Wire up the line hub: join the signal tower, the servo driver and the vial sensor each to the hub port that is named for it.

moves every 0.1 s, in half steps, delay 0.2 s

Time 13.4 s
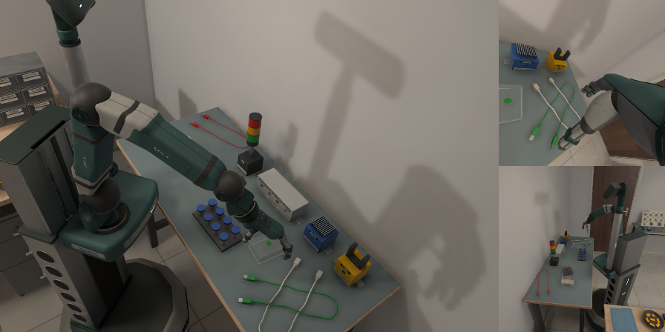C544 R528709393500600499595500469096t515488623i521606624m504606625e422624425

hold
R500496500
R500486500e500488500
R500474500e500472500
R500464500e500460500
R500454500e498458500
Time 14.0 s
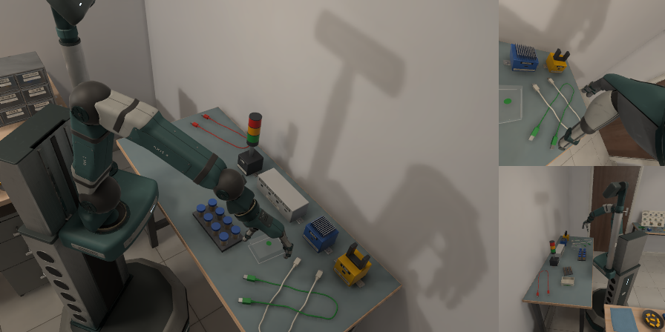C544 R528706393500600499595500469096t515488623i521606624m504606625e422621425

R500448500e496458502
R500452500e498458500
R500456500e500458500
R500458500e500458500
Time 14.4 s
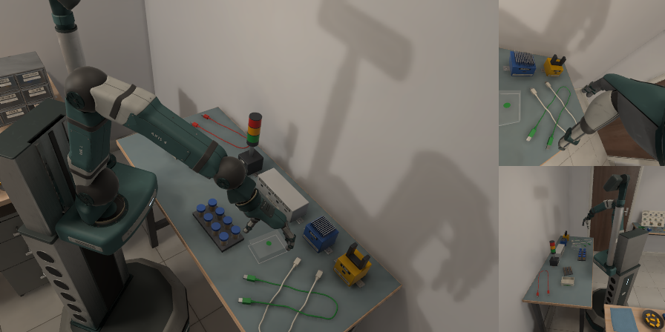C544 R528695393500600499595500469096t515488623i521606624m504606625e421612425

R500460500e500458500
R500458500e500458500
R500458498e500458500
R500460498e500458500
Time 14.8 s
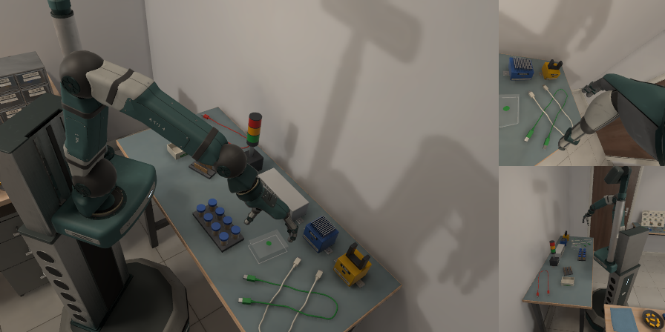C544 R528686393500600499595500469096t515488623i521606624m504606625e421603425

R500460500e500458500
R500458500e500458500
R500458500e500458500
R500460500e500458500
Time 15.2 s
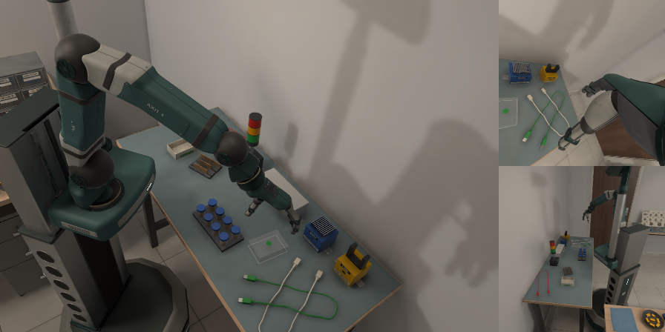C544 R528677393500600499595500469096t515488623i521606624m504606625e422594425

R500464500e502458500
R500474500e504462498
R500488500e502478498
hold
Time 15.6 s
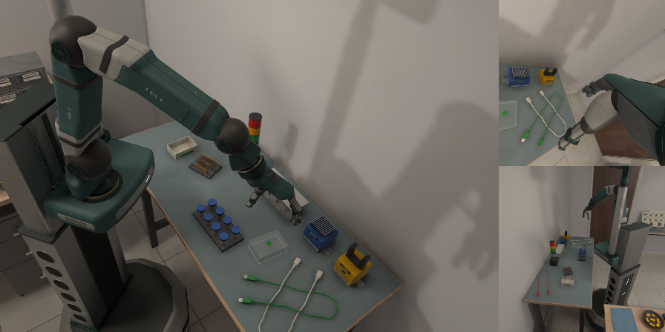C544 R528669393500600499595500469096t515488623i521606624m504606625e422585425

hold
hold
hold
R498514500508510505500t500502501i500498501m500498500
R498532502519522508500t500512501i500488501m500488500
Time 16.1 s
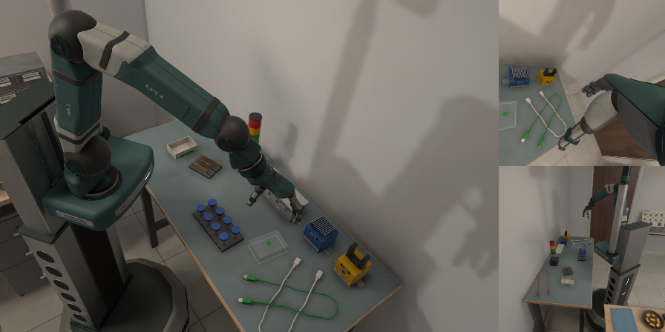C544 R528669393500600499595500469096t515488623i521606624m504606625e422584425

R500558506531538515500t500511501
R499580510540554523500t500513500i500488500m500488500
R499596514546570530500t500511500i500489500m500488500
R497604518543580534500t500513500i500488500m500488500
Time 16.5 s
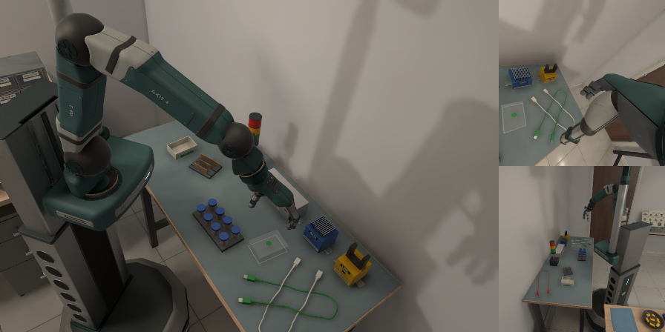C544 R528679395493598517585515450081t515499624i521594626m504596625e431586422

R496606522537584535500t500514500i500488500m500488500
R496606524529586535500t500512500i500489500m500488500
R498604528522586530500t500501500i500498500m500496500
R497604532512586521500t500508499i500494499m500497499
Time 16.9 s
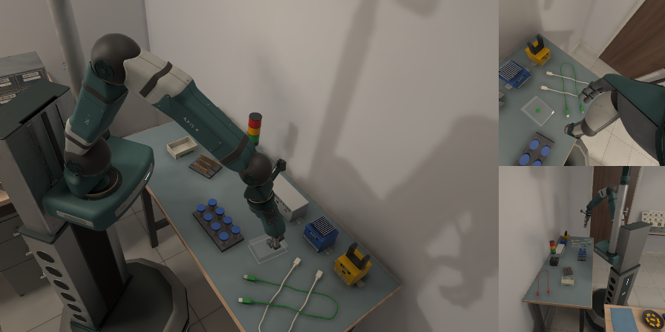C544 R527701400491585552537551422053t515513624i521580626m504582625e449595417

R497604534507584511500t500502500i500496500m500495500
R499602534502582504500t500503500m500495500
R501594532500578500500i500500501m500499500
R504584528500568500500t501515497i500491498m500496499
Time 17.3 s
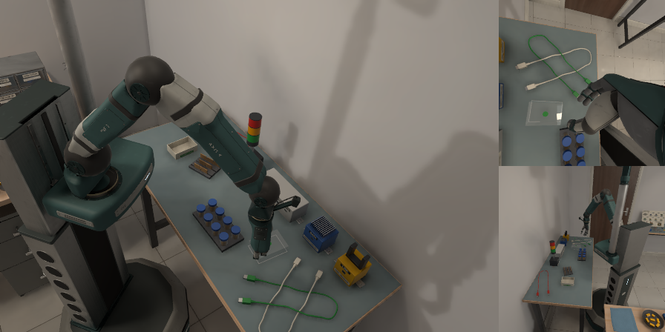C544 R528724408517580558478560423040t515519624i521574625m504575625e462603417

R504562522500550500500t500502500i500499500m500499500
R503538514500532498500t501509499i500493499m500495500
R501518506500516498500t499494502i500504501m500501501
Rt500496501
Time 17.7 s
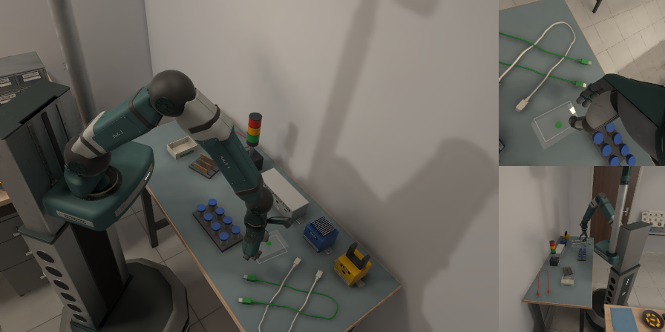C544 R529740413540580545447560440030t516526623i521569625m504572625e469610419

Rm500502500
R500498500500500500500
Rt508508500i500493500m500494500
Rt515518499i501485498m500487498
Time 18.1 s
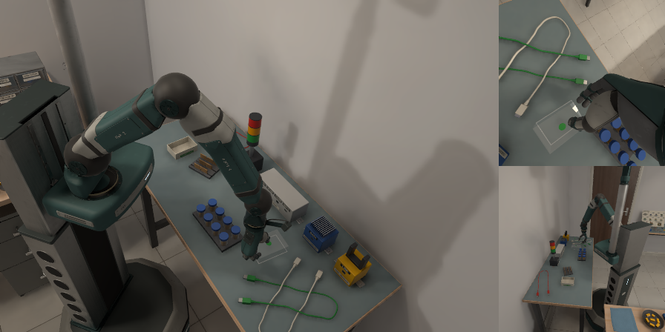C544 R530741413542580543444560443036t515522625i521572626m504573625e470610419

Rt515518498i500483496m500482492
Rt513515498i499483495m501483492
Rt510508497i499485494m501484490
Rt509504498i499488495m501485489
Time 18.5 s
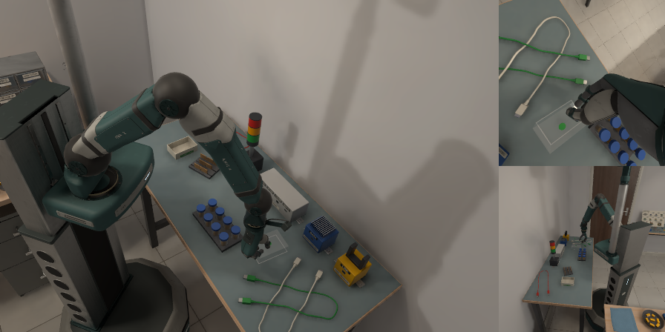C544 R530741413542580543444560443001t531539623i521555622m504555619e470610419

Rt508501498m500486488
Rt507500499i500497499m500487487
Rt507500499m500490488
Rt506500498m500494489
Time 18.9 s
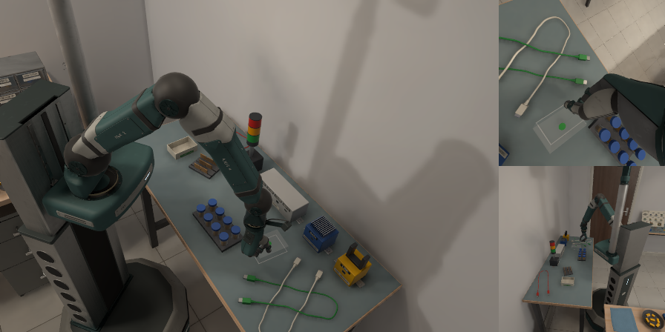C544 R530741413542580543444560443000t542543621i520543617m505537605e470610419

Rt506501498m500497492
Rt506501498m501499493
Rt506500498m501500494
R504502498t506500498m500501494
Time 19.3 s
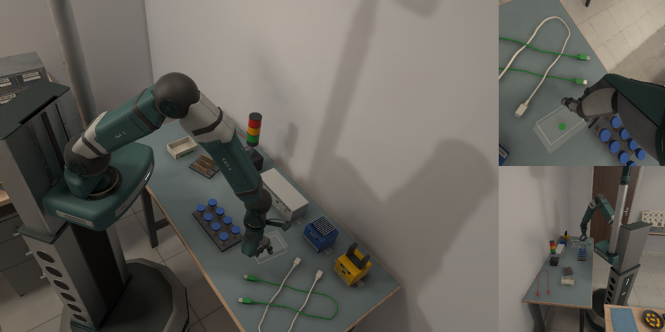C544 R530741413542580543444560443000t549543619i521543618m505531593e470610419

R522510496m500501494
R545520492t503500499m500501494
R569532488m500501495
R584538485m500501497
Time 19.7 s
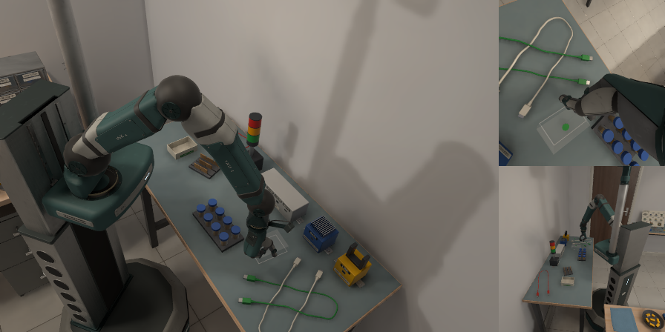C544 R534743412542580543444560443000t555543617i521543618m506532585e473614418

R575534486500500500500
R557526489
R531514493
hold
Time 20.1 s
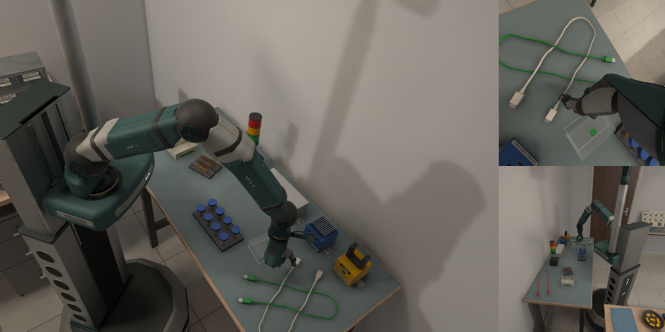C544 R550750409541580543444560443000t556543617i521543618m506533582e482627417

hold
hold
R505506506
R509512515t500499500
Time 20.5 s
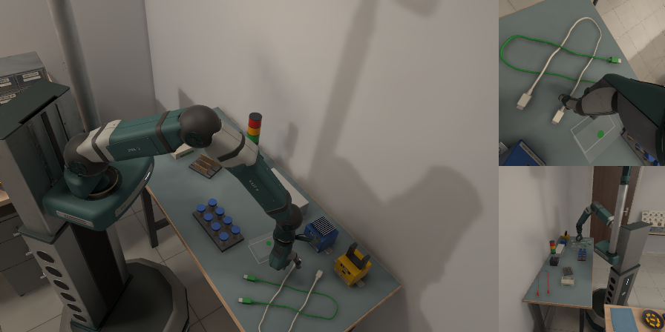C544 R551751409542580543444560443000t556543617i521543618m506533582e482628416

R514522523
R518530530
R518532528
R514530521t500501500
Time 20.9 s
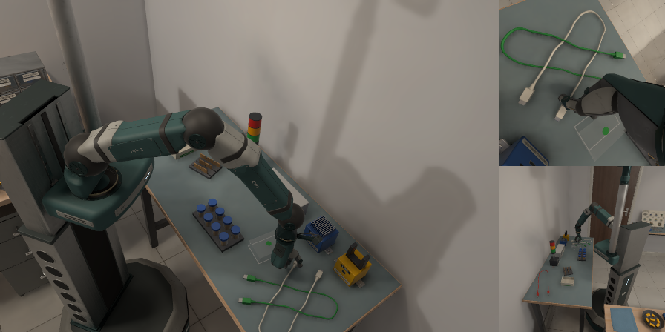C544 R554755413542580543444560443000t556543617i521543618m506533582e485633419

R509524513
R504520504
R500514500t500499500
R500508500t500499500
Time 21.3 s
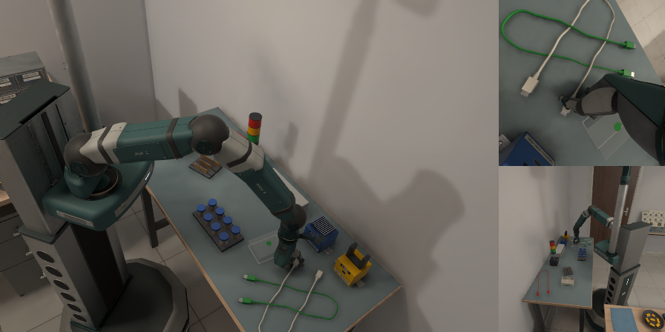C544 R557761417542580543444560443000t556543617i521543618m506533582e487638420

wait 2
Rt500501500
hold
Rt491507501
Rt491506501
Rt491505501
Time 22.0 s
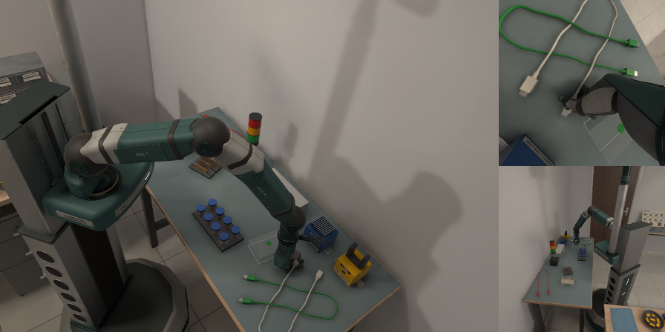C544 R557762417542580543444560443000t556543617i521543618m506533582e487639420

Rt491503501
hold
Rt491502502i500501500
hold
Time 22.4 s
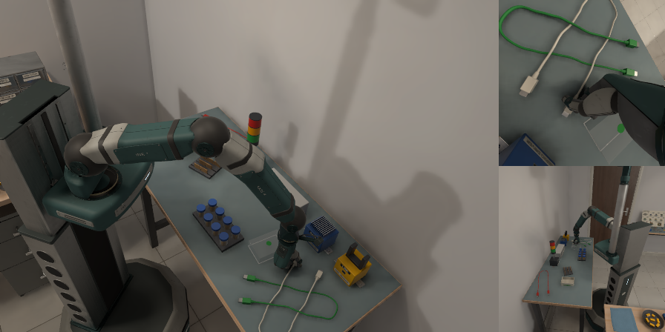C544 R557762416542580543444560443000t549547618i521543618m506533582e487639420

Rt492501502
Rt492500502
hold
hold
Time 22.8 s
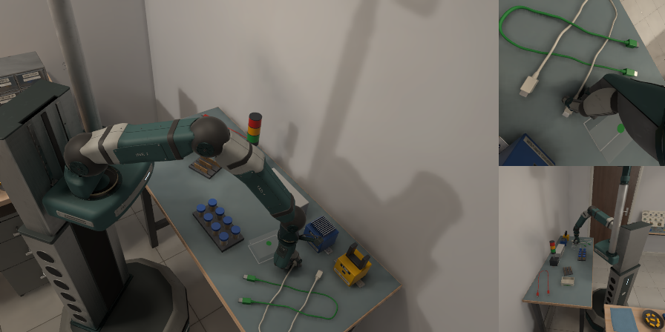C544 R557762416542580543444560443000t548546619i521543618m506533582e487639420

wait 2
R500500500
R500496500
R500488500
R500480500
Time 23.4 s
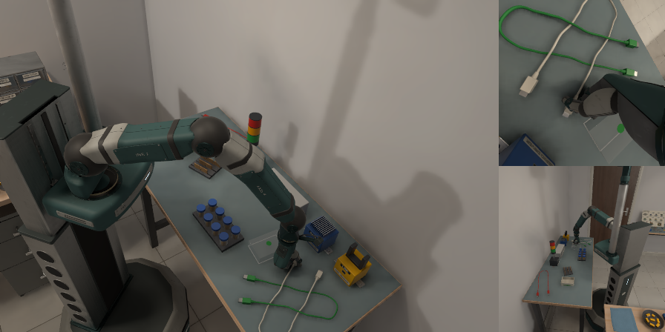C544 R557762416542580543444560443000t548546619i520543618m506533582e487639420

R500468500
R500458500
R500460500
R500468500
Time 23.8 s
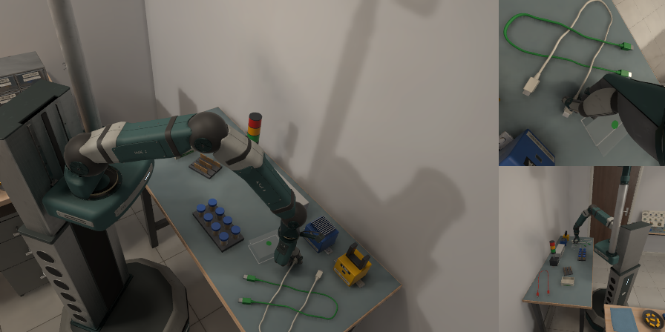C544 R556755417542580543444560443000t548546618i520543618m506533582e485634421

R500482500
R500494500
hold
hold
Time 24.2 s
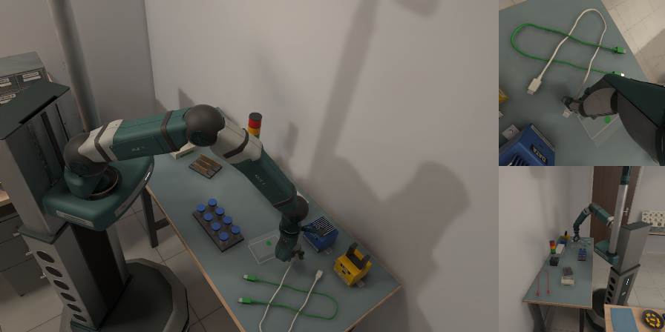C544 R556751417542580543444560443000t548546618i520543617m506533582e484631421

R502478502500502500500
R505460508500506498500
R507466531500514498500
R506488551500522500500
R495510542500522502500
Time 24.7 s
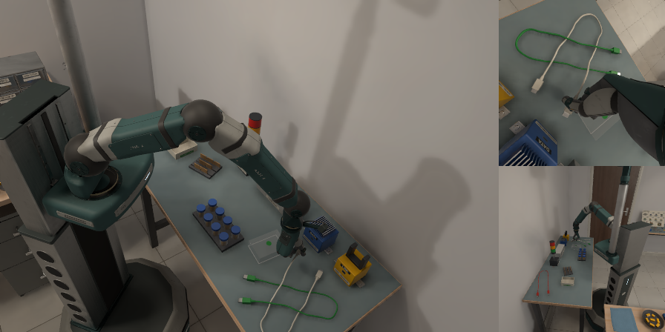C544 R558745419545579541442561446000t548546618i520543617m506533582e483627423

R482524519500514502500
R484518505500506500500
hold
hold
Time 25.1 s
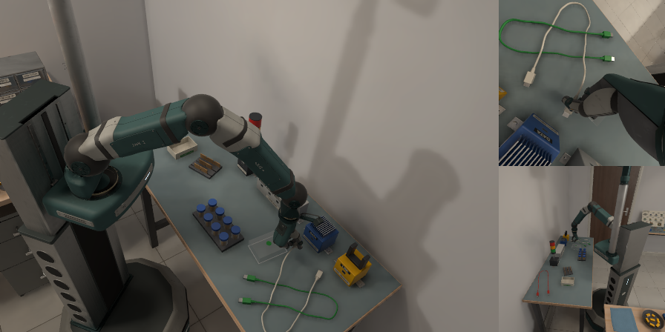C544 R556748425549580536436560453000t548546618i520543617m506533582e483628426

hold
R508506505500506500500
R519514512500512500500
R532522521500516500500
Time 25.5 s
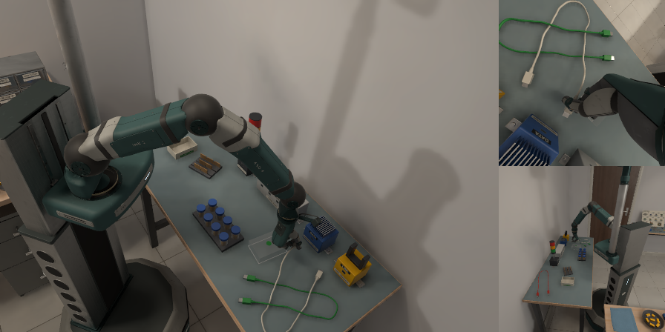C544 R556749425550580535435560454000t548546618i520543618m506533582e483628427

R540524525500516500500
R538518525500512500500
R530510521500506500500
R519504514
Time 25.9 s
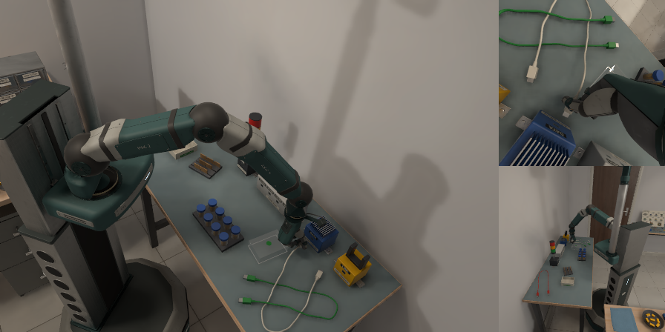C544 R564753430553580529430560461000t548546619i520543618m506533582e487637430

R511500507
R506498504500498500500
R506498502500494500500
R506498500500490498500
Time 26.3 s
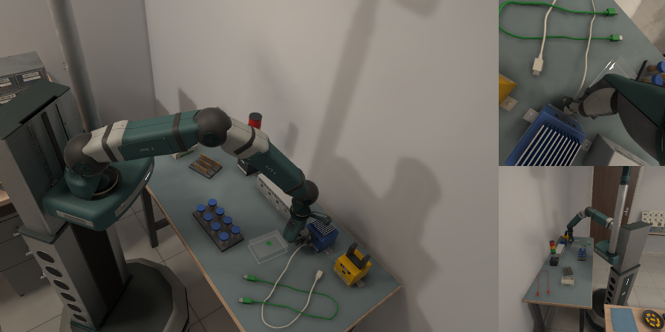C544 R567754432552580529430560461000t548546618i520543618m506533582e488640431

R508500499500488498500
R508504503500496500500
R505504506500508500500
R505502508500516500500
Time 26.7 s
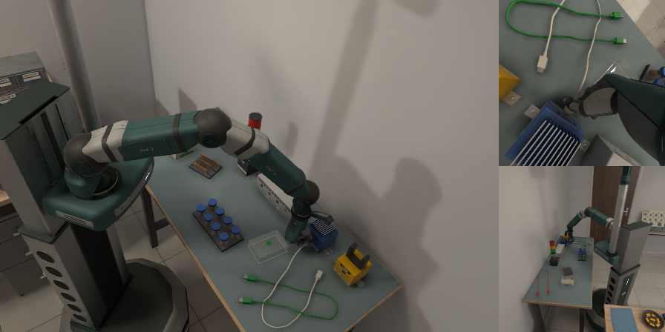C544 R568754432551580532432560458000t548547618i521544618m506533582e489641430

R505498508500514500500
R508496505500502500500
R508496501500490500500
R508500499500484498500
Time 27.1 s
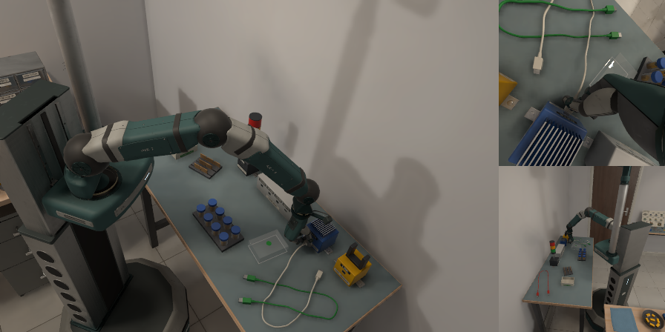C544 R568753433553580528429560463000t548547618i521545618m506533582e489641431

R508504499500484498500
R508506503500496500500
R507506507500508500500
R507502511500514500500
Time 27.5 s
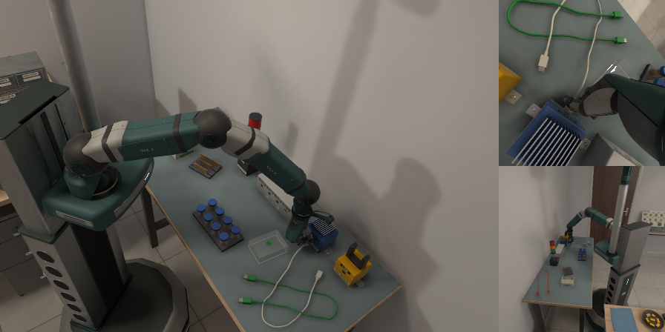C544 R568754432551580532432560458000t548547618i521545618m506533582e489641431

R507498511500514500500
R509496507500502500500
R510498503500490500500
R508500503500494500500
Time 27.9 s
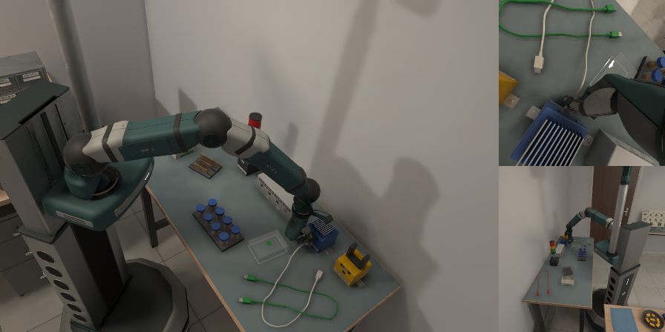C544 R569753433553580528429560463000t548548618i521546619m506533582e489641432

R508504505500500498500
R508504505500502498500
hold
hold
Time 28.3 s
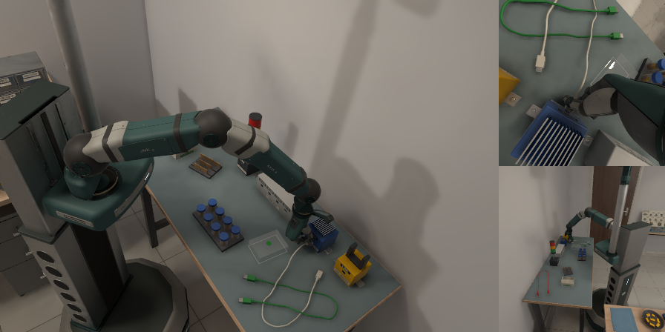C544 R569753433553580528430560462000t548548618i521546619m506533582e489641431

R504502502
R502502500
R502502500
hold
hold
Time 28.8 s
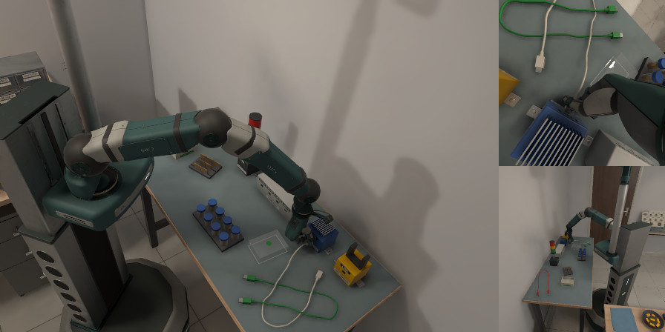C544 R569753433553580528430560462000t548547618i521546618m506533582e489641431

Rt514479501i500501500
Rt516466500i500501500
Rt518461497i500500501
Rt519485492i500499500
Rt521493489i500499500
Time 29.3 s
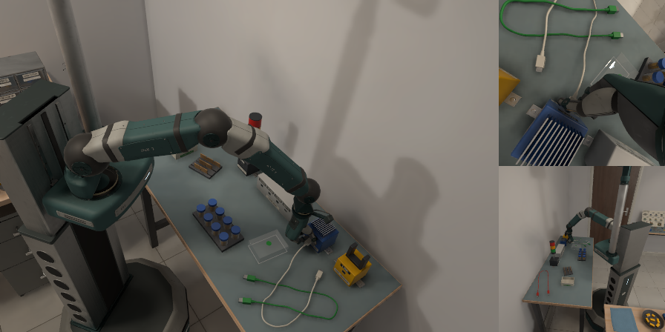C544 R569754433553580528430560462000t560530619i521546618m506533582e489641431

R506498502500498500500t520498487
Rt511497493
Rt498496502
Rt493496506
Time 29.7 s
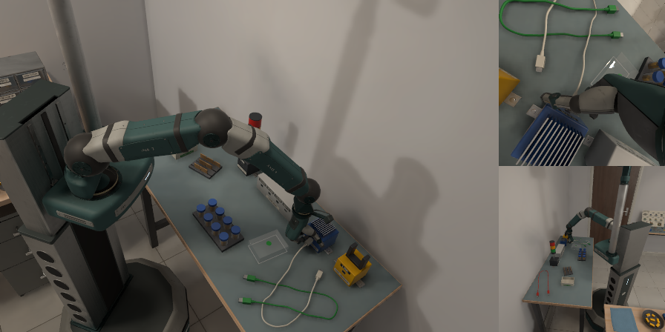C544 R569754434553580528430560462004t584521606i521545619m506533582e489641432

Rt494497504
Rt495499503
Rt494496503
Rt501495499
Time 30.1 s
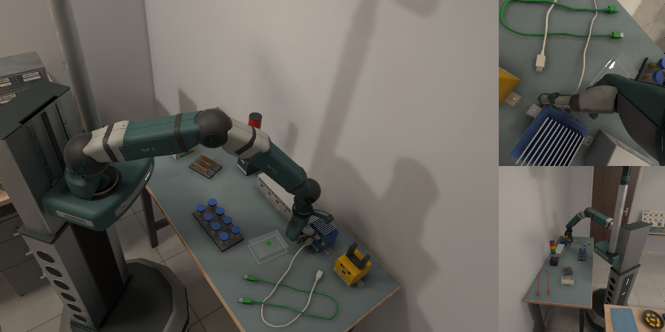C544 R569754433553580529430560462008t579517610i521545619m506533582e489641431

R494502501500504500500t501492499
R488502503500508500500t501492499
R482504497500506500500t500493499
R481508488
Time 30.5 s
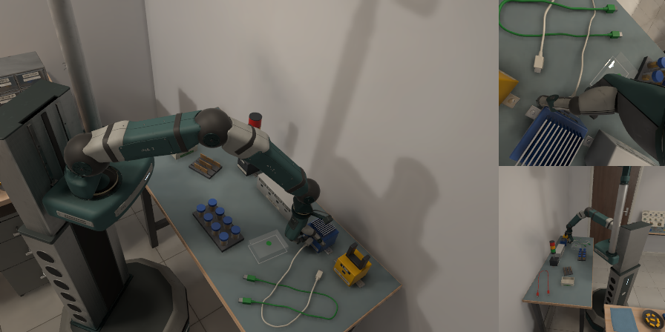C544 R568754433554580527429560464014t580510610i521545619m506533582e488640432

R479508484
R483506483
R495502484
R505500486
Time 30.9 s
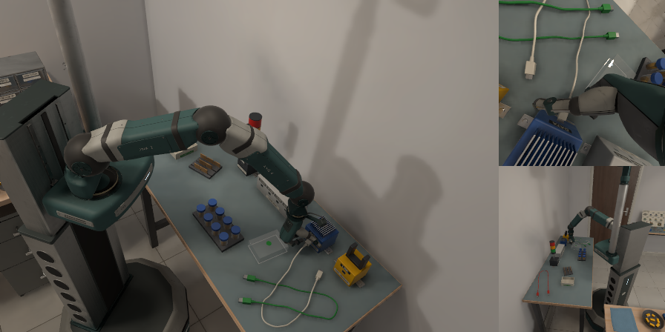C544 R564755430554580526428560465018t579506609i521545619m506533582e488638430

R505500492
hold
hold
hold
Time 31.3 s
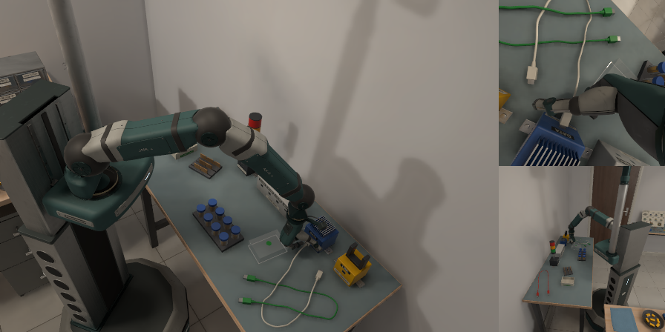C544 R564755429554580526428560465018t579506609i521545619m506533582e488638429

Rt497495502
Rt490496505
Rt490504506
Rt490510507
Rt490510507
Rt492510505
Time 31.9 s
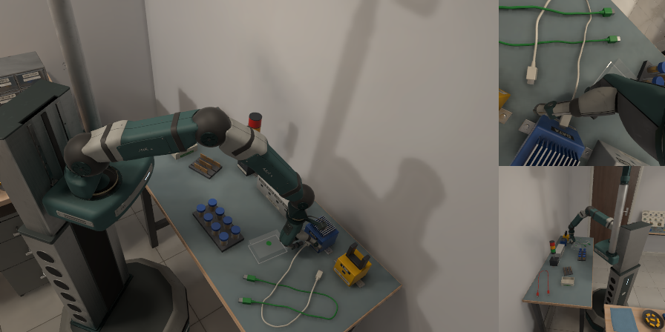C544 R564755429554580526428560465019t570505614i521545619m506533582e488638429

Rt493512504
Rt496514502
Rt497514501
Rt498509500
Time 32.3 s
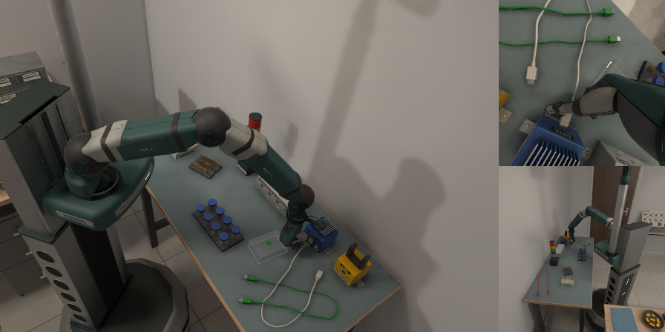C544 R564755429554580526428560465006t561518621i521545619m506533582e488638429

Rt499503500
Rt500501500
Rt504499498
Rt503498498
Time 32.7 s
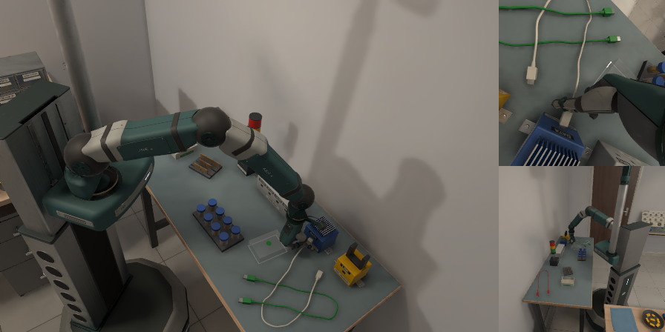C544 R564755429554580526428560465000t559528621i521545619m506533582e488638429

Rt501498500
Rt497505500
Rt496508500
Rt498505500
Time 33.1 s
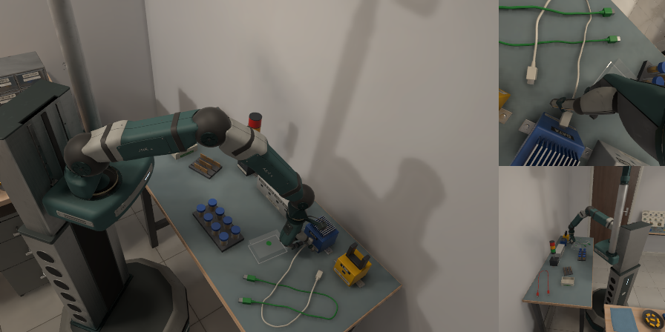C544 R564755429554580526428560465000t561527620i521545619m506533582e488638429

Rt499504499
Rt500503499
hold
Rt500503500
Rt499502500
hold
Rt499500500
Rt490504502
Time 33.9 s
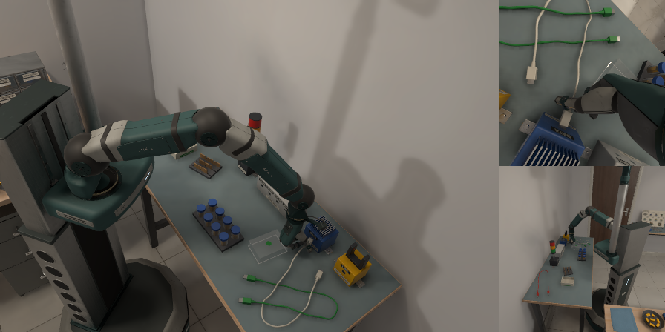C544 R564755429554580526428560465000t557538619i521545619m506533582e488638429

Rt490505502
Rt490505502
Rt490503501
Rt490501501
Rt490502501
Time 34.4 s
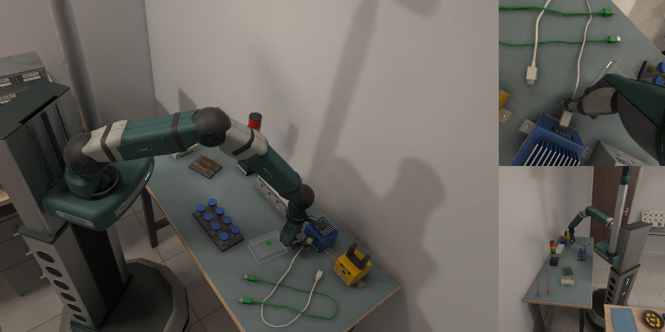C544 R564755429554580526428560465000t547542622i521545619m506533582e488638429

Rt491505499
Rt491507498
Rt491507498
Rt490506499
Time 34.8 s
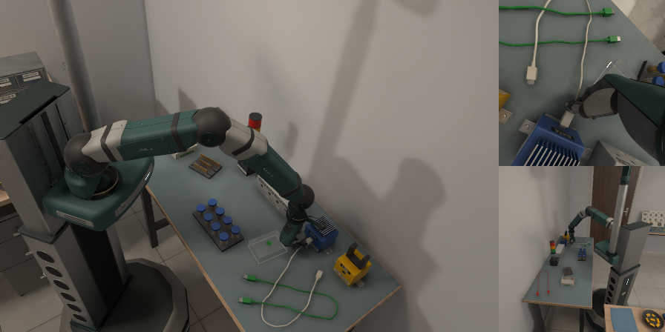C544 R564755429554580526428560465000t538544622i521545619m506533582e488638429

Rt489505499
hold
hold
hold
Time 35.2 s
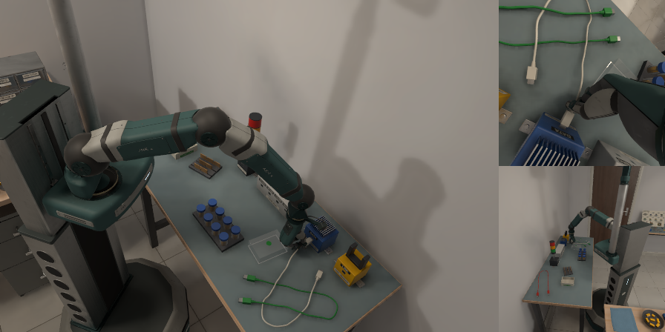C544 R564755429554580526428560465000t537545622i521546619m506533582e488638429

R504496504
R507494509
R511496509
R513498507500500500500t489503500i500498499
R516498505t489501501
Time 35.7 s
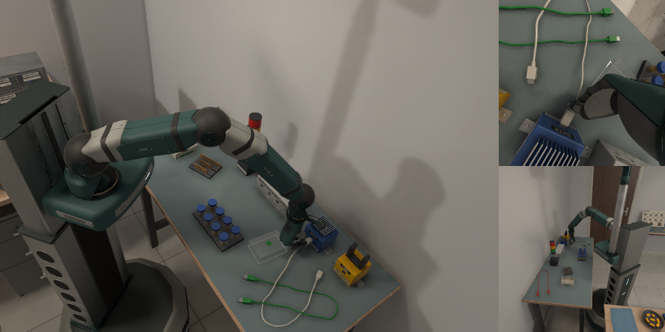C544 R564755429554580526428560465000t537547621i521547619m506533582e488639430

R516498505
R513498507
R513498509
R511498509
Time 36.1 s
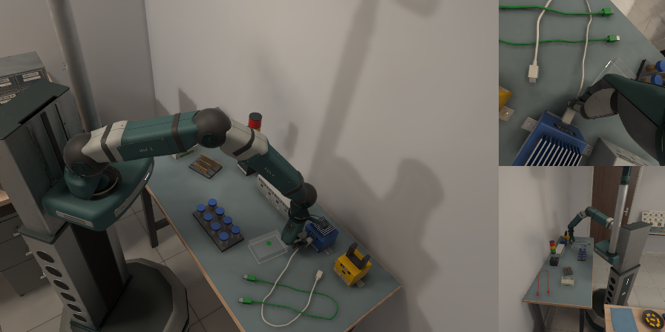C544 R565755429554580526427560466000t537549620i521548619m506533582e488640430

hold
hold
hold
R511498509
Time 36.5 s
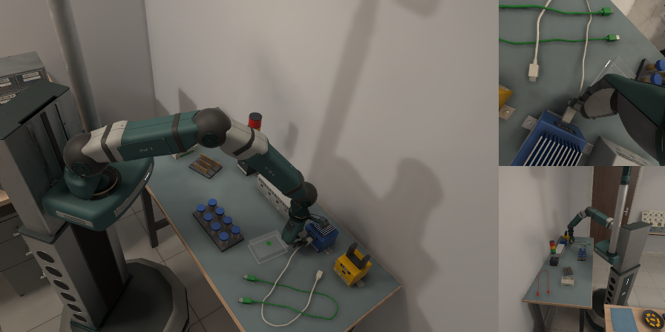C544 R566754430554580526427560466000t537550619i521548619m506533582e488639430

R513498511
R515498509
R518500505
R516500503
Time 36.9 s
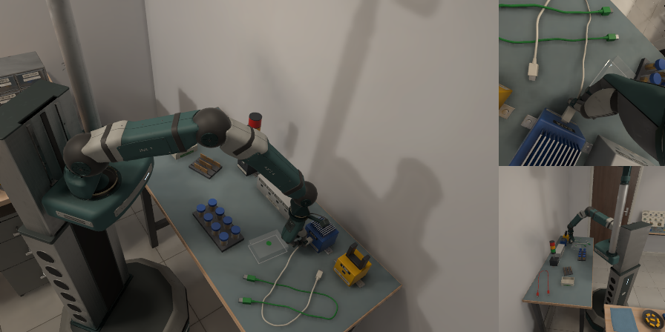C544 R566754431554580526428560466000t537551619i521548619m506533582e488640430

hold
R513498507
R513498509
hold
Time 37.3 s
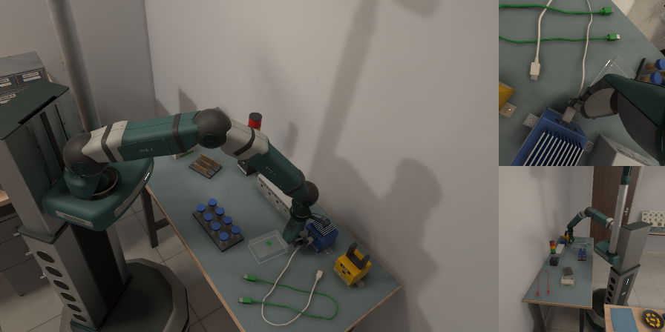C544 R567754431553580526427559466000t538551619i521548620m506533582e489640430

hold
hold
R510500503
R504500498
R500502496
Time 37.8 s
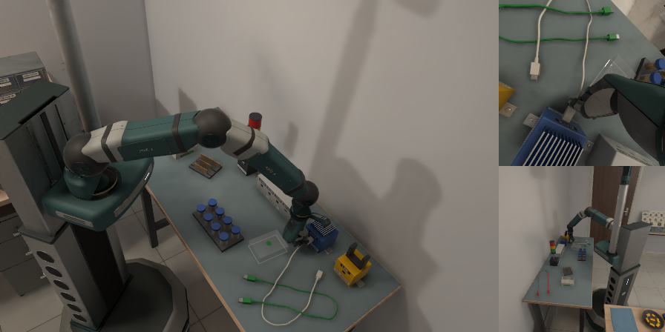C544 R567754431554580526427559466000t537551619i521549620m506533582e488640430

R496502496
R494502496
R494502496
R498500498
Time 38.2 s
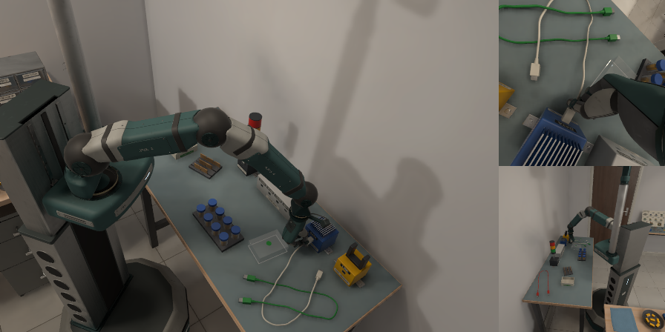C544 R566754430554580526428560465000t537548620i521546619m506533582e488639430

R504500500
R508500503
R508500505
R504500502
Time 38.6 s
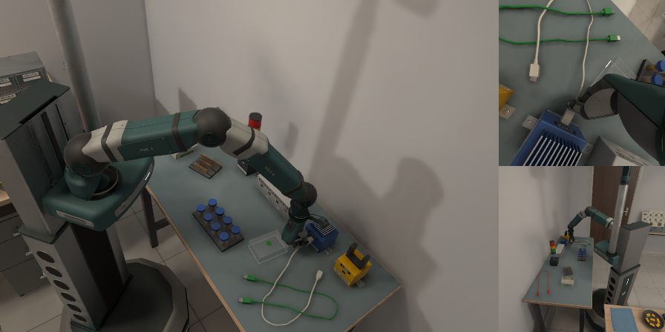C544 R566754430554580526428560465000t537547621i521546619m506533582e488639430

R502500500
hold
hold
Rt500491502
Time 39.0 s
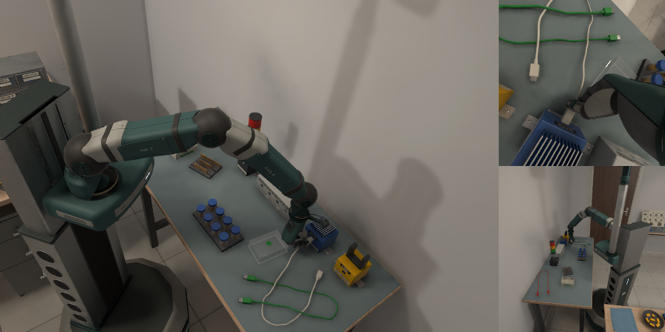C544 R566755430554580526428560465000t537548621i521546619m506533582e488639430

Rt501487503
Rt501483503
Rt501484503
Rt502484503
Rt502486503
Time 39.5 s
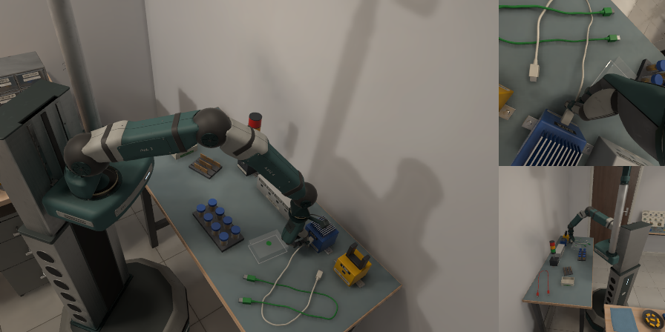C544 R566755430554580526428560465000t540542621i521544618m506533582e488639430

Rt502492503
Rt501499501
Rt502505500i500499500
Rt503496500
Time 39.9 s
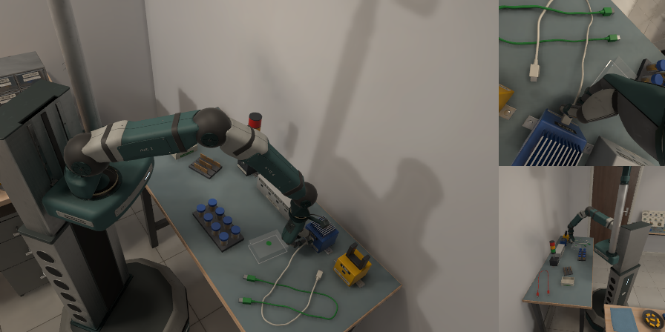C544 R566754430554580526428560465000t543530624i521545618m506533582e488639430

Rt503494501
Rt503493500i500500499
Rt504497500
Rt504499499
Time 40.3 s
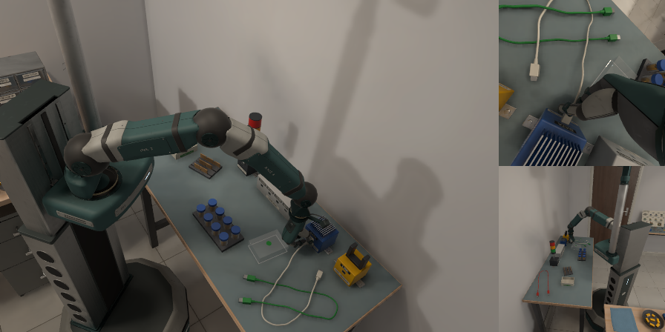C544 R566754430554580526428560465000t546527624i521545618m506533582e488639430

Rt504500499
Rt504500499i500499501
Rt504500499
Rt504500499
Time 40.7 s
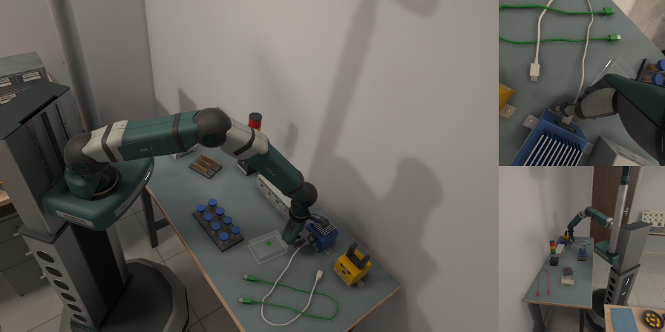C544 R566754430554580526428560465000t551526623i521545618m506533582e488639430

R498496500
R496492502i500500499
R488480499
R480468494
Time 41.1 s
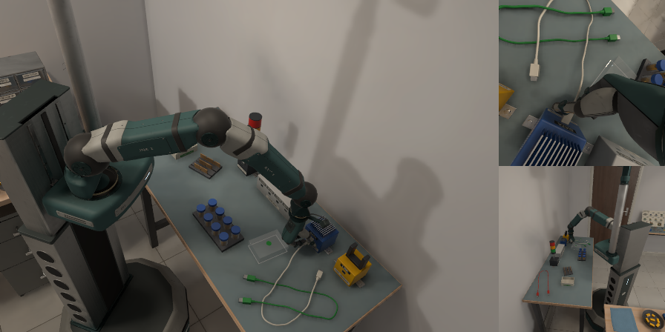C544 R566754430554580526428560465000t555526622i521545619m506533582e488638430

R479462492
R483466493
R490480495
R496492498
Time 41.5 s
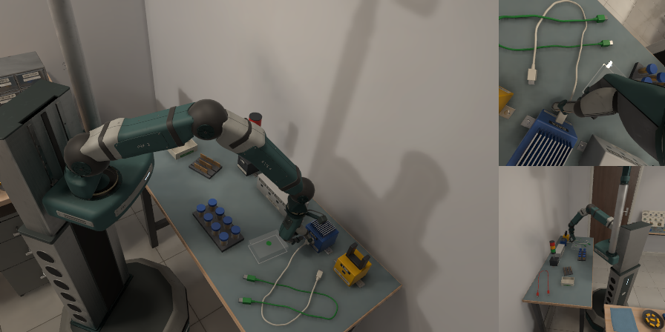C544 R562747429554580526428560465000t556526622i521545618m506533582e484630429

hold
hold
Rt492509500i499498500
Rt498515497
Rt501515496
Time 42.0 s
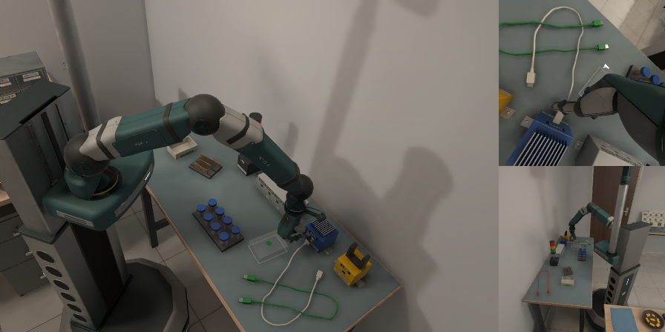C544 R561745429554580526428560465000t556526622i521545618m506533582e484629429

Rt504511495
hold
hold
hold
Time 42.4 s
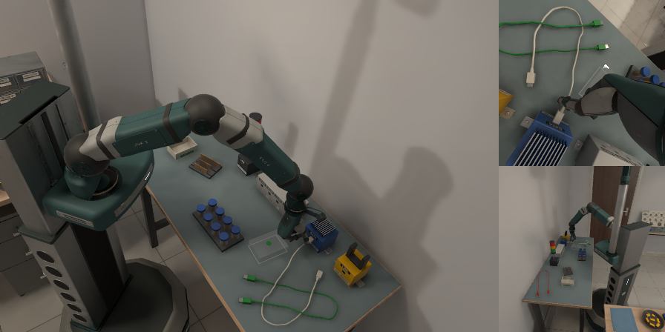C544 R561745429554580526428560465000t555542618i520543618m506533582e484629429

Rt501500500
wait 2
R506504480500492500500
R512508455500480500500
R518512425500468500500
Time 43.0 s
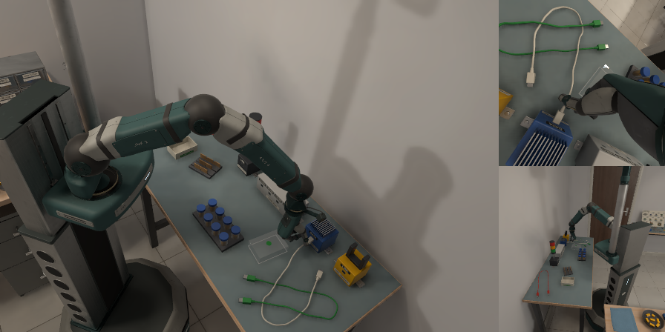C544 R561746427553580527429560463000t556543617i520543618m506533582e484630428

R524512404500458500500
R527516396500456500500
R529520398500458500500
R523520420500468498500
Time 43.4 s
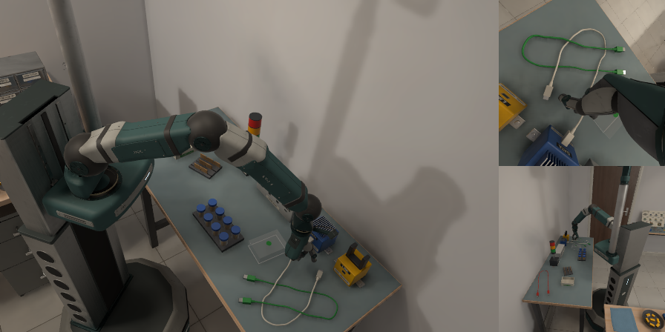C544 R566749409543580542442560445000t556543617i520543618m506533582e487638417

R514518447500480498500
R508510475500490498500
hold
hold
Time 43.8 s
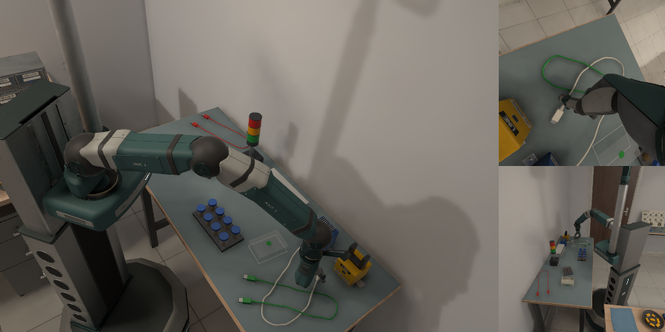C544 R569752396535580549453560436000t556543617i520543618m506533582e488646410

hold
R503504508t500498500
R507510517500502500500
R512520527
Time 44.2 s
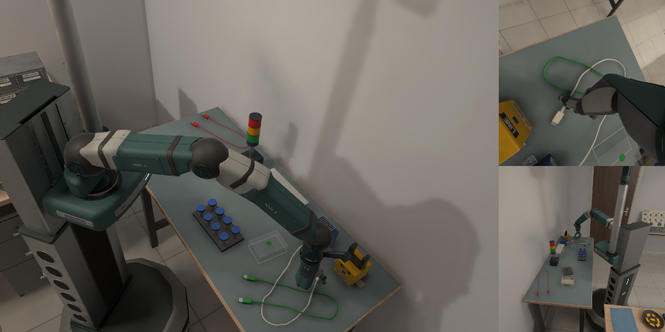C544 R569753397535580549453560436000t556543617i520543618m506533582e488647410

R515526533500504500500t501500500
R515526531t500501500
R512524521
R507522511500502498500t501500500
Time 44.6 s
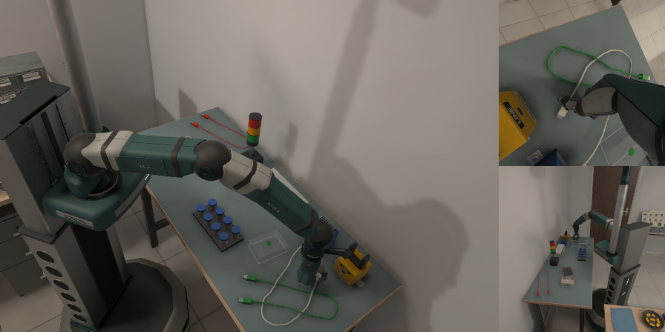C544 R572758403536580548451560437000t557542617i520543618m506533582e490652414

R501520506t500499500
R500514502
R500508500t500499500
R500504500t500501500
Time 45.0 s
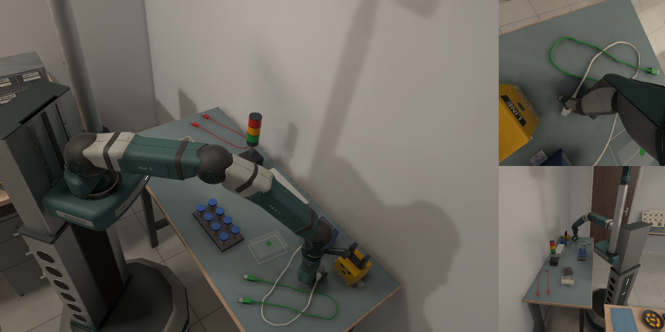C544 R573762405537580547451560437000t557542617i520543618m506533582e491656414

Rt500501500
hold
hold
Rt491506501
hold
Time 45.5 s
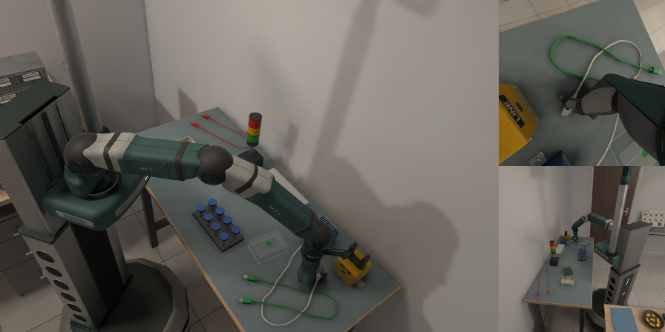C544 R573762405537580547451560437000t557542617i520543618m506533582e491656414

Rt491505501
Rt491503501
Rt491502502
R500500500i500501500
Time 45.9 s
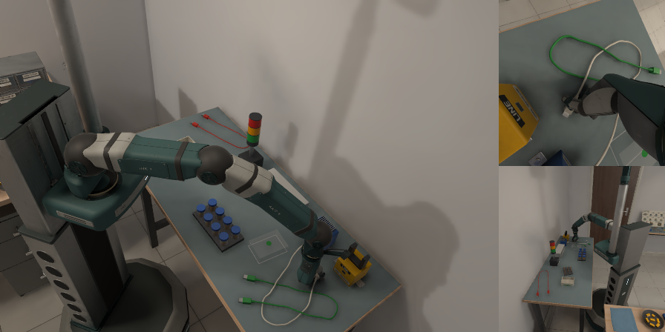C544 R573762405537580547451560437000t549547618i520543618m506533582e491656414

Rt491501502
Rt491499502
Rt492497503i500500499
hold
hold
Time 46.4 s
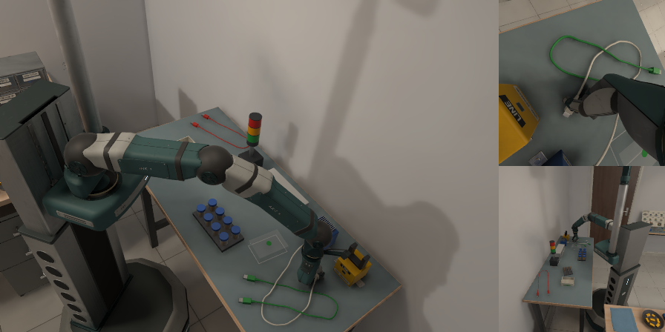C544 R573762405537580547451560437000t547546619i520544618m506533582e491656414

hold
R500498500
R500494500
R500488500
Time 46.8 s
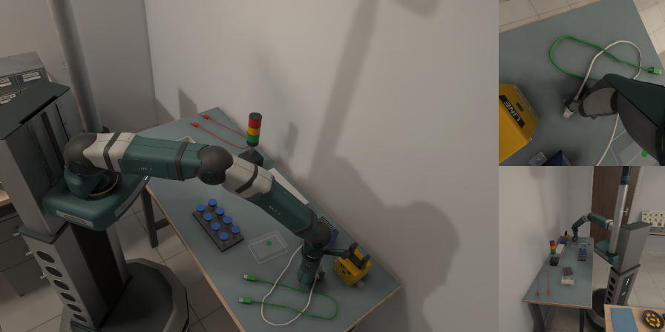C544 R573762405537580547451560437000t547545619i520544617m506533582e491656414

R500480500
R500468500
R500460500
R500460500
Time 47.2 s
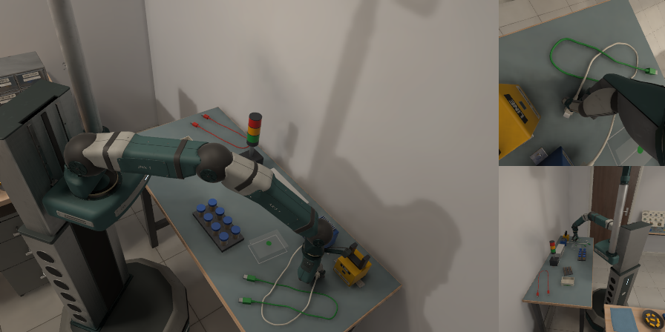C544 R573758405537580547451560437000t547545619i520544617m506533582e490653415

R500468500
R500482500
hold
R500498500
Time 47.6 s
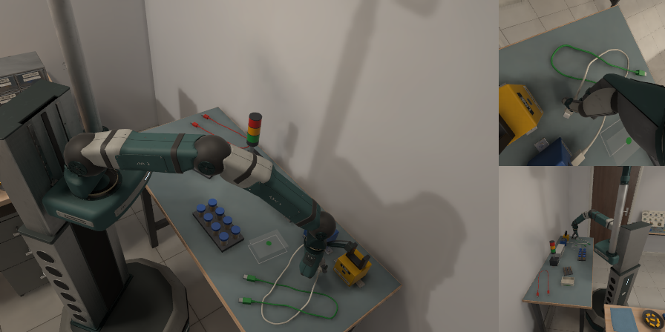C544 R573751405537580547451560437000t547545619i520544617m506533582e489648415

hold
R500498502
R501488510500498502500
R500472522500496502500
R501452542500492500500
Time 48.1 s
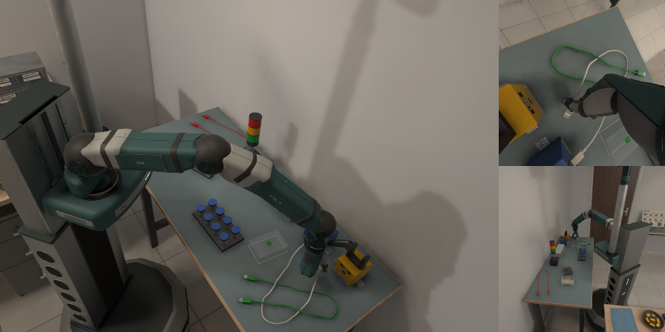C544 R573751405537580548451560437000t547545620i520544617m506533582e489647415

R501434558500490500500
R504424573500490500500
R503422581500490500500
R505426589
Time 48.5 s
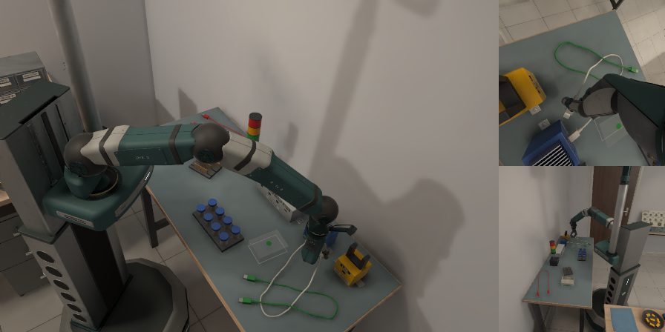C544 R574739415534580550455560434000t547545619i520544617m506533582e487638421

R502432593
R494450598500504502500
R482468599500508502500
R460498589500514500500
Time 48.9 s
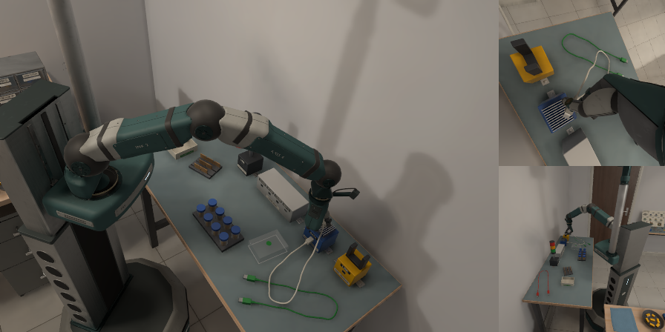C544 R574724435533580551457560433000t547545620i520544617m506533582e484630431

R442524571500516500500
R424546546500516500500
R414560525500516500500
R407566508500514502500
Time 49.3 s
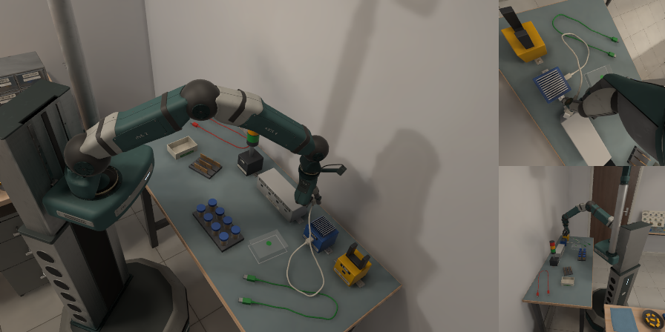C544 R565725453538580547450560438000t547544620i520545618m506533582e479622440

R406566496500514502500
R408560490500512500500
R417554487500508500500
R439538489500506502500
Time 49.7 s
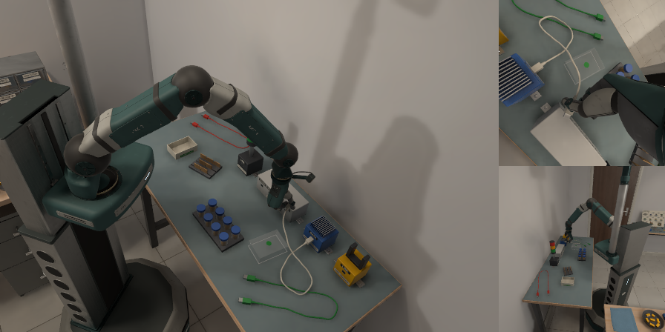C544 R545739454543580542443560444000t547543620i520545618m506533582e475616441

R460524493
R480512496
hold
hold
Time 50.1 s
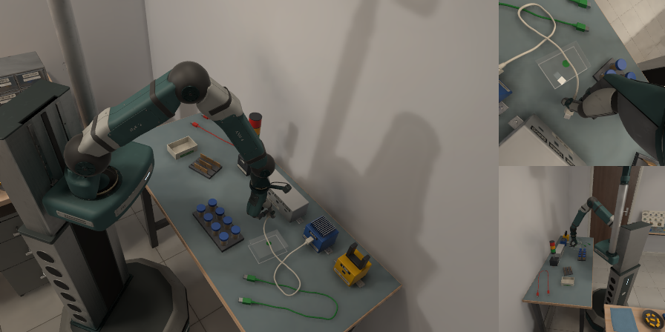C544 R533747452544580541441560446000t547543620i520545618m506533582e474615441

R500500500
R500500500500502500500
R508506505500508500500
R517512511500518500500
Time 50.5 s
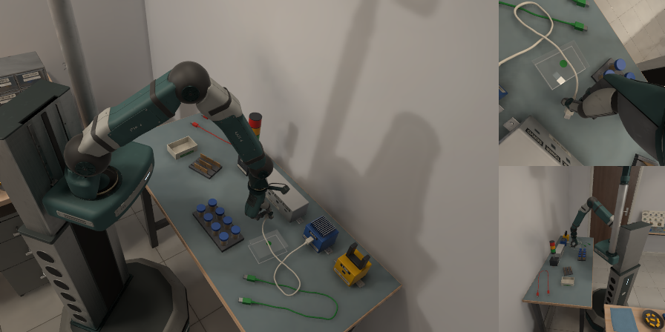C544 R533747452544580541441560446000t547543620i520545618m506533582e474615441

R528518520500532500500
R536522525500540498500
R538524527500536498500
R536520525500528500500
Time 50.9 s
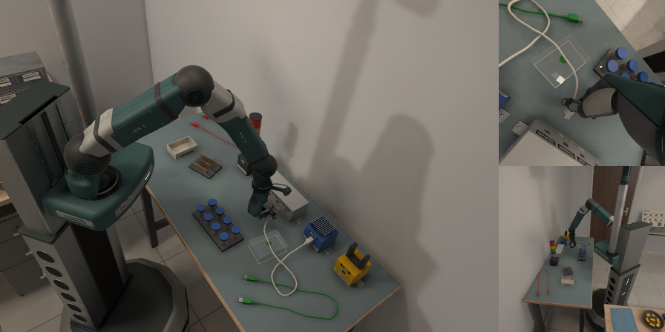C544 R539751456552580530431560460000t547543620i520546618m506533582e478621444

R527512518500516500500
R517506511
R508500505
R502500500
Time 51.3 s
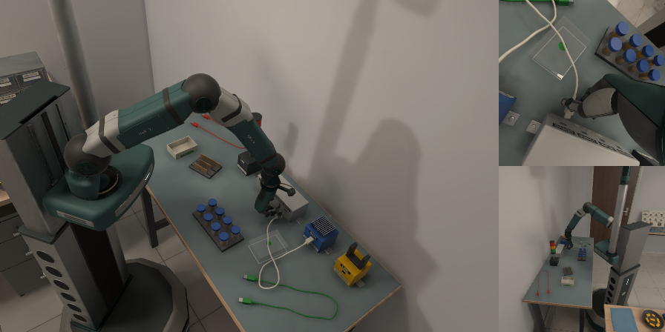C544 R545754460555580523426560469000t547542620i520546618m506533582e481627447

hold
hold
hold
hold
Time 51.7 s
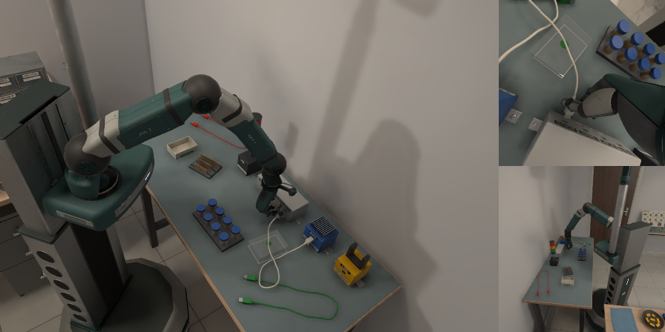C544 R546754460556580523426560469000t547542620i520546618m506533582e481627447

R504500502
R508500503
R508500503500498500500
R506500502
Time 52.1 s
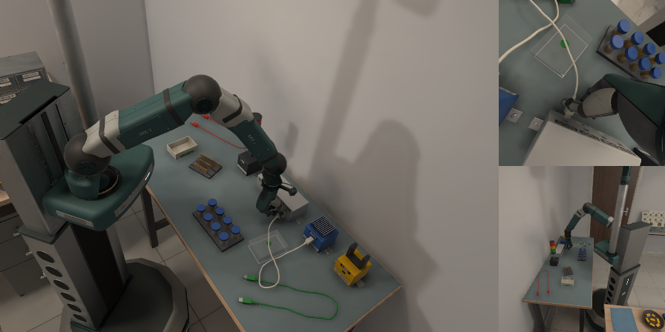C544 R546754460556580523426560469000t547542620i520546618m506533582e481628447

R504500504
R504498504
R504496502
R504496502
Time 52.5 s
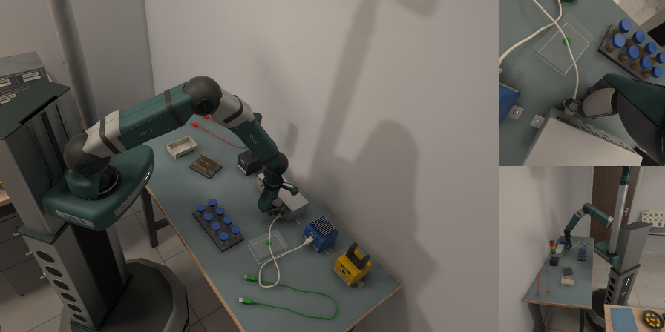C544 R547754461555580524426560469000t547543620i520546618m506533582e481628448

R504500502
R504502502
R504504502
hold
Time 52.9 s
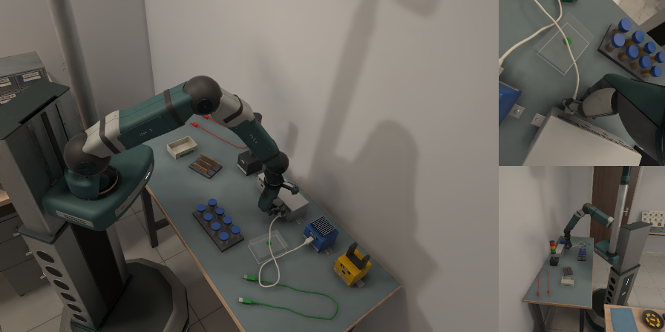C544 R548754461555580524426560469000t547543620i520547619m506533582e481628448

R504502504
R504500504
R504498502
R504496502
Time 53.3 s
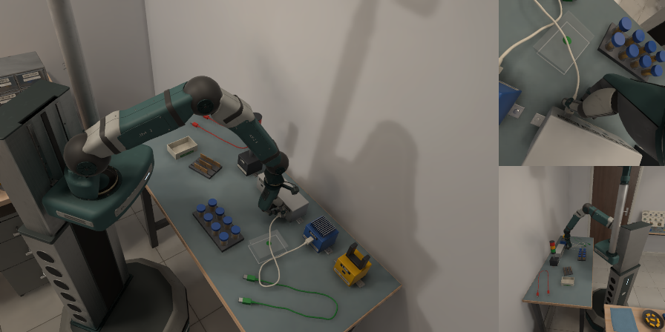C544 R548754461555580523426560469000t547543620i520547619m506533582e481628448

R504500502
hold
R504504502
R504506502
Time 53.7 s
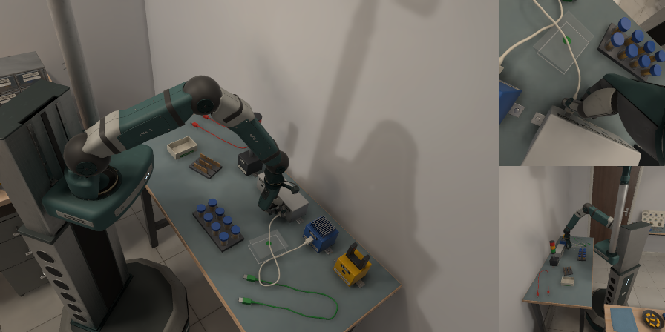C544 R548753462555580523426560469000t547543620i520547619m506533582e481628448

R504504502
R504500502
hold
hold
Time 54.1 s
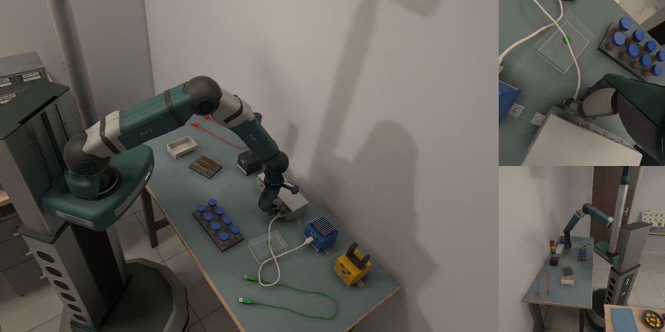C544 R548754462555580523426560469000t547544620i520547619m506533582e481629448

hold
hold
R504498502
R504496502
R504498502
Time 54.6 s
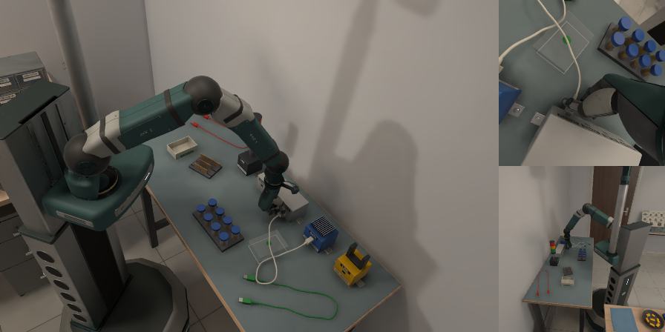C544 R548754462555580523426560469000t547544620i520547619m506533582e481628448

R504504502
R506506502
R506506504
R504502504
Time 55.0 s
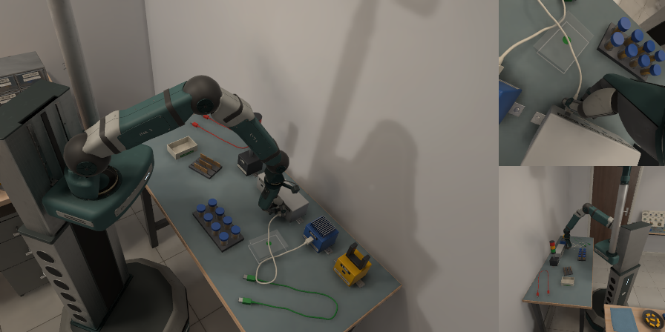C544 R548754462555580523426560469000t546544620i520547619m506533582e481629448

R503498506
R506496504
hold
R506500502
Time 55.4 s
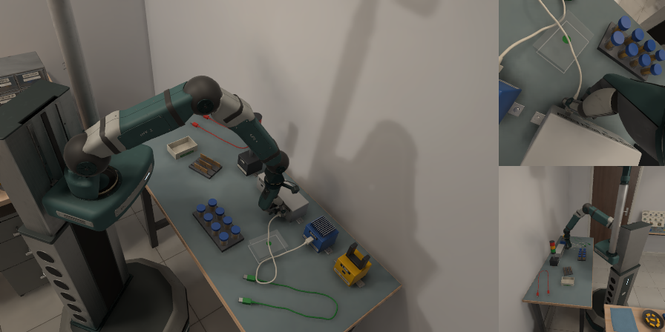C544 R548753462555580523426560469000t546544620i520547618m506533582e481628448

R508504503
R508506503
R506506504
R506504504
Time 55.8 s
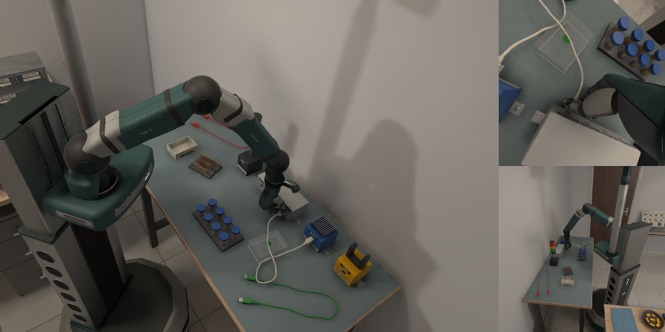C544 R548753462555580523426560469000t546544620i520547618m506533582e481629448

R505500506
R505498506
R508496505
R508500503
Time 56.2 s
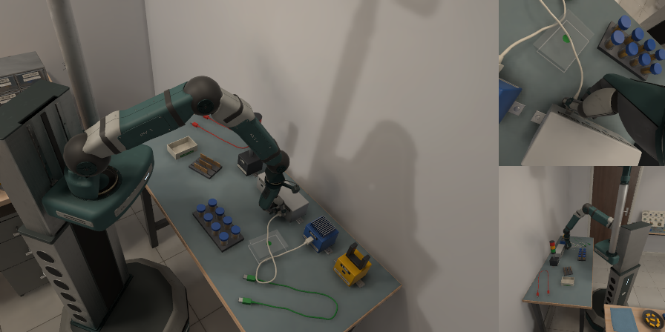C544 R548753463555580523426560469000t547545620i520547618m506533582e481629448

R506504502
hold
hold
hold
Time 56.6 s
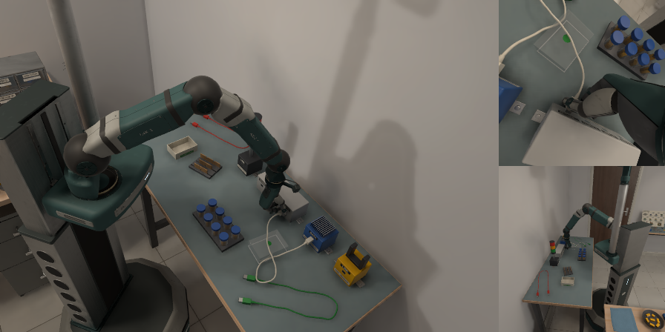C544 R548753463555580523426560469000t546545620i520547618m506533582e481629448

R506504502
R506506502
R508508501500498500500
hold
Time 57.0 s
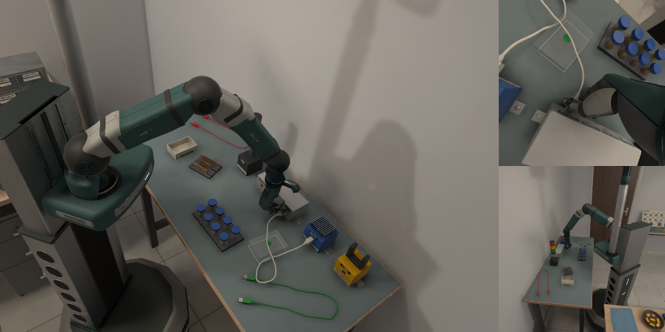C544 R548753463555580523426560469000t547545620i520547618m506533582e482629448

hold
R508502501500498500500
R508500503
hold
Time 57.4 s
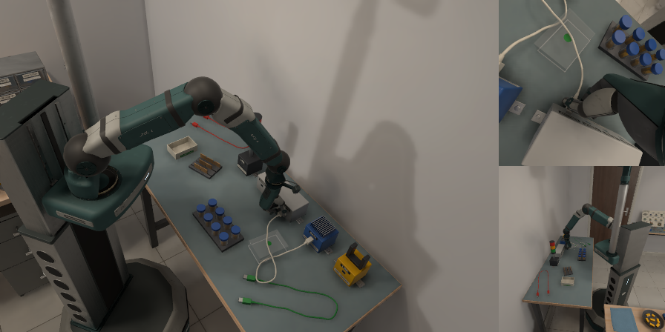C544 R549754462555580524426560468000t547544620i520547618m506533582e482629448

R506502504
R506504504500500498500
hold
R506504502
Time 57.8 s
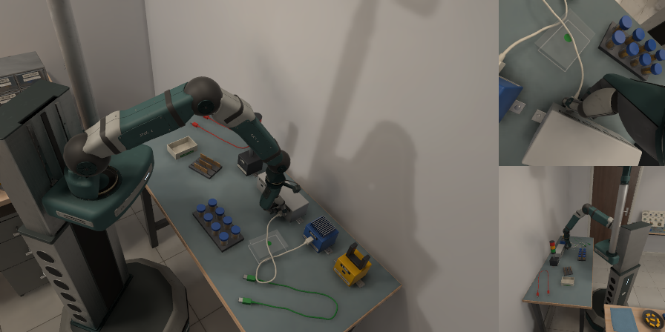C544 R549754463555580524427560469000t547545620i520547618m506533582e482629448

hold
R506502502
hold
hold
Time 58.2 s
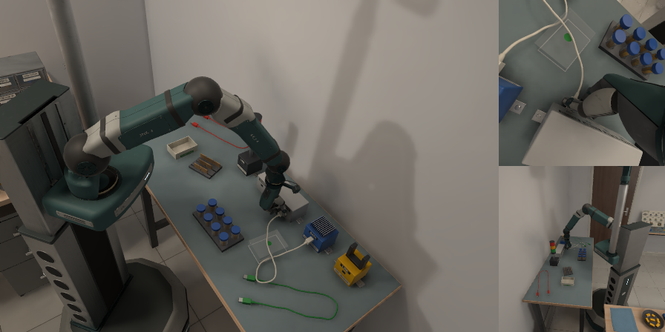C544 R549754463556580524427560469000t547545620i520547618m506533582e482629448

R504502502
R502502500t493500502
Rt492501502
Rt492501501
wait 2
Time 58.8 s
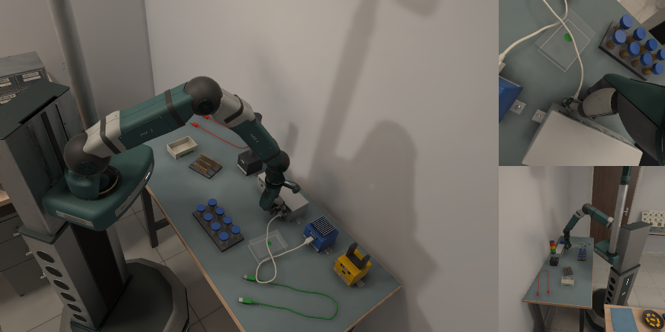C544 R549754463556580524427561469000t547545620i520547618m506533582e482629448

Rt499501499
Rt500501499
Rt500501498
Rt500501498
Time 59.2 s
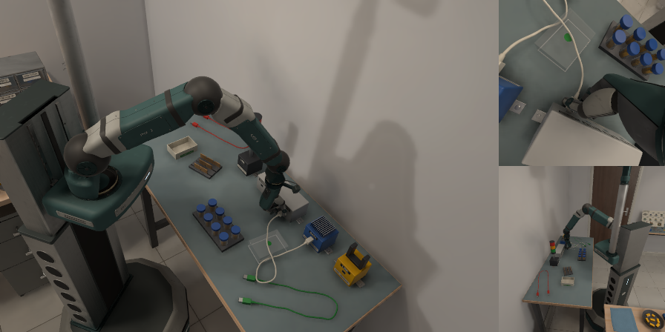C544 R549754463556580524427561468000t548545619i520546618m506533582e482629448

Rt500501499
R500500500t500503499
Rt500506498
hold
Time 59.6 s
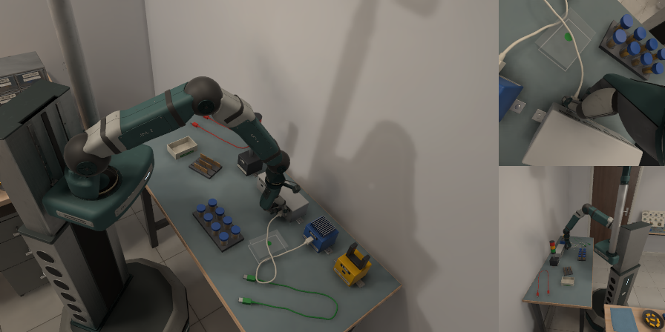C544 R549754463556580524427561468000t549545617i520545618m506533582e482629448

hold
Rt501498502
Rt501498501
Ri500498499
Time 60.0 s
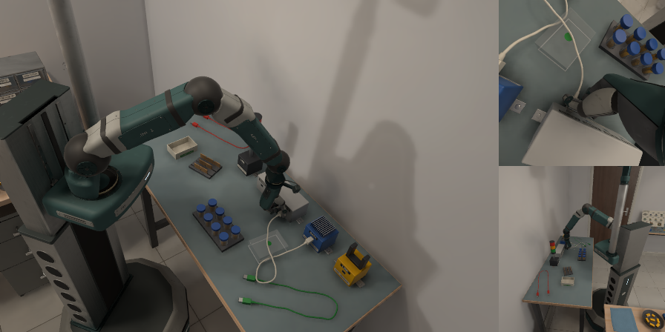C544 R549754463556580524427561468000t550548616i520545618m506533582e482629448

Rt500497500
Rt501494500
Rt501492501i500498499
Rt501500500
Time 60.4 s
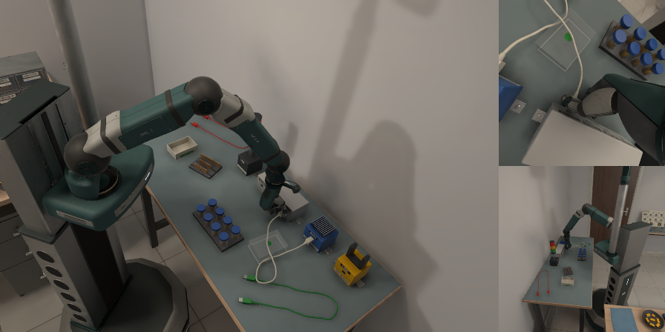C544 R549754463556580524427561468000t551544617i520545617m506533582e482629448

Rt501504500
Rt500505500i500498499
hold
hold
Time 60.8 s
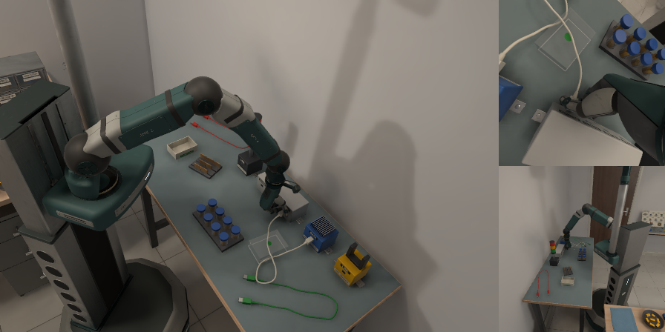C544 R549754463556580524427561468000t552544617i520544617m506533582e482629448

hold
R494500496500496500500t500499500i500498499
R489500491500492500500
R485500487500492500500t500498501
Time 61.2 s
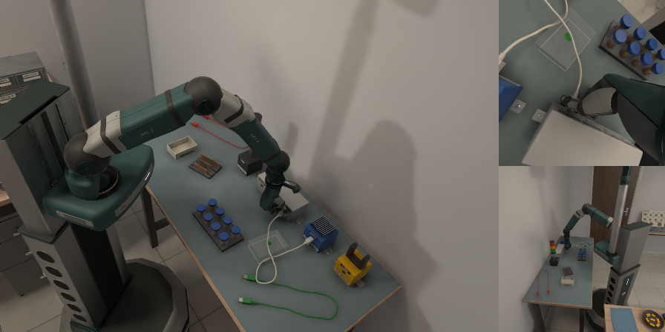C544 R548754463555580525427561468000t552545617i520542616m506533582e482629448

R481502484t500499500
R479504484t500501500
R481506486t500501500
R491506489t500501500
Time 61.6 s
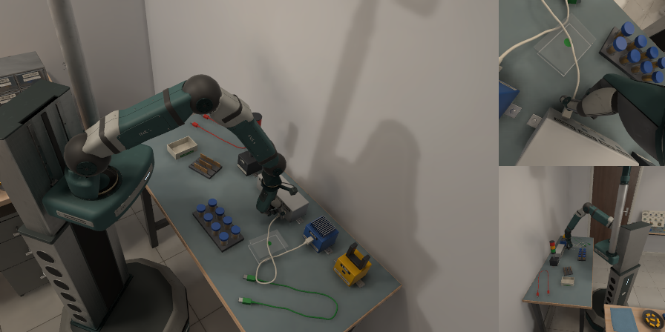C544 R545754460555580527429561465000t552544617i520541616m506533582e481627447

R501502492
Rt500499500
hold
hold
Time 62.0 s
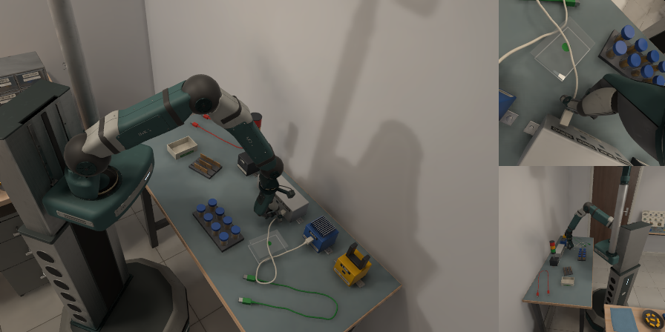C544 R544755458554580526428561465000t552544618i520541616m506533582e481626446

R500502500t500501500
R500502500500500502500t500501500
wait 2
Rt491504502
hold
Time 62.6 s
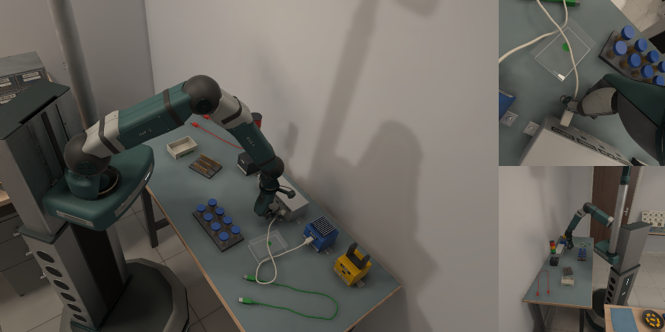C544 R544755458554580526428560465000t552545618i520541616m506533582e481627446

Rt491503502
R500500500t491500502
Rt491499502
Rt491499502
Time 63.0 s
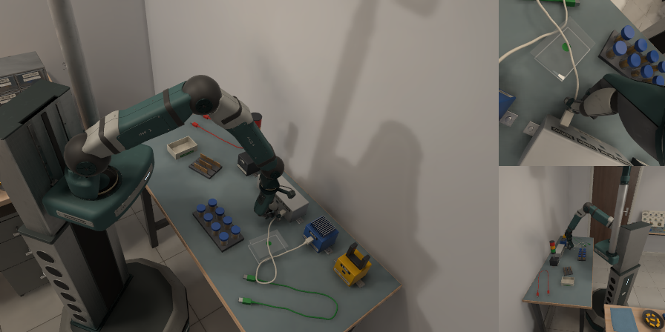C544 R544755458554580526428560465000t542548620i520541616m506533582e481627446

Rt490496502
hold
hold
Rt491496502
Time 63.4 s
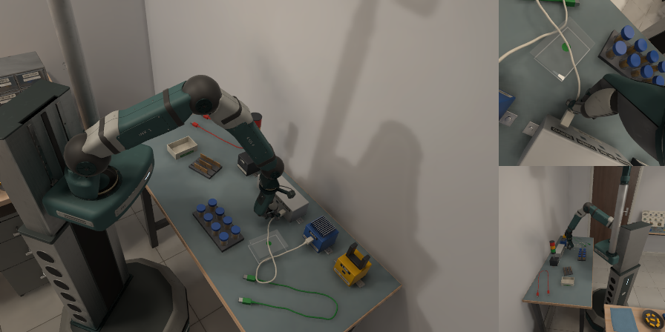C544 R543755458554580526428560465000t538547620i520541616m506533582e481627446

Rt491499501
Rt492502500
R502500500t486510495
R506500504t486515493
R507500507500502500500t487516492
R511500507t489516492
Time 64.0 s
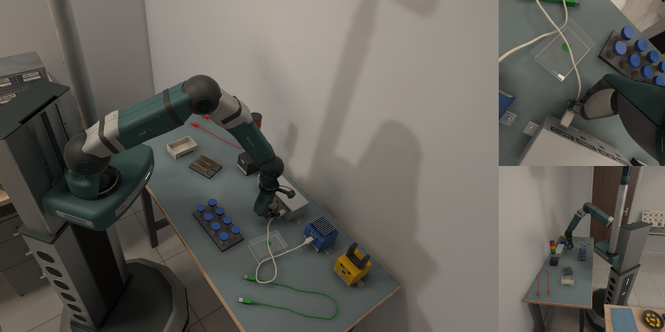C544 R544755458554580526428560465000t537550618i520542616m506533582e481627446

R514502505t490515492
R514500503t491513493
R514500503
R516500503
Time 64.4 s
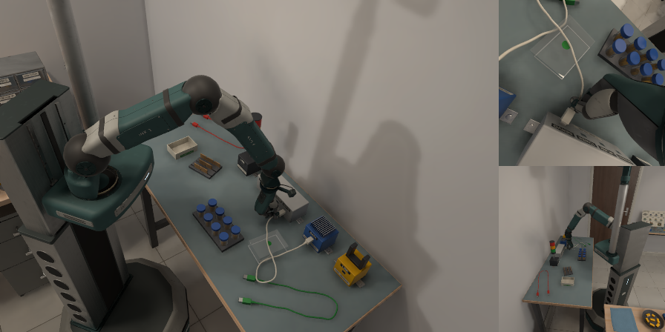C544 R544755459554580526428560465000t535556616i519544617m506533582e481628447

R516500505
R516500505
hold
hold
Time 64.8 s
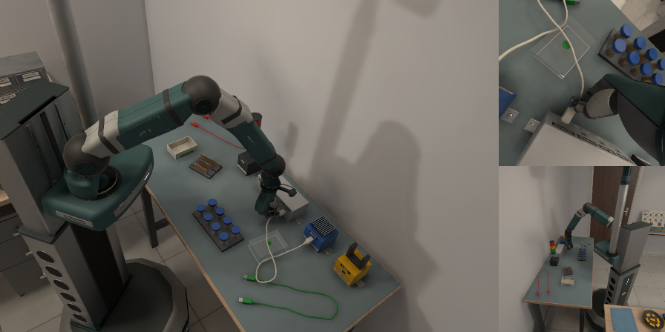C544 R544755459554580526428560465000t535557615i519545617m506533582e481628447

R518500503t481499501
R522498504t480495502
R524498502t479491503
R524500502t479489503
R524500502
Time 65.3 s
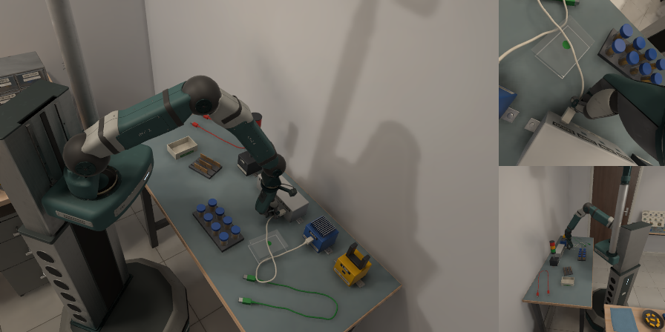C544 R545754459553580526428559465000t535555615i519544617m506533582e481628447

R522500502t480490503
R522500504
R522500506
hold
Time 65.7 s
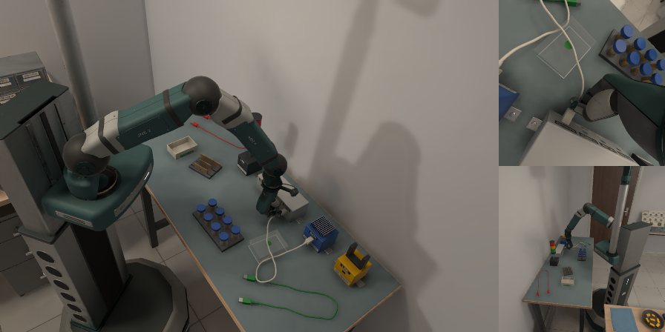C544 R545754459553581526427559465000t535553614i520543616m506533582e481628447

hold
R516502505
R508502505
R504502502
R500504498
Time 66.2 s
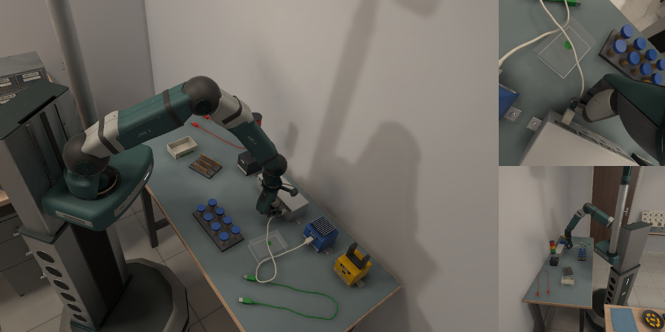C544 R545754459554580526428560465000t535552614i520542616m506533582e481628447

R498504496
R496504496t481510501
R502502498t483516497
R506502502t484521494
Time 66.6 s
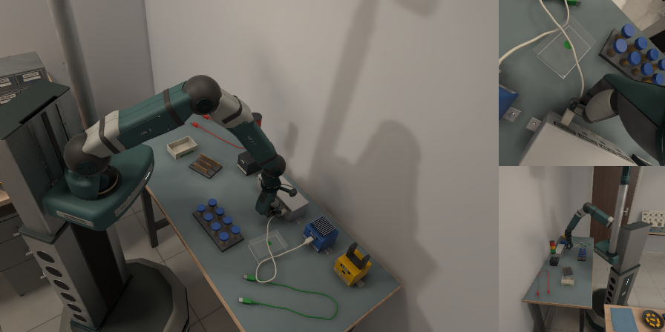C544 R545755459554580526428560465000t535550614i520540616m506533582e481627446

R506502502t485524489
R508504503t484520490
R504504500500502500500t482511495
R500504498
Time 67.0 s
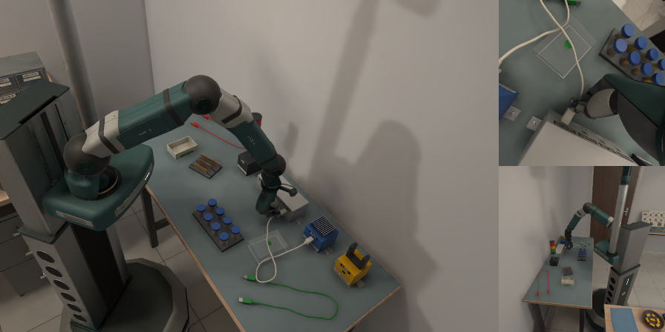C544 R545754460554580526428560465000t533558616i519544617m506533582e481627447

hold
hold
hold
Rt508479508i500499500
Rt510461509i500499500
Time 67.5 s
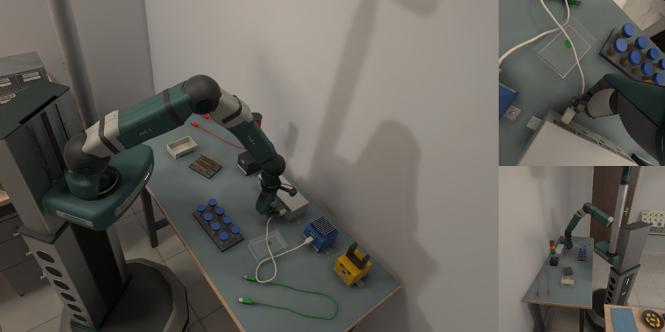C544 R545755460554580527429561465000t532558616i519544617m506533582e481627447

R502504498t511461508i500501500
Rt514459500i500501500
Rt517460495
Rt518489494
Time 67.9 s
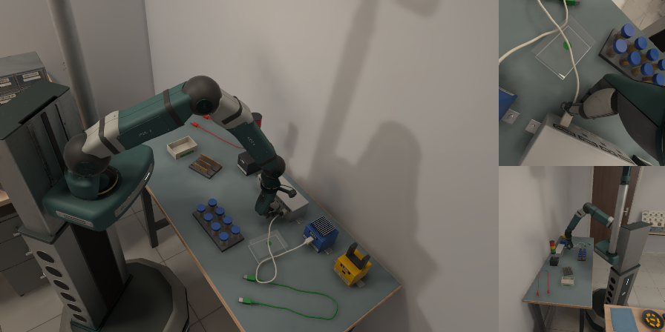C544 R545755459555580526428560466001t546523624i519544617m506533582e481627446

Rt517517493
Rt518524491
hold
Rt505508496
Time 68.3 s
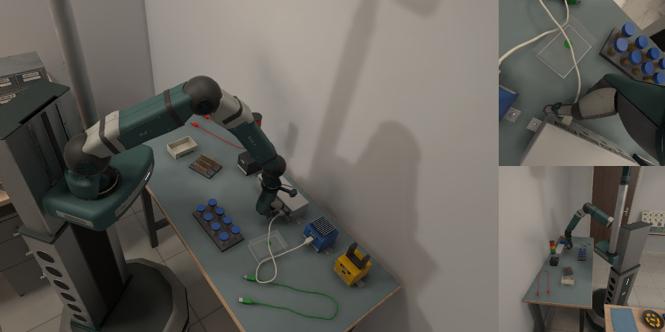C544 R545755459554580526428560466002t569522616i519544617m506533582e481628447

Rt499502500
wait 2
R498496500
R494490501
R486476499
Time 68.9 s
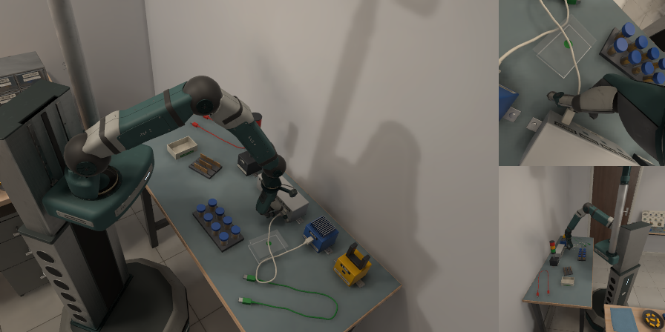C544 R545755459554580526428560466000t573530613i519544617m506533582e481627447

R478466494
R479460492
R483466491
R490480495
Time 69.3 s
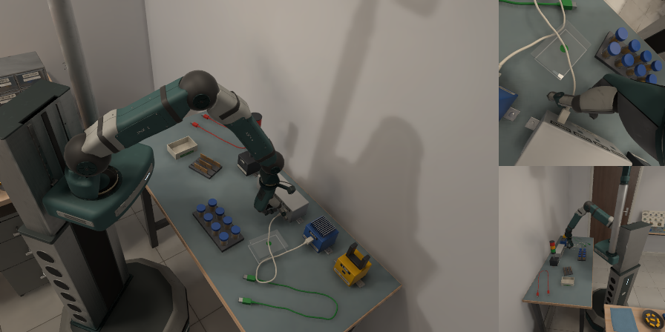C544 R542749459554580526428560466000t573530613i519544617m506533582e477621446

hold
hold
hold
Rt496487503i501499501
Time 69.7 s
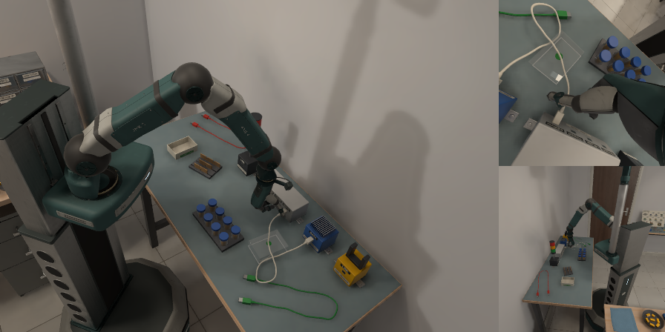C544 R540746458554580526428560466000t573530613i519544617m506533582e476618445

Rt488490504
Rt486505505
Rt487521501
hold
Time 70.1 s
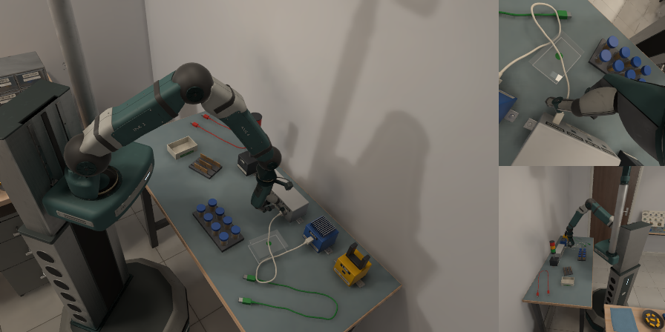C544 R540746458554580526428560465000t563523617i520543618m506533582e476619445

Rt496513499
hold
hold
hold
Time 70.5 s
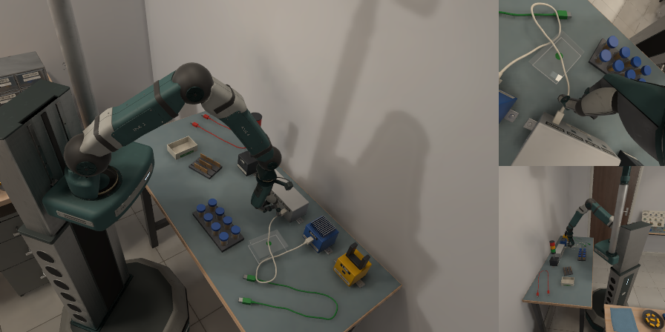C544 R540746458554580526428560466000t556543617i520543618m506533582e476619445

B501500499
B508500492
B522500480
R504502496 B537499466
R506504494 B549498454
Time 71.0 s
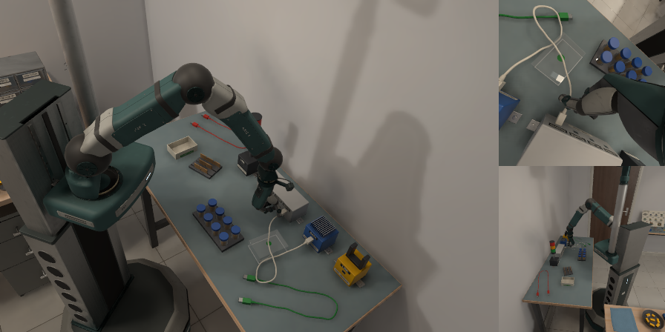C544 R544745453555580524427560467000t556543617i520543618m506533582e480618442

B555497448
R500500496 B556497449
B552498454
R498498500 B543498462
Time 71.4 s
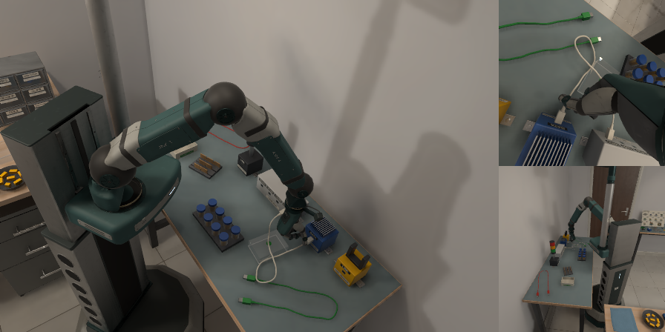C544 R567746421558580516423560479000t556543617i520543618m506533582e501619420

B530499472
B514500488
R497498507
R497498507
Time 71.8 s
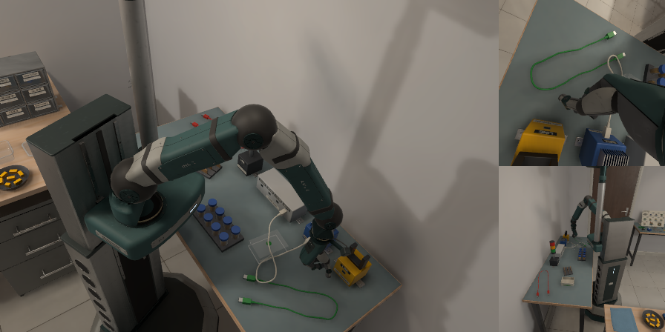C544 R578746401559580511421560485000t556543617i520543618m506533582e512618406

hold
hold
hold
hold
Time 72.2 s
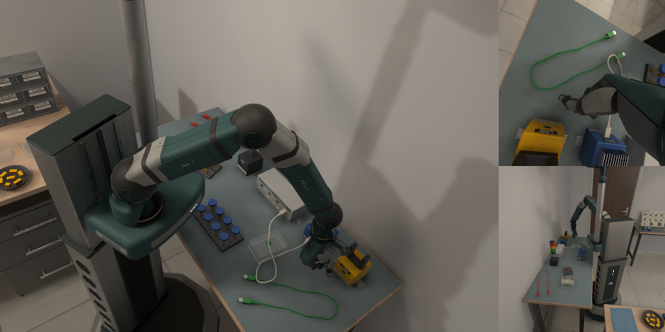C544 R578746403559580511421560485000t556543617i520543618m506533582e512619407

R486500492500486500500
R473502482500470500500
R454500471500448500500
R440500462500428500500
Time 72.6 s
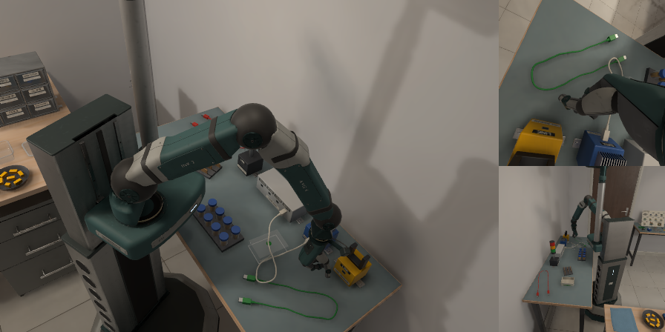C544 R575746401558580518424560477000t556543617i520543618m506533582e511617406

R433500453500414500500
R432500449500406500500
R434500449500402500500
R438502450500402500500
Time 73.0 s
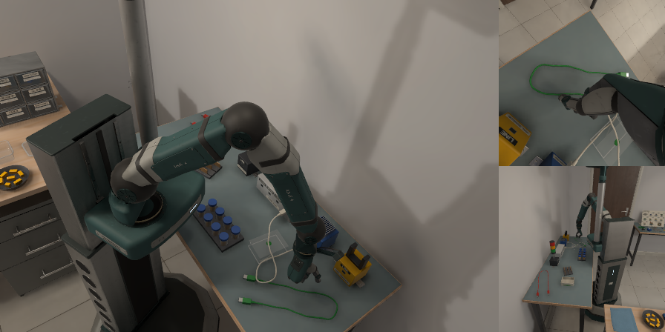C544 R560746393537580548451560437000t556543617i520543618m506533582e506612397

R441504452500402500500
R447504454500402500500
R452506458500400500500
R457508461500400500500
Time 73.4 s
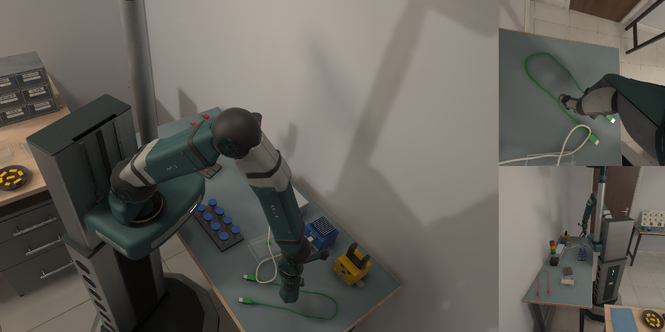C544 R546747383495580560507560420000t556543617i520543618m506533582e502610389

R461510464500402500500
R464514470500404500500
R467516475500408500500
R473516482500416500500
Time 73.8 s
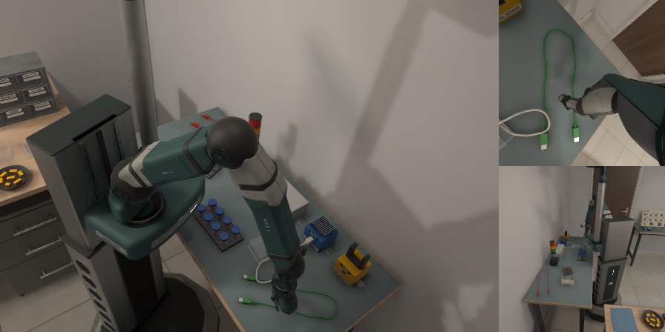C544 R535749374456580541559560445000t556543617i520543618m506533582e501612383

R479514487500438500500
R486510492500460500500
R493504497500480500500
hold
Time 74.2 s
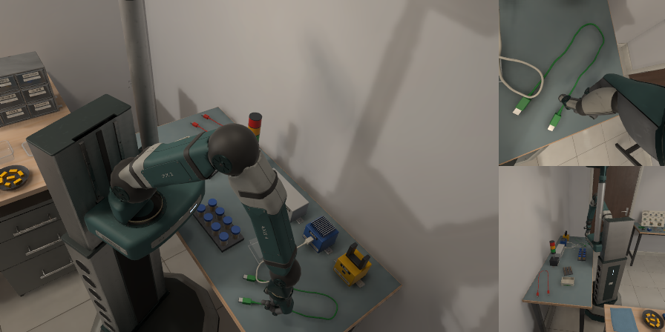C544 R530752371442580516577560478000t556543617i520543618m506533582e502613381

hold
R492506503t500498500
R481512505500502502500
R467518508500504502500t500499500
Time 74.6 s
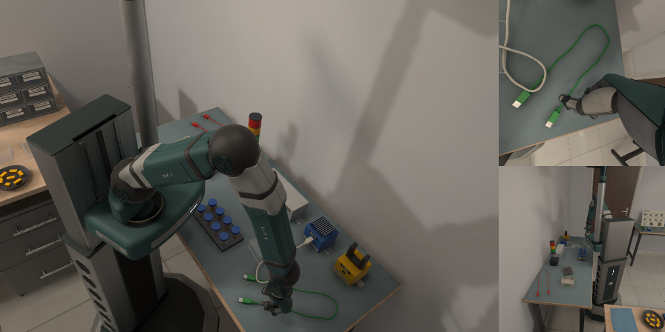C544 R529752371442580514578560481000t556543617i520543618m506533582e502613381

R459524509500506500500
R463528509500506500500t500501500
R471528507
R483524505
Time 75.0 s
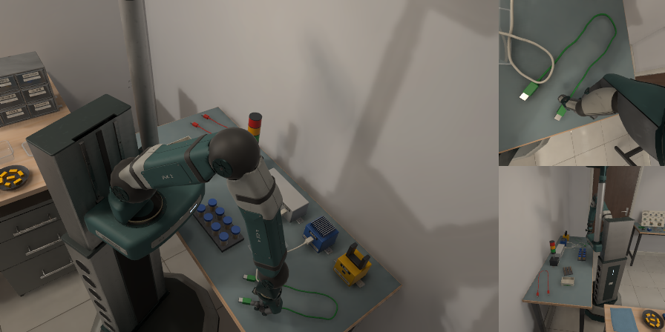C544 R522757373442580517577560478000t556542617i520543618m506533582e502615380

R492520503
R498514500
R498510500
hold
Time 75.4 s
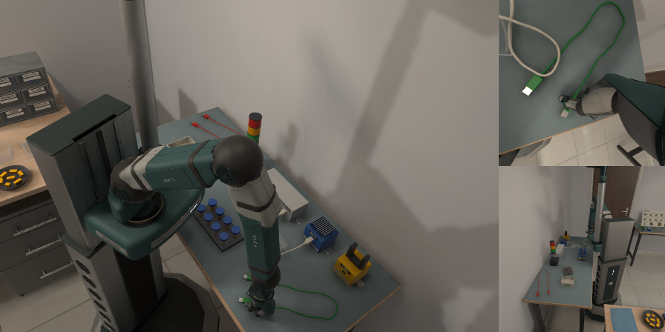C544 R519762373442580517576561478000t556543617i520543618m506533582e504618379

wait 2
Rt491506501
hold
Rt491505501
Rt491504501
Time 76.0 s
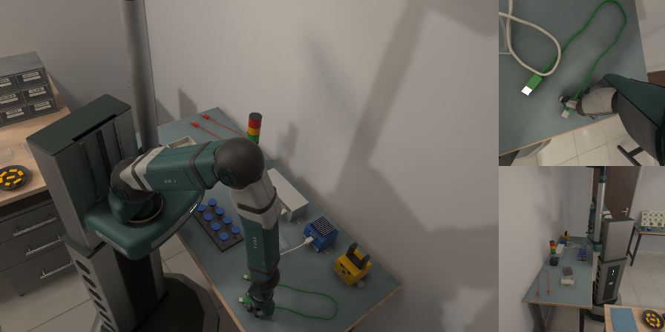C544 R519762374442580517576561478000t552545618i520543618m506533582e505618378

hold
Rt491504501
hold
hold
hold
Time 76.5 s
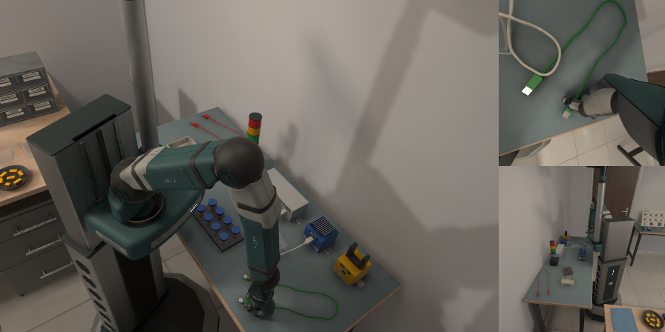C544 R519762374442580517576561478000t548546619i520543618m506533582e504618378

R500498498
R500496498
R500488500
R500480502
R500468500
R500460500
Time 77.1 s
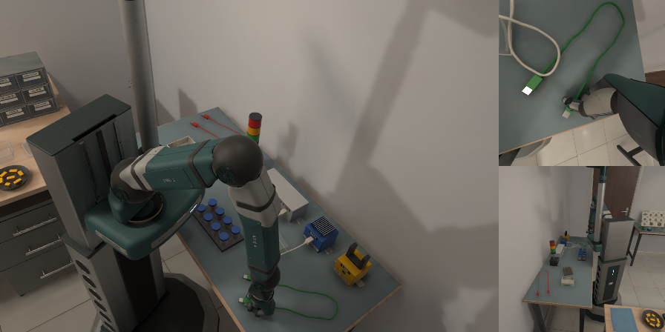C544 R519760374442580517576560478000t548546618i520544618m506533582e503616379

R500462500
R500468500
R500482500
hold
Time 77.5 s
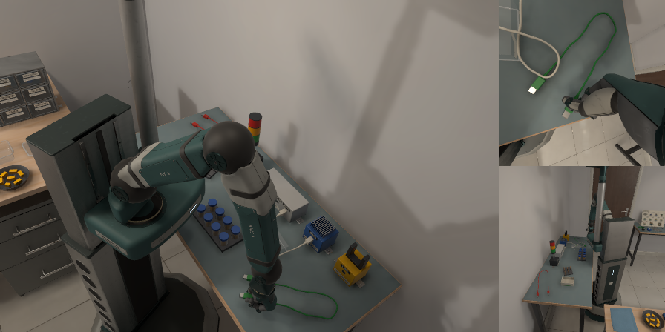C544 R519752374442580517577560478000t548546618i520544618m506533582e499610381

hold
R502498502500512500500
R505494505500524500500
R512490510500540500500
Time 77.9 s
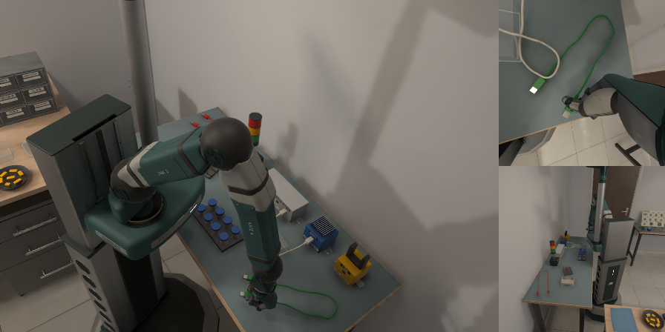C544 R519751374443580519576560475000t548546618i520544618m506533582e498609382

R522486512500556500500
R537484512500568500500
R546484510500572500500
R558486508500574500500
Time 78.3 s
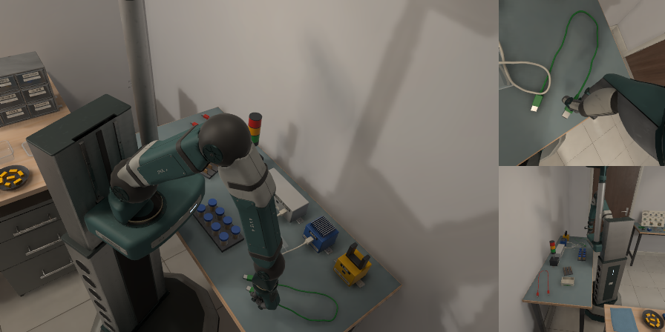C544 R525748377454580540560560448000t548546618i520544618m506533582e497608383

R568488506500576500500
R576490505500576500500
R583492508500576500500
R585496511500576498500
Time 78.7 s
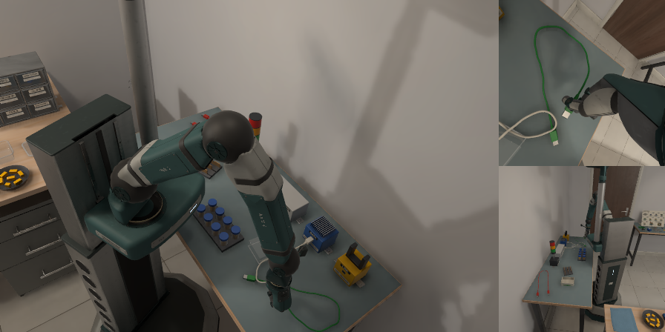C544 R540746379482580558523560424000t548546618i520544618m506533582e500609386

R586500515500574498500
R583504524500576500500
R577508533500576500500
R566514541500570498500
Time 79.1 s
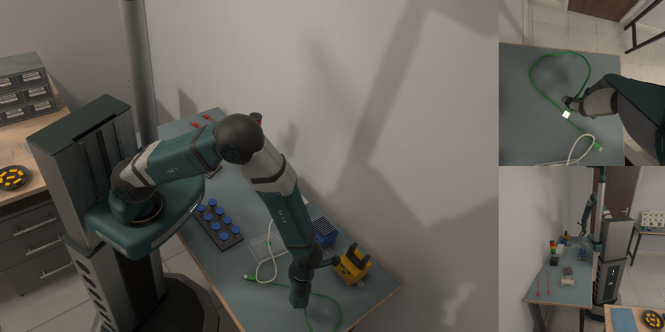C544 R560746382516580558478560423000t548546618i520544618m506533582e506614390

R552516544500564498500
R535514537500548500500
R521510527500530500500
R510504512500516498500
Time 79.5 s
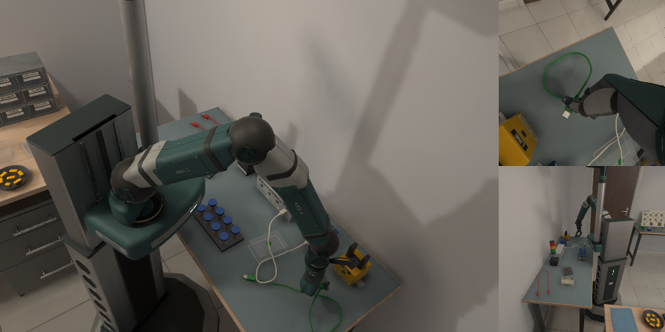C544 R573749391540580545446560441000t548546618i520544618m506533582e511619397

hold
R498500500
hold
R500500502
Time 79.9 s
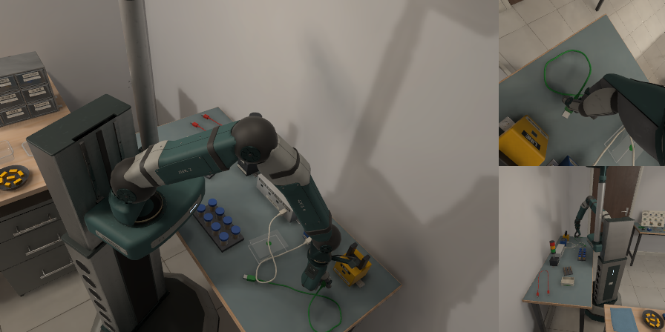C544 R574749392544580541442560445000t548546618i520544618m506533582e512620398

R507502505500506500500
R514506512500514502500
R526512520500524502500
R537514526500530500500
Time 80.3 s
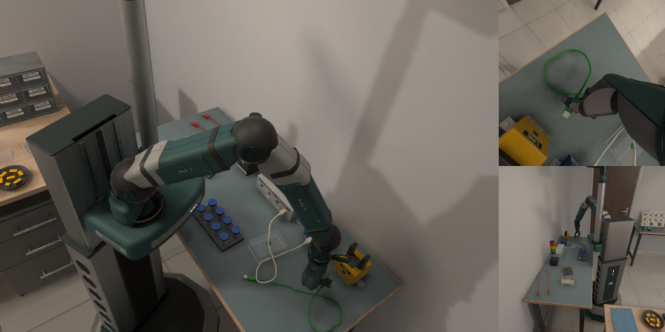C544 R576750393545580539439560448000t548546618i520544618m506533582e513621399

R540514530500530500500
R537512528500524500500
R530508523500514500500
R523504516
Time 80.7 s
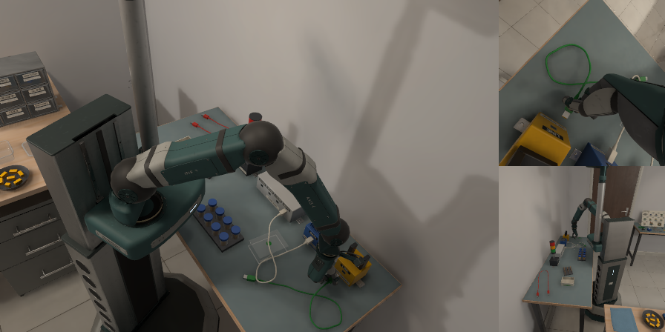C544 R584753399552580529430560462000t548546618i520544618m506533582e517627403

R514502510
R507500505500500498500
R505498503500498498500
R506496501500496500500
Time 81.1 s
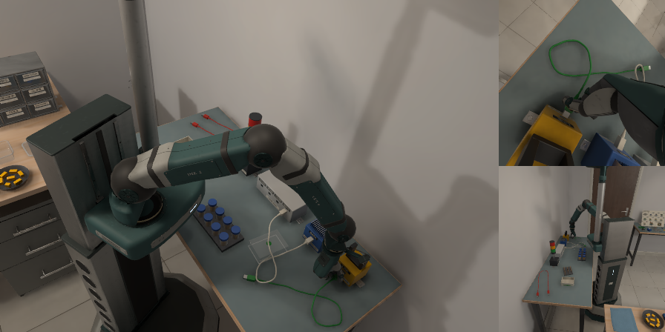C544 R588754401553580528429560463000t548546618i520544618m506533582e519630405

R506498499500490500500
R504502499500488500500
R502502502500498500500
R503502506500510500500
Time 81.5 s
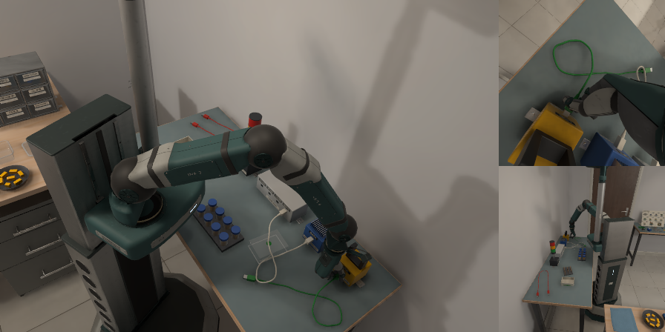C544 R589753401551580531431560459000t548547618i520544618m506533582e519630404

R504500510500514500500
R504498510500514500500
R505498505500502500500
R506498501500492500500
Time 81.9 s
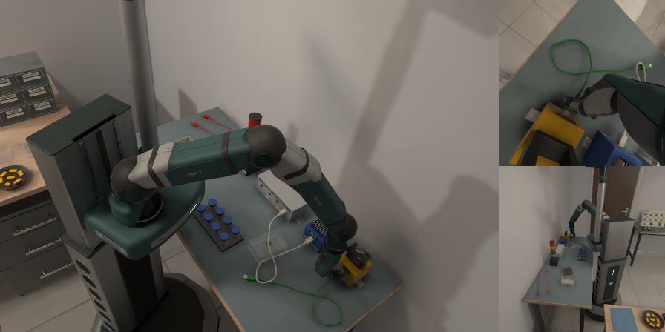C544 R589753402554580526428560465000t548548618i520545618m506533582e519630405

R508500501500492500500
hold
R507502503
hold
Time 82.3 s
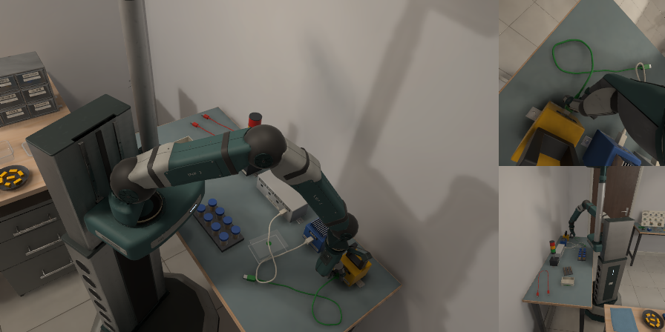C544 R590753403552580528429560463000t548548618i521545619m506533582e519631405

Rt493502501i500498499
hold
hold
R502500500
R500500500
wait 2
Rt506486503i500499500
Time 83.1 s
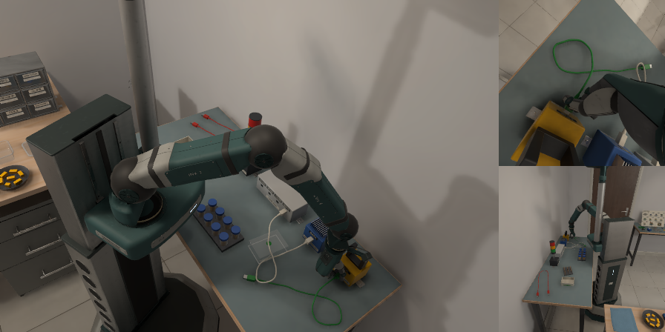C544 R590753403553580528429560462000t548548618i521545618m506533582e519631405

Rt516470501i500499500
Rt515461500i500501500
Rt517479495i500501500
Rt518499491
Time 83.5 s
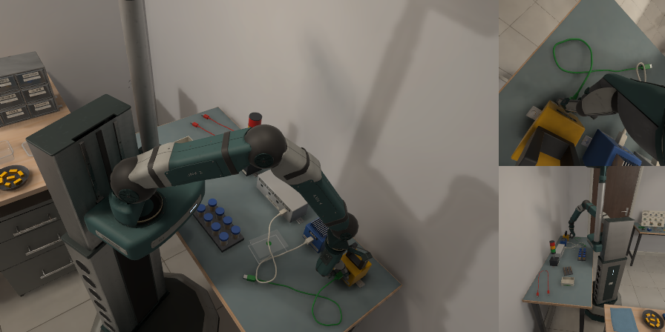C544 R589753403552580528429560462000t561528619i521544619m506533582e519631405

Rt518505488
R502502500500498500500t513506491i500499500
Rt500502500
Rt493499505
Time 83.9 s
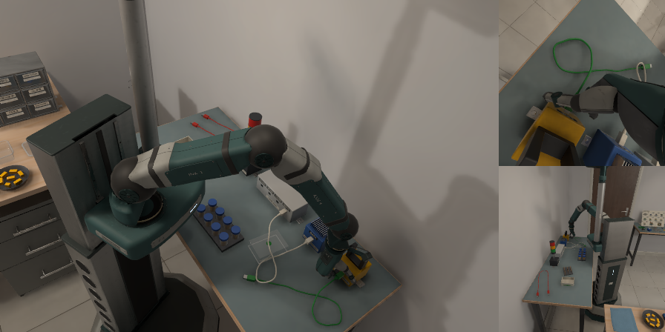C544 R590754403552580528429560462000t581528608i521545619m506533582e519631405

hold
Rt495499503
hold
hold
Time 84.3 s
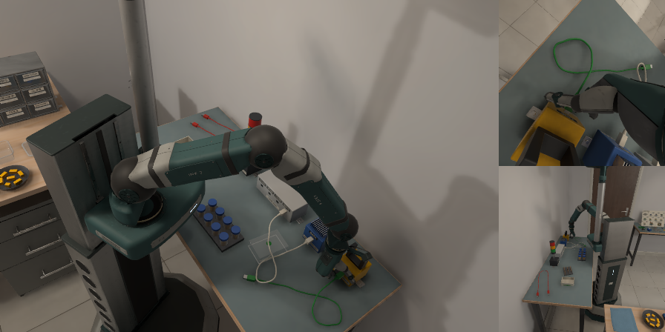C544 R590754403552580529429560462000t574526613i521545619m506533582e519631405

R494500503500504500500
R488502502500508500500
R483504497500508500500
R480506489
R481506485
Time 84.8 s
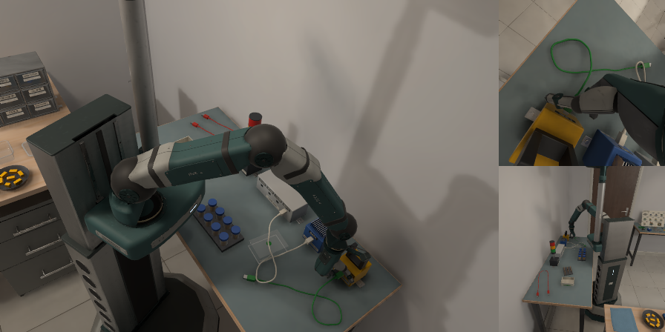C544 R588754403554580527428560465000t573526613i521544619m506533582e519630405

R485502484
R495500485
R504500487
R505500491
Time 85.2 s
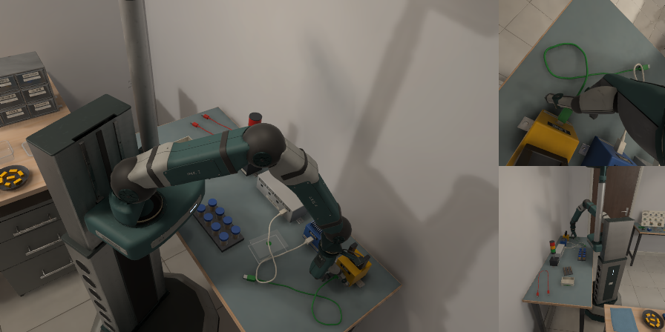C544 R585755400554580526428560466000t573526613i521544619m506533582e518629404

hold
R500500500
hold
Rt494496503
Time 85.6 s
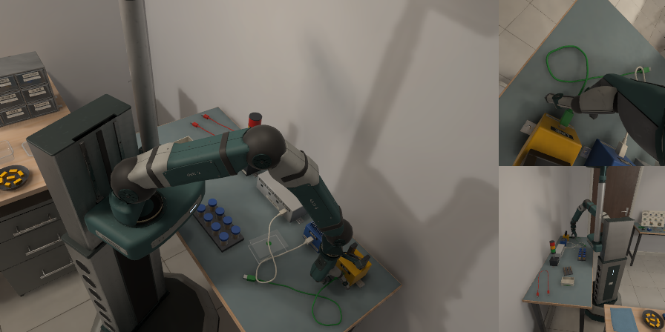C544 R585755398554580526428560465000t573526613i521544619m506533582e518629403

Rt491497504
Rt491497505
Rt492511503
Rt495511501
Rt496512500
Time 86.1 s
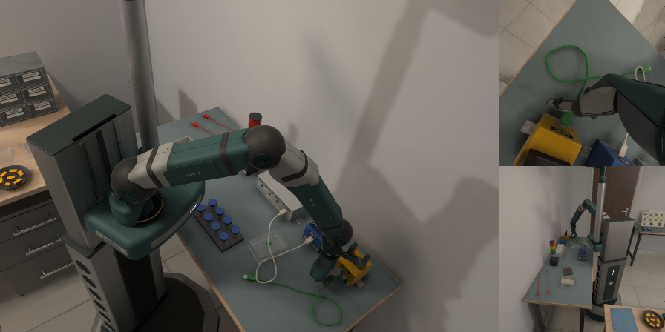C544 R585755398554580526428560465001t565523618i521544619m506533582e518629403

Rt498507500
Rt500505499
Rt500503499
Rt500501500
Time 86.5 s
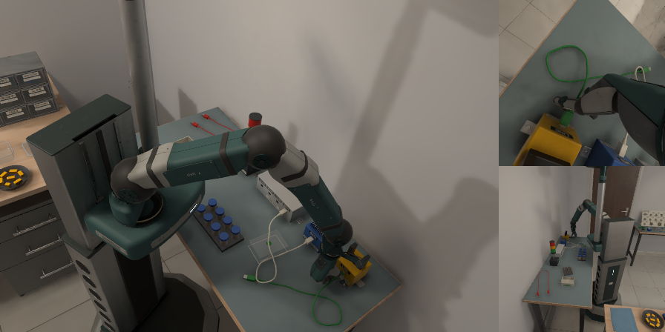C544 R585755398554580526428560465000t560536619i521544619m506533582e518629403

Rt500501500
Rt500501500
Rt500501500
Rt490504502
hold
Rt490503502
Rt490503502
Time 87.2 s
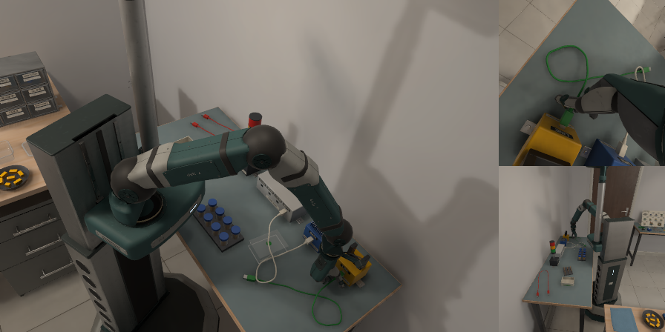C544 R585755398554580526428560465000t556540619i521544619m506533582e518629403

Rt490503501
Rt491503501
Rt491504500
Rt491507498
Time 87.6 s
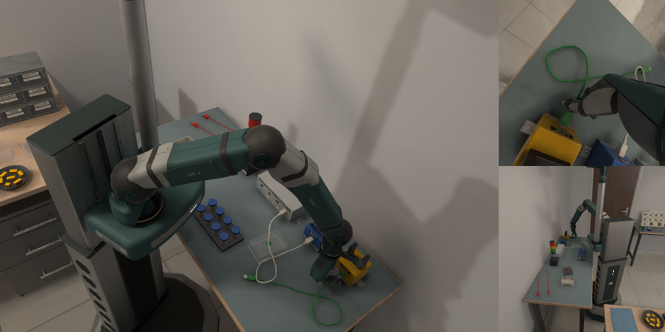C544 R585755398554580526428560465000t543544621i521544619m506533582e518629403

Rt491508498
Rt491507498
Rt490506499
hold
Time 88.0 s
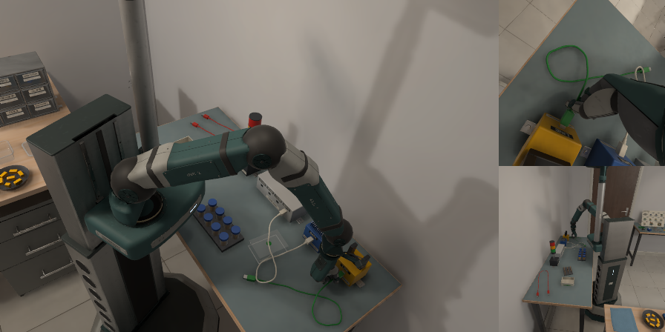C544 R585755398554580526428560465000t538546621i521545619m506533582e518629403

Rt489506499
hold
R504498501
R509496503500500498500
R511496504t490505499i500499499
R513498506i500498499
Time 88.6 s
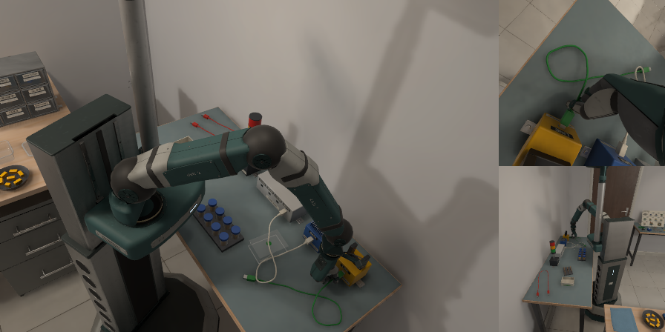C544 R586755398554580526428560466000t537547621i521546619m506533582e518629403

R513498504t490503500
R515496503
R515496505
R514498510
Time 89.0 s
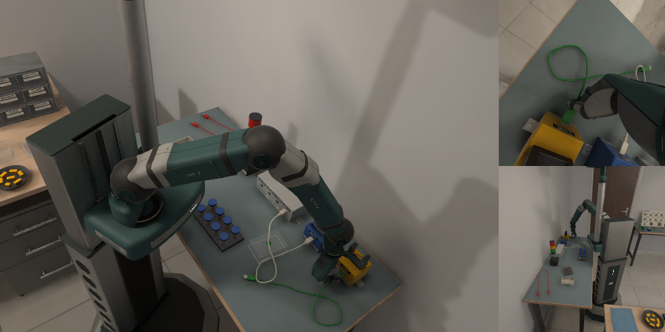C544 R587754398554580526428560466000t538549620i521547619m506533582e518630403

hold
hold
hold
R512498508
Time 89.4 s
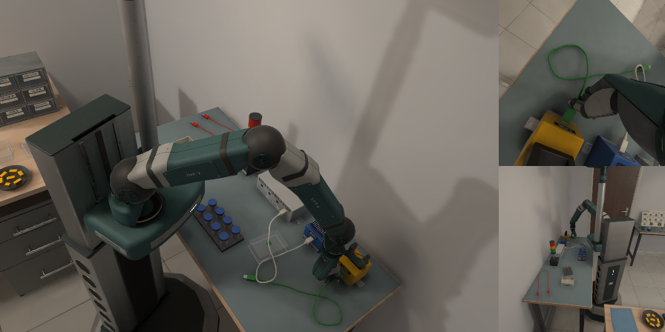C544 R587754399554580526428560466000t538551619i521549620m506533582e519630404

R512496510
R514496510
R516498507
R517498507
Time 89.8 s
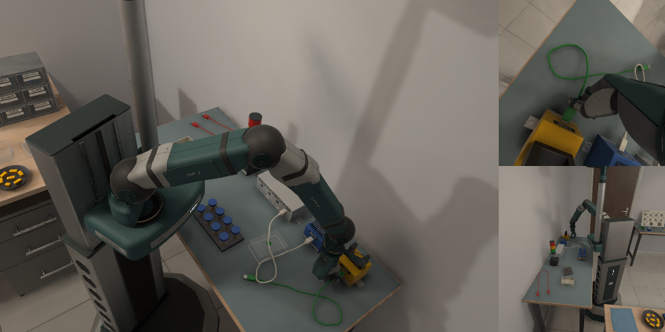C544 R587754400554580526427560466000t538552619i521550620m506533582e518630404

R519498507
hold
R518496509
hold
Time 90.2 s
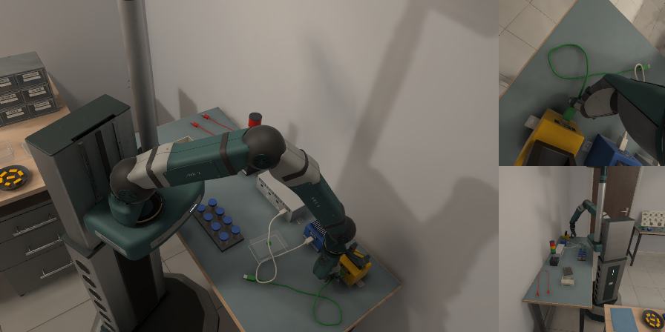C544 R588754400554580526427560466000t538553618i521550621m506533582e519630404

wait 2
R518498509
R518496511
hold
R522498508
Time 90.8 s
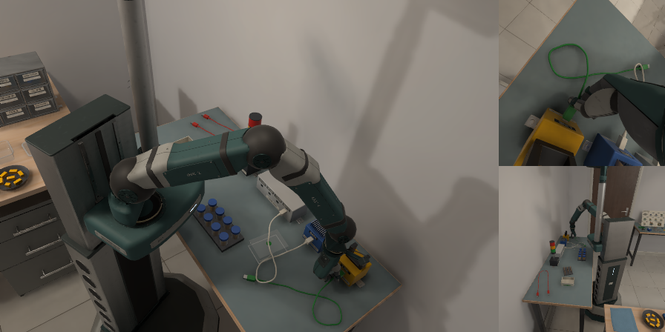C544 R588753400554580526427560466000t538553618i521551621m506533582e519630404

R523498506
R523496506
R522496508
R522496510
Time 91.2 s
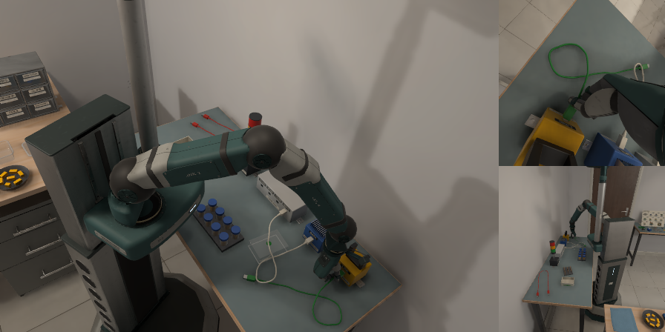C544 R588753400554580526427559466000t538554618i521552621m506533582e519630404

hold
hold
R513500504
R506500497
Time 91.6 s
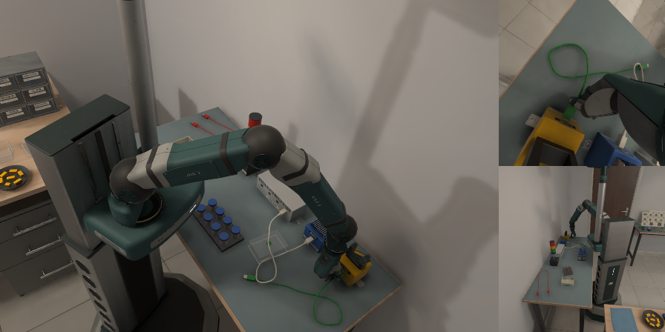C544 R588753400553581526427559466000t538554618i521553622m506533582e519630404

R501502496
R497502494
R497502494
R497502496
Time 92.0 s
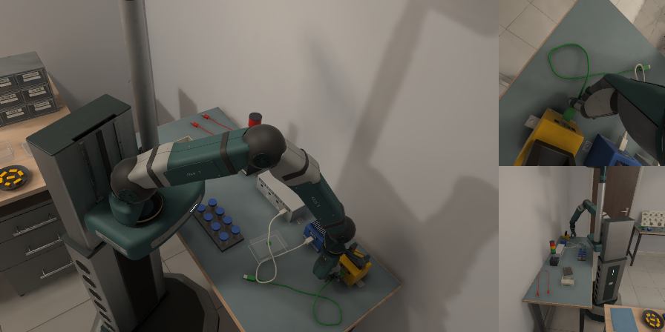C544 R587754399554580526428560465000t538551619i521550621m506533582e518629404

R500500500
R505498503
R507498503
R509498505
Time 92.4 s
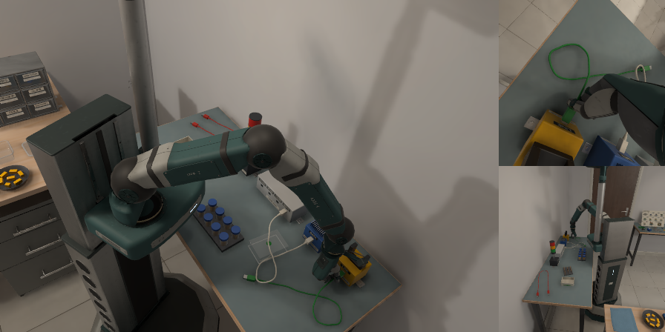C544 R587754399554580526428560465000t538550619i521549621m506533582e518629404

R504498501
R502500500
hold
R502500500
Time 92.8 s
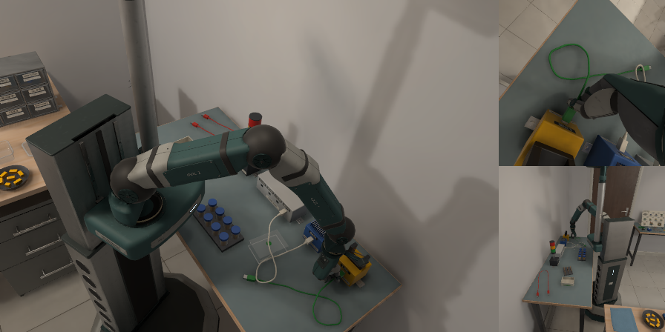C544 R587754399554580526428560466000t538550619i521549621m506533582e518629404

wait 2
Rt512493500i500500501
Rt513490501i500500501
Rt513486501i500500499
Rt512496498i500499499
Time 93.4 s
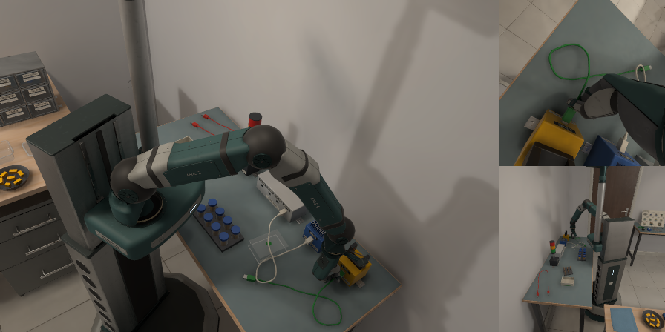C544 R587754399554580526428560465000t542548620i521549621m506533582e518629404

Rt512504494
Rt512509493
Rt508507494
hold
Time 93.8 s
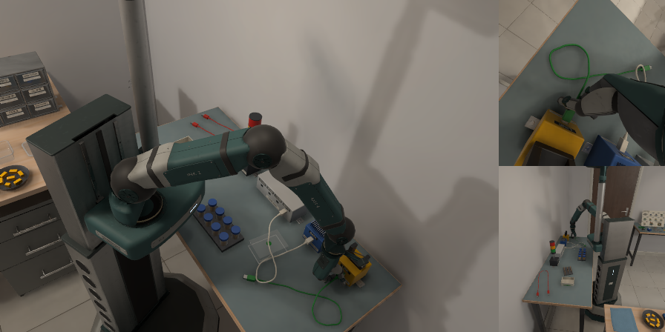C544 R587754399554580526428560465000t559542617i521550621m506533582e518629404

hold
R498496500
R496490501
R488480500
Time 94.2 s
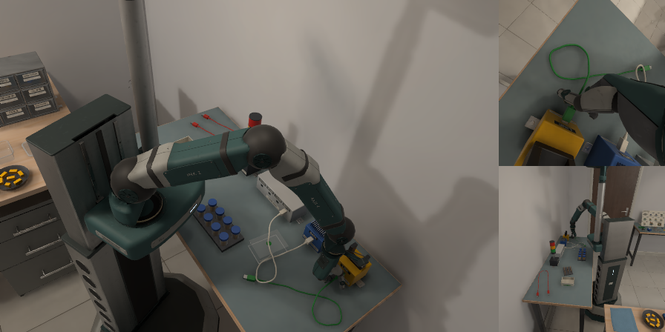C544 R587754399554580526428560465000t565547612i521550621m506533582e518629404

R481470495
R478466492t497499502
R480470491t495498503
R489482494t495497503
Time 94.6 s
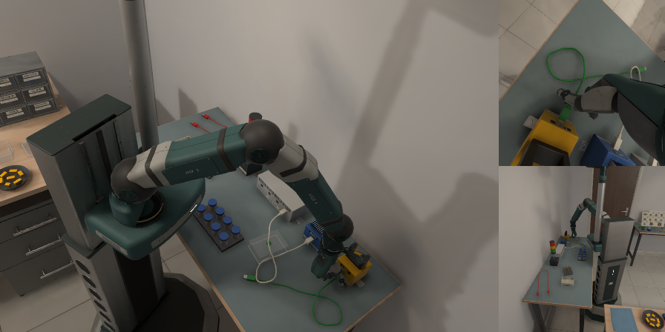C544 R584749399555580526428561465000t565547612i521549621m506533582e515623403

Rt496498502
R500500500
hold
R500502502t500498500
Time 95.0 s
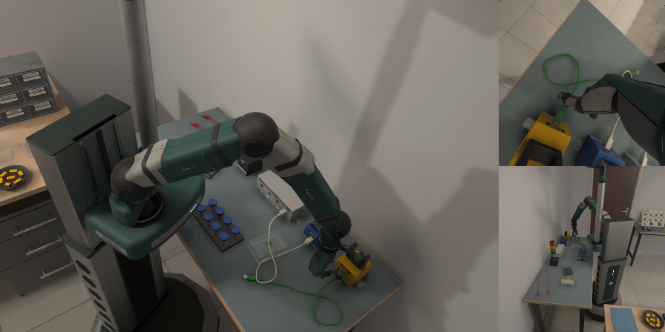C544 R582746398555580526428560465000t559545615i521549621m506533582e513621403

R503512504
R507522507
R508526511
R508526511500502500500t500501500
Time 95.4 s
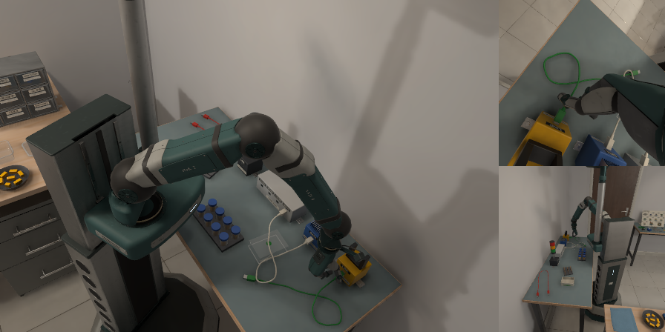C544 R583748399554580526428560465000t559543616i521549621m506533582e515623403

R505526505
R506524499
R507514495
R508504490t500499500
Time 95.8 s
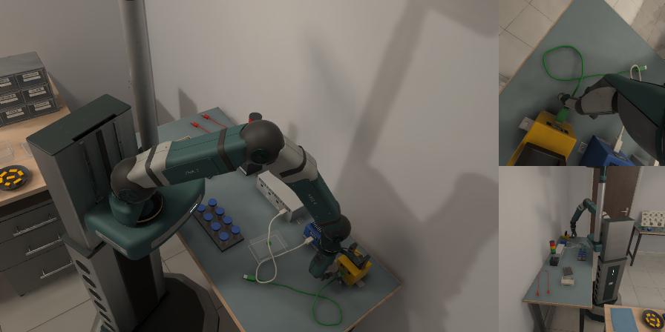C544 R585754400554580526428560466000t559544616i521549621m506533582e517628404

hold
hold
hold
Rt491506502
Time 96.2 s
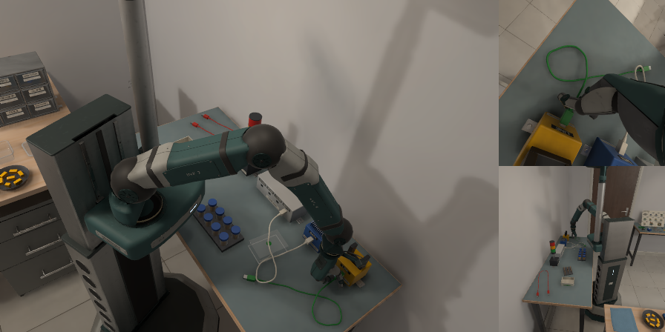C544 R586754399555580526428560466000t559543616i521549621m506533582e518629403

hold
Rt491505502
Rt491501502
Rt491499502
Rt491499502
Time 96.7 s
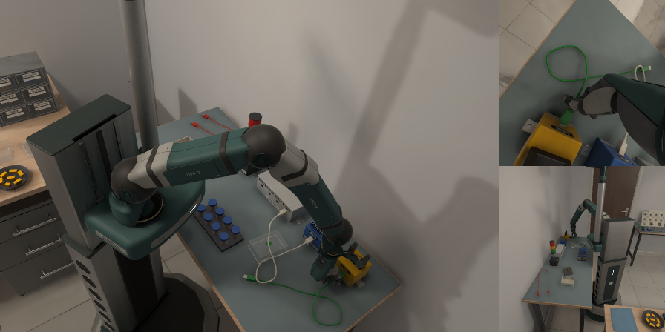C544 R586754399555580526428560466000t548548618i521549621m506533582e518629403

Rt491502501
Rt491505499
Rt491508497
Rt492509496
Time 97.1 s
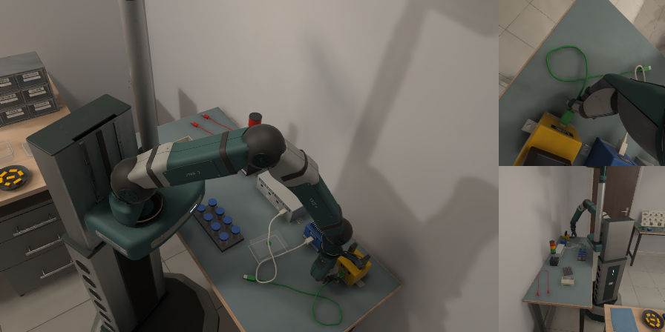C544 R586754399555580526428560466000t538548620i521549621m506533582e518629403

Rt491508497
Rt491506498
Rt484506499
R504498501
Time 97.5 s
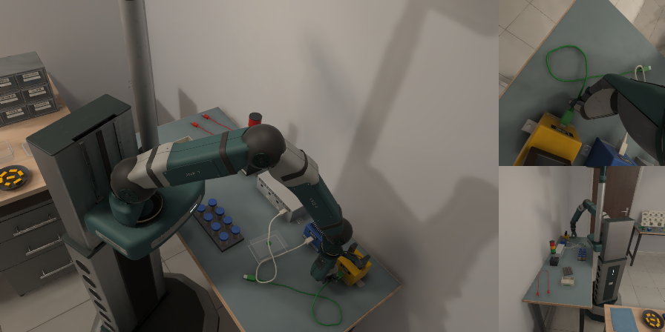C544 R586754398555580526428560466000t536551619i521550621m506533582e518629403

R509494503t485505499
R513496504
R515498505t486503499
R515500505t486502500i500497499
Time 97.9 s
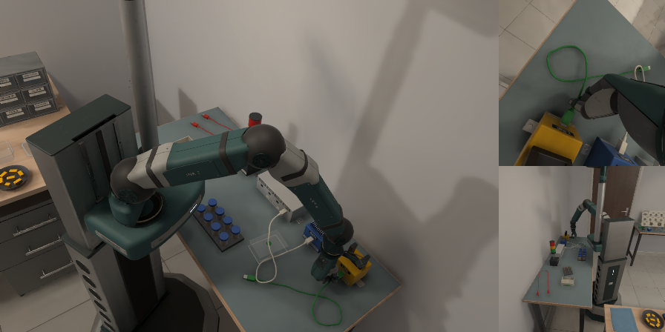C544 R586754398554580525427560466000t535553618i521551621m506533582e518629403

R517498507500498500500
R516498511
R516498511
R516498509
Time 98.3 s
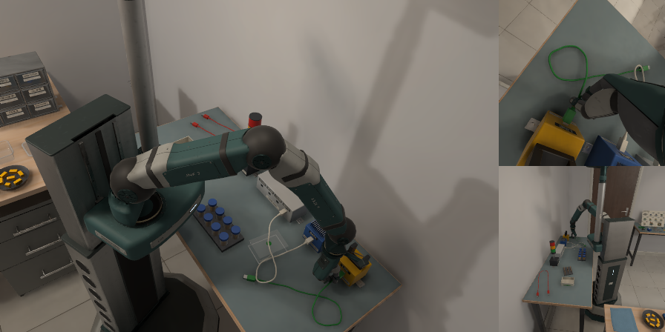C544 R587753399554580526427559466000t535556617i520554622m506533582e519630404

R514500508
hold
hold
R505500503
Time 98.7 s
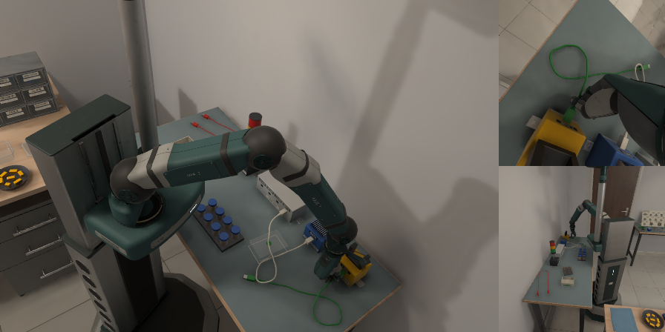C544 R588753399554580526427559466000t535556617i520554622m506533582e519630404

R500500500
R495500497
R493500495
R491500495
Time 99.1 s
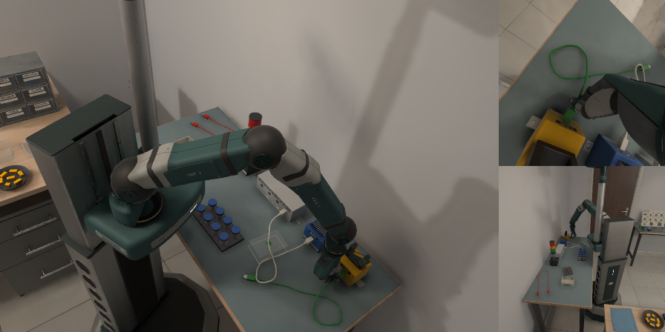C544 R588753399554580526428560466000t535555617i520553622m506533582e518629404

R491500495
R493500497t486501501
R498498500t485502500
R502498502
R502500502
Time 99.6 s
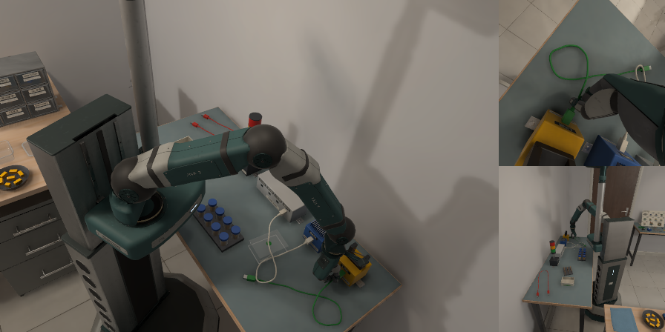C544 R587754399554580526428560465000t535554617i520552623m506533582e518629404

R500500500
R496500499
hold
hold
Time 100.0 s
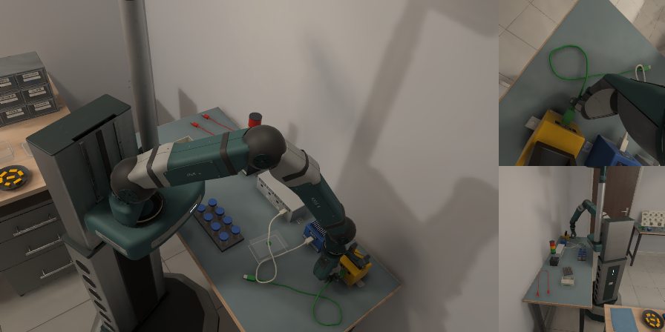C544 R588754399554580526428560466000t535554617i520553622m506533582e518629403

Rt501491504i500501500
Rt513476506i500501500
Rt513467507i501500500
R500498498t514464503i500500501
Rt514497497i500499500
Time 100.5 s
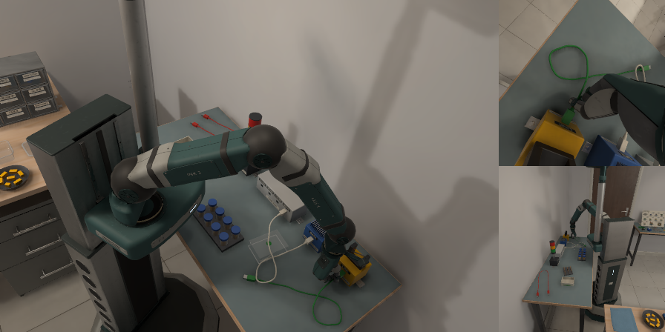C544 R587754399554580526428560466000t541542622i520553622m506533582e518629403

Rt513515493
Rt512522491
Rt508516493
Rt504508495
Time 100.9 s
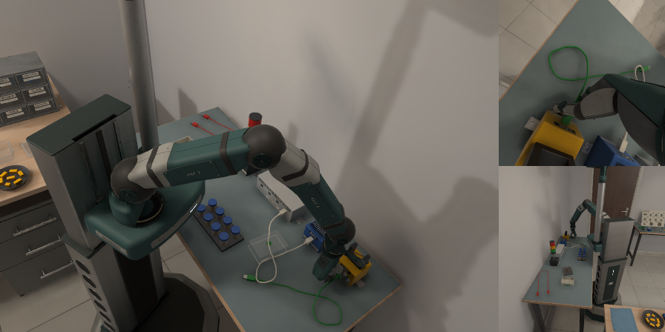C544 R587753399554580526428560466000t559532619i520553623m506533582e518629403

hold
hold
R498496500
R494492501
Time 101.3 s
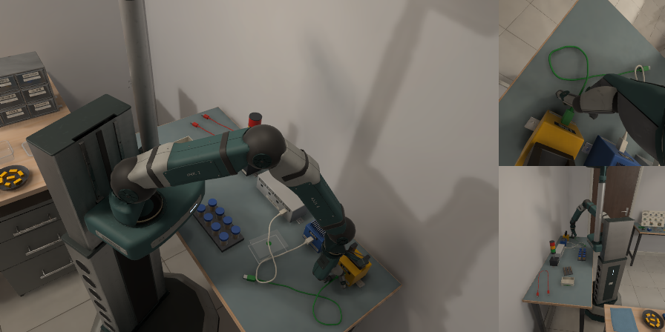C544 R587753399554580526428560466000t564544613i520553623m506533582e518629403

R488480500
R483470497t498500501
R481468495t496500502
R483470495t495500503
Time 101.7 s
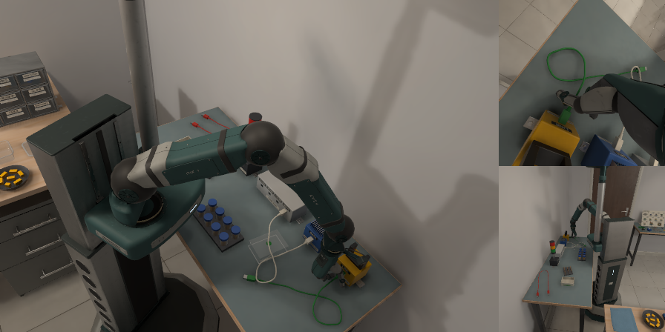C544 R585750399554580526428560466000t564544613i520552622m506533582e516625403

R489482496t496500502
Rt497500501
hold
hold
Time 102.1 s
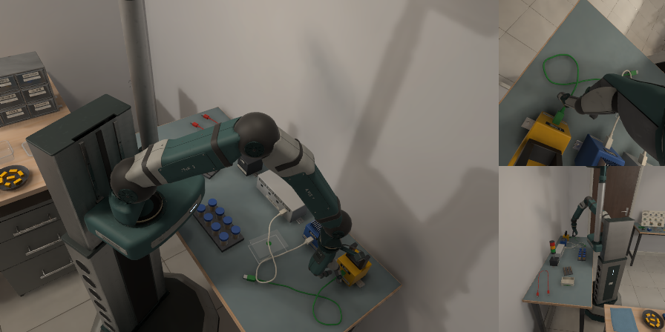C544 R582746398554580526428560466000t559544616i520552622m506533582e514621403

R487500498500488500500
R473502495500472500500
R453502488500452500500
R438504484500432500500
R428504482500418500500
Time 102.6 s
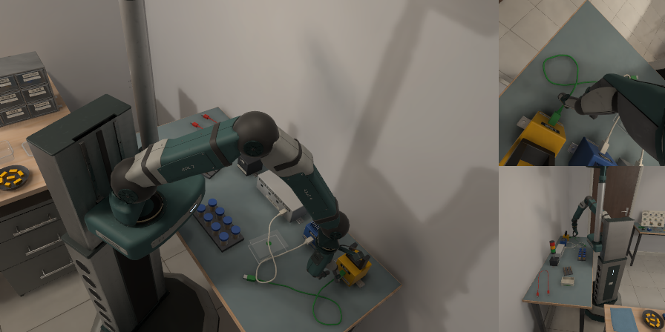C544 R578746397550580533433560456000t558544616i520552622m506533582e512619402

R422504481500410500500
R422504481500408500500
R426504483500406500500
R430506484500406500500
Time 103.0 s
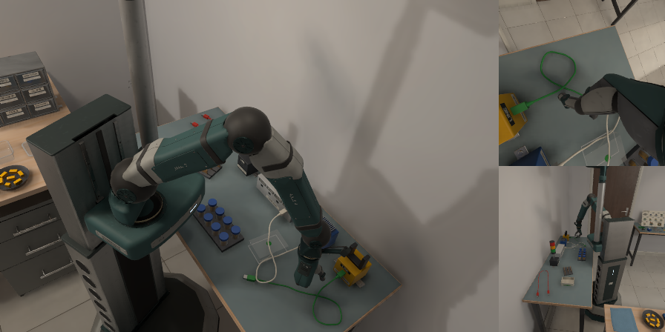C544 R561747395521580556472560425000t558544616i520552622m506533582e506613397

R434508485500406502500
R437510489500406502500
R442510492500408500500
R448510495500412500500
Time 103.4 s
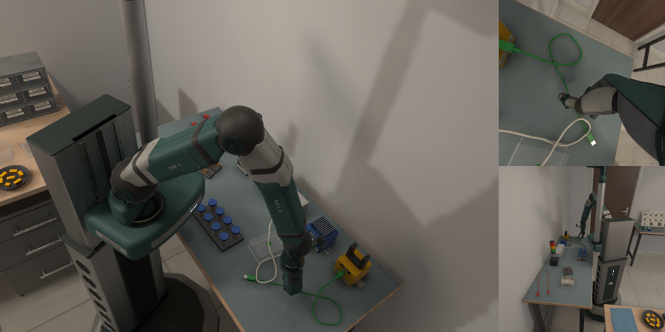C544 R545748391479580557527560425000t558544616i520552622m506533582e504611393

R455510498500422500500
R467508500500442500500
R480506502500464500500
R490502502500482500500
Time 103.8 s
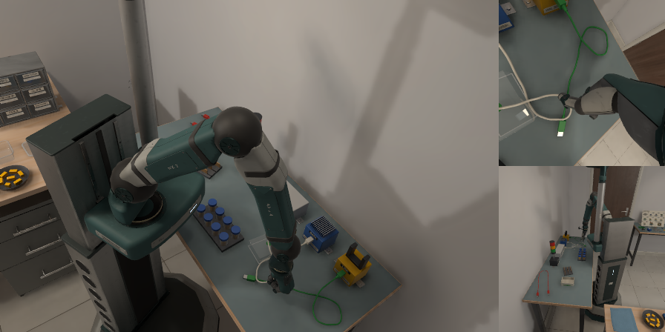C544 R533751390451580534566560454000t558544616i520552622m506533582e503610392

hold
hold
hold
Rt498500501i500491495
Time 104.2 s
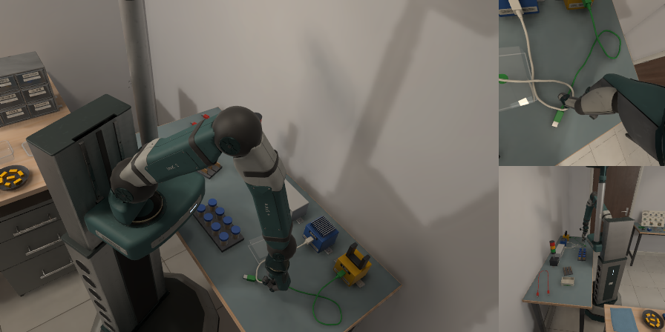C544 R531751390447580528571560463000t558544616i520552622m506533582e503610392

hold
Rt498500501
hold
hold
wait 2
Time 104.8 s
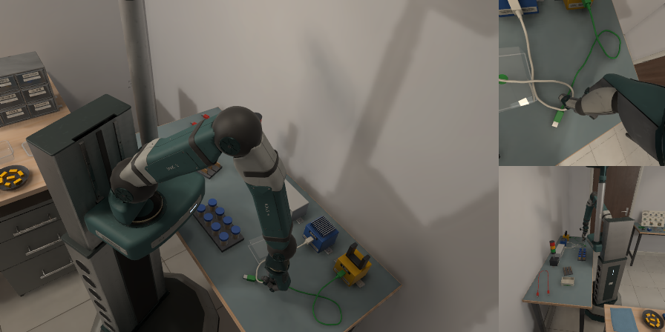C544 R531751390447580528571560462000t556544617i520543618m506533582e503610392

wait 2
R492504501t500499500
R484510503
R471516507500498502500
R461522511
R461526511500498500500
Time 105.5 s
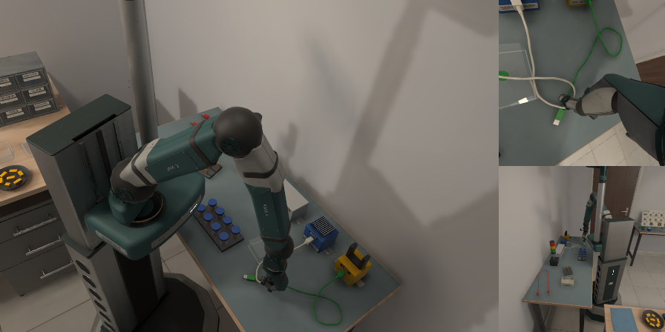C544 R527753391447580528571560463000t556543617i520543618m506533582e503611392

R465528510
R475526506
R487524504
R496520501
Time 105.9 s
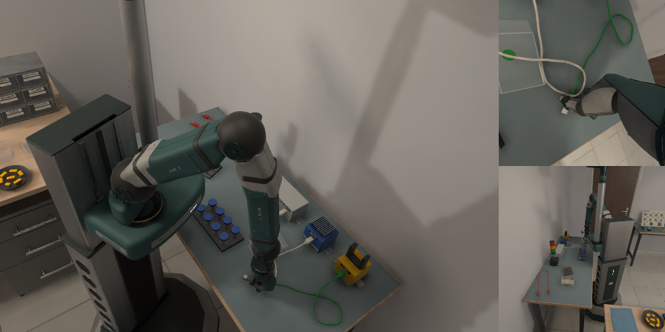C544 R520759393446580528571560463000t556543617i520543618m506533582e506614391

R504516499
R508510499
R510504498
R508500499
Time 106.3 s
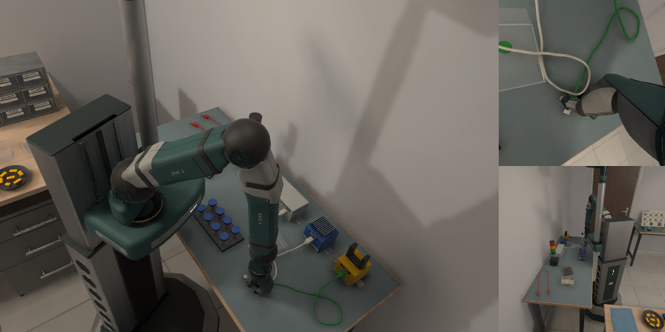C544 R520762393446580528571560464000t556543617i520543618m506533582e508617391

R504500499
hold
hold
R500500500t491507501
hold
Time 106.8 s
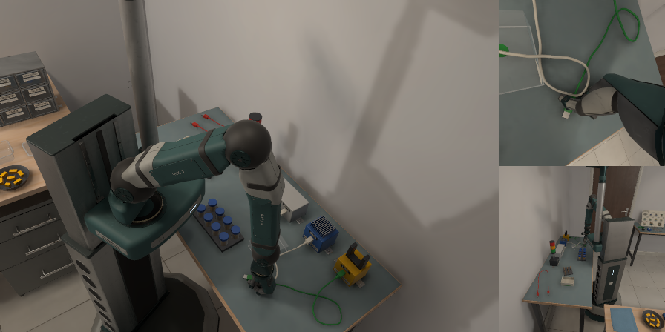C544 R522762393446580528571560463000t556543617i520543618m506533582e508617391

Rt491506501
Rt491505501
Rt491504501
Rt491503501i500499500
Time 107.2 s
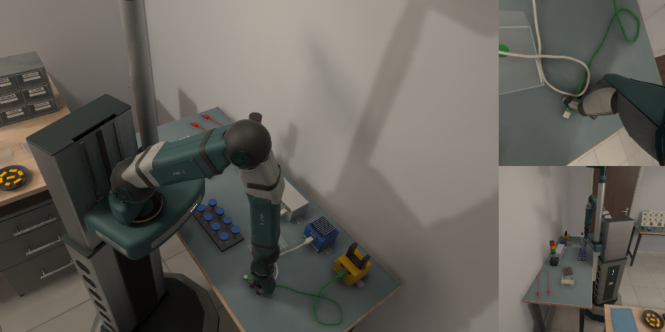C544 R522762393446580528571560464000t550546618i520544618m506533582e508617391

Rt492501502i499498500
Rt493500502
Rt493499502i500498499
hold
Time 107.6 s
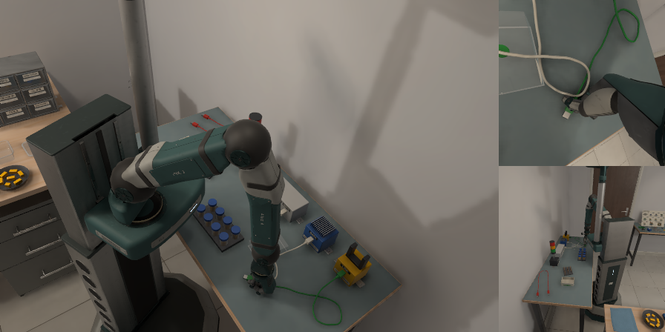C544 R522762393446580527571560464000t548546619i520543618m506533582e508617391

hold
hold
R500498500
R500496498
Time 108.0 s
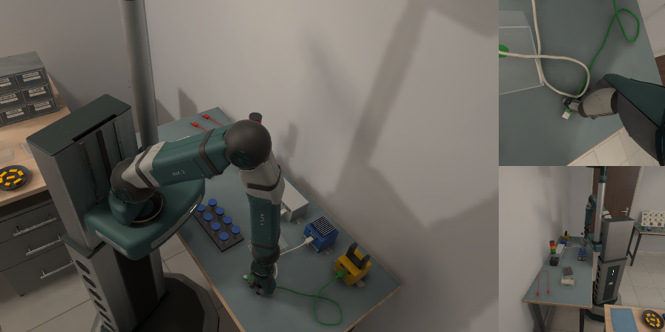C544 R522762392446580528571560463000t549545618i520542618m506533582e508617391

R497492494
R496486489
R495482481500498500500
R494480475
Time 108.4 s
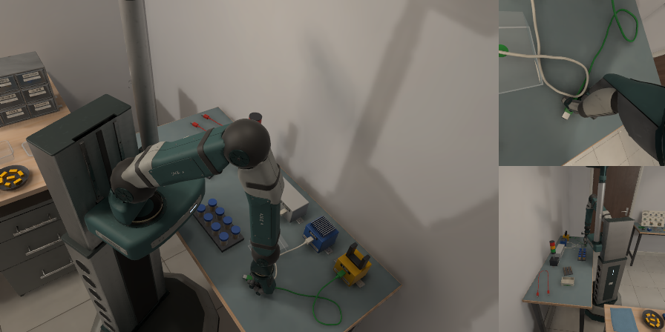C544 R521761391446580528571560463000t549545618i520542617m506533582e507616390

R494472468500494500500
R494464467500490500500
R497466472500488500500
R499474482500490502500
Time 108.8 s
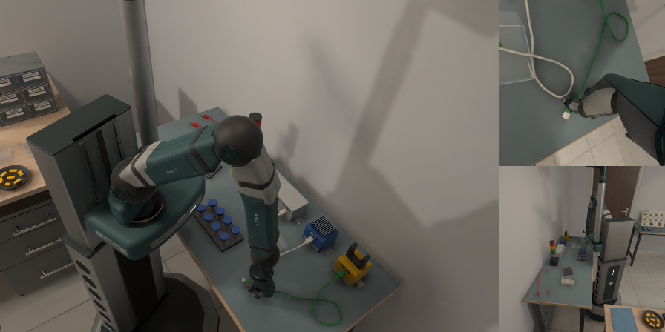C544 R520755385445580525573560467000t549545618i520541617m506533582e502611387

R500486490
hold
R500500500
hold
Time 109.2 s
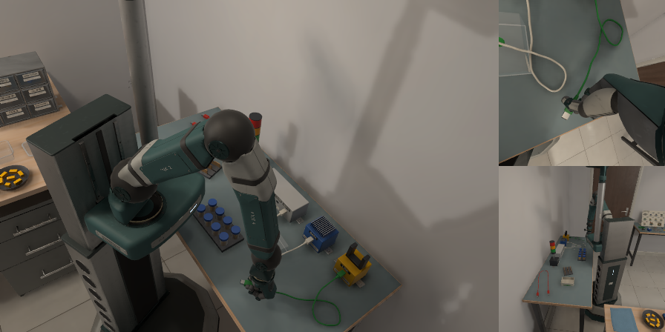C544 R519751382444579523574561470000t549545618i520541617m506533582e499609386

R502498500500498500500
R511490492500492498500
R523476482500484498500
R541458466500470500500
R555440454500458500500
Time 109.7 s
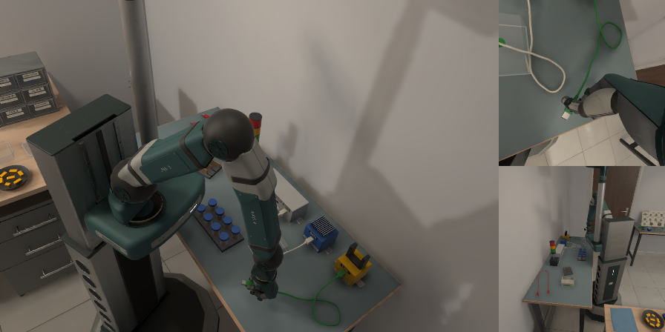C544 R522749380443580519576560474000t549545618i520541617m506533582e498607387

R564426446500450500500
R568420445500448500500
R564412450500448500500
R556406458500450500500
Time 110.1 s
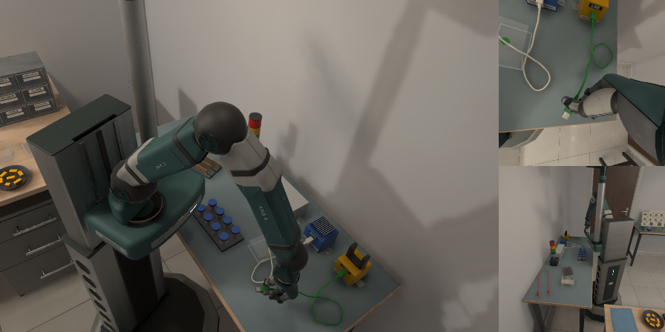C544 R535734368440580498580560502000t549545618i520541617m506533582e494604387

R545400470500456500500
R531394480500462500500
R513390496500472500500
R498388513500482502500
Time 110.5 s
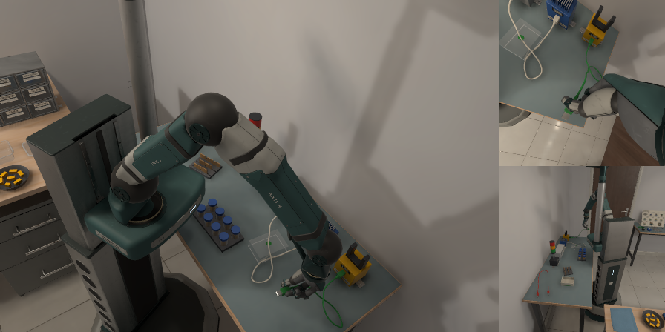C544 R545712360444580478575560529000t548545618i520541617m506533582e489599389

R481390530500490502500
R469396542
R461406554
R459414566
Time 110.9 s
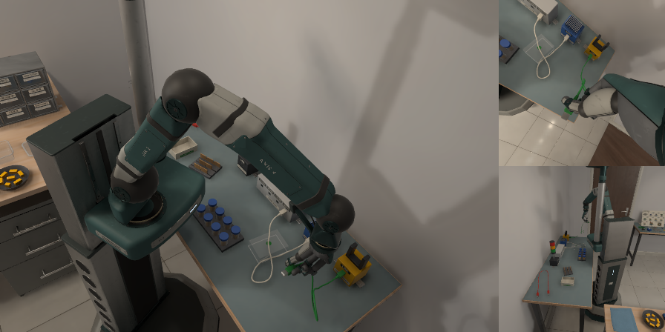C544 R542688366447580473572560536000t548545619i520541617m506533582e476591396

R459422576
R458432587500498502500
R462446598500492502500
R468460607500486502500
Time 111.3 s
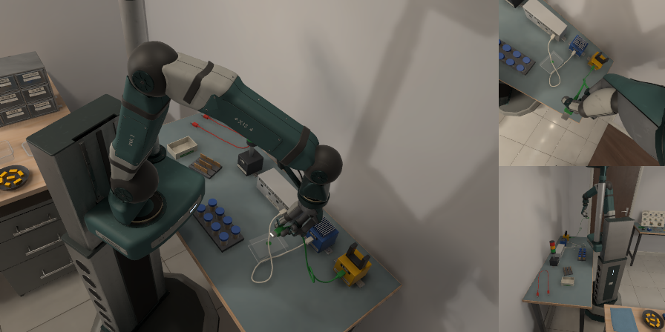C544 R533671382447580472571560537000t548545619i520541617m506533582e460585405

R480478615500476502500
R491494621500466502500
R502512626500456502500
R510524626500450500500
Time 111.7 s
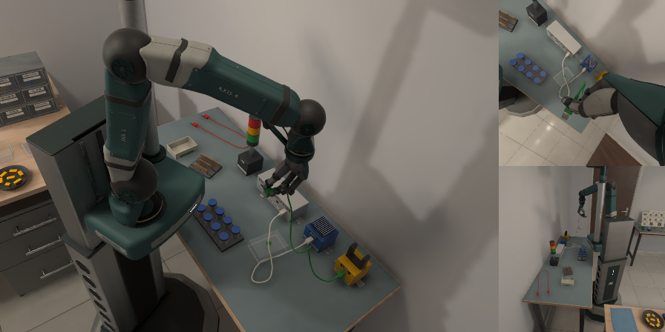C544 R529665406453580463563560549000t548545619i520541617m506533582e452583409

R515534619500448500500
R516540605500450500500
R514536579500462500500
R509526551500476500500
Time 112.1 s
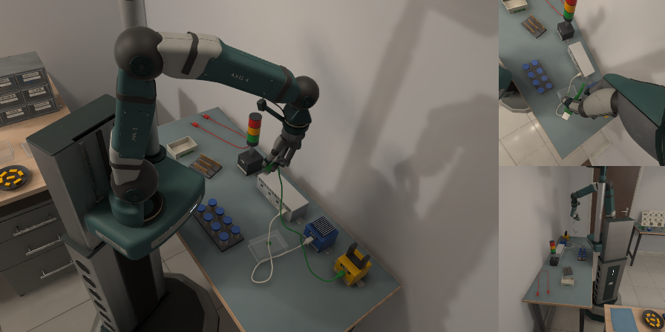C544 R533671430470580448539560569000t548545619i520541617m506533582e459584414

R504514524500488498500
hold
hold
R500500500500500500500
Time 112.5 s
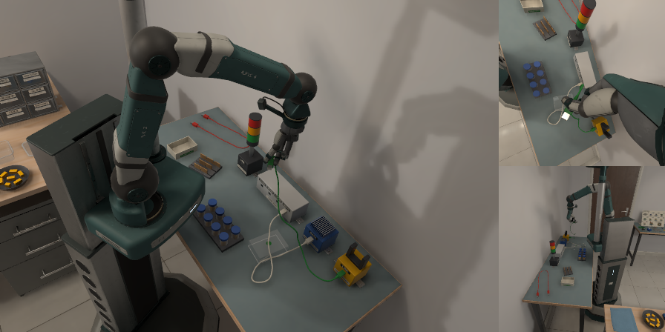C544 R534674437477580445531560574000t548545619i520541617m506533582e462585416

hold
hold
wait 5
R503502506500490500500
R509506515500478500500
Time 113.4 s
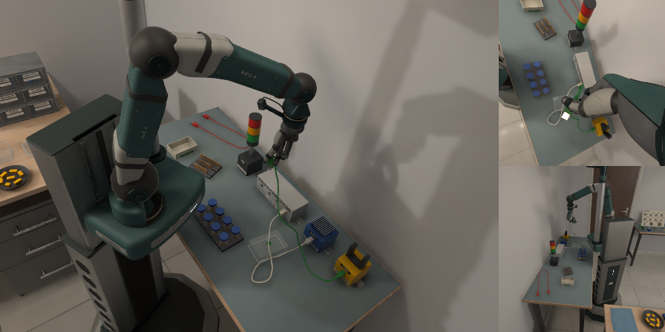C544 R534674437477580445531560574000t548545619i520541617m506533582e462585416

R515512526500460500500
R518518535500444500500
R520522543500434500500
R519526548500430500500
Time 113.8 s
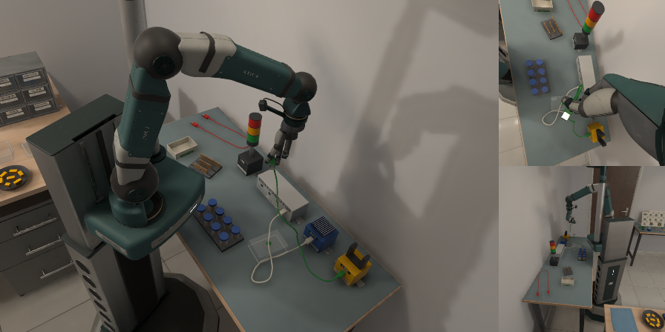C544 R537676441490580441514560579000t548545619i520541617m506533582e465586419

R517532550502428498500
R513536551502426498500
R507544554500426500500
R502552559500426500500
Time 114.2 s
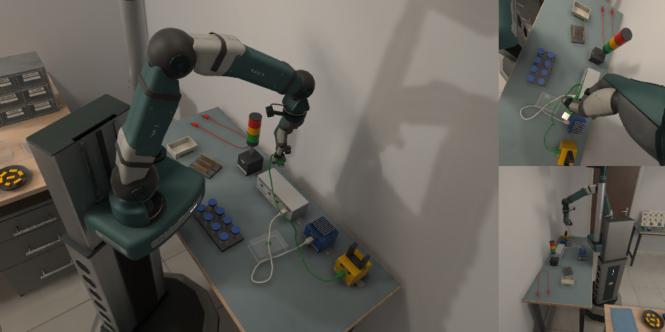C544 R542682452522580444472560575000t548545619i520541617m506533582e470589424

R497562563500426500500
R491570565500426500500
R485578566500428500500
R481582564502432500500
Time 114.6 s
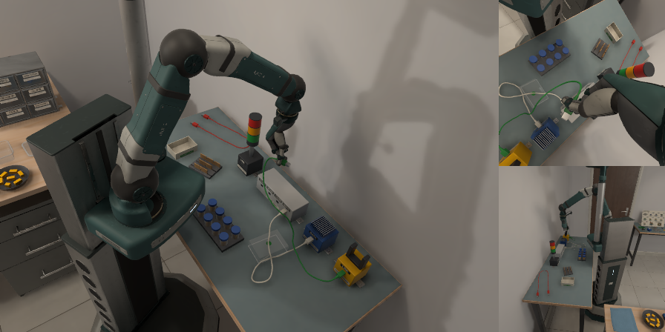C544 R544695466548580464436560548000t548545619i520541617m506533582e476593432

R476586561502434500500
R469588556502438500500
R460590548502442500500
R452592539502444500500
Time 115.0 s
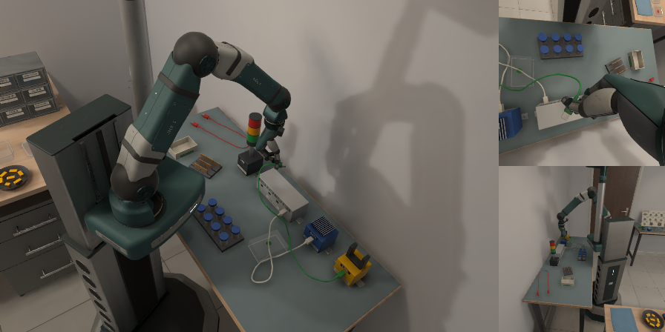C544 R540713481560580492421560511000t548545619i520541617m506533582e480599442

R444592528500448500500
R438588517500452500500
R437582509500458500500
R440572503502464500500
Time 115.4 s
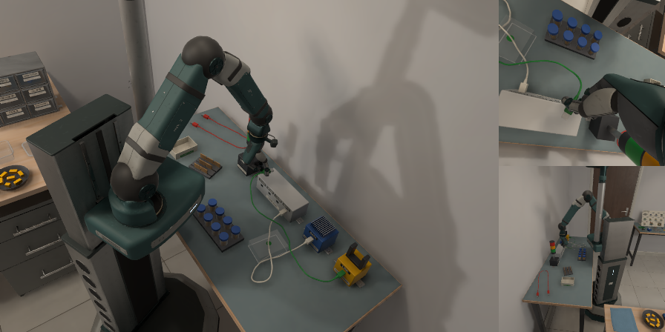C544 R529733489558580516423560478000t548545619i520541617m506533582e482606452

R453552498502474500500
R469532497500484500500
R486514498
R496504499
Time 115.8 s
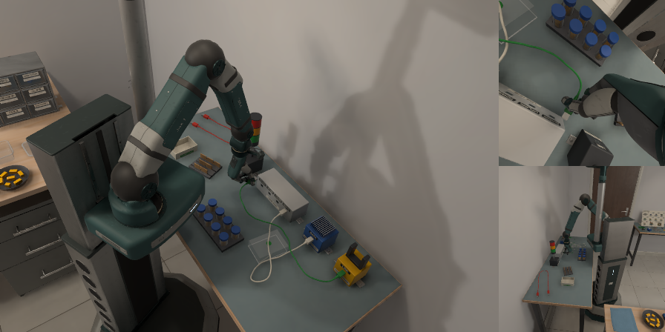C544 R518747491553580530431561461000t548545619i520541617m506533582e482610458

R500500498500500500500
hold
hold
hold
hold
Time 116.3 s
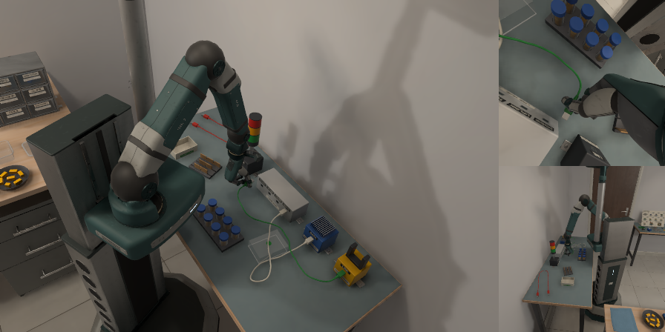C544 R516748490552580531431560460000t548545619i520541617m506533582e482610458

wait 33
R506504499500502500500
R514512500500506500500
R524520498500508500500
R528524497500510500500
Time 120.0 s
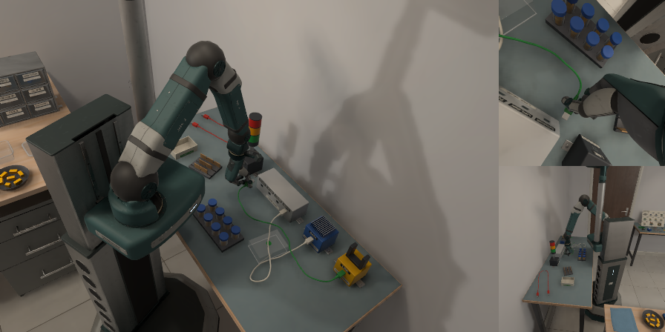C544 R518749490553580530430560461000t548545619i520541617m506533582e483611459

R528520499500510500500
R522514500500508500500
R514508502
R509502503
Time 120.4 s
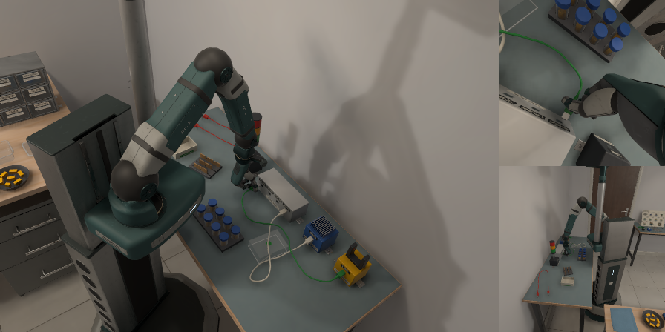C544 R524754490554580526428560466000t548545619i520541617m506533582e488616460

R507498505500498500500
R507496503500496500500
R504498499500490500500
R504500497500488500500
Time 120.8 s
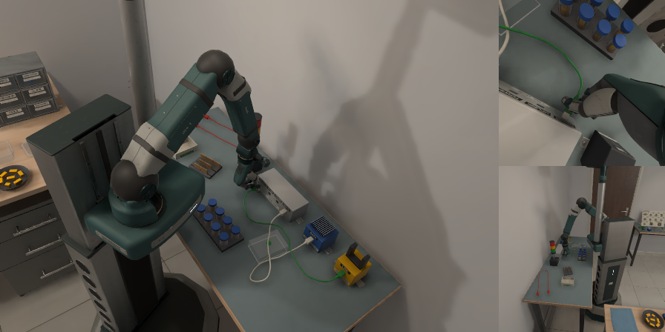C544 R526754491554580526428560465000t548545619i520541617m506533582e488617460

R504502501500498500500
R503504506500510500500
R503502508500514500500
R503498508500514500500
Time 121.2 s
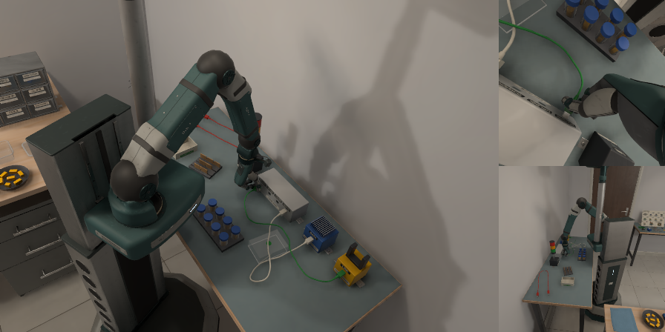C544 R526754491554580527429560464000t548545618i520542617m506533582e489617460

R505496505500504500500
R504498499502490500500
R506500497502484500500
R506502499500486500500
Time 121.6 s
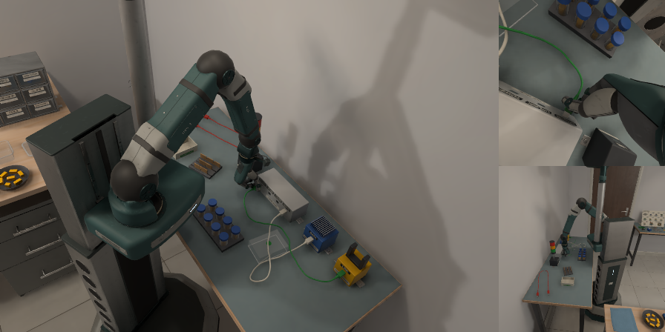C544 R526754491554580526428560466000t548545618i520542618m506533582e488617460

R505504503500498500500
R505504507500508500500
R506502509500514500500
R506500509502514500500
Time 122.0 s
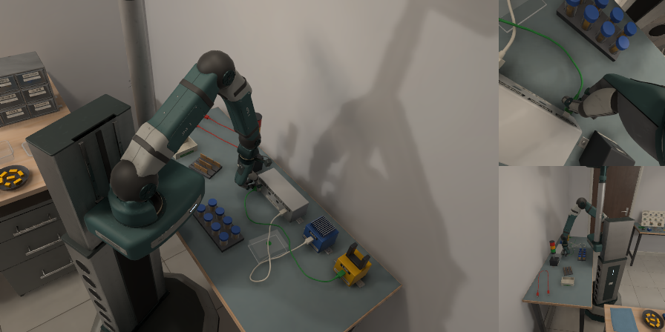C544 R526754491553580527428560464000t548546618i520542618m506533582e489617460

R505500505502502500500
R506500501500492500500
R504500499500492500500
hold
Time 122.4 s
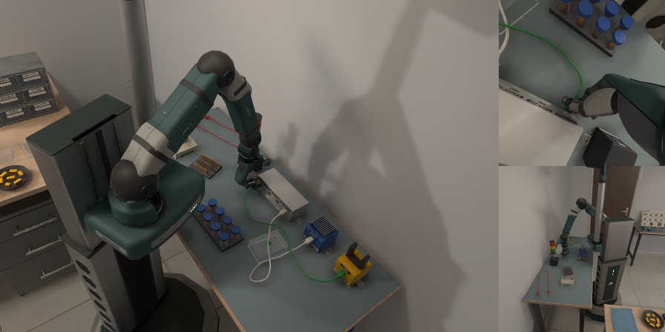C544 R527754492554580525428560466000t548546618i520543618m506533582e489617460

hold
R504500501
R504500501500498500500
R504500499500492500500
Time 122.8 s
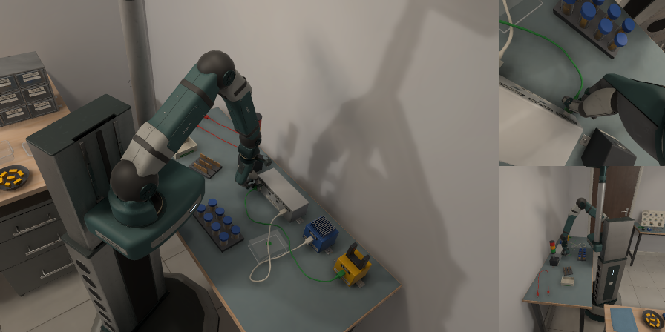C544 R527754491554580526428560465000t548545618i520543618m506533582e489617460

R506502499500488500500
R504504501500498500500
R505504507500510500500t492504501
R506502509500514500500
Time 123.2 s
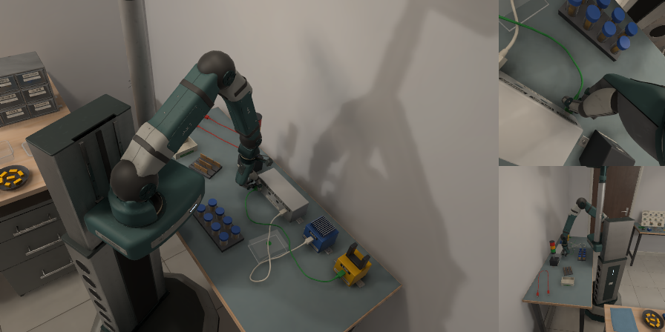C544 R527754491553580528429560462000t548545618i520542618m506533582e489617460

R506500509502514500500t492505500
R505500505502504500500
R506500501500492500500
R506502499500490500500
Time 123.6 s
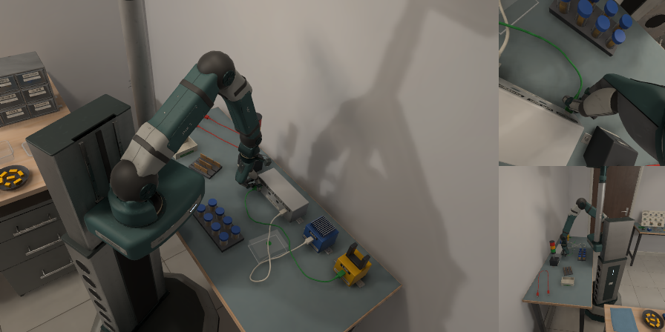C544 R527754492555580524427560468000t548548618i520544618m506533582e489617460

Rt492502502
hold
hold
R502502502
R500502500
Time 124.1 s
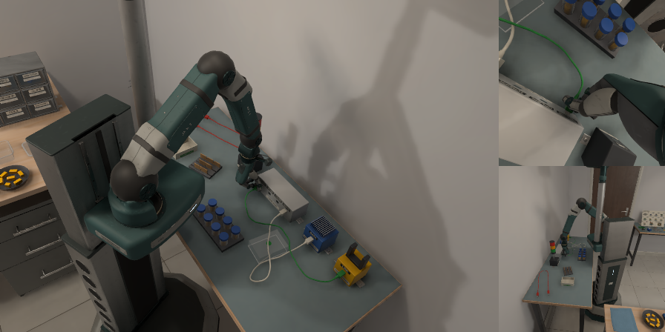C544 R527754492554580526428560465000t548547618i520544618m506533582e489617460

hold
Rt492503501
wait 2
Rt514477501i500499500
Rt514464501i500500501
Rt513460500i500501500
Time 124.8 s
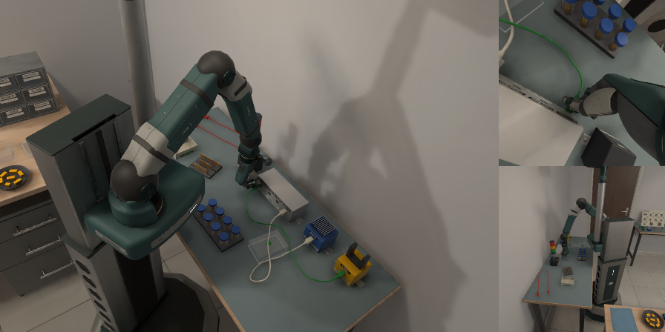C544 R527754492554580526428560465000t548547618i520543618m506533582e489617460

Rt516488494i500501500
Rt518502491
Rt519505488
Rt510504494
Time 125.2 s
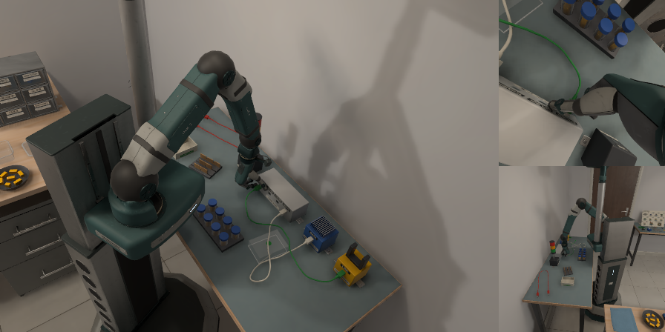C544 R527754492554580526428560465002t567521617i520544618m506533582e489617460

Rt497500501
Rt492497505
Rt492498505
hold
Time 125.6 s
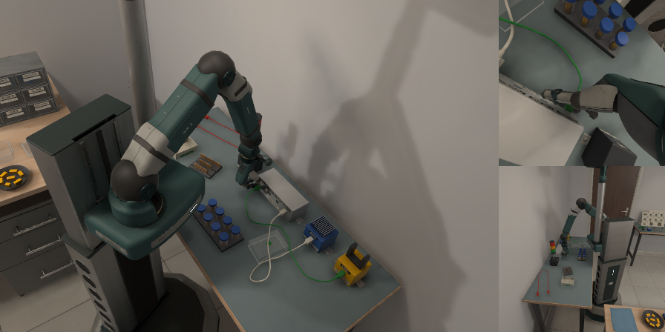C544 R527754492554580527428560465000t578525611i520544618m506533582e489617460

Rt498499501
hold
R495500497t499500500
R491500495
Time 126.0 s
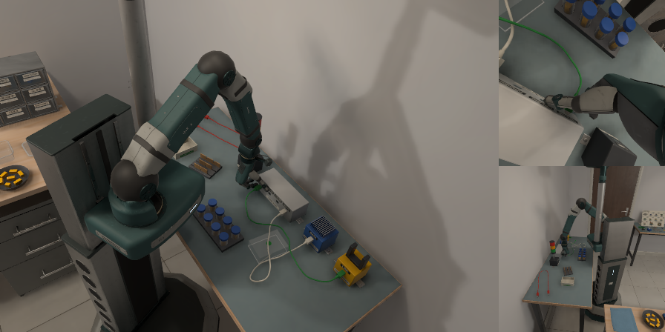C544 R527754492554580527428560465001t572523615i520544618m506533582e489617460

R486502492
R484502489
R483502485
R485502484
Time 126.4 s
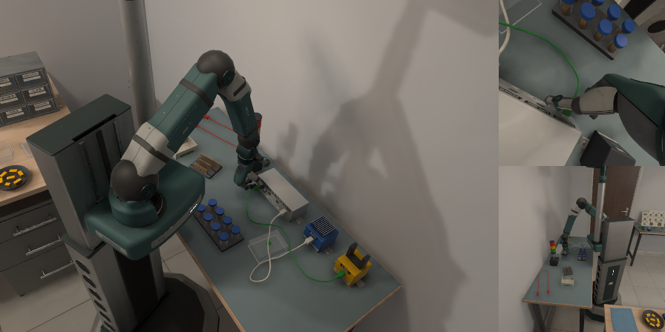C544 R524755490554580527428560465001t572523615i520544618m506533582e488617460

R492500487
R501500492
R503500495
hold
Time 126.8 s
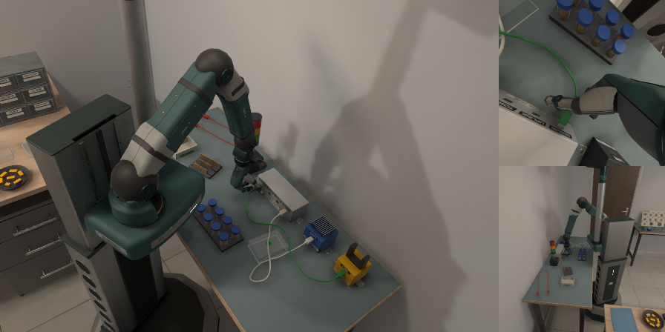C544 R523755488554580527428560465001t572523615i520544618m506533582e488616459

hold
Rt494496503
Rt492497503
Rt492499504
Rt494511502
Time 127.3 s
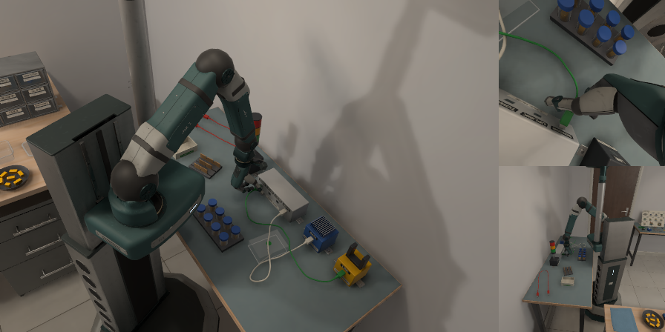C544 R523755487554580527428560465003t567521617i520544618m506533582e488616459

hold
Rt497512500
Rt498510499
Rt499507499
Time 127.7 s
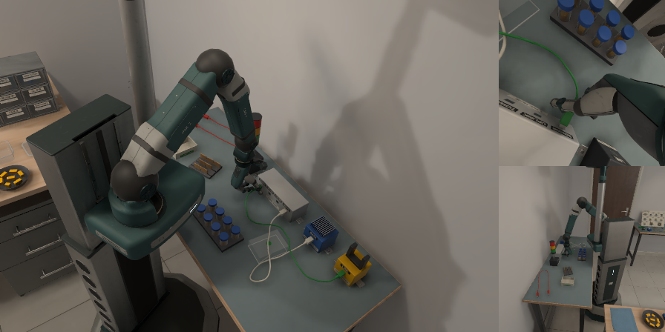C544 R523755487554580527428560465000t561531619i520544618m506533582e488616459

Rt500505499
Rt500503499
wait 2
Rt490506502
hold
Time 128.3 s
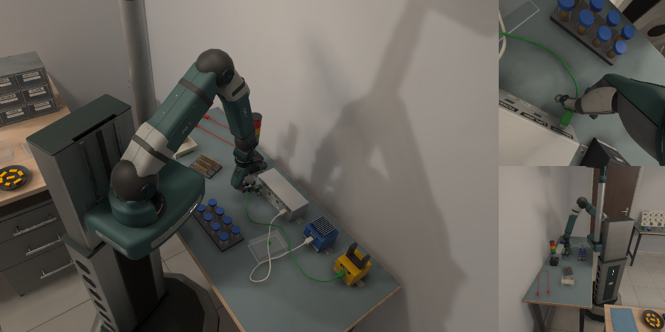C544 R523755487554580527428560465000t560539617i520544618m506533582e488616459

Rt490505502
Rt491503502
Rt491501502
Rt491501502
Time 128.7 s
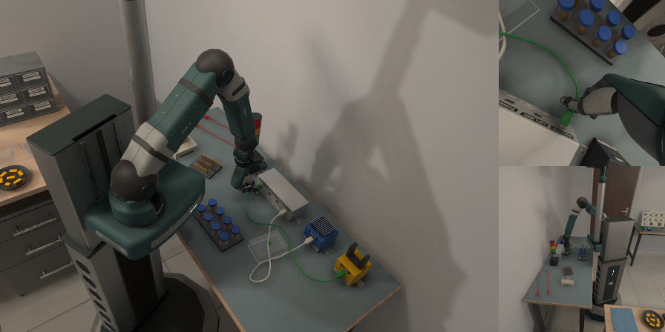C544 R523755487554580527428560465000t548544620i520544618m506533582e488616459

Rt491500501
Rt491502500
Rt491504499
Rt491506498
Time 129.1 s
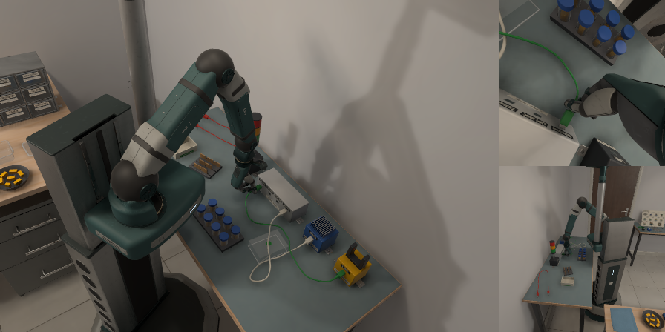C544 R523755487554580527428560465000t539545622i520544618m506533582e488616459

Rt491507498
Rt490506498
R500500500500502500500t482506498
R504498501
R507496505
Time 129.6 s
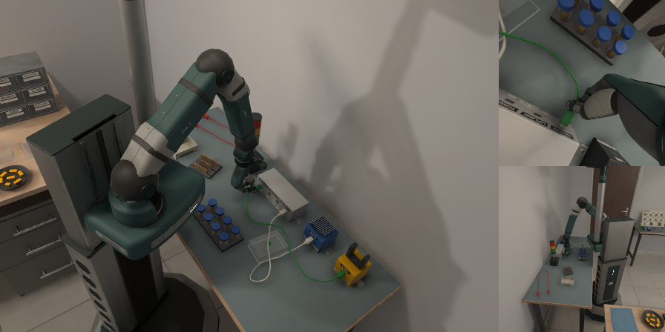C544 R523755487554580527428560465000t537546621i520544618m506533582e488616459

R511496506t483506499i500499500
R515498505
R517498507
R518498509
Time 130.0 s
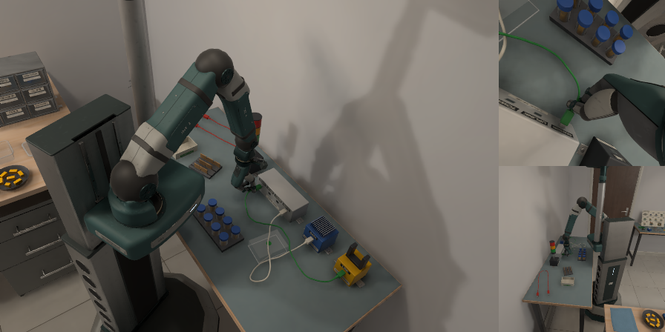C544 R523754488554580526428560465000t536547620i520545619m506533582e488616459

R518498511
R516498511
R516500509
R516502509
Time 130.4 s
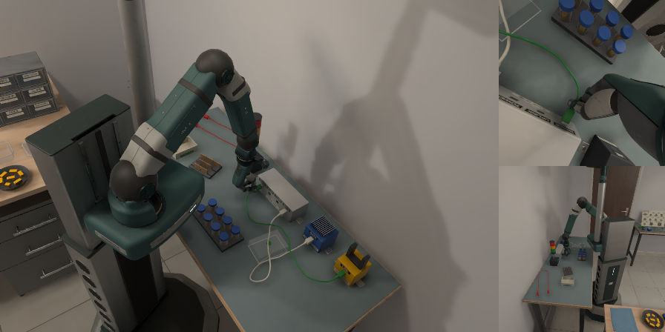C544 R524753488554580526428560465000t535550619i520549621m506533582e488616459

R516504509
hold
hold
R514504512
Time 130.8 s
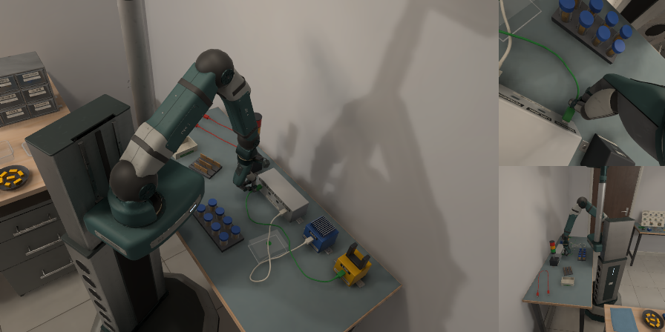C544 R525753488554580525428559465000t535551619i520550621m506533582e488616459

R515504514
R516506511
R516504507
R517500505
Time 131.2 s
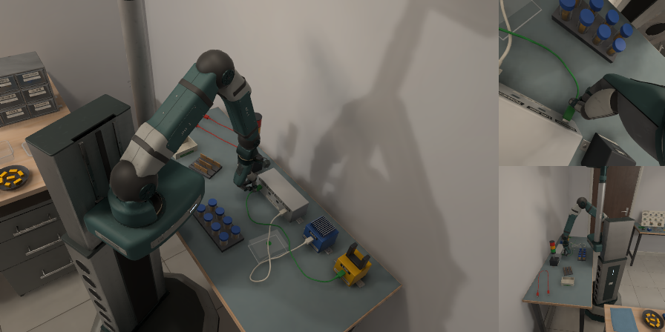C544 R525754489554581525427559465000t535552618i520551622m506533582e489616459

hold
R518504509
R518506511
hold
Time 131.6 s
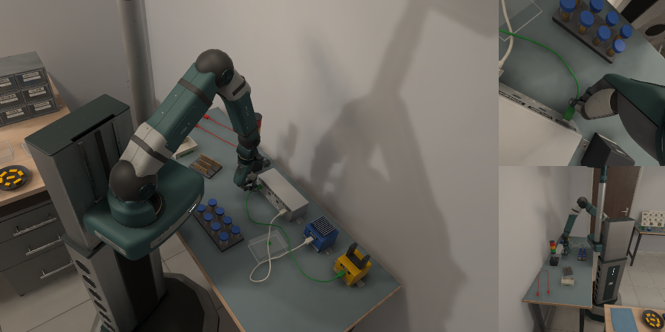C544 R525753489554581525427559465000t535552618i520551622m506533582e489616459

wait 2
R517510513
R517512515
hold
R521514513
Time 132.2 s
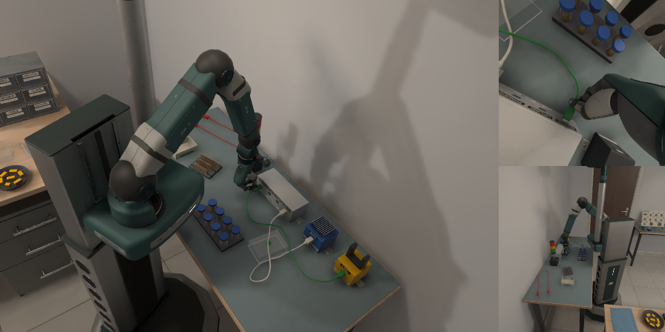C544 R525753489554581525427559465000t535552618i520551622m506533582e489616459

R522512510
R524510510
R522510512
R521508515
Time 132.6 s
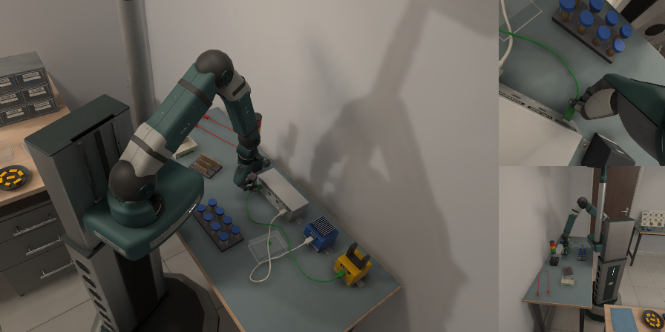C544 R525753489554581525427559465000t535552618i520551621m506533582e489616459

R521510517
R520510519
R521510517
R521510513
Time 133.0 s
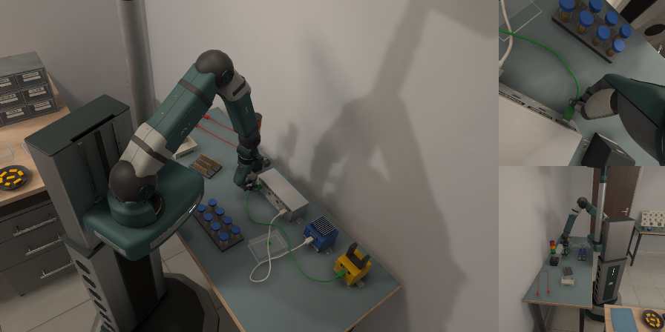C544 R525753489554581525427559465000t535552618i520551622m506533582e489616459

R518504509
R518506509
hold
hold
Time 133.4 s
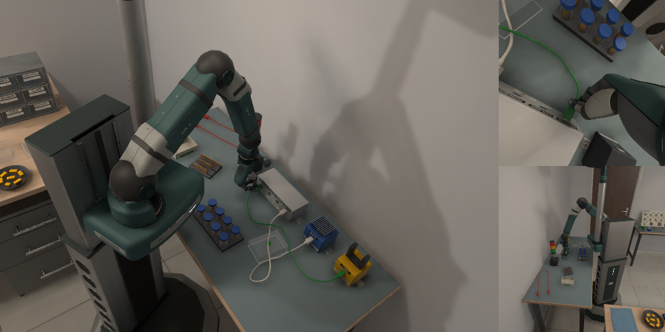C544 R526753489554581525427559465000t535552618i520551622m506533582e489617459

R516508511
R517508513
hold
R520510511
R522508510
R522506510
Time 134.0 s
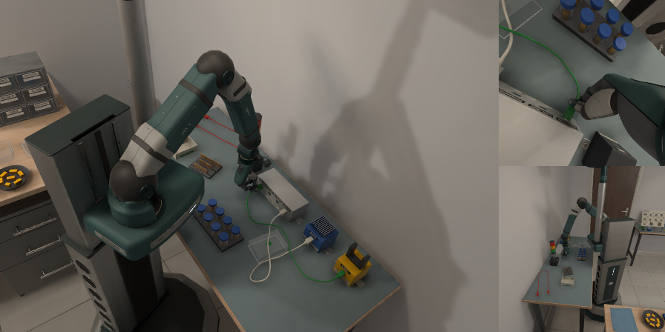C544 R526754489554581525427559465000t535552618i520551622m506533582e489617459

hold
R520504513
R521506515
hold
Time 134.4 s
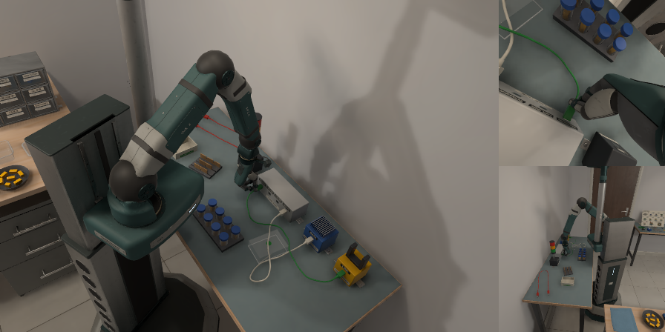C544 R526754489554581525427559465000t535552618i520551621m506533582e489617459

hold
R517508515
R513508516
hold
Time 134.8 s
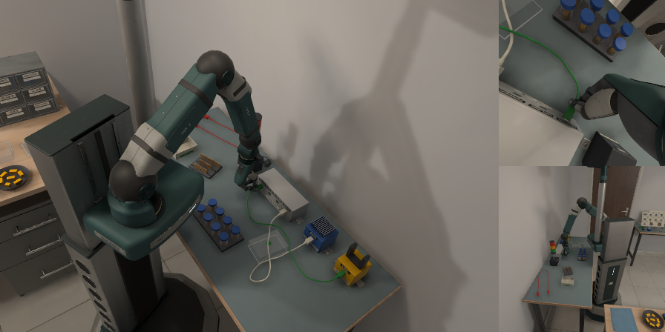C544 R526753489554581525427559465000t535552618i520551621m506533582e489617459

R516508511
R518508509
R520506511
hold
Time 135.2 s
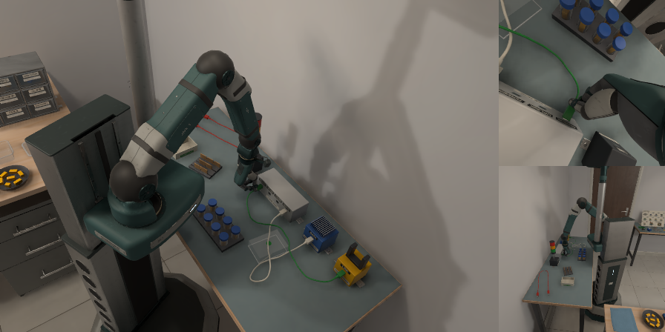C544 R526754489554581525427559465000t535552618i520551621m506533582e489617459

R519504515
R517506517
hold
hold
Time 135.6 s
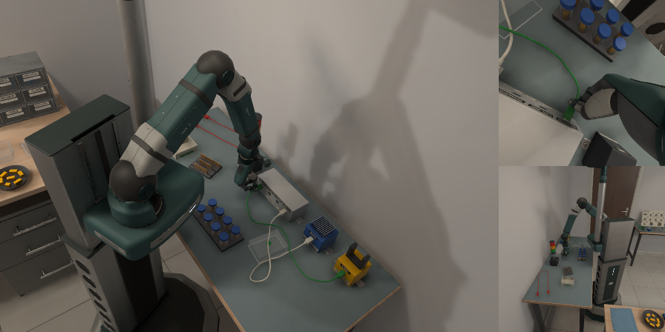C544 R526753489554581525427559465000t535552618i520551621m506533582e489617460

R519506515
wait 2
R521506515
R523504514
hold
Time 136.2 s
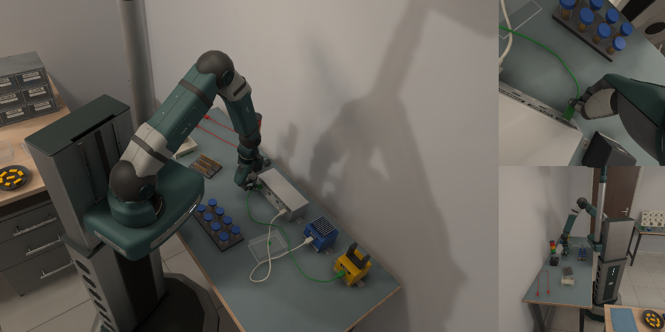C544 R526753490554581525427559465000t535552618i520551621m506533582e489617460

R523508514
R523510516
R523512516
R523510516
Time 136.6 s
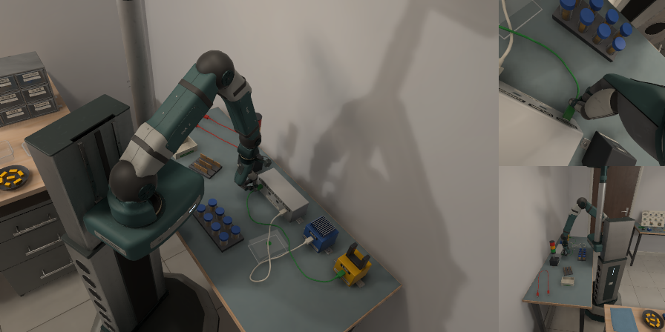C544 R526753489554581525427559465000t535552618i520551621m506533582e489617460

R523508516
R525506518
R525504518
R525506518
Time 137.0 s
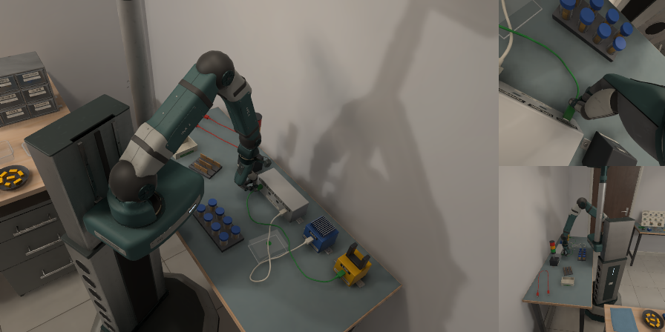C544 R526754489553581525427559465000t535552618i520552621m506533582e489617460

R525508518
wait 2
R523506516
R521504517
R521504517
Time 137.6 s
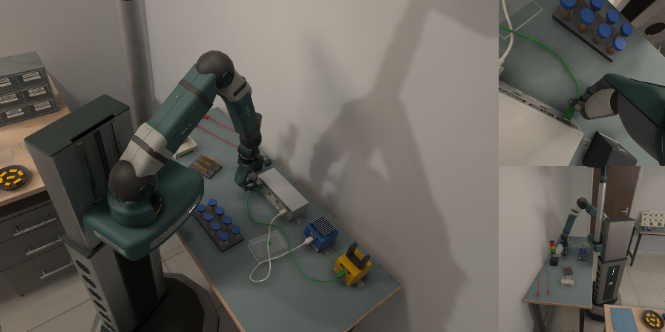C544 R526753489553581524427559465000t535552618i520552622m506533582e489617460

R521502517
hold
R521502515
hold
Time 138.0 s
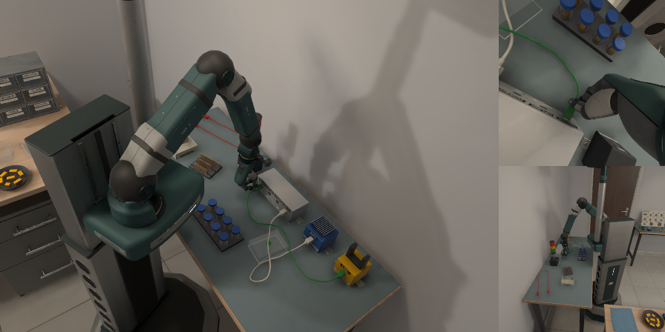C544 R526753490553581525427559465000t535552618i520552622m506533582e489617459

hold
R519502515
R519500515
hold
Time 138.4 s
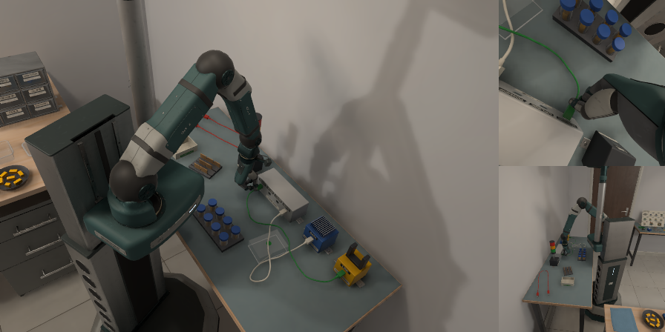C544 R526753490553581525427559465000t535553618i520552622m506533582e489616459

R519500513
hold
R516502511
R512502508
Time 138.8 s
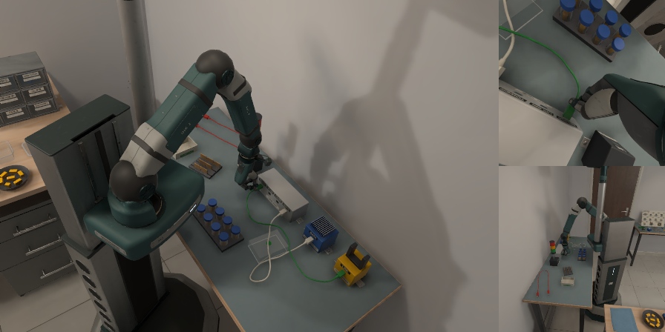C544 R526752490553581525427559465000t535553618i520553622m506533582e489616459

R507504503
R500504498
R495504495
R495506493
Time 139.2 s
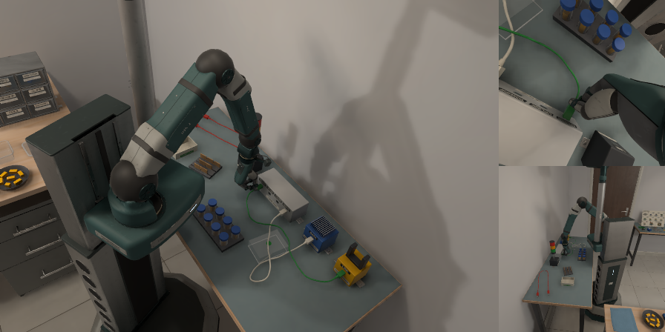C544 R526752489554580526428560465000t535551619i520551622m506533582e488615459

R495504493t485504500i500494497
R500504498t485506498i500496498
R505504503t488505499i500498499
R508502509t489504499
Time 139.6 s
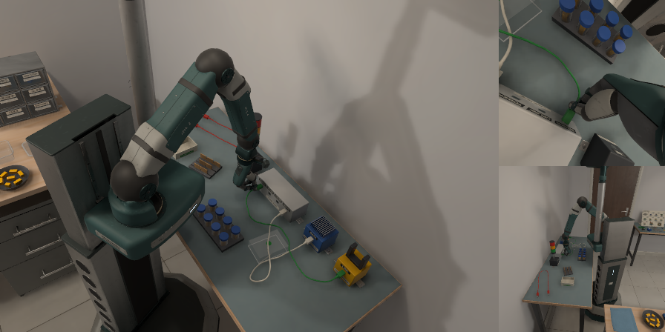C544 R525753488554580526428560465000t531548621i520545619m506533582e488615458

R508502509
R505502507
R503504504
hold
hold
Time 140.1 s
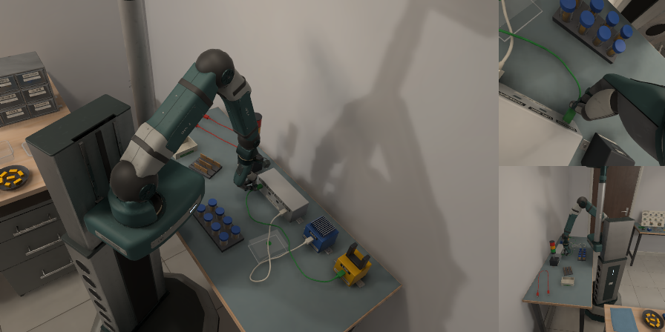C544 R525753488554580526428560465000t531549620i520546619m506533582e488615459

Rt506494502
Rt507494502
Rt507495501
Rt504493501
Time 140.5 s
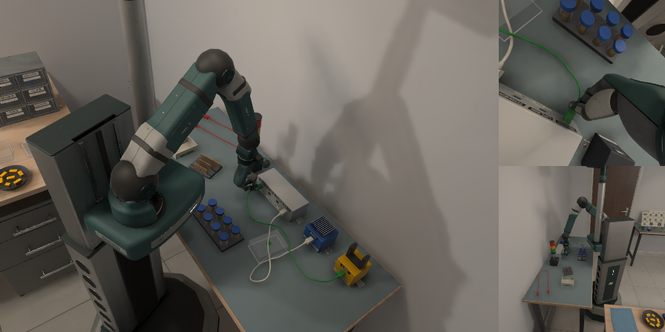C544 R525753488554580526428560465000t534547621i520545619m506533582e488615459

Rt502493502
Rt503497500
Rt501499500
Rt501501499
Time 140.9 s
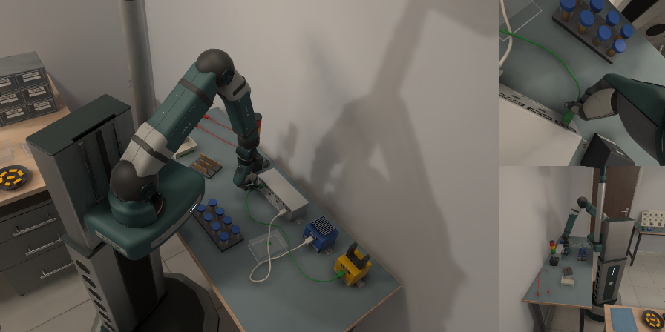C544 R525753488554580526428560465000t540541622i520544619m506533582e488615459

Rt505502499
Rt506502498
Rt507501498
Rt506501498
Rt506500498
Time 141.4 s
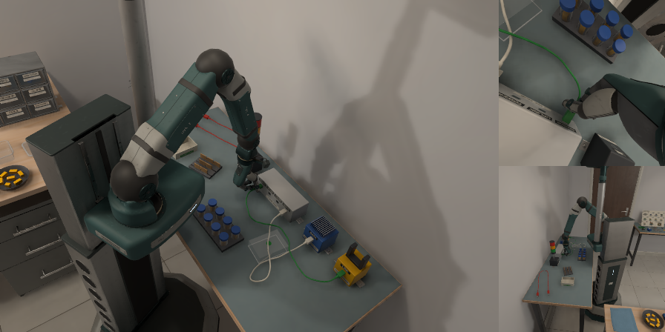C544 R525753488554580526428560465000t545543620i520544619m506533582e488615459

Rt506501498
Rt506501498
Rt506501498
Rt505500498
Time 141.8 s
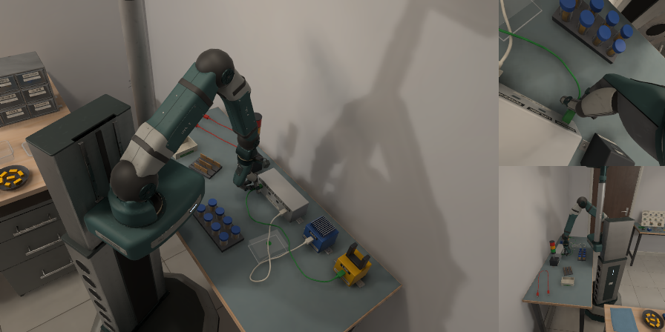C544 R525753488554580526428560465000t553543618i520544619m506533582e488615459

R503502504t501500500
R498502502t500500499
R492504501t500501500
R489506498t500500499
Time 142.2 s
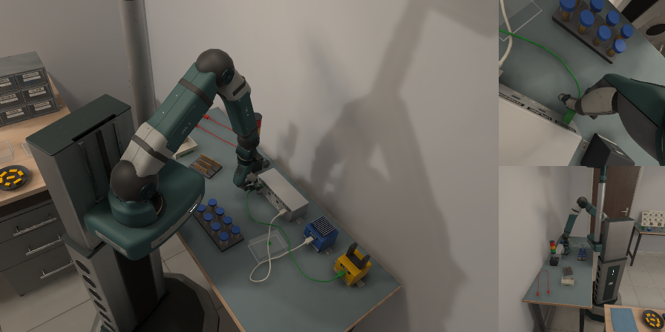C544 R525753488554580526428560465000t556544617i520544618m506533582e488615459

R491508495t500501500
R499506494t500499500
R503504495t500501500
Rt500499500
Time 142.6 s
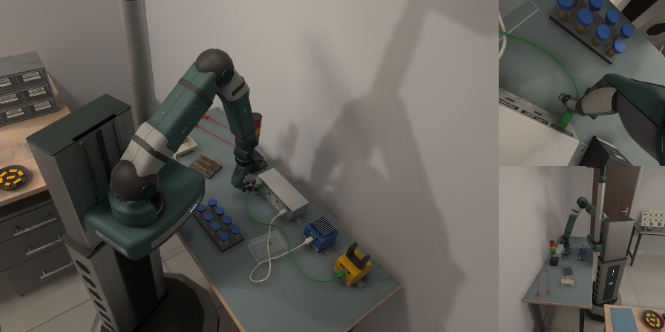C544 R523755488554580526428560465000t556544616i520543618m506533582e488616459

R502500498
Ri500499500
Ri500499500
R500500500t500501500
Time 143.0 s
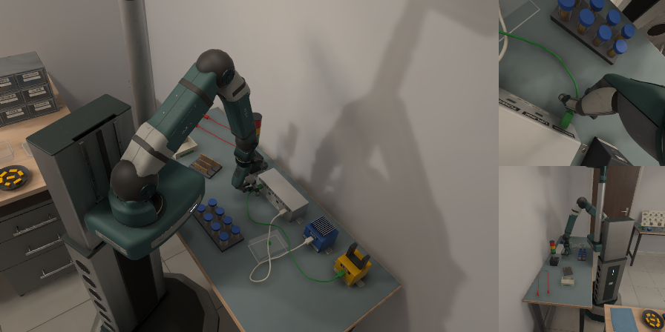C544 R524755487554580526428560465000t556543616i520543618m506533582e488616459

R500502502
R498504502
Rt500499500
hold
hold
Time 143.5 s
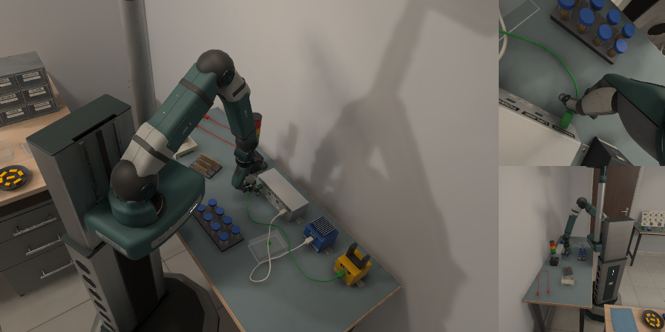C544 R523755488554580526428560465000t556544616i520542618m506533582e488616460

Rt491505502
Rt491506501
Rt491505501
Rt491502502
Rt491501502
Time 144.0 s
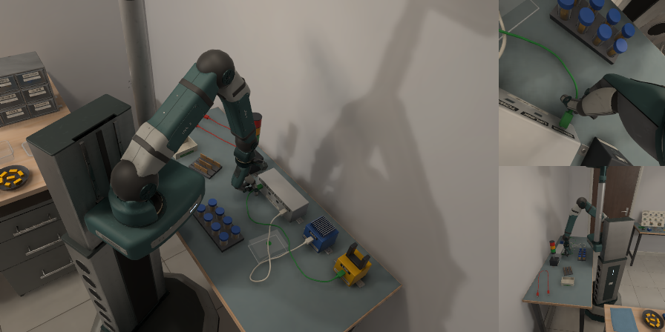C544 R523755488554580526428560465000t549548618i520542618m506533582e488616460

Rt491501501
Rt491501501
Rt491501501
Rt491502501
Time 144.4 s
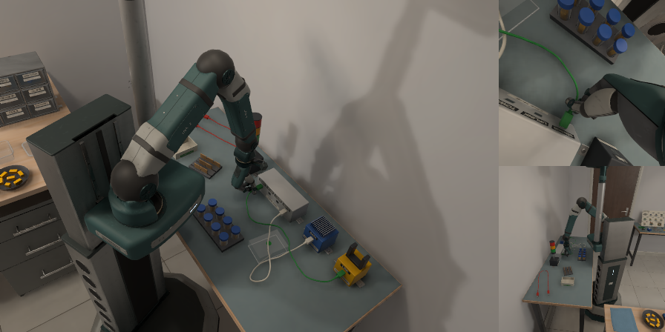C544 R523755488554580526428560465000t539549619i520542618m506533582e488616459

Rt491502500
Rt492503499
Rt492504498
Rt487509495
R505498503t487514491
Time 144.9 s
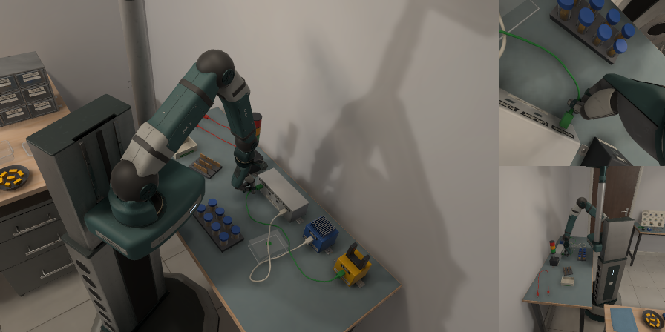C544 R523755488554580526428560465000t536550619i520542618m506533582e488616460

R507498505t488517489
R509498506t489519488
R512498508t489522487i500499500
R514498510t490523487
hold
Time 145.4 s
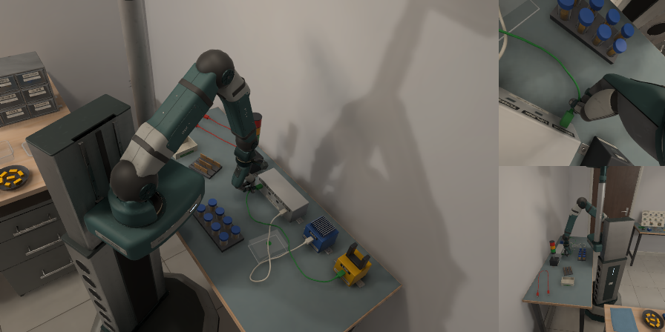C544 R524755488554580526428560465000t534552617i520543618m506533582e488616459

R512500508
hold
hold
hold
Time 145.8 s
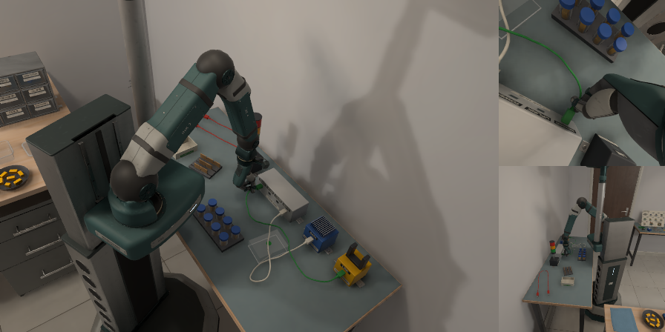C544 R525754489554580526428560465000t535558615i520546619m506533582e489616459

R509502506
hold
R507502503
R502502500
R497504496
R493504493t479497502
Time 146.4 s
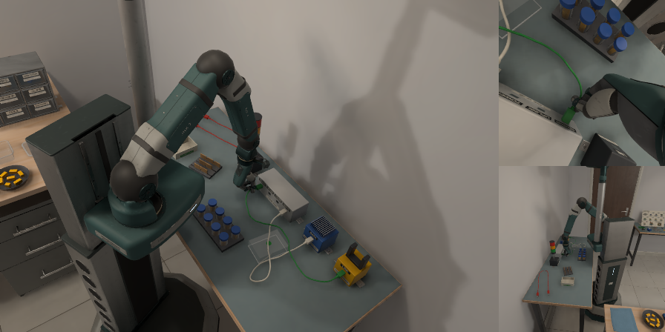C544 R525754489554580526428560465000t534558615i520546620m506533582e489616459

R491504494t479495501
R490504492t478492502
Rt478490502
Rt479493501
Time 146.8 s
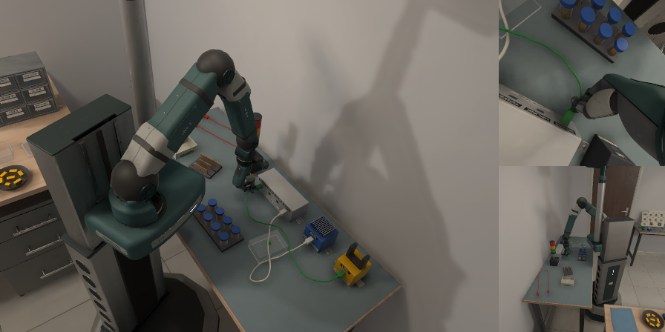C544 R524755489554580527428561465000t533556615i520543619m506533582e488616459

R495500495t481497500
Rt482502500
R497500496t483506499
R502498500
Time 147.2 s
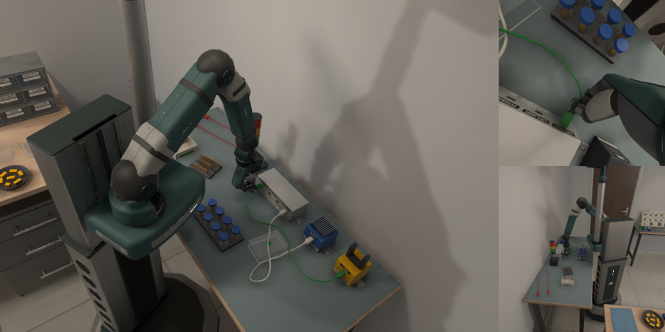C544 R524755488554580527428560465000t533553614i520540618m506533582e488616459

R506498501
R506500501
Rt478505501
Rt479508499
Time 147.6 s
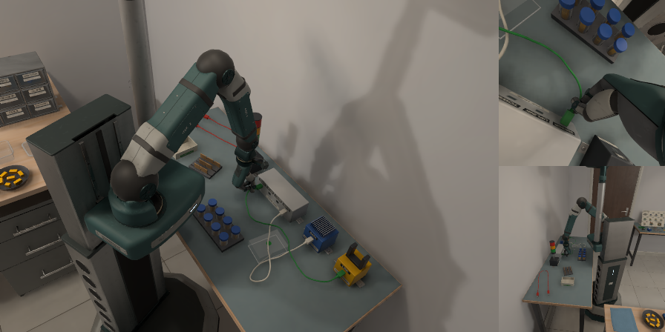C544 R524755488554580526428560465000t533555614i520542618m506533582e488616459

Rt480509498
Rt480508496
Rt479504498
Rt491495504i500499500
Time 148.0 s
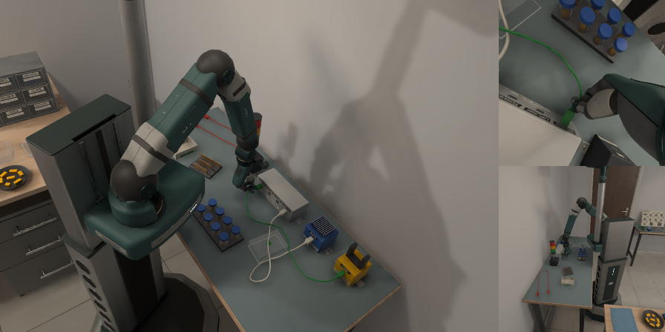C544 R524755489554580526428560465000t533557615i520545619m506533582e489616459

Rt508468510i500500501
Rt510461509
Rt514461507i500501500
Rt521460495
Rt523482492
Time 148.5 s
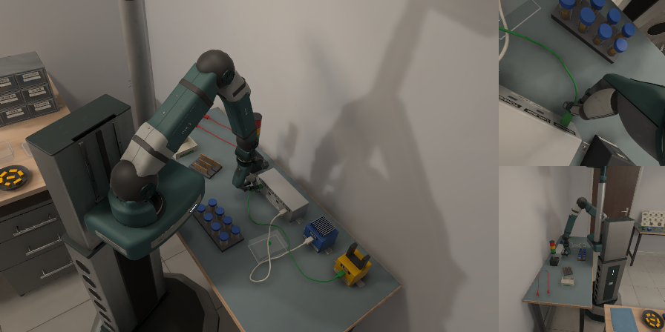C544 R525755488554580526428560466000t544527624i520544620m506533582e489616459

Rt520509491
Rt517525491
Rt508524494
Rt502515497
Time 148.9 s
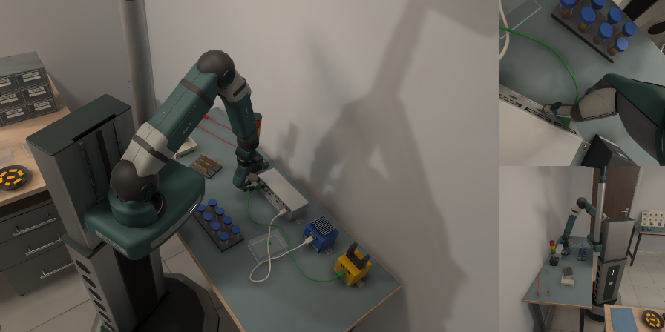C544 R525755489554580526428560465003t570521615i520545619m506533582e489616459

Rt498506500
hold
hold
R498496500
R494490499
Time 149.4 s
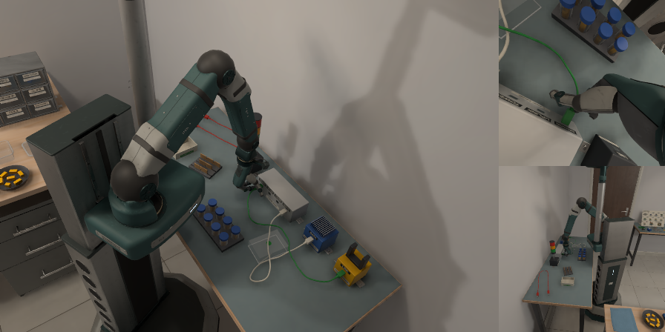C544 R525755489554580526428560465000t572535612i520545619m506533582e489616459

R486478498
R481466495t495503502
R481460493t491506503
R483466493t489507503
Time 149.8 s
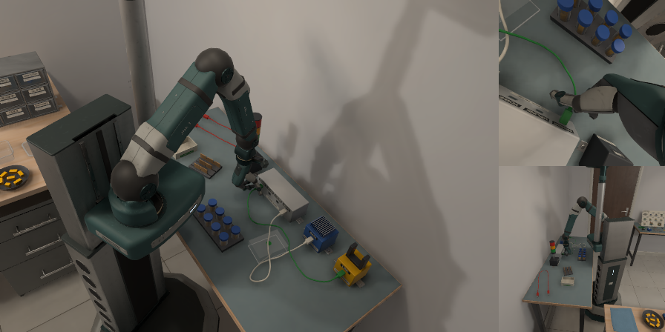C544 R523751488554580526428560465000t572535612i520545619m506533582e486612458

R489480496t492506502
Rt495504501
Rt497502500
Rt498501500
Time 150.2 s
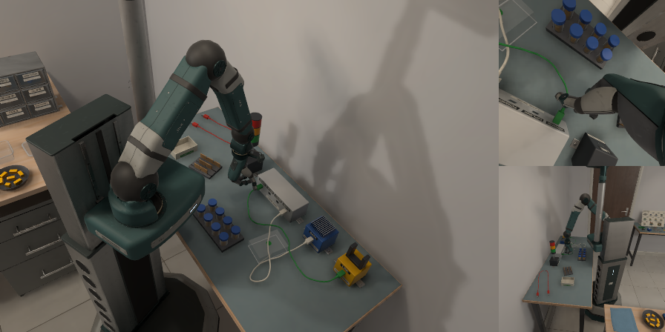C544 R520745487554580526428560465000t561542616i520545619m506533582e483608455

B500500501
B502500507
B505500518
B509500531
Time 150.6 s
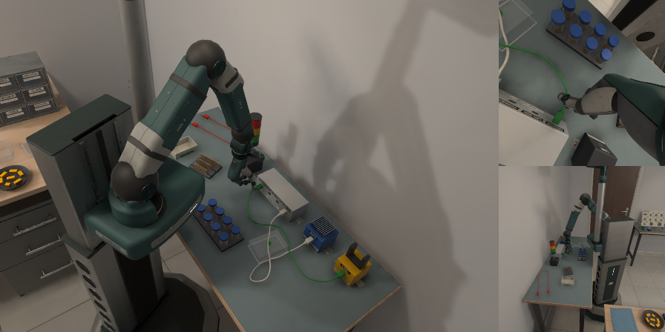C544 R519745488554580527428560465000t558544616i520545619m506533582e483608456

R498500500 B512500543
B515501553
B517501561
R500500500500498500500 B519501567
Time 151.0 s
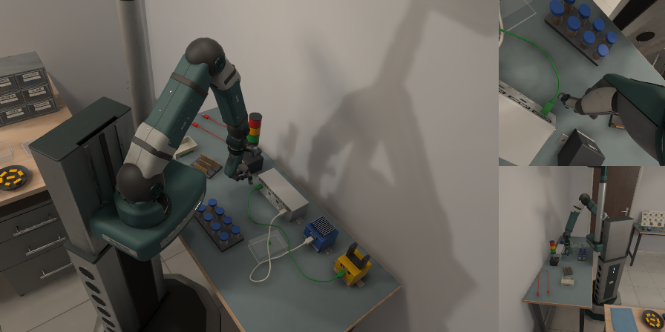C544 R514745496550580533433560456000t558544616i520545619m506533582e482608460

B520501572
R500500500 B520501575
B520501574
B520501572
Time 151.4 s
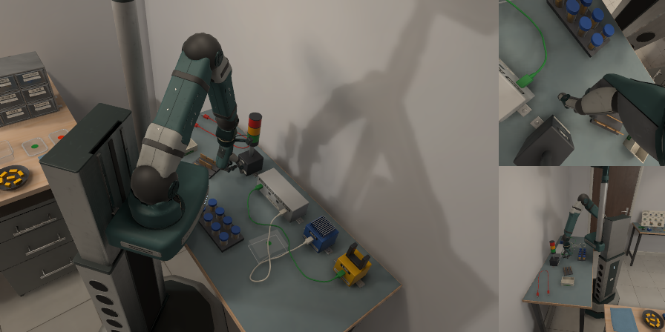C544 R503746509541580544445560442000t558544616i520545619m506533582e479608466

B518501567
B516501560
B513501550
B511501539
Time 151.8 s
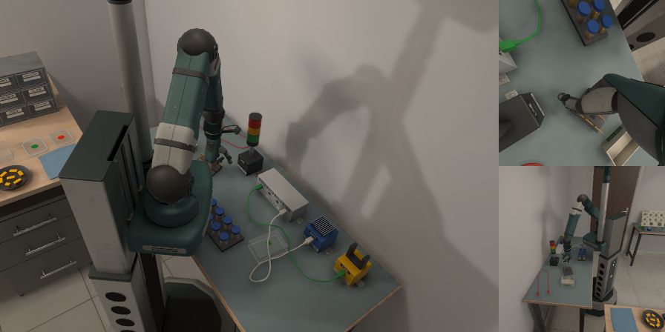C544 R490746518532580551458560432000t558544616i520545619m506533582e475608472

B507501527
B504500514
R503500499500502500500
hold
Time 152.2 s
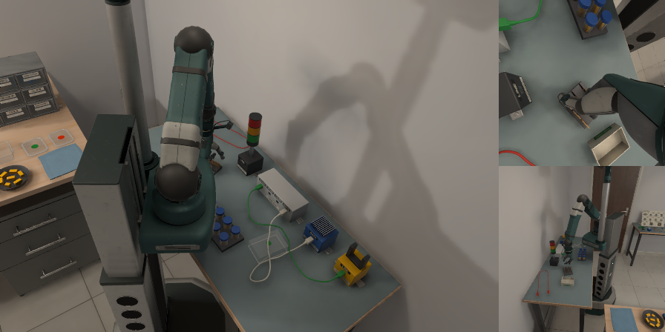C544 R484746521527580554464560429000t558544616i520545619m506533582e474608474

hold
hold
R498500508500514500500
R496500521500532500500
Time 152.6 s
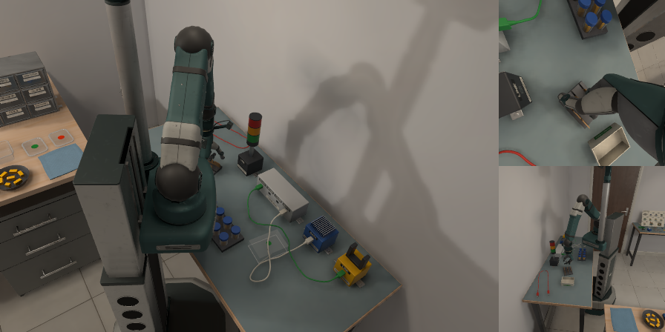C544 R484746521528580553463560429000t558544616i520545619m506533582e474609474

R493502537500554500500
R492504547500574500500
R493502557500588500500
R497500559500596500500
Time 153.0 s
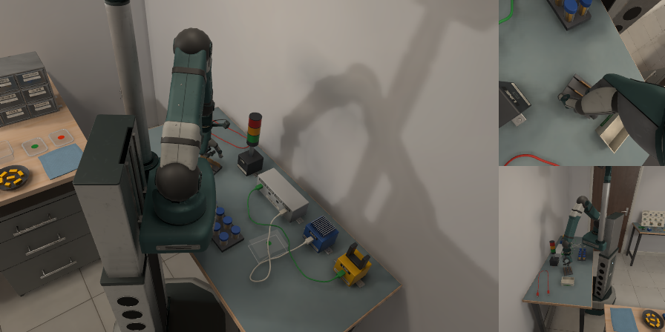C544 R484746528546580539439560448000t558544616i520545619m506533582e473612477

R501500556500600500500
R504500554500600500500
R506500550502600501500
R508498547503598499500
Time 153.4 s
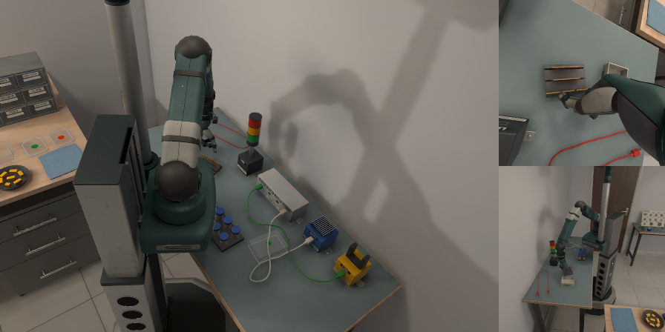C544 R484746539560580497420560502000t558544616i520545619m506533582e473621484

R508498542500598500500
R510498539500600500500
R510498534503600499500
R507498530503600499500
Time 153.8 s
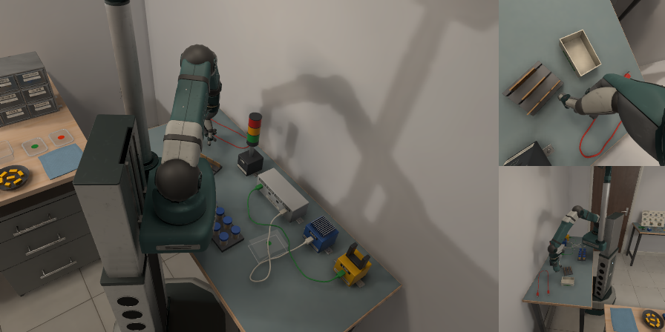C544 R486746547542579457444561556000t558544616i520545619m506533582e476629488

R504498527500600500500
R503500526500598500500
R499500524503598499500
R496500521503600499500
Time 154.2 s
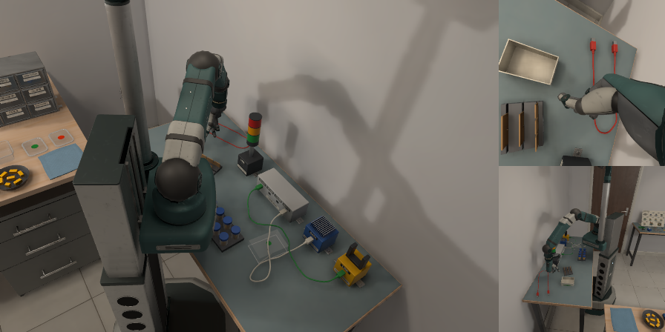C544 R485745552502579439497561579000t558544616i520545619m506533582e479634490

R492500521500600500500
R489502521500600500500
R484504523500598500500
R481506524500598500500
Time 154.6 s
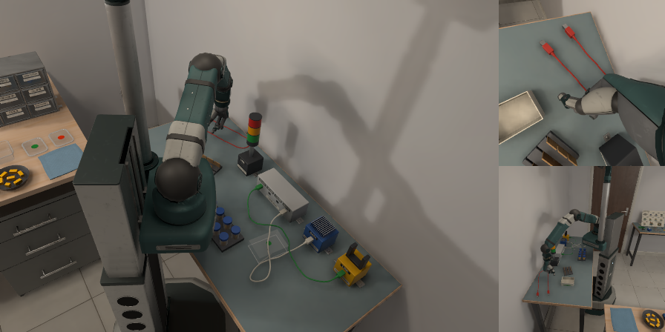C544 R482746558460580454553560560000t558544616i520545619m506533582e480635490

R477508529500600500500
R473510531500600500500
R469512534500600500500
R468514537503600499500
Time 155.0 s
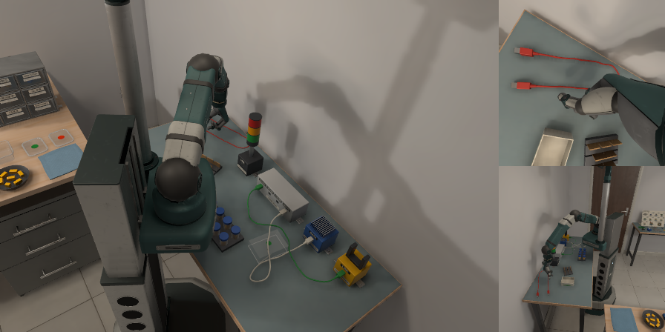C544 R476747565440580493579560508000t558544616i520545619m506533582e478636491

R468516542503594499500
R470516541500584500500
R477514531500564500500
R485510521500542500500
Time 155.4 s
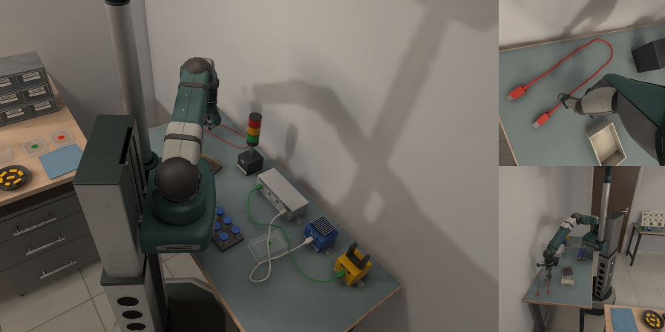C544 R470751576450580534566560455000t558544616i520545619m506533582e472643494

R493504510500520500500
R498500504
hold
hold
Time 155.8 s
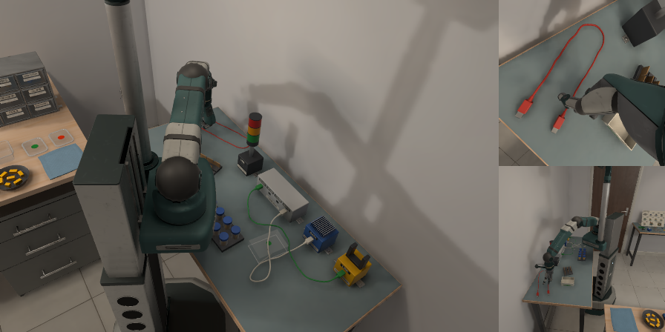C544 R468752579458580542556560443000t558544616i520545619m506533582e470646495

Rt498500501i501499499
hold
Rt498500501
hold
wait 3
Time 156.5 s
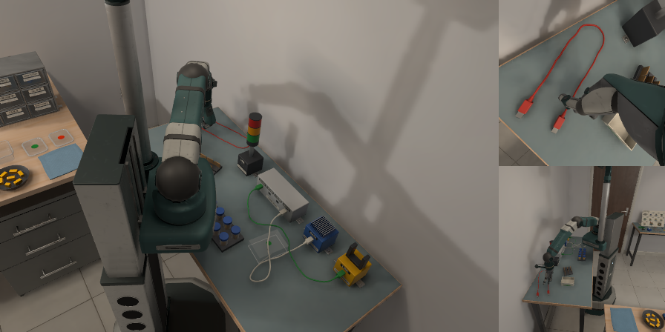C544 R468752579457580542556560443000t556544617i521543618m506533582e470646495

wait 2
R492504503t500498501
R480510508
R469518513
R460524518500498500500t500498501
R460526518
R469526513t500498501
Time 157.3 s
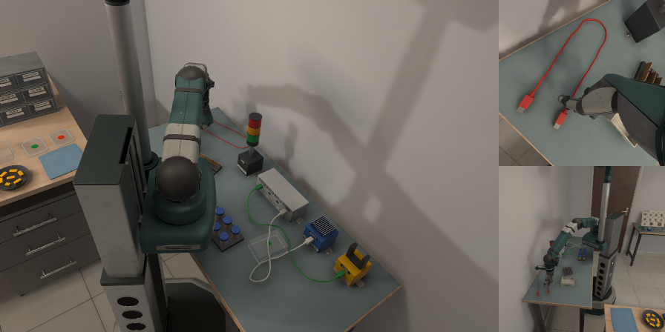C544 R463755581457580542557560443000t556542618i521543618m506533582e467652496

R482524509t500498500
R491520504
R497514501t500498500
R500510500t501500500
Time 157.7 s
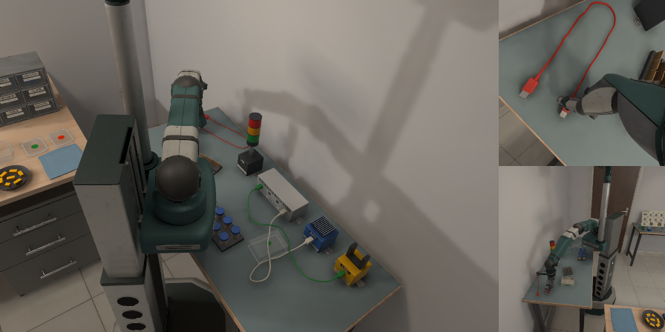C544 R458761584457580542557560444000t556540619i521543618m506533582e465660497

Rt500501500
hold
R500500500t501500500
Rt501500500
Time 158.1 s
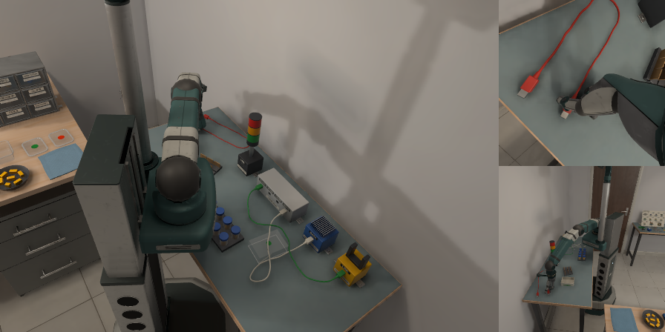C544 R457762584457580542557560444000t556539619i521543618m506533582e465661498

Rt491507501
Rt491506501
Rt491505501
Rt491503501
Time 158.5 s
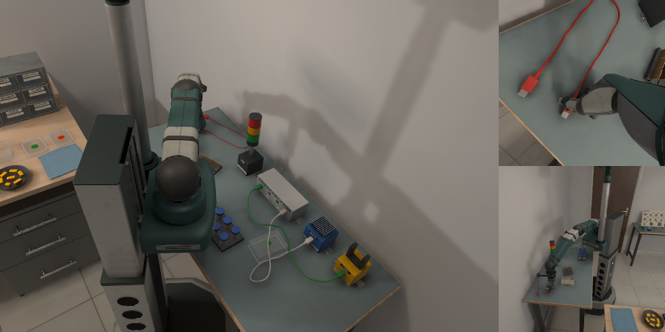C544 R457762584457580542557560444000t551543620i521543618m506533582e465661498

Rt491502502i500499499
hold
Rt491504501i499498498
Rt491505500
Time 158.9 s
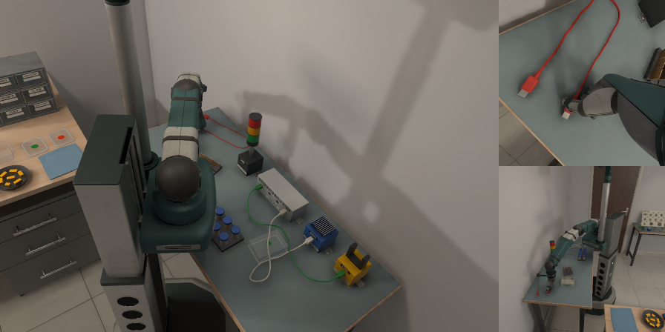C544 R457762584457580542557560444000t549543620i521543618m506533582e465661498

Rt491507499
hold
hold
hold
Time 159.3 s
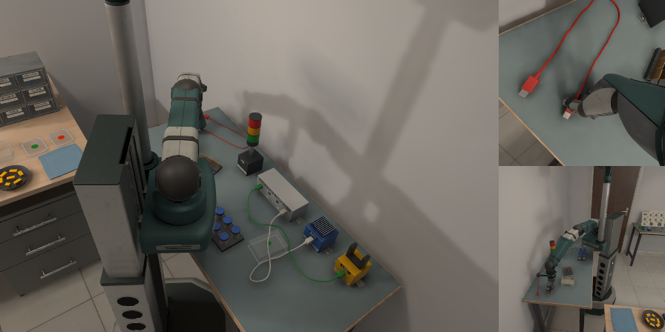C544 R457762584457580542557560444000t547545620i520543617m506533582e465661498

R501498498
R501494498
R500488500
R500480500
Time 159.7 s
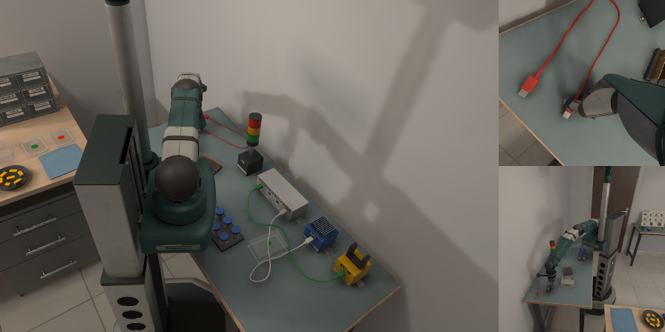C544 R457762584457580542557560444000t547546619i520544617m506533582e465661497

R500468500
R500458500
R500458500
R500468500
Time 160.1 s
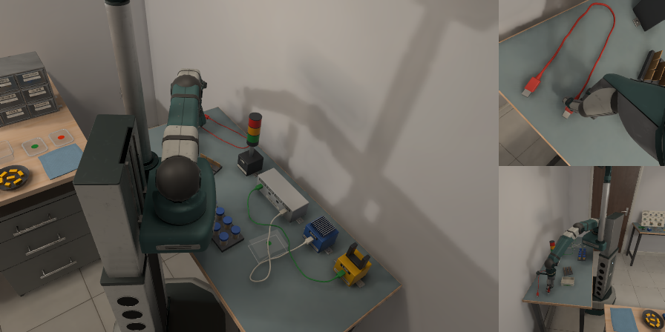C544 R457756584457580542557560444000t547546619i520544617m506533582e465656497

R500482500
hold
hold
hold
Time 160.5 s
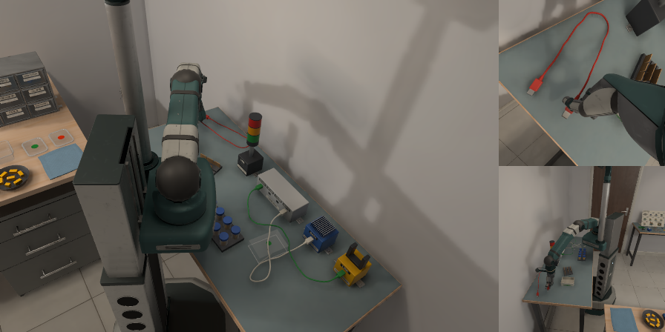C544 R457751584457580542557560444000t547546619i520544617m506533582e465652496

R504492484502498501500
R507484468
R515470445500496500500
R523460424500494500500
R528452409500492500500
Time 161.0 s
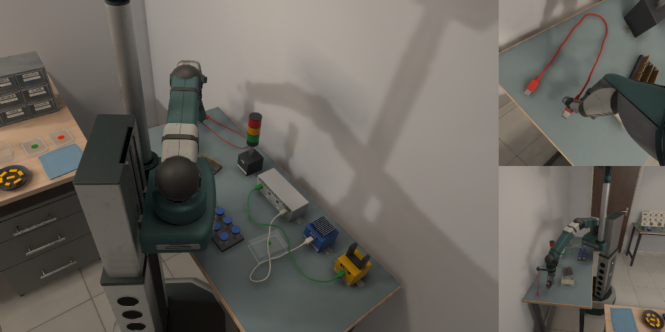C544 R458749580457580542558561445000t547546619i520544617m506533582e466641494

R531452399498488499500
R535456396498484499500
R537460396498482499500
R540466395497476501500
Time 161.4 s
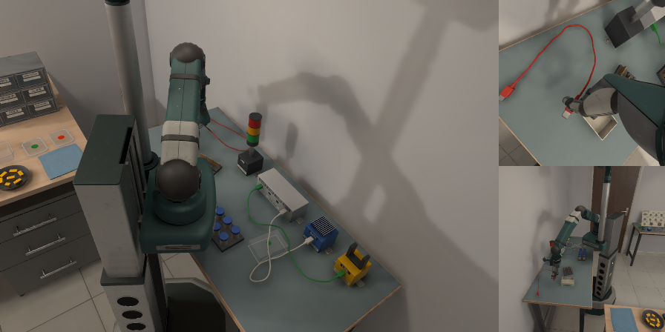C544 R464739559454579539562561450000t547546619i520544617m506533582e469619482

R543472394497468501500
R547480394498462499500
R552484394498456499500
R554488397498448499500
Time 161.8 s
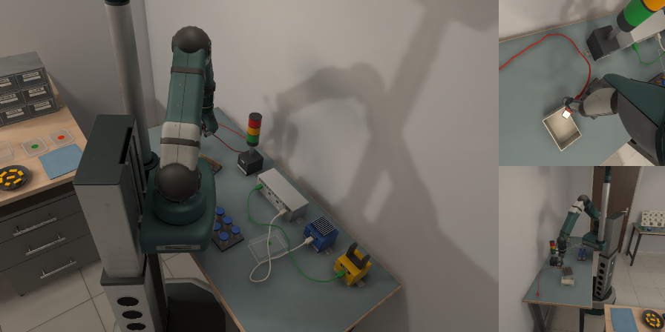C544 R473732536447580529571561463000t547546619i520544617m506533582e475604469

R555492400498440499500
R558496404498432499500
R559496411498428499500
R559498420498426499500
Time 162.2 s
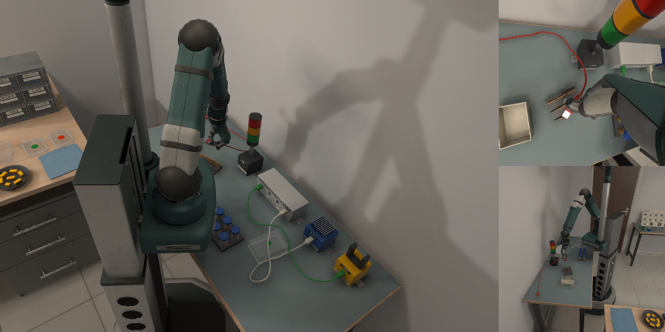C544 R484730513440580506580560494000t547546619i520544617m506533582e481597458

R556498430498424499500
R552500437498422499500
R547502443498422499500
R543502450498422499500
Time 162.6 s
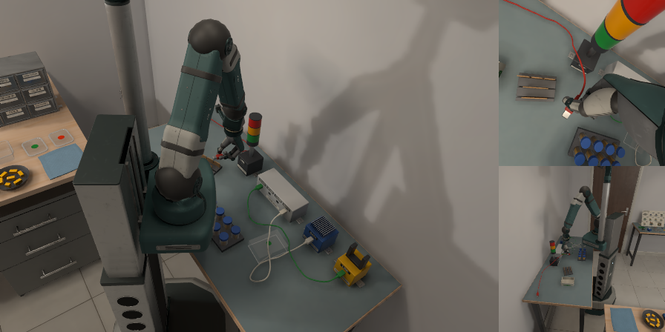C544 R497729495447580473571560537000t547546619i520544617m506533582e488595452

R542504456500424500500
R539506459500424500500
R535506462498422499500
R532508467498422499500
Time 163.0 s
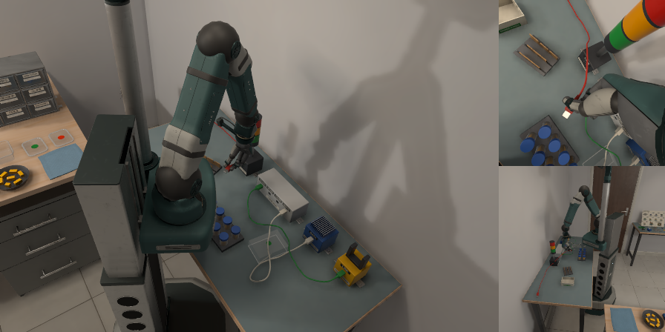C544 R507730483471580448540560570000t547546619i520544617m506533582e492595450

R528510472500424500500
R527512473500424500500
R523514476500424500500
R522518480498424499500
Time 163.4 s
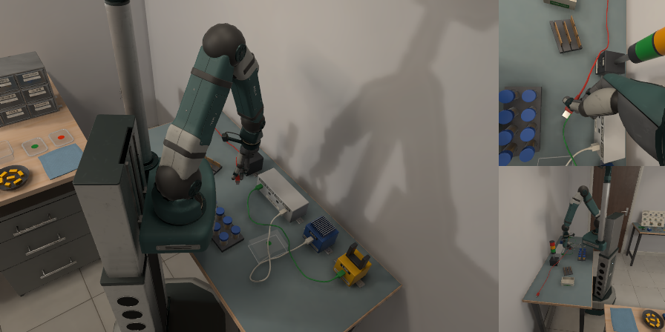C544 R515732476504580440495560580000t547546619i520544617m506533582e495595449

R521520481498422499500
R518524482500422500500
R517526484500424500500
R516526486500424500500
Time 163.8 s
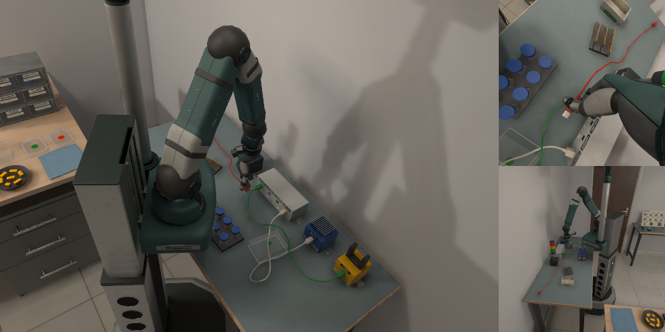C544 R521736471536580452452560564000t547547619i520544617m506533582e497597451

R515528488500424500500
R515530488500424500500
R516532486500424500500
R516532486500428500500
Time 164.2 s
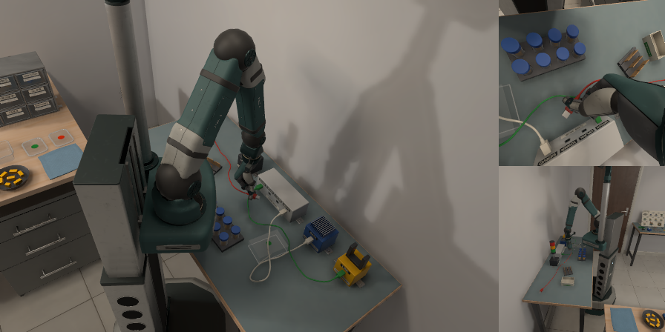C544 R525743469557580479425560528000t547547619i520544617m506533582e502600453

R515528488500434500500
R512520490500450500500
R507514495500468500500
R504506497500486500500
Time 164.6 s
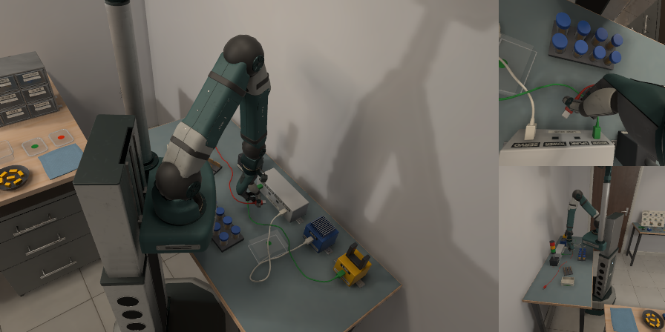C544 R529749468559580510421560487000t547547619i520543617m506533582e507604455

hold
R500500500
hold
hold
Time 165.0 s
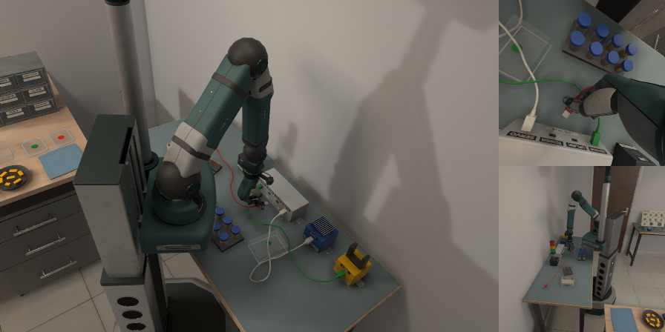C544 R530750468558580516423560479000t547547619i520543617m506533582e508605455

hold
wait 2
R506502501500492500500
R517506502500482500500
R527510505500472500500
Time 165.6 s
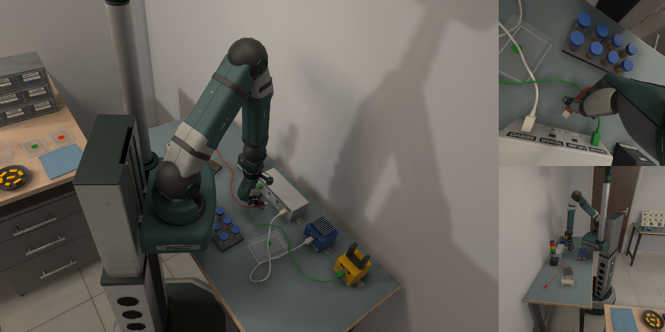C544 R530751468558580517423560478000t547547619i520543617m506533582e508605455

R535514506500466500500
R534512508500470500500
R526508506500478500500
R516504504
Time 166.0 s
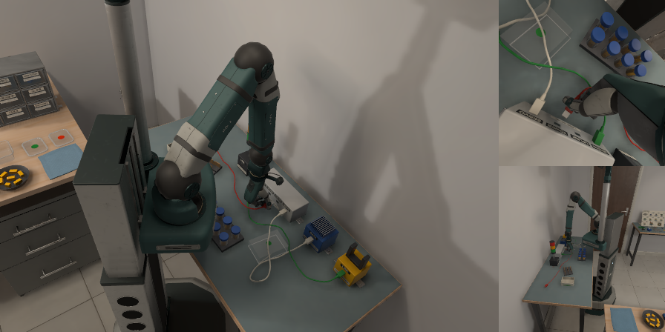C544 R537753470553580529430560461000t547547619i520543617m506533582e513608455

R509500505500496500500
R506498505500498500500
R507498504500496500500
R506498501500496500500
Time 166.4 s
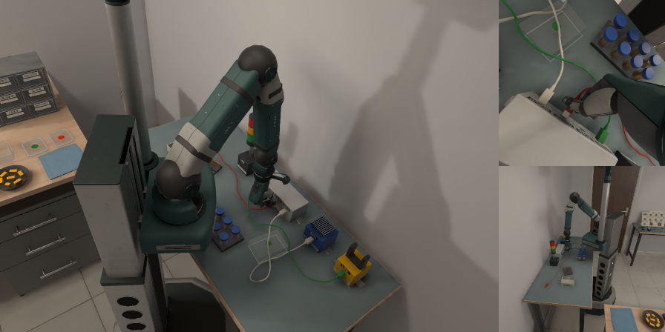C544 R539754471551580532432560458000t547547619i520543617m506533582e514609455

R504500500500496500500
R505502503
R504504504500504500500
R505502507501510498500
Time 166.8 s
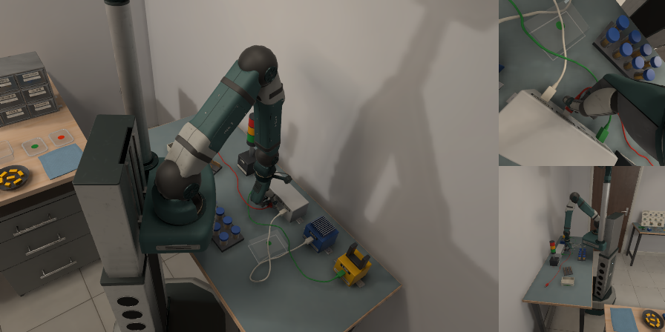C544 R540754471550580533433560456000t547548618i520544618m506533582e514609454

R504498509501512498500
R506496505500502500500
R508498502500492500500
R508500502500492500500
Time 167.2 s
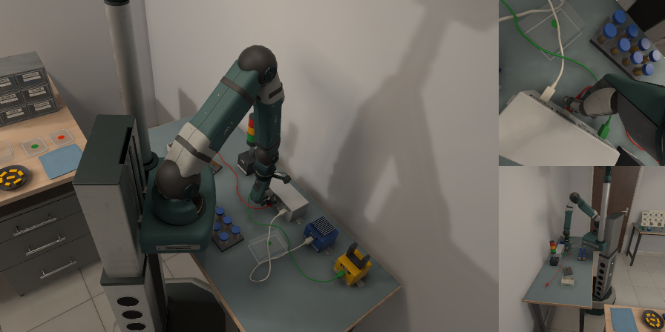C544 R540753472552580530431560459000t547548618i519545618m506533582e514609455

R509502505
hold
R505502503501498498500
hold
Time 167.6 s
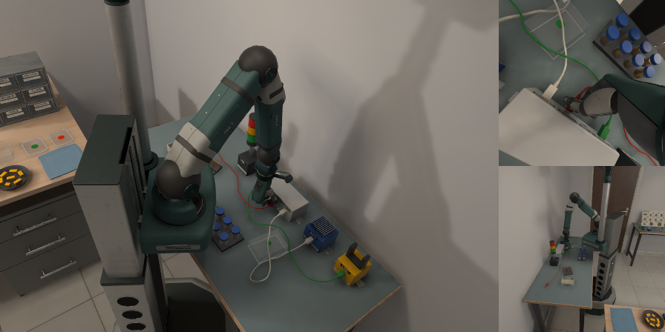C544 R541753472551580532432560457000t547548618i519545618m506533582e515609455

hold
R504500502
hold
R504500502500498500500
hold
R504502502
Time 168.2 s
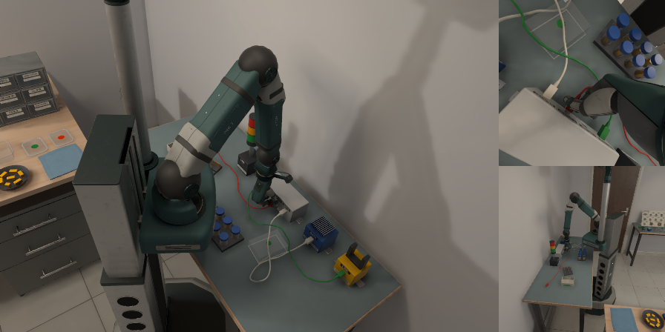C544 R541753472551580533433560457000t547548618i519545618m506533582e515609454

R504504504500502500500
R505502507500508500500
R504500509500512500500
R506500505501502498500
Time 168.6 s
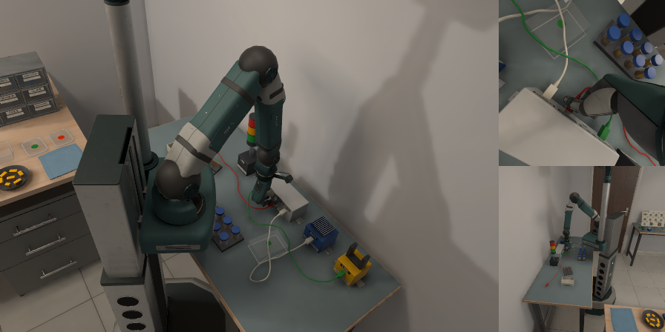C544 R541754472551580532432560457000t547548618i519545618m506533582e515609455

R506500501501492498500
R506500501500492500500
R505502503500496500500
R505502503
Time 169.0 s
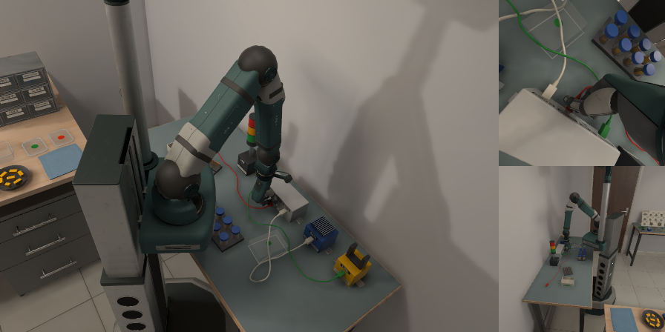C544 R541753472551580532432560458000t547549618i519545618m506533582e514609455

hold
hold
R502500501
R500500500
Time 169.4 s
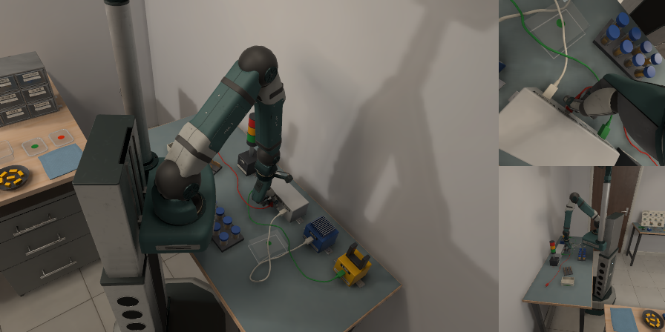C544 R541753472551580532433560457000t547549618i519545618m506533582e515609455

hold
hold
Rt514477501i500501500
Rt513464502i500501500
Rt513460501i500500501
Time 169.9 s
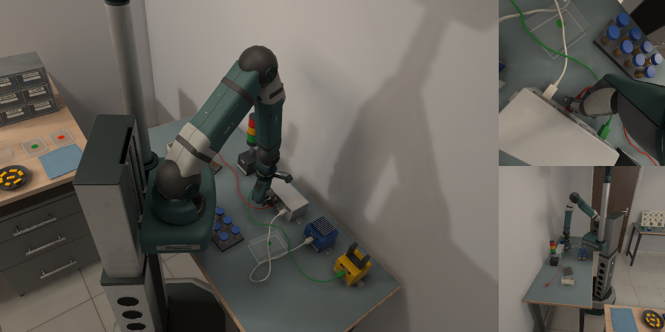C544 R541753472551580532433560457000t547548618i519545618m506533582e514609455

Rt515485495i500499500
R505500503t518491492
Rt519494490
Rt511497494
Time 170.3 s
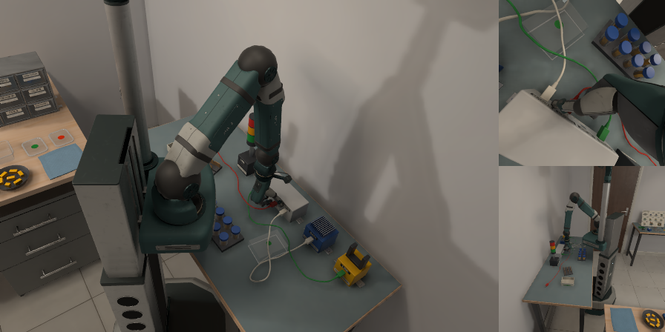C544 R540753472551580532432560457000t564527618i519545618m506533582e514609455

Rt500496501i500499499
Rt488496507i500497498
Rt487496508i500496498
Rt489495507i500496498
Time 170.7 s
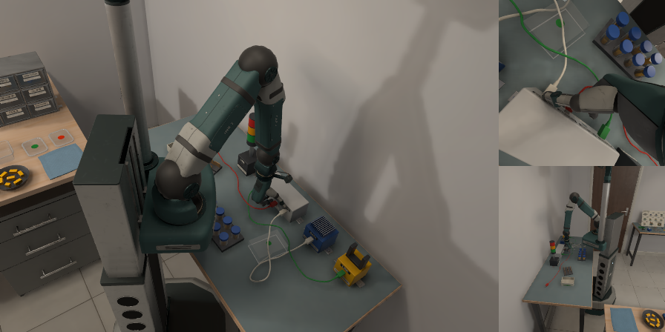C544 R541753472551580532433560457000t578525611i519545618m506533582e514609455

Rt494493504
R502500501500500500500t499490501
R496500503500510500500
R490502502500520500500t499490501
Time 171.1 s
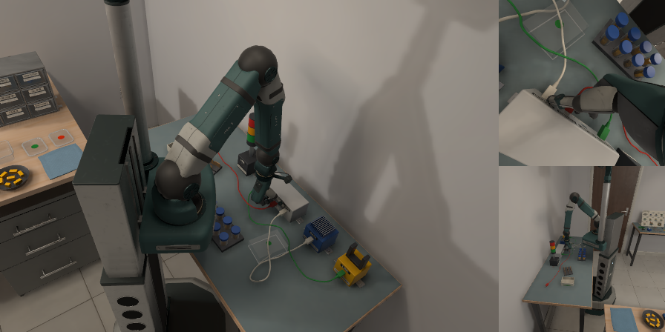C544 R541753471551580532432560458000t569527617i519541616m506533582e514609454

R486506497500516500500t506489497i500504502
R483508489
R485508486i500504502
R488504485
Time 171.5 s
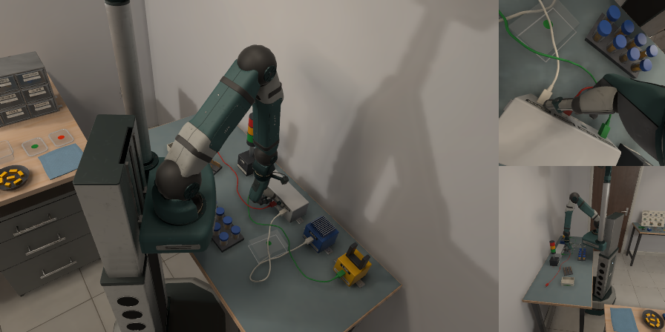C544 R538754471554580526428561466008t571515616i519542616m506533582e514609456

R495502488
R501500489
hold
hold
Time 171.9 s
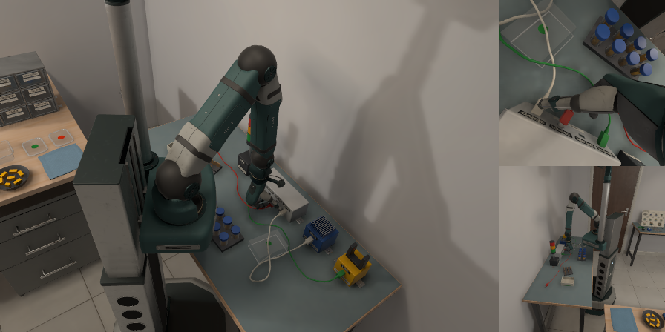C544 R537755468554580527428561465011t575513614i519544617m506533582e514609455

hold
Rt494497503
hold
Rt492506504
Rt490514505
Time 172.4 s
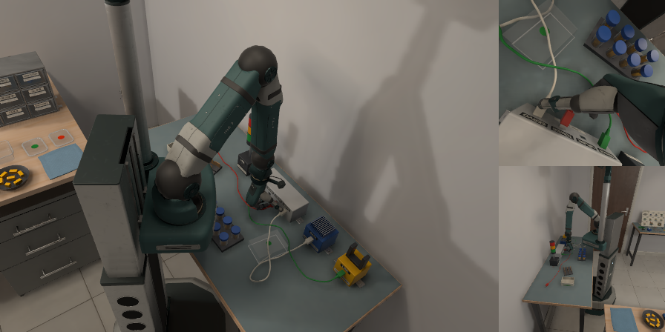C544 R537755468554580526428560465013t572511615i519545618m506533582e514609455

Rt490514504
Rt493514502
Rt496510501
Rt500505500
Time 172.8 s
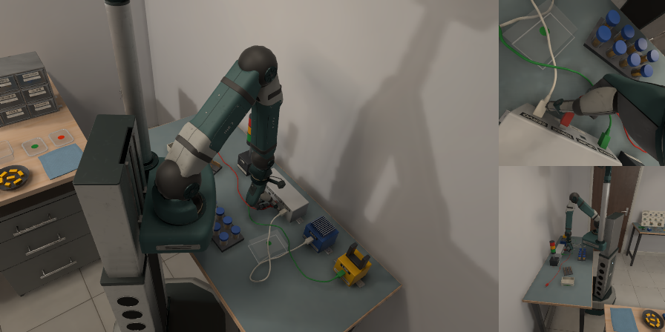C544 R537755468554580526428560465001t561523620i519545618m506533582e514609455

hold
Rt500501500
Rt499501500
Rt499501500
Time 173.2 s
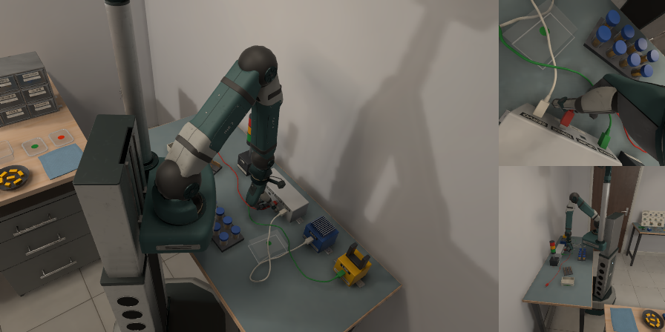C544 R537755468554580526428560465000t559531621i519545618m506533582e514609455

Rt502498499
Rt502498499
Rt501497499
Rt498505500
Rt498507500
Rt499508499
Rt499504499
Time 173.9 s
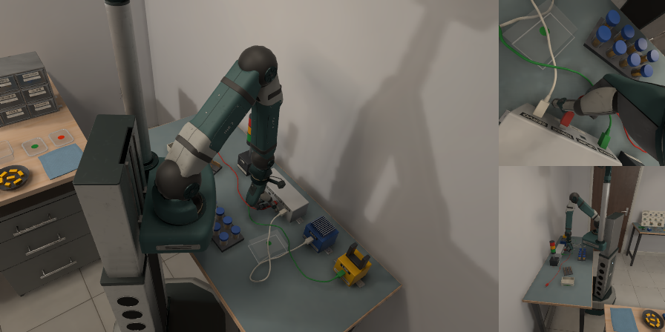C544 R537755468554580526428560465000t559532620i519545618m506533582e514609455

Rt500501499
Rt500501500
Rt500502500
hold
Rt500501500
Rt500499500
Rt490503502
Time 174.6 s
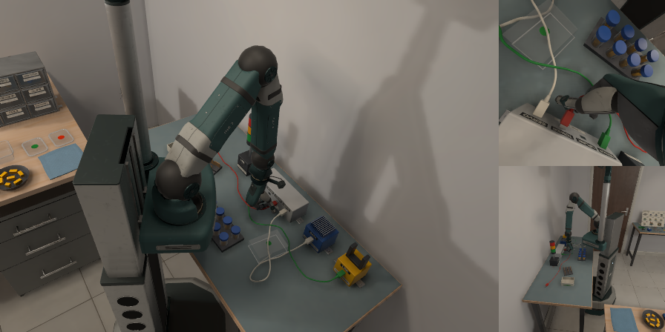C544 R537755468554580526428560465000t559538619i519545618m506533582e514609455

hold
Rt490504502
Rt490504501
Rt490503501
Rt490503501
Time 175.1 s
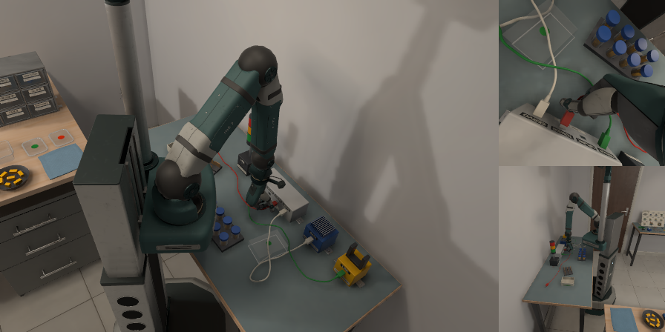C544 R537755468554580526428560465000t547542621i519545618m506533582e514609455

Rt491505499
Rt491507498
Rt491508497
Rt491506498
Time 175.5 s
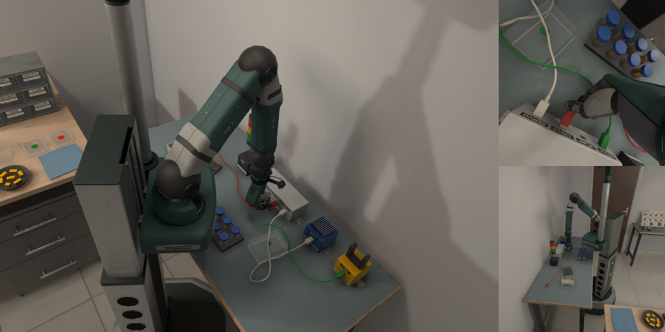C544 R537755468554580526428560465000t537545622i519545618m506533582e514609455

R500500500t490505499
Rt490505499
Rt490505499
Rt482506499
R506498501
R510496503
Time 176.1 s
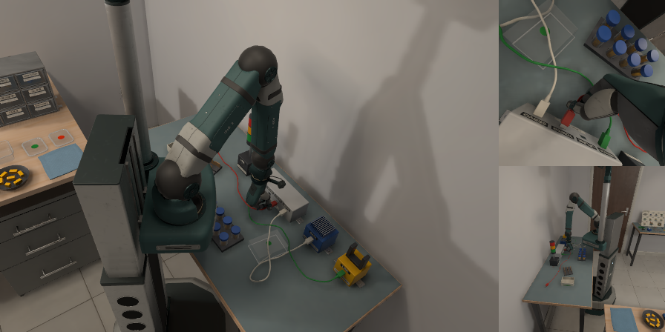C544 R537755468554580526428560465000t535546621i519545618m506533582e514609455

R513498505t482505499
R515500505500500500500t482504499i501497499
R516500508t482502500
R518498509
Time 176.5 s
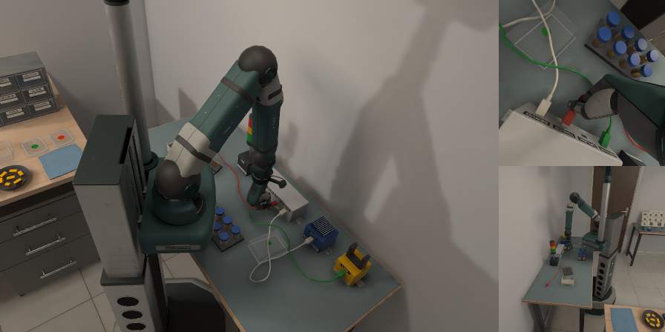C544 R538755468554580526428560465000t534548621i519548619m506533582e515609454

R517496511
R518498514
R518500514
R517502511
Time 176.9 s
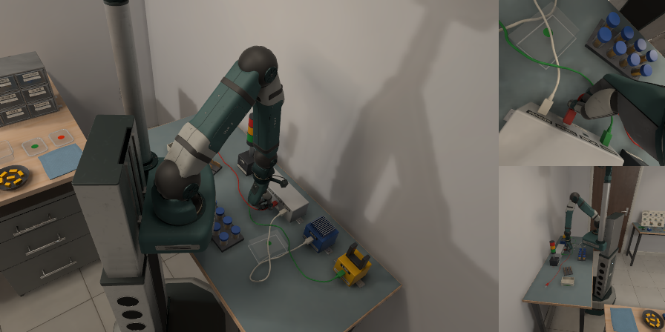C544 R538754468554580525428559465000t535549621i520548619m506533582e515609454

hold
hold
R510502507
R504502504
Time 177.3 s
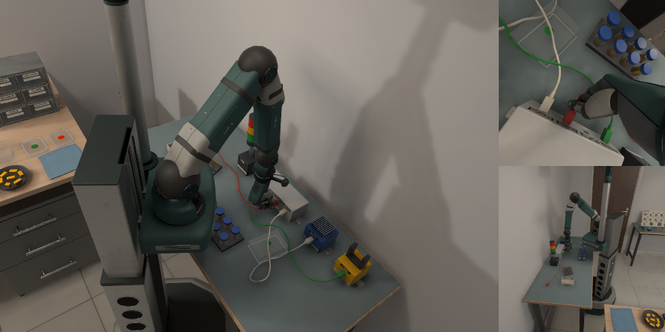C544 R539754469554580525428559465000t535549621i520548619m506533582e515609454

R501502503
R498502499
R496502498
R495502497
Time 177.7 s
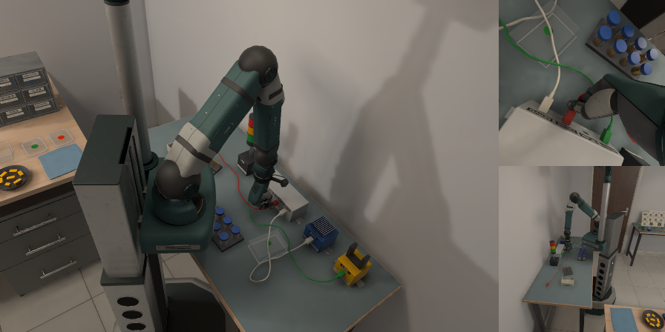C544 R539754468554580526428560465000t535548621i520547619m506533582e514609454

R500500500
R504500502
R507500504
hold
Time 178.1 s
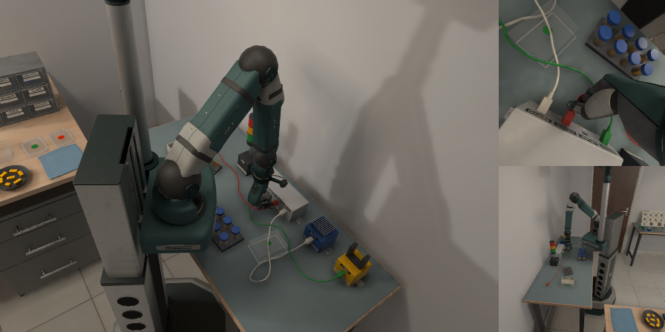C544 R538754468554580526428560465000t535547621i520547619m506533582e515609455

hold
R502500501
hold
hold
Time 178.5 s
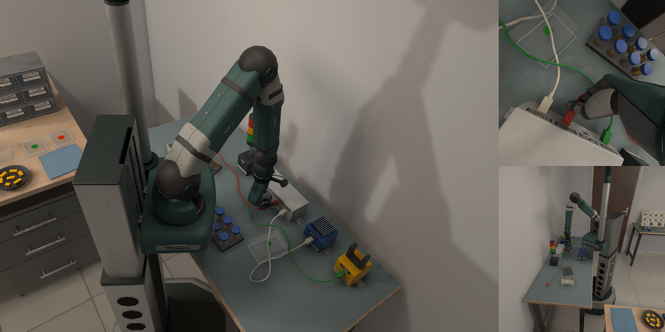C544 R539754468554580526428560465000t535547621i520547619m506533582e515609454

Rt499492502
Rt500488503
Rt501484503
Rt501484502
R504500502t501486502
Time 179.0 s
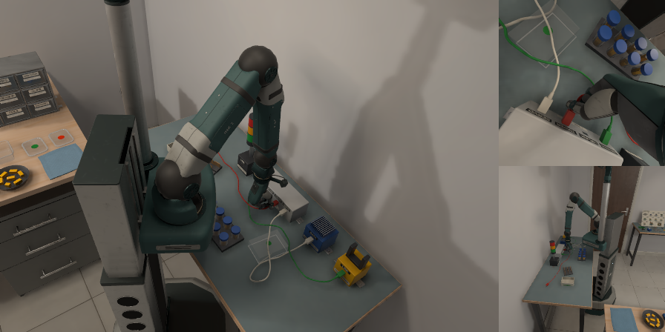C544 R538754468554580526428560465000t537543622i520546618m506533582e514609455

Rt502488503
R505500503500500500500t502491503
Rt502493503
Rt509497500
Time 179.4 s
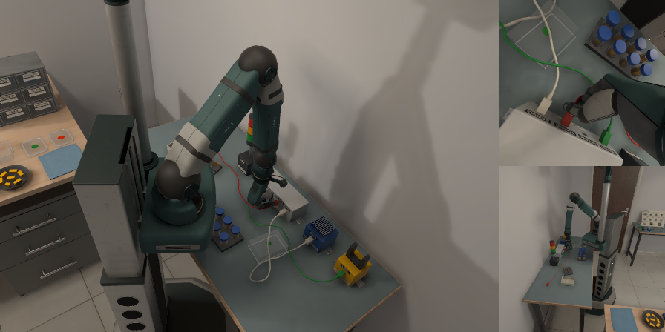C544 R538754468554580526428560465000t541536622i520544618m506533582e514609455

Rt510499499
Rt509497499
Rt509497498
Rt510498497
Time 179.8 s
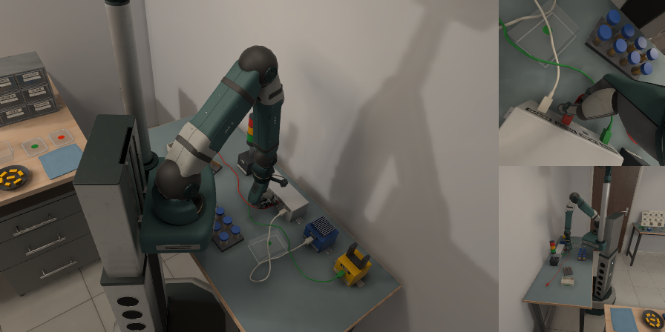C544 R539754469554580526428560465000t550530623i520545618m506533582e515609455

R498496499t509500496
R496490500
R489480499
R481468497
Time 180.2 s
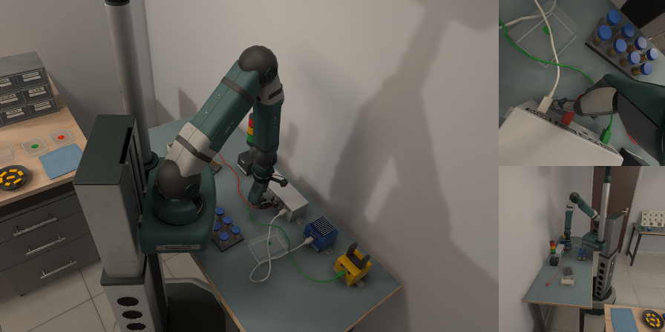C544 R538754469554580526428560465000t561529619i520544618m506533582e514608454

R479464494
R483468494
R491482495
R496494498
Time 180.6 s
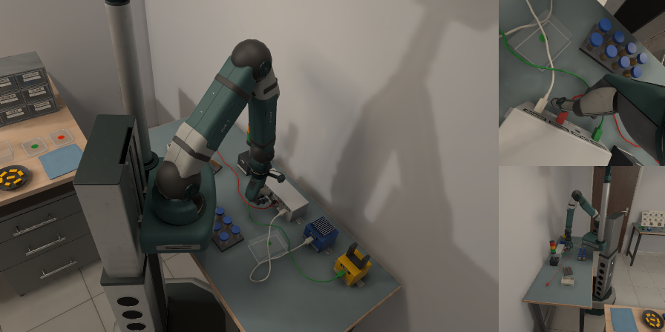C544 R535747468554580526428560465000t562529618i520544617m506533582e508602451

hold
hold
Rt494515499
hold
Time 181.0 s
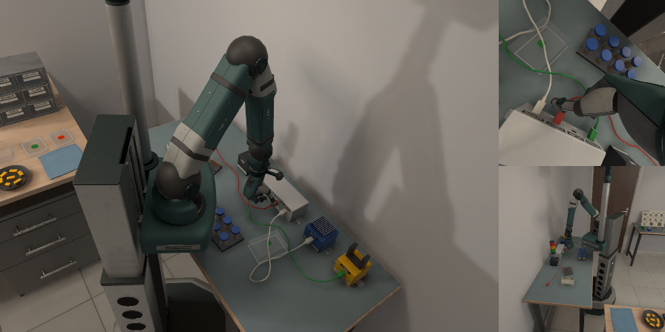C544 R534746468554580526428560465000t562529618i520544617m506533582e507602450

hold
Rt498505499
Rt499502499i500499500
hold
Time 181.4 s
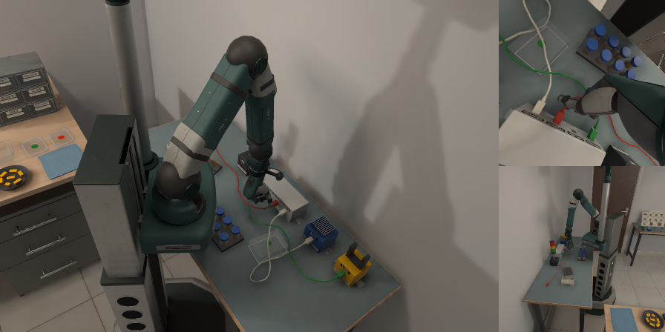C544 R534746468554580526428560465000t556544617i520543617m506533582e507602450

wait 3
R492498512500496500500
R480496526501490498500
R462496544501482498500
R450494560500476500500
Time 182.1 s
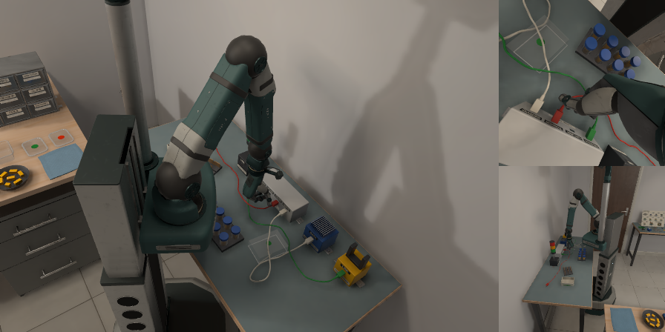C544 R532745470553580528429560463000t556544617i520543617m506533582e505601452

R439492572500470500500
R432492577500466500500
R430494581500466500500
R428496580500466500500
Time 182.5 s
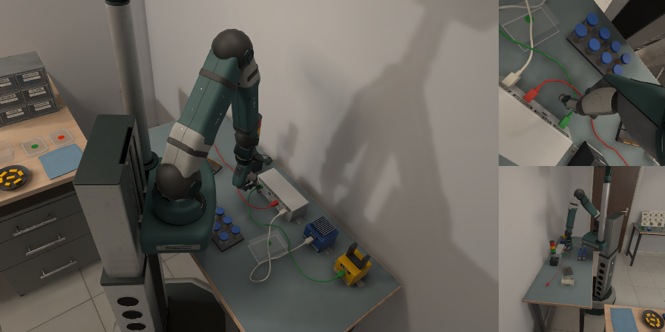C544 R519744486546580539439560449000t556544617i520543617m506533582e496601458

R429496578500468500500
R431496579500470500500
R433498583500470500500
R436500586500472500500
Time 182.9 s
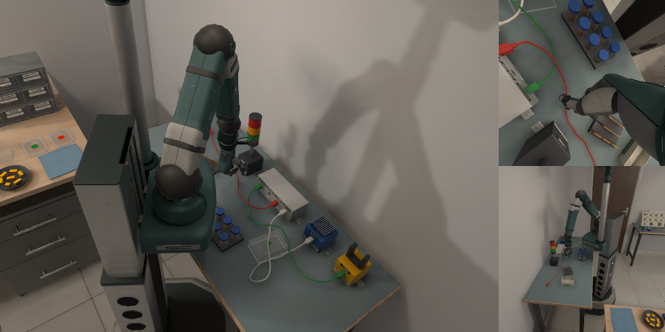C544 R503743503536580548452560436000t556544617i520543617m506533582e485603465

R441502589502474501500
R445504591503476499500
R451506592502478501500
R454508595500480500500
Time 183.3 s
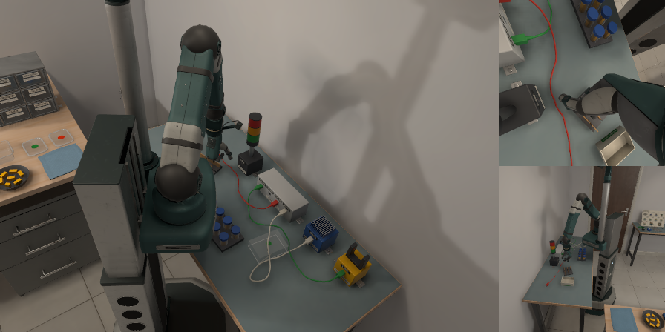C544 R490743523526580554466560428000t556544617i520543617m506533582e477608473

R459510598500482500500
R464514598502482501500
R466518599503484499500
R468520598502486501500
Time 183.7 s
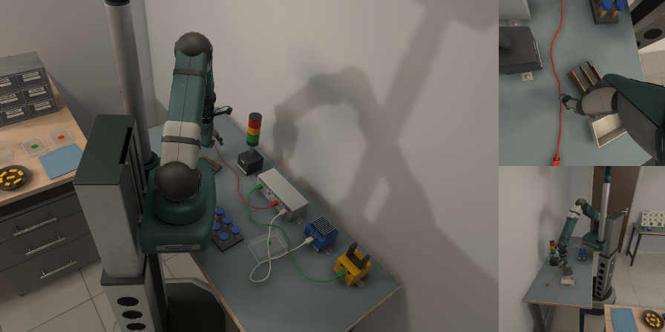C544 R481746545518580557476560423000t556544617i520543617m506533582e472618482

R474522592502486501500
R478520583502488501500
R484516562502492501500
R492510538
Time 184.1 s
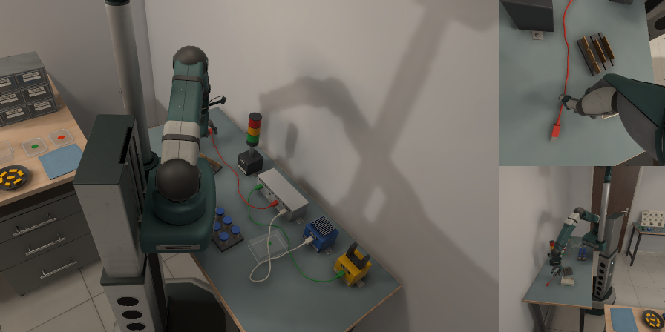C544 R474750565512580558484560421000t556544617i520543617m506533582e469633490

R495504518503498499500
hold
R500500500
hold
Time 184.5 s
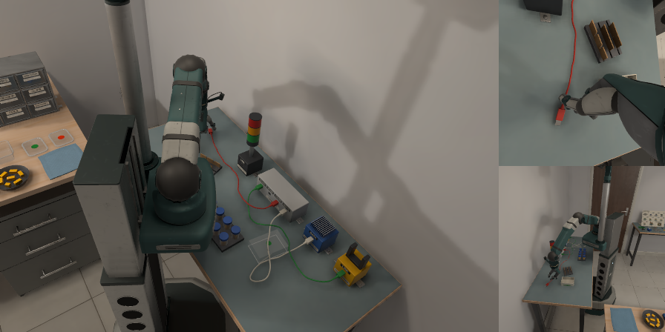C544 R473752570511580559485560421000t556544617i520543617m506533582e468638493

R502500501500500500500t500499500
R500508509
R499518520500498500500
R498530530
R498536535500498500500
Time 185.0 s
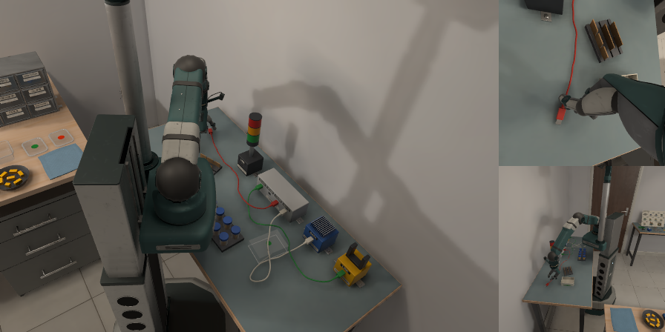C544 R473753572511580559486560421000t556543617i520543617m506533582e468642494

R499534524
R501528512502498501500
R500518504
R501512503
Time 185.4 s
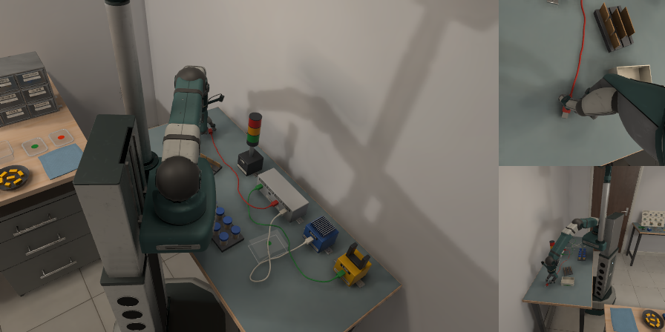C544 R473760578510580559487560421000t556543617i520543617m506533582e468652496

hold
hold
R499500497500500500500
hold
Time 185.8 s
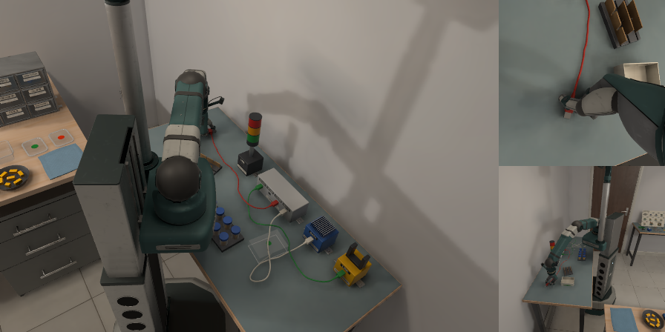C544 R473762578510580560487560421000t556543617i520543617m506533582e468654497

R500500500
hold
Rt491506501
hold
Rt491506501
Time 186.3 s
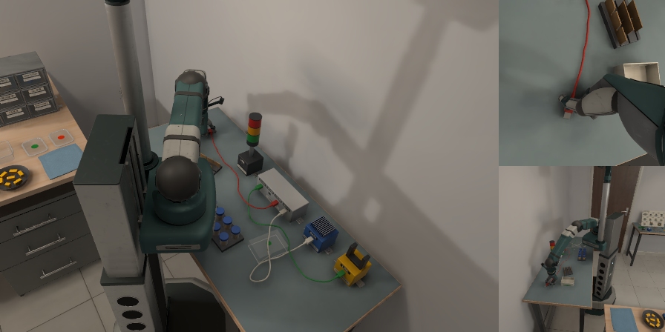C544 R473762578510580560487560421000t555543617i520543617m506533582e468654497

Rt491506500i500500501
hold
Rt492505501
Rt492504501
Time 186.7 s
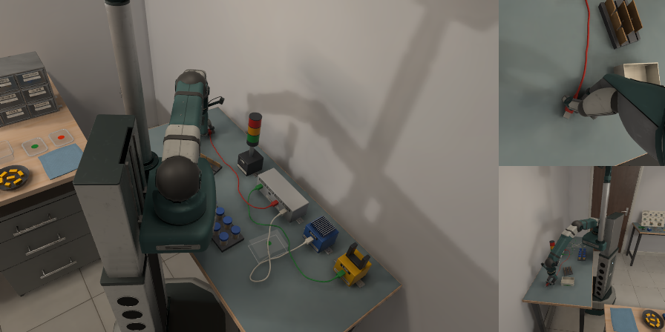C544 R473762578510580560487560421000t549547618i520543618m506533582e469654497

Rt492502501i500499499
Rt492499502i500500499
hold
hold
hold
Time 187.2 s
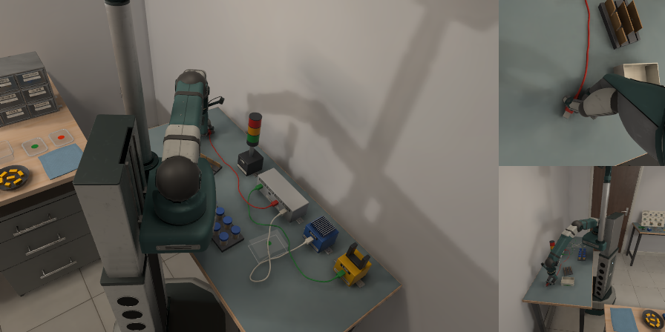C544 R473762578510580560487560421000t548547618i520543618m506533582e468654497

R500498500
R500494500
R500488500
R500480500
R500468500
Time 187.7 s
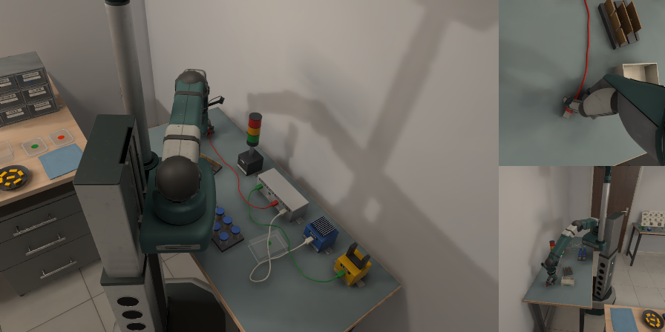C544 R473761578510580559487560421000t548547618i520544618m506533582e468653497

R500460500
R500460500
R500468500
R500480500
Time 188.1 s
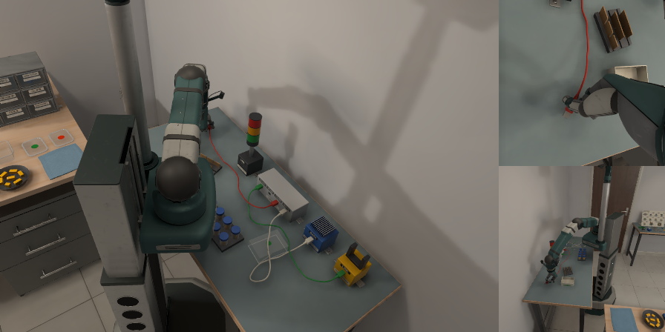C544 R473754578510580560487560421000t548547618i520544618m506533582e468647495

hold
hold
hold
R508490493
R517478484500502500500
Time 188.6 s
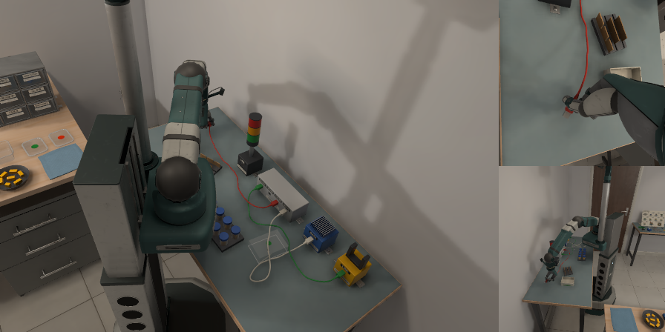C544 R473751578510580560487560421000t548547618i520544618m506533582e468645495

R532460472500506500500
R544444462500508500500
R553432453500508500500
R556426448500510500500
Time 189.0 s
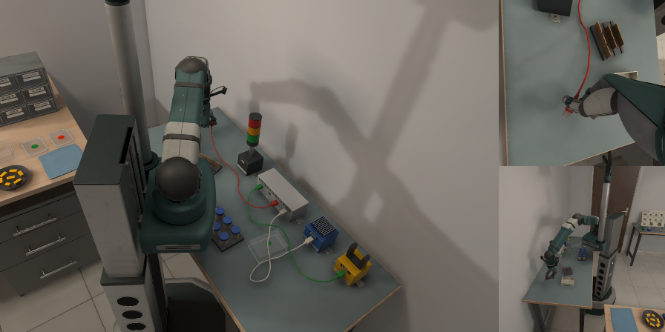C544 R478745574511580559485561422000t548547618i520544618m506533582e472635491

R552424441498512499500
R546430436497512501500
R537442427497512501500
R527458415498514499500
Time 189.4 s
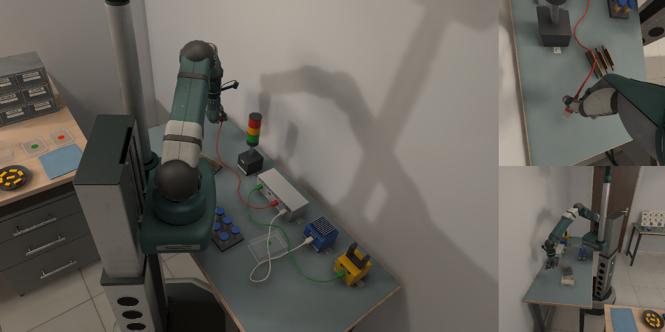C544 R489729562516579559479561423000t548547618i520544618m506533582e477617480

R512480405500512500500
R500502399498512499500
R492522400497514501500
R489538402497518501500
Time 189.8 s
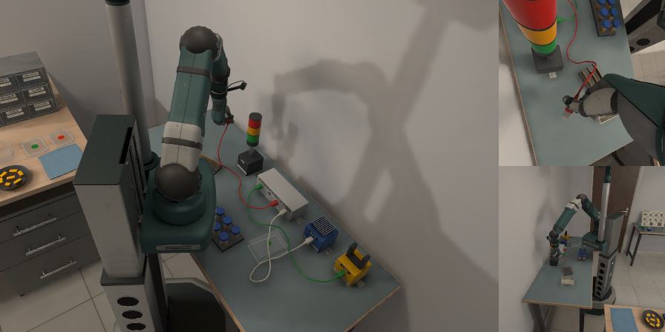C544 R494722543521579557472561426000t548547618i520544618m506533582e477604468

R491550412498528499500
R496558424500538500500
R503564441498552499500
R508564457497562501500
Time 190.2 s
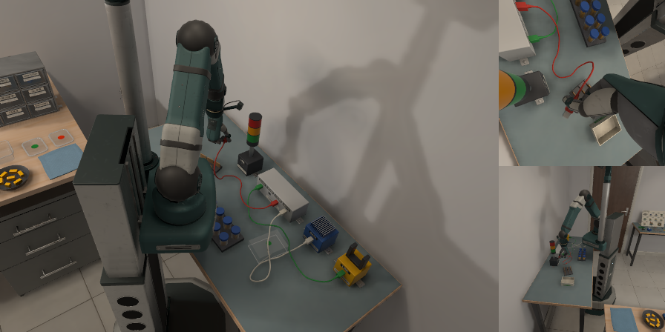C544 R492731522531579552460561432000t548547618i520544618m506533582e477601465

R514558473500564500500
R517548484500558500500
R513536491500544500500
R509522496500528500500
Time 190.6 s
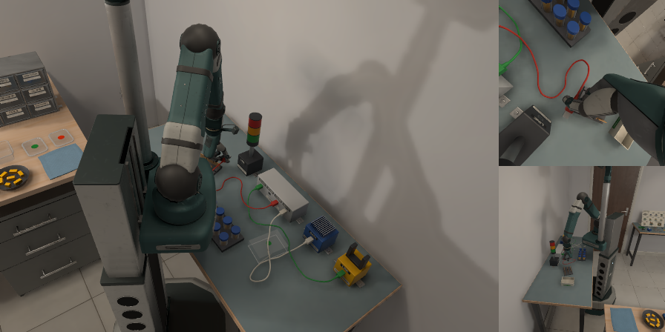C544 R495744514550580534434560456000t548547618i520544618m506533582e480608472

R505510498500514500500
hold
hold
hold
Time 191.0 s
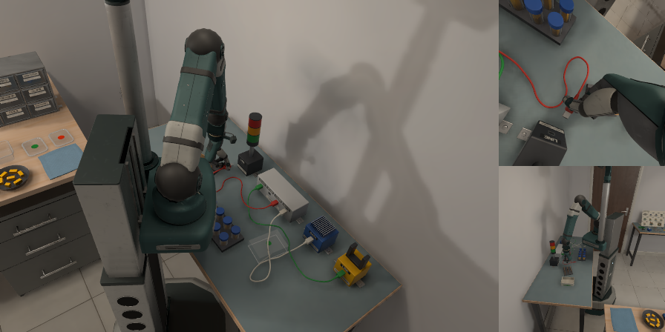C544 R497749512555580524426560469000t548547618i520544618m506533582e481610474

R506504505
R513508509500498500500
R524516514500496500500
R533520519500496500500
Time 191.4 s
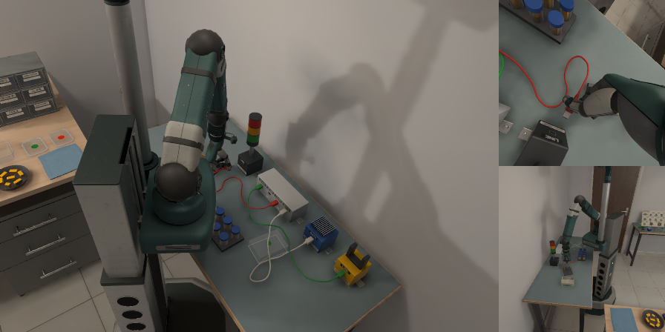C544 R499750513555580524427560468000t548547618i520544618m506533582e482611475

R531518518
R526512515500498500500
R517506511
R510502507
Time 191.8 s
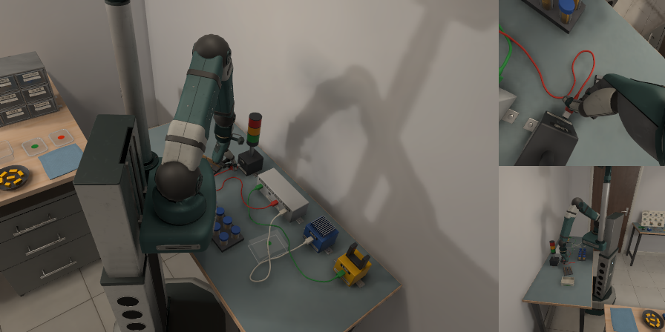C544 R505753517555580525427560467000t548547618i520544618m506533582e486615478

R506498505500498500500
R506498501500494500500
R505498498500490500500
R505500498500488500500
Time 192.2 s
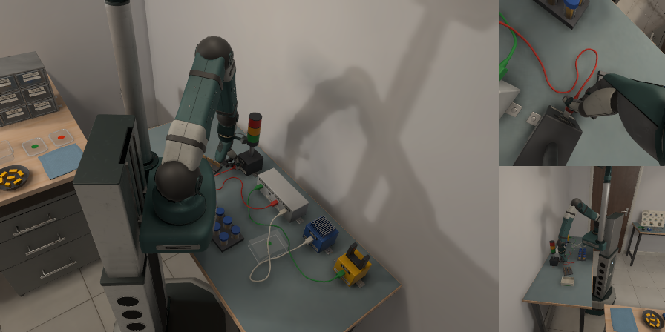C544 R507753518554580526428560465000t548547618i520544618m506533582e487616478

R504502502500498500500
R504504506501510498500
R503502508501516498500
R504498509500514500500
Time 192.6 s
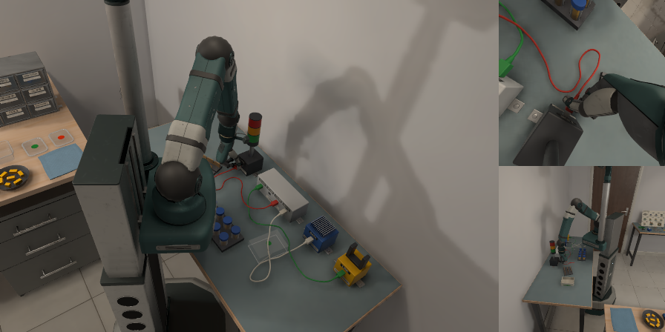C544 R507754518554580527429560464000t548548618i520544618m506533582e487616478

R504496504500502500500
R505496503500492500500
R505500503500492500500
R507502504
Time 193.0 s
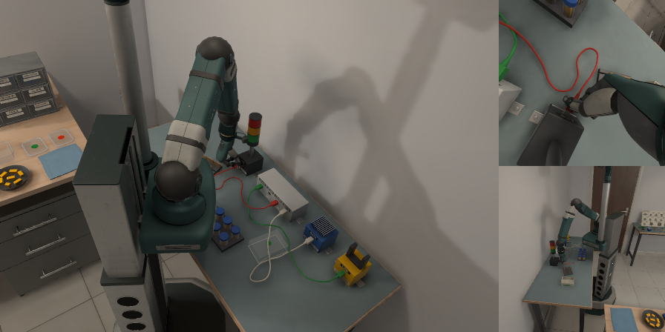C544 R508753519554580525428560466000t548548618i520545618m506533582e487616478

hold
R504502502
hold
hold
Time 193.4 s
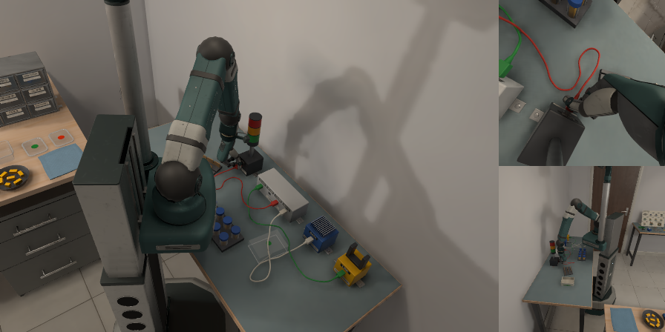C544 R508753519554580526428560465000t548548618i520545618m506533582e488617478

R501502503
R500500500
R500500500
hold
Rt493500502
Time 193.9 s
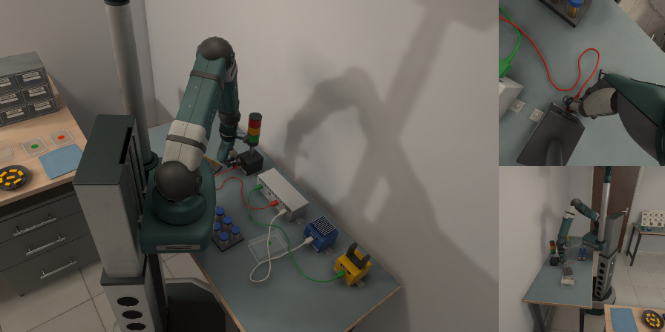C544 R508753519554580526428560465000t547547618i520545618m506533582e488617478

R500500500
Rt506488502i500499500
Rt516474501i500501500
Rt517465499i500501500
Rt518482495i500500499
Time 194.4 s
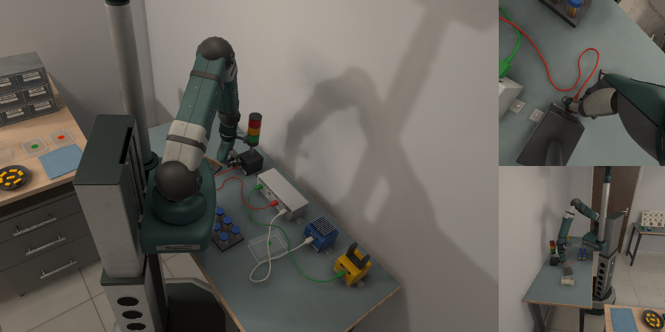C544 R508753519554580526428560465000t553537620i520545618m506533582e487617478

Rt515505491i500499500
Rt515517488
Rt508516493
Rt500509498
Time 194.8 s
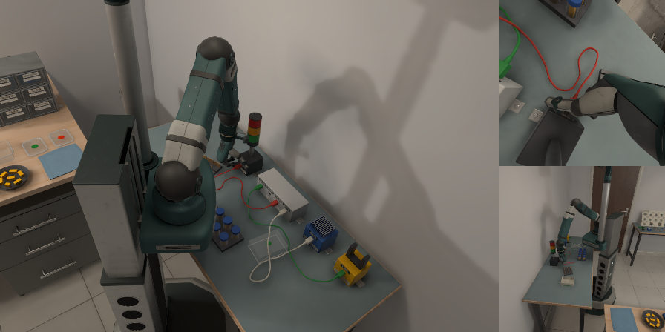C544 R508753519554580526428560465000t575528611i520545618m506533582e487617478

Rt496502503
hold
hold
R495500497t501501499
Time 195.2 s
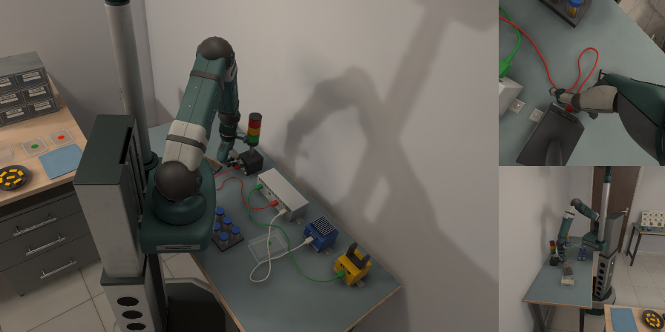C544 R508753519554580526428560465000t575537610i520544618m506533582e487617478

R488500496
R486504493t501500499
R484508487
R483506485t501500499i500501500
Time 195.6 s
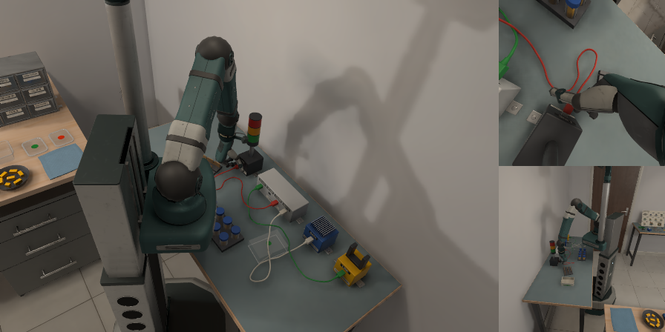C544 R506754518554580526428560465000t576537610i520544618m506533582e486616478

R486502484
R494500486
R501500489
hold
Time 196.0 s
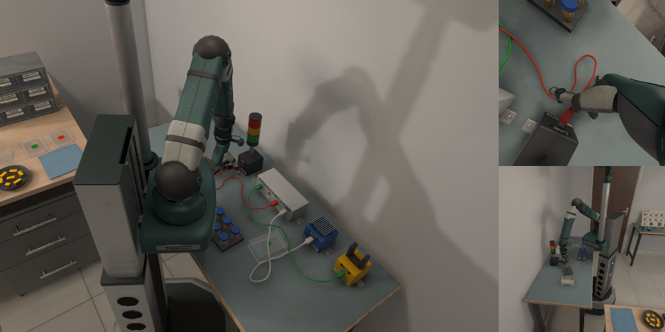C544 R503755515554580526428560465000t576537609i520545618m506533582e485616478

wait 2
Rt490505505
hold
Rt491504505
Rt491500504
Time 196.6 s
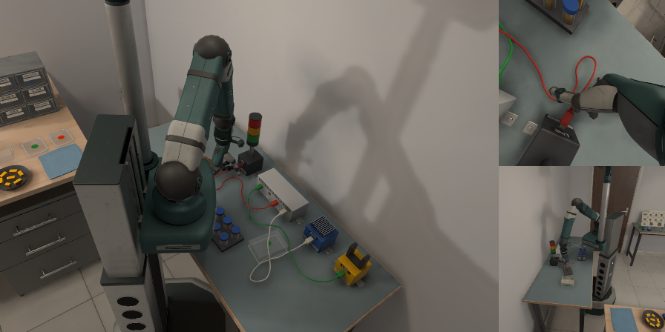C544 R504755515554580526428560465000t572539611i520545618m506533582e485615478

Rt493498504
Rt495497503
Rt498499501
Rt500499500
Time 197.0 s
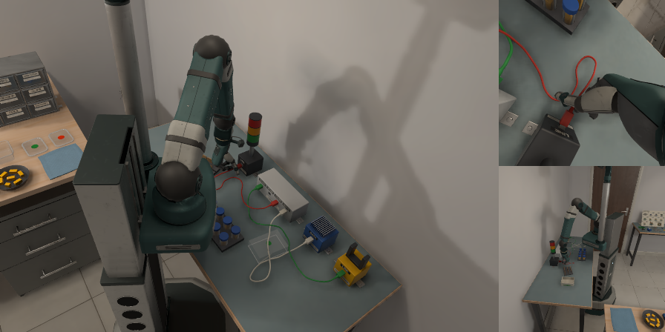C544 R504755515554580526428560465000t561540617i520545618m506533582e485615478

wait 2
Rt490504502
Rt490505502
Rt490505502
Rt491504502
Rt491502502
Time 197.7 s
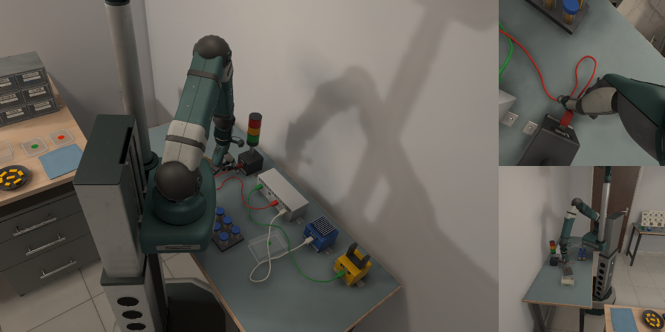C544 R504755515554580526428560465000t552542619i520545618m506533582e485615478

Rt491501502
Rt491500502
Rt491501501
Rt491503500
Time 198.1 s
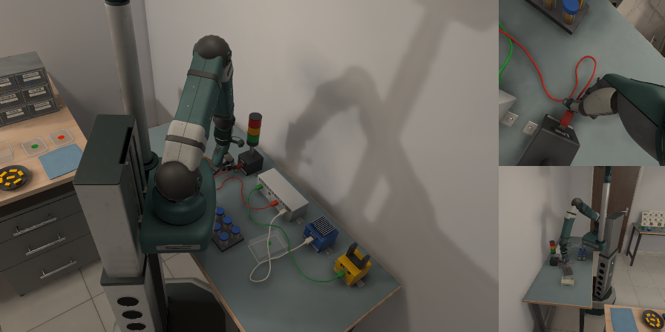C544 R504755515554580526428560465000t542545621i520545618m506533582e485615478

Rt491503499
Rt491503499
Rt490503499
R502500501t482504499
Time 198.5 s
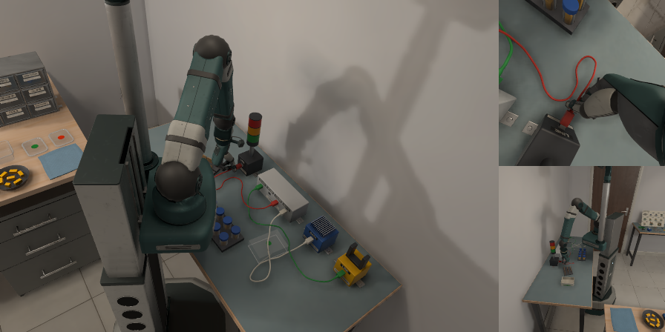C544 R504755515554580526428560465000t537546621i520545618m506533582e485615478

R506498501
R512496504503500499500
R512498506t484502500i500499500
R514500507
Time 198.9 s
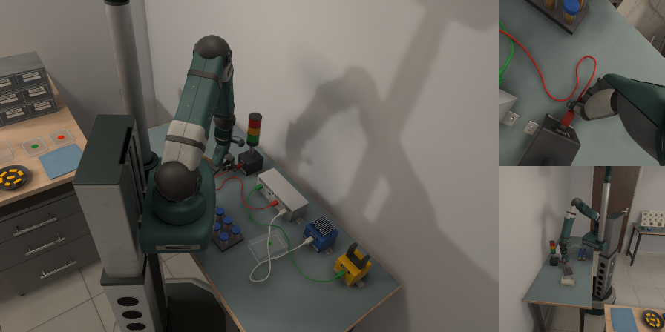C544 R504754514554580526428560465000t535547621i520546618m506533582e486615478

R516500508
R516498508
R515496510
R516498513
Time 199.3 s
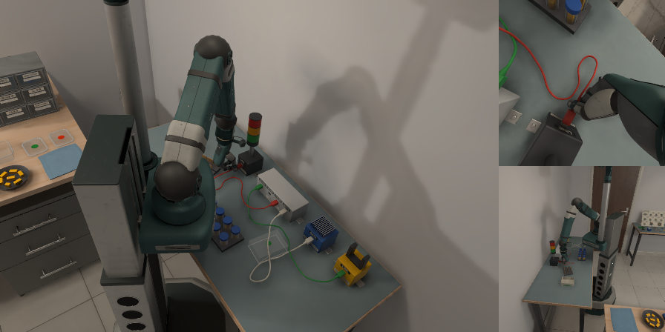C544 R505754515554580526428560465000t535549620i519547619m506533582e486615477

R516500513
R514502512
hold
hold
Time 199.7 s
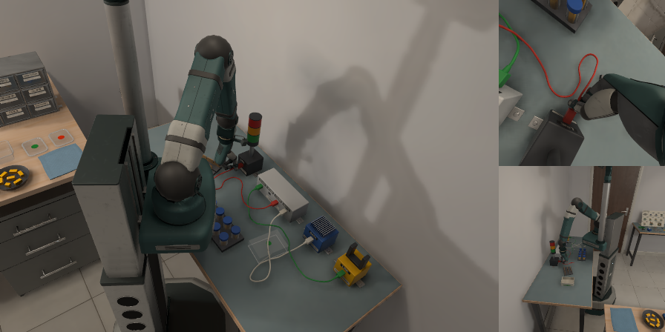C544 R506754515554580526428560465000t535550619i519548619m506533582e487615477

R512500508
hold
R510500507
R508502506
R504502504
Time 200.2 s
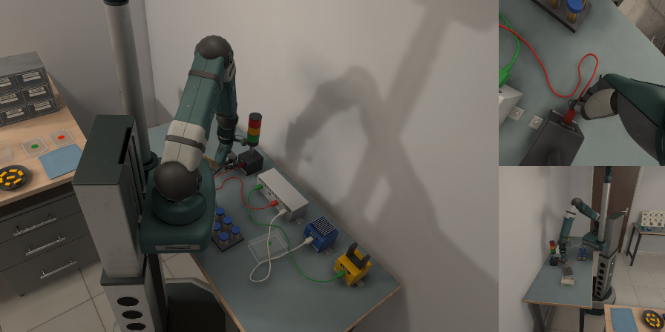C544 R506753516554580526428560465000t535550619i519548619m506533582e487615477

R501502503
R498502499
R495502497
R495502497500498500500
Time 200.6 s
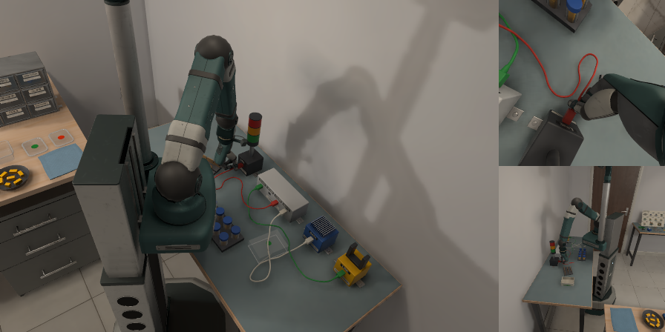C544 R506754515554580527428561466000t535549620i519547619m506533582e487615477

R500500500
R504498502
R507498504
R506498505
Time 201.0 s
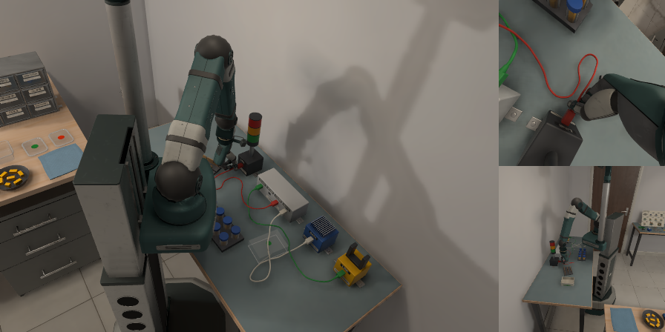C544 R506754515554580527429560465000t535548620i519546619m506533582e486615477

R503500504
R502500501
R502500501
hold
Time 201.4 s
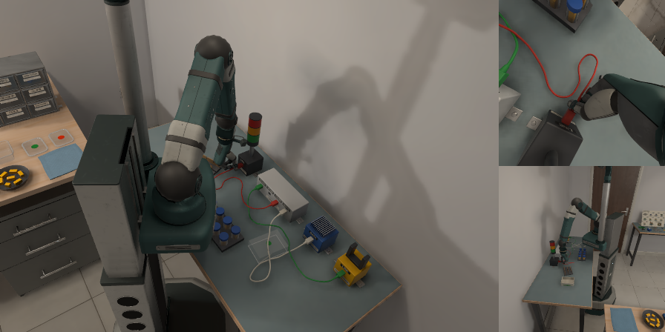C544 R506754515554580527429560465000t535548620i519546619m506533582e486615477

hold
Rt512493501i500500501
Rt513489501i500500501
Rt513486502i500500499
Rt512495498i500500499
Rt511504495
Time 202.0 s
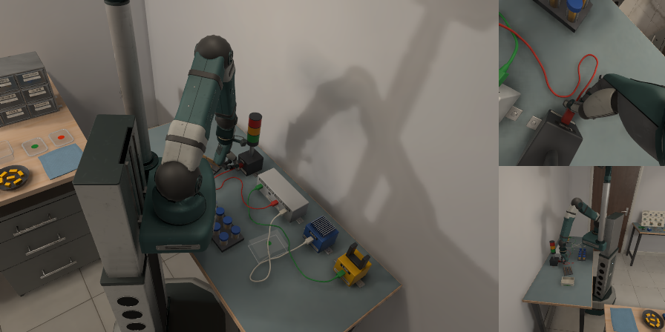C544 R506754516554580527429561465000t546539621i519547620m506533582e486615477

Rt511508493
Rt511508493
hold
Rt504502498
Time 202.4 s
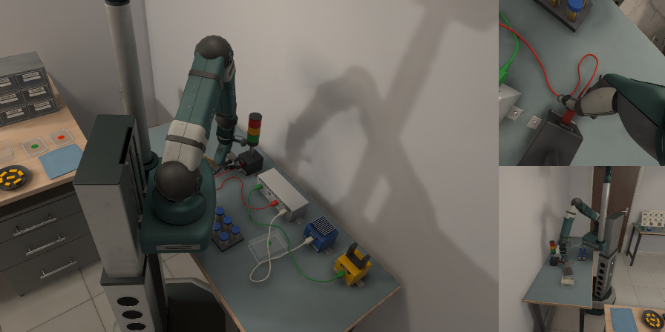C544 R506754516554580527429561465000t560543615i519547619m506533582e487615477

Rt501501499
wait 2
R498496499
R494490499
R486474497
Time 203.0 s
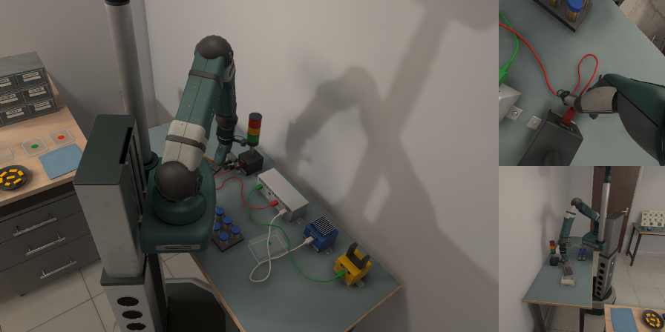C544 R506754516554580527429561465000t564546612i519547619m506533582e486615477

R479460496t499500501
R479458494t496499502
R481464493t495499503
R489478495t496499502
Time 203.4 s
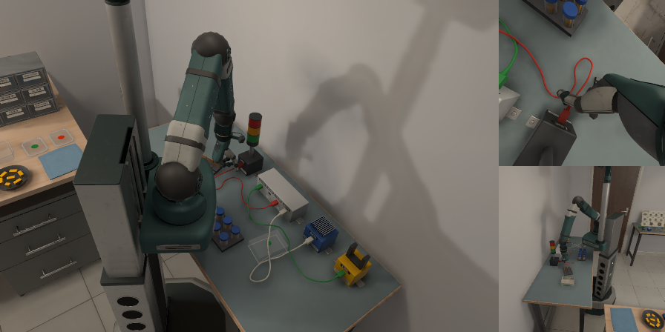C544 R503748515554580527429561465000t563546613i519547619m506533582e483610473

hold
Rt499499501
Rt499499501
R501498498t489493505i502519506m500507519
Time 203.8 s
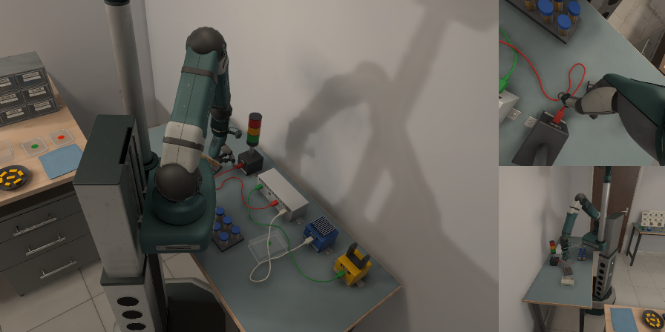C544 R501744514554580527429561465000t559545615i519547619m506533582e482607471

R496490494t460476509i502528507m498539542
R491478487497500501500t463475508i502525505m498534536
R485458477497498501500t472481504m499528520
R480444469500496500500t486492500m500515506
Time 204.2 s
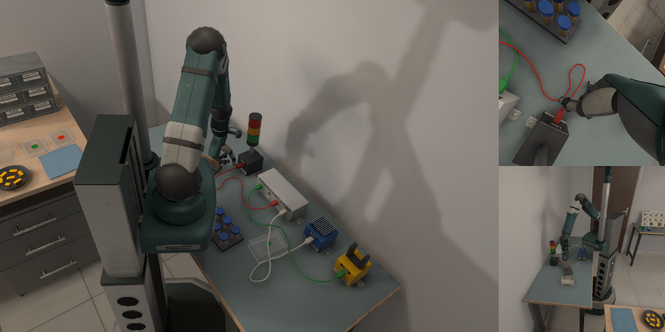C544 R500742513554580527428560465013t537531624i521567625m504551614e481606469

R476436463500494500500
R475434461m500506502
R476436463500496500500
R479440467500494500500
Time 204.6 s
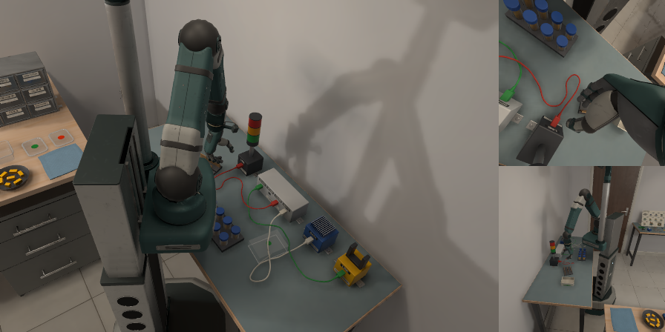C544 R495730507553580528430560462041t516518625i521575625m504574625e477595457

R484454474
R488470483
R495486493497498501500
hold
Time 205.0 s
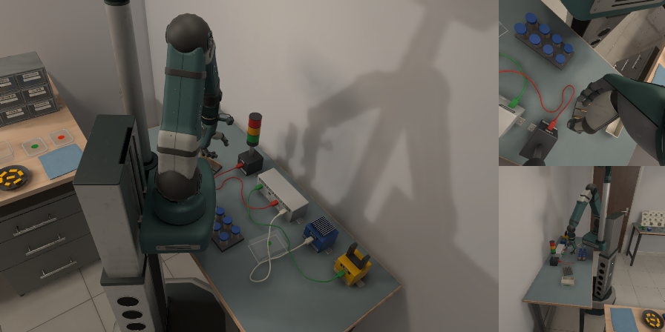C544 R491718500552580530431560460042t515518625i521575625m504575625e474589445

R500500500500500500500
hold
hold
hold
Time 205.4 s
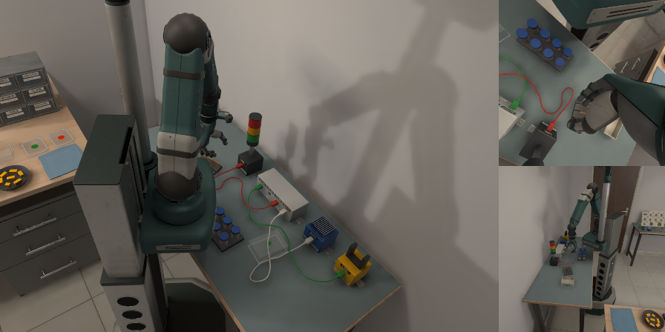C544 R491717500552580530431560459042t515518625i521575625m504575625e474589444

hold
hold
hold
hold
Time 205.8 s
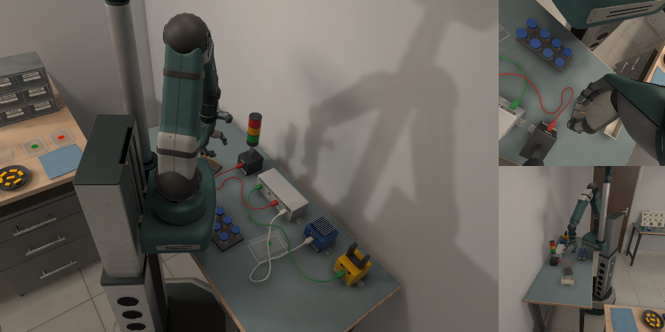C544 R491717500552580530431560459042t515518625i521575625m504575625e474589444

hold
hold
hold
hold
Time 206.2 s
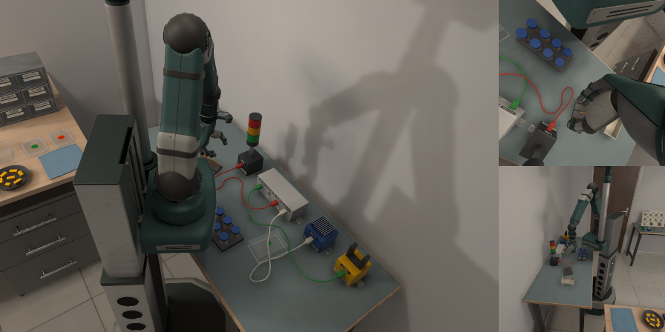C544 R491717500552580530431560460042t515518625i521575625m504575625e474589444

done
